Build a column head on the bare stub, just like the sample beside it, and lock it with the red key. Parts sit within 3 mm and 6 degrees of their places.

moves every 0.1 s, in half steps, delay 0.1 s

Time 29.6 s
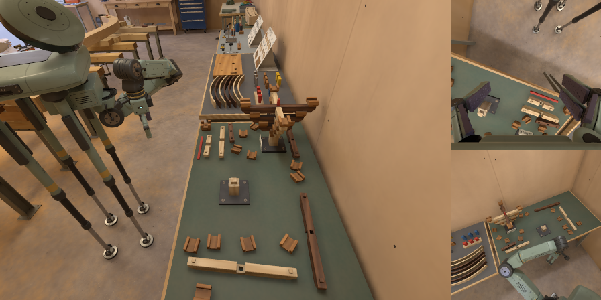C541 R416629430500600500464500593120e428603513

hold
R500494500
R500480500e500480500
R500464500e500464500
R500458500e500458500
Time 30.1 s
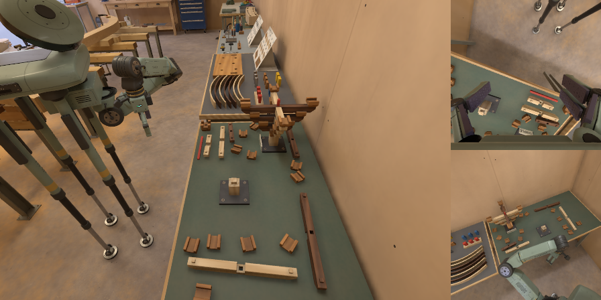C541 R416626430500600500464500593120e428601513

R500466500e501462502
R500476500e501474502
hold
hold
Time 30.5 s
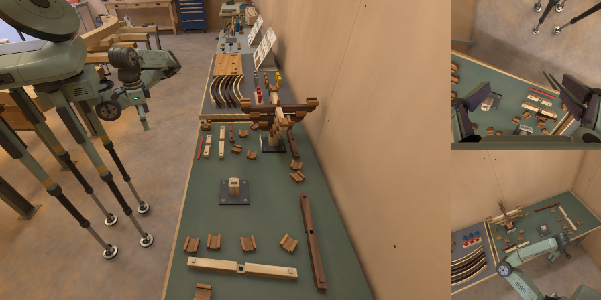C541 R416620430500600500464500593120e428593513

hold
hold
R500500500
B501499499
B502494495
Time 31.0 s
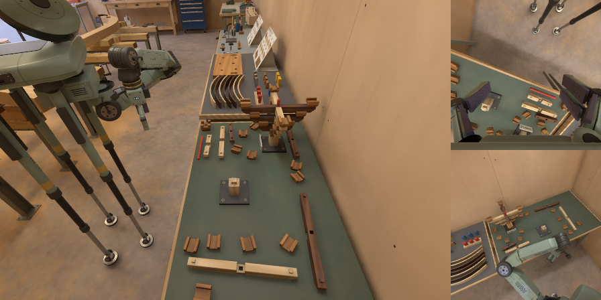C541 R416620430500600500464500593120e428593513

B504488489
B507482482
B509476477
B511470472
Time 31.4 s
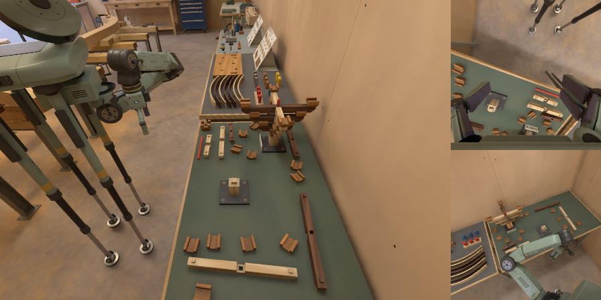C541 R418620422500600500468500595120e433593506

B512466469
B513463465
B514460463
B514459461
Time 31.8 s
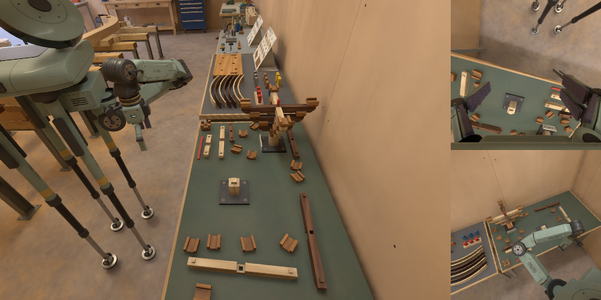C541 R424620398500600500477500597120e446593482

B515457460
B514458460
B514458461
B514461463
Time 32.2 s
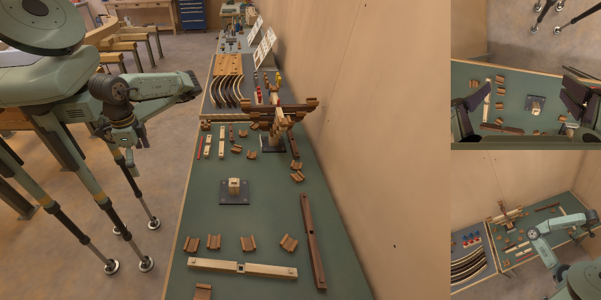C541 R428620369500600500488500599120e460593450

B513463465
B512467469
B510473474
B508477479
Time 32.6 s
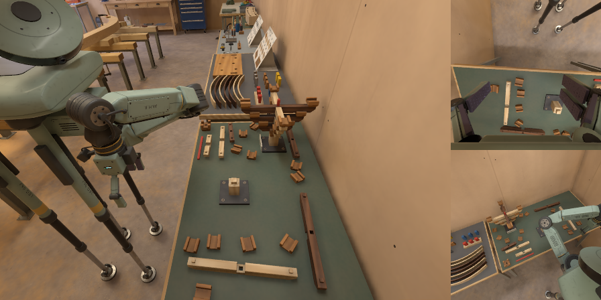C541 R429620345500600500498500600120e468593421

B506483484
B504489490
hold
hold
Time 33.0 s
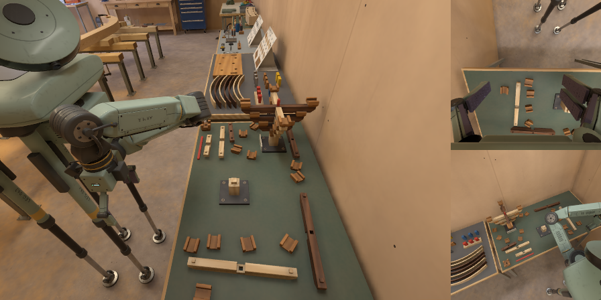C541 R428620334500600500502500600120e472593406

hold
hold
hold
hold
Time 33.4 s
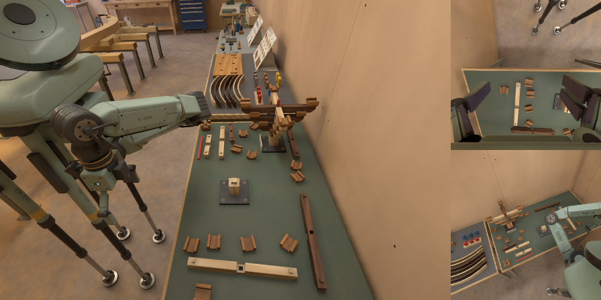C541 R428620335500600500502500600120e472593406

hold
E508500
E532501
E565502
E595503
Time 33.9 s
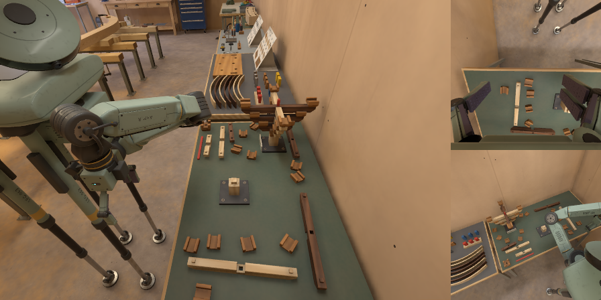C541 R428620335500600500502500600120e472593406

E611503
E609503
E586503
E552502
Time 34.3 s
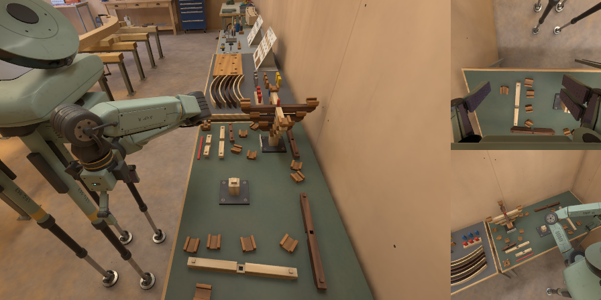C541 R428620335500600500502500600120e472593406

hold
hold
hold
hold
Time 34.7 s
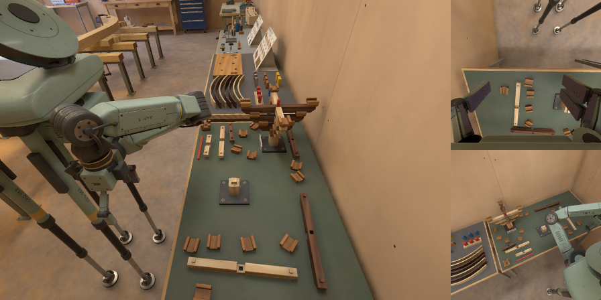C541 R428620335500600500502500600120e472593406

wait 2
R505502522500500500460
R511504546500498500460e497498558
R520512572500494502460e490498596
R522522590500488502464e487512614
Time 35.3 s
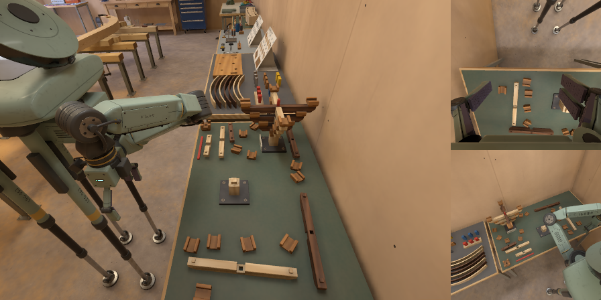C541 R429620338500600500502500600117e471594411

R526530599500482504500e475518635
R528532603500476504500e463524639
R528532605500474504500e443520645
R528534605500474504500e423518644
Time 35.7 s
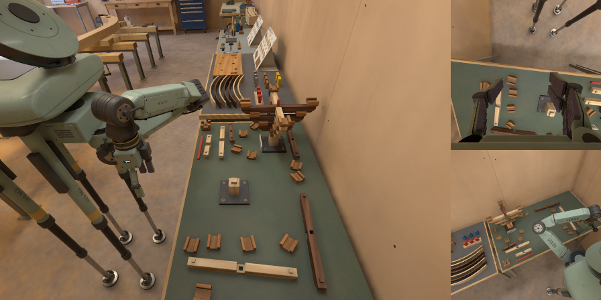C541 R435626359498600499489501599080e466597439

R528534605502474506500e399506642
R528534601500476506500e389512627
R530534601500476504500e377510613
R530536603500474504500e366508599
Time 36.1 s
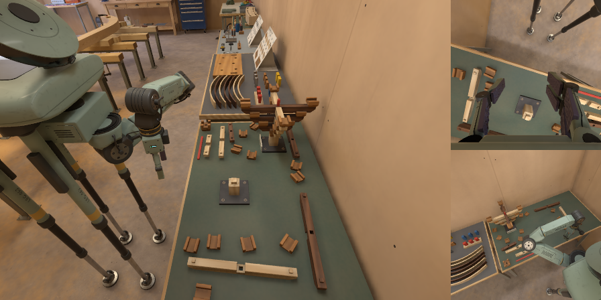C541 R441633381495600497471501596078e446600469

R530536605500474504500e362506581
R530534601500474502500e373512561
R532534603500474502500e375506545
R532534601500476502500e391510533
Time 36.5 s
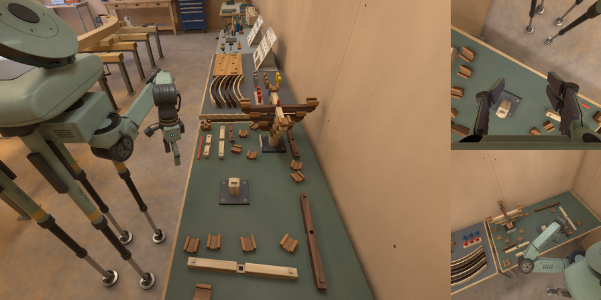C541 R447641403493600495453501588078e418604487

R532536605500474504500e397504522
R532534603500474502500e414508514
R530532603500474502500e432516510
R530534605500474502500e434502504
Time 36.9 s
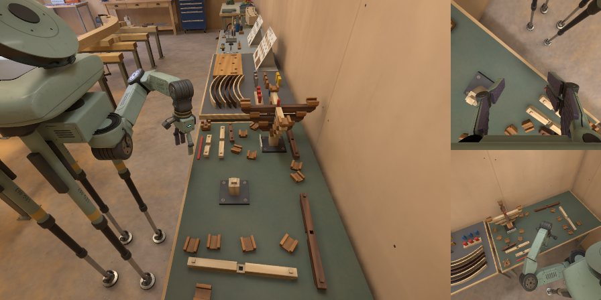C541 R453648425491599492438501579078e396606492

R528534603498476502500e444498499
R528532605500474502500e458512503
R528530605500474502500e472520505
R526530605500474502500
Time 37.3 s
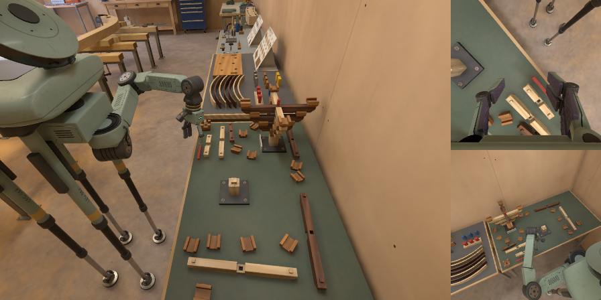C541 R459655447490599488424500565078e384608493

R523530607498474502500
R521530608498474500500
R519528608500476500500
R515524608500476502500
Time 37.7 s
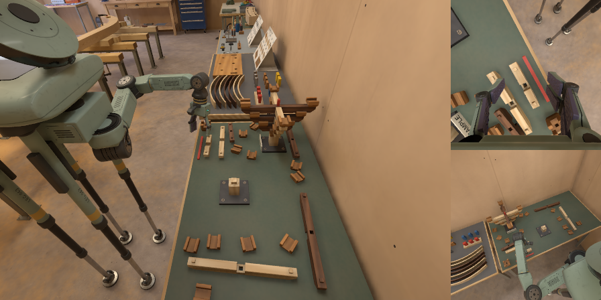C541 R464662470491598484413501550078e380614494

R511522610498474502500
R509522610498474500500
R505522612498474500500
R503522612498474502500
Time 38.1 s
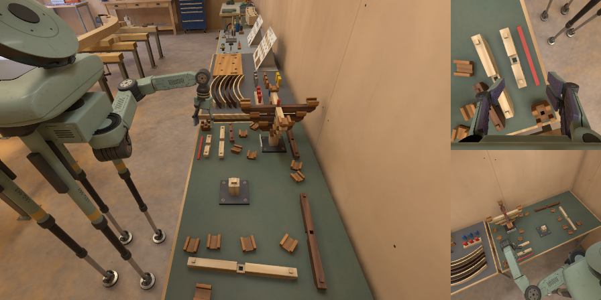C541 R465667493493598480406500533078e380618494

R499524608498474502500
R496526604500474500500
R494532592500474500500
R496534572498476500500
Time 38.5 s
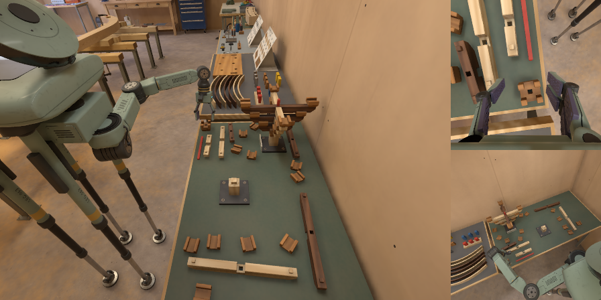C541 R464672517496597476401500515078e384621495

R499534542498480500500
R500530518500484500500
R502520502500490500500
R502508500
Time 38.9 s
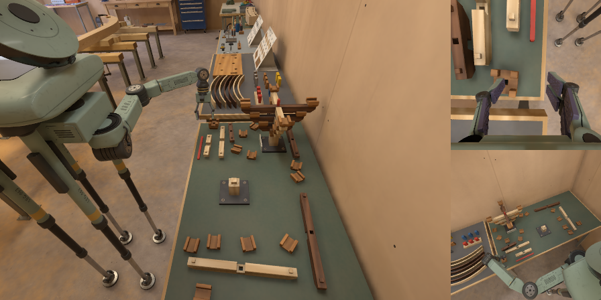C541 R463679527500596474400500500078e386625496

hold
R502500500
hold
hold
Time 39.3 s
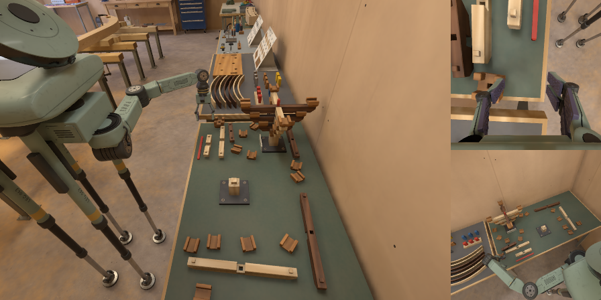C541 R463680527501596474400500498078e386625496

hold
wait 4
R522496503506502500500
R544492507512506500500
R560492509518512500500
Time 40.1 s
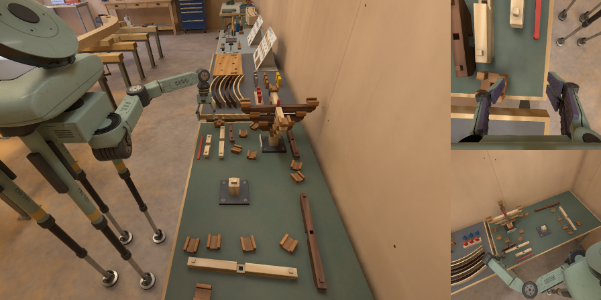C541 R464680527501597475400500499078e387625496

R560496511522512499500
R558496511522512499500
R556492509522512497500
R544500507520512498500
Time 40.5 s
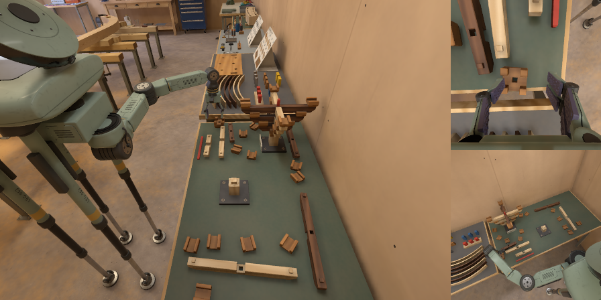C541 R477679529499599489400500507078e397622495

R528510505516510498500
R512512502
R504508500
hold
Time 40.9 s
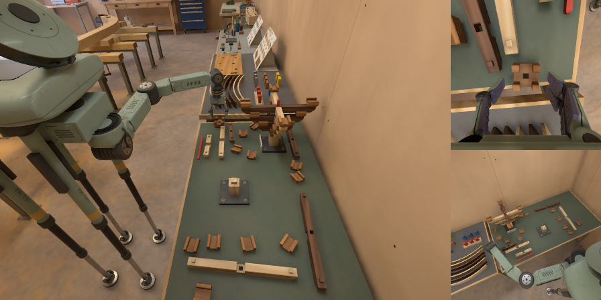C541 R484680530500600500401500514078e401621495

hold
hold
R500522500
R500544500
R500552500
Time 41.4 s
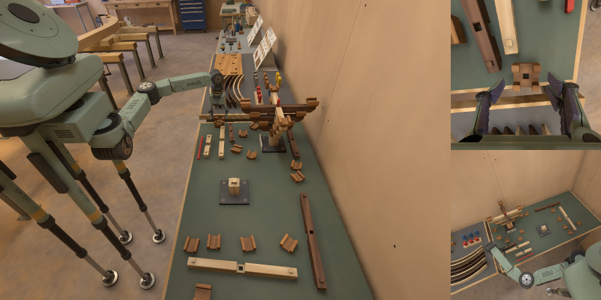C541 R484681530500600500401500514078e401622495

R500544500502502500500
R500532500
R500516500
R500506500
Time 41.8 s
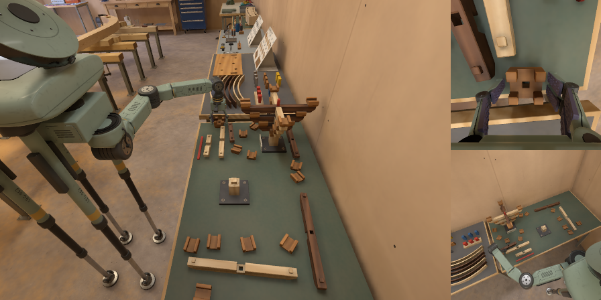C541 R484691531500600500401500515078e401627495

hold
hold
hold
R500500500500500500469
hold
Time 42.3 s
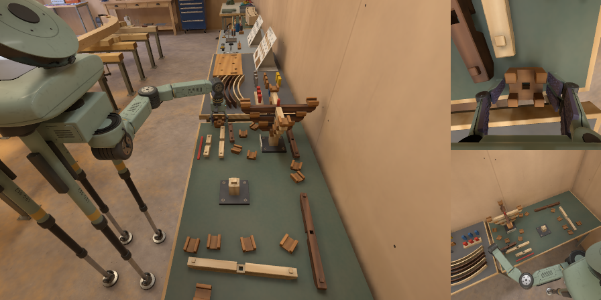C541 R484692531500600500401500515078e400627495

hold
hold
hold
hold
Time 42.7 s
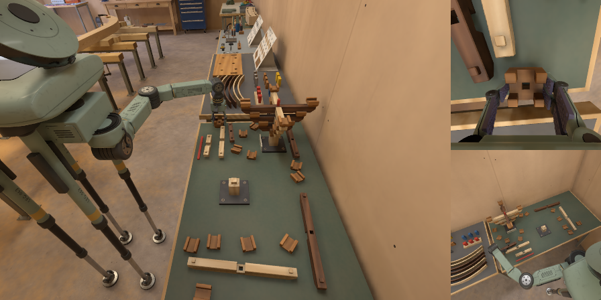C541 R484692531500600500401500515057e400627495

hold
hold
R500494500
R500484498
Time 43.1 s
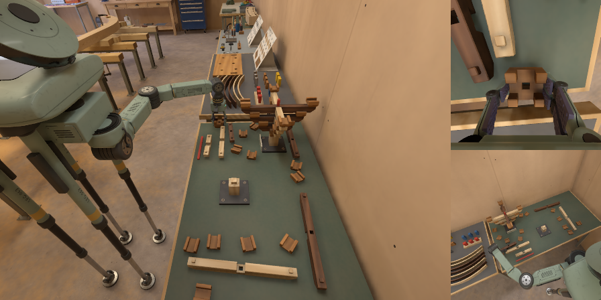C541 R484692531500600500401500515057e400627495

R502464496
R502444490
R503430472
R507428448500498500500
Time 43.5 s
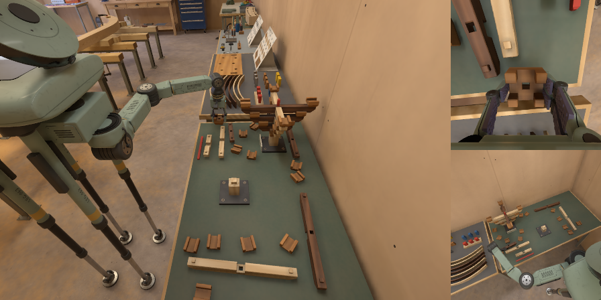C541 R484683529500600501401500515057e400623495

R512436422
R514458406498498500500
R516478398498498500500
R515490394498496502500
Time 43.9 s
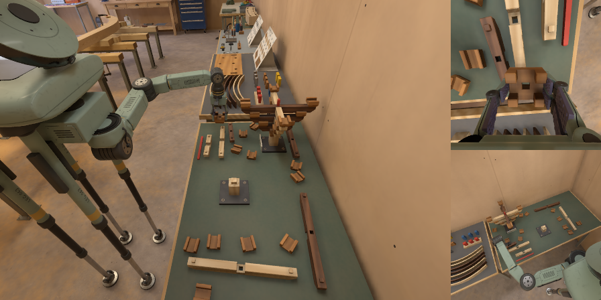C541 R486672512500600501401500513057e398616494

R515494392
R515496392498498500500
R517496390498498500500
R515496390498496500500
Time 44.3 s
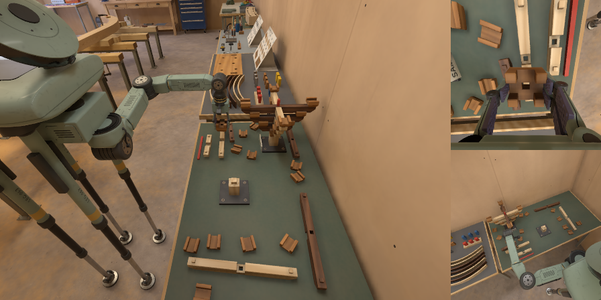C541 R490670489500600501401500511057e399613494

R513494392
R513490394498498500500
R515488392498498500500
R515488390500496500500
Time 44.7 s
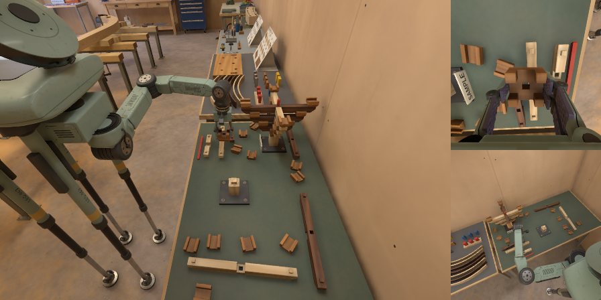C541 R493668466500600500400500509057e405611492

R515488390
R513488392498498500500
R516486396498498500500
R516486396498498500500
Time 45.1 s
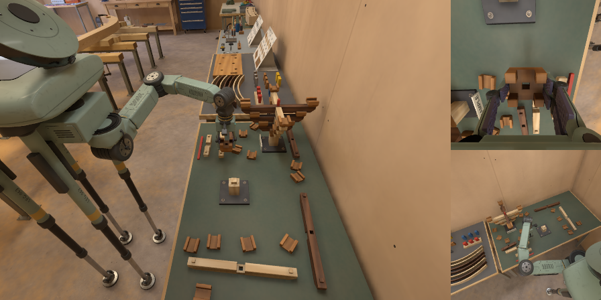C541 R496666443500600501400500507057e416607488

R517486392498498500500
R517486392500496498500
R517488392
R517492392498498500500
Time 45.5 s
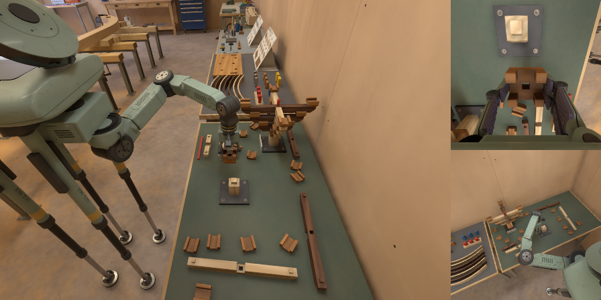C541 R500663420500600501400500504057e430604481

R516500404498498500500
R514510420
R511516442
R505518470
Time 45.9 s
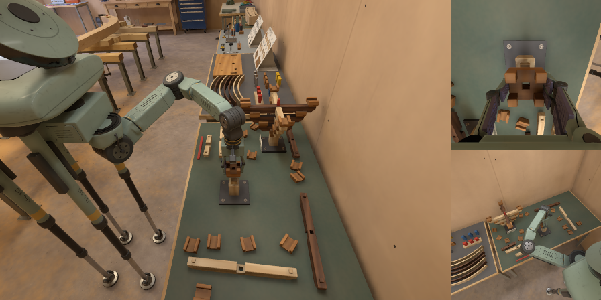C541 R503664401500600500400500503057e444602471

R502514490
hold
R500500500500498500500
hold
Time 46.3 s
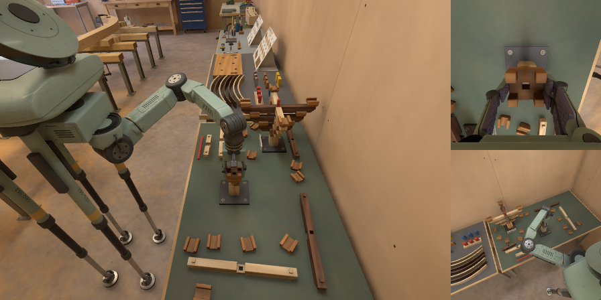C541 R503666399500600500400500503057e447603469

R500500500500500500500
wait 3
R498502502
R498506502500502500500
R498508502
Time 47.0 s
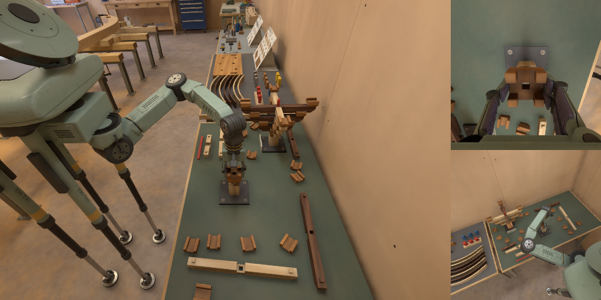C541 R503667399500600500400500503057e447603469

R498510502
R500510502
R500510500
R500512500
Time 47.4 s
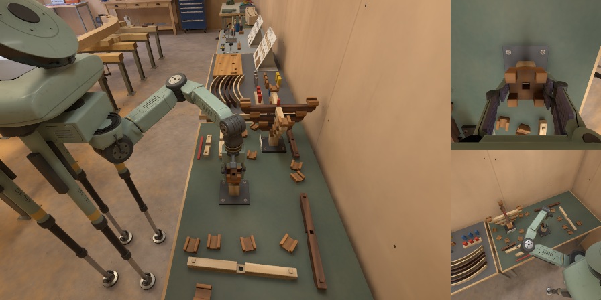C541 R503669399500600500400500504057e447604470

R500512500
R500510500
R500510500
R500510500
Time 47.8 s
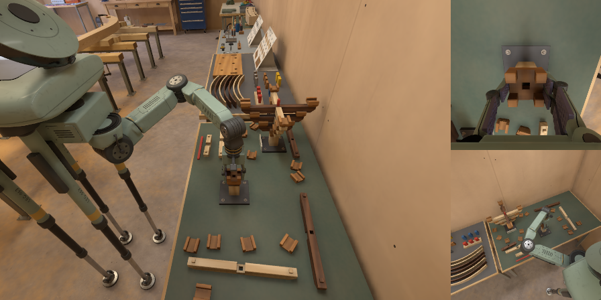C541 R503671399500600500400500504057e447605470

R500510500
R500508500
hold
R500500500
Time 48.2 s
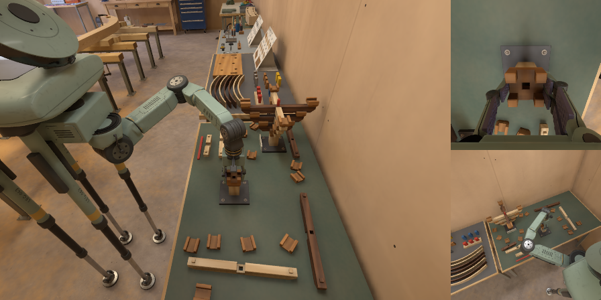C541 R503673399500600500400500504057e447606470

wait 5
R500500500500500500519
hold
hold
hold
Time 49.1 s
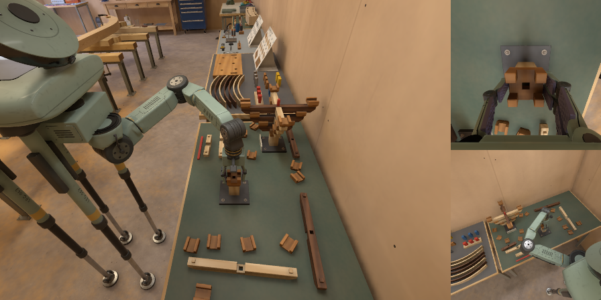C541 R503673399500600500400500504067e447606470

hold
hold
R500496502
R500480512
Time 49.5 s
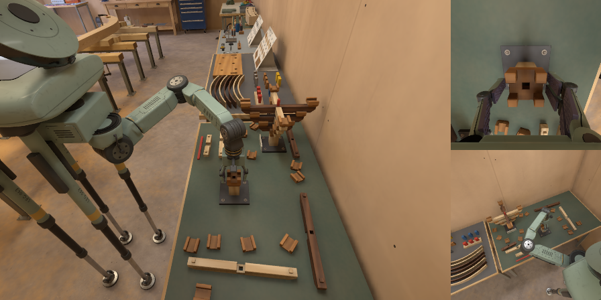C541 R503673399500600500400500504076e447606470

R501472528
R497494560
R496522584
R490538598
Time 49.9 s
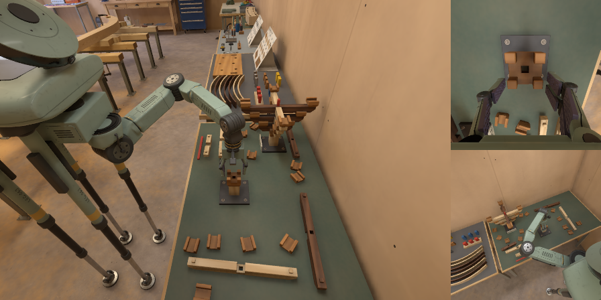C541 R503671408500600500400500504076e443605473

R482538600
R472530605
R466518605
R458508605
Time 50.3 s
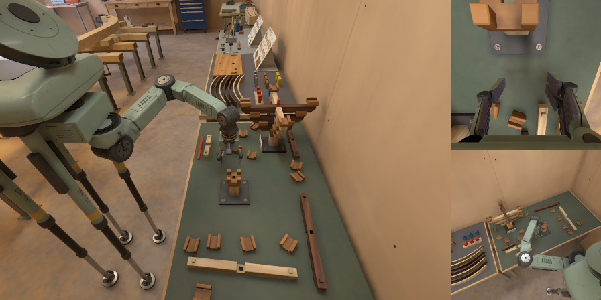C541 R499677427500600500400500504076e429610484

R454500601500502500500
R454494599
R450490601
R448490599
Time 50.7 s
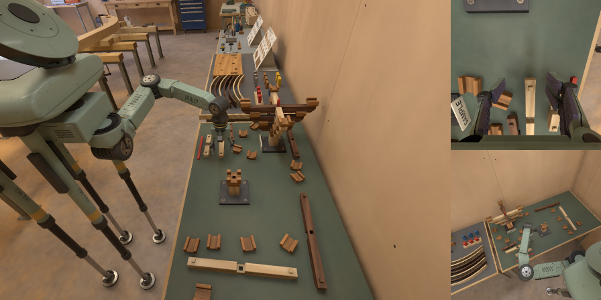C541 R489677451501600499400501505076e410611491

R448490597
R448490597
R446492595502502502500
R452498585
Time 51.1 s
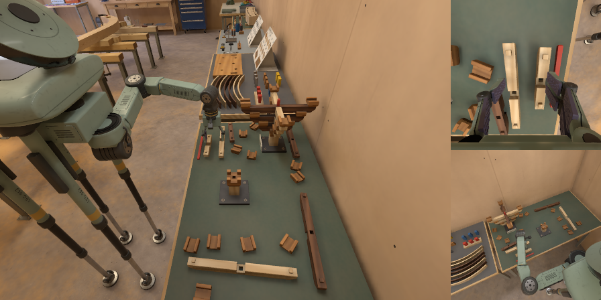C541 R477675472501600500400501505076e391611494

R462502569
R473508549
R483512530500500500500
R494510514
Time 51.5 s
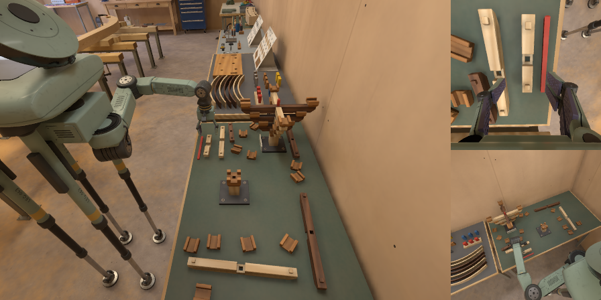C541 R470676485500600500400500506076e380613494

R498506504
hold
hold
hold
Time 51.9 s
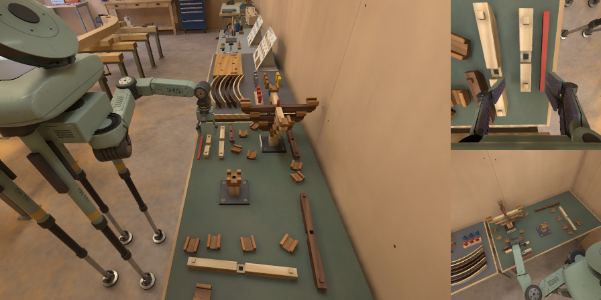C541 R469677486500600500400500506076e379614494

R500522500500500500470
R502544498
R502552498
R500544500
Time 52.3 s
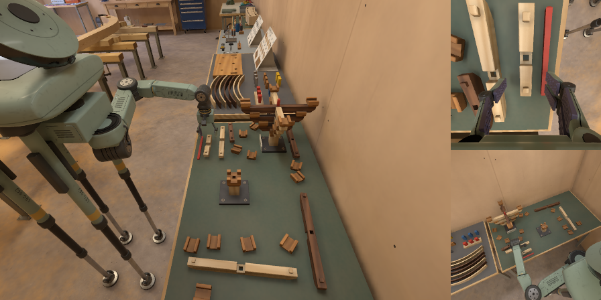C541 R470683486500600500400500506069e379616494

R500530500
R500516500
R500506500
hold
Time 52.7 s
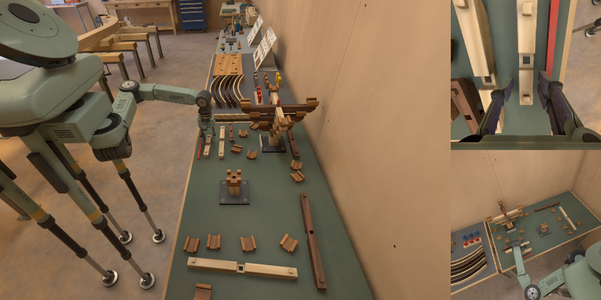C541 R470689486500600500400500506046e380619495

hold
R500500500500500500469
hold
hold
hold
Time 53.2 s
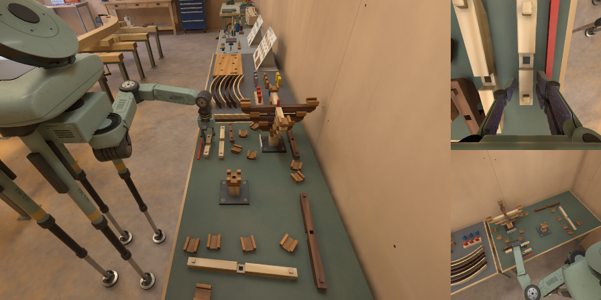C541 R470689486500600500400500506040e380619495

hold
hold
hold
hold
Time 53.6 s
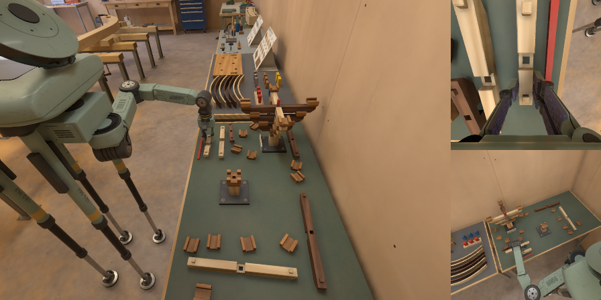C541 R470689486500600500400500506025e380619495

R500494500
R500484500
R504468490
R509450478
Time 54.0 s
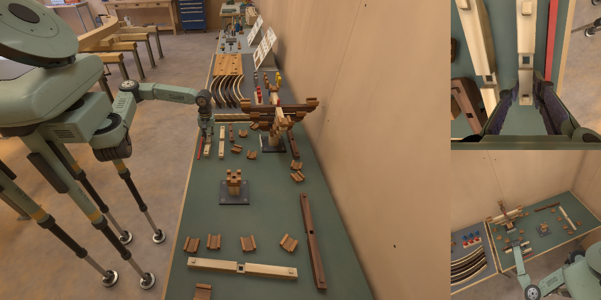C541 R470687486500600500400500506025e380618495

R519442456
R526444431
R532452413
R534460405
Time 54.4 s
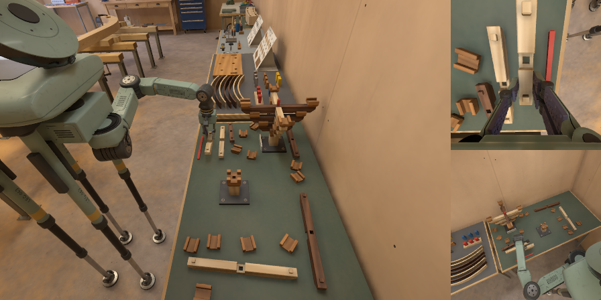C541 R474675475500600500400500506025e384612494

R532464403
R530464405498498500500
R528458405
R526454405
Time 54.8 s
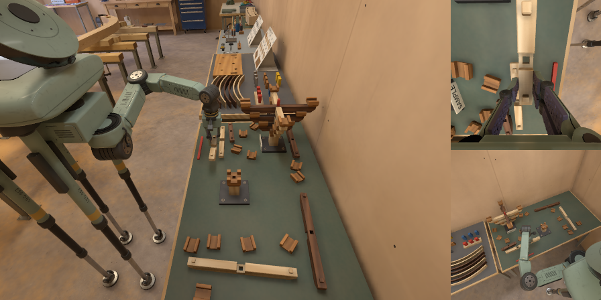C541 R481667454500600500400500505025e397606492

R526454407500500500500
R528452407
R532454409
R538456409498498500500e585500470
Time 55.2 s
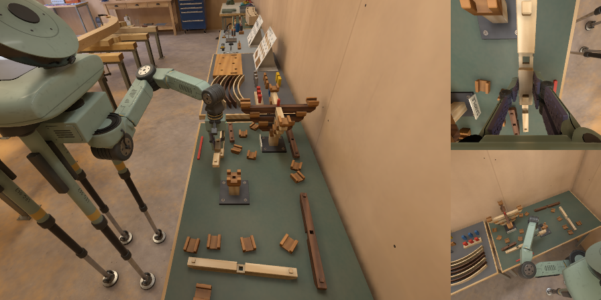C541 R487657435500600501400500505025e411599487

R546466413e591512468
R556476415
R556490425
R549508441
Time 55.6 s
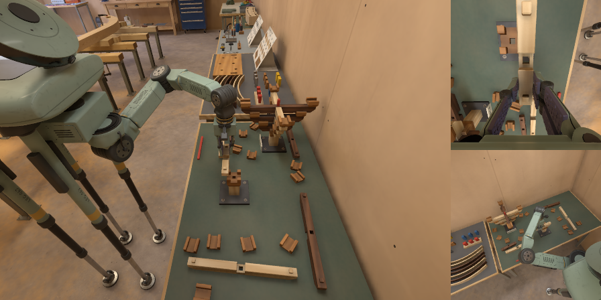C541 R497651416499600500400499504025e430598479

R535520461500498498500
R518524482
R506516496
R502508500
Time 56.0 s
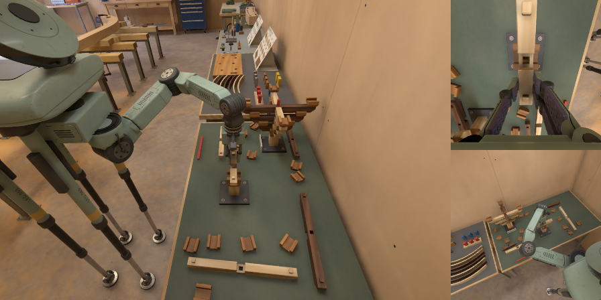C541 R503655409500600500400500503025e440598473

hold
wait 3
R498502500
R498506500
R498510500498500500500
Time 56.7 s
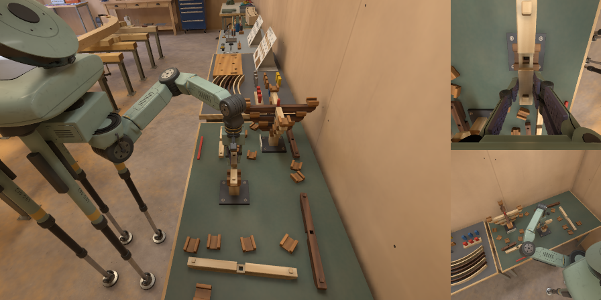C541 R503655409500600500400500503025e440599473

R500510500
R500510500
R500508500
R500508500
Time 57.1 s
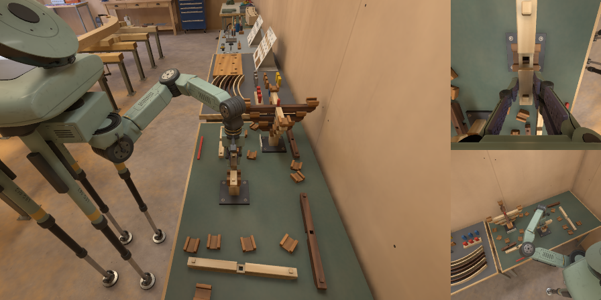C541 R503657409500600499400500503025e440600474

R500510500
R500510500
R500510500
R500508500
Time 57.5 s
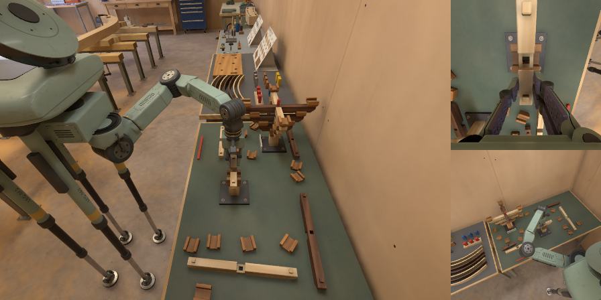C541 R503660409500600500400500503025e440601474

R500508500
R500508500
R500510500
R500508500
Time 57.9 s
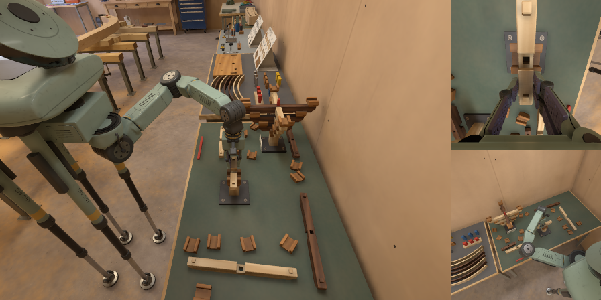C541 R503662409500600499400500503025e440602474

hold
hold
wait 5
R500500500500500500518
hold
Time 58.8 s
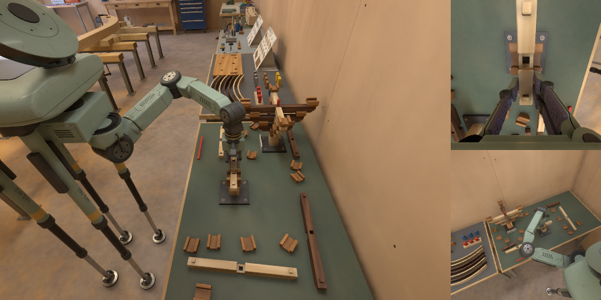C541 R503663409500600499400500503025e440602474

hold
hold
hold
hold
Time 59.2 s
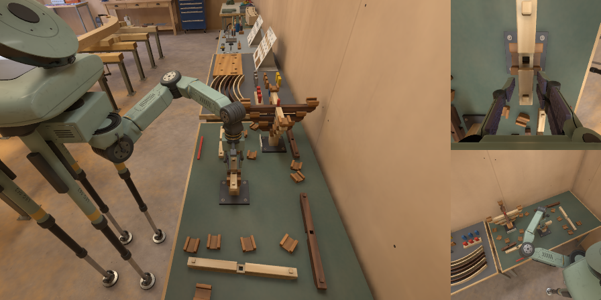C541 R503663409500600499400500503043e440602474

hold
R500488508
R498470518
R495468544
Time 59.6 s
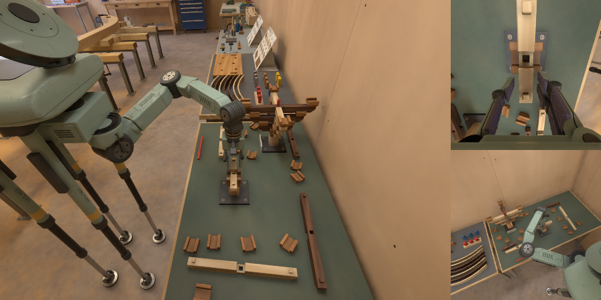C541 R503662410500600499400500503043e440602475

R494480576
R492498600
R489514608
R487524608
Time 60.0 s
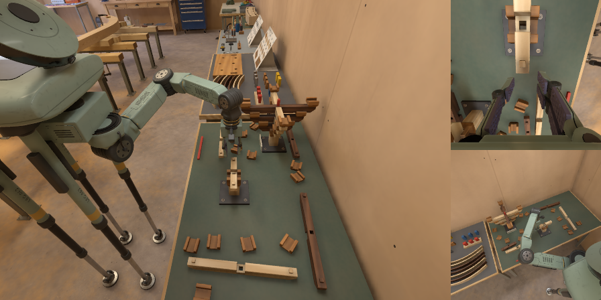C541 R502658427500600499400500503043e431602480

R484528606502498500500
R484528606502496500500
R483528608
R481530608500496500500
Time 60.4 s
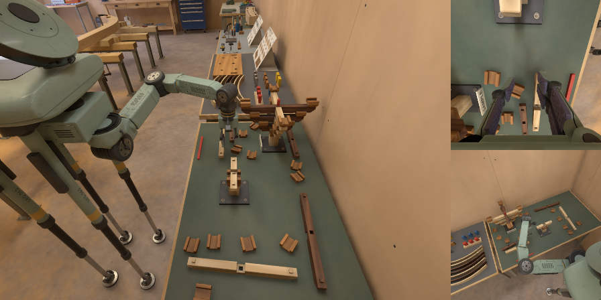C541 R498663450500600500400500501043e418607488

R481528608
R485526608502496500500
R489524610
R497520610
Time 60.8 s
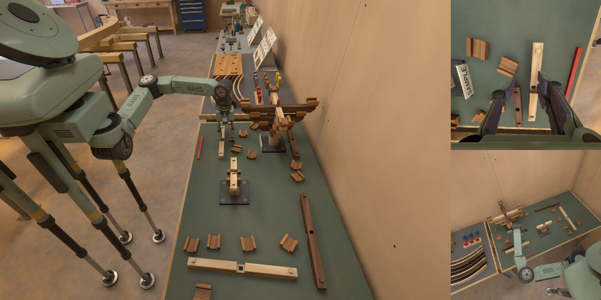C541 R495669473500600500400500499043e407612492

R505516612500498500500
R513512610500496500500
R521510608502496500500
R524510597
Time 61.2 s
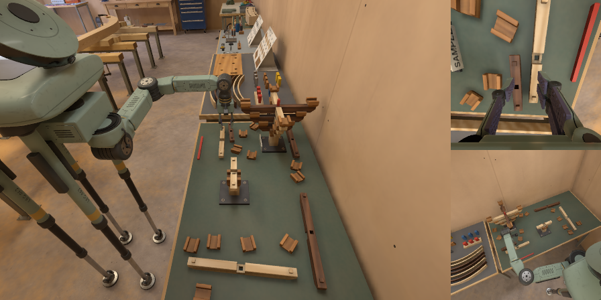C541 R495672494500600499400500497043e405615493

R524512583502498500500
R521514564502496500500
R517514538
R510512520
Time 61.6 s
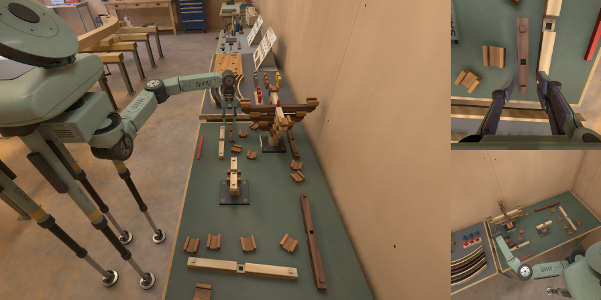C541 R500676513499600499400499495043e412618492

R506508506
R502504500
hold
hold
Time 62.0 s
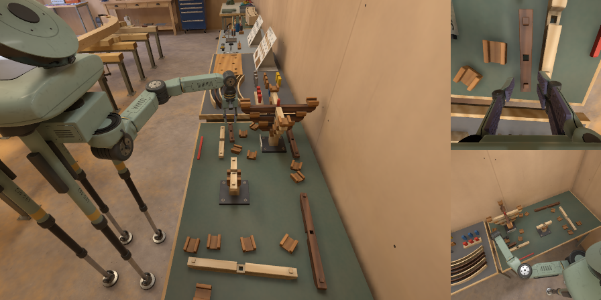C541 R501677514500600499400500495043e414619492

R500522500500500500493
R502544500
R502552500
R502544498
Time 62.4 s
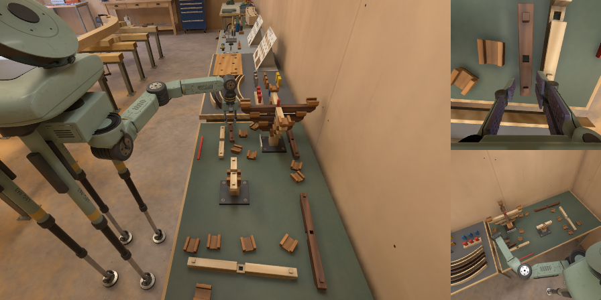C541 R501682514500600500400500495037e414621492

R500530498
R500516500
R500506502
hold
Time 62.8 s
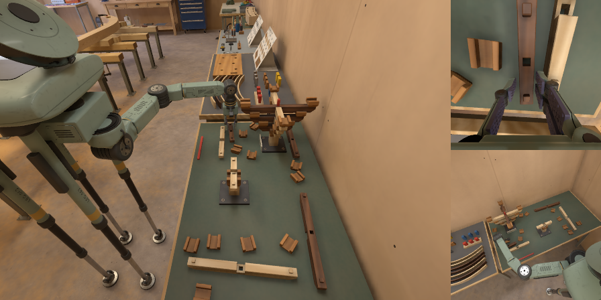C541 R501689514500600500400500495036e414624492

hold
hold
R500500498500500500478
hold
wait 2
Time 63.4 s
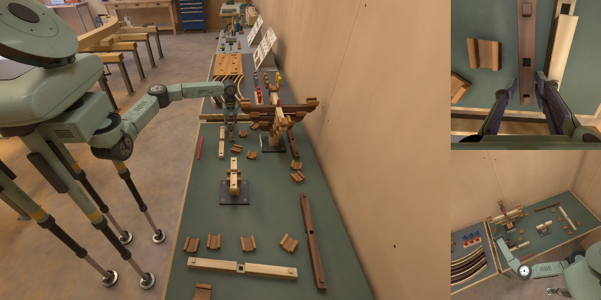C541 R501689514500600500400500495032e414624492

hold
hold
hold
hold
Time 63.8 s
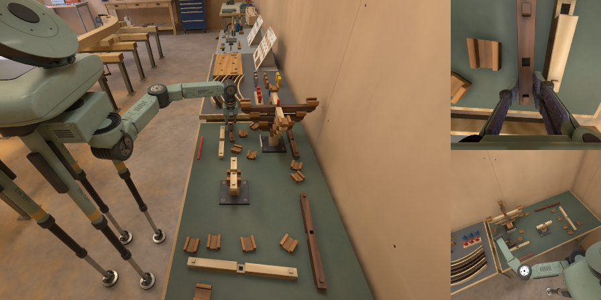C541 R501689514500600500400500495025e414624492

R500494502
R500484502
R498464498
R496444492
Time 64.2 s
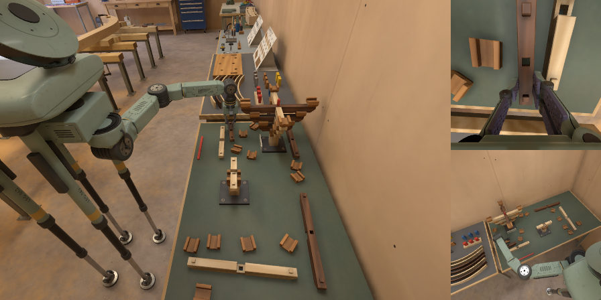C541 R501687514500600500400500495025e414624492

R494428480500504500500
R487422462500514500500
R483430444500524500500
R476446429498532500500
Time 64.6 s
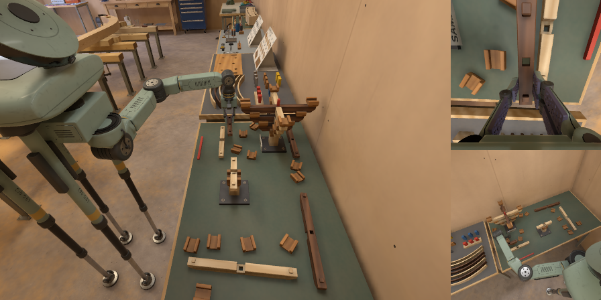C541 R500674510500600500400500499025e411617492

R476464417498536502500
R478474408498538502500
R482480406498536502500
R484480408498536500500
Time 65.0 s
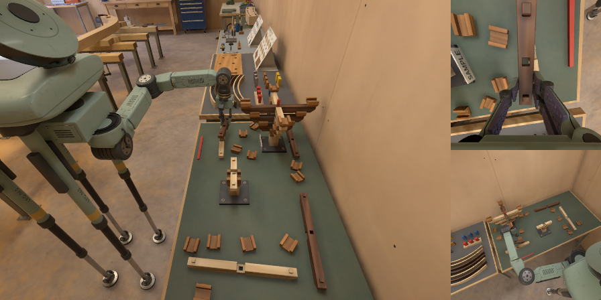C541 R494664491500600501404500527025e405611492

R486478406498538500500
R490476406498538502500
R494476406498538502500
R498474408498536500500
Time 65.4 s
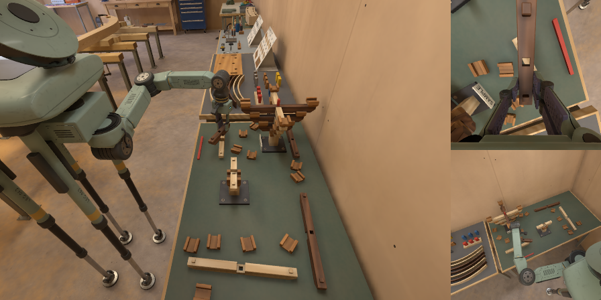C541 R492659471500600501414500552025e404609492

R502472408498536500500
R504470406498538500500
R508472410500536500500
R510472408500536502500
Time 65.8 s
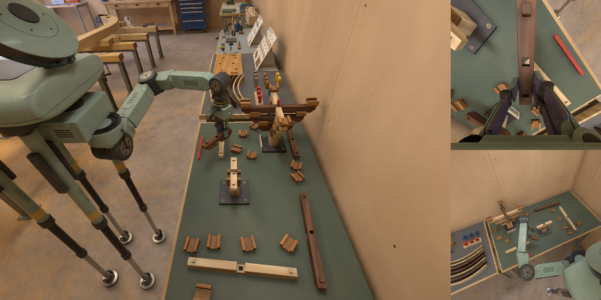C541 R492653452501600500432500573025e410606490

R514472410498536502500
R520474410498538500500
R524476409498538500500
R528478411500536500500
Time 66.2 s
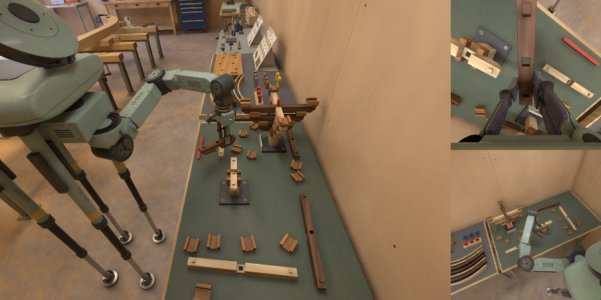C541 R495648435500600500450500587025e422603485

R534482413500536500500
R540484413498536500500
R544490415498536500500
R546500417500536498500
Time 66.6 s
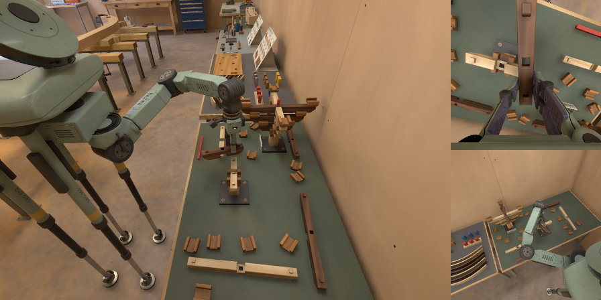C541 R503644414499600500478500598025e437601476

R544512425500534498500
R539526441500528498500
R529532463498518498500
R516528482498508498500
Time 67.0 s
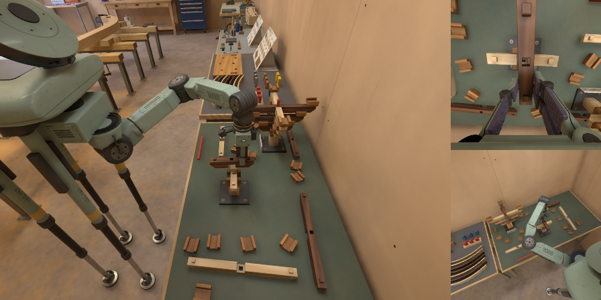C541 R512648400500600500502500600025e451603465

R504516496
R500506500500500500500
hold
R500500500
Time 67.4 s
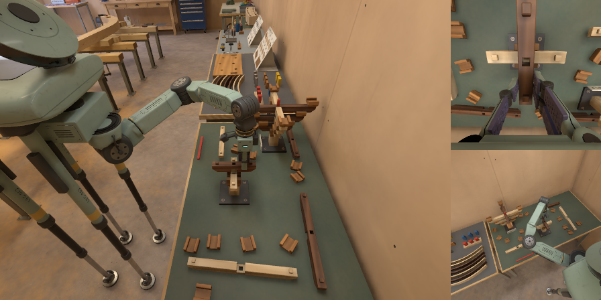C541 R513651398500600500503500600025e453605464

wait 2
R500502500
R498506502
R498510502
R498510500
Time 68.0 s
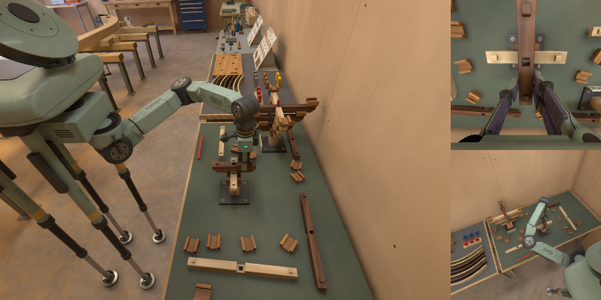C541 R513651398500600500503500600025e453606464

R498510500
R500510500
R500510500
R500512500
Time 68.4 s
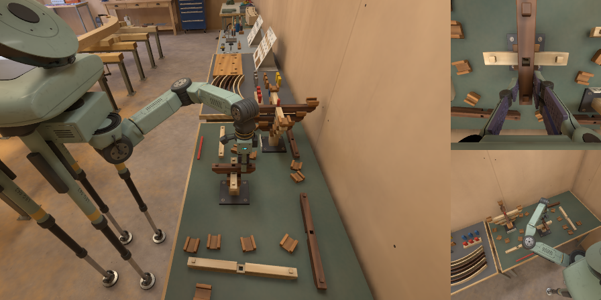C541 R513654399500600500503500600025e453607465

R500512500
R500510500
R500510500
R500510500
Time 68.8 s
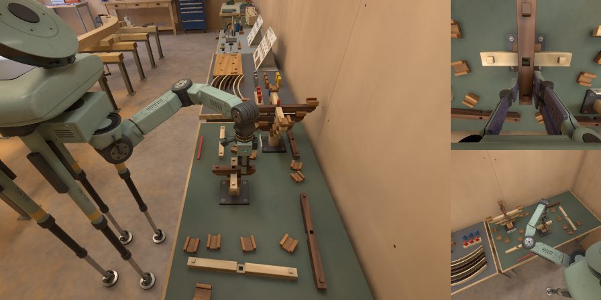C541 R513656398500600500503500600025e453608465

R500510502
R500510500
R500510500
R500512500
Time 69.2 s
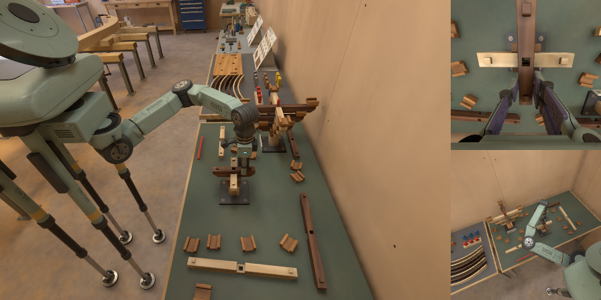C541 R513658399500600500503500600025e453609466

R500512500
R500510500
R500510500
R500510500
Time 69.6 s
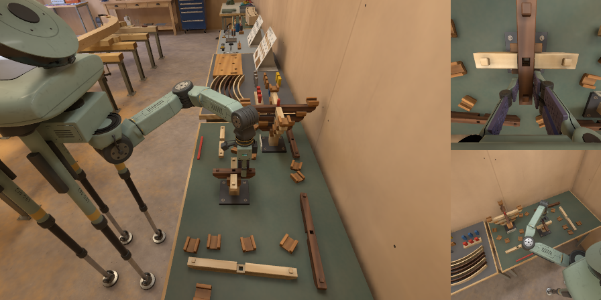C541 R513661399500600500503500600025e453610466

R500508500
hold
R500500500
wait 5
R500500500500500500540
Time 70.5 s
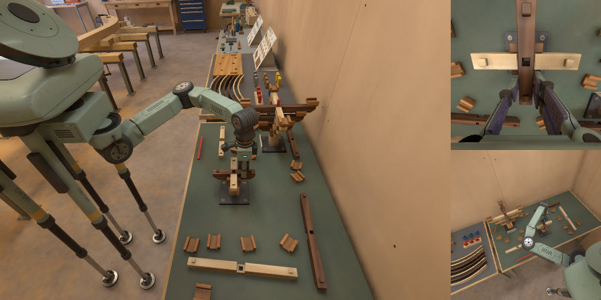C541 R513662399500600500503500600025e453611466

R500500500500500500540
R500500500500500500540
R500500500500500500537
hold
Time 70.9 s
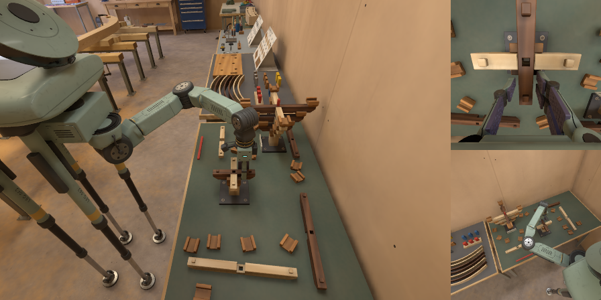C541 R513662399500600500503500600039e453611466

hold
hold
hold
R500494500
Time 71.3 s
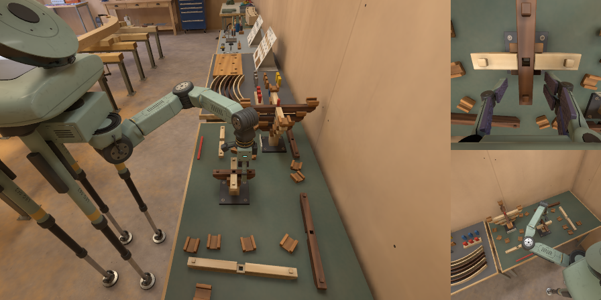C541 R513662399500600500503500600068e453611466

R500476496
R502460492
R506458484
R509462474500498500500
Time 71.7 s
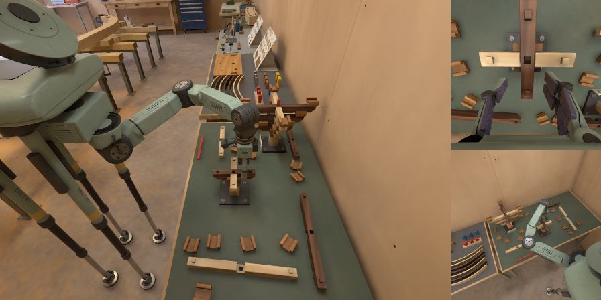C541 R513657397500600500503500600068e453609465

R511470466500490500500
R511476462500480500500
R511486458500470500500
R511494456500466500500
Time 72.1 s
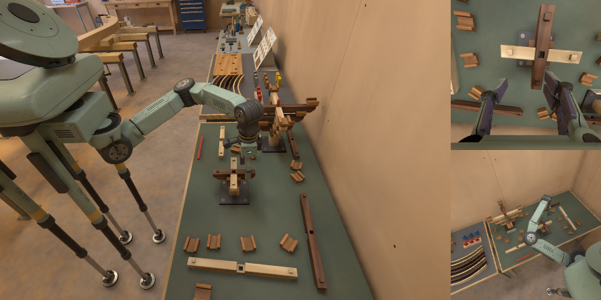C541 R516651390500600500493500600068e457605459

R509498452500464500500
R507502454500464498500
R505506452500464498500
R505508454500464500500
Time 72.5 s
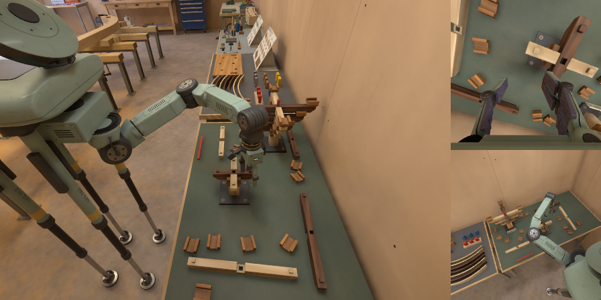C541 R517651380500600500467500594068e461602452

R503510454500464500500
R501514454500464500500
R499516456500464498500
R499516456498464498500
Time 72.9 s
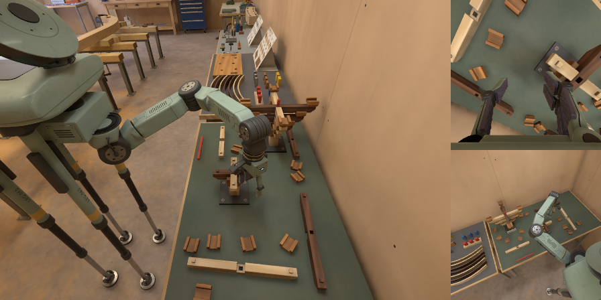C541 R518653372500600500446500584068e465601444

R497518458498464500500
R497520458500464500500
R497524456500464500500
R497522458500464500500
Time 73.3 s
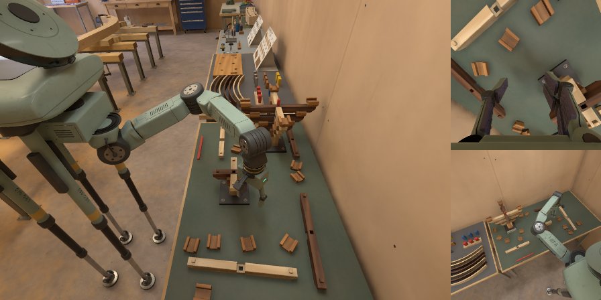C541 R517657361500600500423500564068e468601438

R495524462500464500500
R493526460500464498500
R493528462498464498500
R493528462498464500500
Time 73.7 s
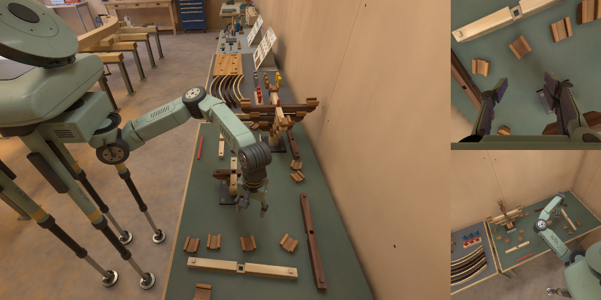C541 R516663353500600501409500541068e471602432

R495530464500464500500
R495532466500466500500
R493534466500464500500
R493534470500464500500
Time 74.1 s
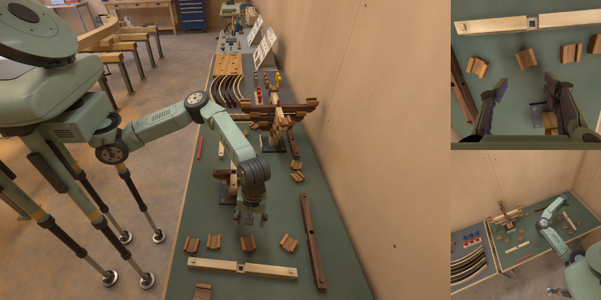C541 R515669345500600500401500516068e473604426

R493536470500464500500
R493538474498466500500
R496534482498472498500
R498526490500478498500
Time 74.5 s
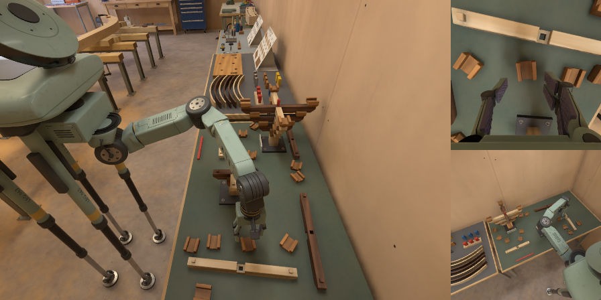C541 R514677339499600500400499490068e475606421

R498514494
R500508496
hold
hold
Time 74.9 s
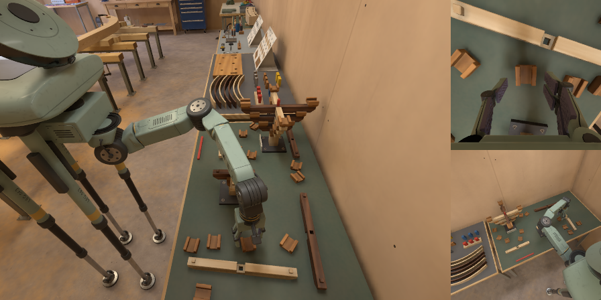C541 R513680338500600500401500483068e475607419

R500522502
R500544502
R500554502
R500546500
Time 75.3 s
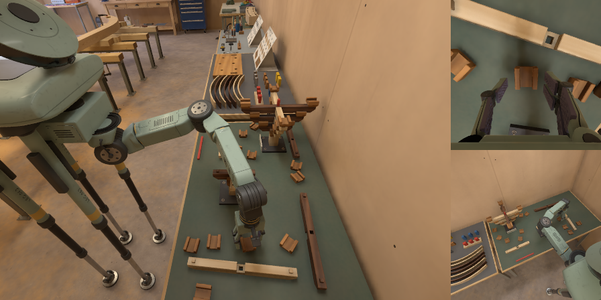C541 R514686338500600500401500483068e476610420

R500530500
R500516500
R500506500
hold
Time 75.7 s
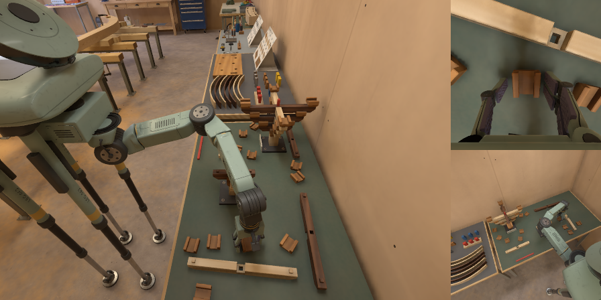C541 R514692338500600500401500483068e477613419

hold
hold
R500500500500500500469
hold
hold
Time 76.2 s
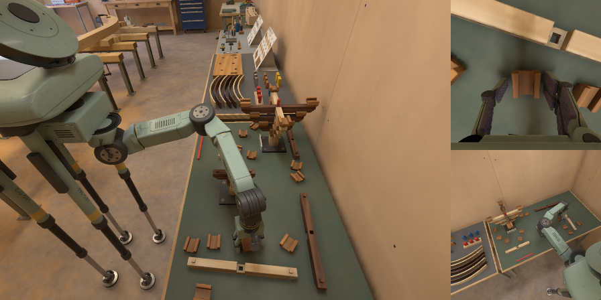C541 R513692339500600500401500483065e477613419

hold
hold
hold
hold
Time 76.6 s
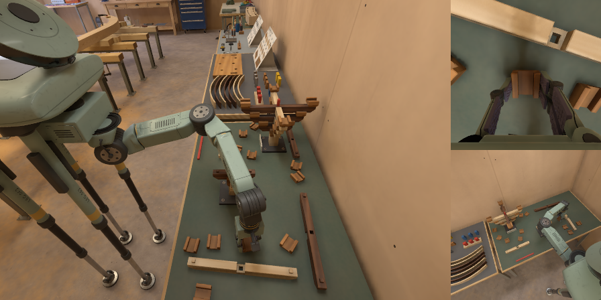C541 R513692339500600500401500483047e477613419

hold
R500494500
R500484502
R498466506
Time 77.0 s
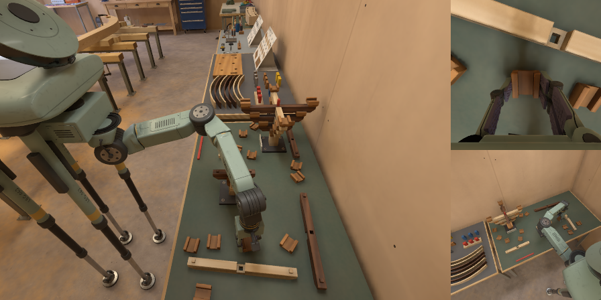C541 R513691339500600500401500483047e477613419

R496444512
R493432526
R487434546500504502500
R485442562500508502500
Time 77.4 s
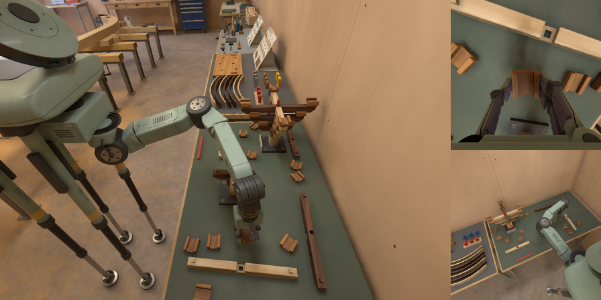C541 R512679343501600500401501484047e475607423

R484444568500508502500
R484440566500510502500
R483438562502510502500e473488559
R485434562502510500500e473494557
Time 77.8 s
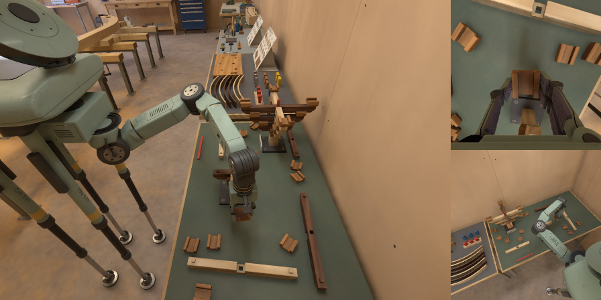C541 R509669355500600500401500489047e469600436

R485436560500510502500
R483436562500512502500
R484442566500510502500
R484458568502508502500
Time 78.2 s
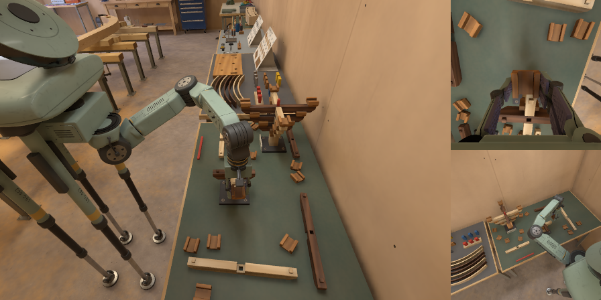C541 R505653370500600499400500498047e462597448

R486478566502508500500
R489500550500506500500
R495512528
R498514508
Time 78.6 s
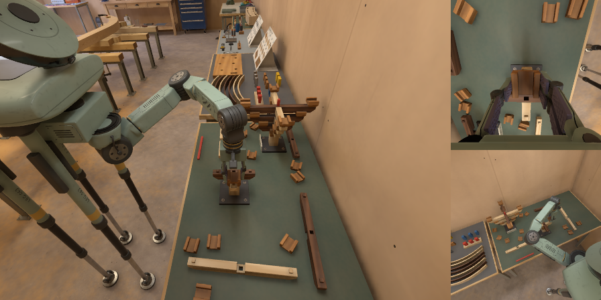C541 R503650382500600500400500503047e454596458

hold
R500502500
hold
hold
hold
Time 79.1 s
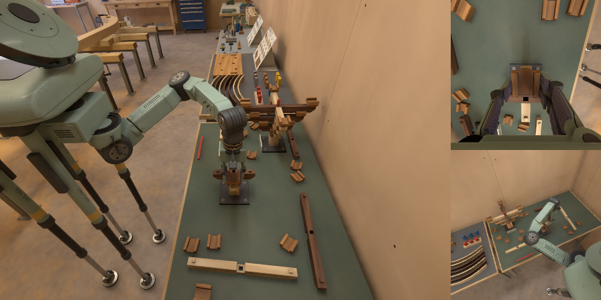C541 R502651382500600500400500503047e454597459

R500502500
R498506500
R498510500
R500512500
R500512502
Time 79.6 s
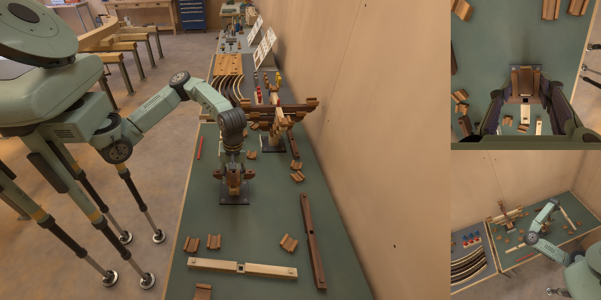C541 R502653382500600500400500503047e454597459

R500510500
R500510500
R500510500
R500510500
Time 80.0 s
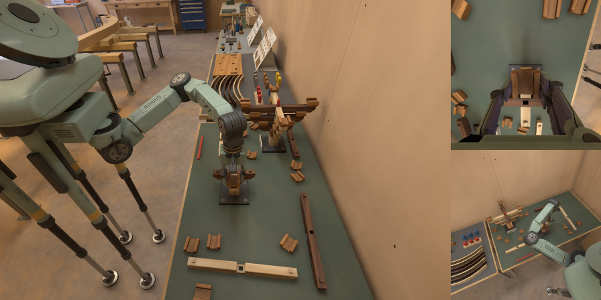C541 R502655382500600500400500503047e454598459

R500510500
R500508500
hold
R500500500
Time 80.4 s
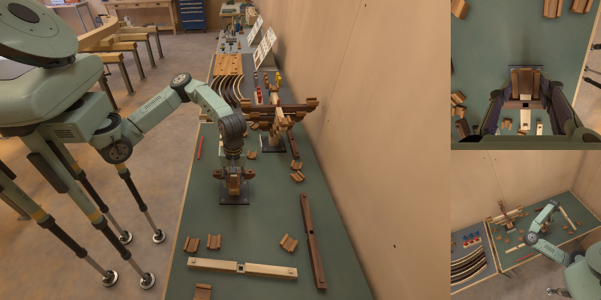C541 R502657382500600500400500503047e455599459

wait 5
R500500500500500500521
hold
hold
hold
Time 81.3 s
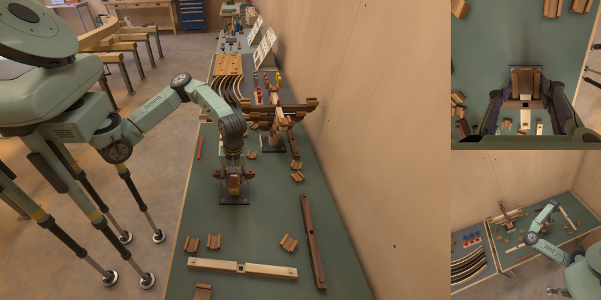C541 R502657382500600500400500503053e455599459

hold
hold
R500496500
R502476502
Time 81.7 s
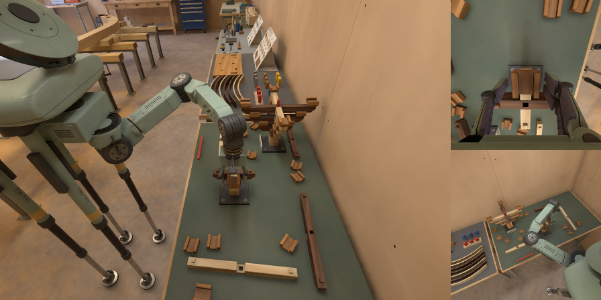C541 R502657382500600500400500503068e455599459

R506456504
R514450508
R524456513500498500500
R534468519498490500500
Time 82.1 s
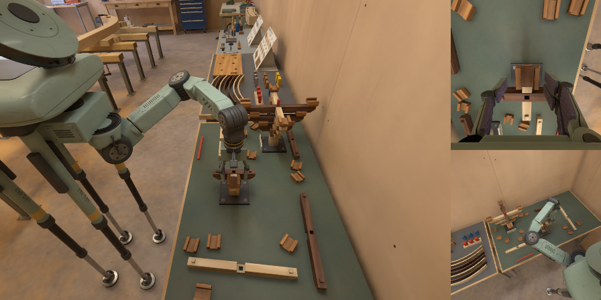C541 R504649383500600500400500503068e454596459

R541482523498480500500
R545494525498470500500
R547502523496464500500
R549508523494462498500
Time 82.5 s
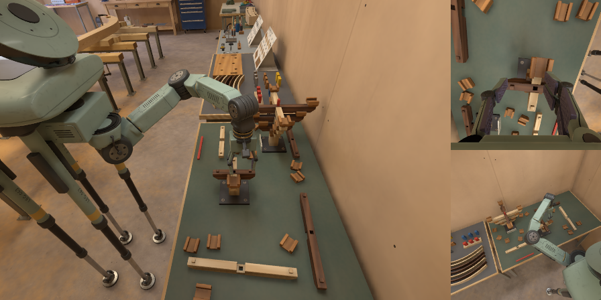C541 R511645387500600499400500493068e454595458

R549514523496460498500
R549516521496460496500
R546516519496462496500
R546518519496462496500
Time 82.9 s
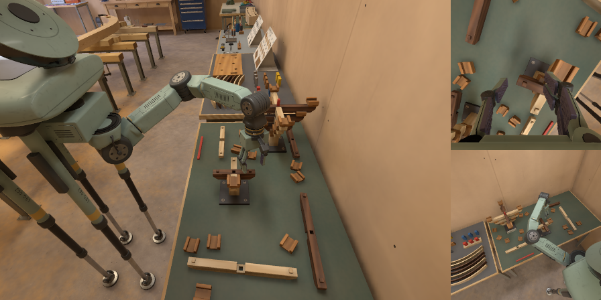C541 R522647393502600495408500462068e455597457

R549520521496462496500
R548520519496462496500
R546522517496462496500
R546522517496460496500
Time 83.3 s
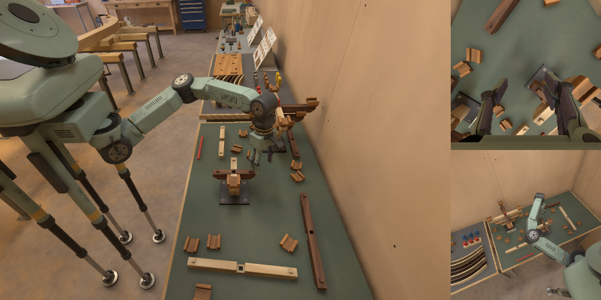C541 R532651397505600493422500438068e457599456

R546524517498460494500
R546524517498462494500
R546524517498462494500
R546524517498462494500
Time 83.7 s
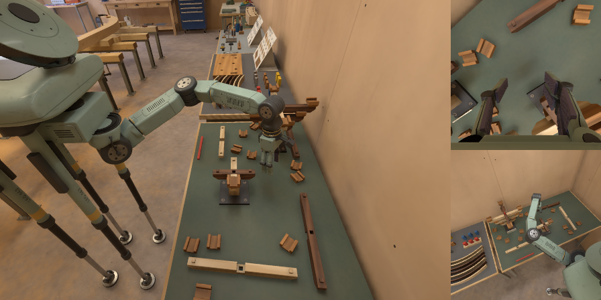C541 R542656400510599493443500418068e460601454

R544526517498462494500
R544526517498462494500
R544526519498462494500
R544526517500462494500
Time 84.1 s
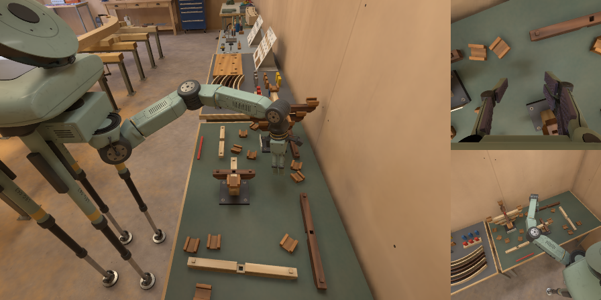C541 R552662404515599495468500405068e463604451

R542528519500460494500
R542530519500460494500
R540530519500462494500
R540530517502464494500
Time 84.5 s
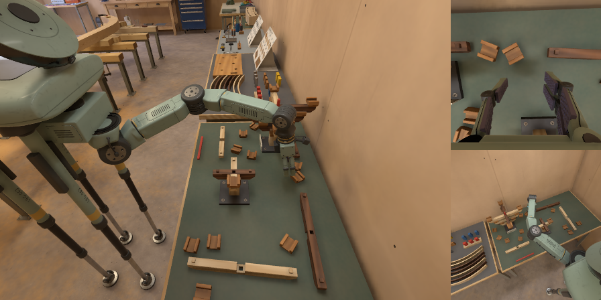C541 R560667408519598498493500400068e466607446

R538530519502462494500
R538534519502462494500
R534534517502464494500
R526532511502468494500
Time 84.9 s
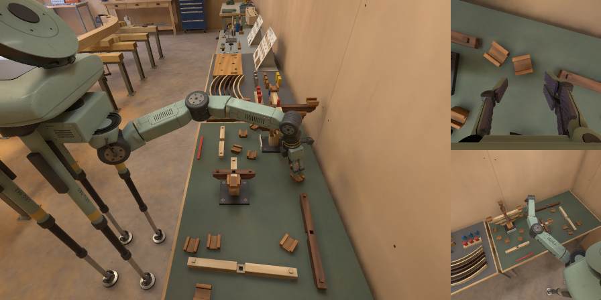C541 R569674412522597506524500403068e471612440

R516524508502476496500
R508516504
R504506502500496498500
R502502500
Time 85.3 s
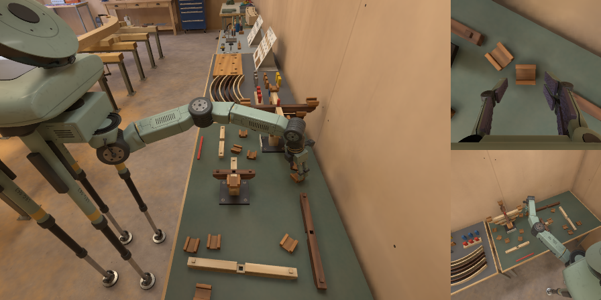C541 R573680414523597511541500409068e473615435

hold
hold
R504524504
R510546506
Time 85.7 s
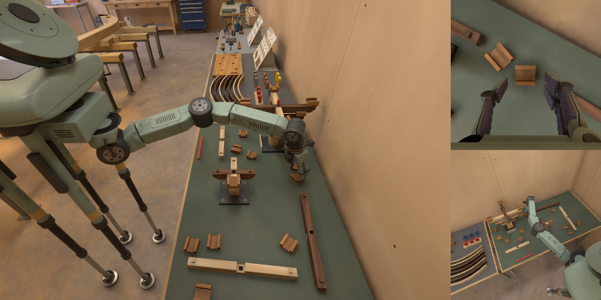C541 R574680414524597511542500409068e473615435

R512554506
R510546504
R506530504
R504516502
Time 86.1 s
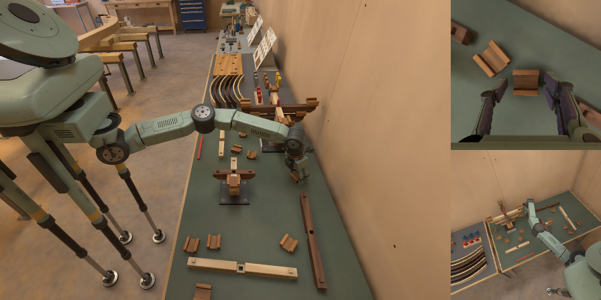C541 R576691415523597511541500409068e474621433

hold
hold
R500500500
hold
R500500500500502500469
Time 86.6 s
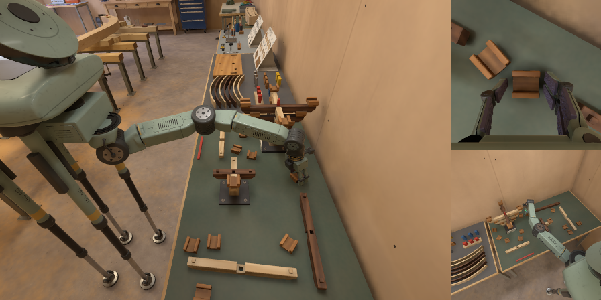C541 R576692416524597511541500409068e475622433

hold
R500500500500500500500
R500500500
hold
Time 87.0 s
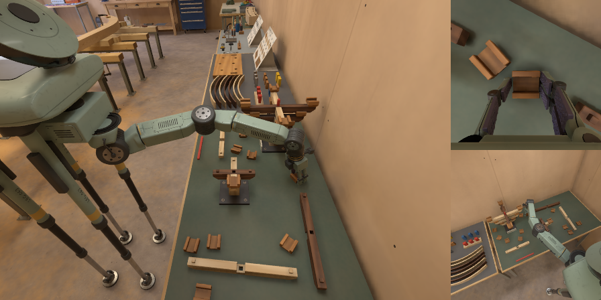C541 R576692416524597511541500409050e475622433

hold
hold
hold
R500498500
R500490500
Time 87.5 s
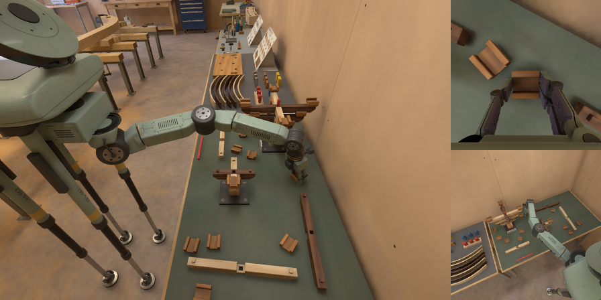C541 R576692416524597511541500409047e475622433

R496476500
R486456500
R472440501
R448432503500504500500
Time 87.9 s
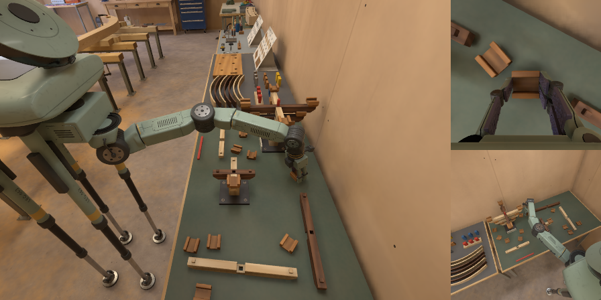C541 R575687415524597511541500409047e474619435

R424438504500510502500
R406446504500514502500
R400454504498518504500
R398460506498520504500
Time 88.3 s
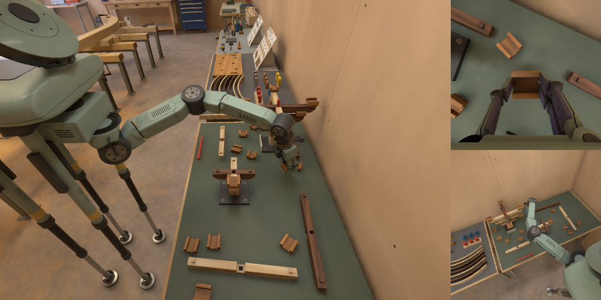C541 R560674416526596510535500406047e464606450

R398460508498520504500e432476574
R398458506500520502500e436502574
R400456506500520502500e436508568
R400452506500520502500e431492558
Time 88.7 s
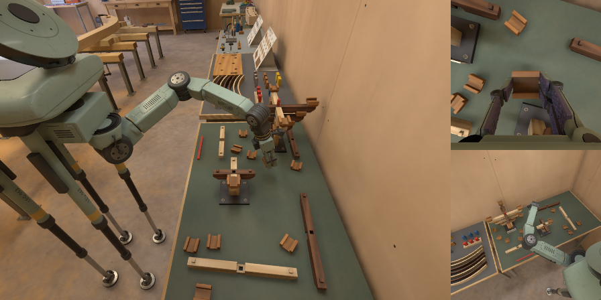C541 R542666417526596506523500403047e449600466

R402450502500520504500e437498549
R402448496500520504500e441508545
R406454492498520504500e445506537
R416466490498518502500
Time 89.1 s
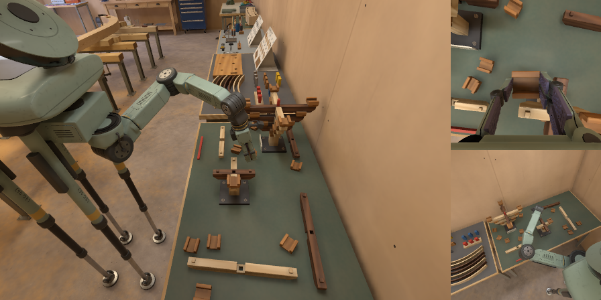C541 R518654418527596502507500400047e435600477

R430482490500514502500
R458502491
R482514494
R496512498
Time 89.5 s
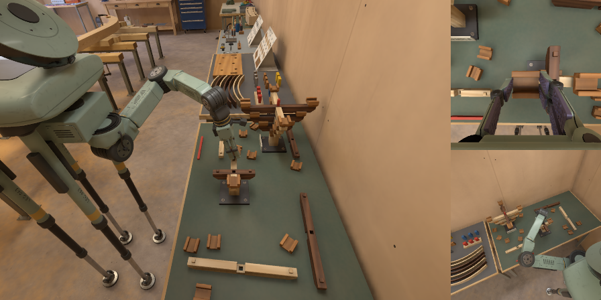C541 R503650416526596500497501400047e426599482

hold
hold
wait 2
R502502500
R502508500
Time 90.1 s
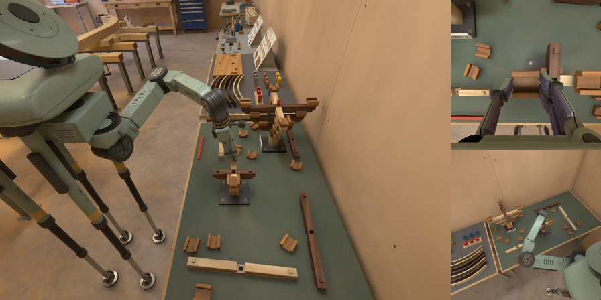C541 R503651415526597499497500400047e426600482

R500510500500502500500
R500510500
R500510500
R500510500
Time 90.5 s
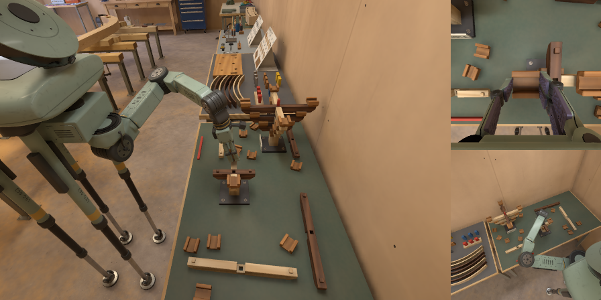C541 R503653415526597499496500400047e426601482

R500510500
R500510500
R500510500
R500508500
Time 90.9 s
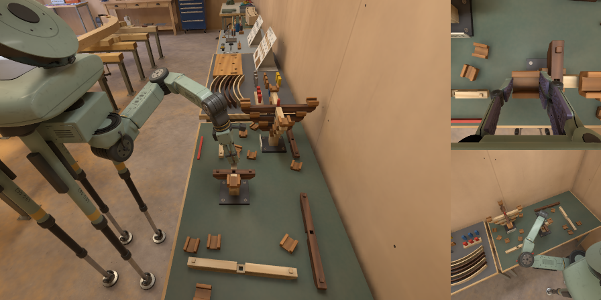C541 R503655415526597499496500400047e426602483

R498506500
R498504500
R500500500
hold
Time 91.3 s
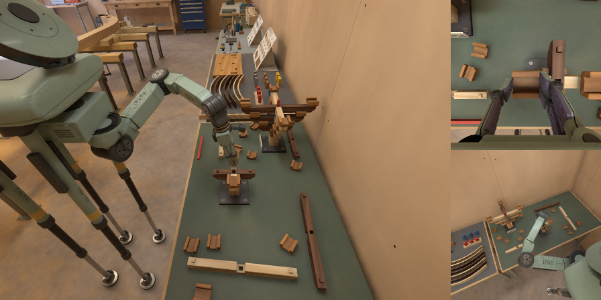C541 R503656415526596499496500400047e426602483

hold
hold
hold
hold
R500500500500500500521
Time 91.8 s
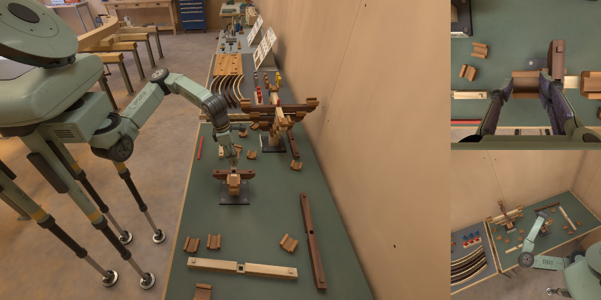C541 R503656415526597499496500400047e426602483

hold
hold
hold
hold
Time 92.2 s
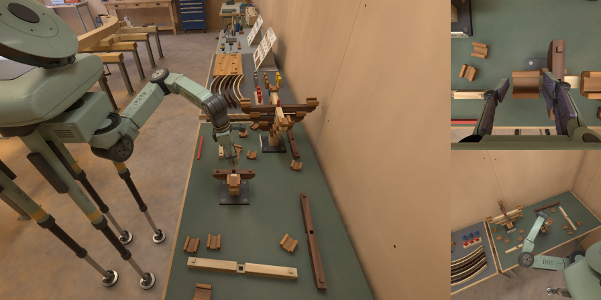C541 R503656415526597499496500400066e426602483

hold
R500490500
R502468496
R518454484
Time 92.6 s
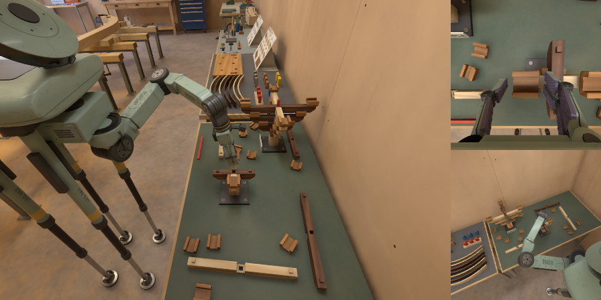C541 R503655415526597499496500400068e426602483

R543454463
R565472446500498500500e577498452
R574494434500490502500e597520442
R570516426500482504500e594518432
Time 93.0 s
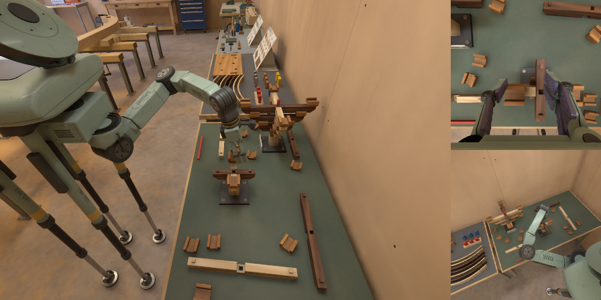C541 R513647407525597499497500400068e436598476

R564524418500474506500
R556524415500470506500
R548522411498470506500
R544524405498470506500
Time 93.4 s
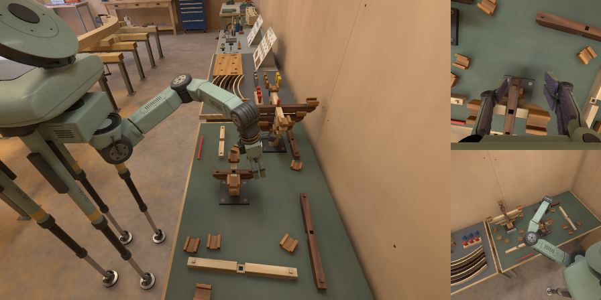C541 R526652390520598504516500401068e455600460

R538526405498468506500
R536530403496468506500
R536534405496470506500
R536538409496470506500
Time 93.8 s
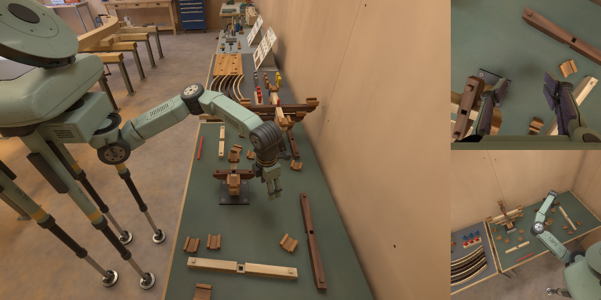C541 R534657370512599505538500407068e468602439

R536544411496470506500
R538550413494470506500
R540554417494468504500
R538556425494468504500
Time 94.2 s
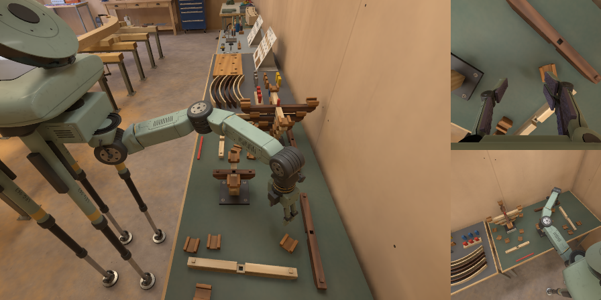C541 R542666351505600505557501418068e476609417

R534556435494470504500
R529550453494472504500
R519540472494476502500
R512528486496482500500
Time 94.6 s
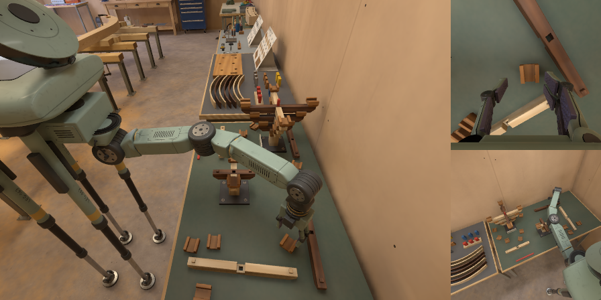C541 R549677339500600502573501432068e478618396

R506516494
hold
R500502500
hold
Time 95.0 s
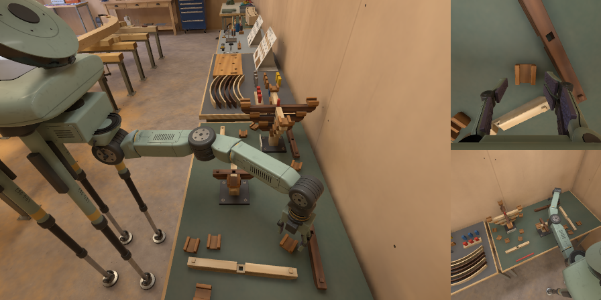C541 R550680338500600500577500436068e478620393

hold
hold
R500524502
R500546502
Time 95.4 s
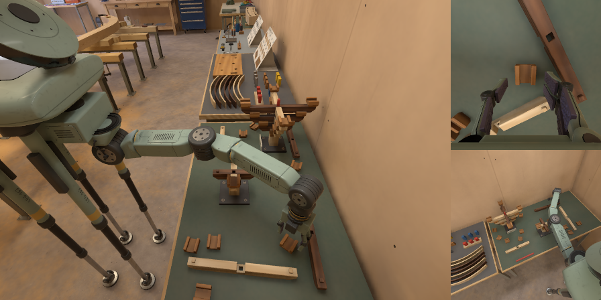C541 R550680338501600500577500436068e478620393

R500554504
R502544502
R500532502
R500516500
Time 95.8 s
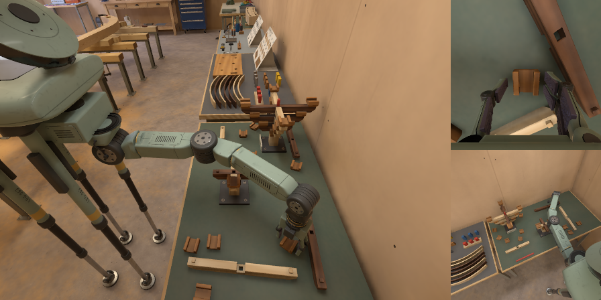C541 R550691338500600501577500436068e478625394

R500506500
hold
hold
hold
R500500500500500500469
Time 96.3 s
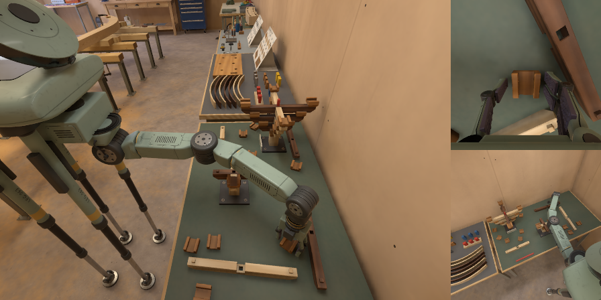C541 R550692338501600500577500436068e479626394

hold
hold
hold
hold
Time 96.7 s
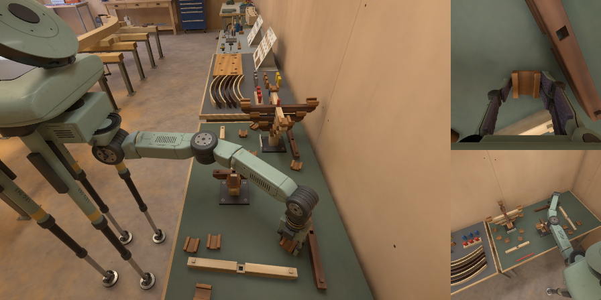C541 R550692338501600500577500436049e479626394

hold
hold
hold
R500494500
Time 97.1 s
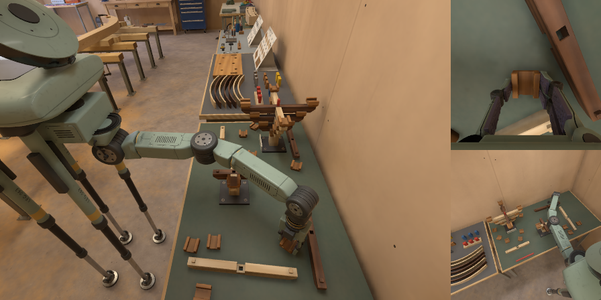C541 R550692338501600500577500436047e479626394

R500484502
R496466508
R490448516
R485438532500504500500
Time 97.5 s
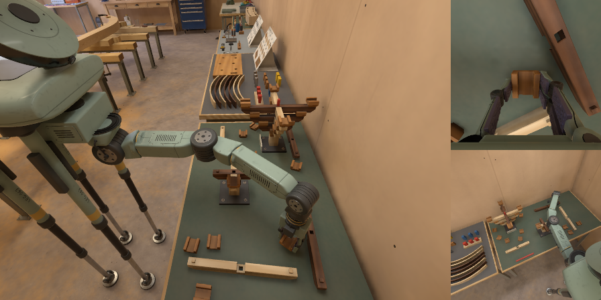C541 R549687339501600500577500436047e479624396

R477438549500512500500
R471448563500522502500
R468456567500530502500
R466460571500532502500
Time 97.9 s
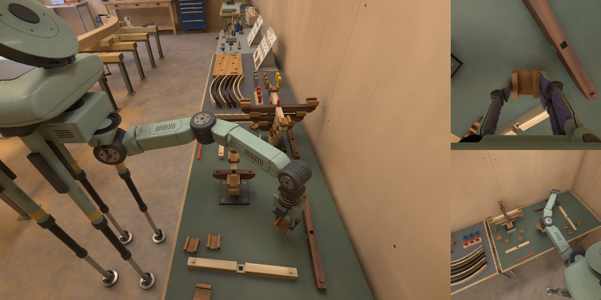C541 R544675350501600500569499428047e478616410

R466460573500534502500
R468460571500534504500
R470456569500534504500
R470454569502536502500
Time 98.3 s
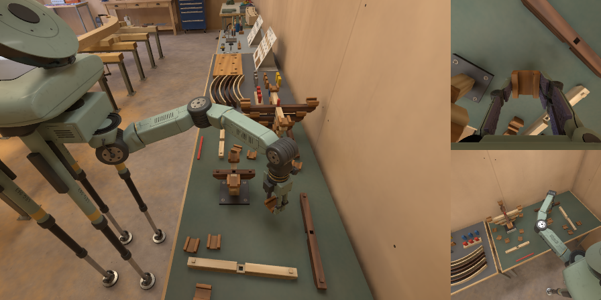C541 R537666365501600500549499413047e474610428

R470452569502536502500
R468454567500534502500e471486561
R466454567500534502500
R464456571500536502500
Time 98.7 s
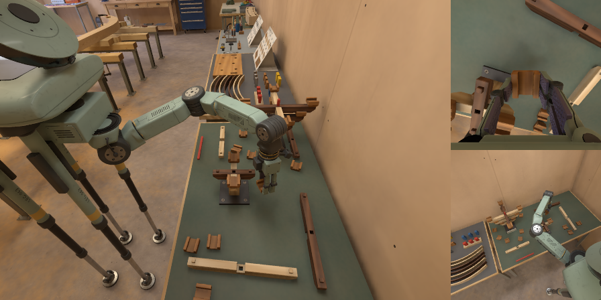C541 R530656379501600500526499403047e468606442

R464460571500534502500
R464472569500532502500
R463488561500526502500
R473502545500516502500
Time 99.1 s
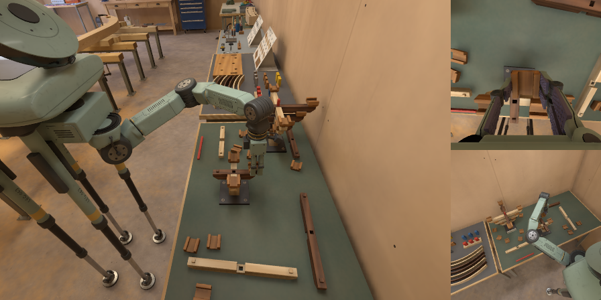C541 R522649394501600500502499400047e459603455

R487514524502508502500
R494514508
R498508502
hold
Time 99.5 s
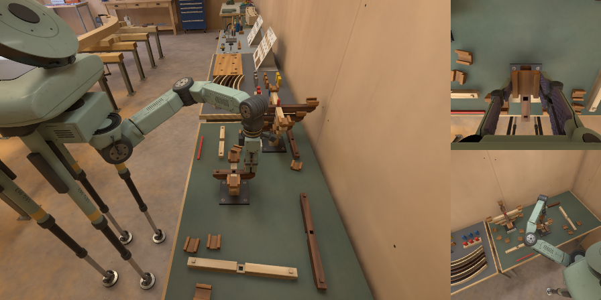C541 R519651398500600500496500400047e456604461

hold
R502500500
hold
hold
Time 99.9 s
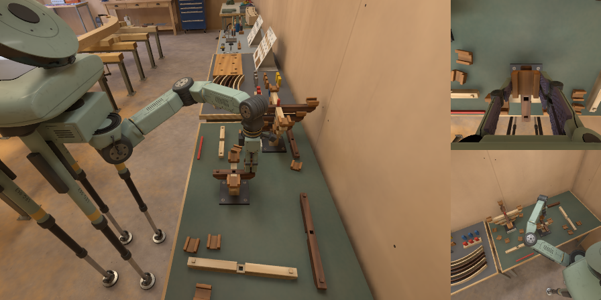C541 R519651398500600500497500400047e456604461

hold
R500502500
R502506500
R502510500
R502512500498500498500
R500510500
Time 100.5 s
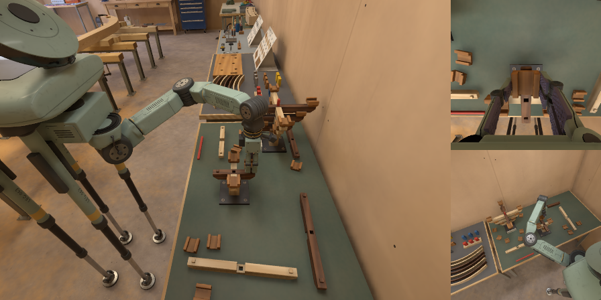C541 R520652398500600500497500400047e456605461

R500510500
R500510498
R500510498
R500510500
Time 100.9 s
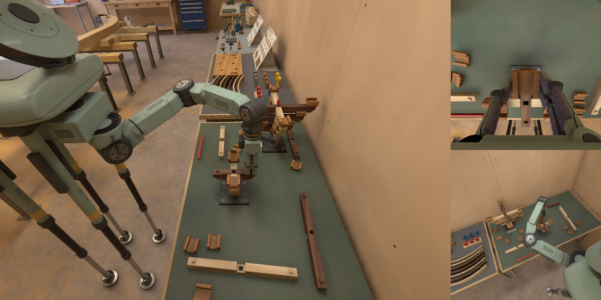C541 R520654398501600499497500400047e456606462

R500510502
R500508500
R500504500
R500500500
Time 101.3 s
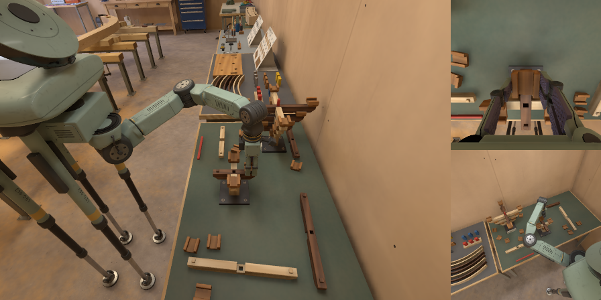C541 R520656398501600500497500400047e456607462

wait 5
R500500500500500500521
hold
hold
hold
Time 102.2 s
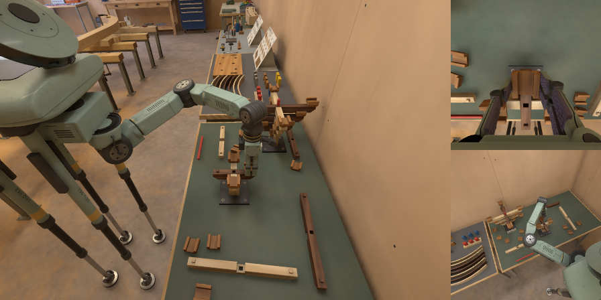C541 R520656398501600500497500400050e456607462

hold
hold
R498494498
R494476498
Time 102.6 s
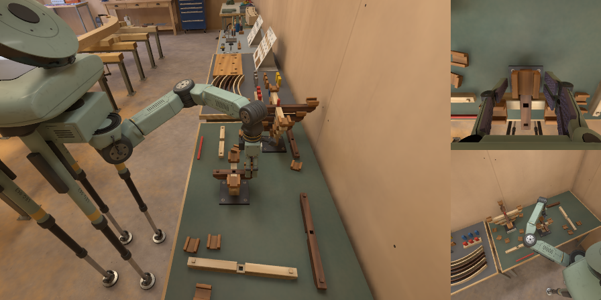C541 R520656398501600500497500400068e456607462

R488456494
R474450487
R459456479500502500500
R447468473500510500500
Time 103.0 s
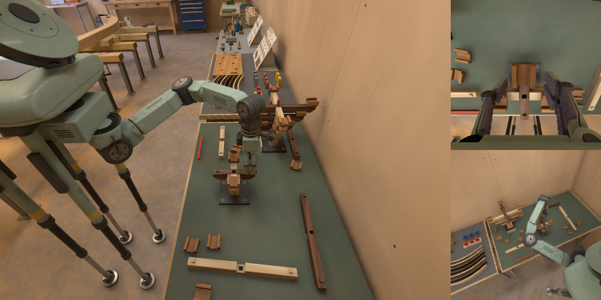C541 R517649397501600499497500400068e454603461

R441480471500520502500
R441492467500530502500
R441498463500536502500
R441502461500538502500
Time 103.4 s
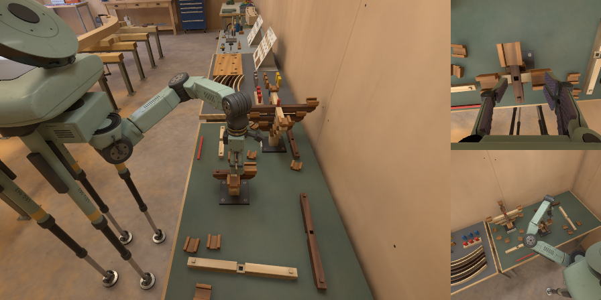C541 R505644391501600499483500401068e452600463

R441504459500538502500
R445506457500538502500
R447508455500538500500
R451512455500538500500
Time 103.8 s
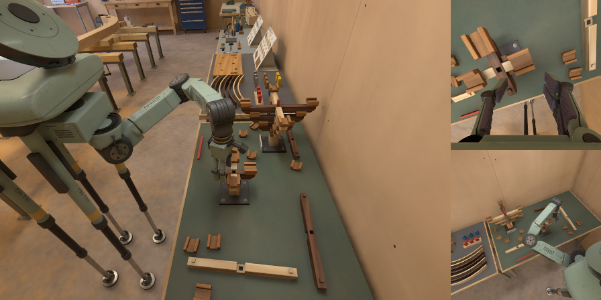C541 R493645382500600500457500410068e453601462

R451516451500540502500
R455518449500538502500
R457522447500538502500
R461524449498538502500
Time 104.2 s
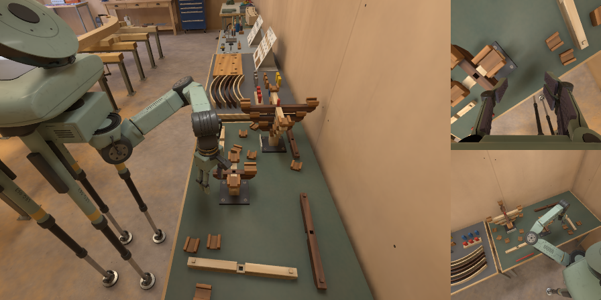C541 R483648372500600500433500426068e458602457

R463528449498538500500
R467532449500538500500
R469534449500538500500e533526457
R469536449500538500500
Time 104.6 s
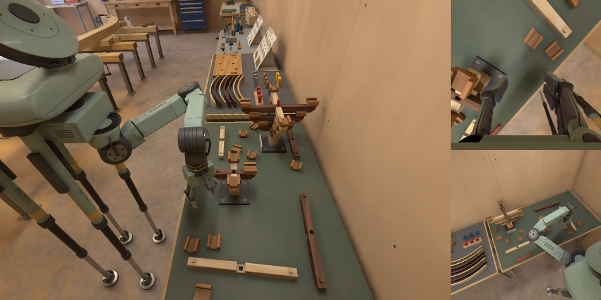C541 R475654361500600500415500447068e464605450

R471538449500538500500
R473540451500538500500
R475542451498538500500
R477546455498538500500
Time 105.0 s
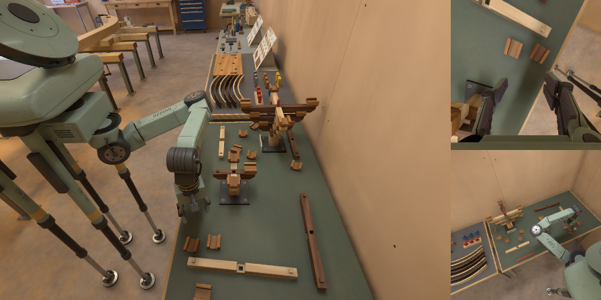C541 R469662350500600500404500473068e470610440

R479548458500538500500
R481554462500538500500
R485556468500536500500
R492548480498532500500
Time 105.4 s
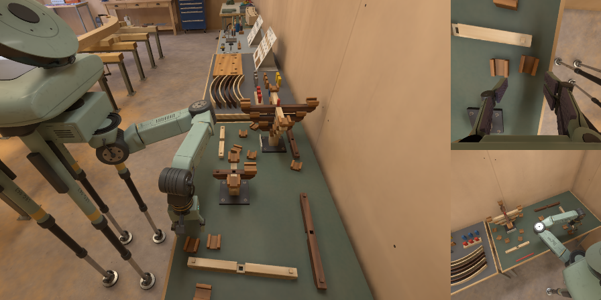C541 R464672341500600501400500501068e475616430

R496534492498524500500
R500518498500512500500
hold
R500502500
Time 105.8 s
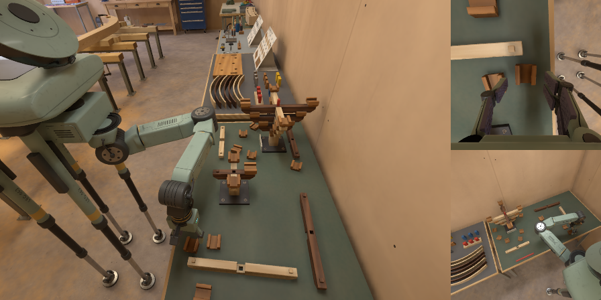C541 R463680338500600500402500519068e476620428

hold
R500500500
hold
R500504500
R500524502
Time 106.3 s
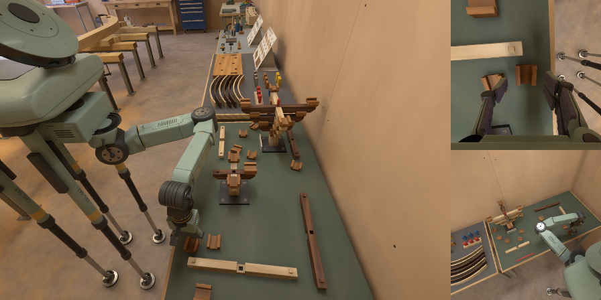C541 R463680338500600500402500519068e476620428

R500542502
R500550502
R500544502
R498530500
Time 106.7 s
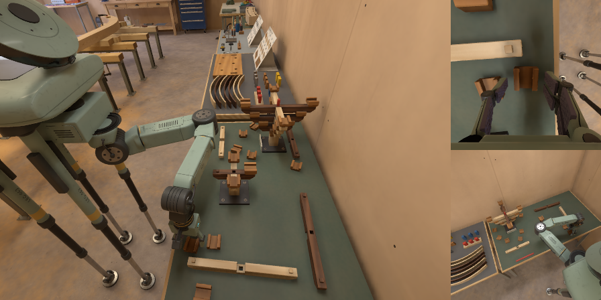C541 R463687339500600500402500519068e476624428

R498514500
R500504500
hold
hold
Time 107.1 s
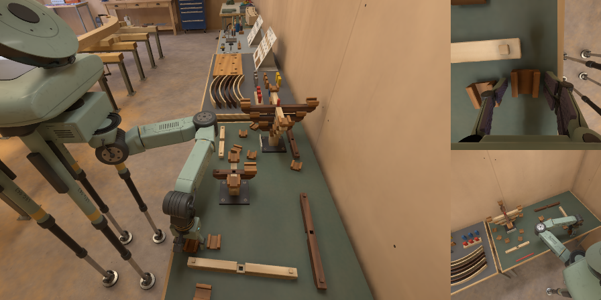C541 R463692339500600500402500519068e476626428

R500500500500500500469
hold
hold
hold
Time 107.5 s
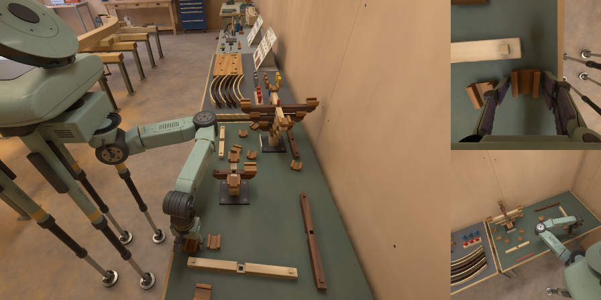C541 R463692339500600500402500519059e476626428

hold
hold
hold
hold
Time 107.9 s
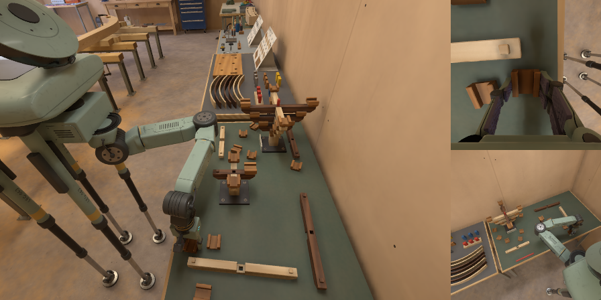C541 R463692339500600500402500519047e476626428

R500498500
R500488500
R500476502
R502458508
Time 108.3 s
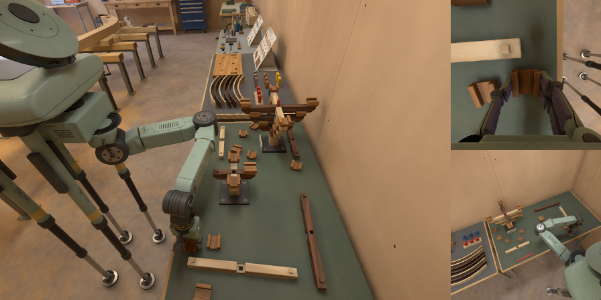C541 R463690339500600500402500519047e476625428

R506448518500502500500e492480520
R511446528500510500500e491486530
R511452536500520502500e487486536
R513460542500528502500e483484544
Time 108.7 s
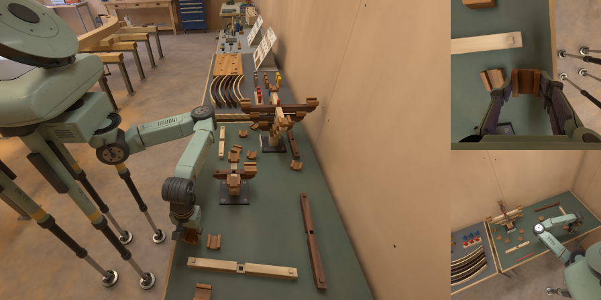C541 R464681342501600500402501522047e475622432

R515466548502534500500e481490550
R517468552502538500500e481500548
R517472554502538500500e479504551
R517474552500536500500e475500553
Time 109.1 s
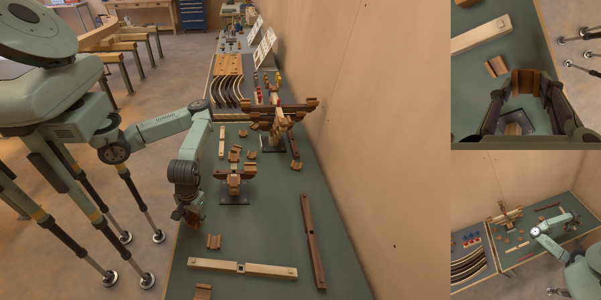C541 R467672353500600500412500547047e471620442

R517472554500538500500
R517468552500538500500e471486547
R515468550502538502500e467466547
R515466550502538500500e467468543
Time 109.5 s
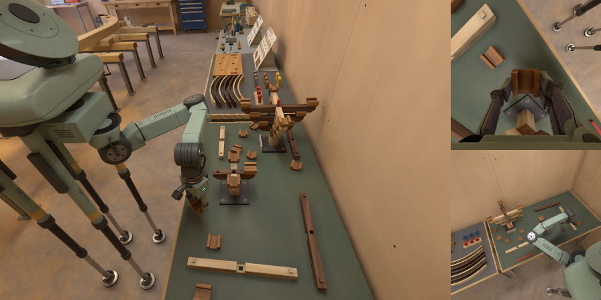C541 R471666364500600499428501569047e465619453

R515466550500536500500e467482541
R517466550500536500500e463472539
R519466550502538500500e463466535
R521466550502538500500e459458535
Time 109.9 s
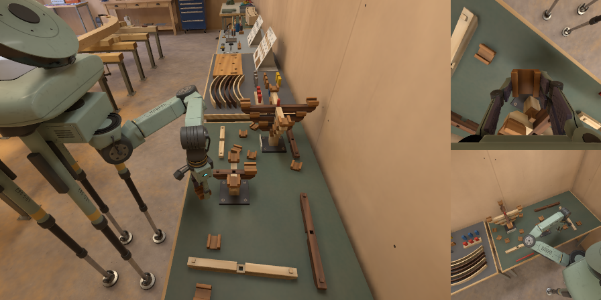C541 R474659375500600500450500586047e457613462

R521468550500538502500e461472533
R523470549500538502500e469490529
R525472551500538500500e469488525
R525476551502538500500e465480527
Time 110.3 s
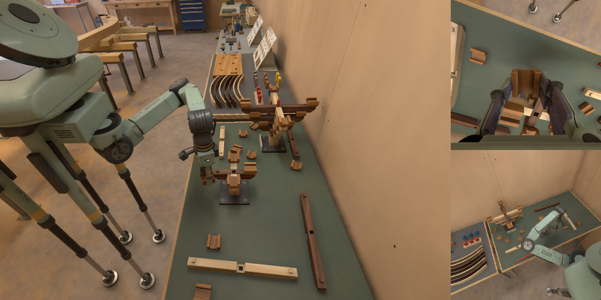C541 R479652386500600499476500597047e450608469

R525480551502536500500e469486523
R529490551500530500500e466484521
R529502547500522500500e470488519
R517512530500512500500e482500514
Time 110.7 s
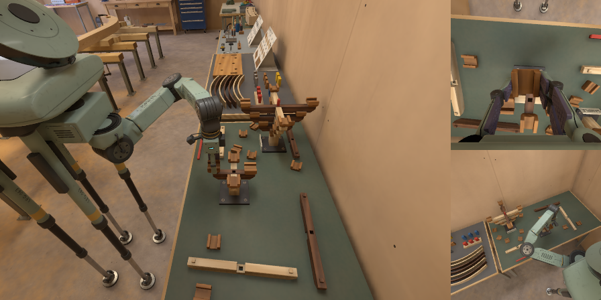C541 R485649397499600500499500600047e442605474

R506516514
hold
hold
hold
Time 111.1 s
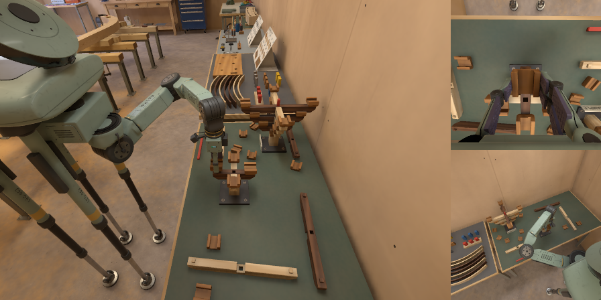C541 R486651400500600500503500600047e440605476

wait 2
R502502500
R504504498
R504508498
R502510498
R500510500
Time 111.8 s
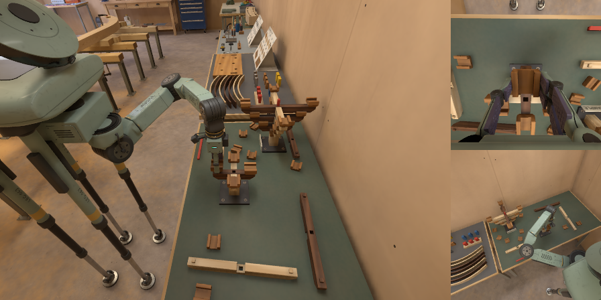C541 R487652399499600500503500600047e441605475

R500510500
R500510500
R500510500
R500510500
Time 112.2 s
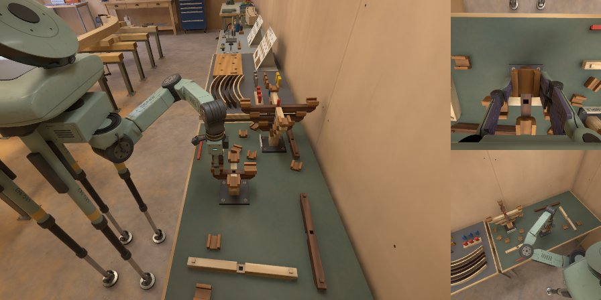C541 R487654399499600500503500600047e441607476

R500510502
R500508502
R500506500
hold
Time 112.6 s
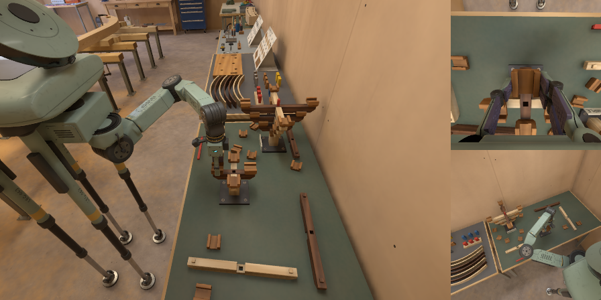C541 R487656399500600500503500600047e441608476

R500500500
hold
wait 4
R500500500500500500519
hold
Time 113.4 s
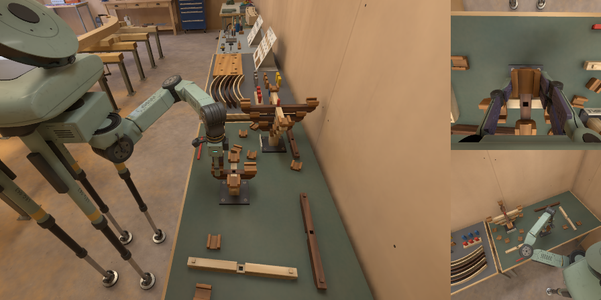C541 R487656399500600500503500600047e441608476

hold
hold
hold
hold
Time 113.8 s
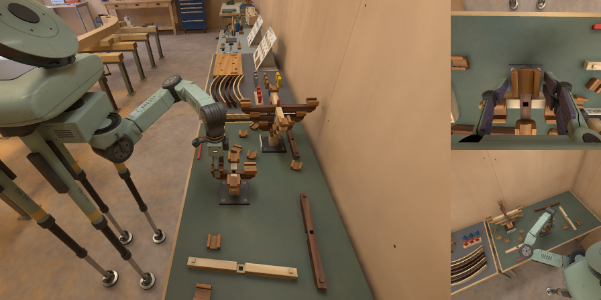C541 R487656399500600500503500600066e441608476

R500494500
R498474502
R498456510
R497448528
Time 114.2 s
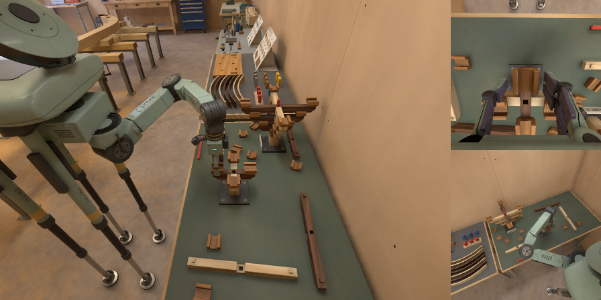C541 R487653400500600500503500600066e440607476

R493456546500498500500
R492478564500490500500
R492502574500480500500
R492518578500470500500
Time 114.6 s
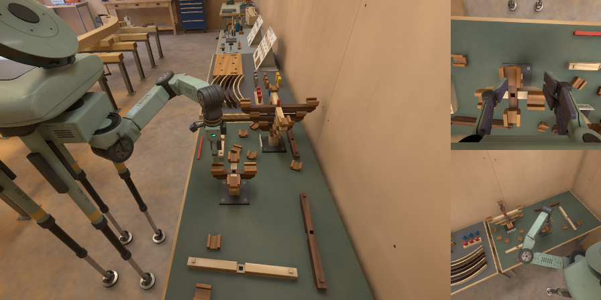C541 R485646410500600500498500600066e434604480

R492522578500464500500
R496522574502464500500
R498524576502462500500
R500524576500462500500
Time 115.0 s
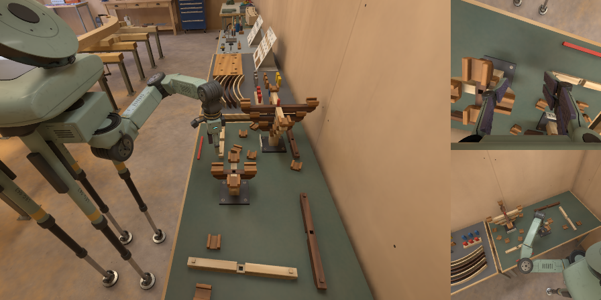C541 R484650425500600500476501597066e421608487

R500522576500462500500
R500522578502462500500
R502522576502462500500e456500511
R502524578500462500500
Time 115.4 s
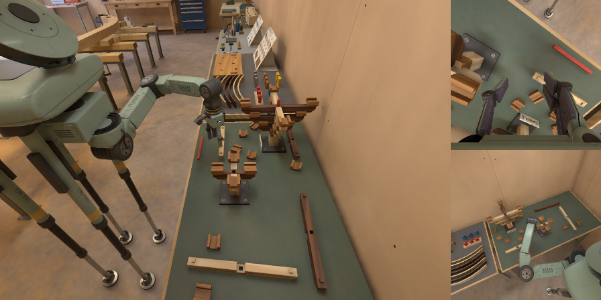C541 R484655443500600500447500585066e410611491

R502522578500462500500
R504524576502462500500
R506524576502462500500
R506524574502462500500
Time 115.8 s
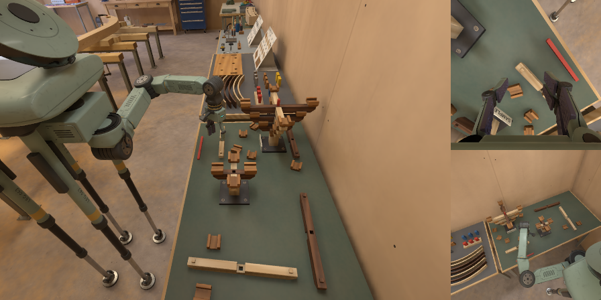C541 R485660459500600500425500567066e402612493

R506526574500462500500
R508528574500462500500
R508530574502462500500
R510532572502462500500
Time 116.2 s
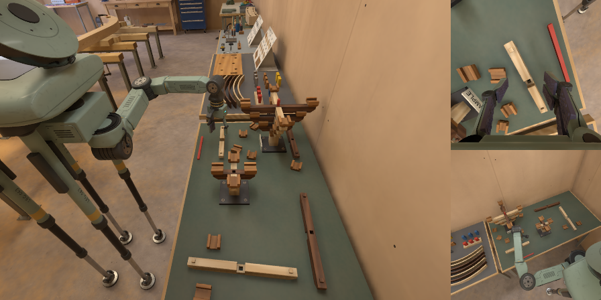C541 R486666475500600499410500543066e398615494

R510534572502462500500
R510536568502462498500
R509538560502464498500
R507534540502470500500
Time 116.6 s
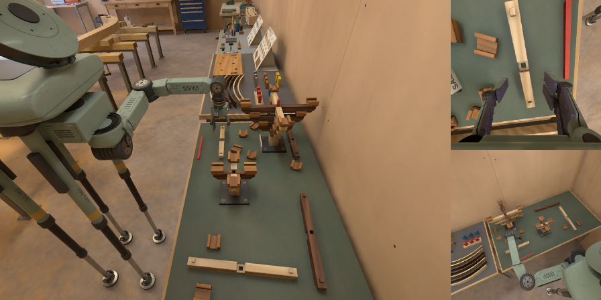C541 R488673490500600500401500517066e398618495

R505526524502476500500
R502514510
R500506504500496498500
R500502500
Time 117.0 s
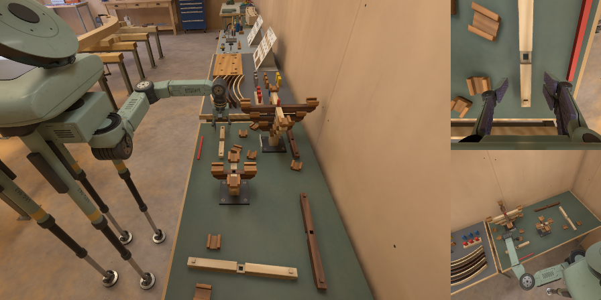C541 R489678495500600500400500503066e398620495

R500500498500500500500
hold
R500500500
R500506500500500500480
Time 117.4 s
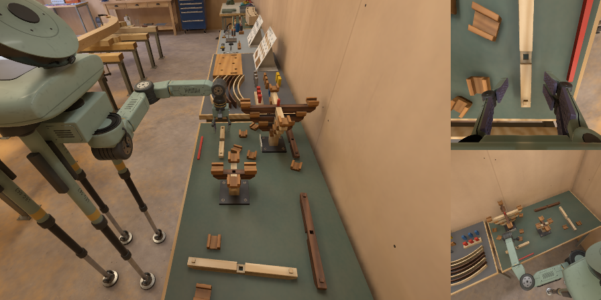C541 R489678494500600500400500502066e398621495

R500524500
R500542498
R500550498
R500542498
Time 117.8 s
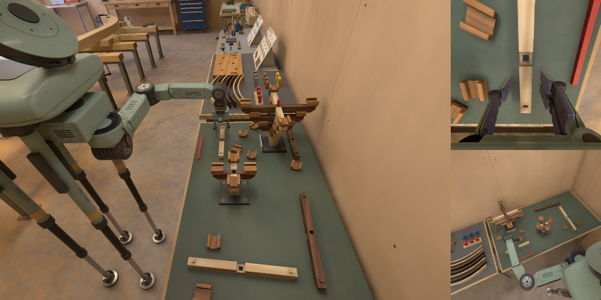C541 R489685494500600500400500502049e398623495

R500528500
R500516500
R500506500
hold
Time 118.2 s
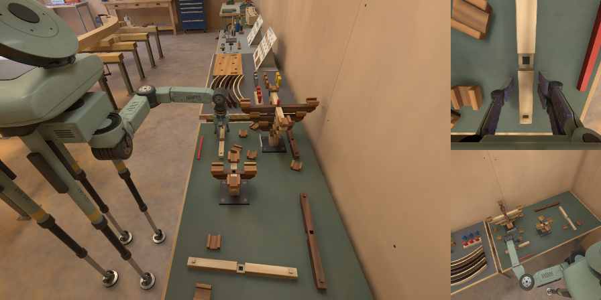C541 R489690494500600500400500502046e398626495

hold
R500500500500500500469
hold
hold
hold
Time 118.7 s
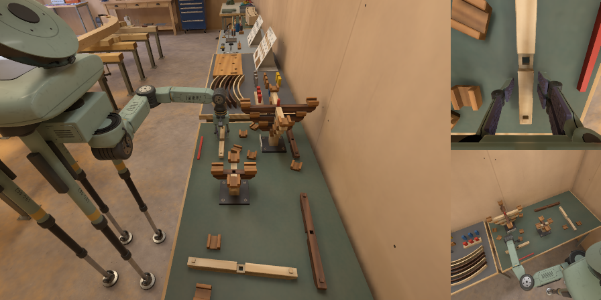C541 R489690494500600500400500502042e398626495

hold
hold
hold
hold
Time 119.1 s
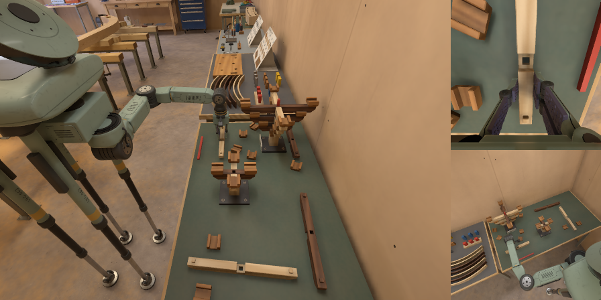C541 R489690494500600500400500502025e398626495

R500498500
R500488500
R500474498
R500450490
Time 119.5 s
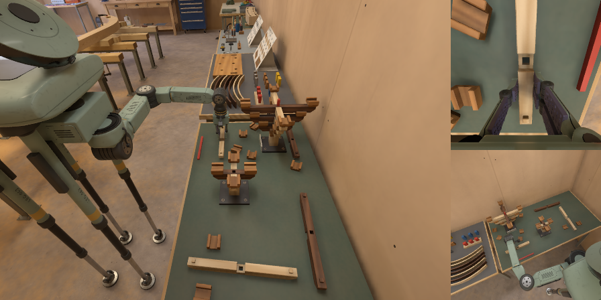C541 R489689494500600500400500502025e398626495

R498432482
R497416470
R497408456
R497406440
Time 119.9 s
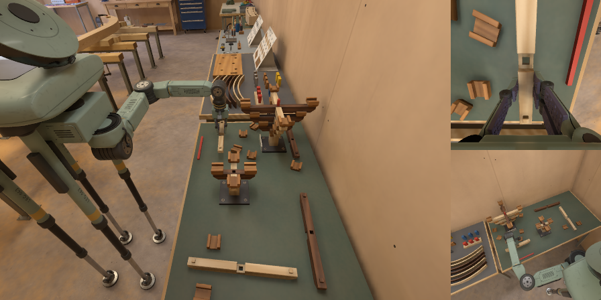C541 R488679492500600500400500502025e398619495

R496414432
R500420424
R502426418
R504434412
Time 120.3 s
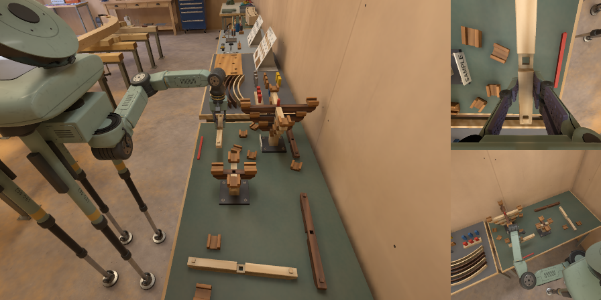C541 R488657477500600501400500502025e399608493

R508440406
R512450400
R518460398
R522468397498502500500
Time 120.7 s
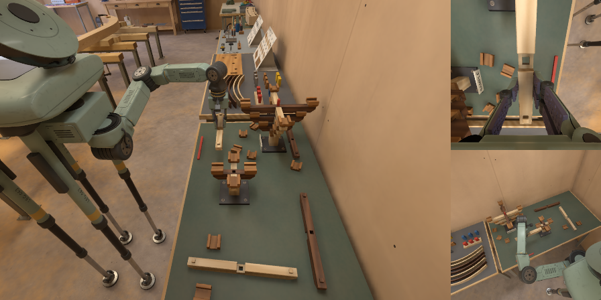C541 R489645457500600501400500502025e406600489

R525472393
R528480395
R531486391
R534494395
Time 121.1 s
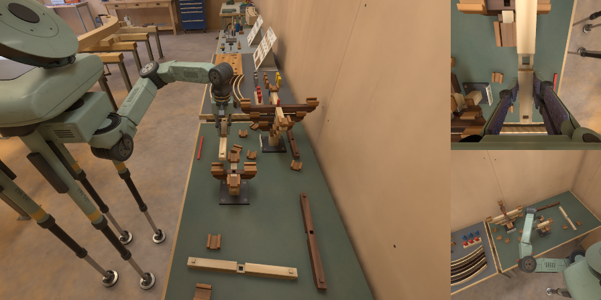C541 R494639435500600500400500503025e420594482

R536500397
R530512415
R523520437
R513522466e530514487
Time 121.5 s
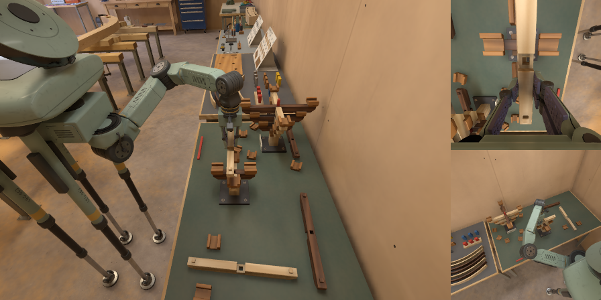C541 R501639414499600500400499503025e435591473

R506516486e516522500
R502510496e506516504
Re502506502
hold
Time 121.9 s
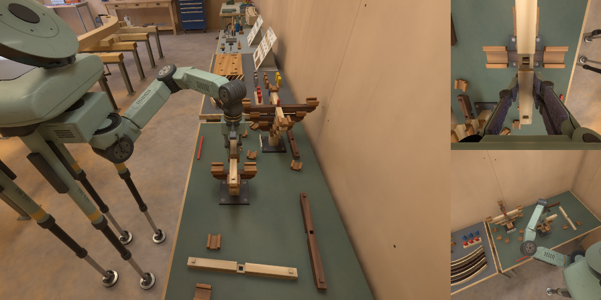C541 R503643409500600500400500503025e439594472

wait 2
R500500500
R500504500
R500508498500502500500
R500510498
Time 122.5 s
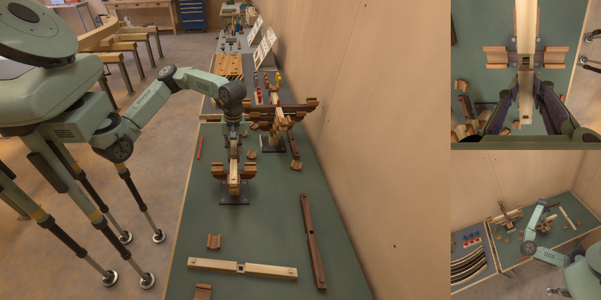C541 R503643409500600500400500503025e439594472

R500510500
R500510502
R500508502
R500508500
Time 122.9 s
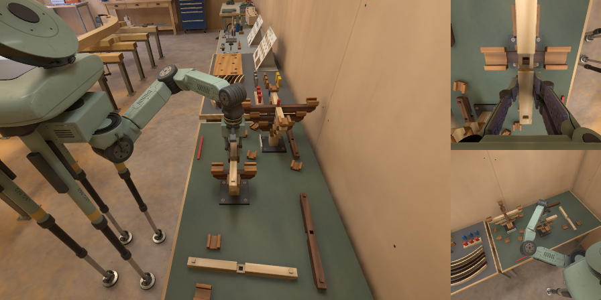C541 R503646409500600500400500504025e440595472

R500508500
R500508500
R500508500
R500510500
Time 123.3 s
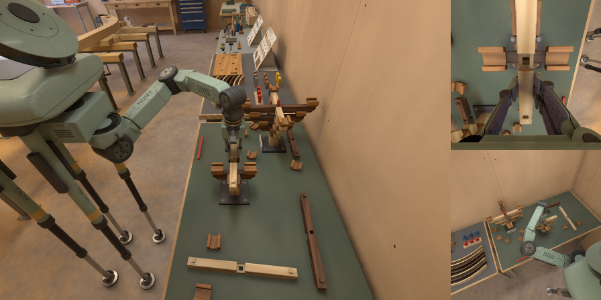C541 R503648409500600500400500504025e440596472

R498510500500498500500
R498510500
R500508500
hold
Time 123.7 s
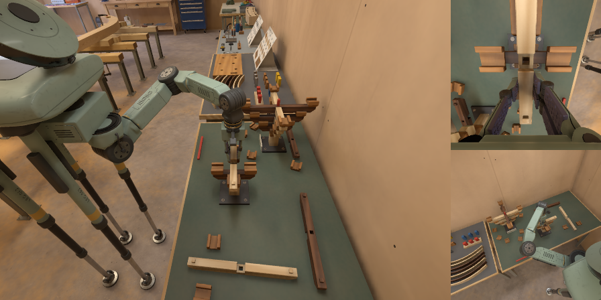C541 R503650409500600500400500503025e440597473

R500500500
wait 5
R500500500500500500518
hold
hold
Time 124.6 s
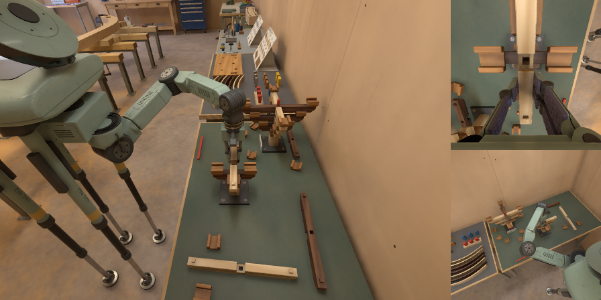C541 R503650409500600500400500503026e440597473

hold
hold
hold
hold
R500488500
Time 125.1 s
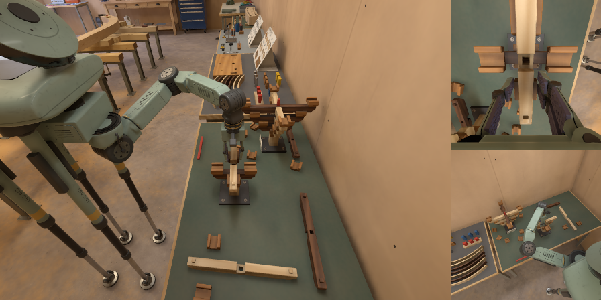C541 R503650409500600500400500503043e440597473

R500468500
R500454500
R502450498
R502452500500494500500
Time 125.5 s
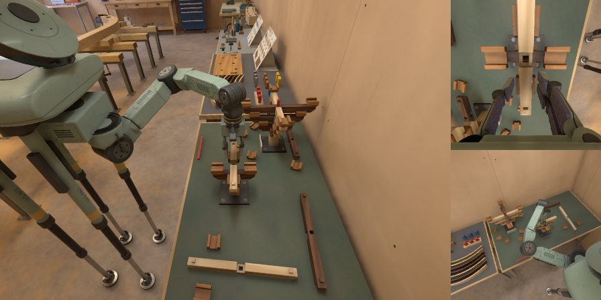C541 R503643409500600500400500503043e439595472

R502452500498486500500
R504454500498476500500
R504454498498468500500
R506452498498462500500e506494492
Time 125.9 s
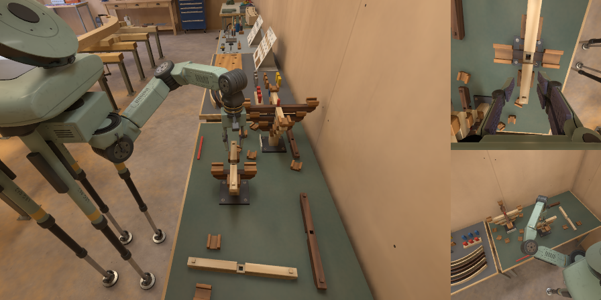C541 R504635409500600499400500493043e439590470

R506452500498462500500e508500494
R510454500496462498500
R510456498498462498500
R512458498498464498500e502480484
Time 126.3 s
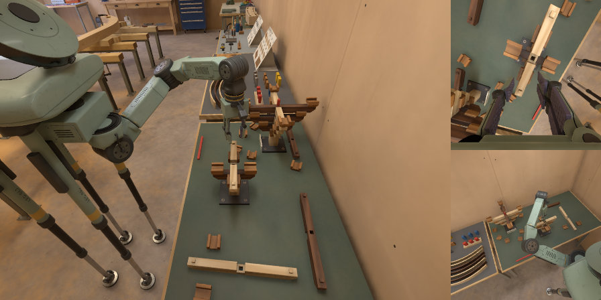C541 R506623409501600497407500463043e439588468

R514466498498470498500e514500488
R514474498498476500500e516506492
R510484498498484500500
R506490498500490500500
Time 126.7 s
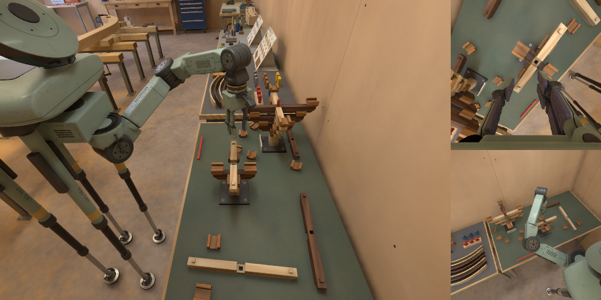C541 R508616408502600496417499445043e441586465

hold
hold
hold
B502502500
B507507500
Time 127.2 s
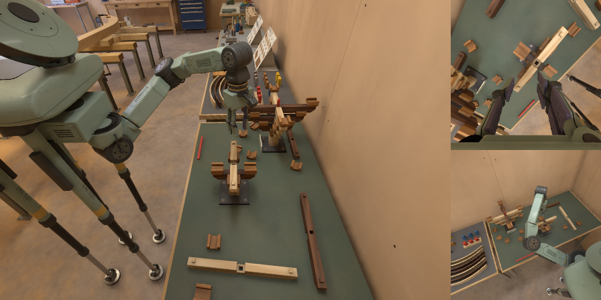C541 R509616408502600496418500442043e441585464

B515515500
B523523500
B529529500
B533534500
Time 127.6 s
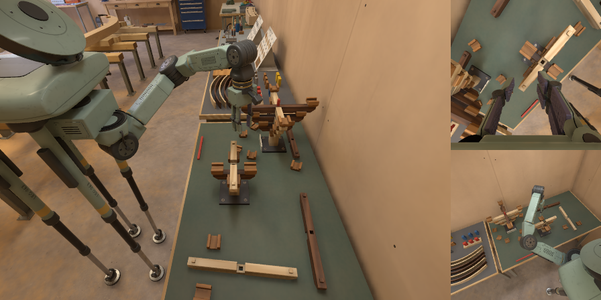C541 R513615412503600496418500442043e447585470

B537537500
B539539500
B540540500
B538539500
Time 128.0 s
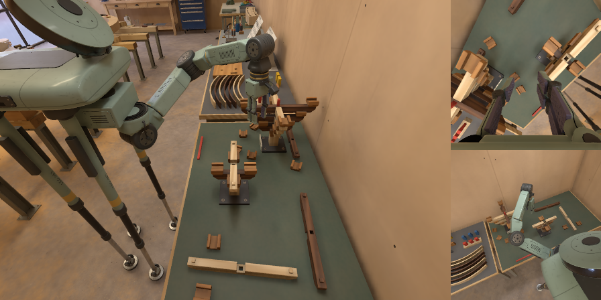C541 R530616429503600496418500442043e463585485

B537537501
B534534501
R500500500 B529529500
B522522500
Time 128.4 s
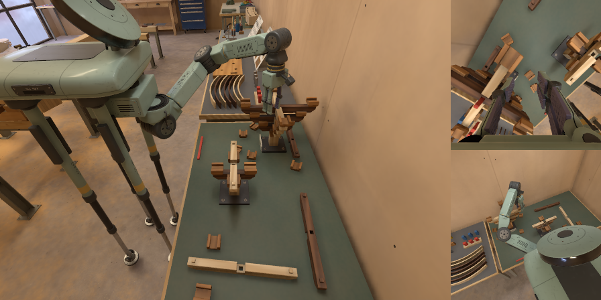C541 R546616445502600496418500442043e478585501

B515515500
B507508500
hold
hold
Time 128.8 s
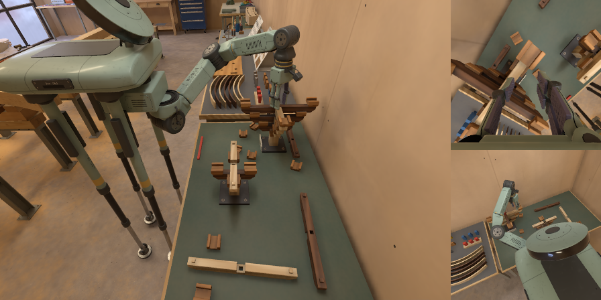C541 R553616452502600496418499442043e486585508

hold
hold
hold
hold
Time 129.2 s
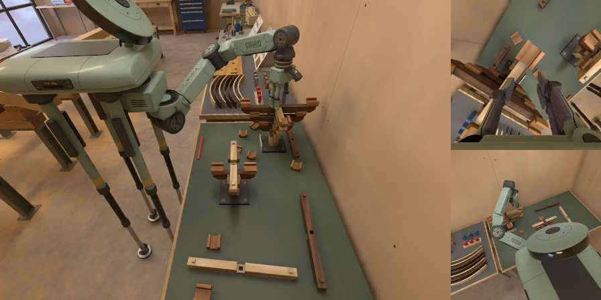C541 R553616452502600496418500442043e485585508

hold
R506496498500494500500
R512490496498488500500
R518486496498482498500
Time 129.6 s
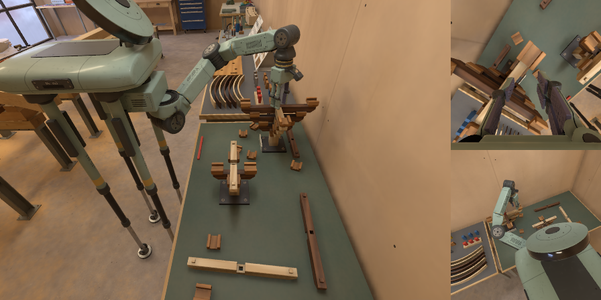C541 R554615451503600496420500440043e486585507

R522488496500478498500
R530492493500470498500e516496482
R538496489498464498500e528512481
R542500487498462496500e530512479
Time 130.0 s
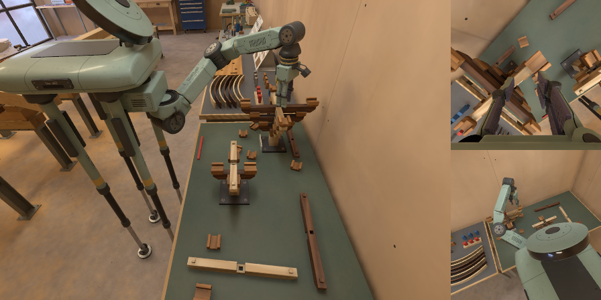C541 R559613450504600496433500426043e488583504

R544502487498462496500
R542504487498462496500
R542506487498462496500
R542510489500462496500
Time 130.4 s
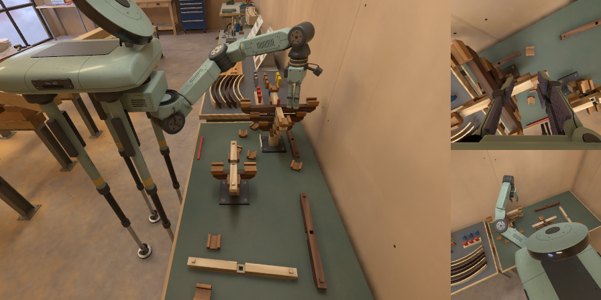C541 R567613448507600495453499412043e493584499

R542512491500462496500e524510477
R538518495500464496500e526524485
R538524499500462496500e522522488
R534530505500460494500
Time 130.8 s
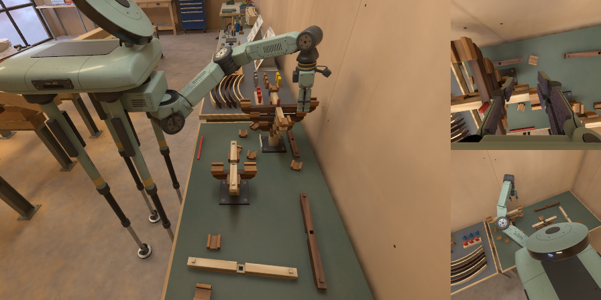C541 R577617446510599498483500402043e499586494

R528532509500462494500
R522536514500464496500
R518540516500462496500
R514542516500462496500
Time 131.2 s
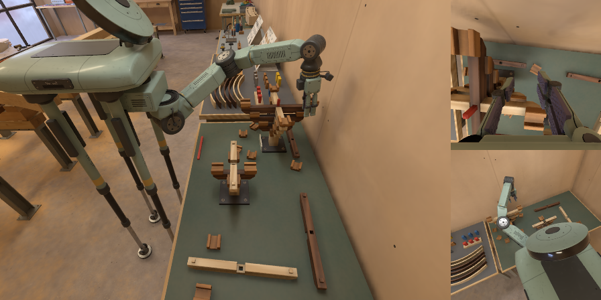C541 R583624448513599501511500401043e501589493

R510542516500462496500
R508544516502462496500
R504544516502462496500
R502546516502462498500e502518510
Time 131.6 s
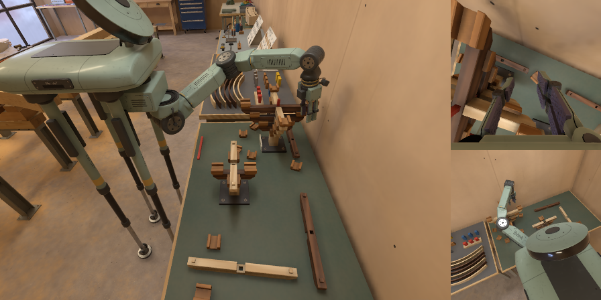C541 R585633451515599506538500408043e501591495

R502544516500462498500e510534512
R504546516502462498500e510534510
R502546516502462496500
R500544514502462496500
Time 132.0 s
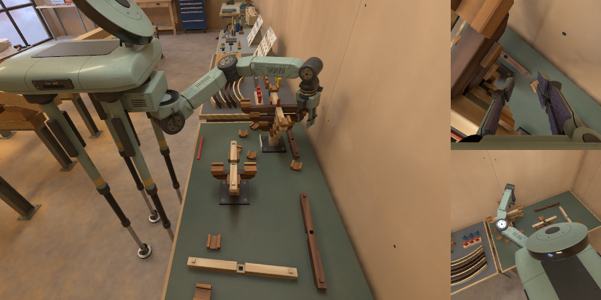C541 R585643455514598511563500422043e502596497

R500544516502462498500
R500546516502462498500
R498546514504462498500
R498546514504462498500
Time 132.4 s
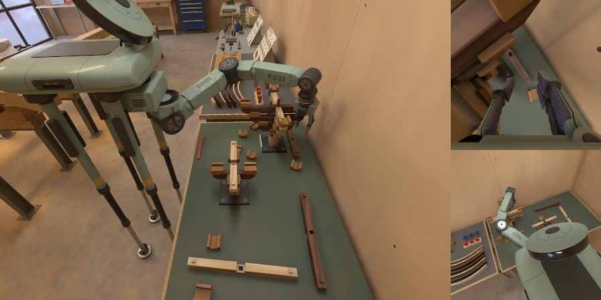C541 R585652458512598517582499442043e503599498

R498546514502462498500
R498546514502462500500
R498544514502462500500
R498544514504462500500
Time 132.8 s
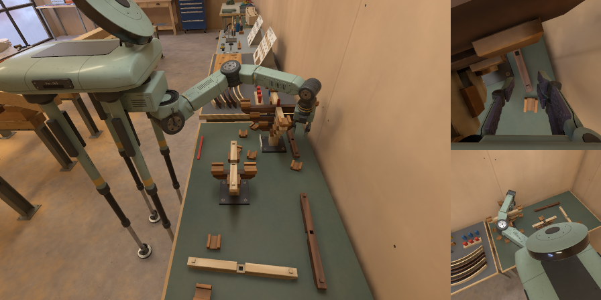C541 R585662461507597522595500467043e504602497

R496546514504462498500
R496546514502470498500
R496544514502476500500
R498538512502486500500
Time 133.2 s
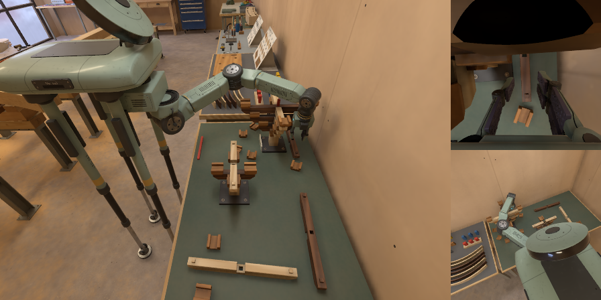C541 R584671464503597525600500491043e506606497

R500538512
R500528512
R500530508
hold
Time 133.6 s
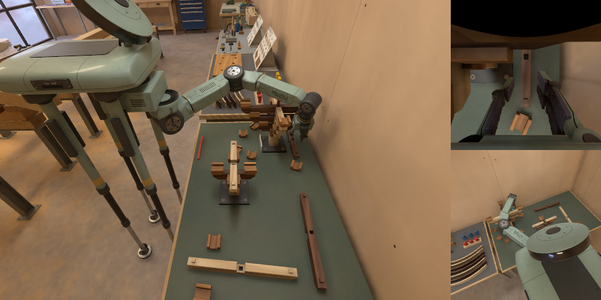C541 R584674465501595530600500496043e508607495

hold
hold
Re490508518
Re488484510
Re488468502
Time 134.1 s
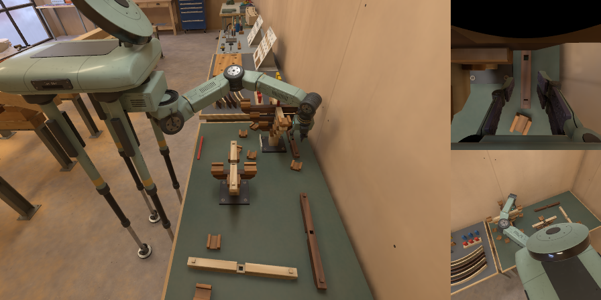C541 R584674465501595531600500496043e508606494

Re488464498
Re488464494
Re490474498
hold
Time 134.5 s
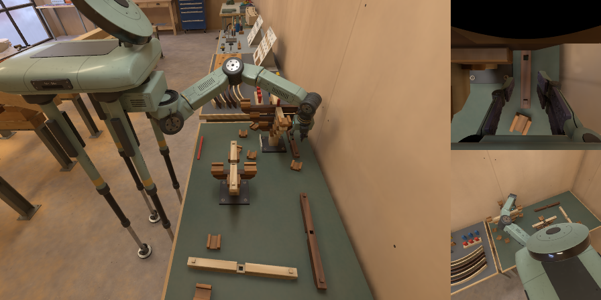C541 R584674465501595531600500496043e507596490

hold
hold
hold
Re492498512
Re492484500
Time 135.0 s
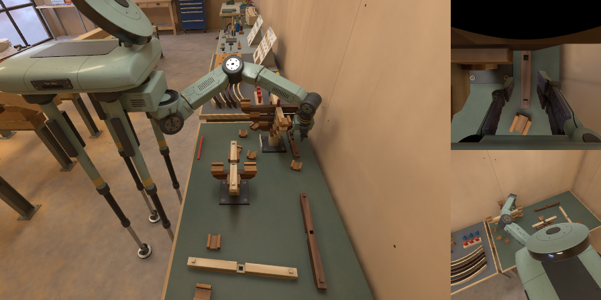C541 R584674465501595531600500496043e507594488

Re492484500
hold
hold
hold
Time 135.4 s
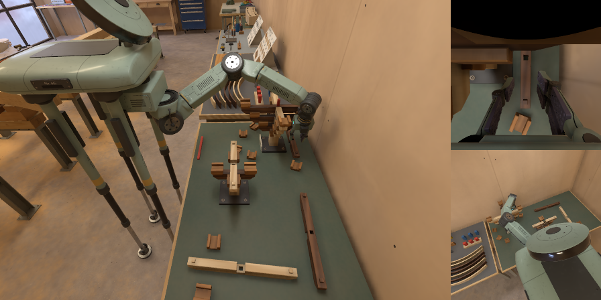C541 R584674465502595531600500496043e506590485

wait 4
R508522486484510500506e498520522
R515516464482520502500e504532522
R523514437482532504500e516550516
R524514419486540506500e526560503
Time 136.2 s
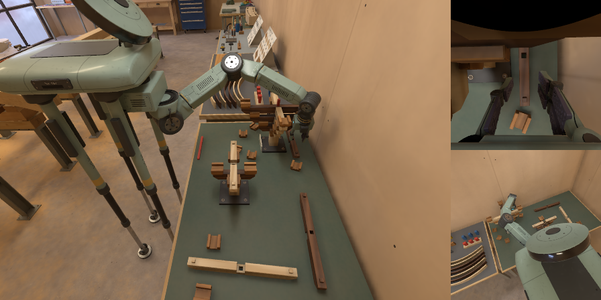C541 R585674463504596527600498491049e506591487

R514502418490540504500e522548496
R502492418490540502500e518526488
R494496418490538504500
R486498420492538504500
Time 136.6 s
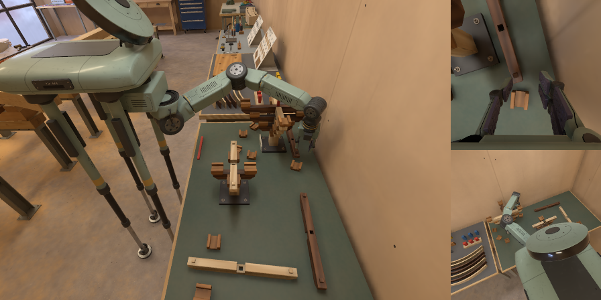C541 R589675445507598518593500464049e511601485

R474496421492540504500
R466492425494538504500
R460492431494536504500
R456492433494538504500
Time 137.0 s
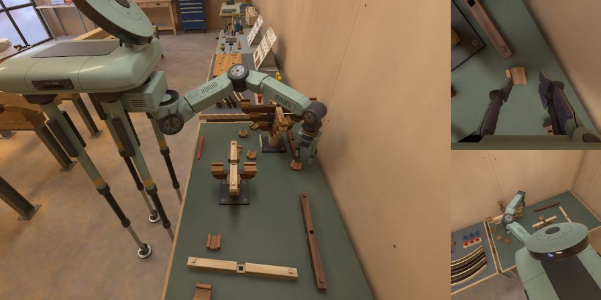C541 R584674429508599511579500439049e512601482

R449490435494540506500
R445486439494538508500
R441484447494538508500
R437482453496538508500
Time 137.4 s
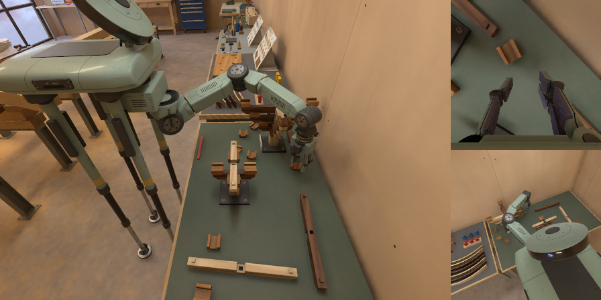C541 R573672415506600505559500419049e512600481

R431480460496538508500e500514512
R429476466496538508500e500522518
R429476476496536508500e496510516
R426472482498538508500e492496514
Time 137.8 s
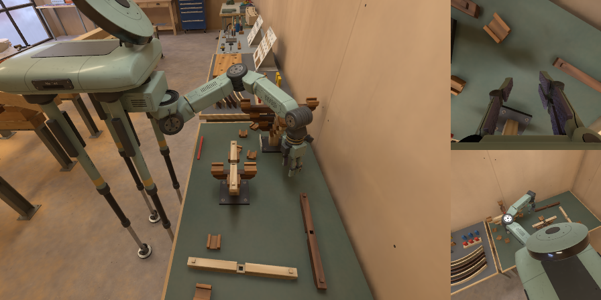C541 R560667406502600501535500406049e512601484

R428472488500538508500
R432474492500536510500
R446480495500530510500
R464488499500524506500
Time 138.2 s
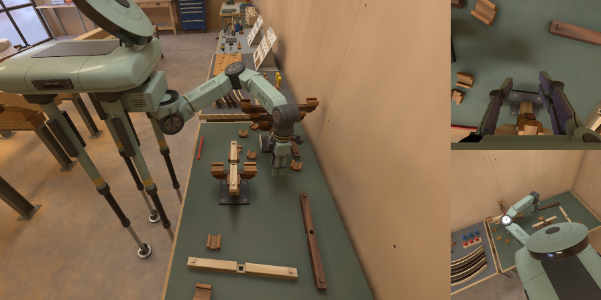C541 R544661403497600500508500400049e510600486

R480496500500514504500
R490500500
hold
hold
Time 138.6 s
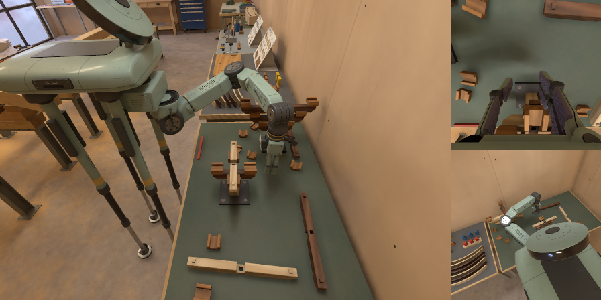C541 R539659403494600500496500400049e509599487

hold
R510480502
R520456502500500498500
R536436499
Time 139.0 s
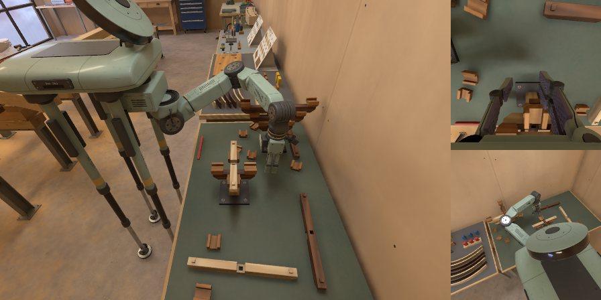C541 R539658403494600500496500400049e509599487

R546428497500500498500
R554426497500500498500
R556426497
R554424497500500496500
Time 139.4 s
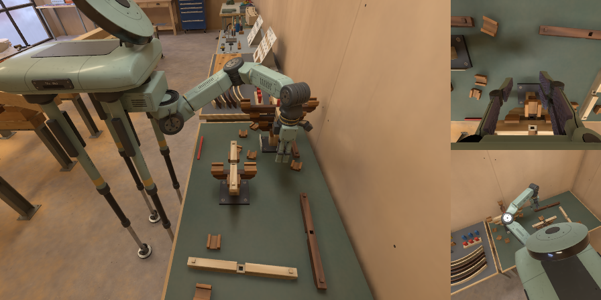C541 R550642403496600500496500400049e509594482

R552424495
R550422495500500496500
R546424495
R544424497500500496500
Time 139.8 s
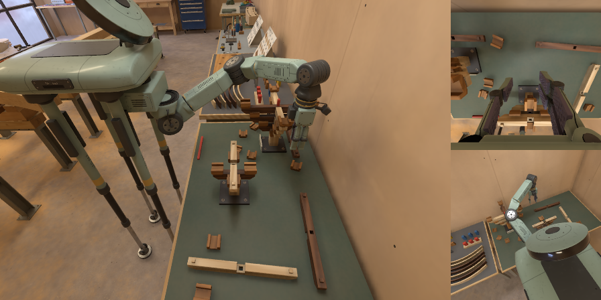C541 R561625402497600500496500400049e510588473

R538434497500500496500
R528450499
R518468500
R510484500
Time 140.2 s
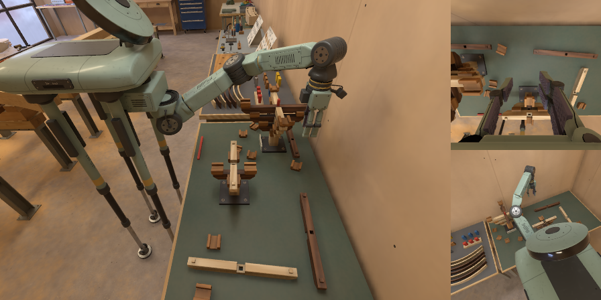C541 R568612402498600499496499400049e510584463

R506494500500500498500
hold
hold
hold
hold
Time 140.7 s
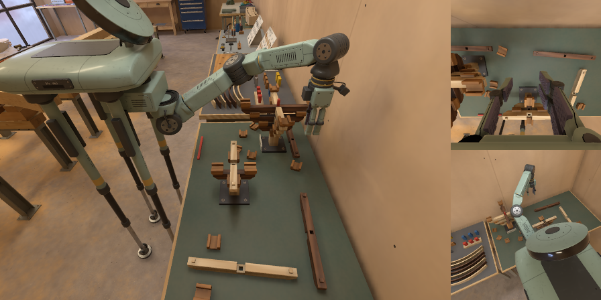C541 R569611402499600499496499400049e510583461

R506518514500492498491
R513536528500480496500
R521558544500470496500
R525572549500466496500
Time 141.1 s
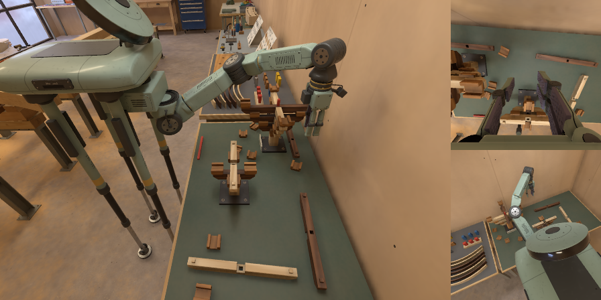C541 R571616406501600500506500400041e510584465

R527582557500462494500
R527578557502464494500
R525564553502468494500
R523550546502472496500
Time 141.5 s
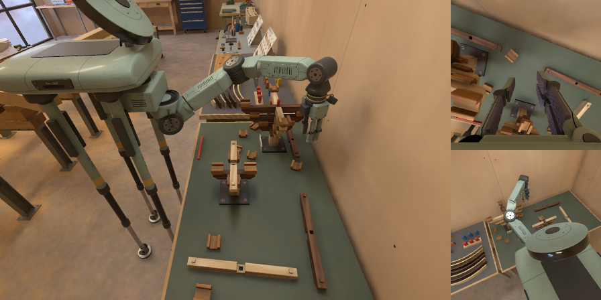C541 R577633417505600501532500405040e509589477

R517536538500480496500
R511524524500488498500
R506512514
R502504504502498500500
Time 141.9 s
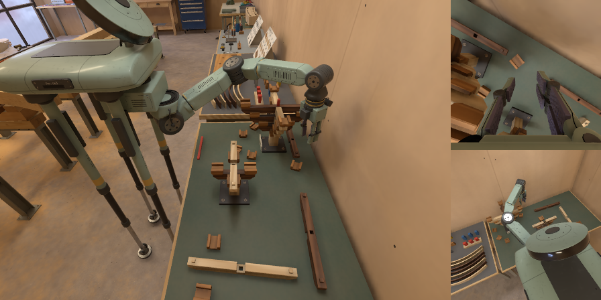C541 R580640424507600502544499410040e509592482

hold
hold
hold
B500499500
B501495500
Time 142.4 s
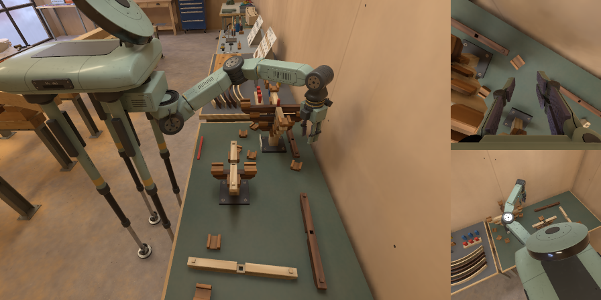C541 R580640425507600503545500411040e509592482

B503486500
B506477500
B508469500
B508466500
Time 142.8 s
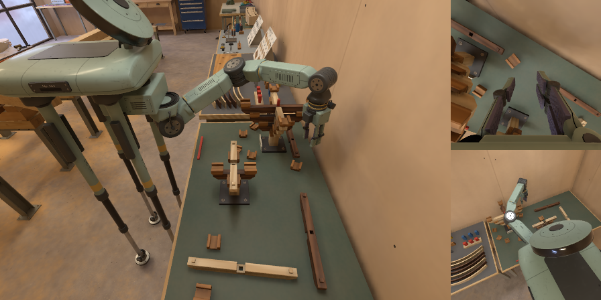C541 R581640420507600503545500410040e510592477

B508466500
B508468500
B507474500
B504483500
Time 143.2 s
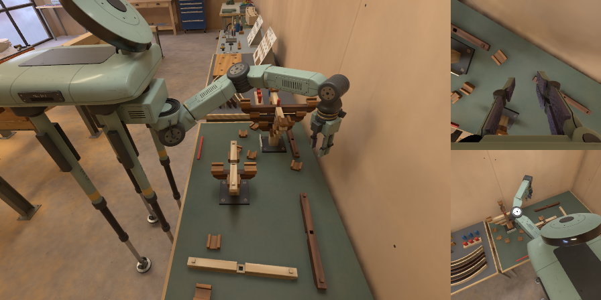C541 R585640403507600503544500410040e513592462

hold
hold
hold
hold
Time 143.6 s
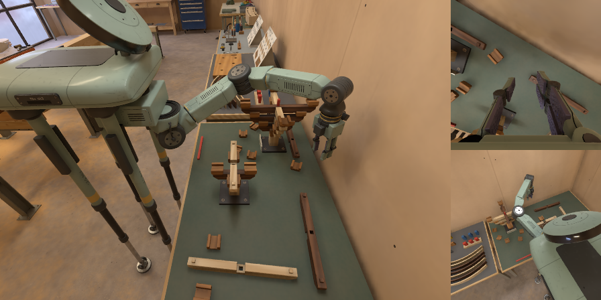C541 R585640401507600503545500410040e514592458

hold
hold
hold
R512506520500492500500
R525514541502482498500
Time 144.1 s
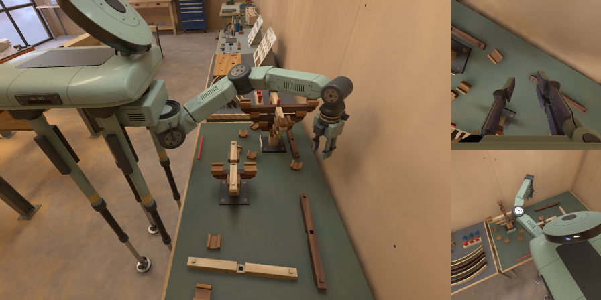C541 R585640401507600503545500410040e514592458

R537524563502472496500
R544532573504468496500
R542540581504466496500
R532546581504466494500
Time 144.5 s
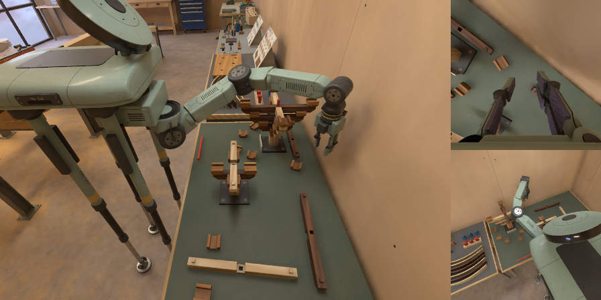C541 R592644413508599506560500420040e514594461

R520548588506464494500
R508548586506466496500
R498548586506466496500
R488546590504464496500
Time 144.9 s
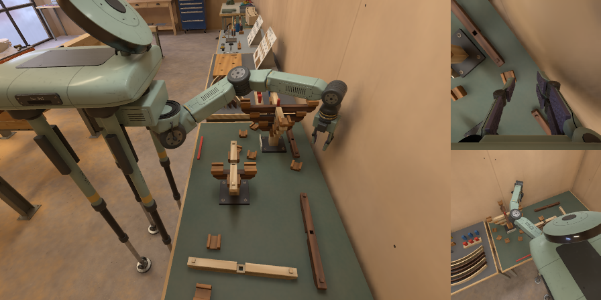C541 R597654431509599512578501438040e512598467

R476540593506464496500
R468534591506466496500
R462534583506466498500
R460540581506464498500
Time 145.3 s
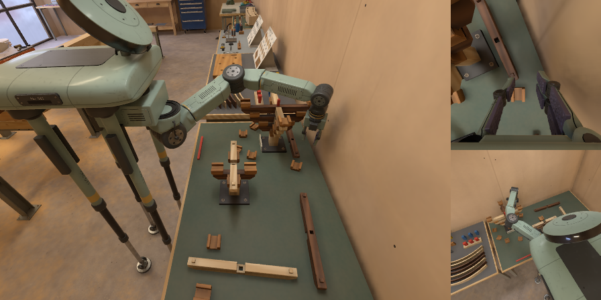C541 R592663450508598518592500460040e506599477

R465546565506466500500
R475552549506466500500
R485550538504468500500
R492538520500476500500
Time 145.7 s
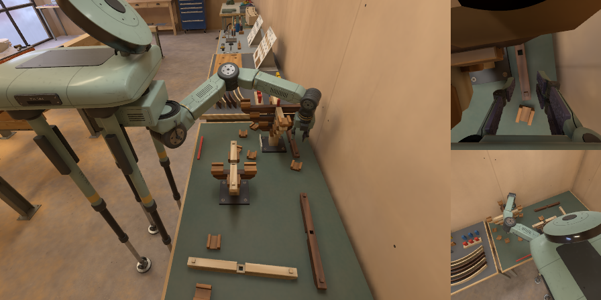C541 R586671462504597524598500481040e501600484

R496532516494486500500
R496532510
hold
hold
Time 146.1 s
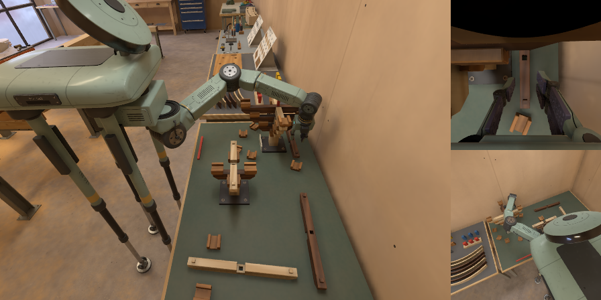C541 R585674465501595531600500494040e503600482

hold
hold
Re488498512
Re488478500
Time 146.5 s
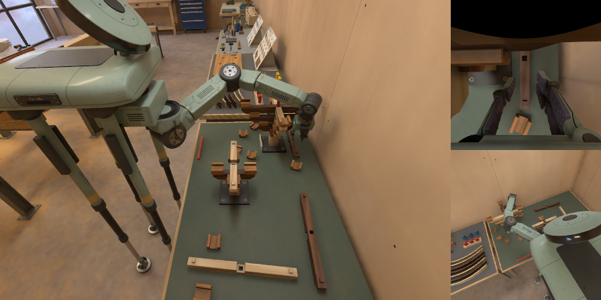C541 R585674465502595532600500494040e503600481

Re490468492
Re490468490
Re492470490
R494530508
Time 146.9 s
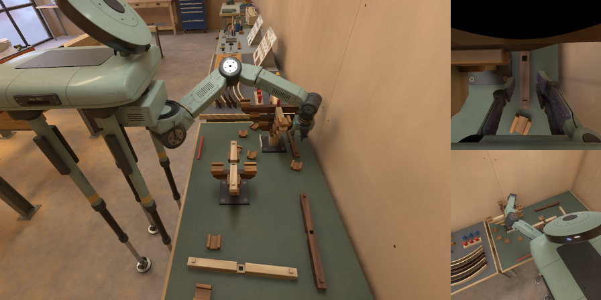C541 R585674465501595532600500494040e503591476

hold
hold
hold
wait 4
R494508506482502500509e483512530
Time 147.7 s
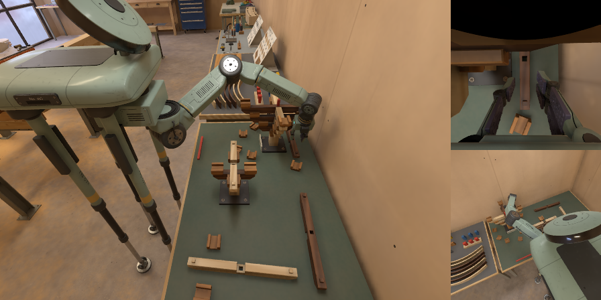C541 R585674465501595532600500494040e503588473

R492482506482508502500e475514541
R494444504480512500500e467516551
R496406500480516500500e465518553
R492392492482518500500e473520545
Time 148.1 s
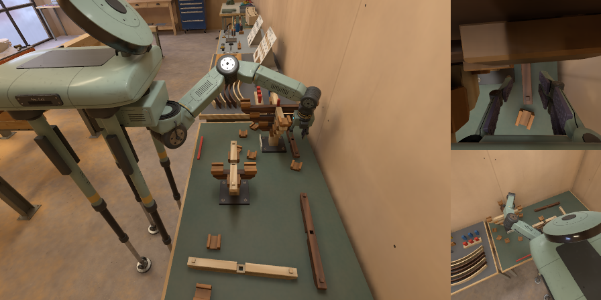C541 R584669465502596528599501489049e500589478

R488392478484520502500e483520532
R481392472488520502500e490518522
R475394467490520502500e490496508
R465400461490520504500e486474498
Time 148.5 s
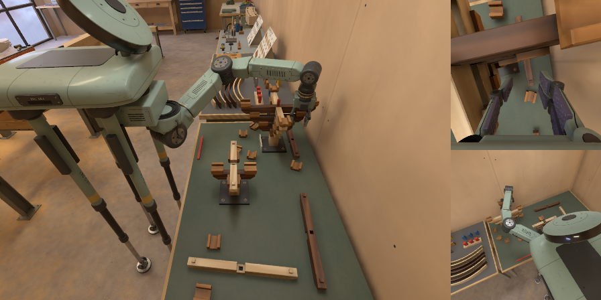C541 R581644461505598517597500474049e495593485

R453408453492520504500e480464496
R437424451492520504500
R421436456492520504500
R405458474492520506500
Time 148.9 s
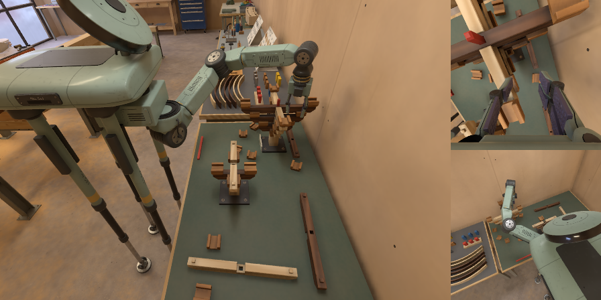C541 R569626452505599511592500461049e490587486

R396478494492520506500
R390494514492520506500
R391504528492520506500
R391506538492520508500
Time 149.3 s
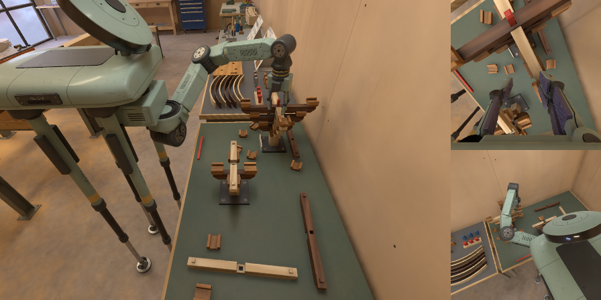C541 R548622452504600506586500449049e475584494

R393502540492520508500
R393492540492520508500e415536542
R397480534492520508500
R411472526492520508500e430514518
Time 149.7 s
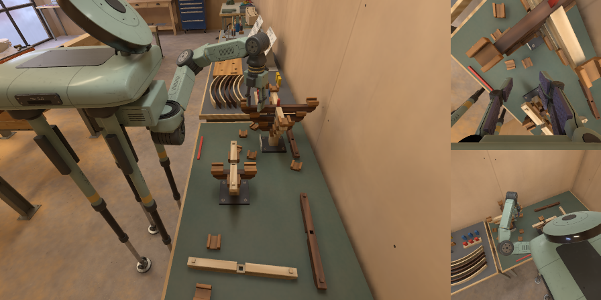C541 R525621461501600500578500437049e455590505

R424468518494520508500e442498507
R446474509496518506500e464498503
R464482505496514506500
R482492502
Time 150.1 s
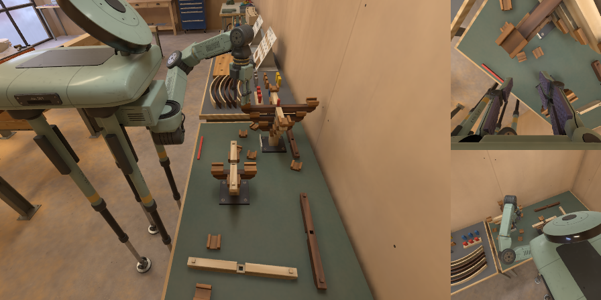C541 R511615464497600497569500428049e443592507

R492496502498504502500
hold
R500500500
hold
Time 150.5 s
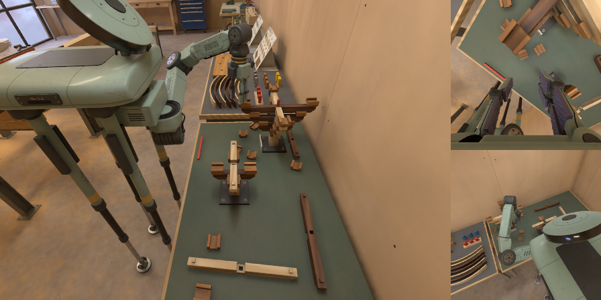C541 R509615464496600496567500426049e442593507

hold
R506510482500508500500
R511524464500520500500
R519542448502530500500
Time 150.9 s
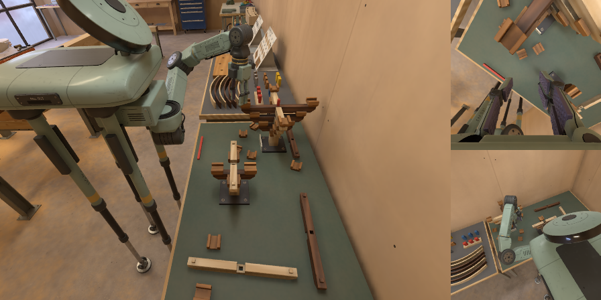C541 R510616462495600496564500423049e443593507

R523552437502534498500
R524556431500536498500
R528556427500538498500
R532550425500538498500
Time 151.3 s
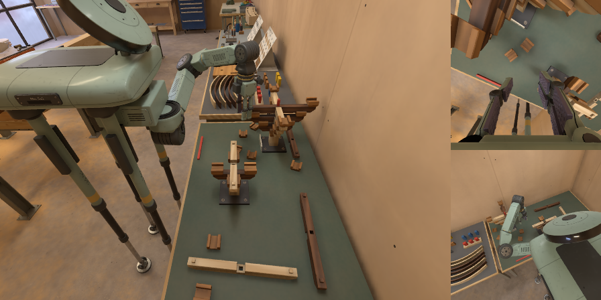C541 R515627448495600498543501410049e454596507

R534540425500538498500
R538530423500538498500
R544522421498538498500
R548512421498538498500
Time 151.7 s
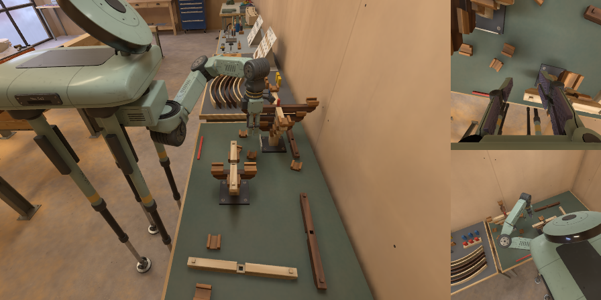C541 R523635432496600500516501401049e471597503

R550504423500538498500
R556500425500538496500
R562500429498538496500
R567502436498538498500
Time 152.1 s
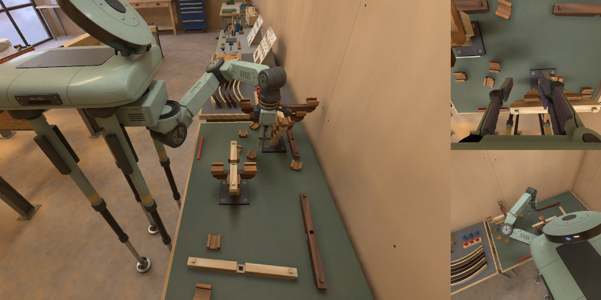C541 R535636416497600501487501401049e490597492

R571506444498536498500
R567514458498532496500
R559520473500528496500e539522465
R546518483500520498500e529522475
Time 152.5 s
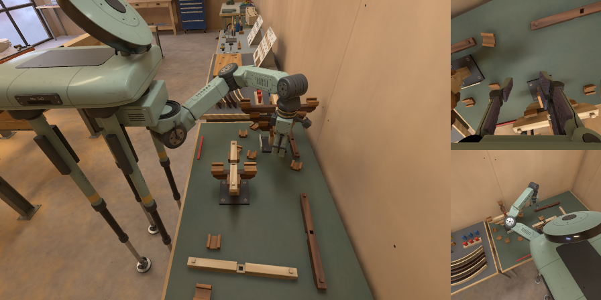C541 R547638406497600501465500406049e503599480

R532514489500514498500
R514506496
R504500500
hold
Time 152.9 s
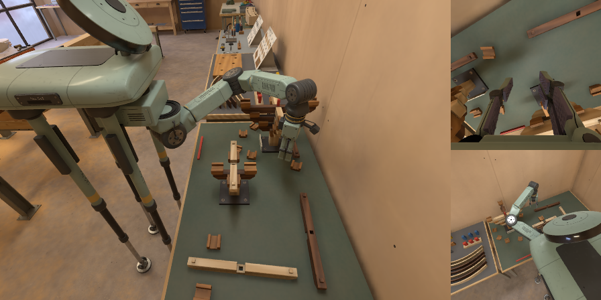C541 R554641403498600502455501411049e508602476

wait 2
R500500500
Re494490502
Re484464500
Re474442499
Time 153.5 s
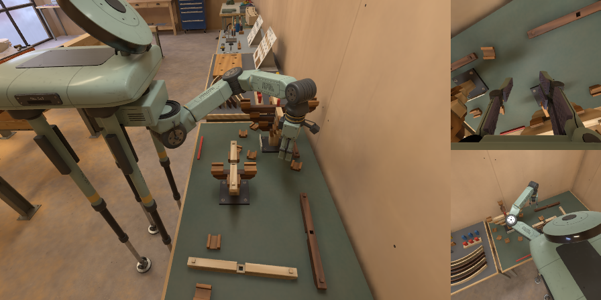C541 R554641403499600502455501411049e507601476

Re470436495
R500498500498500500500e470440493
Re470442489
Re478458490
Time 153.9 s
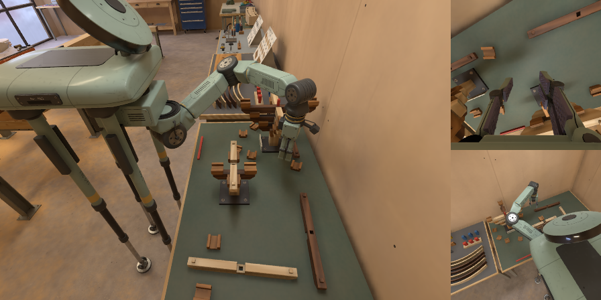C541 R554641403499600502455501411049e502589475

R500500500
hold
hold
hold
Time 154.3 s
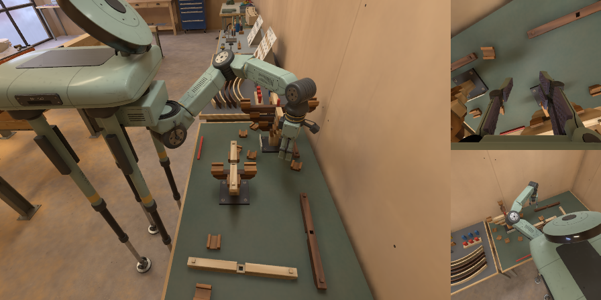C541 R554641403499600501455500411049e499583474

R512508498500506500500e516522502
R526518495500514500500e532546499
R538528493500518500500e542560495
R544534493500522498500e542564491
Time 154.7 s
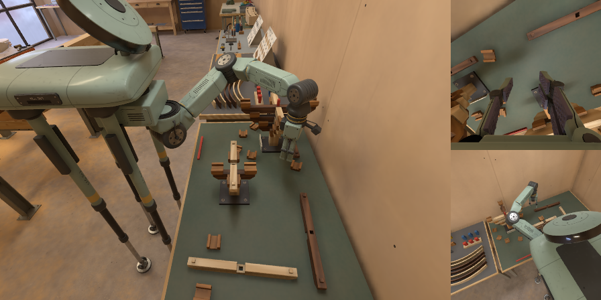C541 R556642403499600501452500412049e502588474

R546544493500530498500e536556489
R546550497500534498500
R534544499498530498500
R520532502498524498500
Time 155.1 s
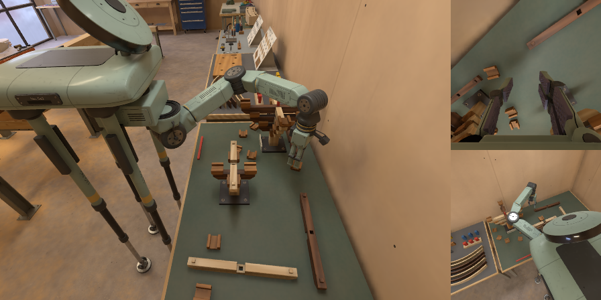C541 R565650401499600501437500423049e510600471

R508518502500514498500
R502510500
hold
hold
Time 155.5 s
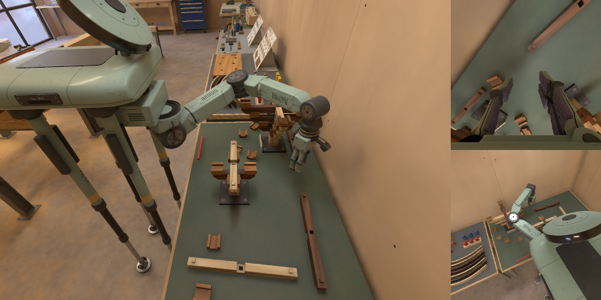C541 R569656402500600500426500433049e512603471

hold
R504482504500490500496
R508468508498480498500
R516466516498472496500
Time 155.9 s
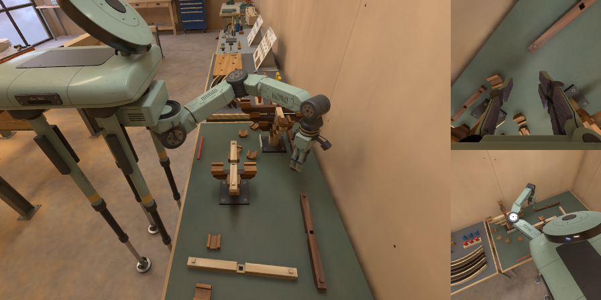C541 R570654402501600500429501429047e511602471

R523474524498466496500
R527482529498464498500
R529488531498464498500
R529494533498464496500
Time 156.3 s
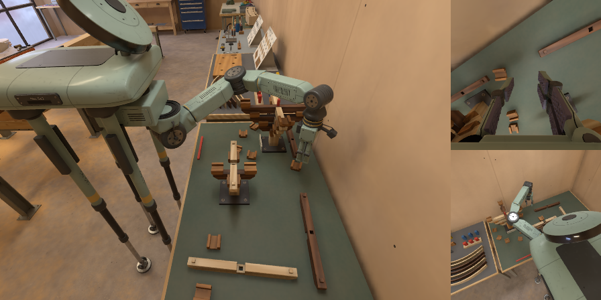C541 R574649406503600499446501416045e510599472

R529500533498464494500
R529502535498462496500
R529504535500462496500
R529504537500462496500
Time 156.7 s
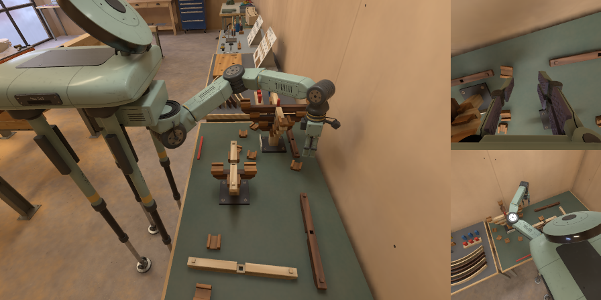C541 R580649415506600499474500403045e508598473

R527506537500464494500
R525508537500462494500
R523508537500462496500
R521510540500462496500
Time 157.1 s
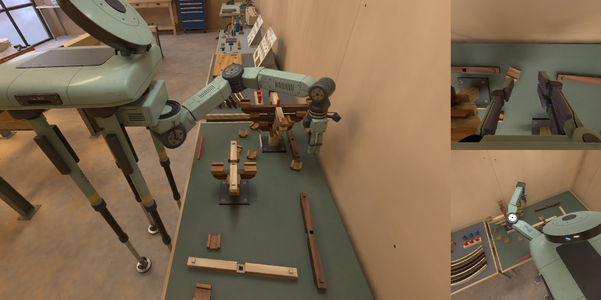C541 R586650422509600501501500400045e507598475

R519512542500464496500
R513512540502464494500
R509514540502462494500
R505516540502464496500
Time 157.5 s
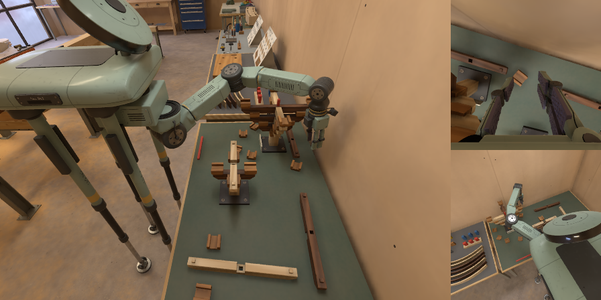C541 R589653431512599504529500404045e506598476

R503518542502464496500
R501522542502464496500
R497522538502464496500
R495522538502462496500
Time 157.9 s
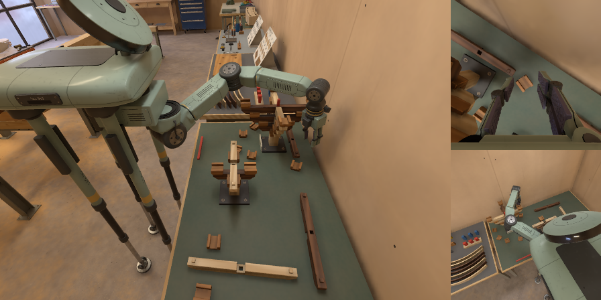C541 R590657440513599508553500415045e504598479

R495522538502464498500
R495524538502464498500
R493524538504464498500
R491524538504462498500
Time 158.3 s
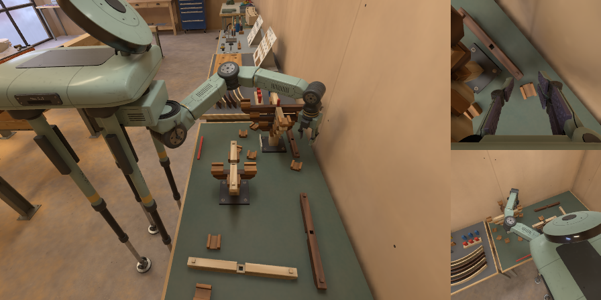C541 R589662448512598513574500432045e502598482

R493524536504462496500
R493526536504464498500
R493526536504464498500
R493528536504462498500
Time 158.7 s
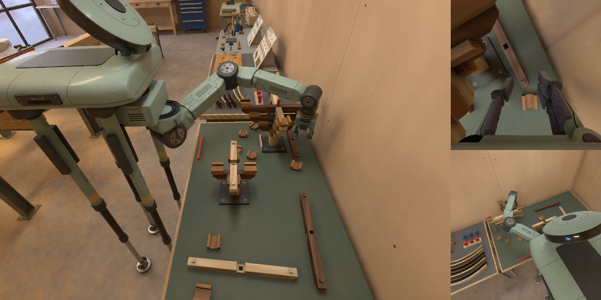C541 R587667455509598519589500455045e500598483

R493528534504462498500
R493530532504464500500
R493530530504466500500
R495528526504468500500
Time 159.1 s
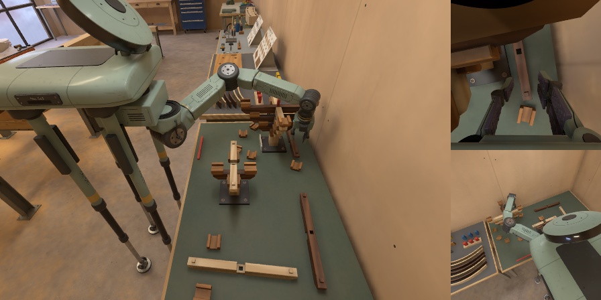C541 R585673462504597524598500481045e500600484

R495530524502474500500
R494532518
R492532512492492500500
R492532510
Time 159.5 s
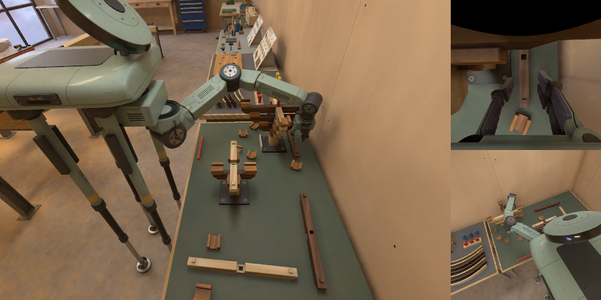C541 R586674465501595530600501493045e503600481

hold
hold
hold
hold
Re484490512
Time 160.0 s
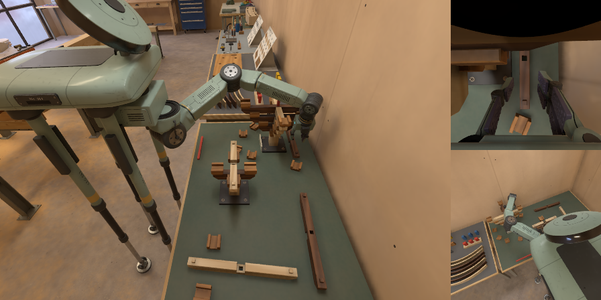C541 R585674465500595532600501494045e503600481

Re486470500
Re484466496
Re486474498
hold
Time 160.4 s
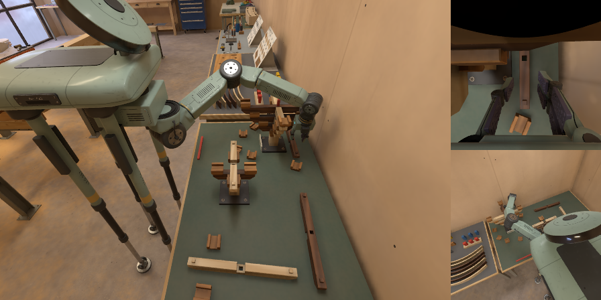C541 R585674465500595532600501494045e503593477

hold
hold
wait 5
R492522498
R492514490486496498500e489512524
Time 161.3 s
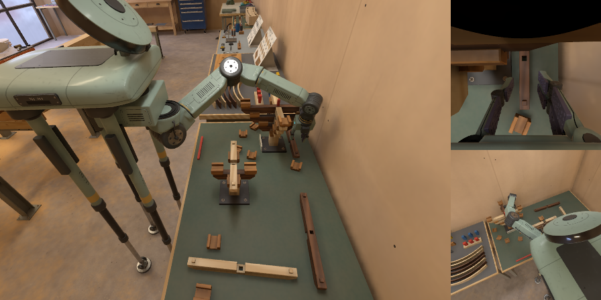C541 R585674465501595532600501494045e503591475

R493502476e489516526
R493490468e492516522
R497484470e494512514
R500482480e498508508
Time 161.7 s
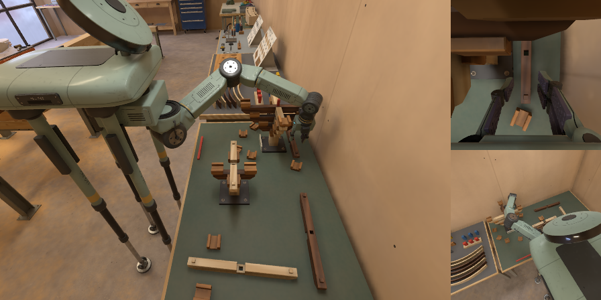C541 R584673461500596528600501496045e503593477

hold
hold
hold
hold
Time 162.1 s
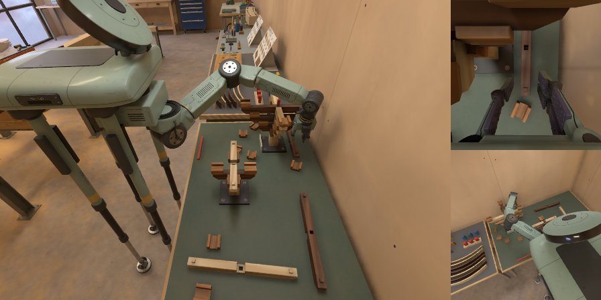C541 R584671459501596526600500496045e502594478

R502496488e504510502
R501492476500502500500e508520504
R501492470500510500500e508528508
R503496472498520500500e504526510
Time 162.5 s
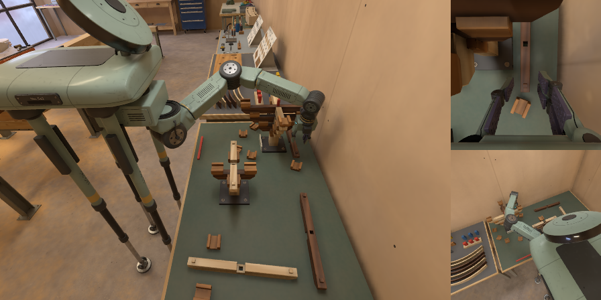C541 R585670455501597526600500495045e503596479

R507500472496528502500e502522508
R509506472494536502500e502516506
R513512476494538502500
R516516482494538502500
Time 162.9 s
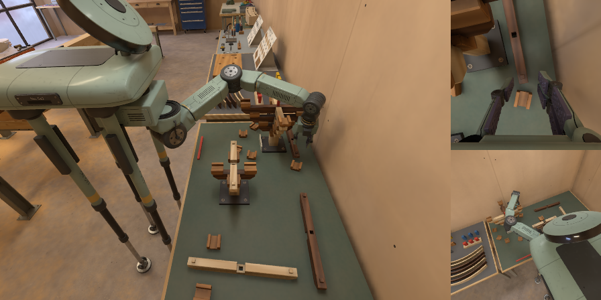C541 R586670450506597522596500473045e504601480

R520518486494538502500
R520516494494538502500
R518504502494538502500
R516488508494538502500
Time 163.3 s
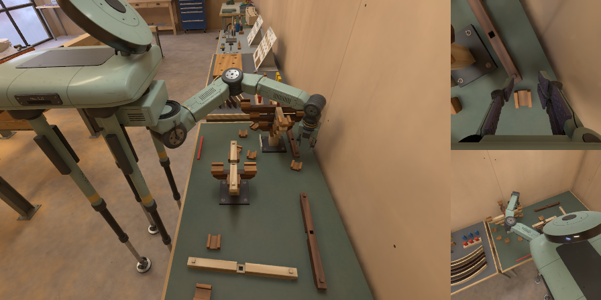C541 R590673447509598516585501447045e505605481

R510478508494538502500
R506474506496538504500
R502472506496538504500
R500470504496538504500
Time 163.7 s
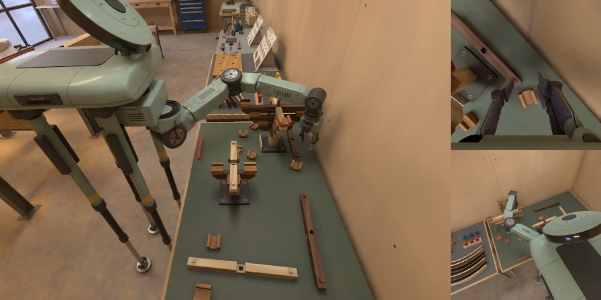C541 R592669449510599509566500425045e504605482

R498472506496538506500
R498470506498538506500
R498472506498538506500
R498472504498538506500
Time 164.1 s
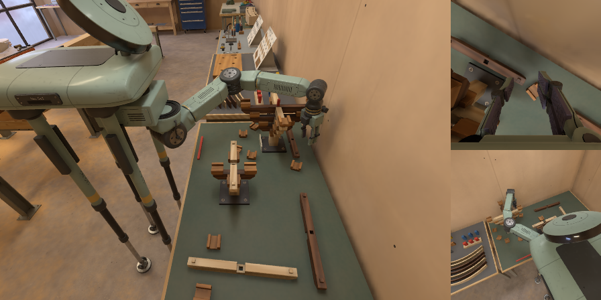C541 R592662450508600504543500410045e503605483

R496472504498538506500
R496470504498538506500
R496470504498538506500
R496470504500538506500
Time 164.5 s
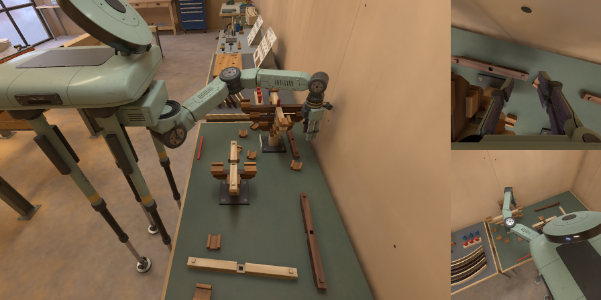C541 R591656451505600501516500401045e504604482

R496472504500540506500
R494470502500540506500
R494470502500538506500
R494472502502538506500
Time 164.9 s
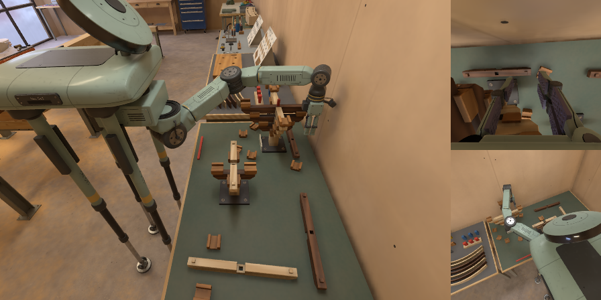C541 R590650452501600500487500401045e505602480

R492472504502538506500e504482486
R492472504502538506500e500482488
R490472504502538506500e500484490
R486478502502538506500
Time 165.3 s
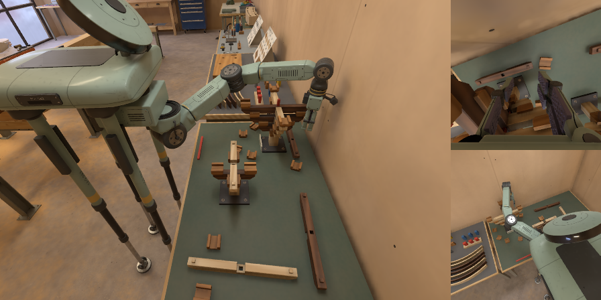C541 R588644453497600501460500408045e505599478

R484494506504538506500
R484510510504538506500
R490522510504538506500
R494526508504538504500
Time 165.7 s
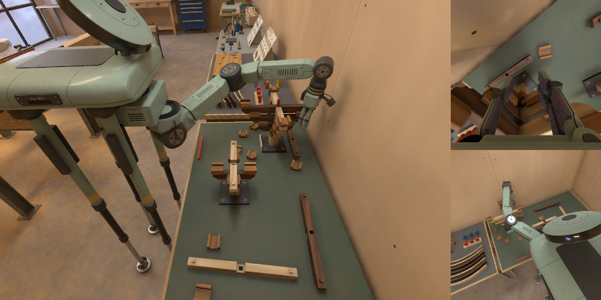C541 R585643454494600505436500423045e505598478

R496528506504538504500
R496530508504538504500
R498530508504538504500
R498530508506538504500
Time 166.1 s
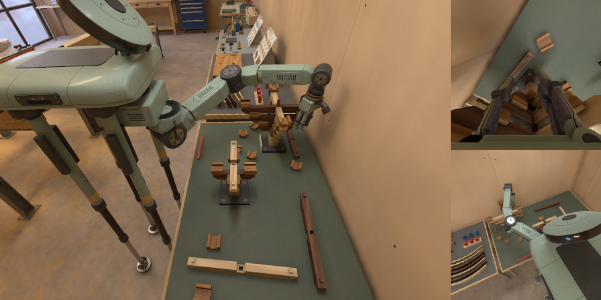C541 R584649456493599510417500444045e505601480

R498528508506538504500
R500528508506538502500
R500530508506538502500
R500530506506538502500
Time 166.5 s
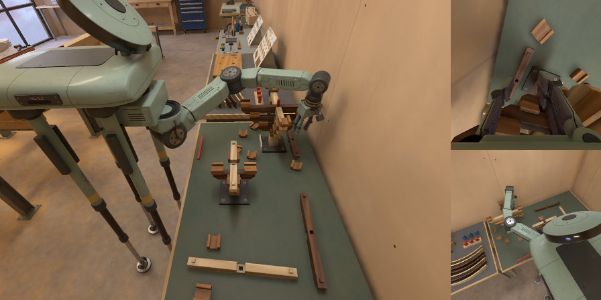C541 R584655457495599516405500470045e504603481

R500528506506538502500
R500528508506538500500
R500528508504532500500
R500528508502524500500
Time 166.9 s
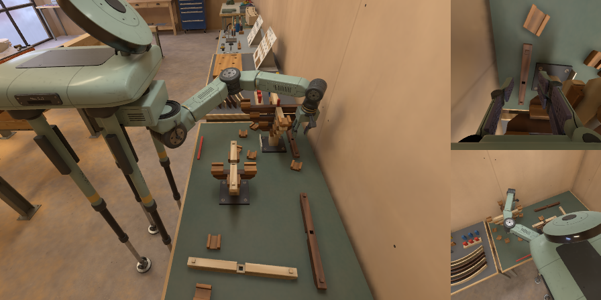C541 R584661458499598521400500494045e503605483

R500520504502514500500
R500508502
hold
hold
hold
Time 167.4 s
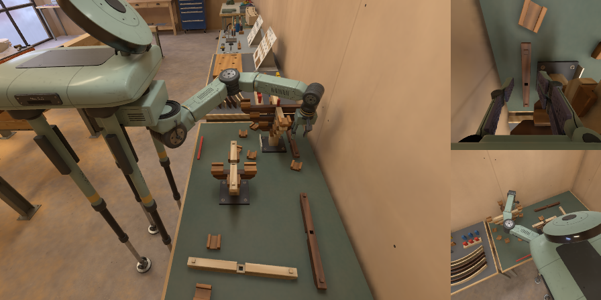C541 R584665460501597523400500505045e502606485

R500500500e500488496
Re496462488
Re494444480
Re493438474
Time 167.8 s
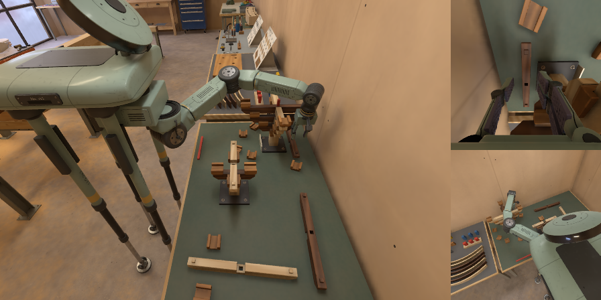C541 R584665460501597523400500505045e502603484

Re495440470
Re495444468
Re495452470
hold
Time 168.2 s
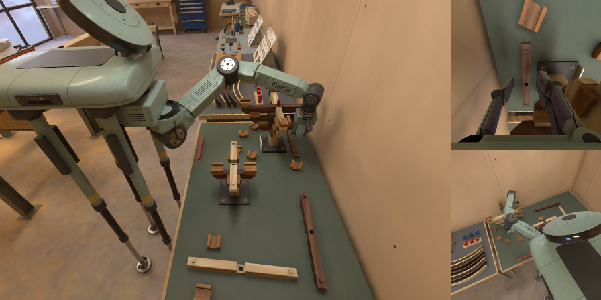C541 R584665460501597523400500505045e500591478

hold
hold
R500524506
R500548510e506538522
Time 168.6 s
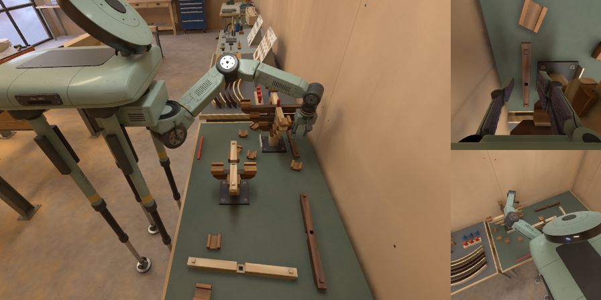C541 R584665460501597523400500505045e500587476

R500560514e509560534
R500558514e507568536
R500558512e505564530
R500556512e504550520
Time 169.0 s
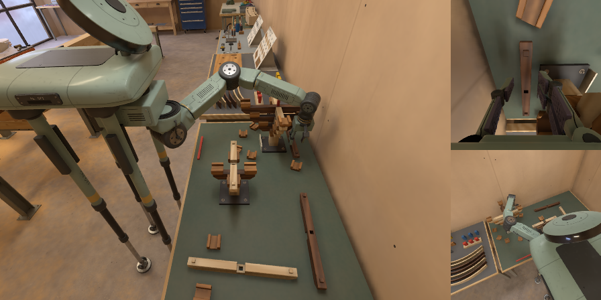C541 R584676462501597523400499505045e502598482

R500552512e504532510
R500544510
R500530506
R500516504
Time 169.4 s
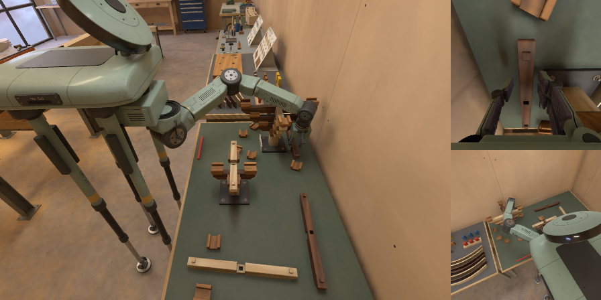C541 R584688465501597523400500505045e503606484

R500506502
hold
hold
R500500500500500500469
hold
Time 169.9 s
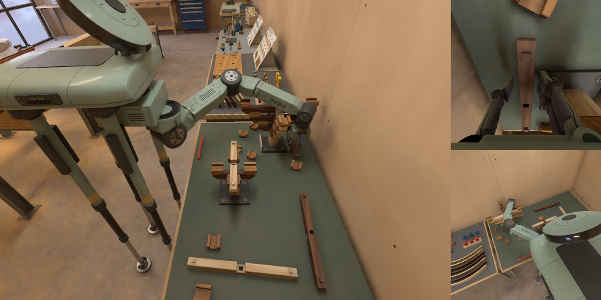C541 R584689465501597523400500505045e503607485

hold
hold
hold
hold
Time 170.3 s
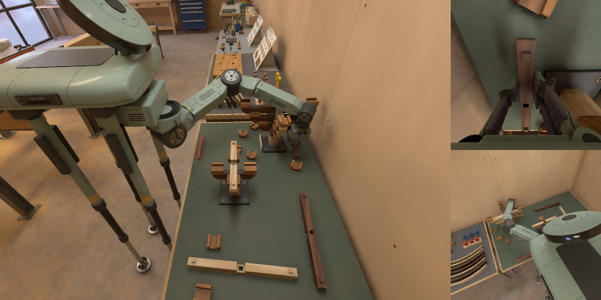C541 R584689465501597523400500505026e503607485

hold
hold
R500494498
R502484498
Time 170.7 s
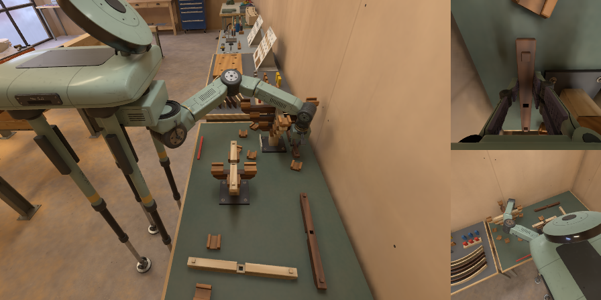C541 R584689465501597523400500505025e503607485

R502466490
R504446478
R507434458502504500500
R513430438502514500500
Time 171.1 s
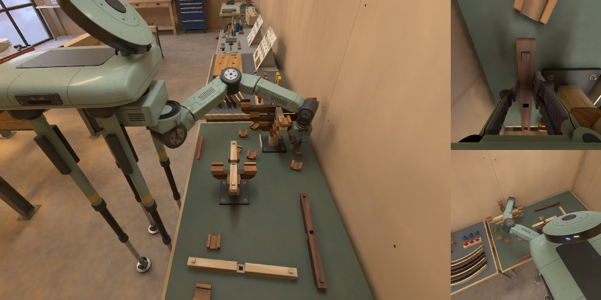C541 R585685464501598522400500505025e502604484

R512436420502522500500
R512442408500530498500e519496474
R510452406500534498500e521502474
R506456404500534500500e521492466
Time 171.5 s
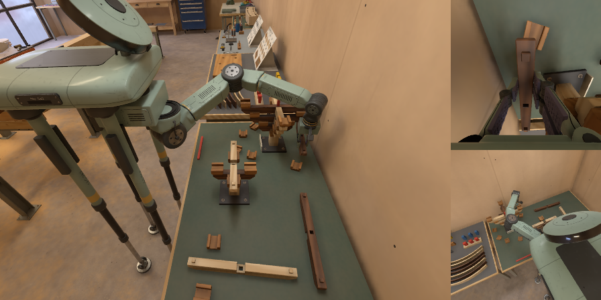C541 R587669447505597522402501520025e506599477

R498452400502534500500e519486464
R488452406502534498500e517500474
R472448421500534500500e506496488
R453442441500532500500
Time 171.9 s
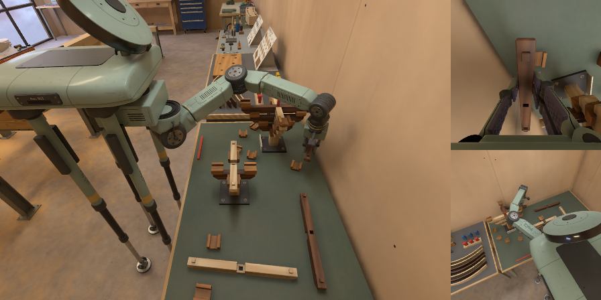C541 R587659426512597521410501544025e510598471

R439438469500530500500
R436448495500528502500e469490539
R446462511500522502500e475512543
R462476513500516502500
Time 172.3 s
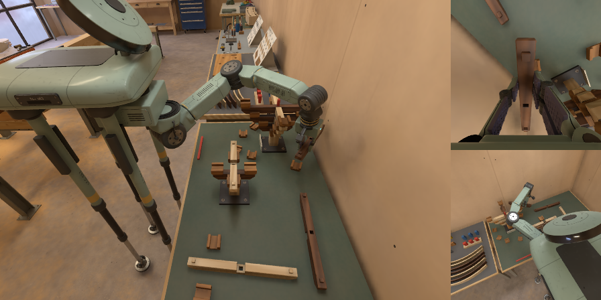C541 R576647418516597518423501564025e505594474

R478486508500508502500
R490494504
hold
hold
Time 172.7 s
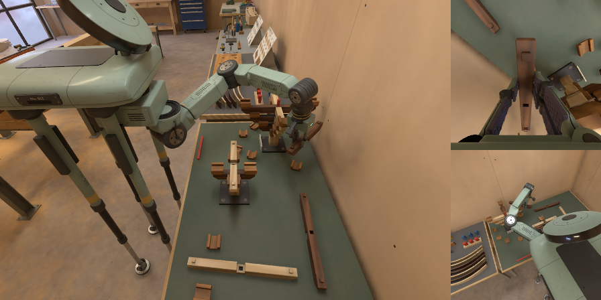C541 R570643420517597516428501570025e502595479

hold
B499499500
B496494500
B492487500
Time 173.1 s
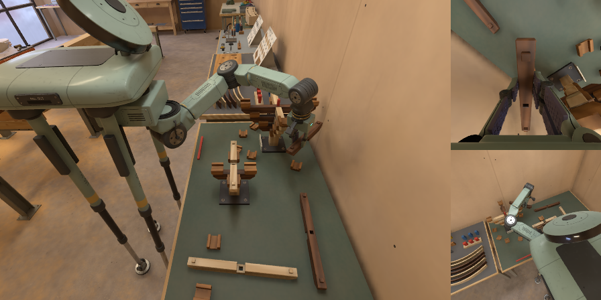C541 R570644420517597516428501569025e502595479

B487480500
R498496498502500498500 B483473500
B480469500
R500498500 B477464500
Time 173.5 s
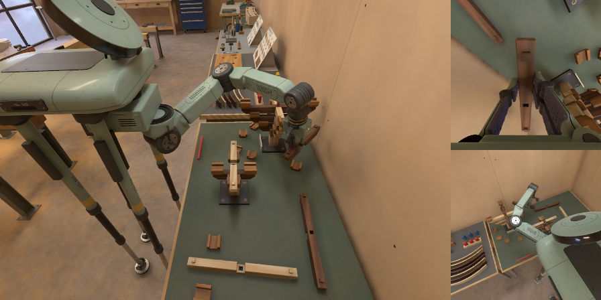C541 R564643411517597517428501569025e497595471

B475461499
B474460499
B474459500
B474459500
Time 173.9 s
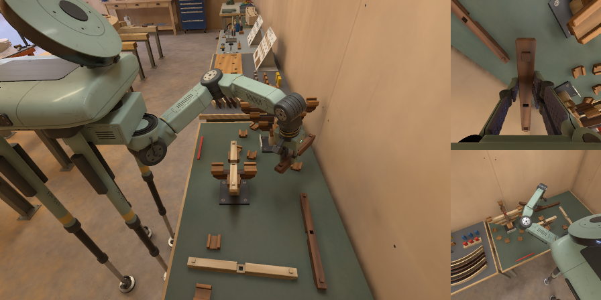C541 R553644394517597517428501569025e487595455

B476462500
B477464500
B480468500
B483473499
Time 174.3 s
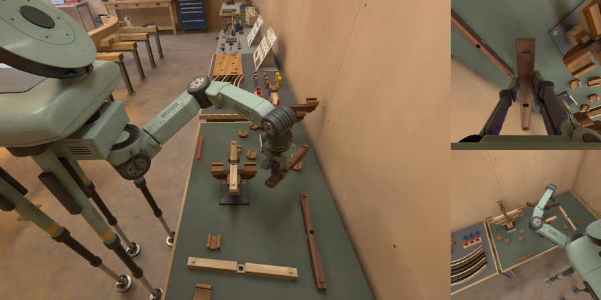C541 R542643378517597517428501569025e476595439

B487479499
B491487500
B495493500
hold
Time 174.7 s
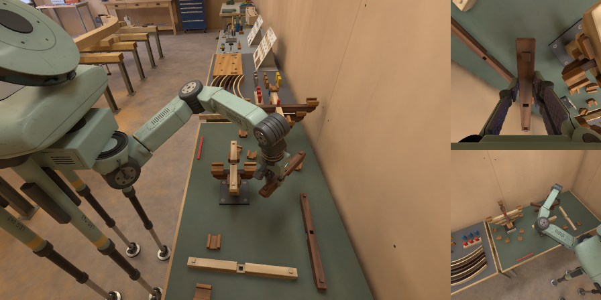C541 R537643370517597517428501570025e470595429

hold
R498498502500502500500
R484488512500510500500
R469476525500518500500
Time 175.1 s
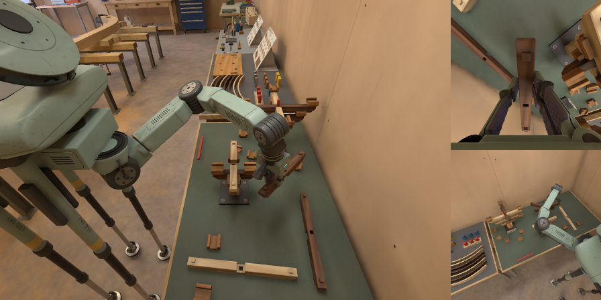C541 R537643370517597516429501571025e469595429

R457462541500526500500
R449456549500532502500
R441462552502536502500
R435474548502536502500
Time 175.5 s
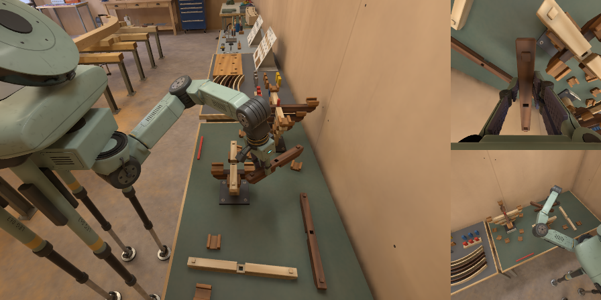C541 R527635379521597512445501584025e459594438

R429486546500536502500
R425496544500536504500
R423502542500536504500
R421502540502536502500e419520544
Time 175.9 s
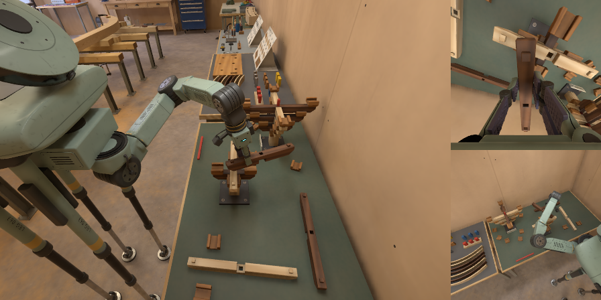C541 R512633388522597507469501595025e445598450

R417500538502536502500e407508538
R421498536500534502500e411514532
R429506534500530502500e409512526
R443516527500522502500e422510518
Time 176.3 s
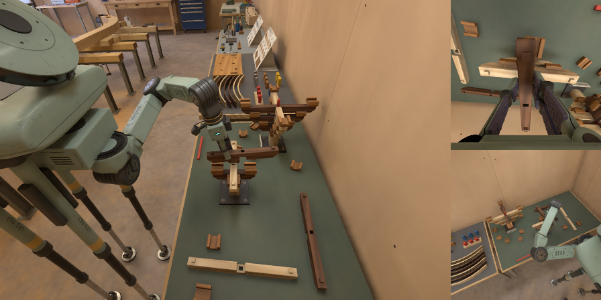C541 R495633396523597501495500600025e426602459

R462522517500512502500e452514511
R482520506500506502500e482514506
R496512502
hold
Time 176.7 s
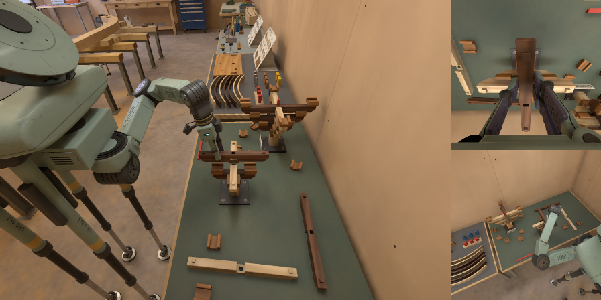C541 R488637399522598500504500600025e415605462

hold
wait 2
R500502500
R500506500500498498500
R500510500498498496500
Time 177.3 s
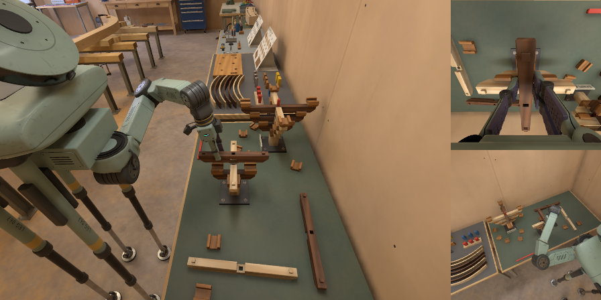C541 R488638399522598500503500600025e415605462

R500510500
R500510500
R502510500
R500510500
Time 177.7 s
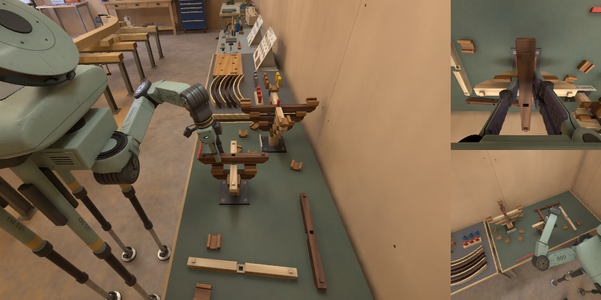C541 R488640399523597499503500600025e414607462

R500510500
R500510500
R500510500
R500510500
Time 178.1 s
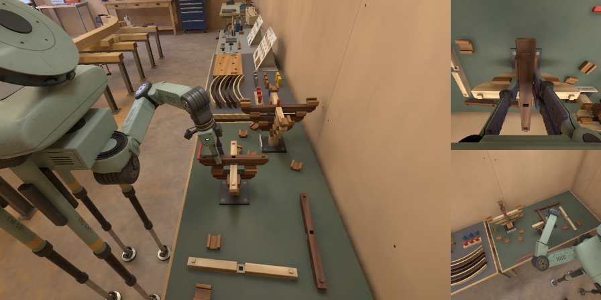C541 R488643399523597499503501600025e414609463

R500510500
R500510500
R500510500
R500510500
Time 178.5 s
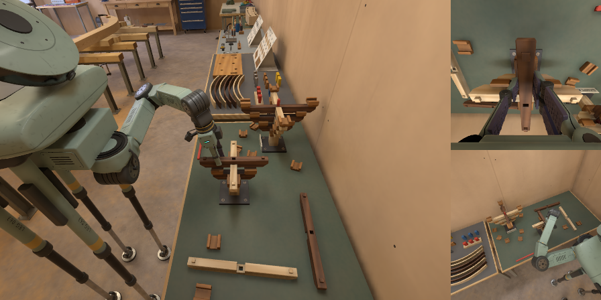C541 R488645399523597499503500600025e414610463

R500510500
R500510500
R500510500
R500510500
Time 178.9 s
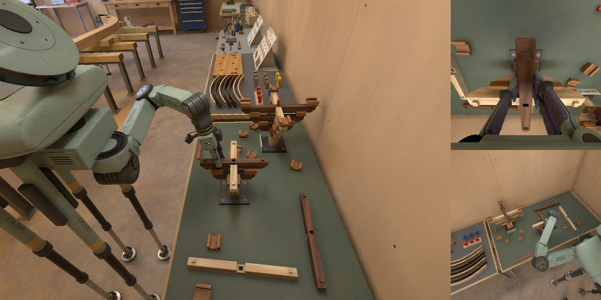C541 R488647399523597499503500600025e414611463

R500510500
R500508500
R500504500
R500498500
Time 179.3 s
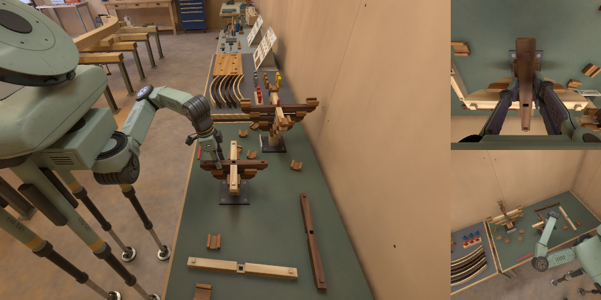C541 R488649399523597499503500600025e414612463

hold
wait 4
R500500500500500500540
R500500500500500500540
R500498500500502500540
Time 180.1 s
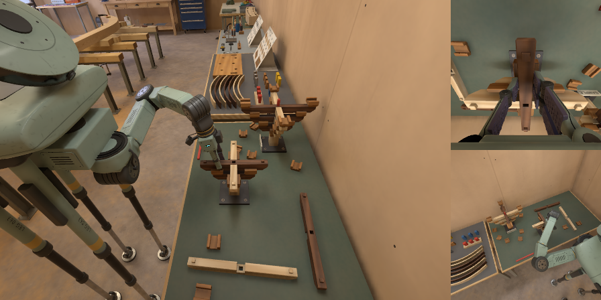C541 R488649399523597499503501600026e414612463

R498498500500502500539
R498500500500500500500
hold
hold
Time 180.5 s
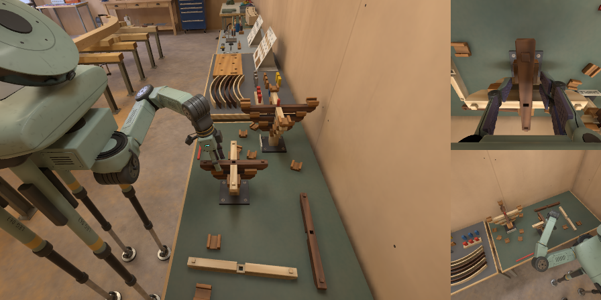C541 R488649399523597499503500600057e414612463

hold
hold
R500482496
R496460490
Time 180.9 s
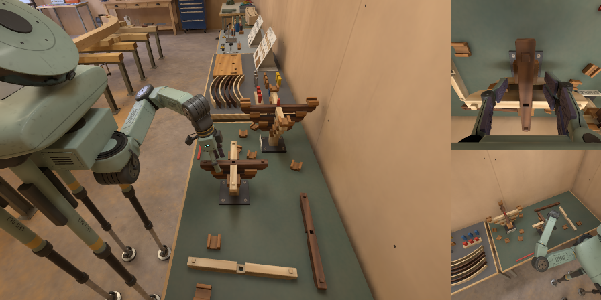C541 R488649399523597499503500600068e414612463

R493454478
R491460466500498500500
R491474454500492502500
R493488448500484502500
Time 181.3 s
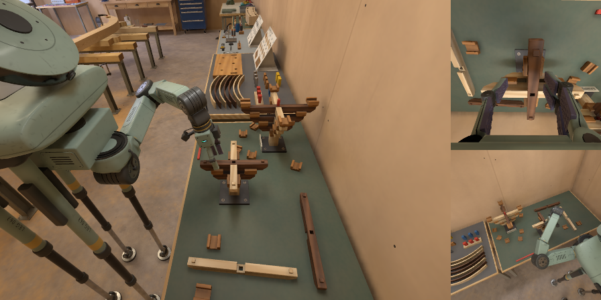C541 R487640394523597499502500600068e416606462

R493502444500474504500
R493510444500466504500
R495520446498462506500e547458471
R497524450498462506500e559482476
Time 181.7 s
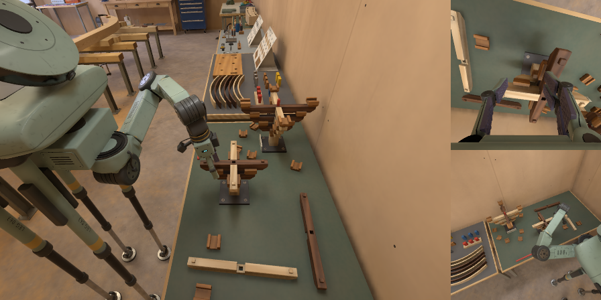C541 R485640382520598504481499598068e425595457

R499528452496464506500e567500478
R499532452496464504500e569508476
R497534454496462504500e567514476
R497536456498462504500e567518474
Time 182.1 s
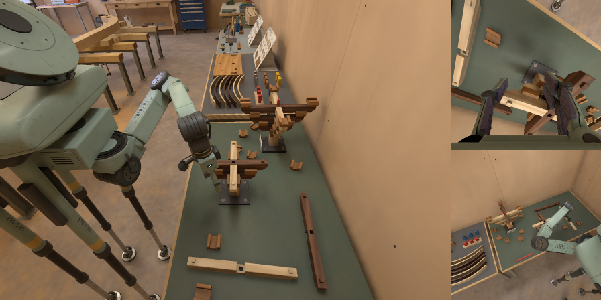C541 R485647372515599507455500590068e438593451

R499536456496464504500e559510470
R499538456496464504500e555510471
R499536458496462504500e555520473
R499536458496462504500e551518471
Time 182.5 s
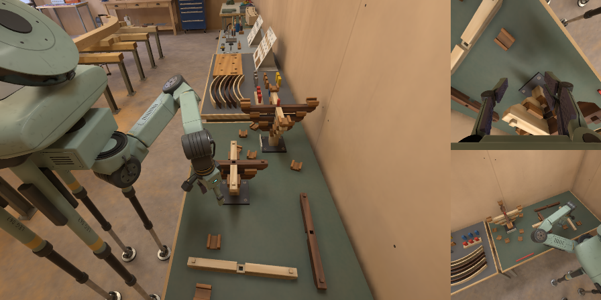C541 R484655363509599508433500574068e451596445

R499538456494462504500
R497538454494462502500
R497534456494464502500e539512471
R497534456494464502500e545534473
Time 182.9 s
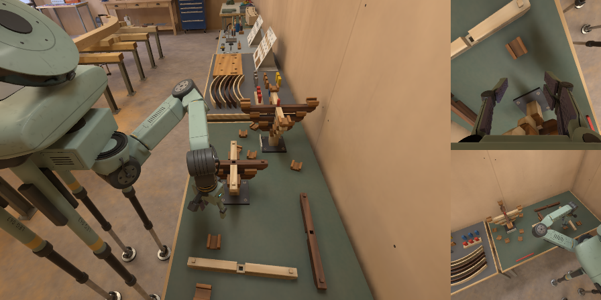C541 R484663353504600507415500552068e461597438

R497536456494464502500e541532473
R495540458494462502500e533520471
R495542464494462500500
R497548470494464500500
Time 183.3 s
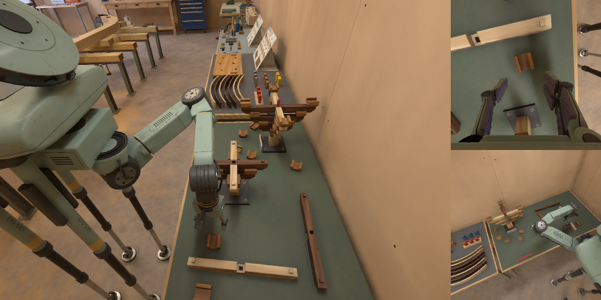C541 R483671344501600504404500527068e470603432

R498544482494468500500
R500534492494474500500
R500520496496484500500
R500510498
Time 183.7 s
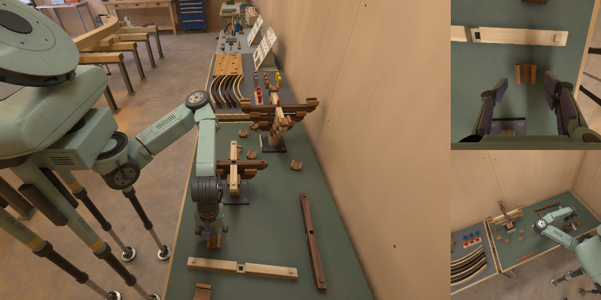C541 R483679341500600500400500506068e473605430

R500504500
hold
hold
hold
R500522500
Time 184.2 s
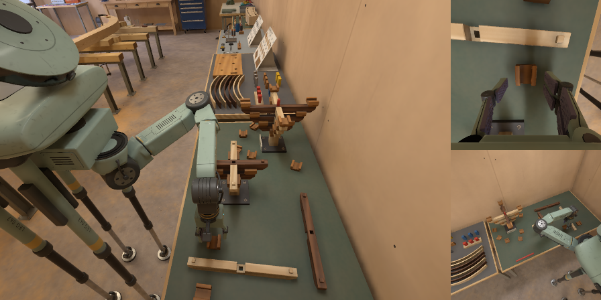C541 R483680341500600500400500505068e473606430

R500544502500502500500
R500550502
R500544500
R500530500
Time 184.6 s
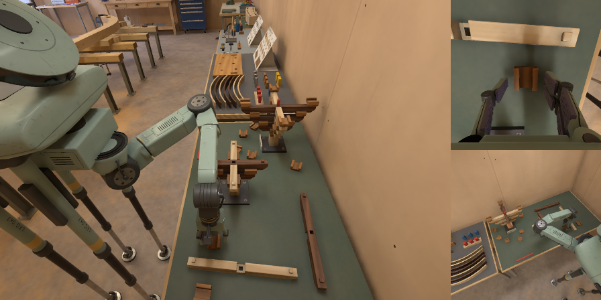C541 R483687341500600500400500506068e474609430

R500516500
R500506500
hold
hold
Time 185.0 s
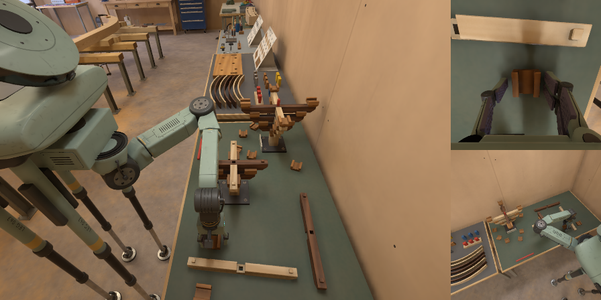C541 R483692341500600500400500506068e475611429

hold
R500500500500500500469
hold
hold
hold
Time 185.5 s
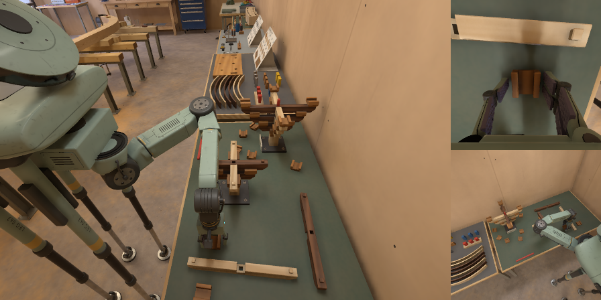C541 R483692341500600500400500506061e475611429

hold
hold
hold
hold
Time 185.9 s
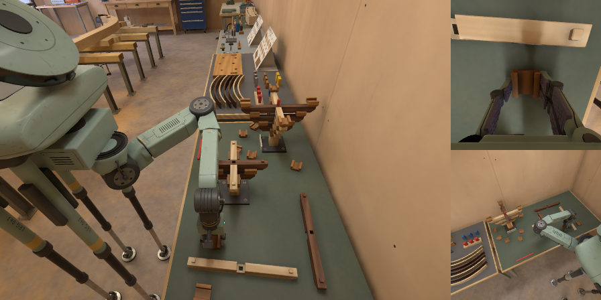C541 R483692341500600500400500506047e475611429

R500494500
R500484500
R502464502
R506444504
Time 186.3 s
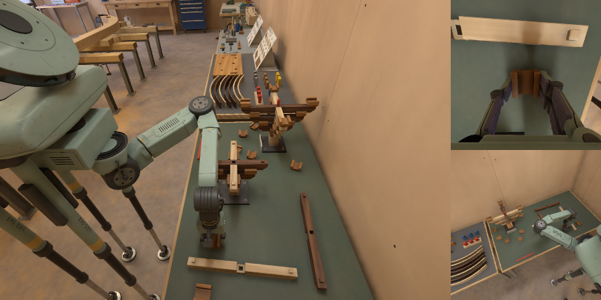C541 R483689341500600500400500506047e475611430

R512424508
R522414513
R533410519
R539410523500498502500
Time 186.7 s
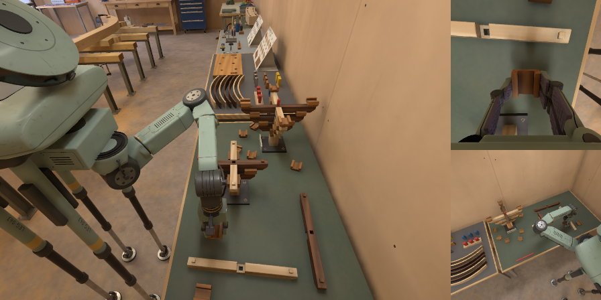C541 R486673343500600499400500506047e471604432

R543410527
R541412527500498500500
R537410531
R531414541502498500500
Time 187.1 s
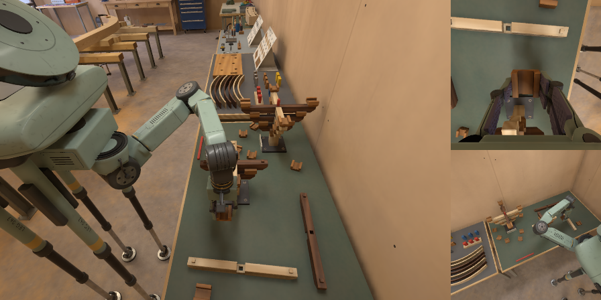C541 R494656348500600499400500505047e466598435

R527420555
R524434567502498500500
R520452574
R518470574
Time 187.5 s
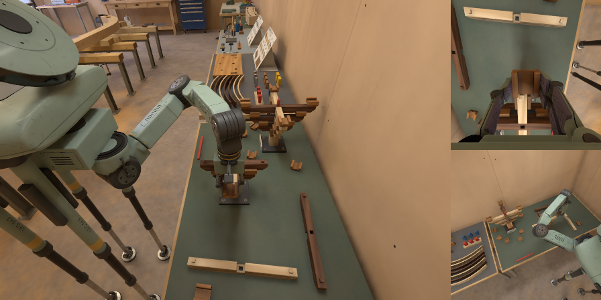C541 R500638361500600500400500503047e459594439

R511492554
R507510530
R502514510
R500508502
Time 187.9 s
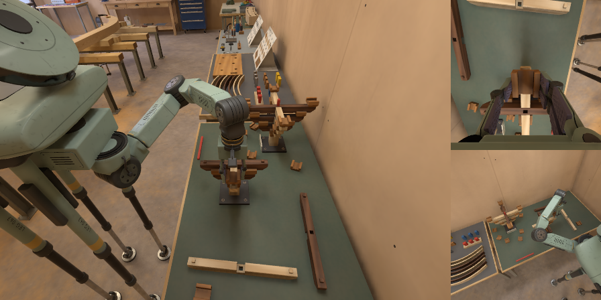C541 R502637371500600500400500503047e453595444

hold
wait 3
R500502500
R500506502
R502510502
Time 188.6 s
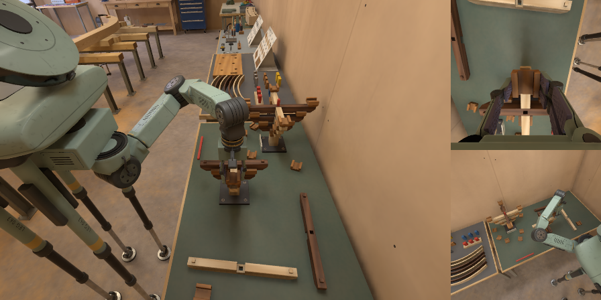C541 R502638371500600500400500503047e453596444

R502510502
R500510500
R500510500
R500510500
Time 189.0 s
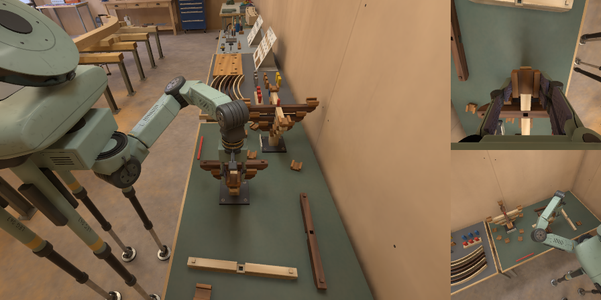C541 R502640371500600500400500503047e453597445

R500510500
R500510500
R500510500
R498508500
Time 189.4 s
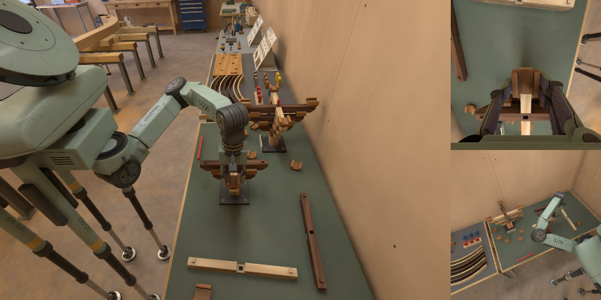C541 R502642371500600500400500503047e453598445

hold
hold
R500500500498500500500
hold
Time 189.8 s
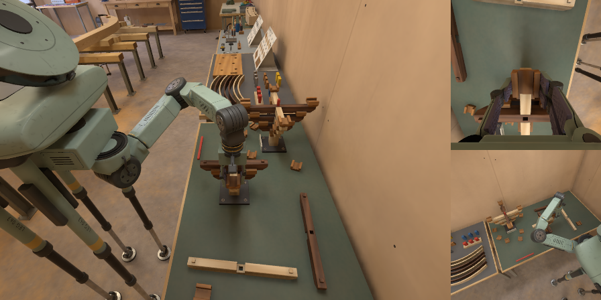C541 R502643371500600500400500503047e453598445

hold
R500500500500500500521
hold
hold
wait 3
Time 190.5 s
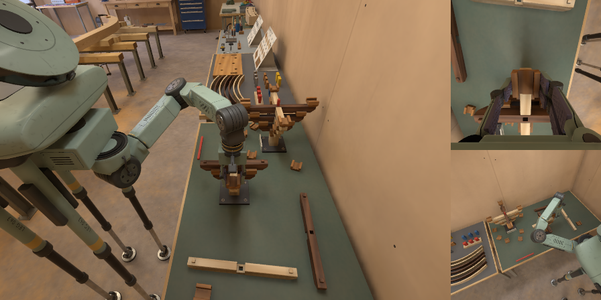C541 R502643371500600499400500503048e453599446

hold
hold
hold
hold
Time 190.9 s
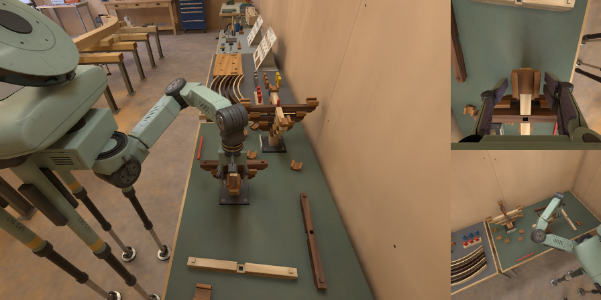C541 R502643371500600499400500503068e453599446

R500490494
R500474482
R495474466
R493494448
R492514438500494500500
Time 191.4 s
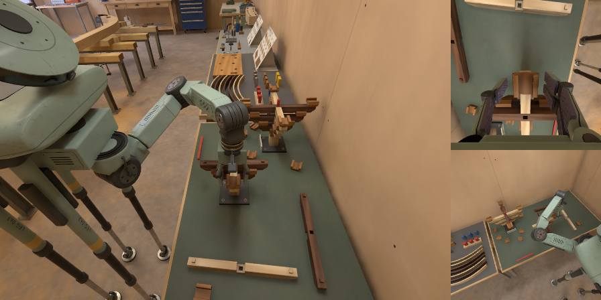C541 R502639368500600499400500503068e455596443

R492526436500486500500
R490532438500476500500
R488534440500468500500e541510467
R486536440500462500500e545522469
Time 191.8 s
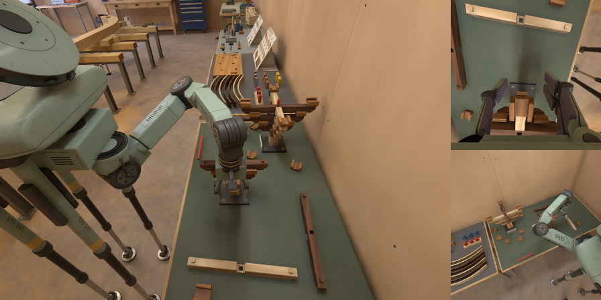C541 R500644355500600500400500494068e462593436

R487536442500462498500e539516467
R483534442500462498500e541522465
R479532443498462500500e537520465
R479534443498460500500e531504461
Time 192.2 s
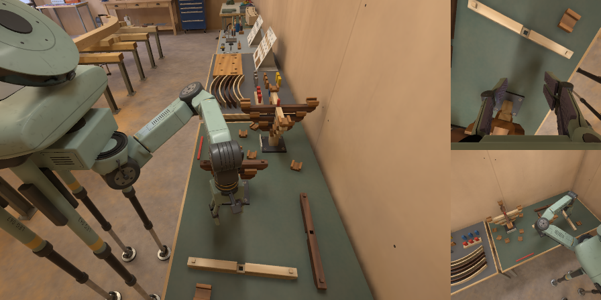C541 R497651342500600501406501466068e471597428

R477534443500460500500e529498457
R475532445500462500500e535518457
R473532445498462500500e535524455
R473532445498460498500e529510453
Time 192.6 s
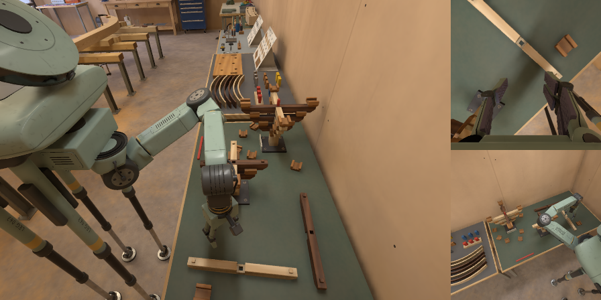C541 R492658330500600501419500441068e478599419

R471532445500460498500e523494451
R469532445500462500500e521490447
R469534447498462500500
R471534447498462500500
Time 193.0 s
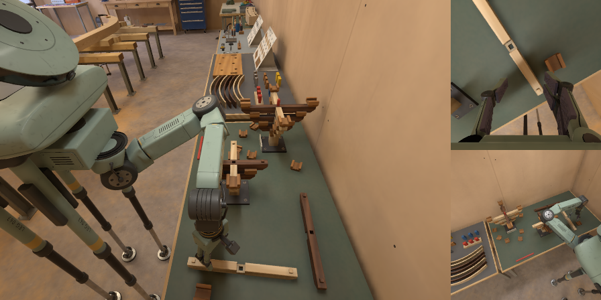C541 R486665318500600501439501421068e484599408

R471534447500460500500e527522443
R473534449500462500500e529538445
R471540451498462500500e523530445
R475538459498464500500
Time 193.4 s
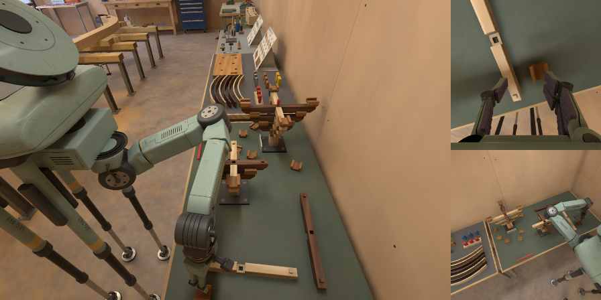C541 R480672308500600501461501408068e489603396

R483530472500470500500
R492520484500480500500
R498512494
R500506500498498500500
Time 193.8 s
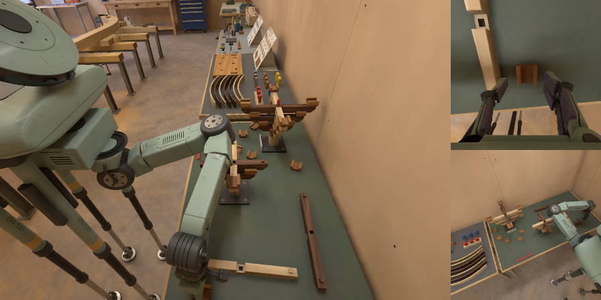C541 R476679300500600501485501401068e491604388

hold
R500500500
hold
hold
R500522500
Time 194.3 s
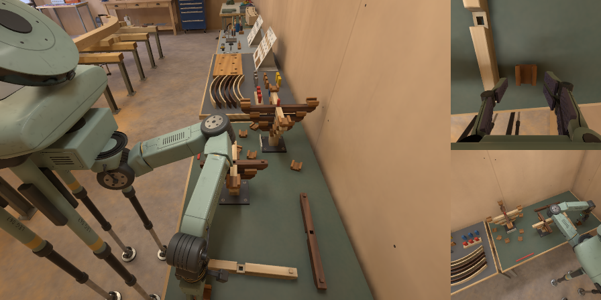C541 R476680300500600500486500401068e491605388

R498542500
R498550500
R500544500
R500532500
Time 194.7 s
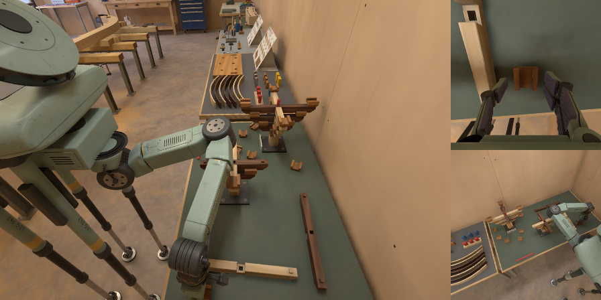C541 R476687300500600500486500401068e492608387

R500516500
R500506500
hold
hold
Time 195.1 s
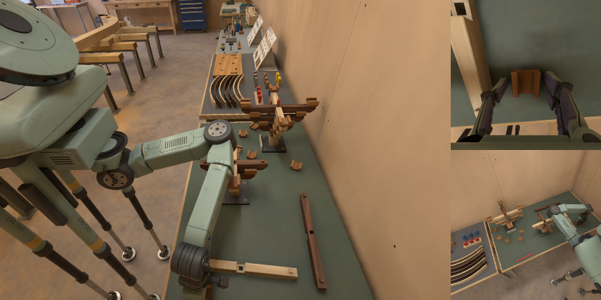C541 R476692300500600500486500401068e493610387

hold
R500500500500500500469
hold
hold
hold
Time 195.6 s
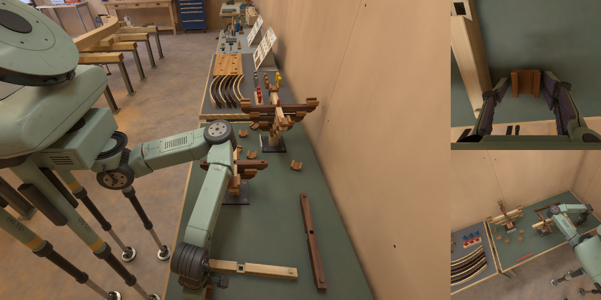C541 R476692300500600500486500401062e493610387

hold
hold
hold
hold
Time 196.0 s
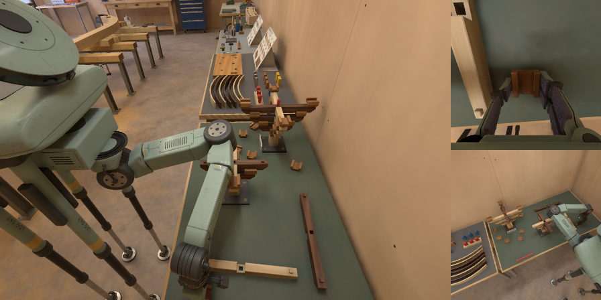C541 R476692300500600500486500401047e493610387

R500494500
R500484502
R500466510
R499448520
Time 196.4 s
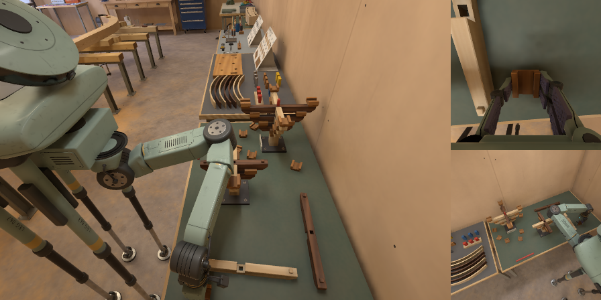C541 R476689301500600500486500401047e493609387

R499438540
R498434562
R498438580500498500500
R498446588502496500500e462482595
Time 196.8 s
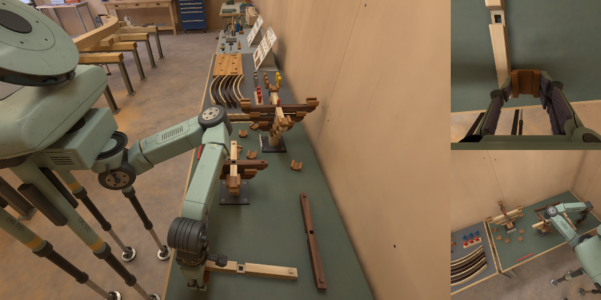C541 R475676311500600499486499401047e489603397

R498452592502496502500e454486595
R498454594502496502500e447488599
R498456594e440492596
R498456592502496502500e436498592
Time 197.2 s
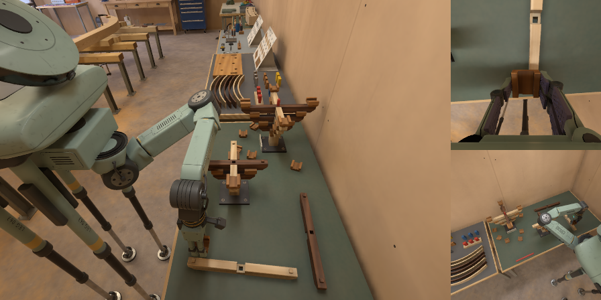C541 R475666330501600499489499401047e479599418

R498454592e430502588
R498452594502496502500e426506584
R498452594e422510578
R498452592502498500500e422514570
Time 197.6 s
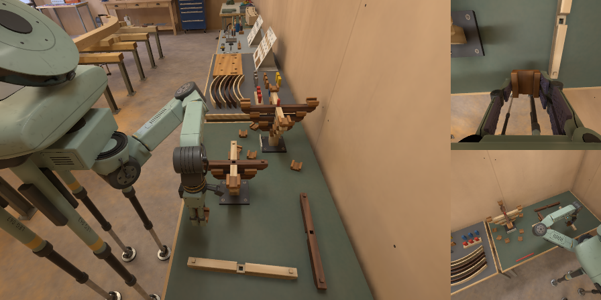C541 R474656350500600499491499400047e464599437

R500452592502496500500
R500452592
R500452596502496502500e407500548
R502454596e399486541
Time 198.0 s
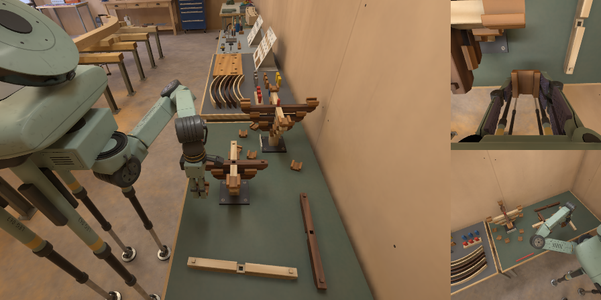C541 R474645369501600500493500400047e446603451

R502458594500496502500e397480531
R502462596500496500500e399486525
R504470592502496500500e408488518
R504484580e422484508
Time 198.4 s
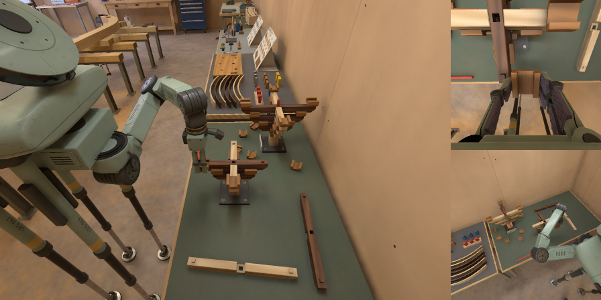C541 R475637389500600499496499400047e424600459

R504500560e444494505
R501510532
R500512512
hold
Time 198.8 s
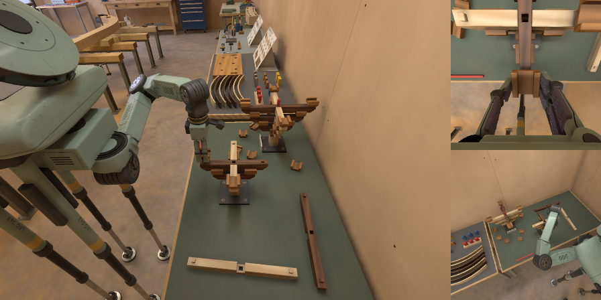C541 R475637400500600500497500400047e413600460

R500502500
hold
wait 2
R500502500
R500506500
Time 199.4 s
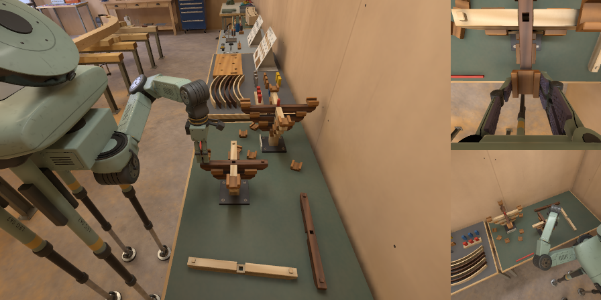C541 R475638400500600500497500400047e412600460

R500510500
R500512500
R500510500
R500510500
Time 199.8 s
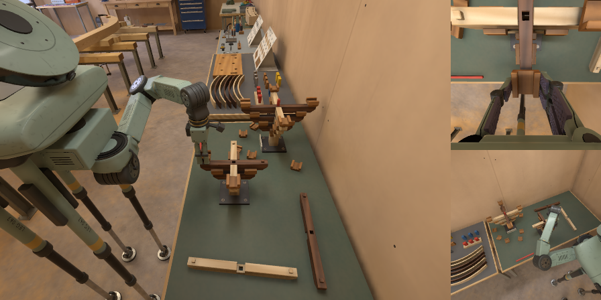C541 R475639400500600500497500400047e412601461

R500510500
R500510500
R500508500
R500508500
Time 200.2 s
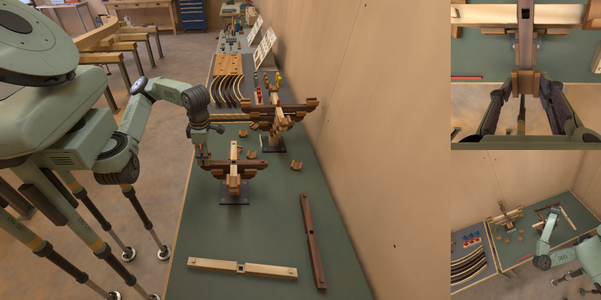C541 R475642400500600500497500400047e412602461

R500508500
hold
hold
R500500500
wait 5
R500500500500500500521
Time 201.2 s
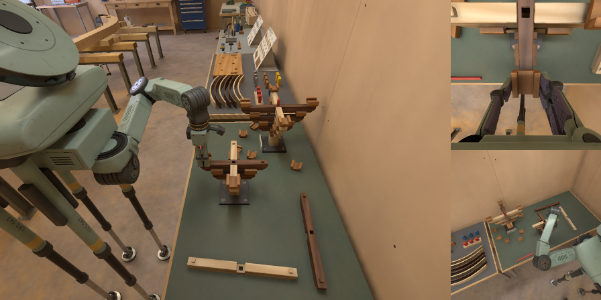C541 R475643400500600500497500400047e412603461

hold
hold
hold
hold
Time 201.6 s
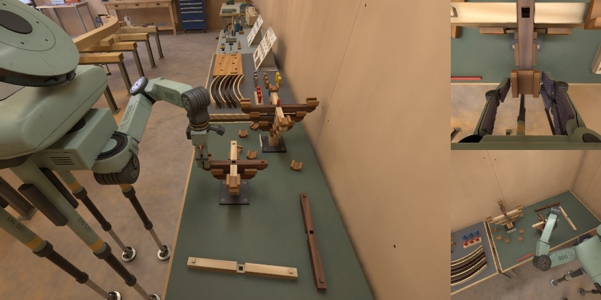C541 R475643400500600500497500400062e412603461

hold
R502492502
R508472502
R526456505
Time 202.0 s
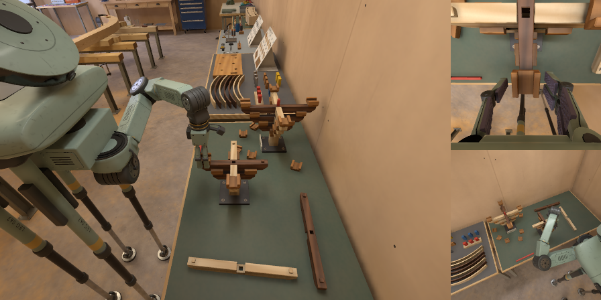C541 R475642400500600500497500400068e412603461

R556454515
R585464522500496498500
R601482523500490496500
R605496521500482492500
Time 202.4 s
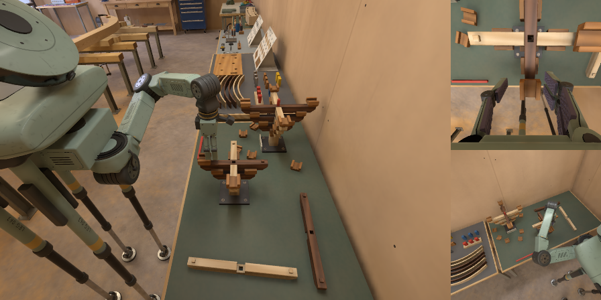C541 R486634403500600500498500400068e419598459

R611502519502474486500
R610506515504470484500
R612508511504468484500
R610512507504468484500
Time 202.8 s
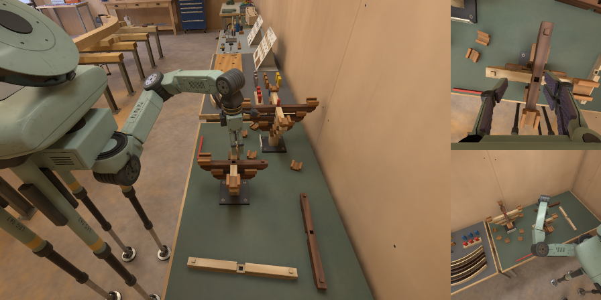C541 R506633406506600501512500401068e431595455

R610514507506468484500
R610518507506468484500
R608522505506468484500
R610528505508468484500
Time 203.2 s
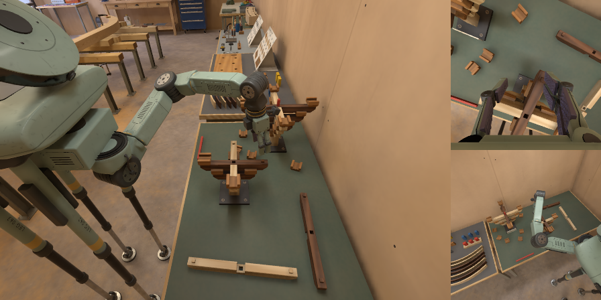C541 R529636408514599506534501406068e445594448

R606534505508468484500
R600542509508468484500
R592554518510470486500
R585568524510468486500
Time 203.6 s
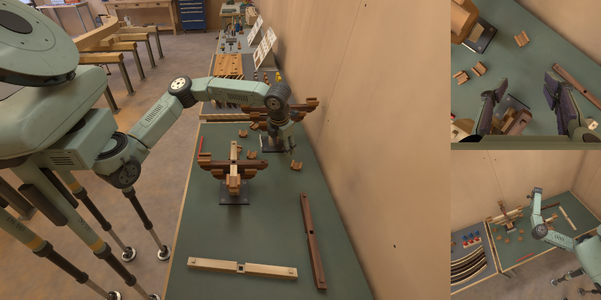C541 R553643410522596516557500418068e459595439

R571578530510468486500
R559586539512468486500e540548481
R549590543512470488500
R539590543512470490500
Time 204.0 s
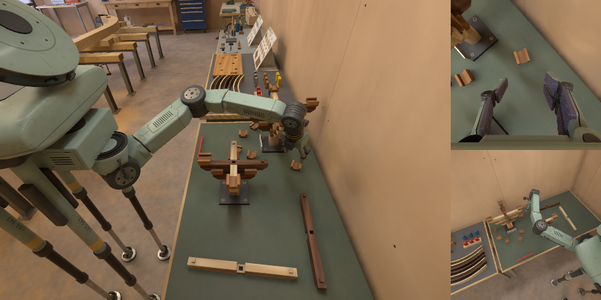C541 R569659417524593528575500434068e470603433

R529578539512470490500
R521564533512472490500
R513548524512476492500
R506530514508482496500
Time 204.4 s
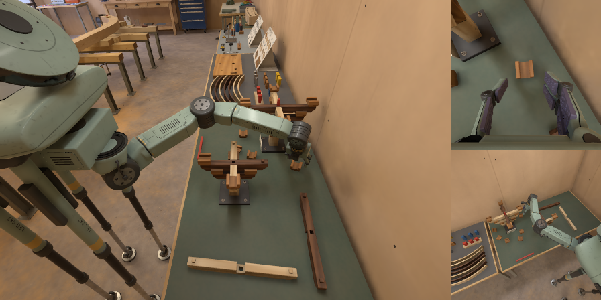C541 R576675425523589541587500451068e476612429

R502516508504490498500
hold
hold
hold
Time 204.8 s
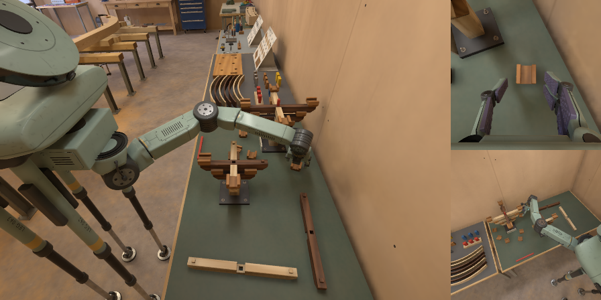C541 R576679427520587546591500459068e478615426

R504516506
R506530514
R508536518
R508534518
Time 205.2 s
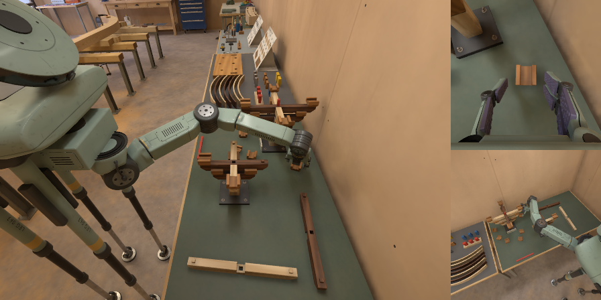C541 R577682428521587546591500459068e479616426

R508534518
R506534518
R504524514
R502514506
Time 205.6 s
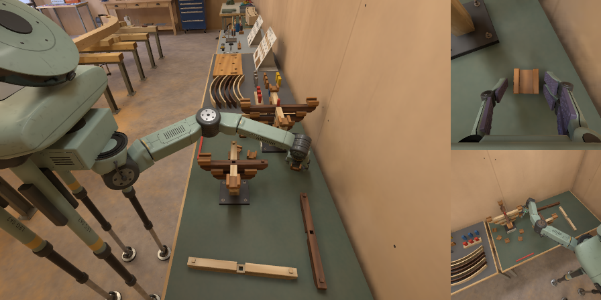C541 R579690432520587546591500459068e480621426

R502504502
hold
hold
hold
R500500500500498500469
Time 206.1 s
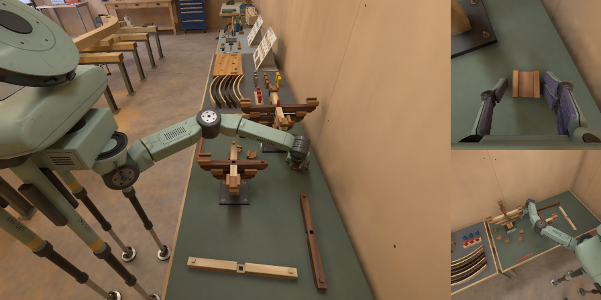C541 R579692433521587546591500459068e480622426

hold
R500500500500500500500
hold
hold
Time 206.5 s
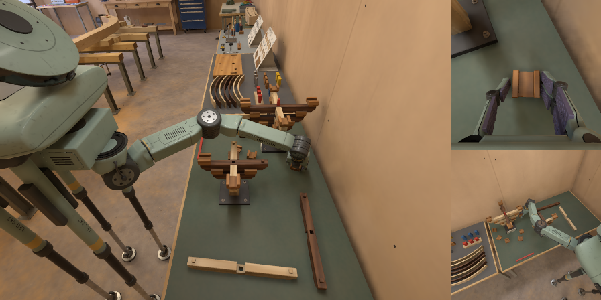C541 R579692433520587546591500459053e480622426

hold
hold
hold
R500494500
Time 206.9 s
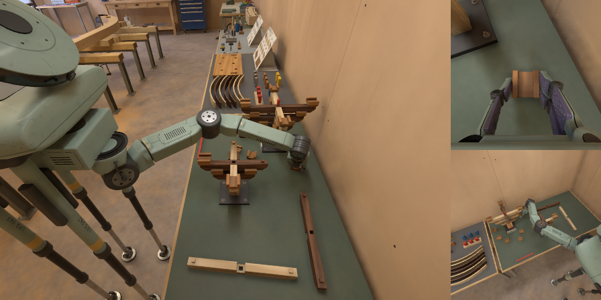C541 R579691433520587546591500459047e480622426

R500484500
R498466496
R496446488
R491430480500506500500
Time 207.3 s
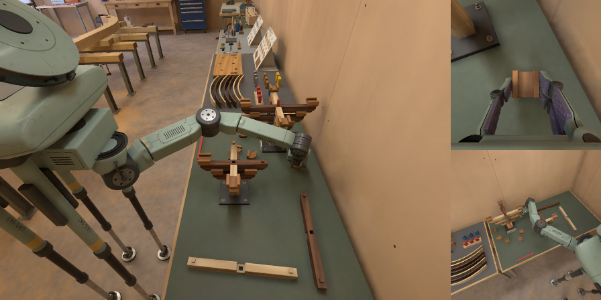C541 R579687433521587546591500459047e480620426

R487424470500514500500
R483428462500524500500
R481432452500532502500
R477438449500538502500
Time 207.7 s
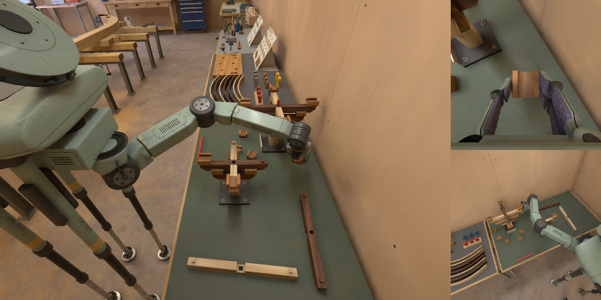C541 R576671426527586543585499448047e475611429

R471440445500540502500
R465444445498540500500
R461448447498538502500
R455450447500540502500e457482533
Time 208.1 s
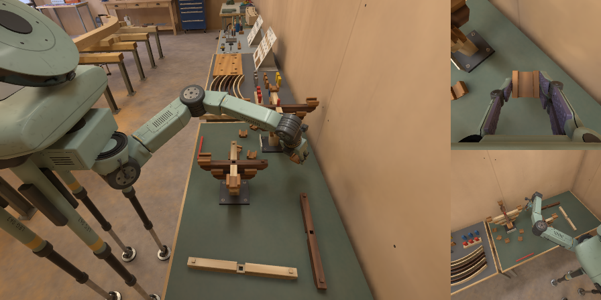C541 R570659414538586534567499426047e467602435

R449452449500540502500e457500539
R441456458498538502500e453502541
R435458464498538502500
R433458470500540500500
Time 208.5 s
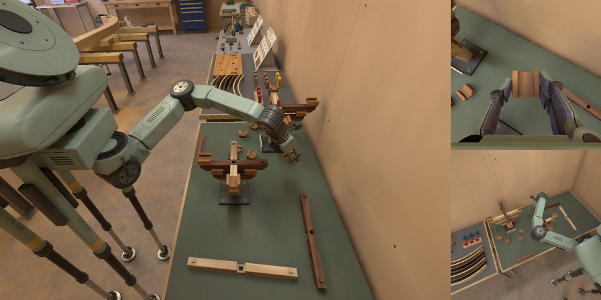C541 R558648405545586522544500410047e458599442

R429458474500540500500
R429460480498540502500
R430460486498540502500
R428466490498536502500
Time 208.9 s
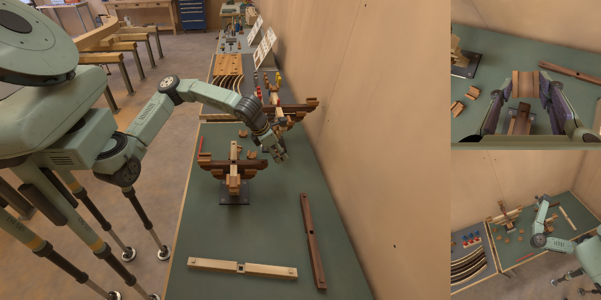C541 R545640400550586510520500402047e445597450

R430478494500528502500
R448494497500520502500
R470510499
R490514500
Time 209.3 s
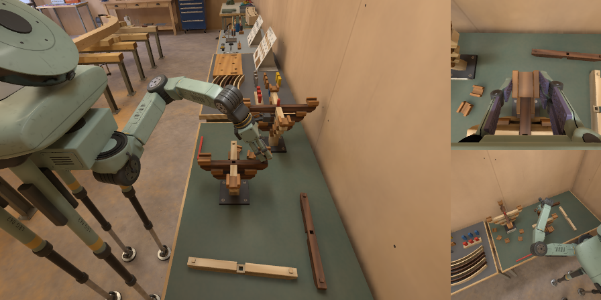C541 R530636398551586499497500400047e432599456

R500508500
R500502500
hold
hold
hold
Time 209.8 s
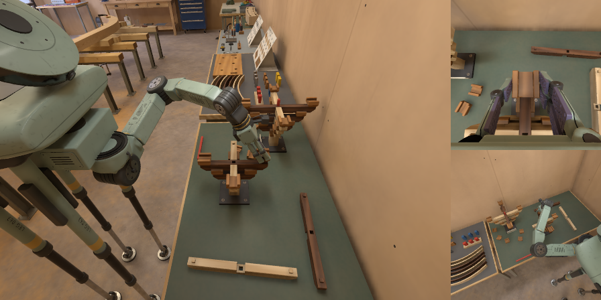C541 R530637398550587499497500400047e431600457

R502502500
R502506502
R502510502
R500512502
R500510500
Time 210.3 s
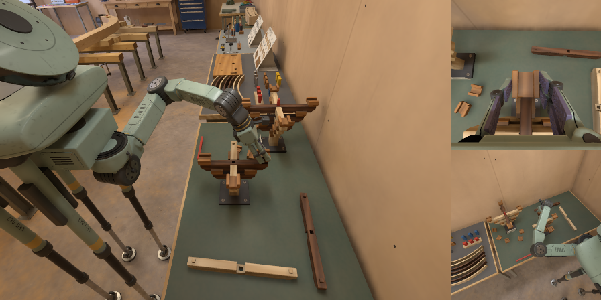C541 R530639398550587499497500400047e432601457

R500510500
R500510500
R500510500
R500510500
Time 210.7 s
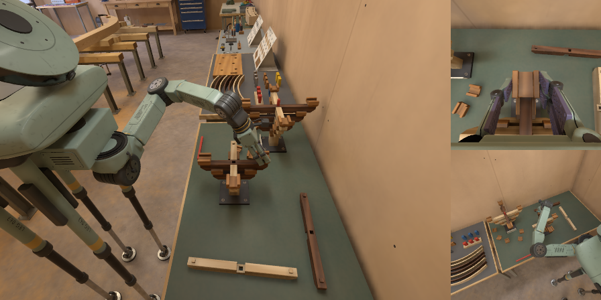C541 R530641398550587499497500400047e431602457

R500510500
R500508500500502500500
hold
R500500500500500500500
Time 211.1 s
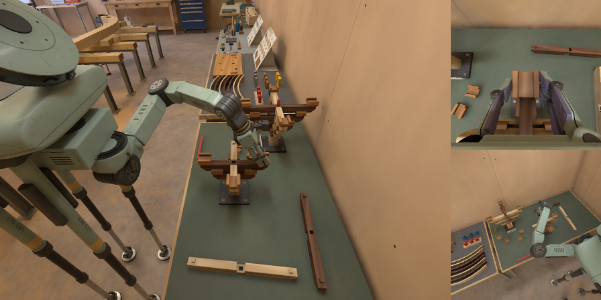C541 R530642398550586498497500400047e431603457

hold
R500500500
hold
hold
R500500500
R500500500500500502521
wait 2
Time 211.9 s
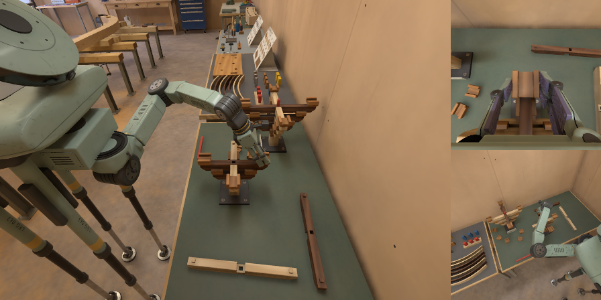C541 R530642398550587498497500400048e431603457

hold
hold
hold
R498498500
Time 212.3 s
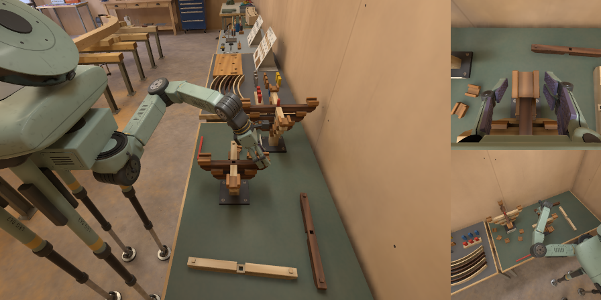C541 R530642398550587498497500400068e432603457

R496480502
R492460506500500498500
R490452512
R491458520
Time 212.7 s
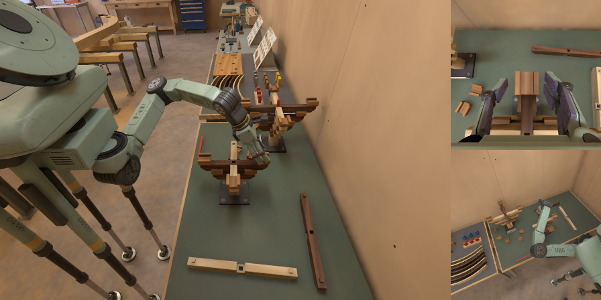C541 R529637399550586498497500400068e430601457

R493470534500508504500
R495484546500518508500
R497500548500526510500
R499512548502532512500
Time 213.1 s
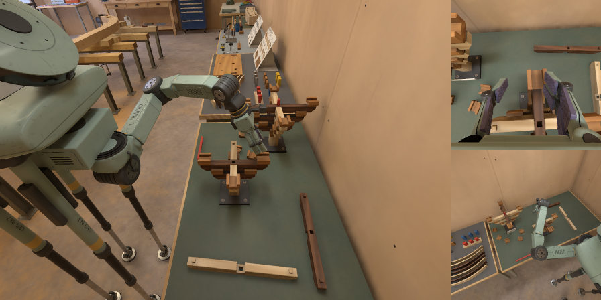C541 R527631407547588494488500401068e427602458

R501518548504536514500
R503522548504536514500
R503524546504536514500
R503526546506538512500
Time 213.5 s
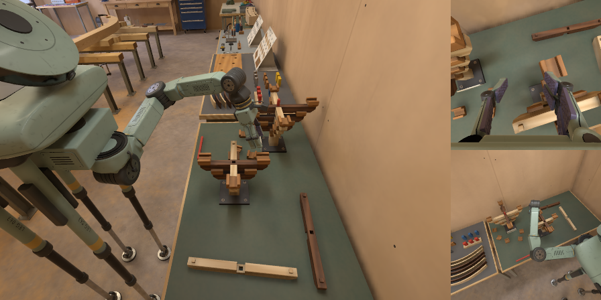C541 R528635416537592486467500406068e427608460

R503526544508536512500
R503530544508536512500
R503530542508536512500
R501532542510536510500
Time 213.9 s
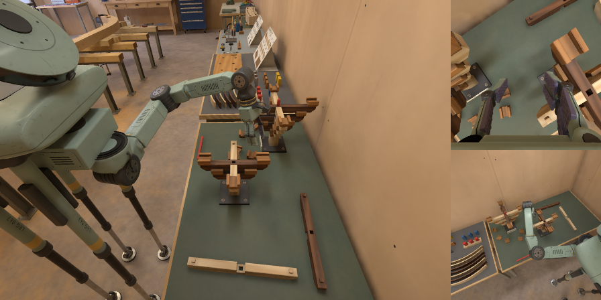C541 R528641426523596482440499420068e431612460

R501534542510536510500
R501534540510536510500
R501536538512536508500
R499536538512536508500
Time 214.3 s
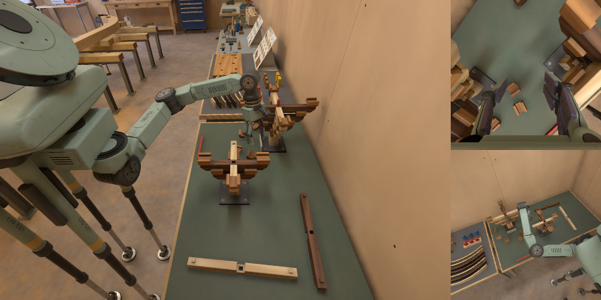C541 R528647434513598483423499437068e436614459

R497536536512534506500
R497538536512536506500
R497542536514536506500
R497544532514536504500
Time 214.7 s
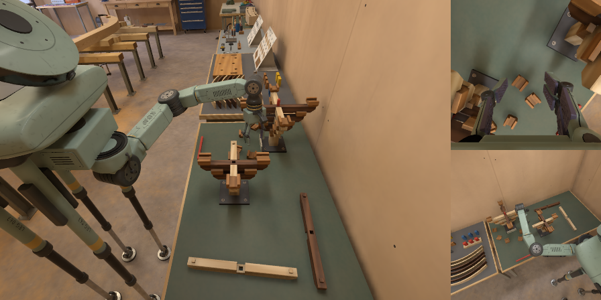C541 R528657443503600491407500463068e438616458

R497544530514536504500
R497544528514536504500
R499544524514536502500
R497548522514536500500
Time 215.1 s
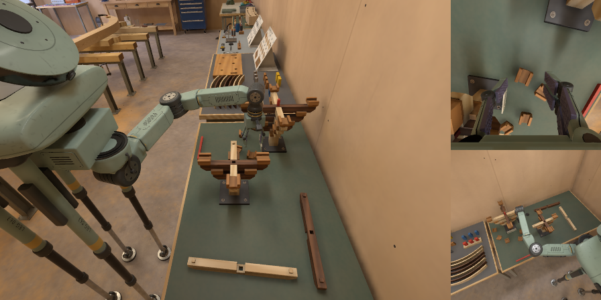C541 R527666449499600501401499489068e439618458

R497548520514534500500
R498548518514534500500
R500542512512532498500
R502534508510526498500
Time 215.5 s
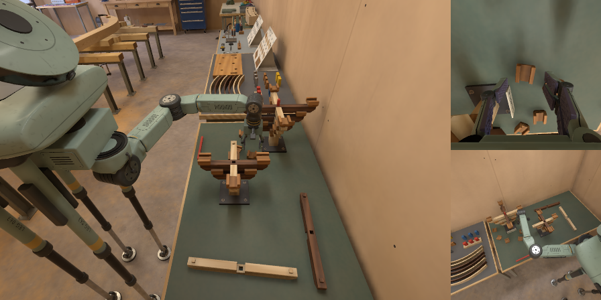C541 R527676453501599510401499514068e437622459

R500520504
R500510502502504500500
hold
R500502500
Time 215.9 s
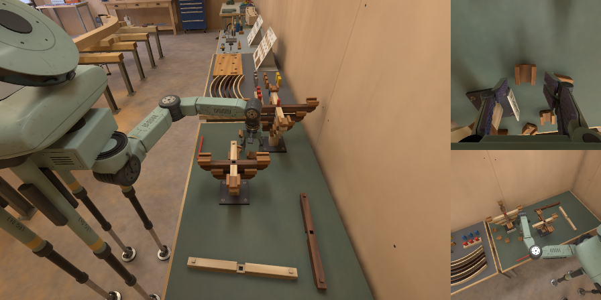C541 R527680454503599514403500523068e436623460

hold
hold
R502522502
R502544506
R502552508
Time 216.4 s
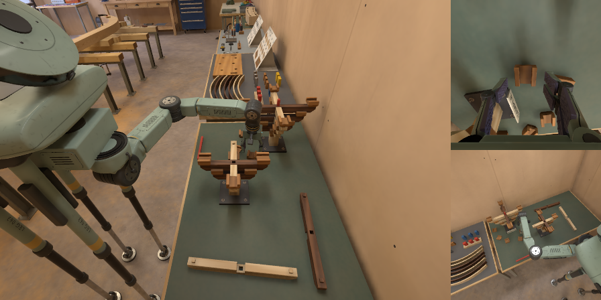C541 R527683454503599514403500523068e436624460

R502542508
R502530504
R500518502
hold
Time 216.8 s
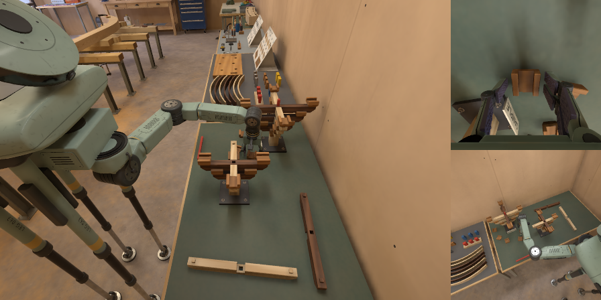C541 R528692456503599514403500523068e436629460

hold
hold
R500500500500500500469
hold
hold
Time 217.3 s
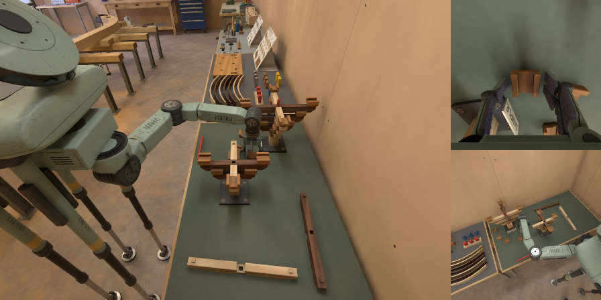C541 R528692456503599514403500523067e436629460

hold
hold
hold
hold
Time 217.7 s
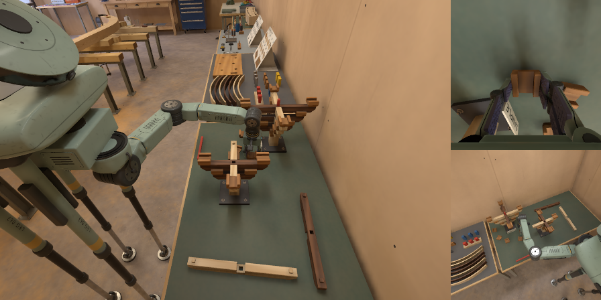C541 R528692456503599514403500523047e436629460

hold
R500494500
R500484500
R498464498
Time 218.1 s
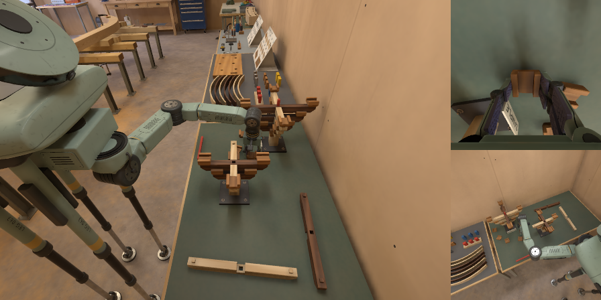C541 R528692456503599514403500523047e436629460

R494444496
R488424492e492470502
R482410486500496500500
R474404483500492500500
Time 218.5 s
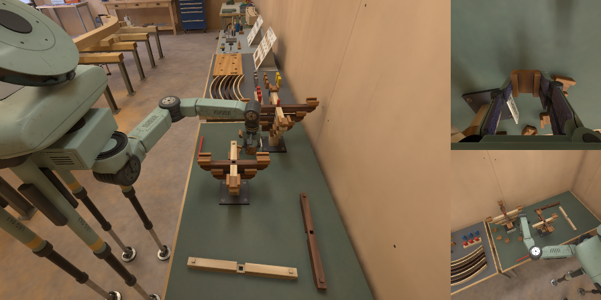C541 R526680455503599514403500523047e435624460

R467402477500490502500
R465406475498490502500e480434495
R465406473498490500500e476422491
R463408467500490500500e476430489
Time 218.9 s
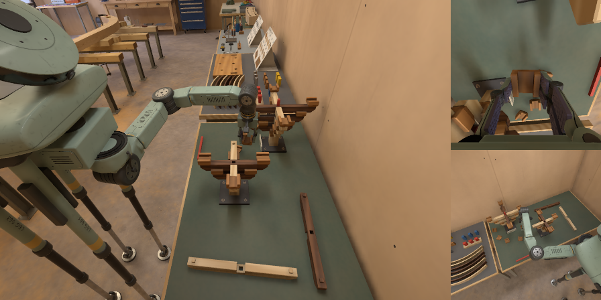C541 R520660450502599514401500517047e431612460

R461414455500490502500
R461424443498488502500
R458436431498488502500
R458456429500490500500
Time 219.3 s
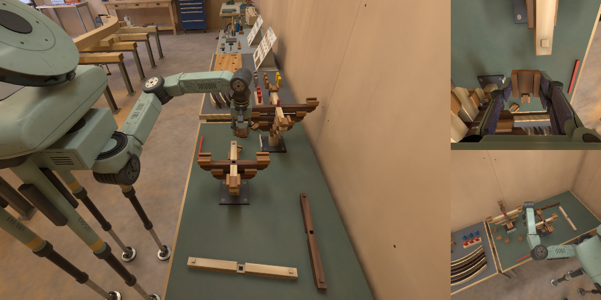C541 R513644443502599514401500510047e426600458

R464478435500492500500
R473498451
R487512474498498502500
R496514490
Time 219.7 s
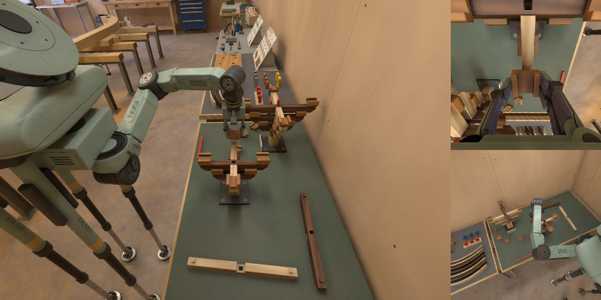C541 R504636428501599515400501504047e424595456

hold
hold
hold
hold
hold
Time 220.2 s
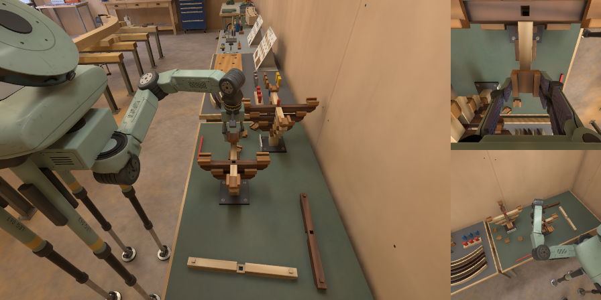C541 R504638427500599514400500503047e424595457

hold
R500502500
R502506500
R502508502
R500510502
R500510500
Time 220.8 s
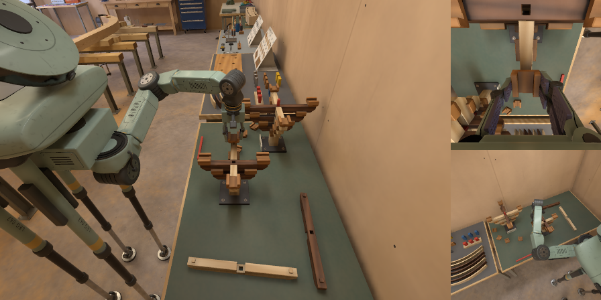C541 R504639427500599514400500503047e424596457

R500510500
R500510500
R500510500
R500510500
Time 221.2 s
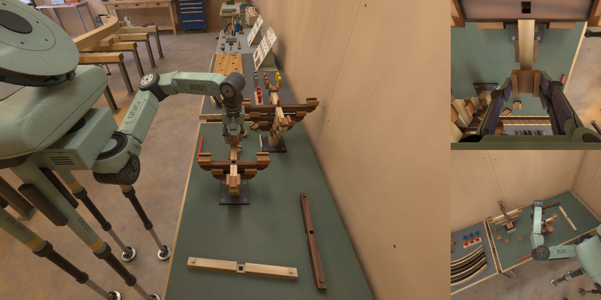C541 R504641427500599514400500503047e424597457

R500510500
R500510500
hold
hold
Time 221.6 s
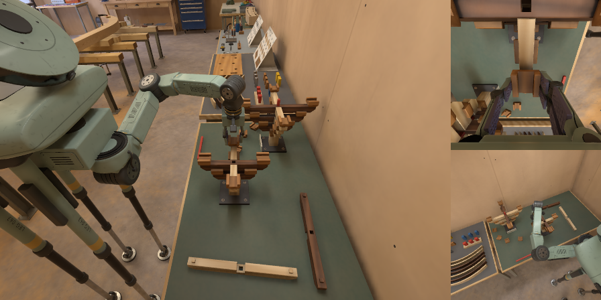C541 R504643427500599514400500503047e424598458

R500500500
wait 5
R500500500500500500519
hold
hold
hold
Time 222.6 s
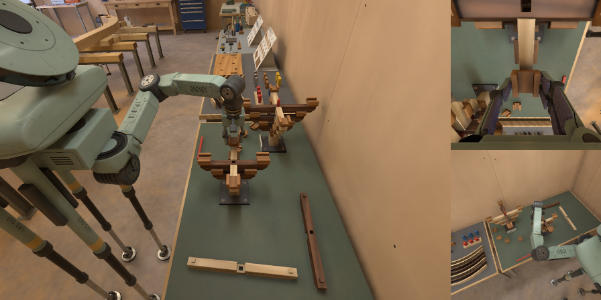C541 R504643427500599514400500503053e424598458

hold
hold
R498488496
R496468486
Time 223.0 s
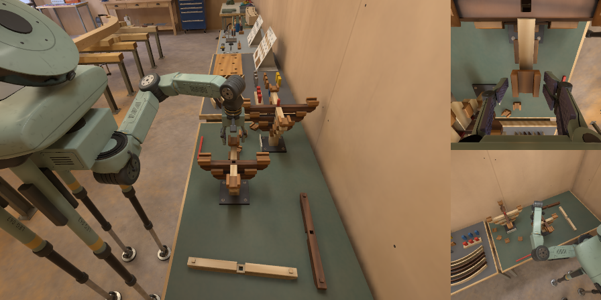C541 R504643427500599514400500503066e424598458

R491452466
R482450440
R474456417498496500500
R467466403496486500500e524478483
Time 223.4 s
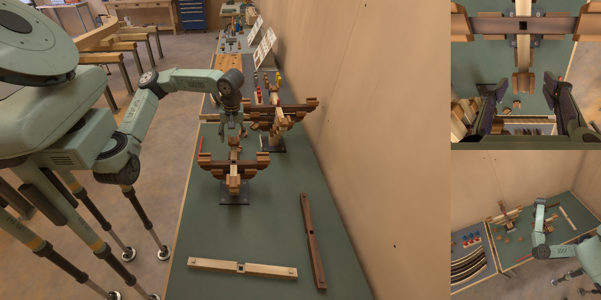C541 R502635420501599514400500503066e425593455

R463478397494476500500e532492487
R461490397490470500500e530490485
R459498397490466500500e532496487
R457504397490464500500e536500487
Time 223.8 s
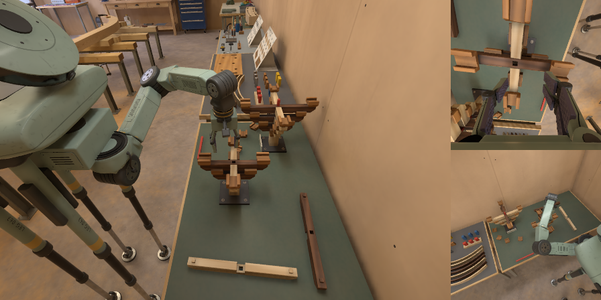C541 R495629399499599510401501488066e430589452

R455512397488462498500e526492485
R455518399488462498500e530496485
R455524399488464496500e542508485
R457530399488464496500e556520485
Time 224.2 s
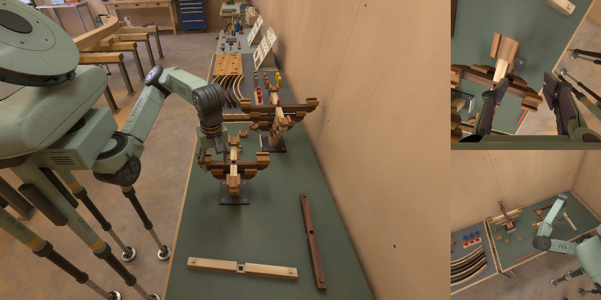C541 R486631378499600504407501462066e436587449

R465534401490464496500e567520476
R471536397490464494500e585528464
R483536396490464494500e599538451
R497536394490462494500e598530437
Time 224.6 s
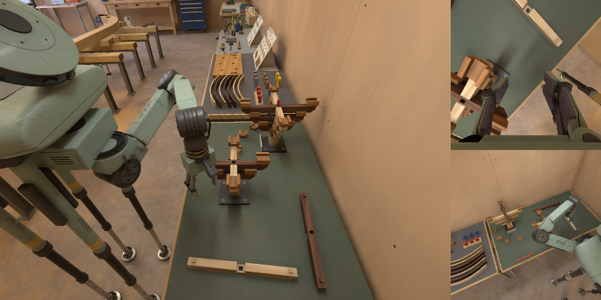C541 R479637359502600498418501442066e450591443

R511540396492462494500e594524426
R521546401492464492500e580516424
R530558413492466490500e570528430
R536574425492464490500e558530436
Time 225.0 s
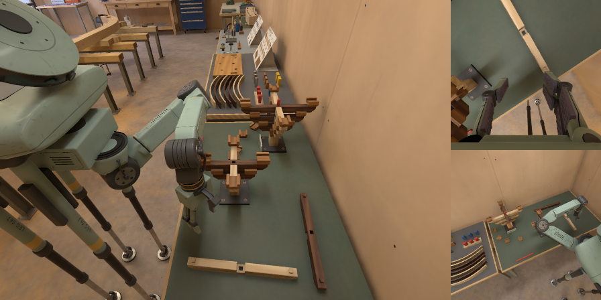C541 R480646335509599494439501421066e470595428

R539586443494464490500e543522449
R539594459494464490500e531518459
R533592473494464490500e525520467
R530586483496464488500
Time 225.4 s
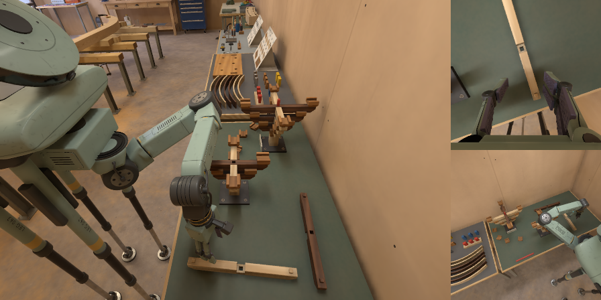C541 R487664322517598494462501408066e480600416

R522568491496466488500
R516546498496472492500
R510530500498482494500
R506516500500492496500
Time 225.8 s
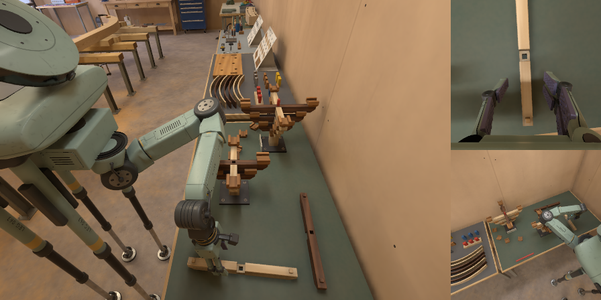C541 R492678320524597496485500401066e484603411

hold
hold
hold
R506524500500500500480
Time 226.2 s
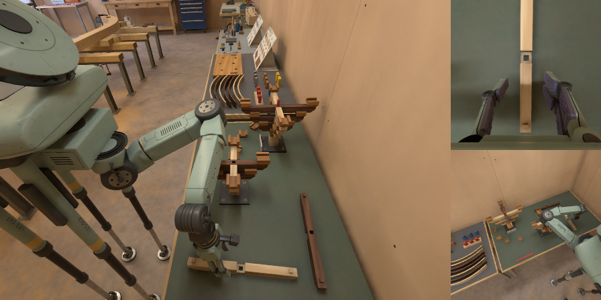C541 R492680320526597497489500401066e485603410

R512546500
R514554500
R512544500
R508528498
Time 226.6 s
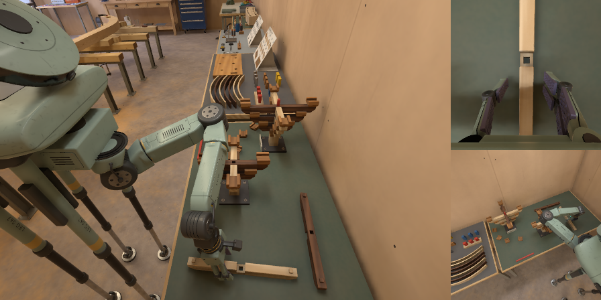C541 R495689320526597498489500401066e486607409

R504516498
hold
hold
R500500502
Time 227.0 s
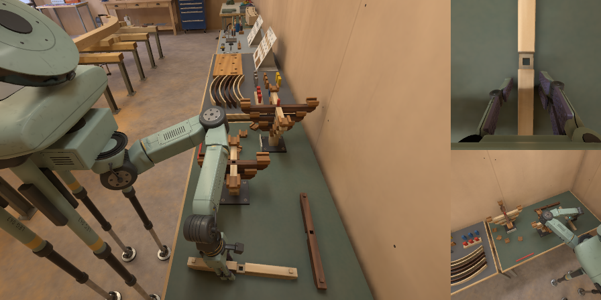C541 R495692319526597497489500401046e487610408

hold
R500500500
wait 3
R500500500500498500469
hold
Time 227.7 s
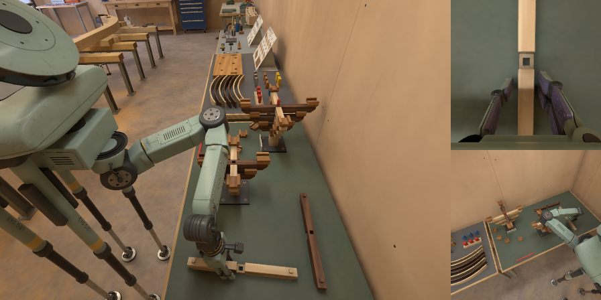C541 R495692319526597497489500401046e487610408

hold
hold
hold
hold
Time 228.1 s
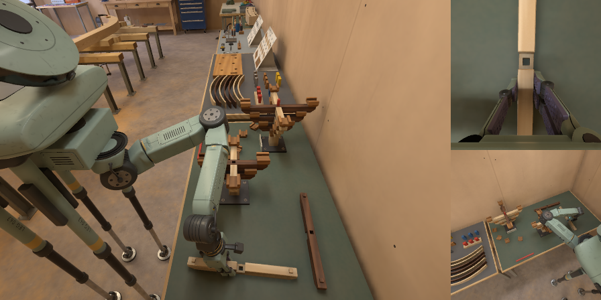C541 R495692319526597498490500401026e487610408

hold
hold
R500494500
R500484500
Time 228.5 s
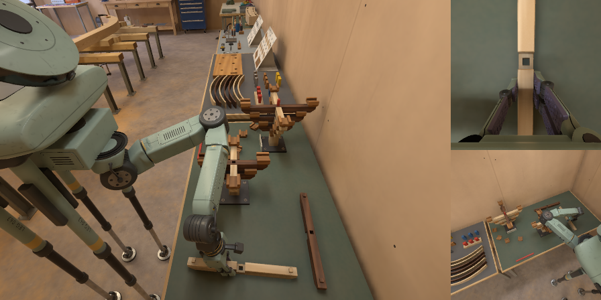C541 R495692319526597498490500401025e487610408

R500464500500502500500
R500442502
R498420504500506500500
R498408506500512500500
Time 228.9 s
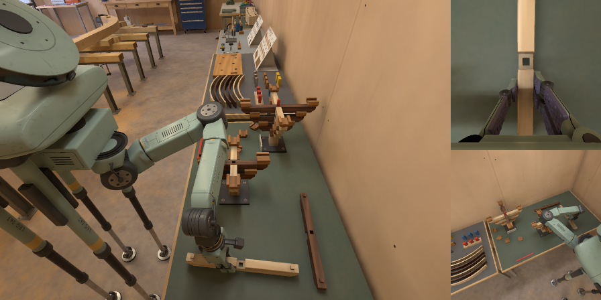C541 R495683320526597497489500401025e486606409

R496402508500522500500
R496400512500530500500
R496400518500534498500
R495404524500536500500
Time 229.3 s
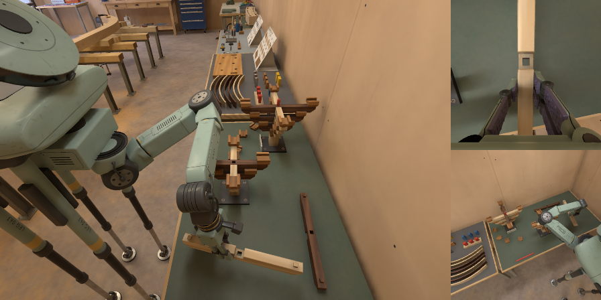C541 R495662322525597492471500404025e480598416

R493408534500536500500e469500547
R491410544500536500500e467508553
R491422558500534500500e464516559
R492436572500534500500
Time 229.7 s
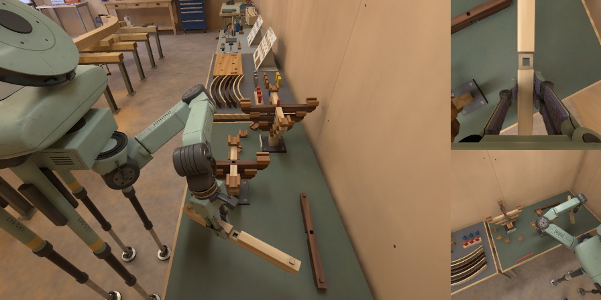C541 R493642330522597486447499415025e472597426

R494450586500536500500
R498462594502536500500
R504470596502536500500
R512476596500536500500e437530558
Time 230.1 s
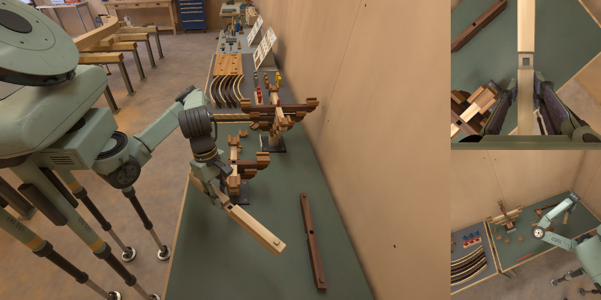C541 R492632348518596481426500432025e463604440

R519480598500536500500e425512556
R521484598500534500500e427502546
R525486597502534500500e431494538
R524488595502534500500e437490530
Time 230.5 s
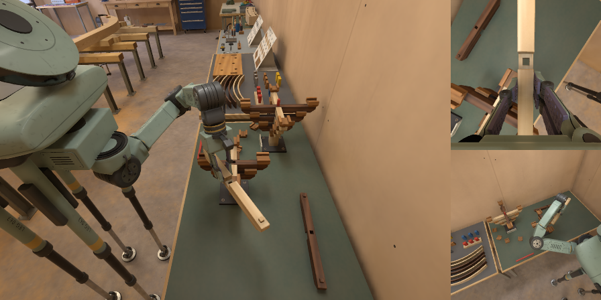C541 R495628369511596476411499455025e448609452

R525488597500534500500e435478524
R525488599500536498500e440476518
R521492600500536498500e450478511
R516496596500534500500e460480507
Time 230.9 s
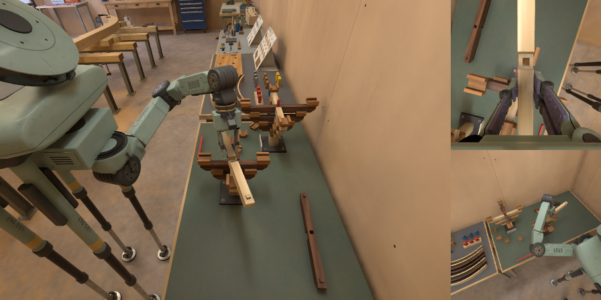C541 R500626390505596474402500479025e435606457

R514504592502532500500e466486507
R512516578502526498500e470486505
R507524554500518498500e474488503
R503522528500508500500
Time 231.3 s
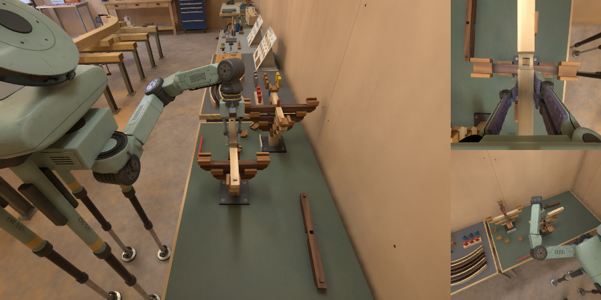C541 R503628408500597474400500501025e428603458

R500514508
hold
hold
hold
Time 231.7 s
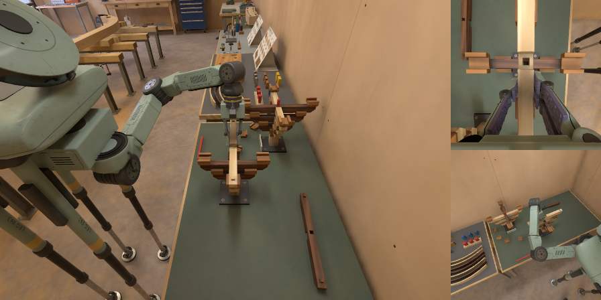C541 R503631410499597474400500503025e426603459

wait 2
R500502500
R500506502498500498500
R500508502
R500510500
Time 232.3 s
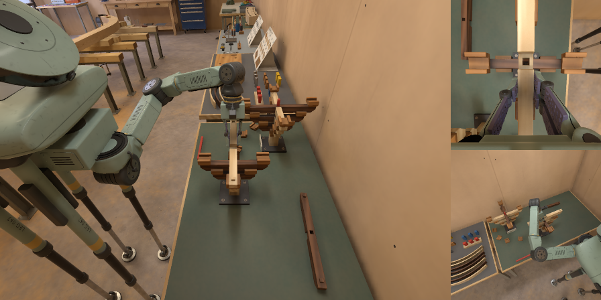C541 R503632410500597474400501503025e426603459

R500510500
R500510500
R500508500
R500508500
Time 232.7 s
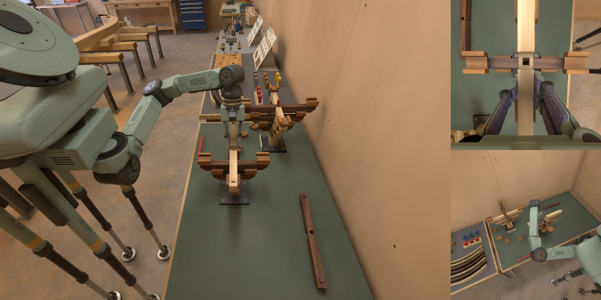C541 R503634410500597474400501503025e425605460

R500508500
R500510500
R500510500
R500508500
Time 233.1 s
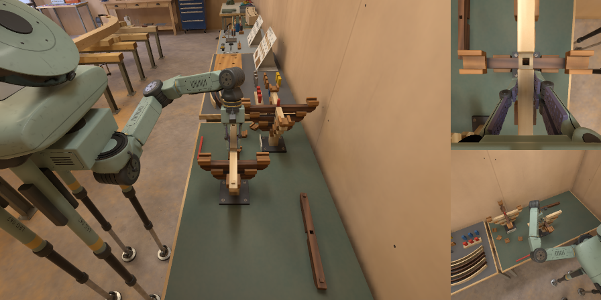C541 R503636410500596474400501503025e425606460

R500508500
R500508500
R500508500
hold
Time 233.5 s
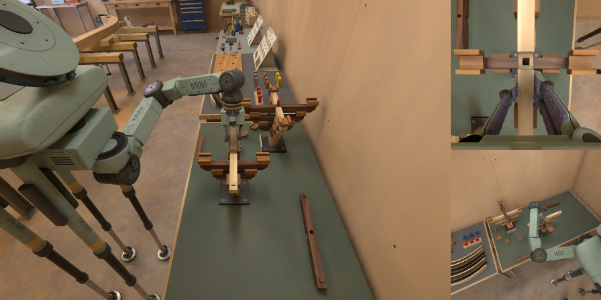C541 R503638410500596474400501503025e425607460

hold
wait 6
R500500500500500500520
hold
hold
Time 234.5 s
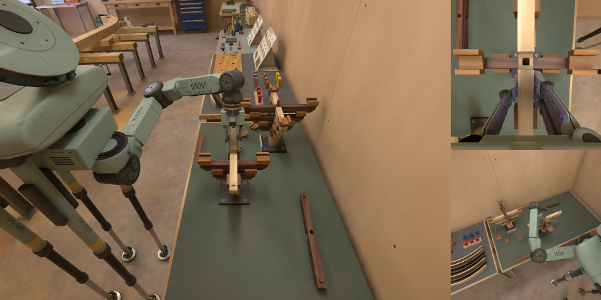C541 R503639410500596473400501503026e425607460

hold
hold
hold
R500492500
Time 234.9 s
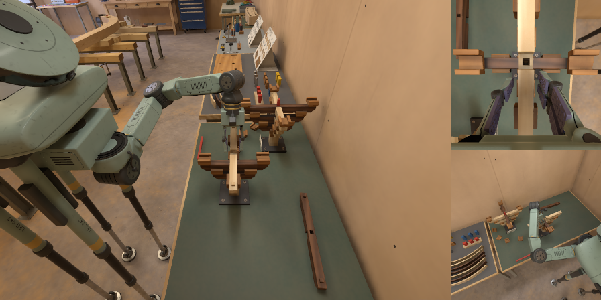C541 R503639410500596473400501503046e425607460

R502470500
R508448494
R521432475
R539442453
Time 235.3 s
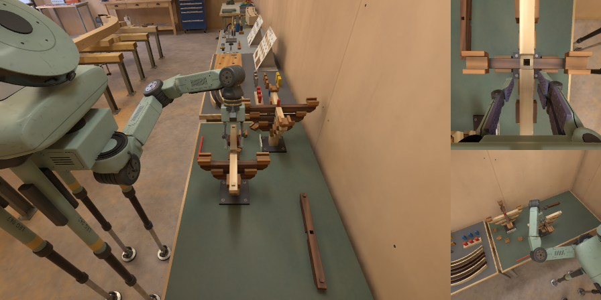C541 R504634410500596473400501503046e426604459

R556472431
R570504418
R576526422
R578536430502502498500
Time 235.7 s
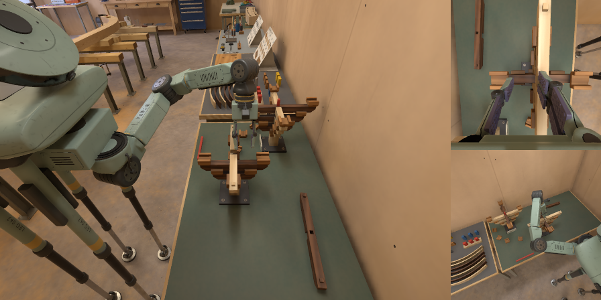C541 R515626396499596474400500503046e441598452

R584540436504502498500
R591542444506502498500
R595544452506502498500
R597546456504502498500
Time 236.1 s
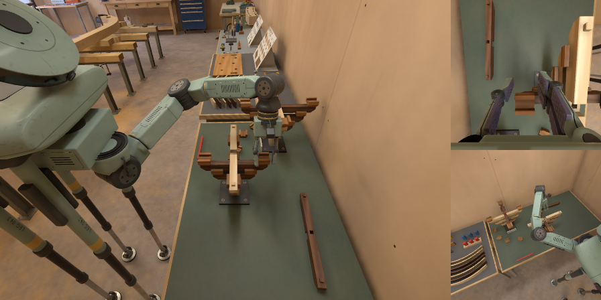C541 R533633383499597476400500504046e458599442

R599546459504504498500
R599548459506504498500
R597548458506502498500
R587552458506502498500
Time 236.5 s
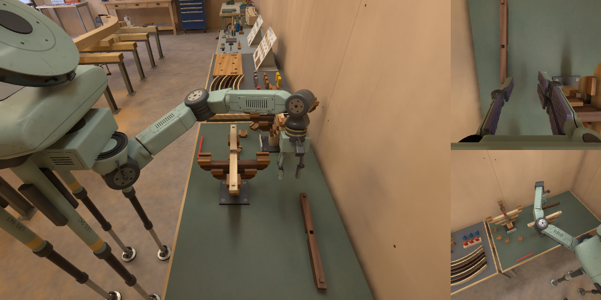C541 R550641375498598479400499507046e475603426

R567556462
R547554469504502496500
R529540479
R520526487
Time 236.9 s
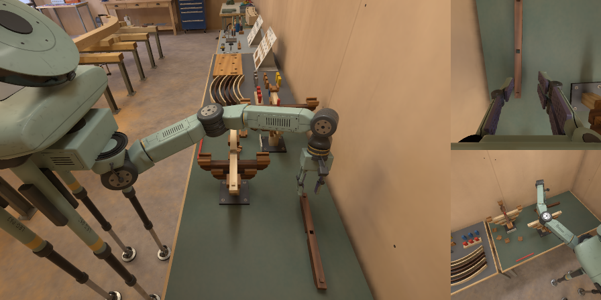C541 R566652366497598482400499509046e486609410

R510514494502500498500
hold
hold
hold
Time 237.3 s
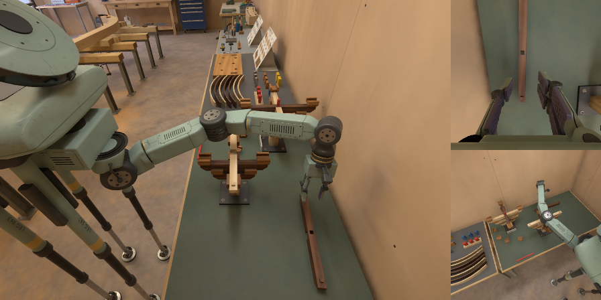C541 R570657364498599483400500509046e488610407

Re498488500
Re494472496
Re494462492
Re492460490
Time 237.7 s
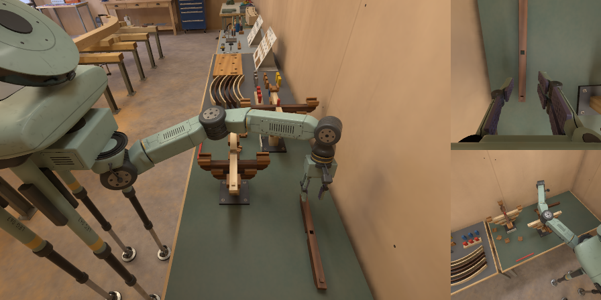C541 R570657364499599483400500509046e487608407

Re492458488
Re492460484
Re491462480
Re491464478
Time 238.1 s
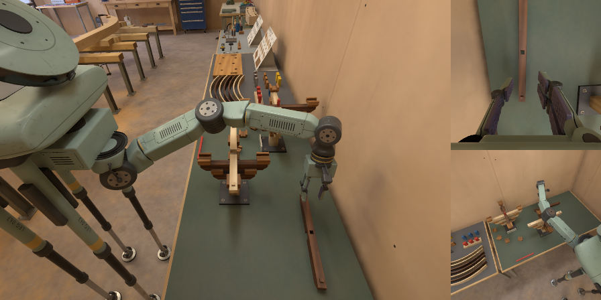C541 R570657364499599483400500509046e485599404

Re494470482
R500498500
hold
hold
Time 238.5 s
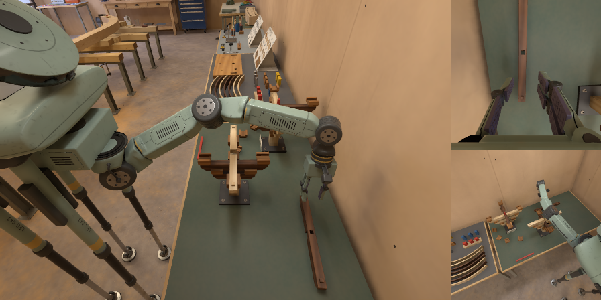C541 R570657364499599483400500509046e484593401

R504516496
R508534490502500500500e512528500
R510552484e520546501
R512564482502502500500e520550497
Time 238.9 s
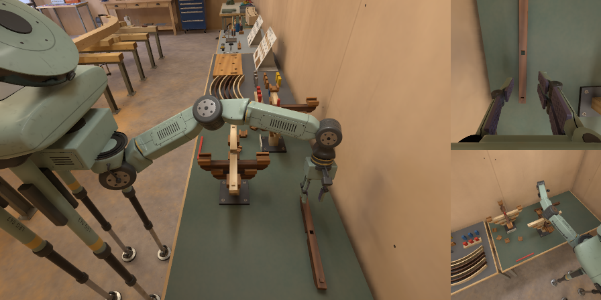C541 R571660363499599484400500509046e485596401

R510572484504502500500
R506570484
R502558490
R500538494
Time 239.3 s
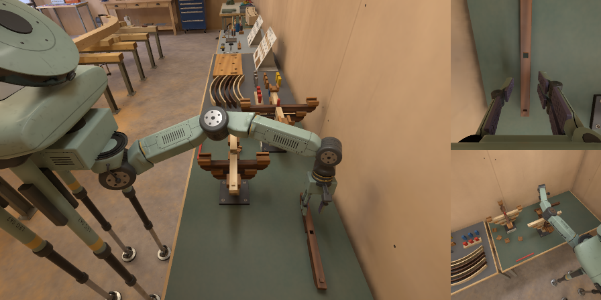C541 R572673360498599486401499510046e489605399

R500520498
R500508498
hold
hold
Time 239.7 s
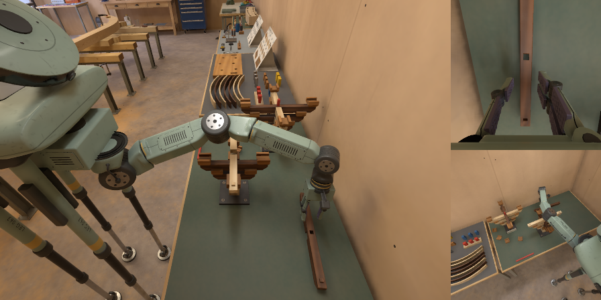C541 R573680358498599486401500510046e490608399

hold
R500524496500502500500
R500546492
R498554490
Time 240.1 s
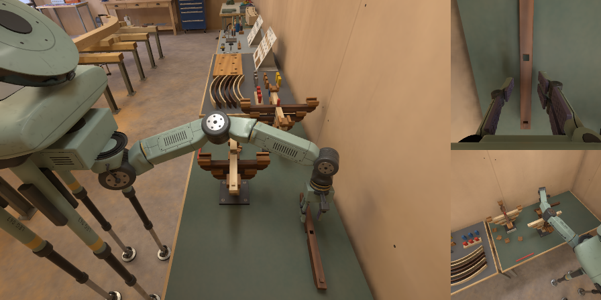C541 R572683358498599486401500511046e490609399

R500542492
R498530494
R500516498
hold
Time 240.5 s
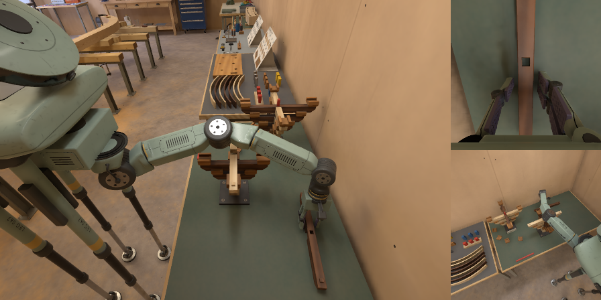C541 R572691356498599486401500511046e491613399

hold
hold
R500500500500500500469
hold
hold
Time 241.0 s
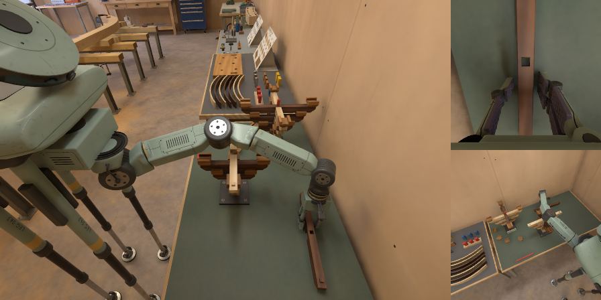C541 R572692356498599486401500511044e491614399

hold
hold
hold
hold
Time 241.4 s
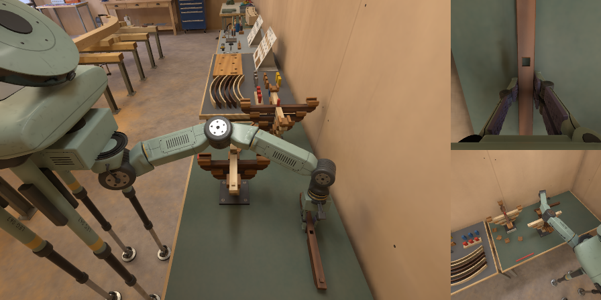C541 R572692356498599486401500511026e491614399

hold
R500498500
R500490500
R500476500
R498450500
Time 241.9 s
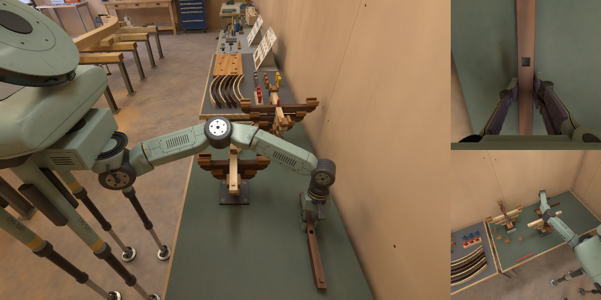C541 R572691356498599486401500511025e491613399

R498428500
R496412502500508500500
R492410502500518500500
R488406502498528500500
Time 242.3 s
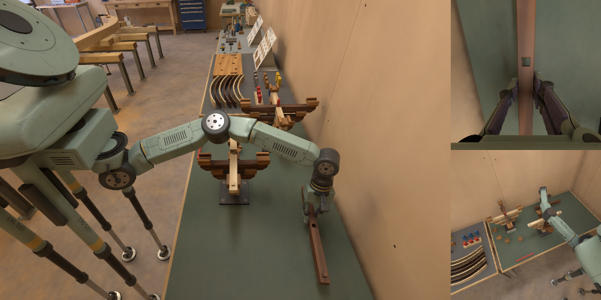C541 R572678357498599486401500513025e490607399

R486406504498534500500
R482408506500534502500e490462488
R478408509500536502500e488458488
R474408509500536500500
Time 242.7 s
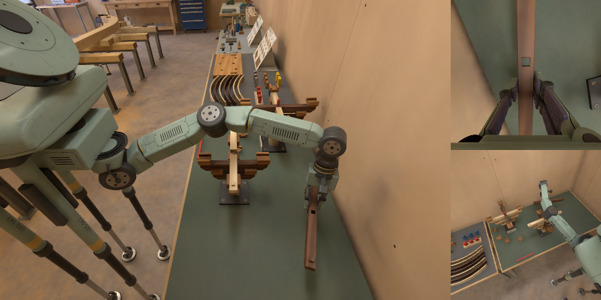C541 R569659358495599487406500535025e487599398

R468412511500534500500
R460416515500536500500e480468517
R454418519500536502500e479474523
R447428523500534502500e477480535
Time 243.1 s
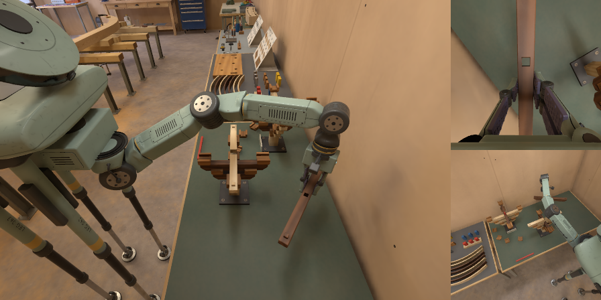C541 R562640360493599489419501559025e483590400

R441434528500536502500e473480545
R433446532500536502500e465480553
R427456538500536502500e464490563
R423470544500536502500e458496571
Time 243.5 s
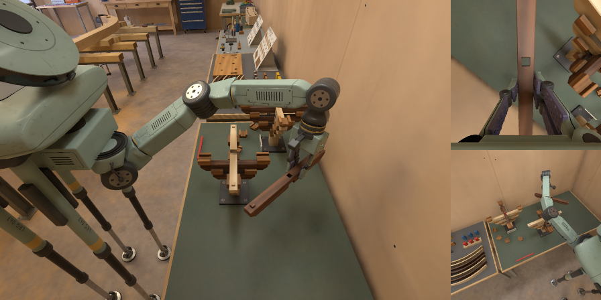C541 R550626365490599492438500578025e477586409

R423480550498534502500
R423486556498534504500
R424488560500536504500
R432486564500536502500
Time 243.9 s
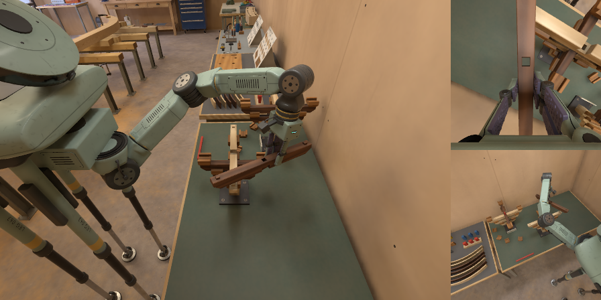C541 R536621374489599494457501590025e466584424

R436486568500536502500
R440492574500534502500
R446504571500534502500
R460526559500530504500e459520543
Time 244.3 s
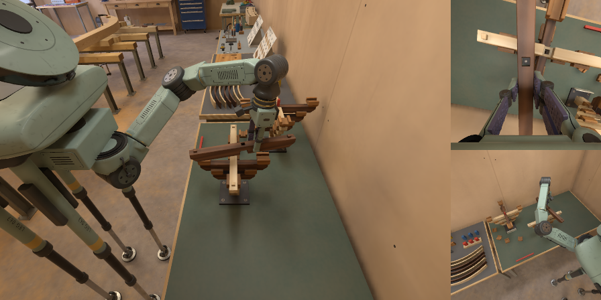C541 R520618390488599498486500599025e454585436

R475542537500522504500
R488542518500512502500
R496528508
R500514502
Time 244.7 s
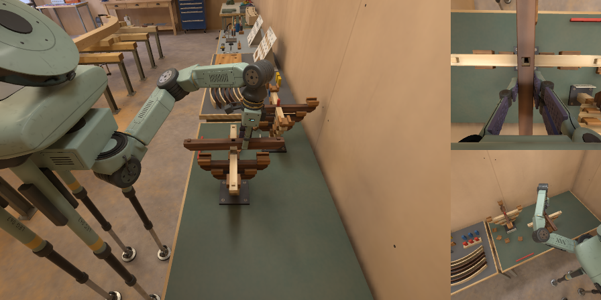C541 R514625399487599500503500600025e448589444

hold
hold
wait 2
R500500500
R500506500
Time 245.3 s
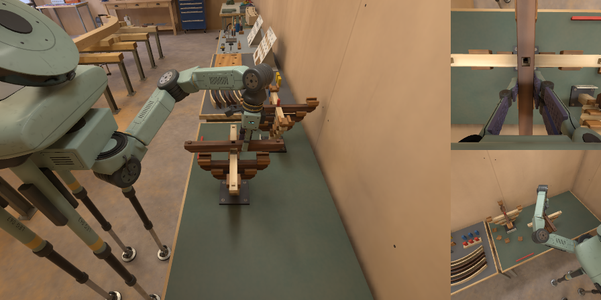C541 R514627399487599500503500600025e448590445

R500510500
R500510500
R500510500
R500510500
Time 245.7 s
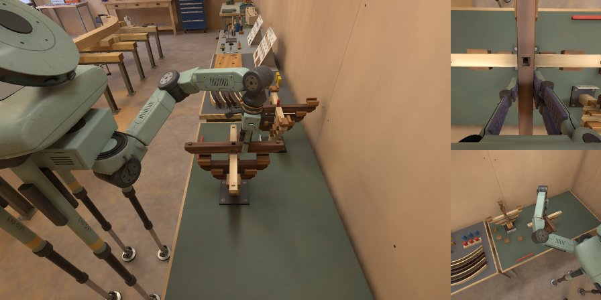C541 R514628399487599500503500600025e448591445

R500510500
R500510500
R500510500
R500510500
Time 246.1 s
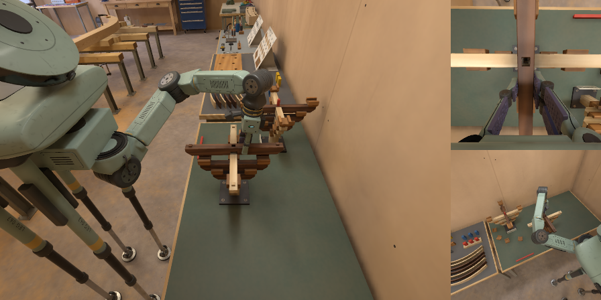C541 R514631399487599500503500600025e448592446

R500510500
R500510500
R500510500
R500510500
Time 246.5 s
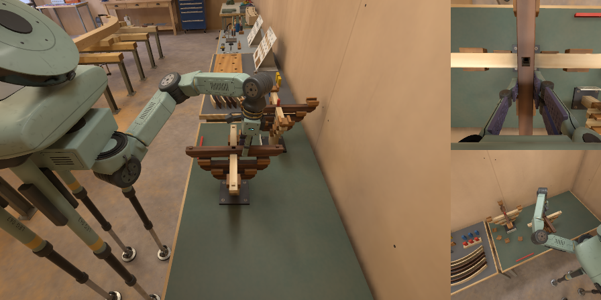C541 R514633399487599500503500600025e448594446

R500498500
hold
hold
hold
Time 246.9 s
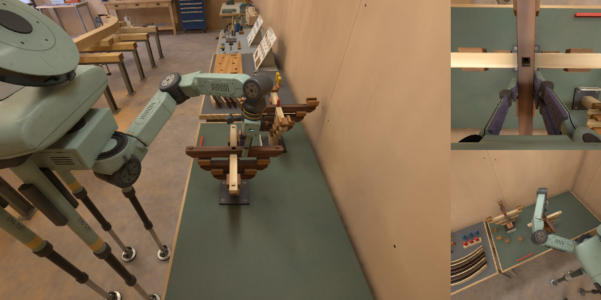C541 R514634399487599500503500600025e448594446

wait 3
R500496500
R500494500
R498494500
hold
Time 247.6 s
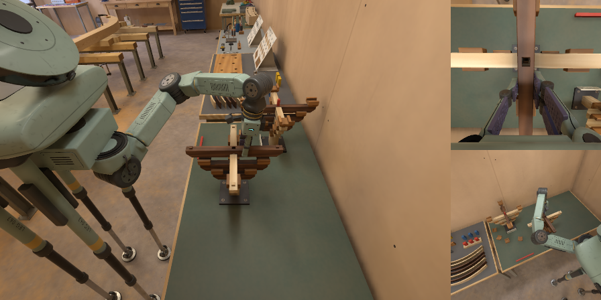C541 R514633399487599500503500600025e448594446

R498500502
R498506500
R498510500
R500510500
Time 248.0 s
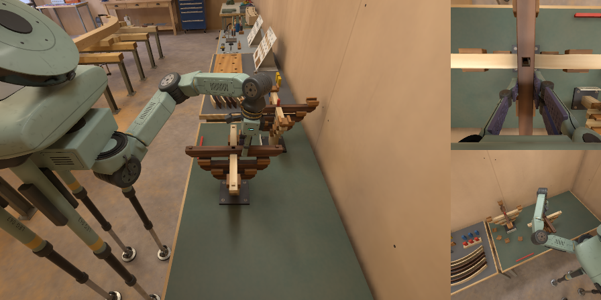C541 R513634399487599500503500600025e448594447

R500508500
R500508500
R500510500
R500510500
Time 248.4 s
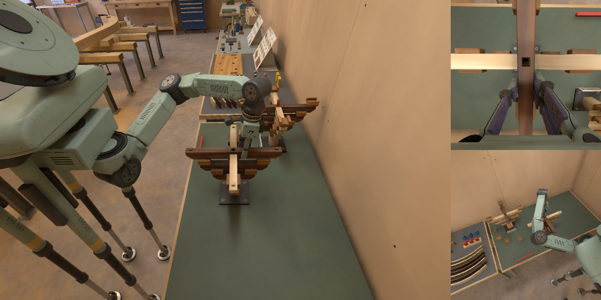C541 R513636399487599500503500600025e448595447

R500508500500502500500
R500508500
R500506500
hold
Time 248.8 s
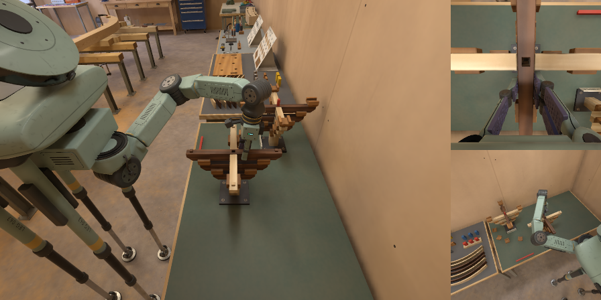C541 R513638399487599500503500600025e448596448

R500498500
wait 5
R500500500500500500540
R500500500500500500540
R500500500500500500540
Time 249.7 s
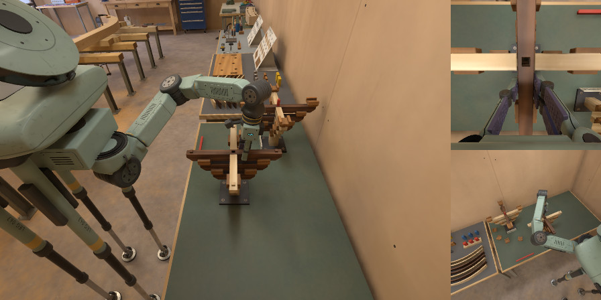C541 R513638399487599500503500600027e448596448

R500500500500500502535
hold
R500500500500500500500
hold
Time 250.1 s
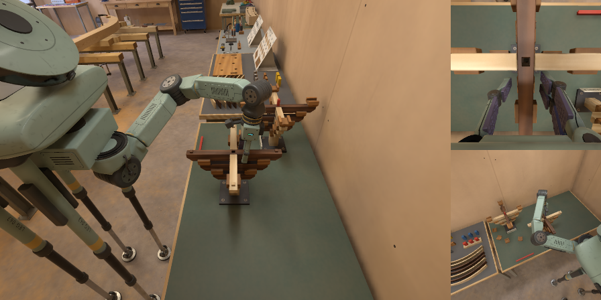C541 R513638399486599500503500600058e448596447

hold
R500496500
R496478502
R492456506
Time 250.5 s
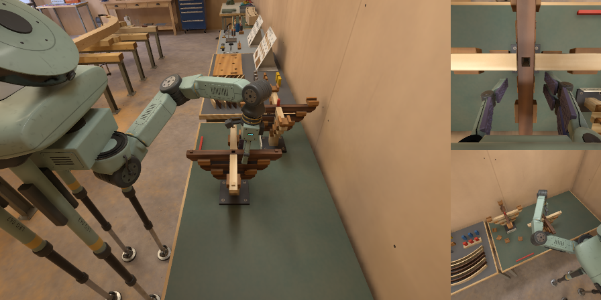C541 R513638399487599500503500600068e448596448

R482450512
R472456519500498500500
R465470527500490502500
R459480535500482502500
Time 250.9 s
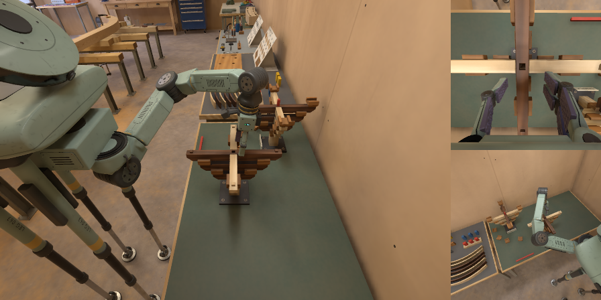C541 R511630401487599500503500600068e444593448

R459488537500472504500
R459492541500464504500e444488517
R461496545498462504500e442490515
R465498547498462504500e446500517
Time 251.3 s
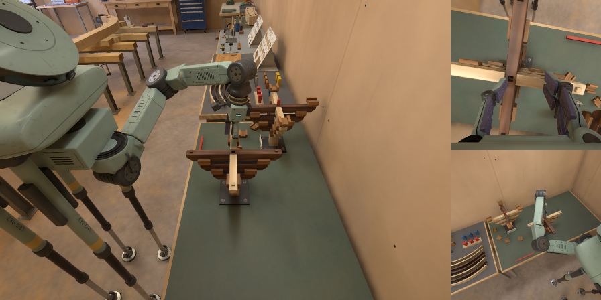C541 R501625409485599498484500599068e434591452

R469498551498462504500e456512519
R473500553500462504500e458512517
R479500555498462504500e460504511
R481498556498460504500e462504509
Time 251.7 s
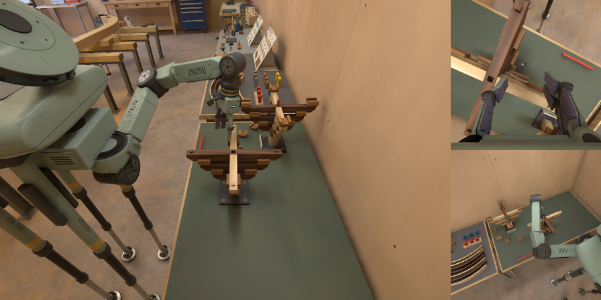C541 R494625419485598492457501590068e423592455

R485498554498462504500e470512511
R485500556498462504500e472512509
R489500558498462504500
R491502558498462502500
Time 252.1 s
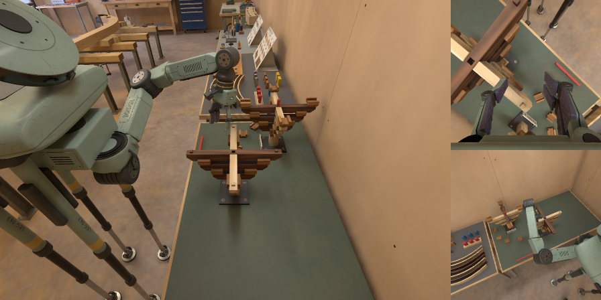C541 R491625431485598486433501574068e416594457

R493502558498462502500
R493504558498462502500
R493508558498462502500e476492499
R495510556498462502500e474484495
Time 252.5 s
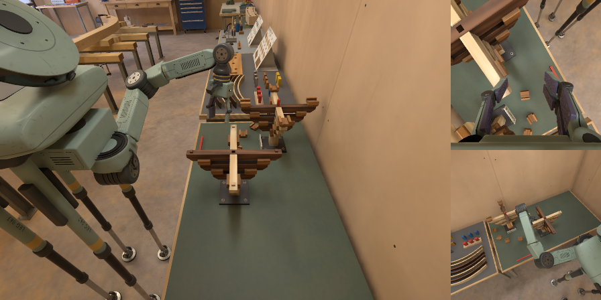C541 R489625444488597480415501553068e411595458

R495512556498462502500
R495514556498462500500
R497520556498462500500
R499524552498462500500
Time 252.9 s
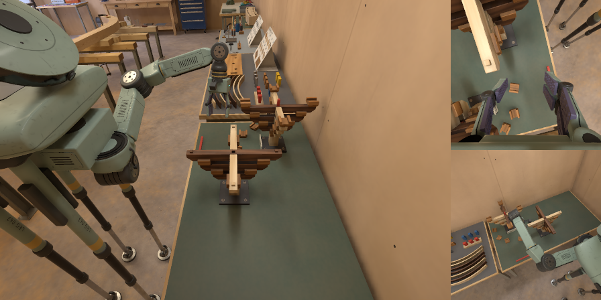C541 R488628456493597475404500527068e406594458

R503532548498462500500
R505540542498462500500
R507546536496462500500
R511550528496462500500
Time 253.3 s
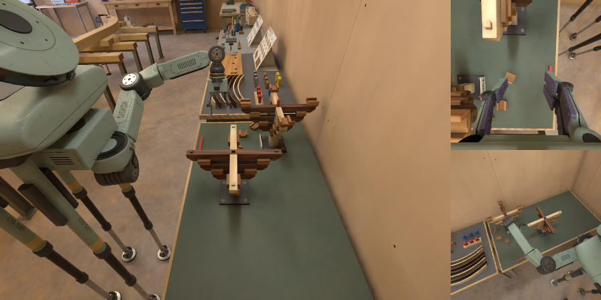C541 R488635466500596472400500499068e404597459

R515554524498460498500
R514554518498462498500
R516554512498462498500e482532508
R518558508498462498500
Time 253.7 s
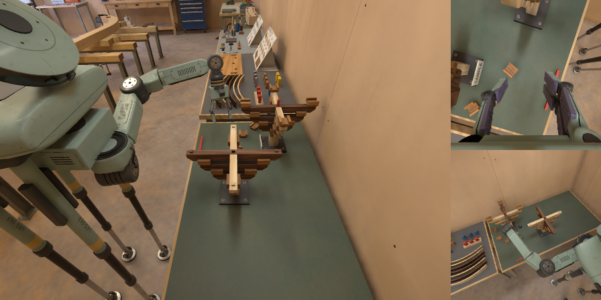C541 R491645471509595471404500471068e401602461

R518556504498462498500
R518554502498462498500
R518556500496460498500
R518556500498462496500
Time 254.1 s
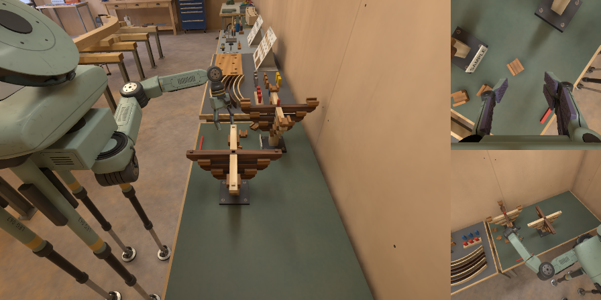C541 R495658472518595473416500445068e398608463

R518554498498462496500
R520554495498462496500
R522556495498462496500
R520552493498464496500
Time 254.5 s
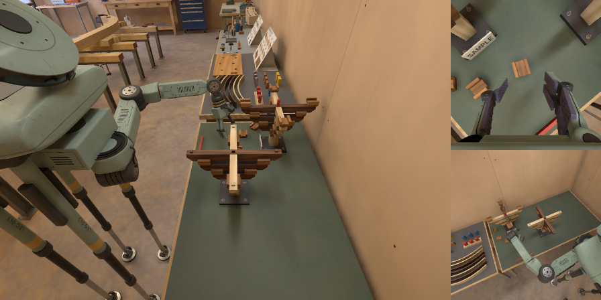C541 R499670472527593477435500424068e395612463

R514542494498468498500
R510532496500474498500
R506518498
R502508498500496500500
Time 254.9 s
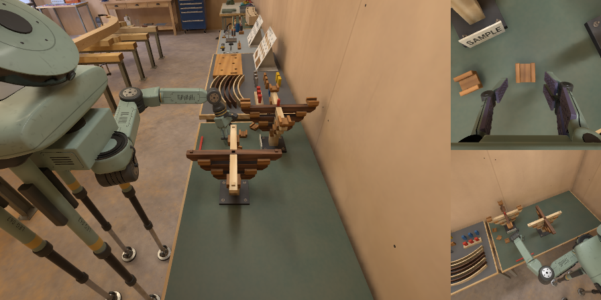C541 R503679470533593483455500411068e394614463

R502502500
hold
hold
hold
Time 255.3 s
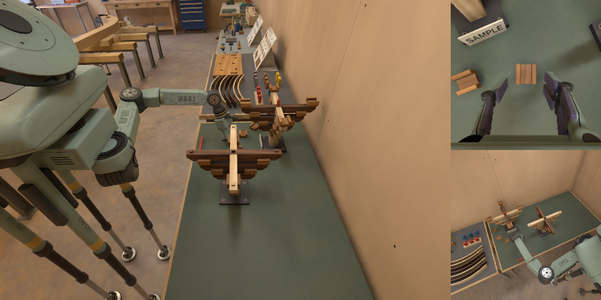C541 R503680470534593484457500410068e394614463

R506514498
R512528496
R514534494
R512534494
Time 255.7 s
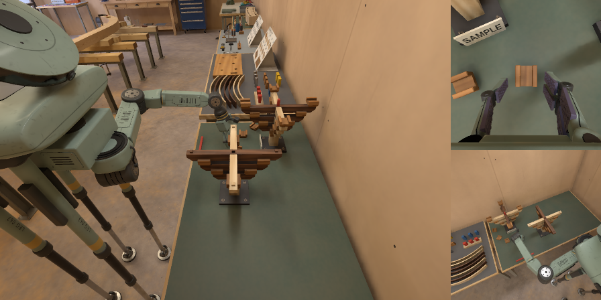C541 R505684470534593484457500410068e395616464

R512534494
R512532494
R508522496
R504512498
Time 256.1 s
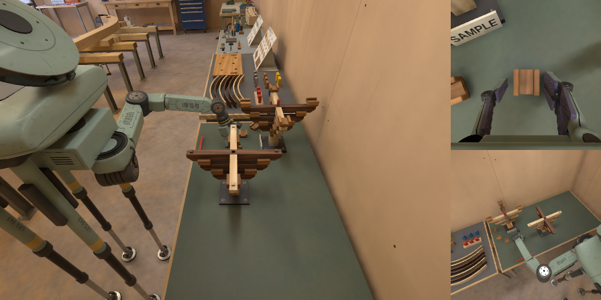C541 R507691468533593483456500410068e398619464

R502506500
hold
hold
hold
R500500500500500500469
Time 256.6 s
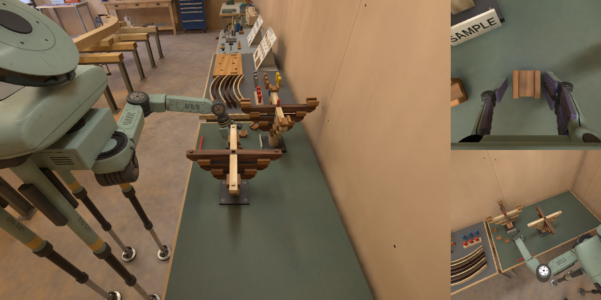C541 R508692468534593484456500410068e399620465

hold
hold
hold
hold
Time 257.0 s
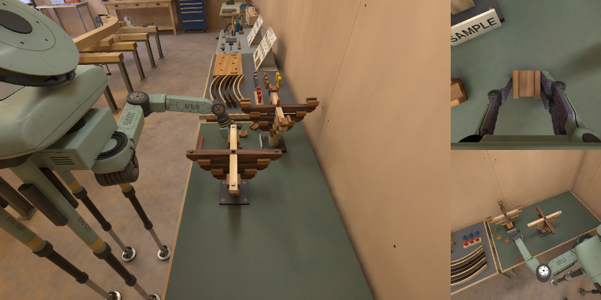C541 R508692468534593484456500410048e399620465

hold
hold
hold
R500494500
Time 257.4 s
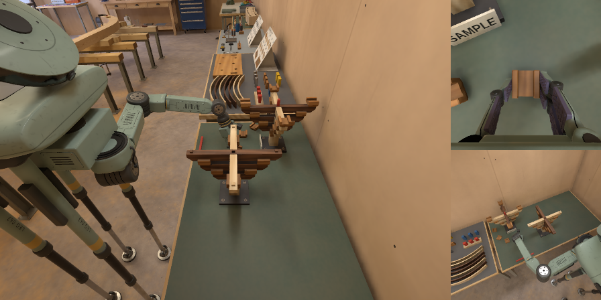C541 R508692468534593484456500410047e399620465

R500484500
R498464500
R496444498
R494422494500506500500
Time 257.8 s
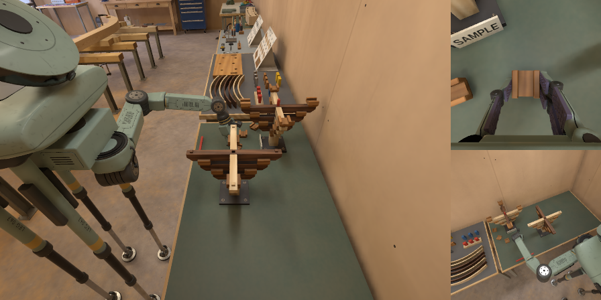C541 R507688468534593484457500410047e398618464

R490408490500514500500
R484402486500524500500
R480402483498532500500
R475402479498538500500
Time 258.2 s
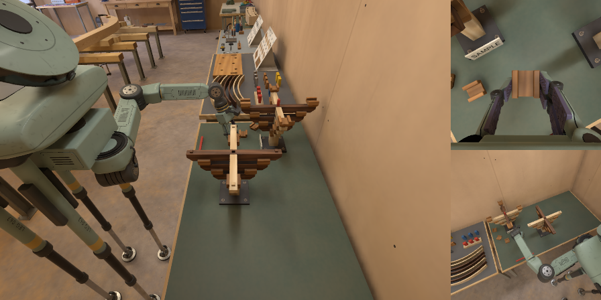C541 R505667466532593480446501416047e396611463

R471402473498540500500e498464490
R469406469500540500500e498464490
R467410465500538502500
R463412461498538502500
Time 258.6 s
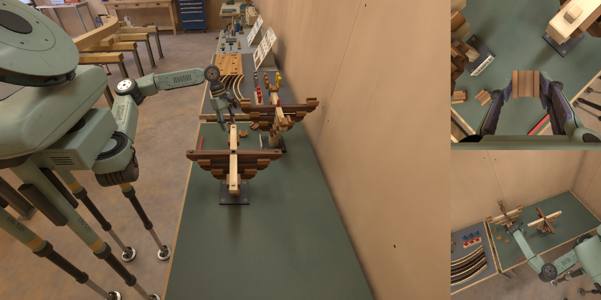C541 R499649461527593473427501432047e395604461

R461416457498538502500
R463416451498540500500
R465422445498540500500
R472426437500540502500
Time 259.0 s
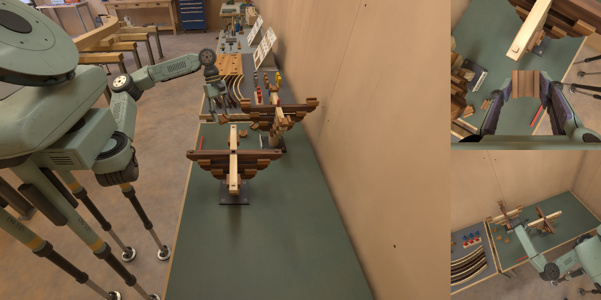C541 R490629451517593466409501457047e394598459

R480430428500538502500
R496440420498538502500e544494501
R512450412498540500500e562500502
R526468409498536500500
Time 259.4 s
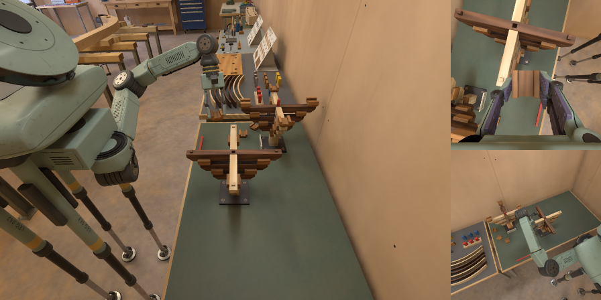C541 R488615435506593463401500484047e399594458

R536480407500528500500
R540490405500520500500e574498494
R542496405e574508496
R538500405498502500500
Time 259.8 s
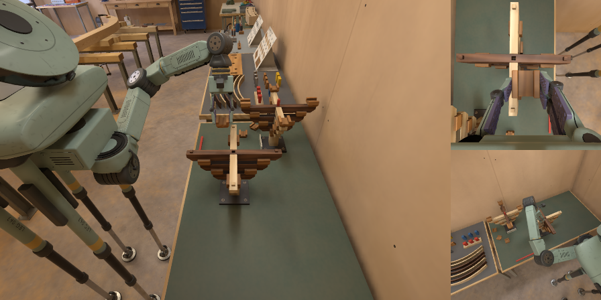C541 R495611415499593463400500503047e414592457

R531502401
R522504407
R514504418
R508504438
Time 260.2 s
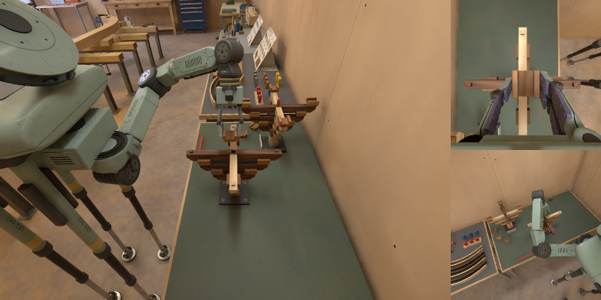C541 R501612395498593463400500503047e426591454

R505502456e526510495
R503502474e524520501
Re514514502
hold
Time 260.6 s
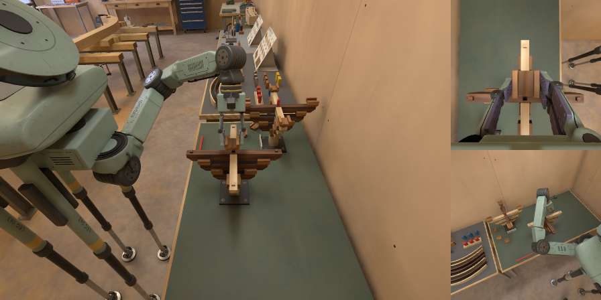C541 R502612387499593463400500503047e432592453

hold
R500502484
R501504466
R503506450
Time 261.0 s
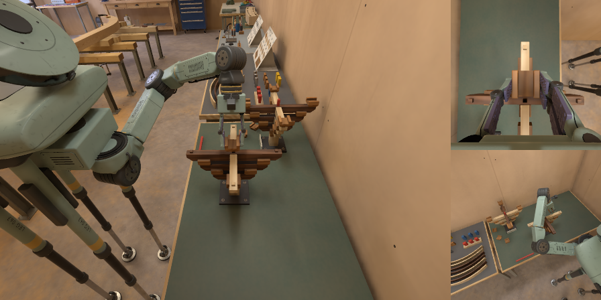C541 R502612385499593462400500503047e433592453

R502508440e534502487
R500516424e548514487
R498526412e548510483
R496538424e540514487
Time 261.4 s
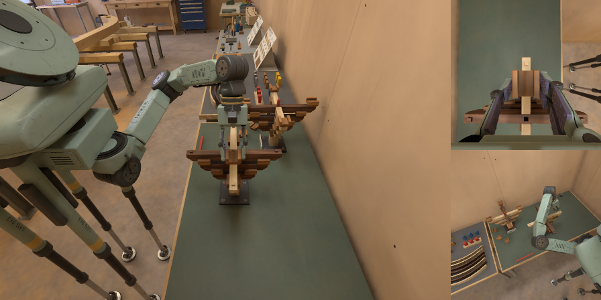C541 R503615371499593463400500503047e440593450

R495544444e540536495
R497536472e528538501
R500526488e512524504
R500512498
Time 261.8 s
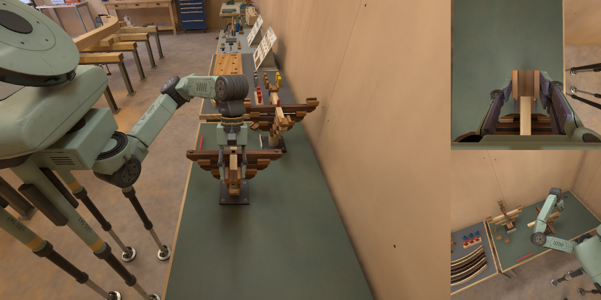C541 R502623360499593462400500503047e448598448

hold
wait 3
R500502502
R500506502
R502510502
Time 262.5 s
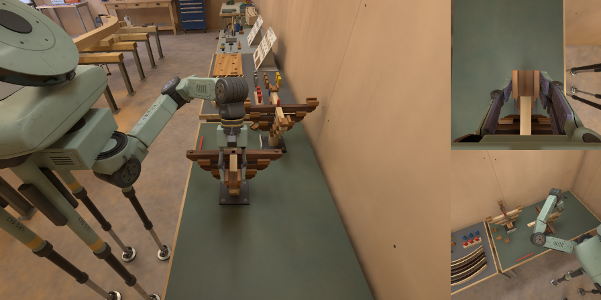C541 R502624360499593462400500503047e448599449

R502510502
R500510500
R500510500
R500510500
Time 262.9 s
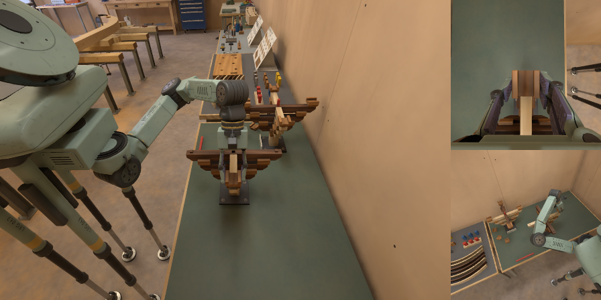C541 R502626361499593462400500503047e448600449

R500510500
R500510500
R500510500
hold
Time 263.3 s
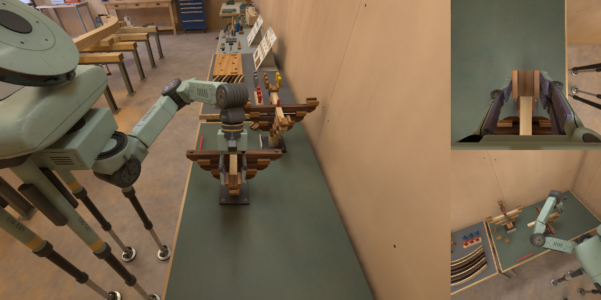C541 R502628361499593462400500503047e448601449

R498504500
hold
R500500500
hold
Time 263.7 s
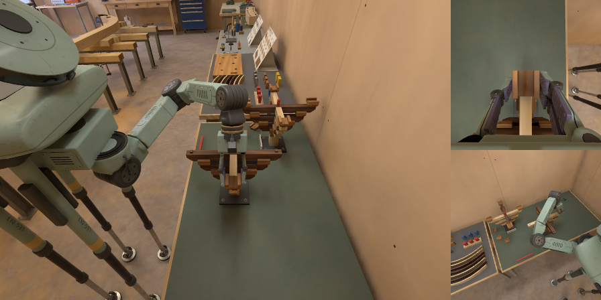C541 R502629360499593462400500503047e448602450

R500500500500500500521
hold
hold
hold
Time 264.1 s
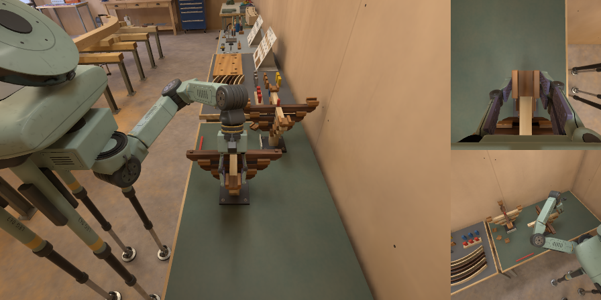C541 R502629361499593462400500503049e448601450

hold
hold
R500488502
R500466506
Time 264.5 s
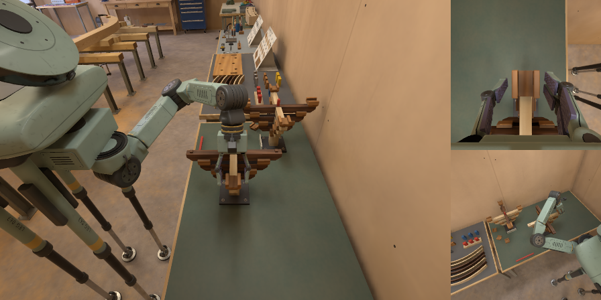C541 R502629361499593462400500503068e448602450

R504446512
R509438520
R515444528502504500500
R527456537508512500500
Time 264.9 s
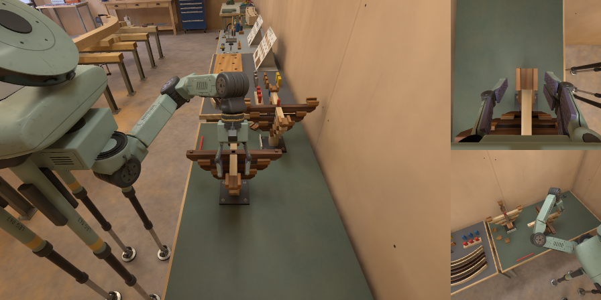C541 R503620363499593462400500503068e448598448

R533476539512518500500
R535498535514522498500
R531510531512520498500
R523510521510516498500
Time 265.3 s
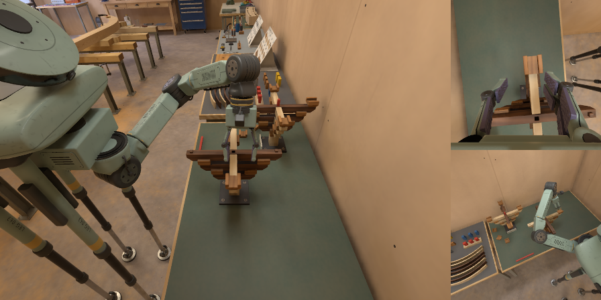C541 R509614371496595469401500515068e452595445

R512506514506510498500
hold
R502502502502500500500
hold
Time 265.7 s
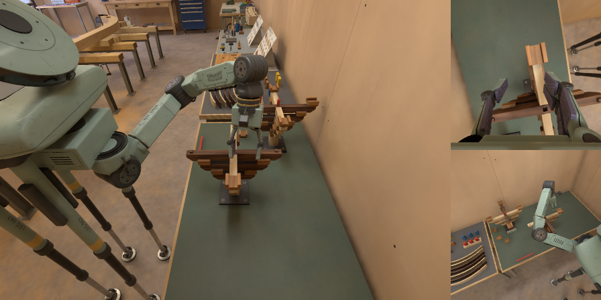C541 R512615374494596473403500523068e454596443

hold
B500501500
B500503500
B499506500
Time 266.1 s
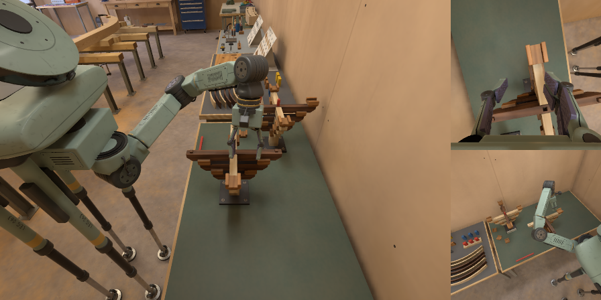C541 R512615374494596474403500522068e454595443

B498510500
B498514500
B497518500
B497521500
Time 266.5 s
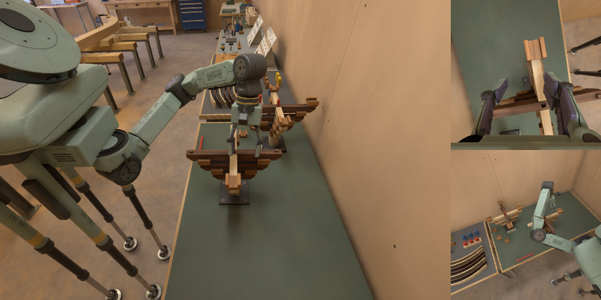C541 R511615378494596474403500522068e453595447

B496524500
B496527500
B495530500
B495532500
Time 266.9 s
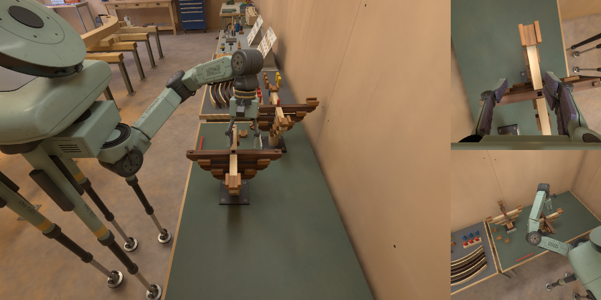C541 R510615388494596474403500522068e452595457

B495535499
B495537499
B494539500
B494541500
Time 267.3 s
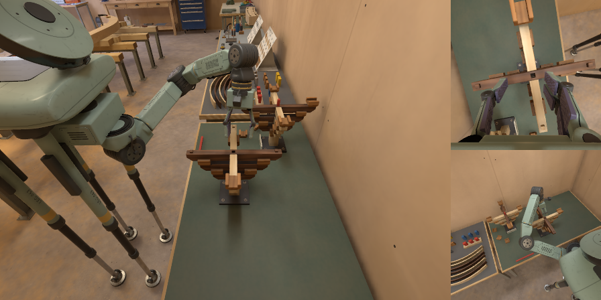C541 R508615402494596474403500523068e450595472

B494543500
B493544500
B493544500
B493546500
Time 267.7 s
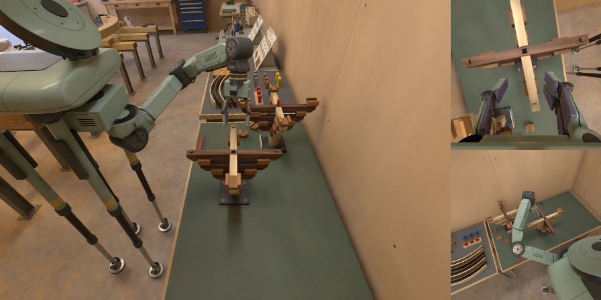C541 R506615421494596474403500523068e448595490

B493546500
B493546500
B493547499
B493547499
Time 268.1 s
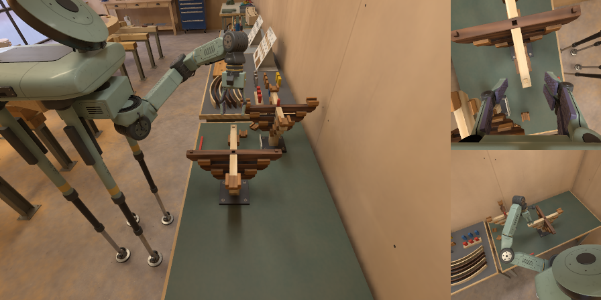C541 R504615440494596474403500523068e445595509

B493545500
B493544500
B494542500
B494541500
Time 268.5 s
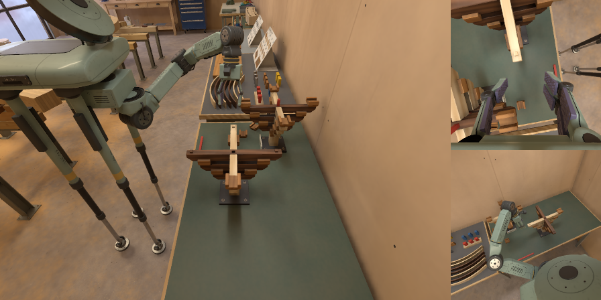C541 R501615457494596474403500523068e443595528

B494539500
B494538500
B495535500
B495533500
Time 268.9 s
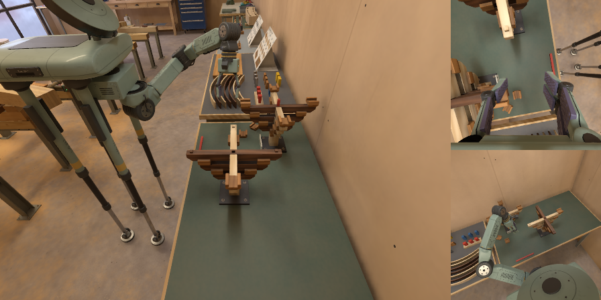C541 R499615476494596474403500523068e441595545

B495531499
B496527499
B496524500
B497521500
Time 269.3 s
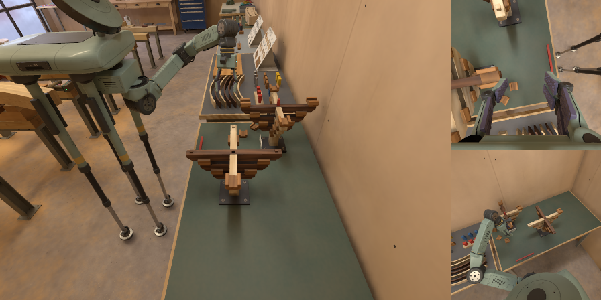C541 R497615489494596474403500523068e439595558

B497518500
B498514500
B498510500
B499507500
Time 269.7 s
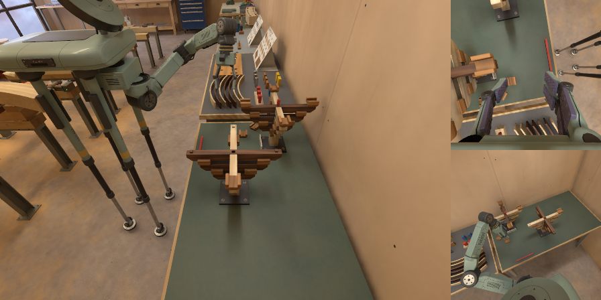C541 R496615497494596474403500523068e438595566

B500504500
hold
hold
hold
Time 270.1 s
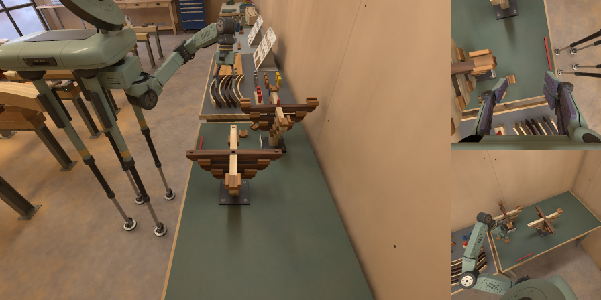C541 R496615499494596474403500523068e438595568

hold
hold
hold
R514514508504508500500
R531530517510516498500
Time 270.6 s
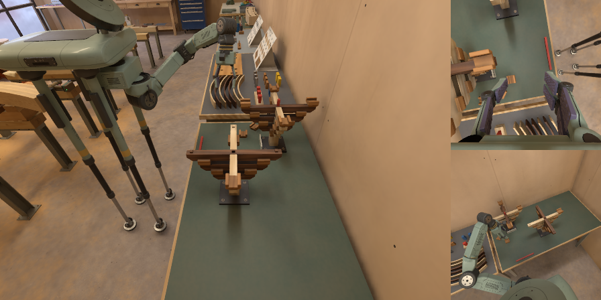C541 R496615499494596474403500523068e438595568

R541542521514524496500
R543544521516530494500
R543544521518532491500
R545546521518532491500
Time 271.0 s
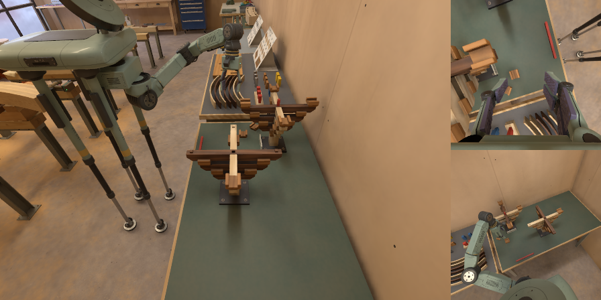C541 R503623503493598484408500538068e443598565

R545546521518532489500e514500488
R543544521516530488500e502486492
R541542521516530488500e500488494
R543544521516532488500
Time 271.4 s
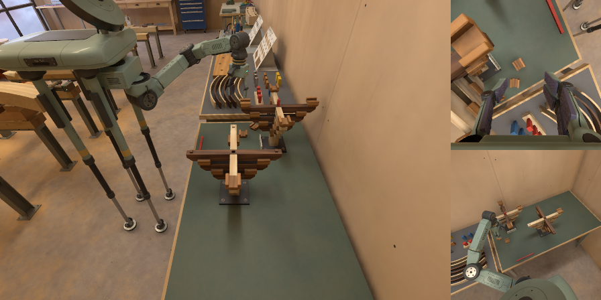C541 R513633507498600497419500559068e447598563

R545546521516532486500
R543544519514530484500
R543546521512532484500
R545544521512532484500
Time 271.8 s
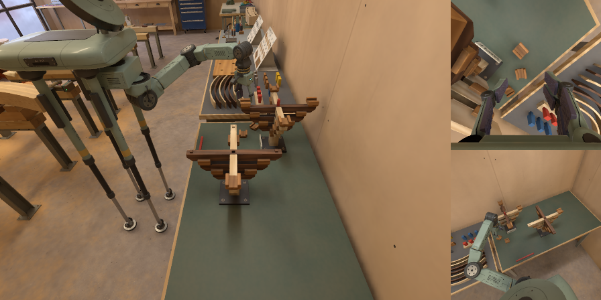C541 R521641511506600506432499574068e448601562

R545546521511532482500
R543544519509530482500
R543544519507530482500
R545544519507532482500
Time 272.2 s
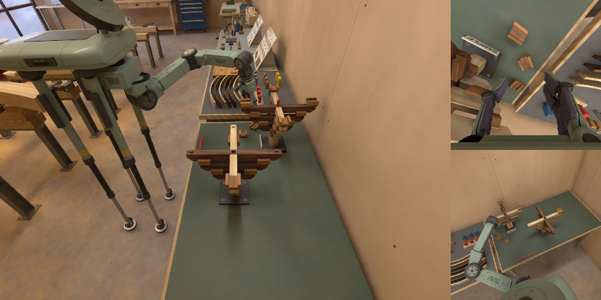C541 R530651515520597512452499587068e448606565

R545544521505532482500
R543542521503532480500
R543544521503532480500
R545544521503532480500
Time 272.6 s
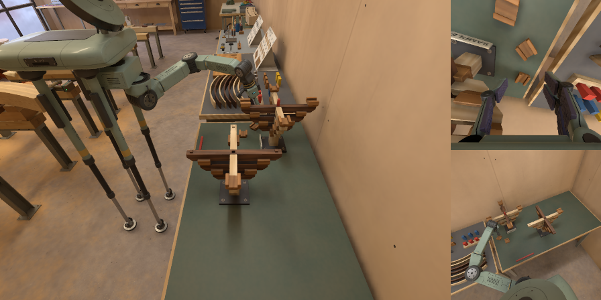C541 R541661520536593509476500597068e446613568

R545544519501530480500
R543544519499530480500
R543544519499532478500
R543544517499532478500
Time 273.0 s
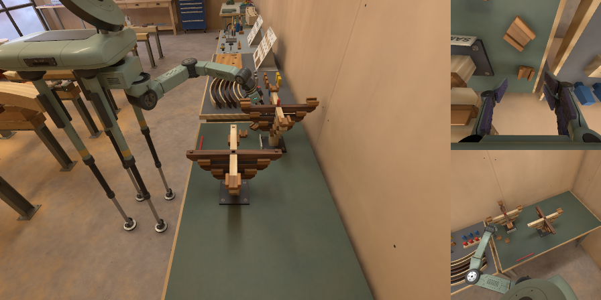C541 R550670524550587501498500600068e443622572

R534536511497526482500
R524526505496520488500
R514516502498510492500
hold
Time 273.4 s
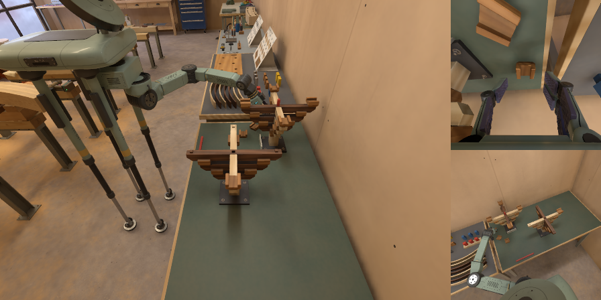C541 R557678526559580489518500598068e441631575

R502502500
hold
R500500500
hold
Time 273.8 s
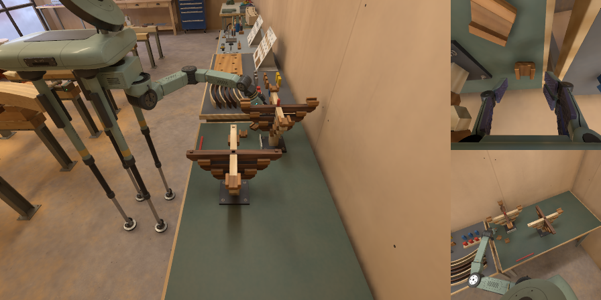C541 R558679527560579489519500598068e440632575

R502502500
R510514498
R520528495
R524532495
R526534495500502500500
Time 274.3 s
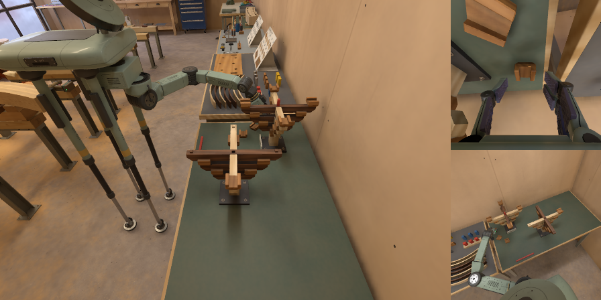C541 R560682526560579489519500598068e442634573

R526532495
R524532493
R516522498
R510512498
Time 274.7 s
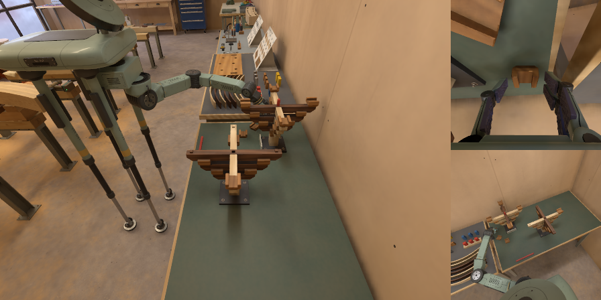C541 R565689525560579488520500598068e446637570

R504504500
hold
hold
R500500500500500500469
hold
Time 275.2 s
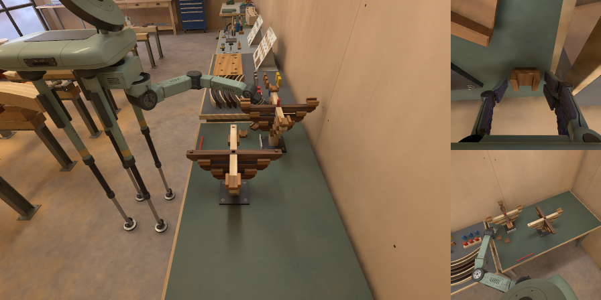C541 R567691525560579488520500598068e447638569

hold
hold
hold
hold
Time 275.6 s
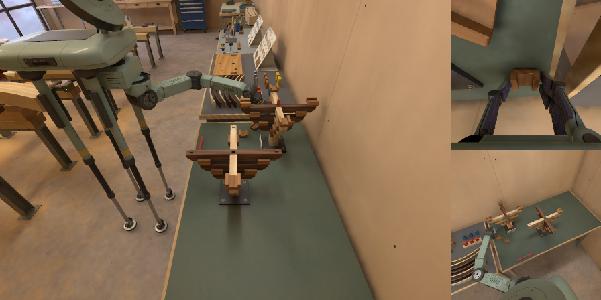C541 R567691525560579488520500598049e447638569

hold
hold
R500498500
R498490500
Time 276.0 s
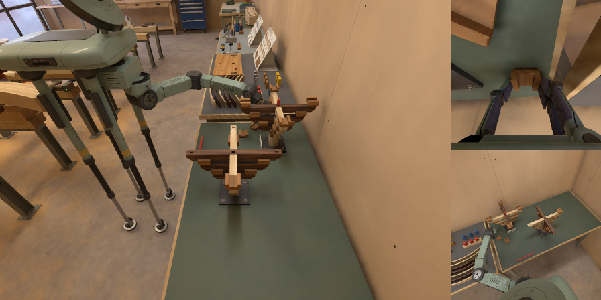C541 R567691525560579488520500598047e447638569

R494476500
R482456499e486486512
R468440497
R452428491
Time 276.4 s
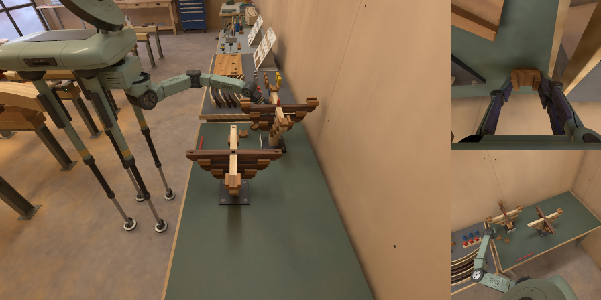C541 R565686525560579488520500598047e446636570

R440418488
R434418486500498502500
R430416486
R429420484500498502500
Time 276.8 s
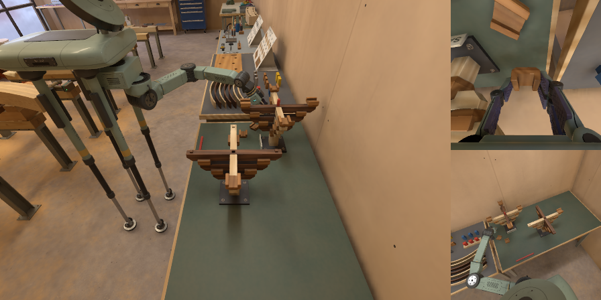C541 R555672523561579488520499598047e438627576

R427424482500498502500
R427424478500498502500
R425424476500498500500
R425424474500498500500e466462509
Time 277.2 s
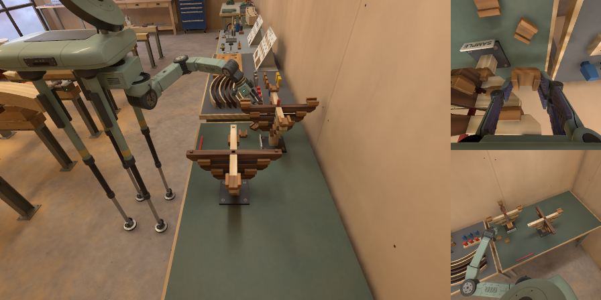C541 R538653519561579490517499599047e430617580

R425424472500498502500
R427426468498498502500
R429426464498498502500
R433430458500498502500
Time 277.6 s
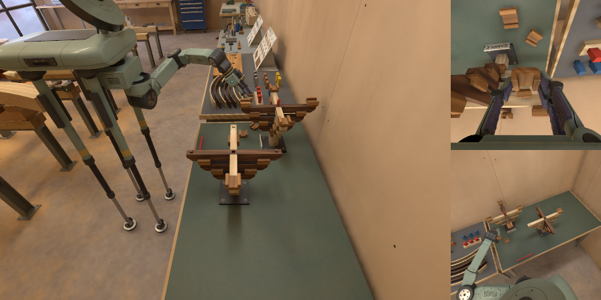C541 R522637513561579491515500599047e423608581

R432430450500496500500
R440432440
R450438429500498502500e529460471
R465448413500498502500e565474458
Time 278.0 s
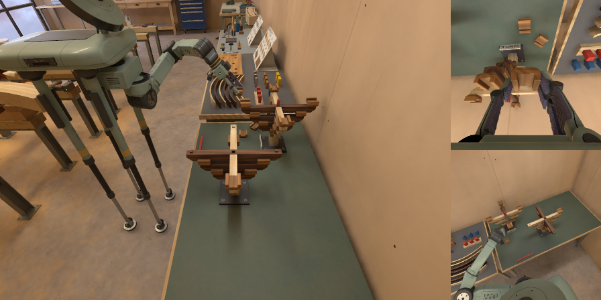C541 R508622503561579493513499599047e420597579

R485460402e592486445
R505474396500498500500e606494431
R519486395e602494421
R531496397498498500500e588488417
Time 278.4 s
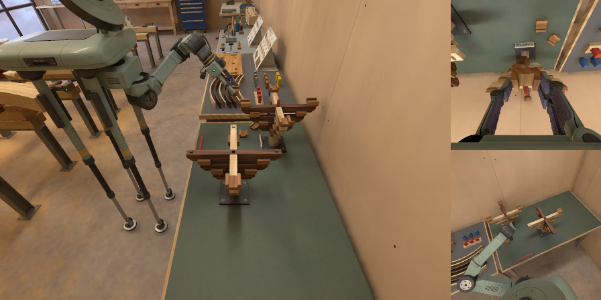C541 R504613483561579494511499599047e437593568

R539500399498496498500e585498411
R543506401e577502408
R547510403500498498500e561496410
R549510404e551492410
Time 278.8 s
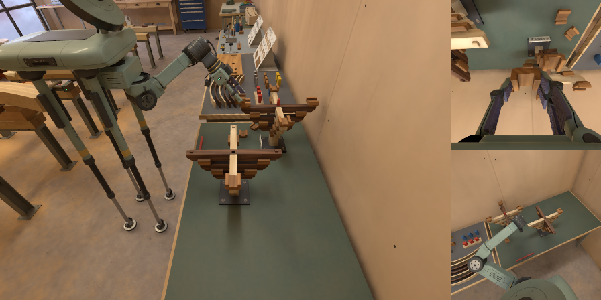C541 R512613462561579495509500600047e456592549

R551508402498498498500e557514404
R551506404498498498500e551518402
R551506402e541510399
R547500403500498498500e527498399
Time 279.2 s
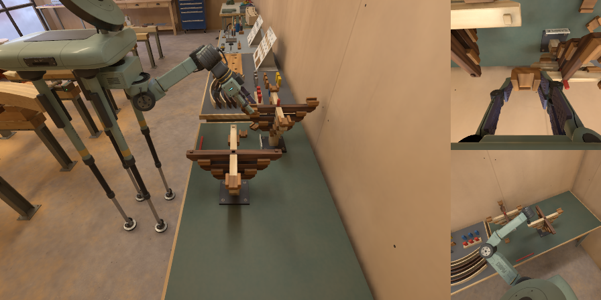C541 R523615442560580496507500600047e467593529

R545496401e519496395
R545494401498498498500e511498394
R543496401498498498500e505500392
R541500399498498496500e501504386
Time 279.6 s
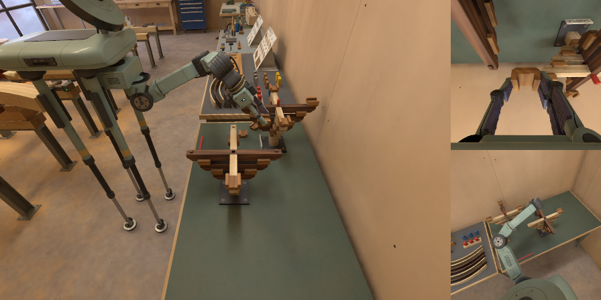C541 R532615421560580497505499600047e472593506

R535508403500498496500e495510390
R528524425
R518538449498498498500
R511538476
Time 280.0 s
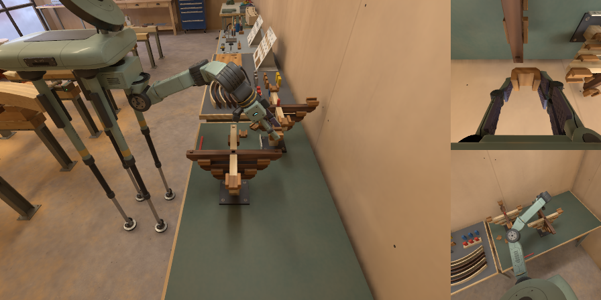C541 R539617401561579499503499600047e471595483

R506528492
hold
hold
hold
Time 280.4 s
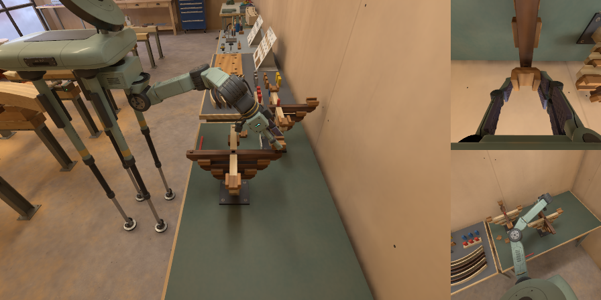C541 R541623398561579498503500600047e472598481

hold
R500502500
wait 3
R500502500
R498506500
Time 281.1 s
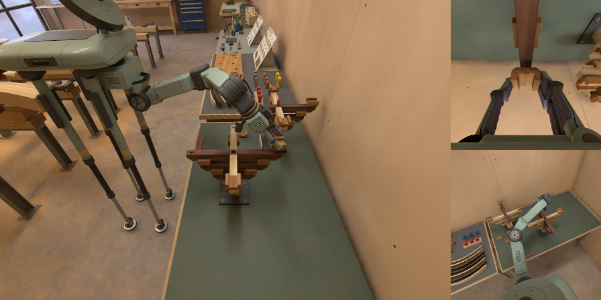C541 R541623398561579498503500600047e472598481

R498510500
R498510500
R498510500
R500510500
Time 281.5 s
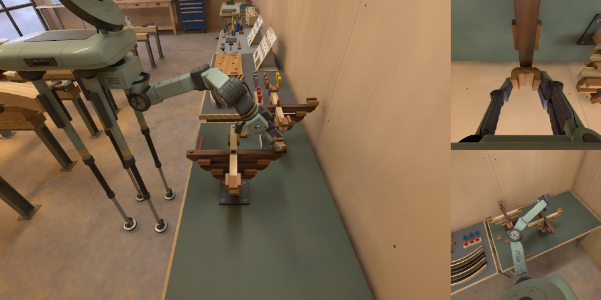C541 R541625398561579498503500600047e472598481

R500510500
R500510500
R500510500
R500510500
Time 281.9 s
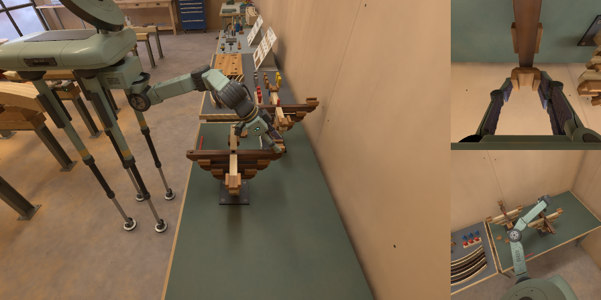C541 R541627398561579498503500600047e473599482

R500498500
hold
hold
hold
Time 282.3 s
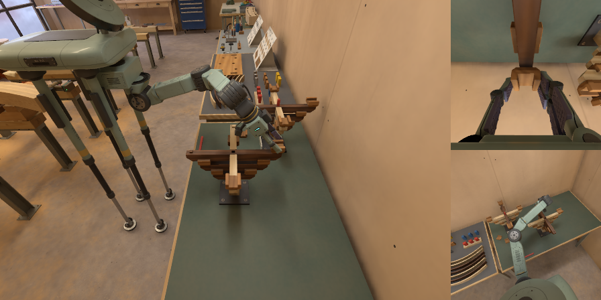C541 R541627398561579498503500600047e473599482

R500500500
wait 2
R498502500
R498504500
R500508500
R500508498
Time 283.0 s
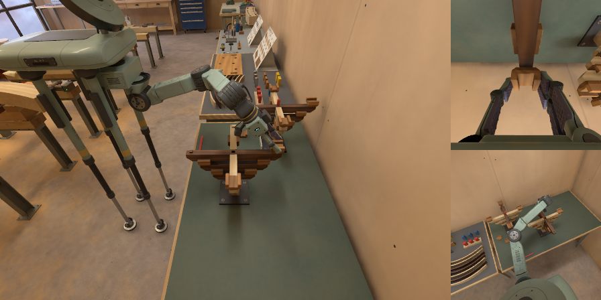C541 R540628398561579498503500600047e473599482

R500506498
R498502500500502500500
hold
R500500500
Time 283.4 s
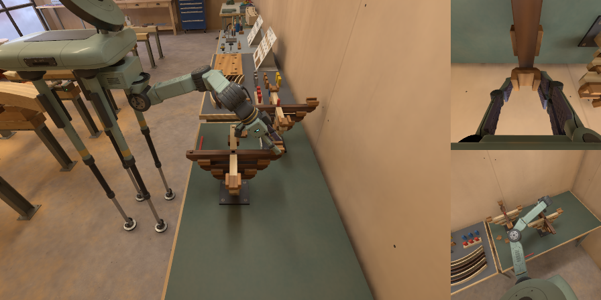C541 R540629398561579498503500600047e473600482

R500500498500500500521
hold
R500500500
hold
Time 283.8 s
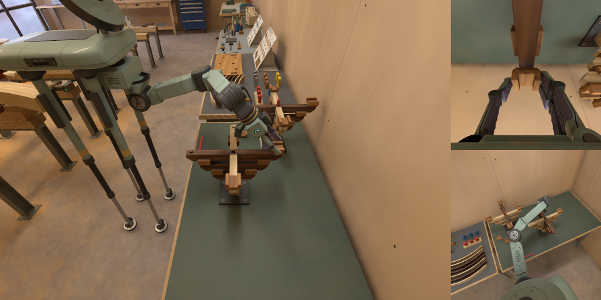C541 R540629398561579498503500600055e473600482

hold
hold
R498494502
R492476506
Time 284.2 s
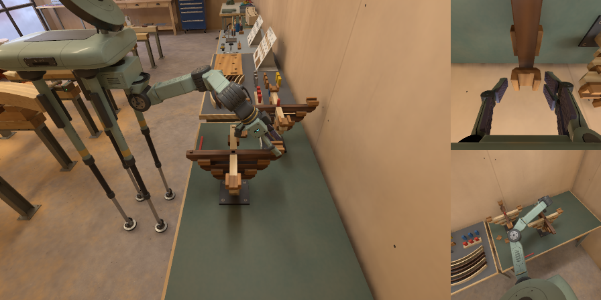C541 R540629398561579498503500600068e473600482

R486454514
R481440539
R478440565500498502500
R479454589500492506500
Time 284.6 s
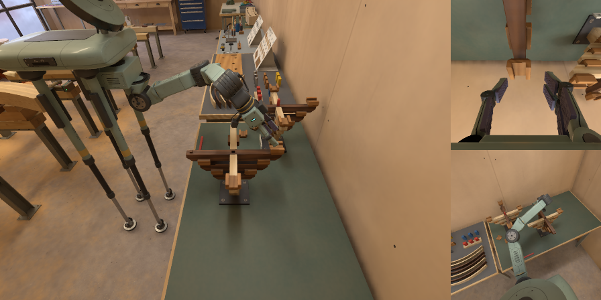C541 R537619403562579498503500600068e472595486

R483472603500484512500
R485488612500476516500e500494568
R487498612501472520500e498500562
R487504614499470522500
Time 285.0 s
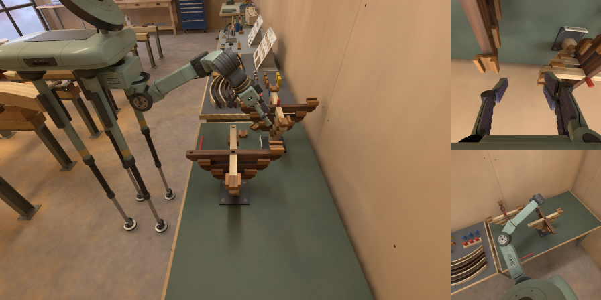C541 R533613425555583504491501600068e471591501

R485506614497470522500
R485506616497468522500
R485508614497468520500
R487510610495470520500
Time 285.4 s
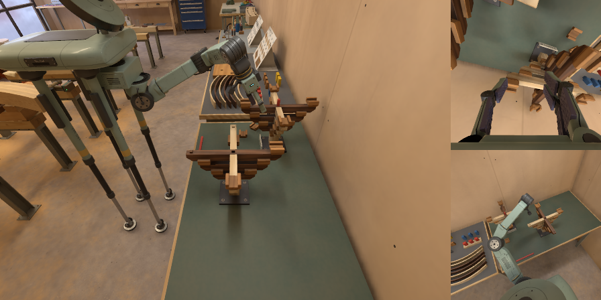C541 R530614449540591512470500595068e470591516

R487512612493470520500e490518568
R485512612491470520500e484516571
R485514612491470520500e470498573
R485514610491470518500e466496571
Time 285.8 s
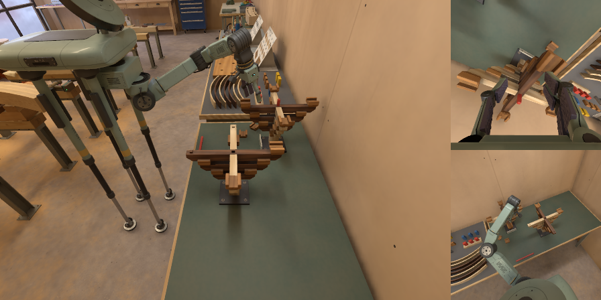C541 R528616469527595514452501588068e466594531

R487514610490470516500e466502569
R487518608488470516500e460496565
R487522608486470516500e458502565
R489528606486470516500e464518561
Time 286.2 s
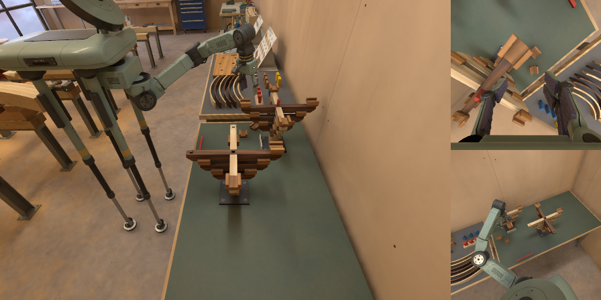C541 R524620495510599509432500574068e458593546

R489540598484472514500e468528559
R491564586484470514500e460522557
R490582566484470512500e464530553
R491594536484472510500
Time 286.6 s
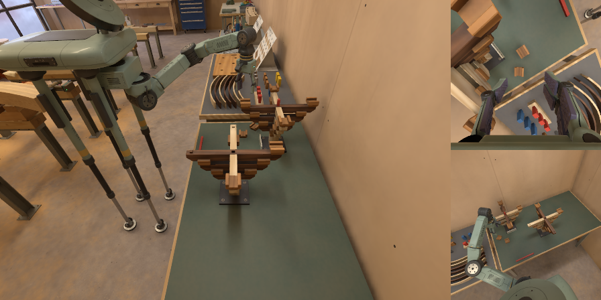C541 R522631515499600499418500557068e450597559

R492608516482470511500
R494610496482470509500
R496610484482470509500
R495606474482472507500
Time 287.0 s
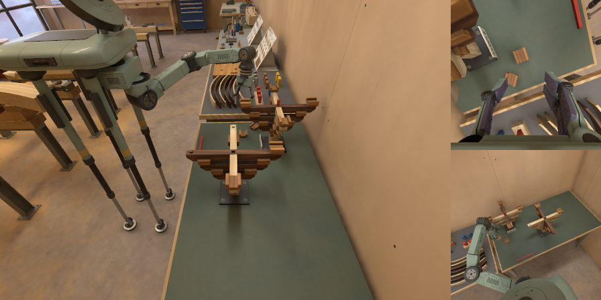C541 R520650518494599487409500541068e446610568

R497604470482472507500
R497588470480472505500
R497576472480472505500
R499550480484476502500
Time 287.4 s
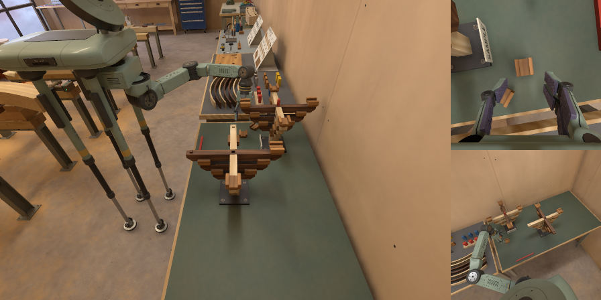C541 R519674511494595470402500518068e445624572

R500532486488482500500
R500516494
R500506498
R500502498
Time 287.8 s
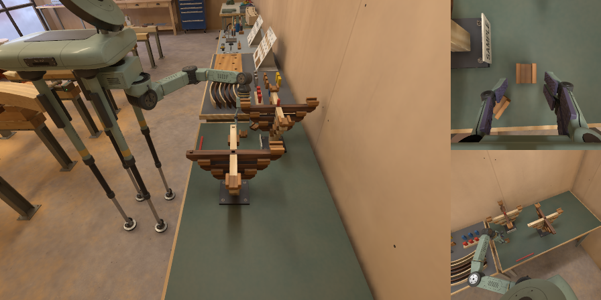C541 R519680508497593463400500507068e442632574

hold
hold
R498514494
R498528488500498500500
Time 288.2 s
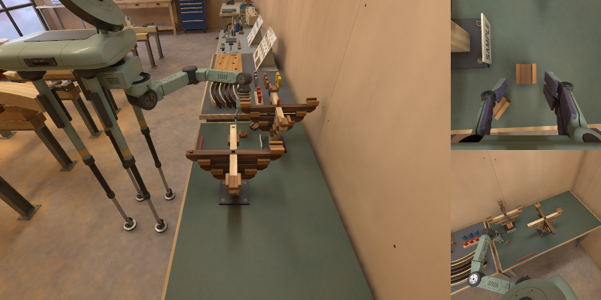C541 R519680508497593463400500508068e442632574

R498534486
R498532486
R498532486
R500532488
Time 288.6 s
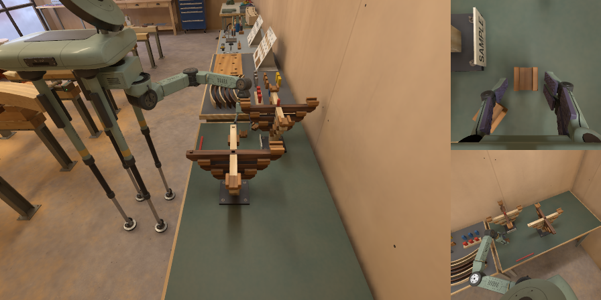C541 R519686505497593463400500507068e442635573

R500524492
R500514494
hold
R500502498
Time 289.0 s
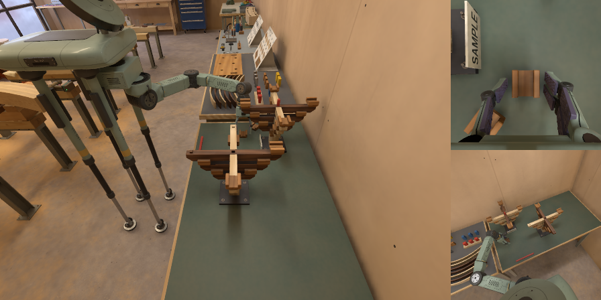C541 R519692503497593463400500507068e443637573

hold
hold
R500500502498500500469
hold
R500500500500500500500
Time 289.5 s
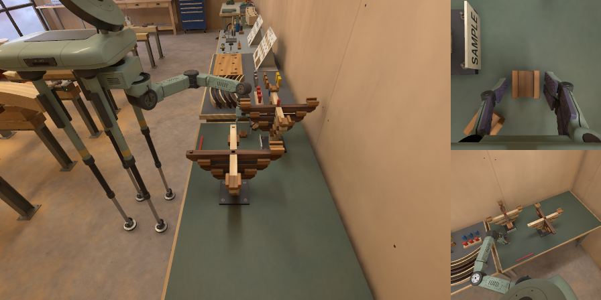C541 R519692503497593463400500507068e443638573

hold
hold
hold
hold
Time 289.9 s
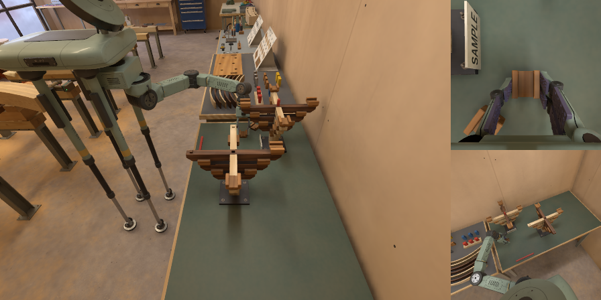C541 R519692503497593463400500507047e443638573

hold
R500498500
R498490500
R494476498
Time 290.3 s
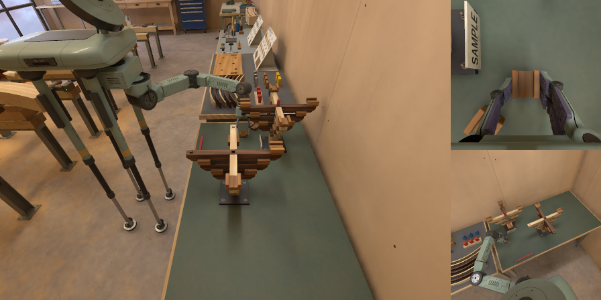C541 R519691503497593463400500507047e443638573

R478460495
R460450489
R437448482
R421450472
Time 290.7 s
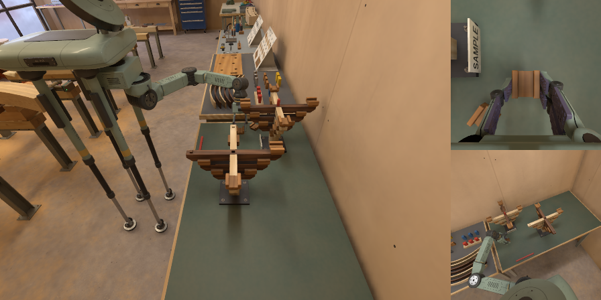C541 R513683501498593463400500506047e440634575

R413456465
R413458459500500502500
R421454452
R430446446
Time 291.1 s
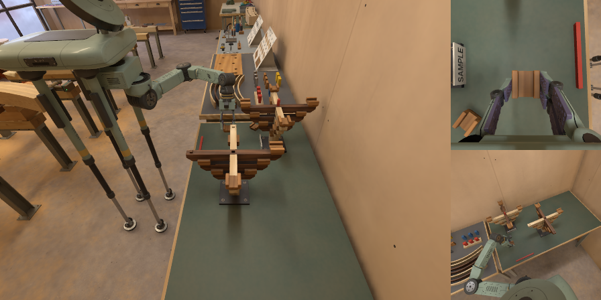C541 R495673494498593463400501506047e433629579

R450436437498498502500
R472428433
R492420430
R508420432
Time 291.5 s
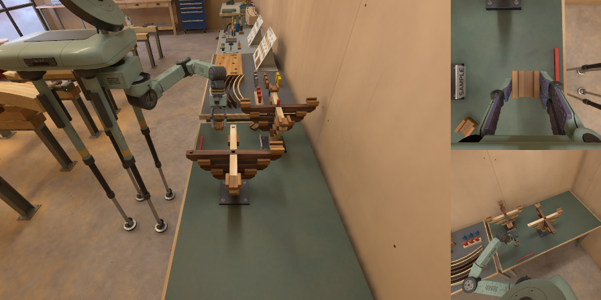C541 R486661482498593463400500505047e435620578

R520420433
R528422435498498500500
R534422435
R538424437
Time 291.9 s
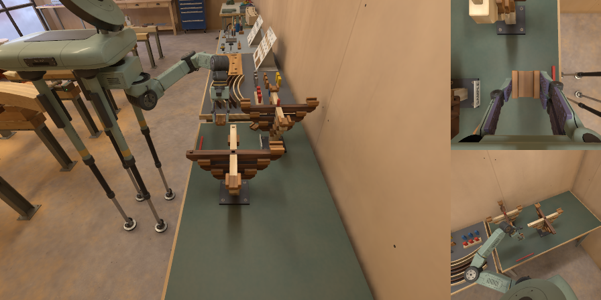C541 R490642467498593463400499504047e447609567

R542424435
R542426435500498498500
R540432429
R538444429e542476423
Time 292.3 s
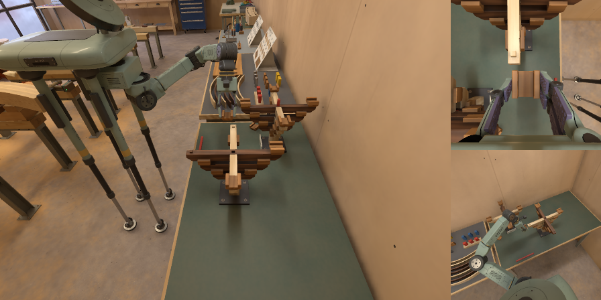C541 R498628455498593463400499504047e457599552

R528472433e542502433
R518500443e533514451
R507516466
R502518488
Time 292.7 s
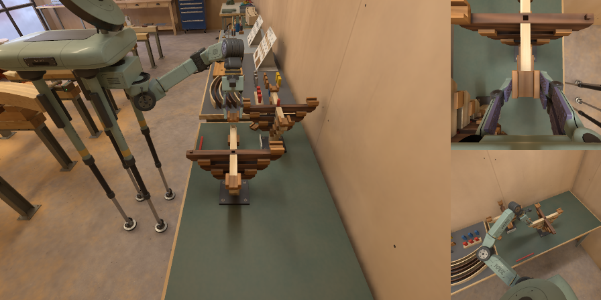C541 R504622440498593463400500504047e465597538

R500512500
R500506502
R500502500500498500500
hold
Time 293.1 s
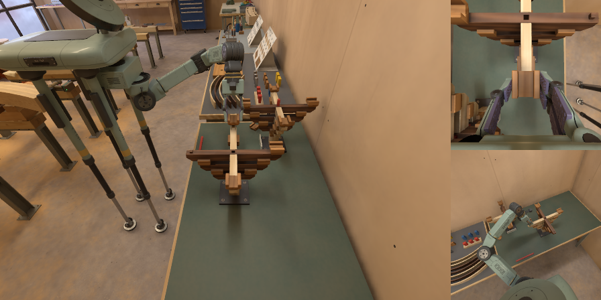C541 R504624439499593462400500503047e466599537

hold
hold
R498504500
R498508498
R498510498
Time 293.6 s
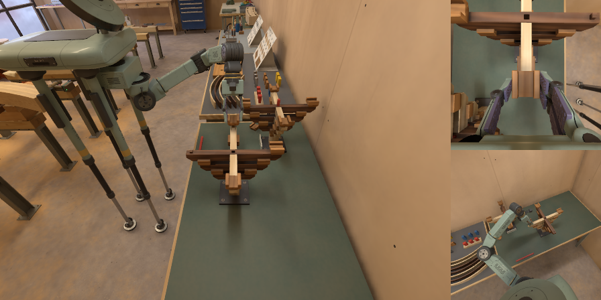C541 R504625439499593463400500503047e466599538

R498510500
R500510500
R500510500
R500510500
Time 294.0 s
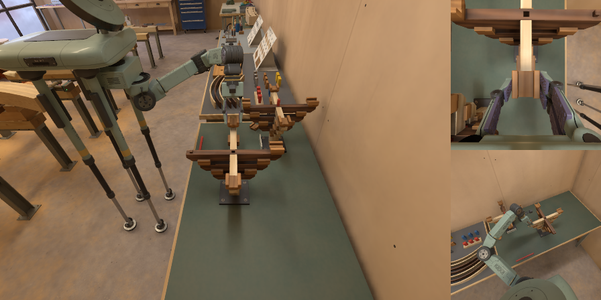C541 R504627439499593463400500503047e466600538

R500510500
R502510500
R500498500
hold
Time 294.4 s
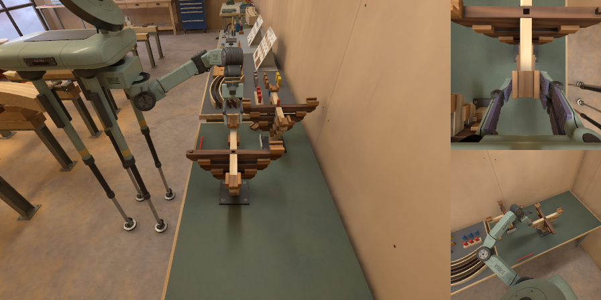C541 R504628439499593463400500503047e466600539

hold
hold
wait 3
R500496500
R500494500
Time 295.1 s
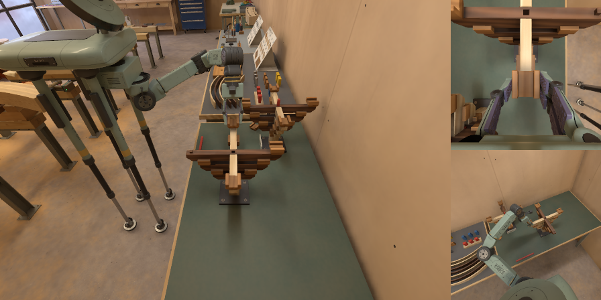C541 R504628439499593463400500503047e466600538

hold
R502498502
R502502502498500500500
R502506500
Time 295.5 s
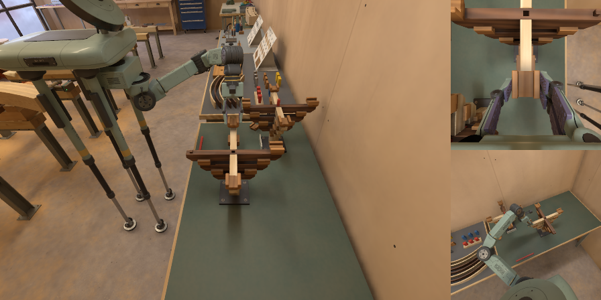C541 R504627439499593463400500503047e466600538

R500508500
R500508500
R500510500
R500508500
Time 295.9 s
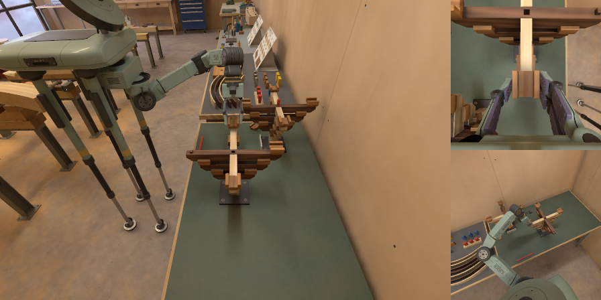C541 R504628439499592462400500503047e466601539

hold
R500502500
hold
hold
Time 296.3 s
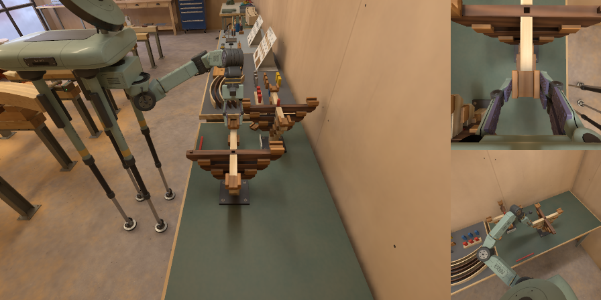C541 R504629439499592462400500503047e466602539

hold
hold
hold
R500502500
hold
hold
R500500500500500500521
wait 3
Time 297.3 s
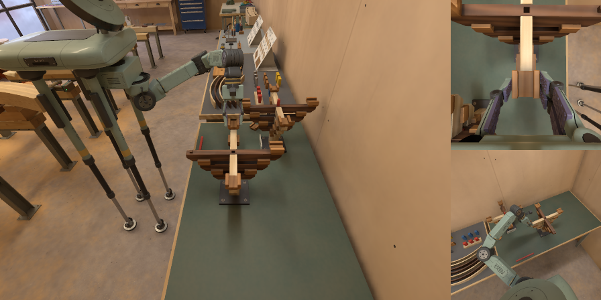C541 R504630439499592462400500503051e466602539

hold
hold
R500496502
R500476508
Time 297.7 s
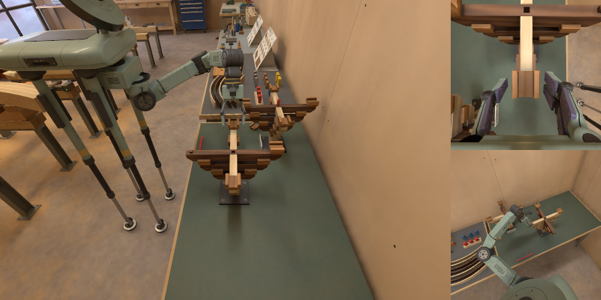C541 R504630439499592462400500503068e466602539

R505456520
R513446546
R522448571500502500500
R527464591504506500500
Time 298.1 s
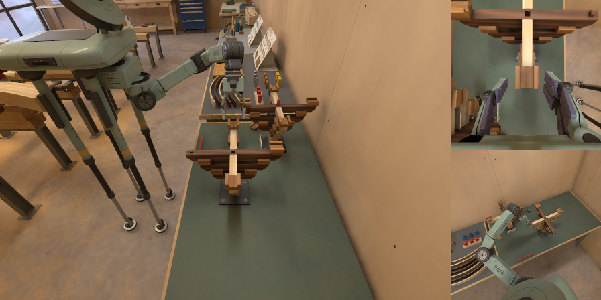C541 R505622444499592462400500503068e464599541

R527482599508510500500
R525492603512514500500
R523496611516518500500
R523502609518520497500
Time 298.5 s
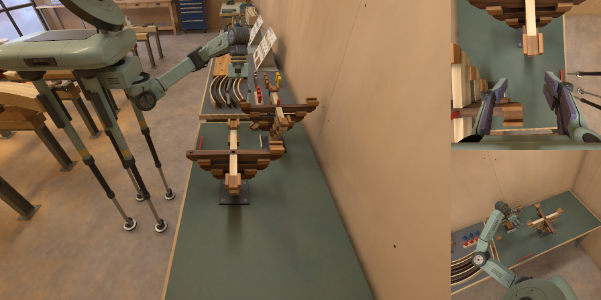C541 R511617465497594466400500509068e460598548

R525508607518520497500
R531516605518520497500
R539526601518518497500e482490515
R547542593516518496500e484486512
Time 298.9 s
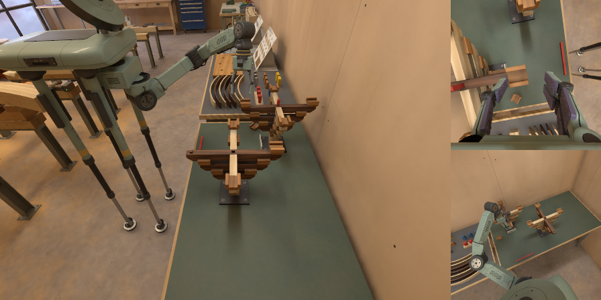C541 R516618487495597478403500524068e457599552

R548554581516520494500
R548572569518520493500
R544588557518520493500
R537598545516520494500
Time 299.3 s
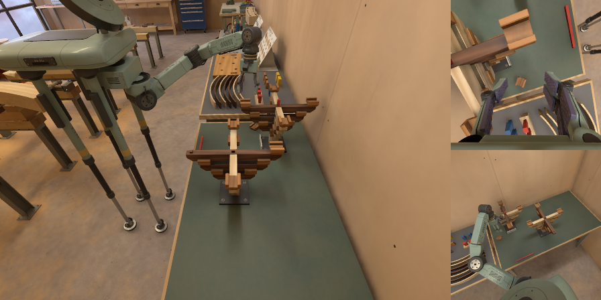C541 R524626503495599488407500535068e455599554

R531602537516520492500
R525606529516518492500
R523608525514518490500
R519608521514520490500
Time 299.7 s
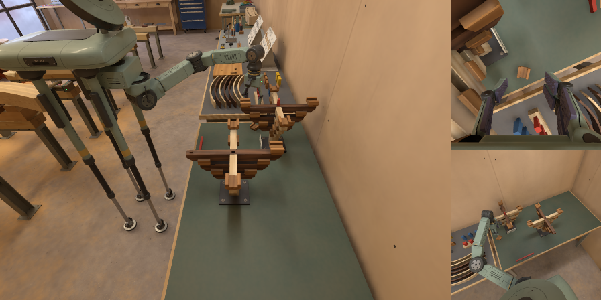C541 R532650513500600501413499550068e456608557

R515602518514518492500
R512592514510516492500
R510578512508512494500
R506554508504506496500
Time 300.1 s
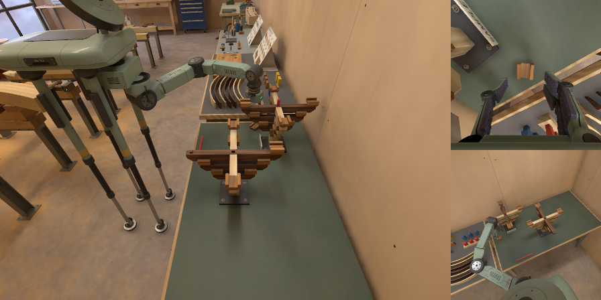C541 R536672517506599509421499561068e456617560

R504536504
R502518502
R500508500
hold
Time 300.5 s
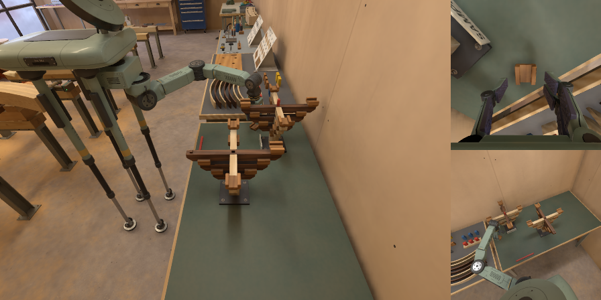C541 R537680518508599511422500563068e456620561

R500500500
hold
hold
R502522502
R504544506
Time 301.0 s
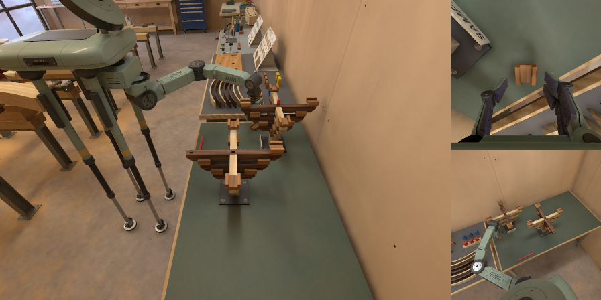C541 R537681518509599511422500563068e456621561

R504554506
R504544506
R502530504500502500500
R502516502
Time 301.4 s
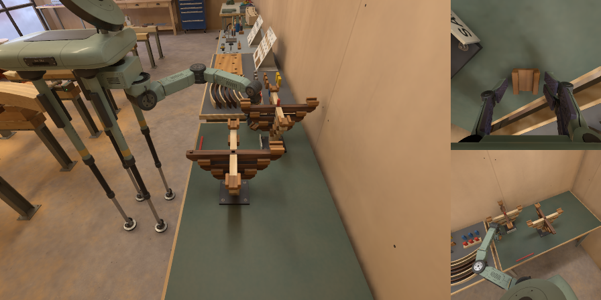C541 R537690519508599511422500563068e456625561

hold
hold
R500500500
hold
R500500500500500500469
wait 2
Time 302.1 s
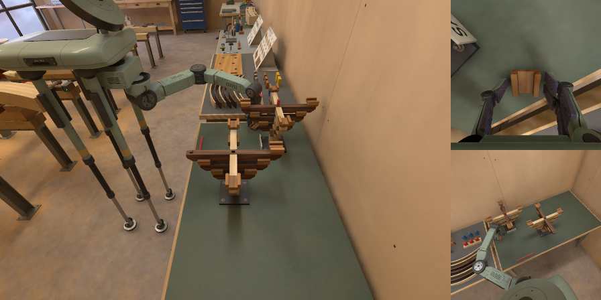C541 R538692520508599511423500563068e456626561

hold
hold
hold
hold
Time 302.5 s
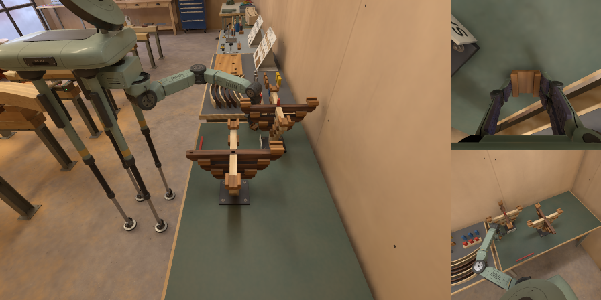C541 R538692520508599511423500563047e456626561

hold
R500498500
R498490500
R494478498
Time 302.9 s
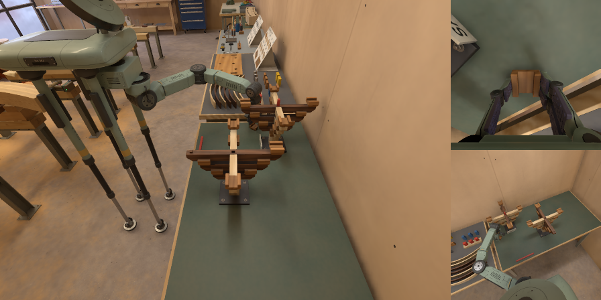C541 R538692520508599511423500563047e456626561

R476464491
R455454483
R433456474500504502500
R417462466500510502500
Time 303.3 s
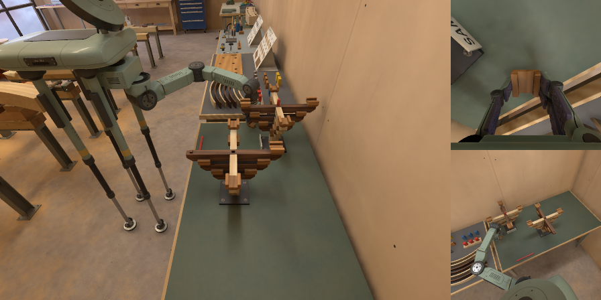C541 R533685518509599511423500564047e453622564

R407470459500514502500e467488529
R403472453500516502500
R404474447500518502500
R408474445500520502500
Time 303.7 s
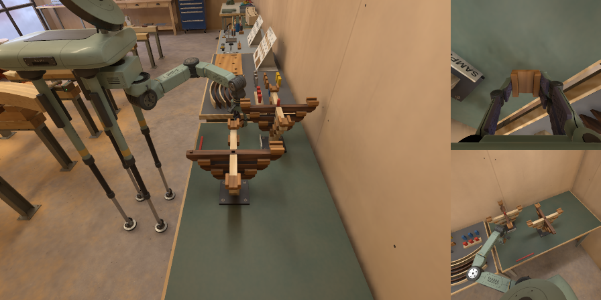C541 R517678511510599510428500569047e446618569

R412472439498520502500
R418468432498518502500
R428462428500518502500
R436456422500520502500
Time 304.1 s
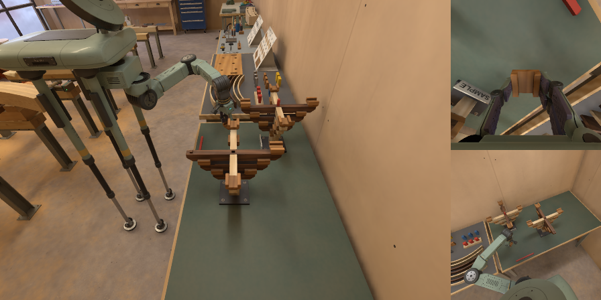C541 R498673499512599509438500579047e444614570

R444452418500520502500
R451448415500518502500
R461446415500518502500
R465444411498520502500
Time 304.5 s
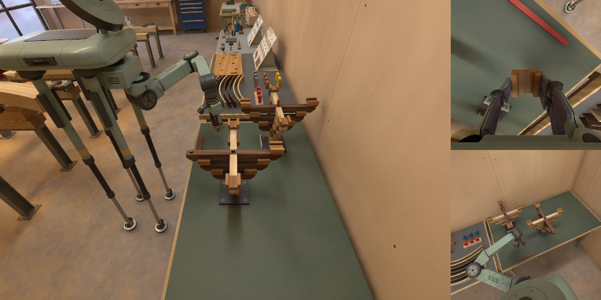C541 R484662480513599508451500587047e451607562

R471442409498520502500
R475442409500518500500
R477442409500518500500
R479442407498520500500
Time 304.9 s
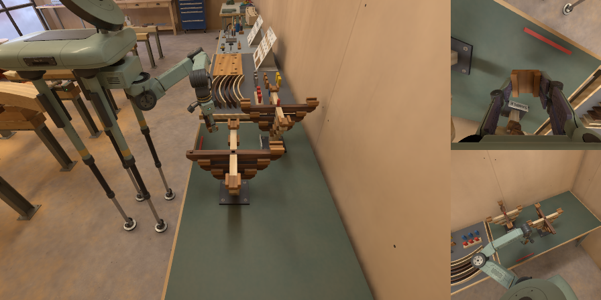C541 R478649461513599506463499593047e461599547

R481444407498520500500
R481446409498518500500
R479448407500518500500
R479450405500520500500
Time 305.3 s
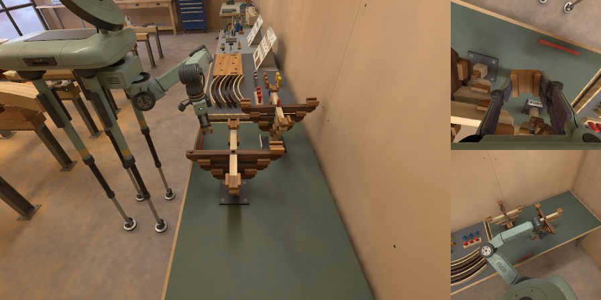C541 R473637442513599504476499597047e467592529

R477454403498520500500
R477456405498518498500
R475460403498518498500
R475468403498518498500
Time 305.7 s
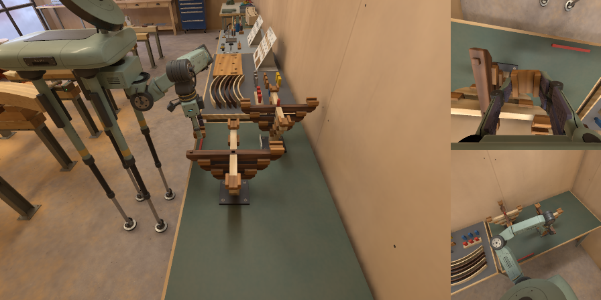C541 R469627421513599502490499600047e468586508

R477480411498516500500
R482494429498512500500
R489506456
R495514480
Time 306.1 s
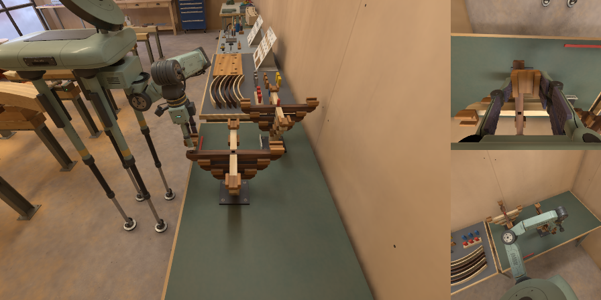C541 R464623403513599500502499600047e467584490

R498510494
R500504500500502500500
hold
hold
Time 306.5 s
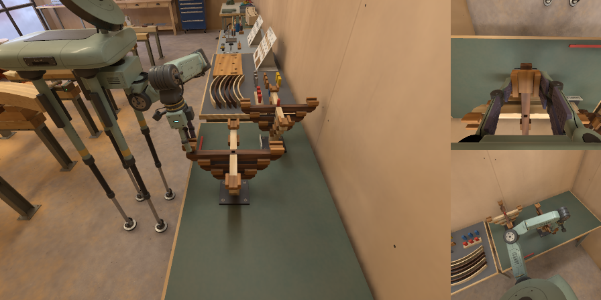C541 R463624400514599499503500600047e467585487

hold
R500502500
R500508500
R500510500
R500510502
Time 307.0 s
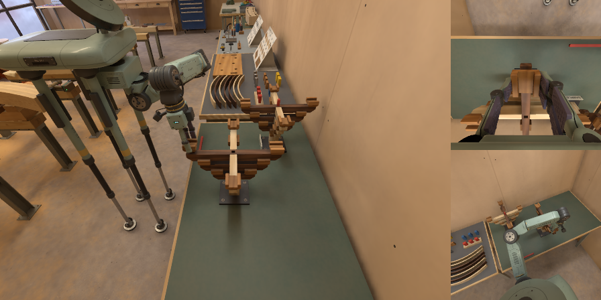C541 R463625400514599500503500600047e467585488

R500510500
R500510500
R500510500
R500510500
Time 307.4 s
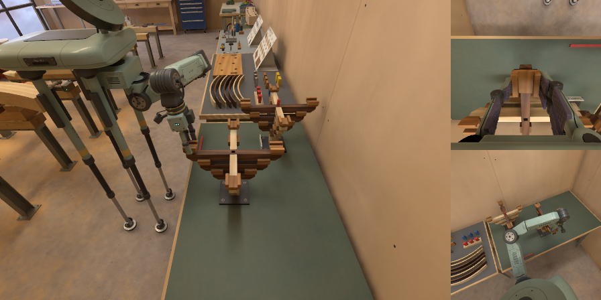C541 R463628400514599500503500600047e468586488

R500510500
R500510500
R500508500
hold
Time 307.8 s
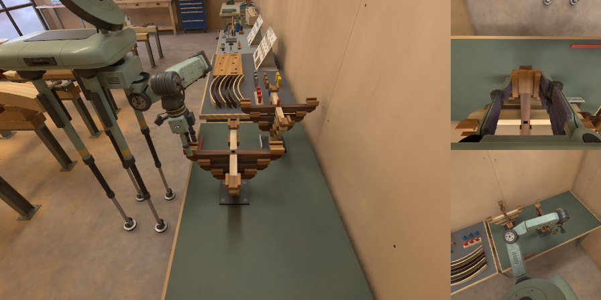C541 R463630400514599500503500600047e468587488

R500500500
R500498500
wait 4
R500498500500500500519
hold
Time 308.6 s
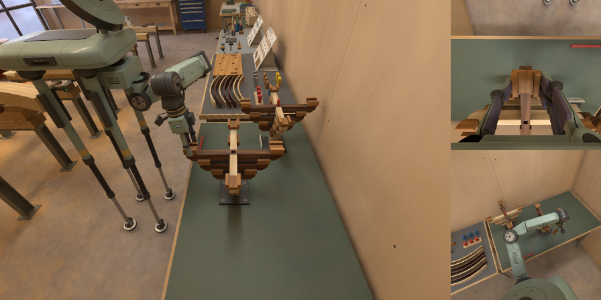C541 R463630400514599500503500600047e468587488

hold
hold
hold
hold
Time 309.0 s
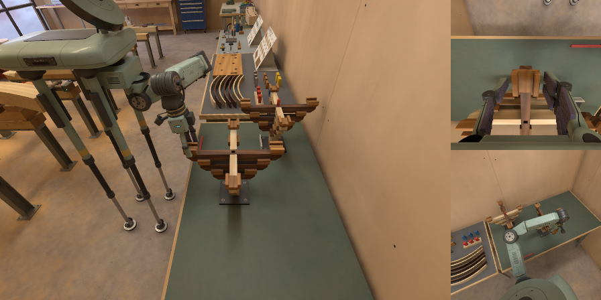C541 R463629400514599500503500600066e468587488

R500498500
R500486500
R498474502
R496468508
R498468512
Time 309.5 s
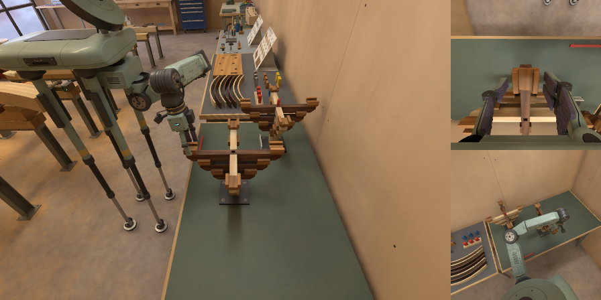C541 R463627400514599500503500600066e468586488

R499470518500492498500
R497476524500482498500e498496512
R497486530500470498500e506510512
R499494534500464498500e504504516
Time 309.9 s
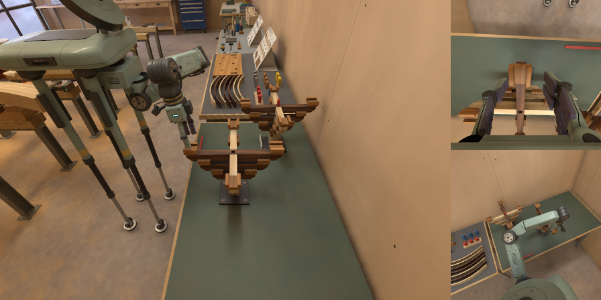C541 R462620404515599500497500600066e467583490

R499502536502462498500
R497504536502462498500
R499508534502462498500
R499510534502460498500
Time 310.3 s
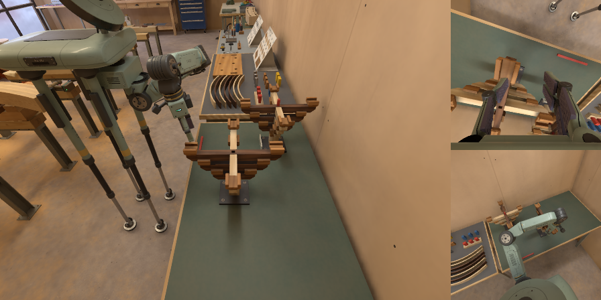C541 R462620411515599504474500597066e467583495

R499512532502462498500e499494520
R499512532502462496500e510514514
R499514532502462498500e510518514
R499516532502462498500
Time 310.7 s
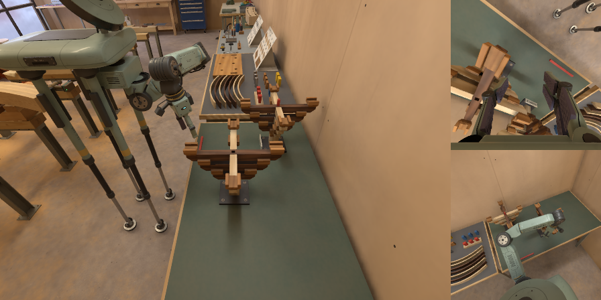C541 R462622419516598510445500583066e467582499

R499516532504462498500
R497514532504462498500
R499514532502462498500
R499516532502462500500
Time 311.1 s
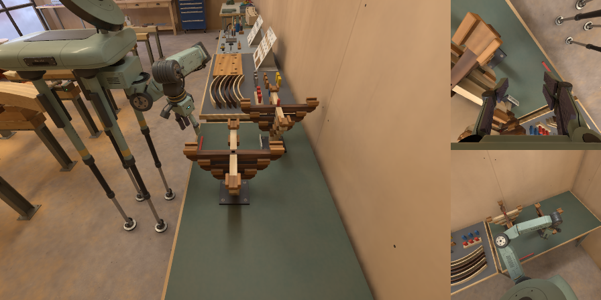C541 R461626425514598516423500564066e466582504

R499516532502462500500e509514518
R499516530504462500500e514524514
R499518532504462498500e507514518
R499518532504462498500
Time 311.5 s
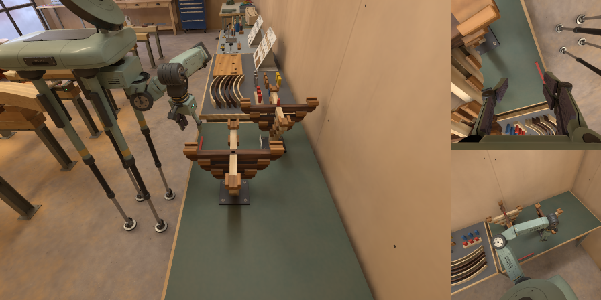C541 R461629432509597521409500541066e467583508

R497516532504462500500
R497516530502462500500
R499518530502462500500
R499516530504462500500e501510524
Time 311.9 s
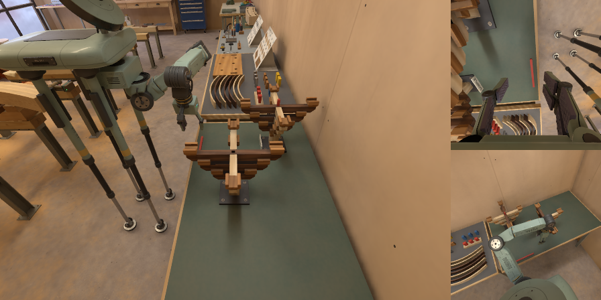C541 R461633439503597525401500513066e466583513

R499516530504462500500e511526524
R499518530504462502500e507522528
R499518532504462502500
R497516530502462500500
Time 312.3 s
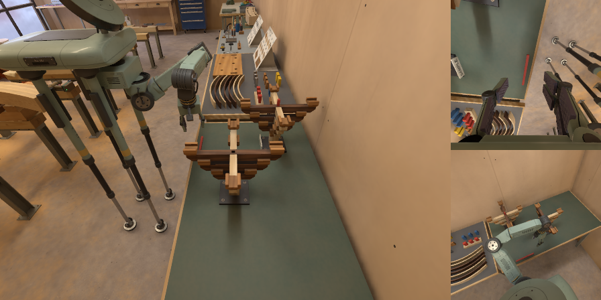C541 R460637445496596527401500485066e467586519

R497516530502462500500
R499516530502462502500
R499516530504462502500e503522532
R499518530504462502500e507534534
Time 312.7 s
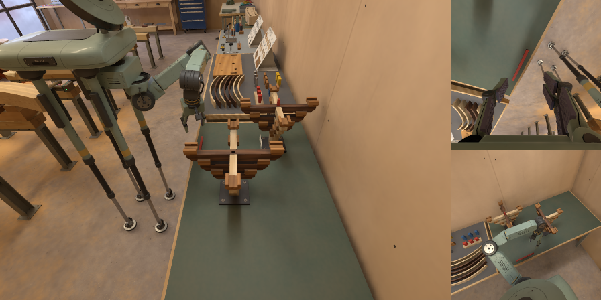C541 R460640452488596526409500458066e464585526

R499518530502462502500e497522536
R499518530502460502500
R497516530502462502500
R497518530502462502500
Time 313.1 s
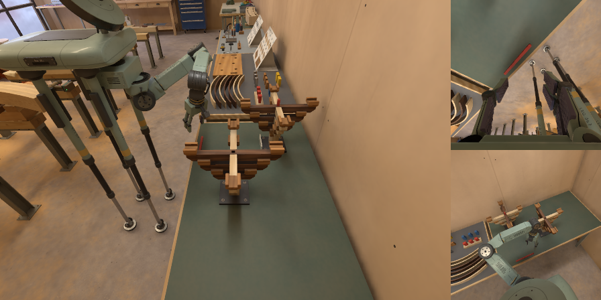C541 R459644458479595523425500434066e464590534

R499518530502462502500
R499516530502462504500
R499516530502462504500e489528542
R499516528502462502500e493540544
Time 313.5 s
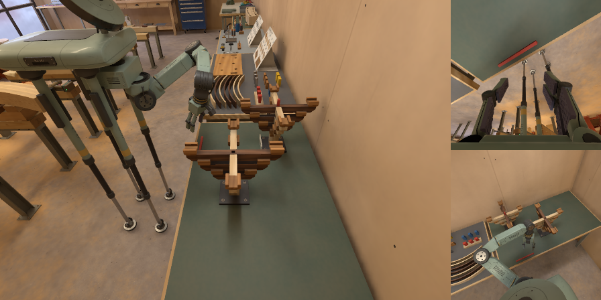C541 R459647464473594519443500418066e459590542

R499518528502462502500
R499518530500462504500
R497518530500462504500
R499516530500462504500
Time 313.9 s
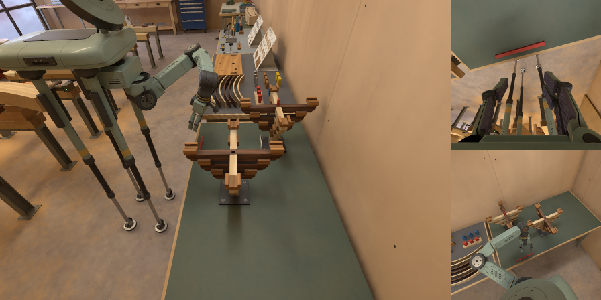C541 R459651471466593510472500404066e456596552

R499516530502462502500
R499516530500462502500
R499516530500462502500
R501518530500462504500
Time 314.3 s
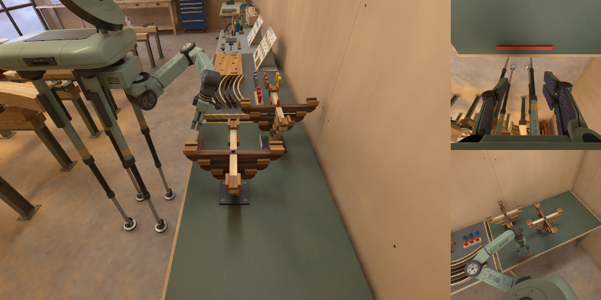C541 R458655477463593500500500400066e447596561

R499518528500460504500
R499516530500460504500
R499516530498462502500
R501518530498462502500
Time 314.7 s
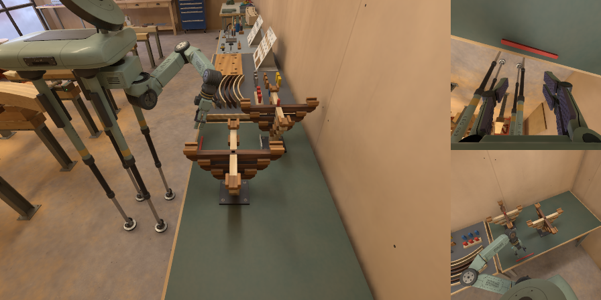C541 R458658483462592489528500404066e438597569

R501516530498462502500
R501516528500464502500
R499510518500476502500
R500504506
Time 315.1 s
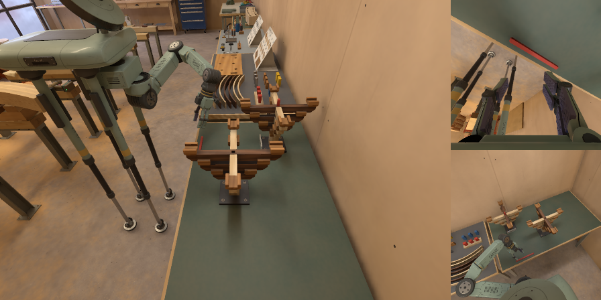C541 R458662489465591478554500416066e427598576

hold
hold
hold
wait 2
R500502500
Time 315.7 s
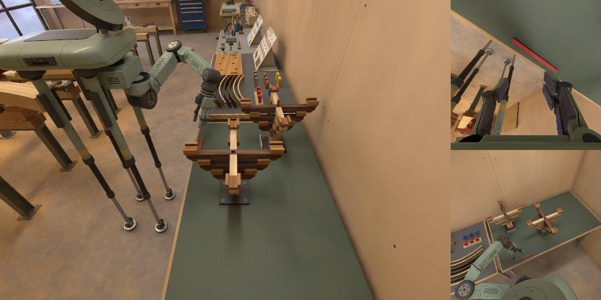C541 R458662490465591476557500418066e425598577

hold
hold
hold
R500508512498484500500
R499516526498468502500
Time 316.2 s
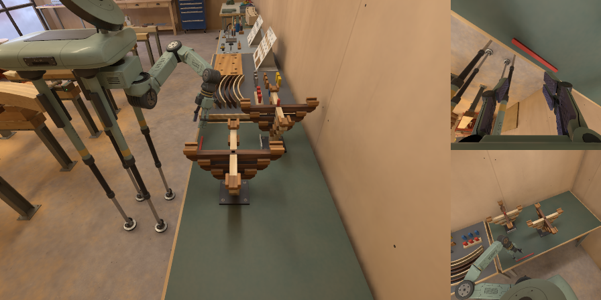C541 R458663490465591476557500418066e425598577

R499518532498462502500
R501518528498462502500e443510524
R501518528498460502500
R501520530498460502500
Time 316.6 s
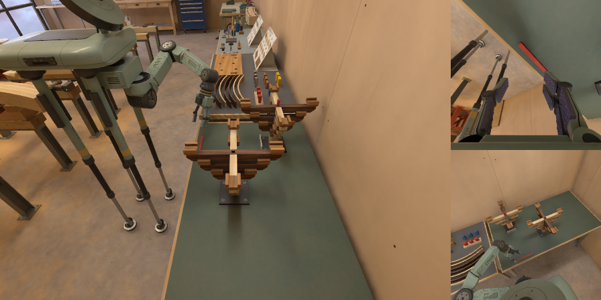C541 R458666496471590467576500434066e414599582

R501520530498462500500
R501520526498462500500
R501522526498462502500
R501524526498462502500
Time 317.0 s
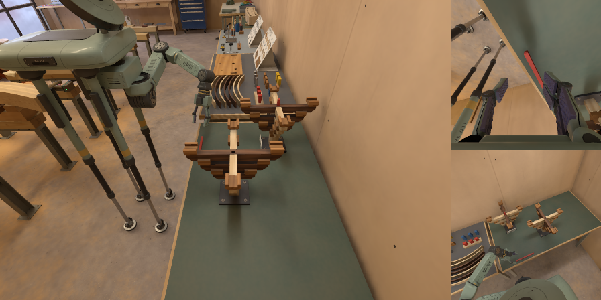C541 R458670502481589458591500459066e402600585

R501526522496462500500
R501528518496462500500
R500528510498468500500
R500528504500474500500e478504501
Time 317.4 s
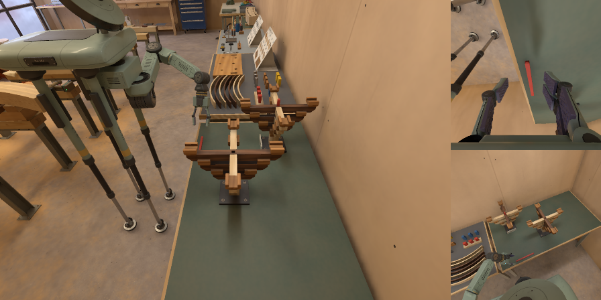C541 R458676506493588452599500485066e391601586

R500520500500486500500e490506502
R500510498
hold
hold
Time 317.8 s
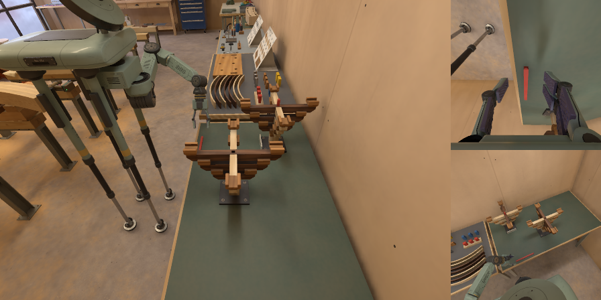C541 R458680507498587451600500497066e388602586

hold
R500502498500500500466
R500506496
R500508494
R500508494
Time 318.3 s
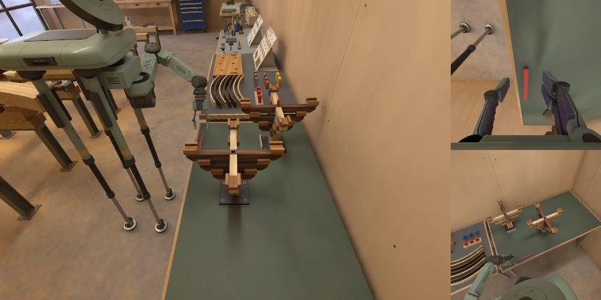C541 R458681506498587451600500497057e389602586

R500510494
R500510494
R500510494
R500510494
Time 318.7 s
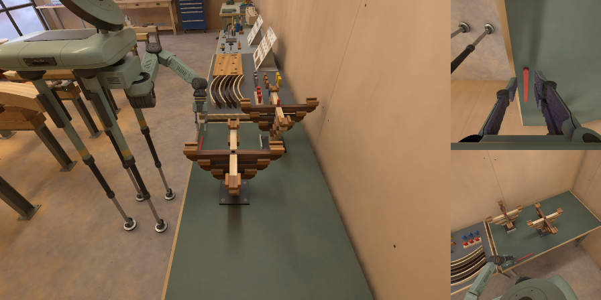C541 R458683505498587451600500497032e390602586

R500510492
R500510492
R500510494
R500510496
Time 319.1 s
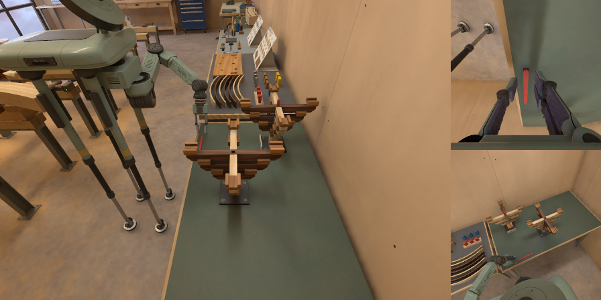C541 R458685503498587451600500497032e392602586

R500510494
R500510494
R500510494
R500510494
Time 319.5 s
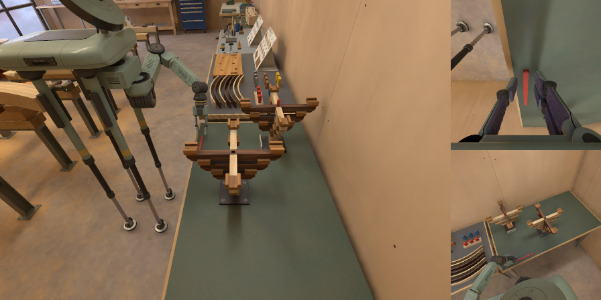C541 R458687502498587451600500497032e394603586

R500510494
R500510494
R500510494
R500510496
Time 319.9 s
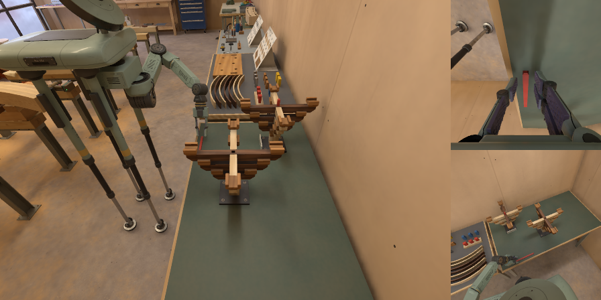C541 R458690501498587451600500497032e396603586

R500510496
R500508494
R500508496
R500506498
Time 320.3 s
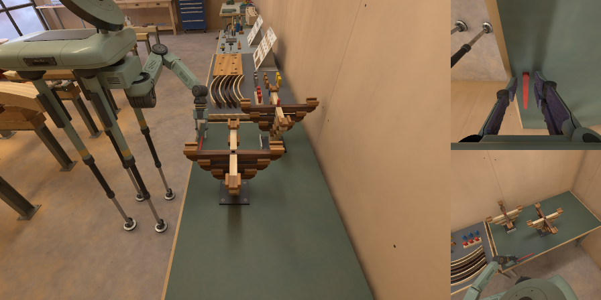C541 R458692500498587451600500497032e398604586

R500500500
R500498500
hold
hold
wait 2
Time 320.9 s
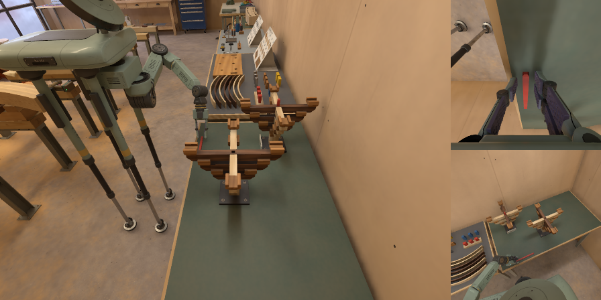C541 R458692499498587451600500497032e398604586

R500500500500500500468
R500498500
hold
hold
hold
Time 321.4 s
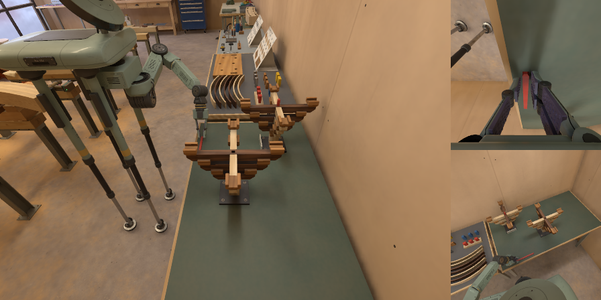C541 R458691499498587451600500497019e398604586

hold
hold
hold
hold
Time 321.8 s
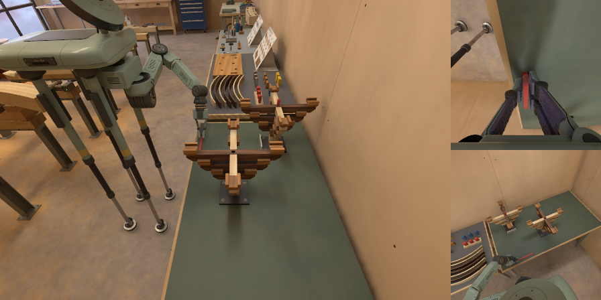C541 R458691499498587451600500497011e398604586

R500492500
R500480498
R504466496
R508456492
R510452488502506500500e508492498
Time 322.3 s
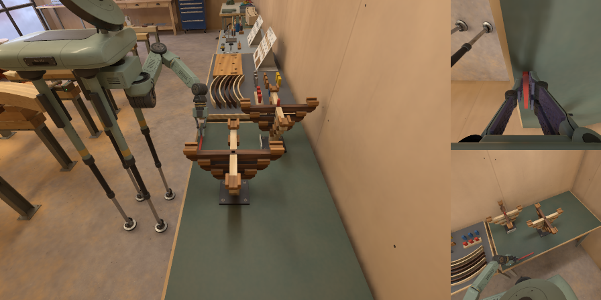C541 R459687499499587452600500497011e397602586

R511452482506514500500e528508499
R513454480510524500500e548504495
R515456480514530498500e560484484
R517456477516534498500e567484482
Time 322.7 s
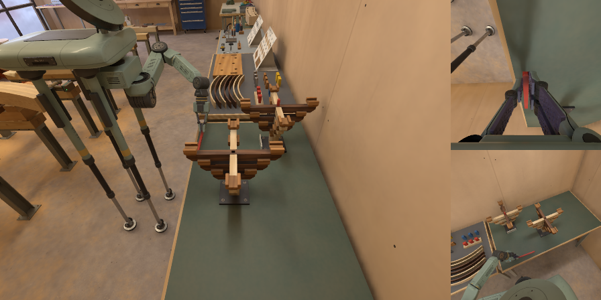C541 R461677496495590456599500488011e402601585

R515458476516534496500e571498482
R517458475516534496500e569496478
R517460475516532494500e567492474
R517460471516534492500e569500472
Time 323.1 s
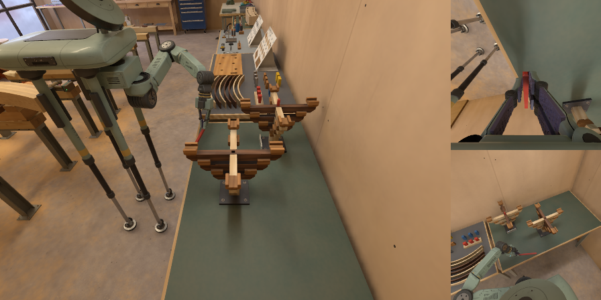C541 R464668491488594469593500464011e416598581

R517462471514534492500e565498468
R519462471514534492500e565496464
R517462469514534492500e565502464
R517462467512534490500e559498462
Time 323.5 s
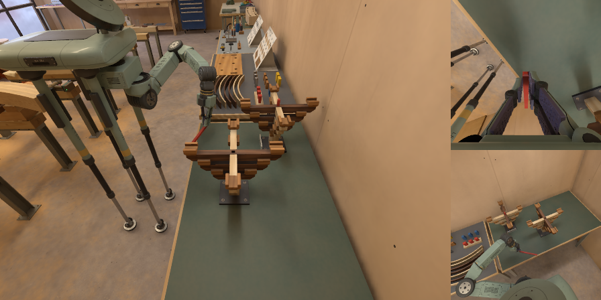C541 R468660486488598483582500442011e430597574

R517464469512532488500e553496462
R517462469512532488500e553502460
R517462467512534488500e549498461
R517462467510534486500e539486459
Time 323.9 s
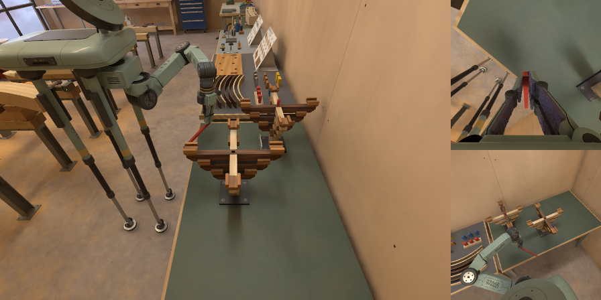C541 R472651479493600494565500424011e442597566

R515462468508534486500
R515464466508534484500
R513464466508534484500
R513462466508534484500
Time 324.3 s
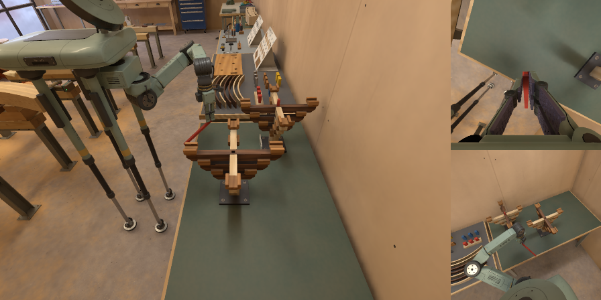C541 R475643472503600501544500410011e449594558

R513462466506534484500
R511464464504532484500
R511464464502532484500
R509462464502534484500
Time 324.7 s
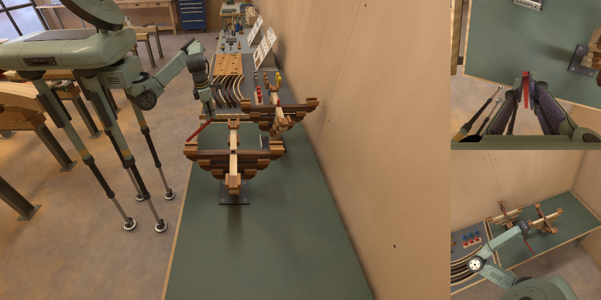C541 R478636465516599504520500402011e453589550

R509462464501534482500
R509464462499534482500
R509464462498534484500
R509464462498534484500
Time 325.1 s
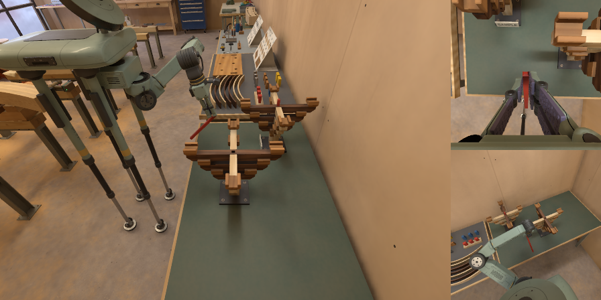C541 R480628457528596499496500400011e455586546

R509464462495534482500
R509462460495534482500
R507462460494534484500e514512490
R509464462494534484500
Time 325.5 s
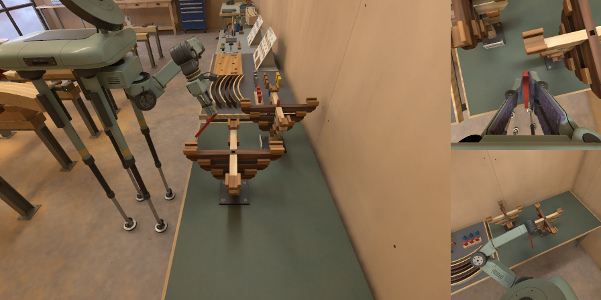C541 R482620448538592488471500404011e456586543

R509466462492534484500
R509464460492534484500
R509462460490534486500
R511464462490534486500
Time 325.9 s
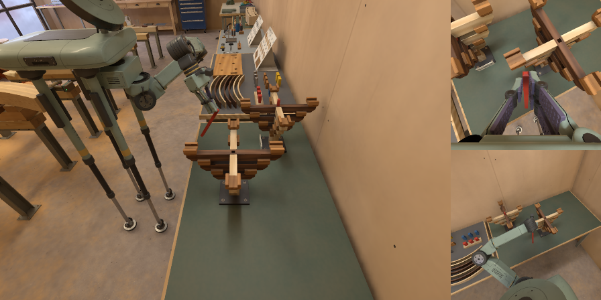C541 R483613441543587476451500413011e459589542

R513464462490534486500
R513464462488534488500
R513464460488534488500
R515466462486534488500
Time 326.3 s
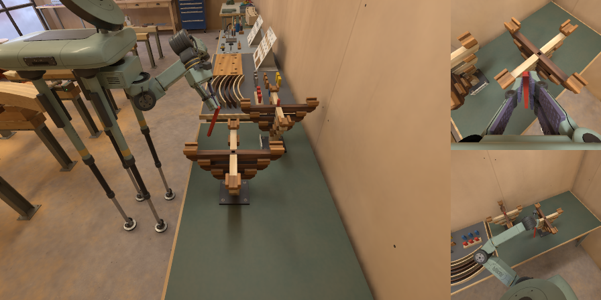C541 R486604432543579456429500430011e462594540

R515466462486534488500
R519464463484534490500
R519466463484534492500
R521466463484532492500e518532483
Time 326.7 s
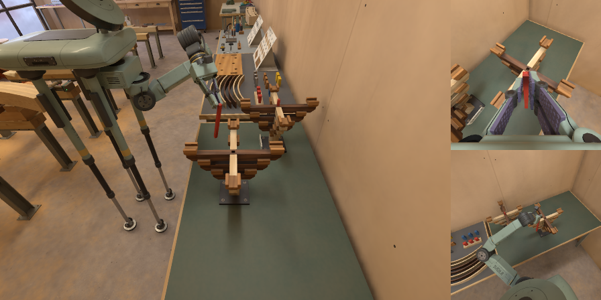C541 R490597424535571439413500450011e467601538

R521468463484532492500
R521468465484534494500
R523468463482534497500
R525470463482534497500
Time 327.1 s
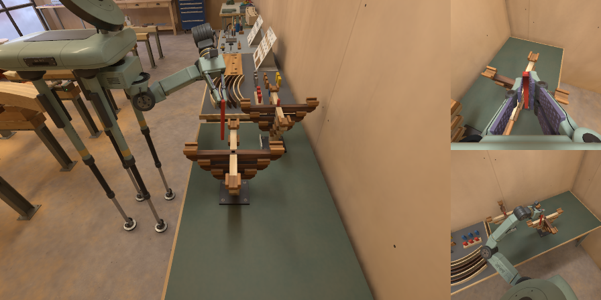C541 R494590416522562424404500473011e471608533

R527472463482534497500
R519482475488522498500
R508492490494508500500
hold
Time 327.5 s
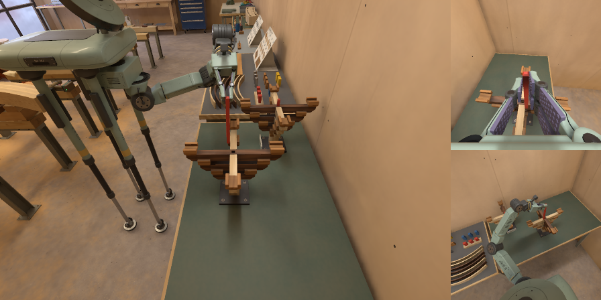C541 R499584409505553415400500494011e475614523

hold
R514500486496508500500
R525500471494516500500
R523508475494512500500
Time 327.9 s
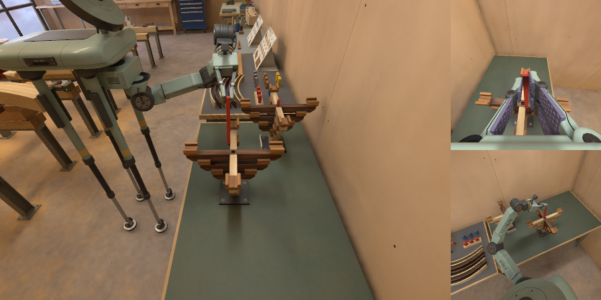C541 R499584409504551414400500496011e476615522

R510514490
R502510498
R500504500
hold
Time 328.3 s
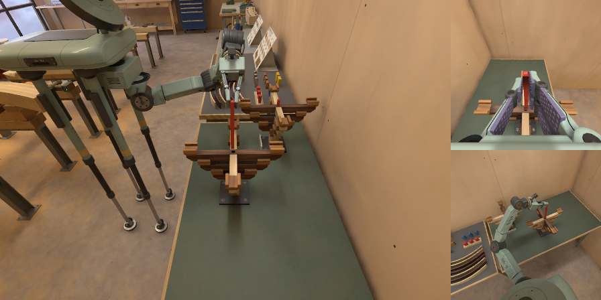C541 R503586405498548412400500503011e477618518

hold
hold
hold
R500504502502500498500
R500508502
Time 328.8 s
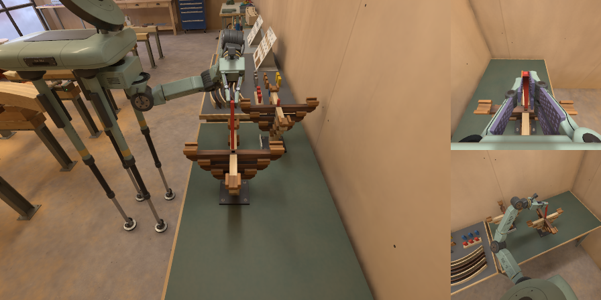C541 R503586405498548413400500503011e477618518

R500510500
R502510500
R502512500
R500512500
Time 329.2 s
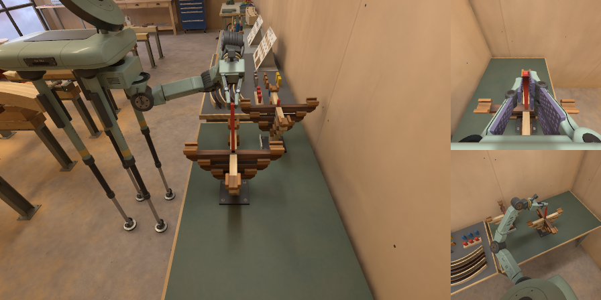C541 R503588405498549413400501503011e477619519

R500512500
R500512500
R500512500
R500512500
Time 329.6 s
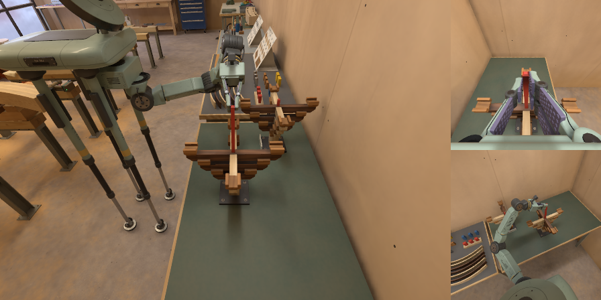C541 R503590405498549413400501503011e477621519

R500510502
hold
hold
R498500498
hold
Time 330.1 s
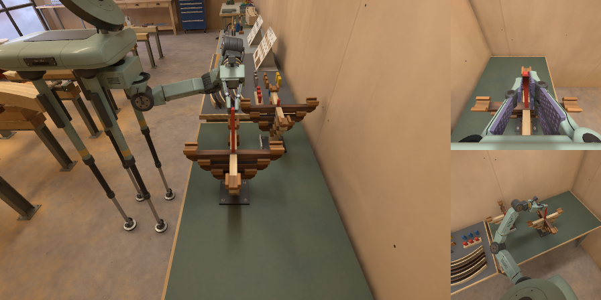C541 R503592405498549413400501503011e477622520

hold
R500510500
R500522500
R500538500
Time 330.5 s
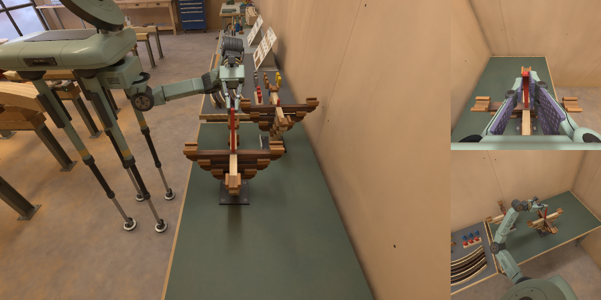C541 R503593405498549413400501503011e477622520

R500548500
R502554502
R502558502
R500558500500502502500
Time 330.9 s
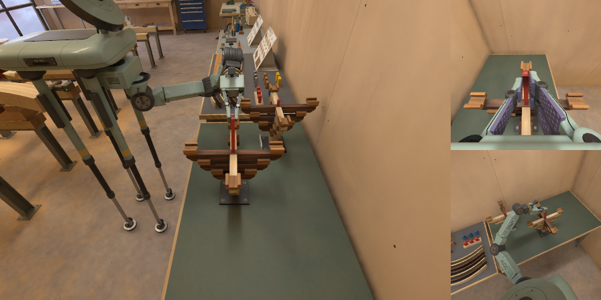C541 R503602405498549413400501502011e477629523

R500558500
R500556500
R500558500e492544508
R500554500e492542506
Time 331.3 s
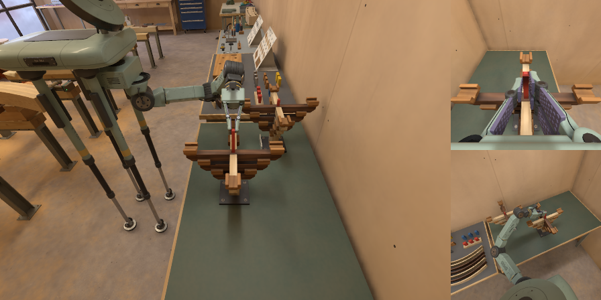C541 R503613405497549413400500503011e476638525

R500548500e492534506
R500540500e494526506
R500530502e494520506
R500522500e496514504
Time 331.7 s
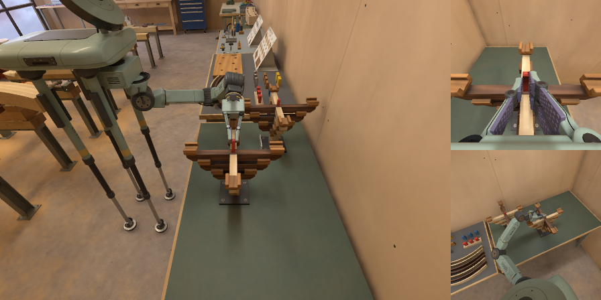C541 R503624405497549413400500503011e474645527

R500514500e498506502
Re498504500
hold
hold
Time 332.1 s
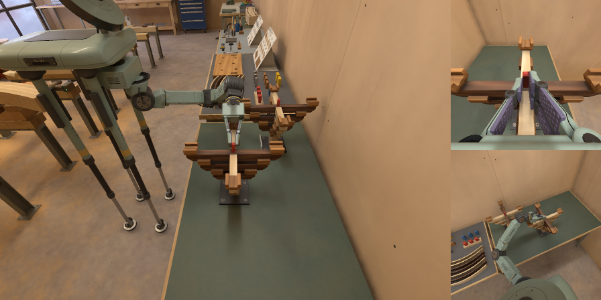C541 R503628405497549413400500503011e474648527

hold
R500500500
hold
R500504500
R500508500
R500510500
R500508500
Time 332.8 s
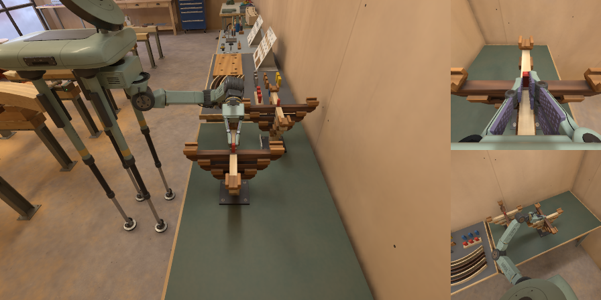C541 R503629405497549413400500503011e473648527

R500508500
R500512500
R500498500
hold
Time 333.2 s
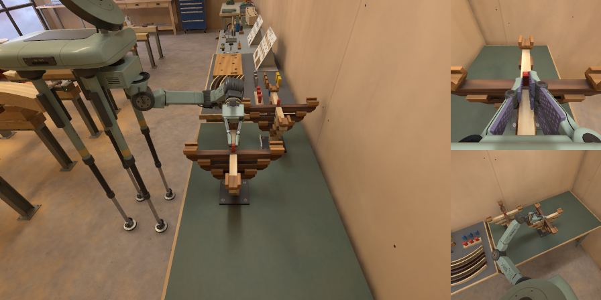C541 R503629405497548412400500503011e473649528

hold
hold
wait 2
R500498500500500500529
hold
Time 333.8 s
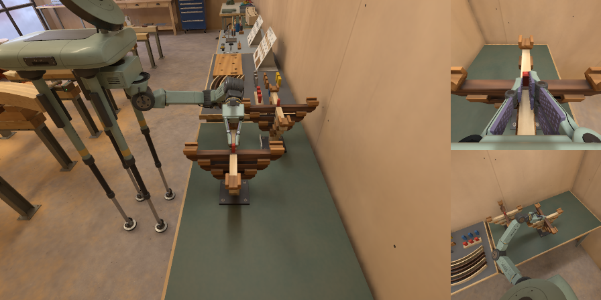C541 R503629405497549413400500503011e473648527

R500498500
hold
hold
hold
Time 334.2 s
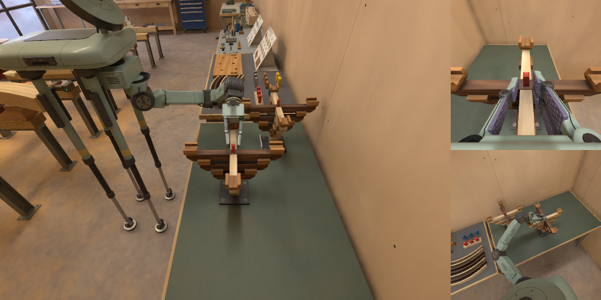C541 R503629405497549413400500503030e473648527

hold
hold
R500496502
R500484508
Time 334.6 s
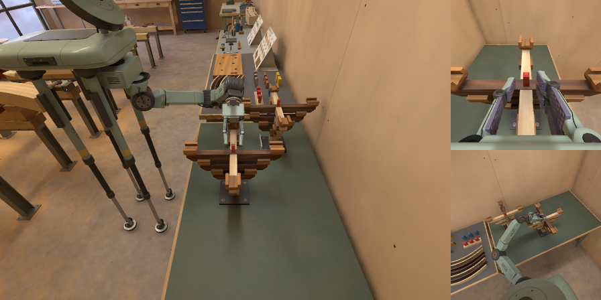C541 R503629405497549413400500503040e473648527

R501466518
R501446528
R503430536
R503420542
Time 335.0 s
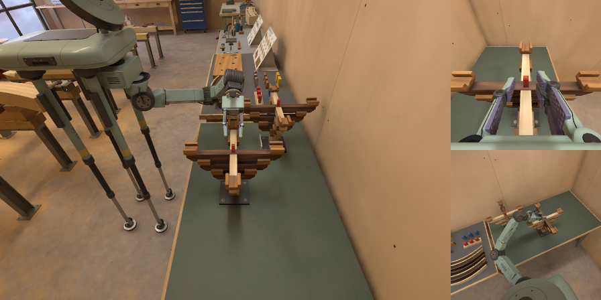C541 R503622408497549413400500503040e474644529

R501424542
R501430538
R501442530
R501458520
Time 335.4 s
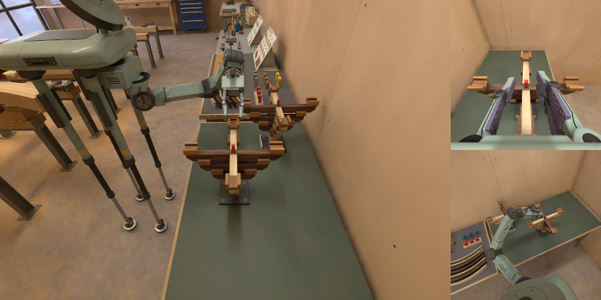C541 R504605418497549413400500503040e474635532

R500476512
R500490506
hold
hold
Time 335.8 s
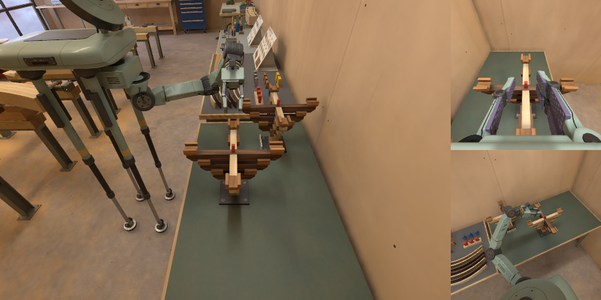C541 R504600420497549413400500503040e474631533

hold
hold
hold
R500502500
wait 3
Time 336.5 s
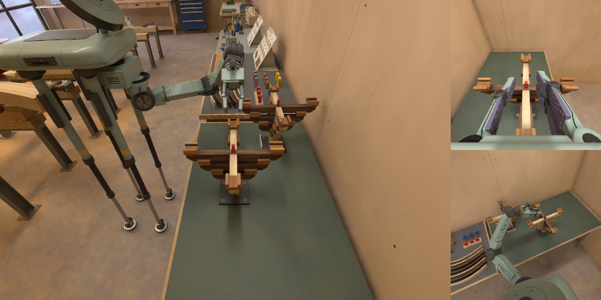C541 R504600420497549413400500503040e474631533

hold
hold
hold
hold
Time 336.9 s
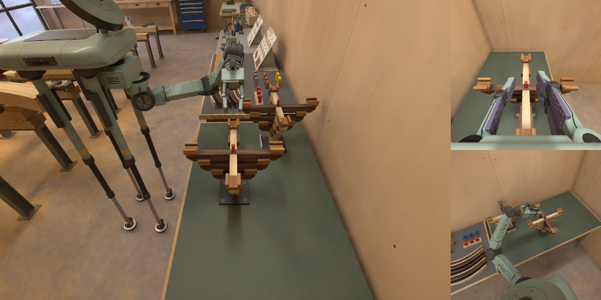C541 R504600420497549413400500503040e474631533

hold
hold
hold
hold
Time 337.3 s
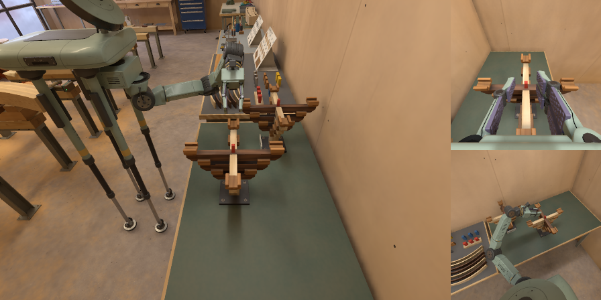C541 R504600420497549413400500503040e474631533

done
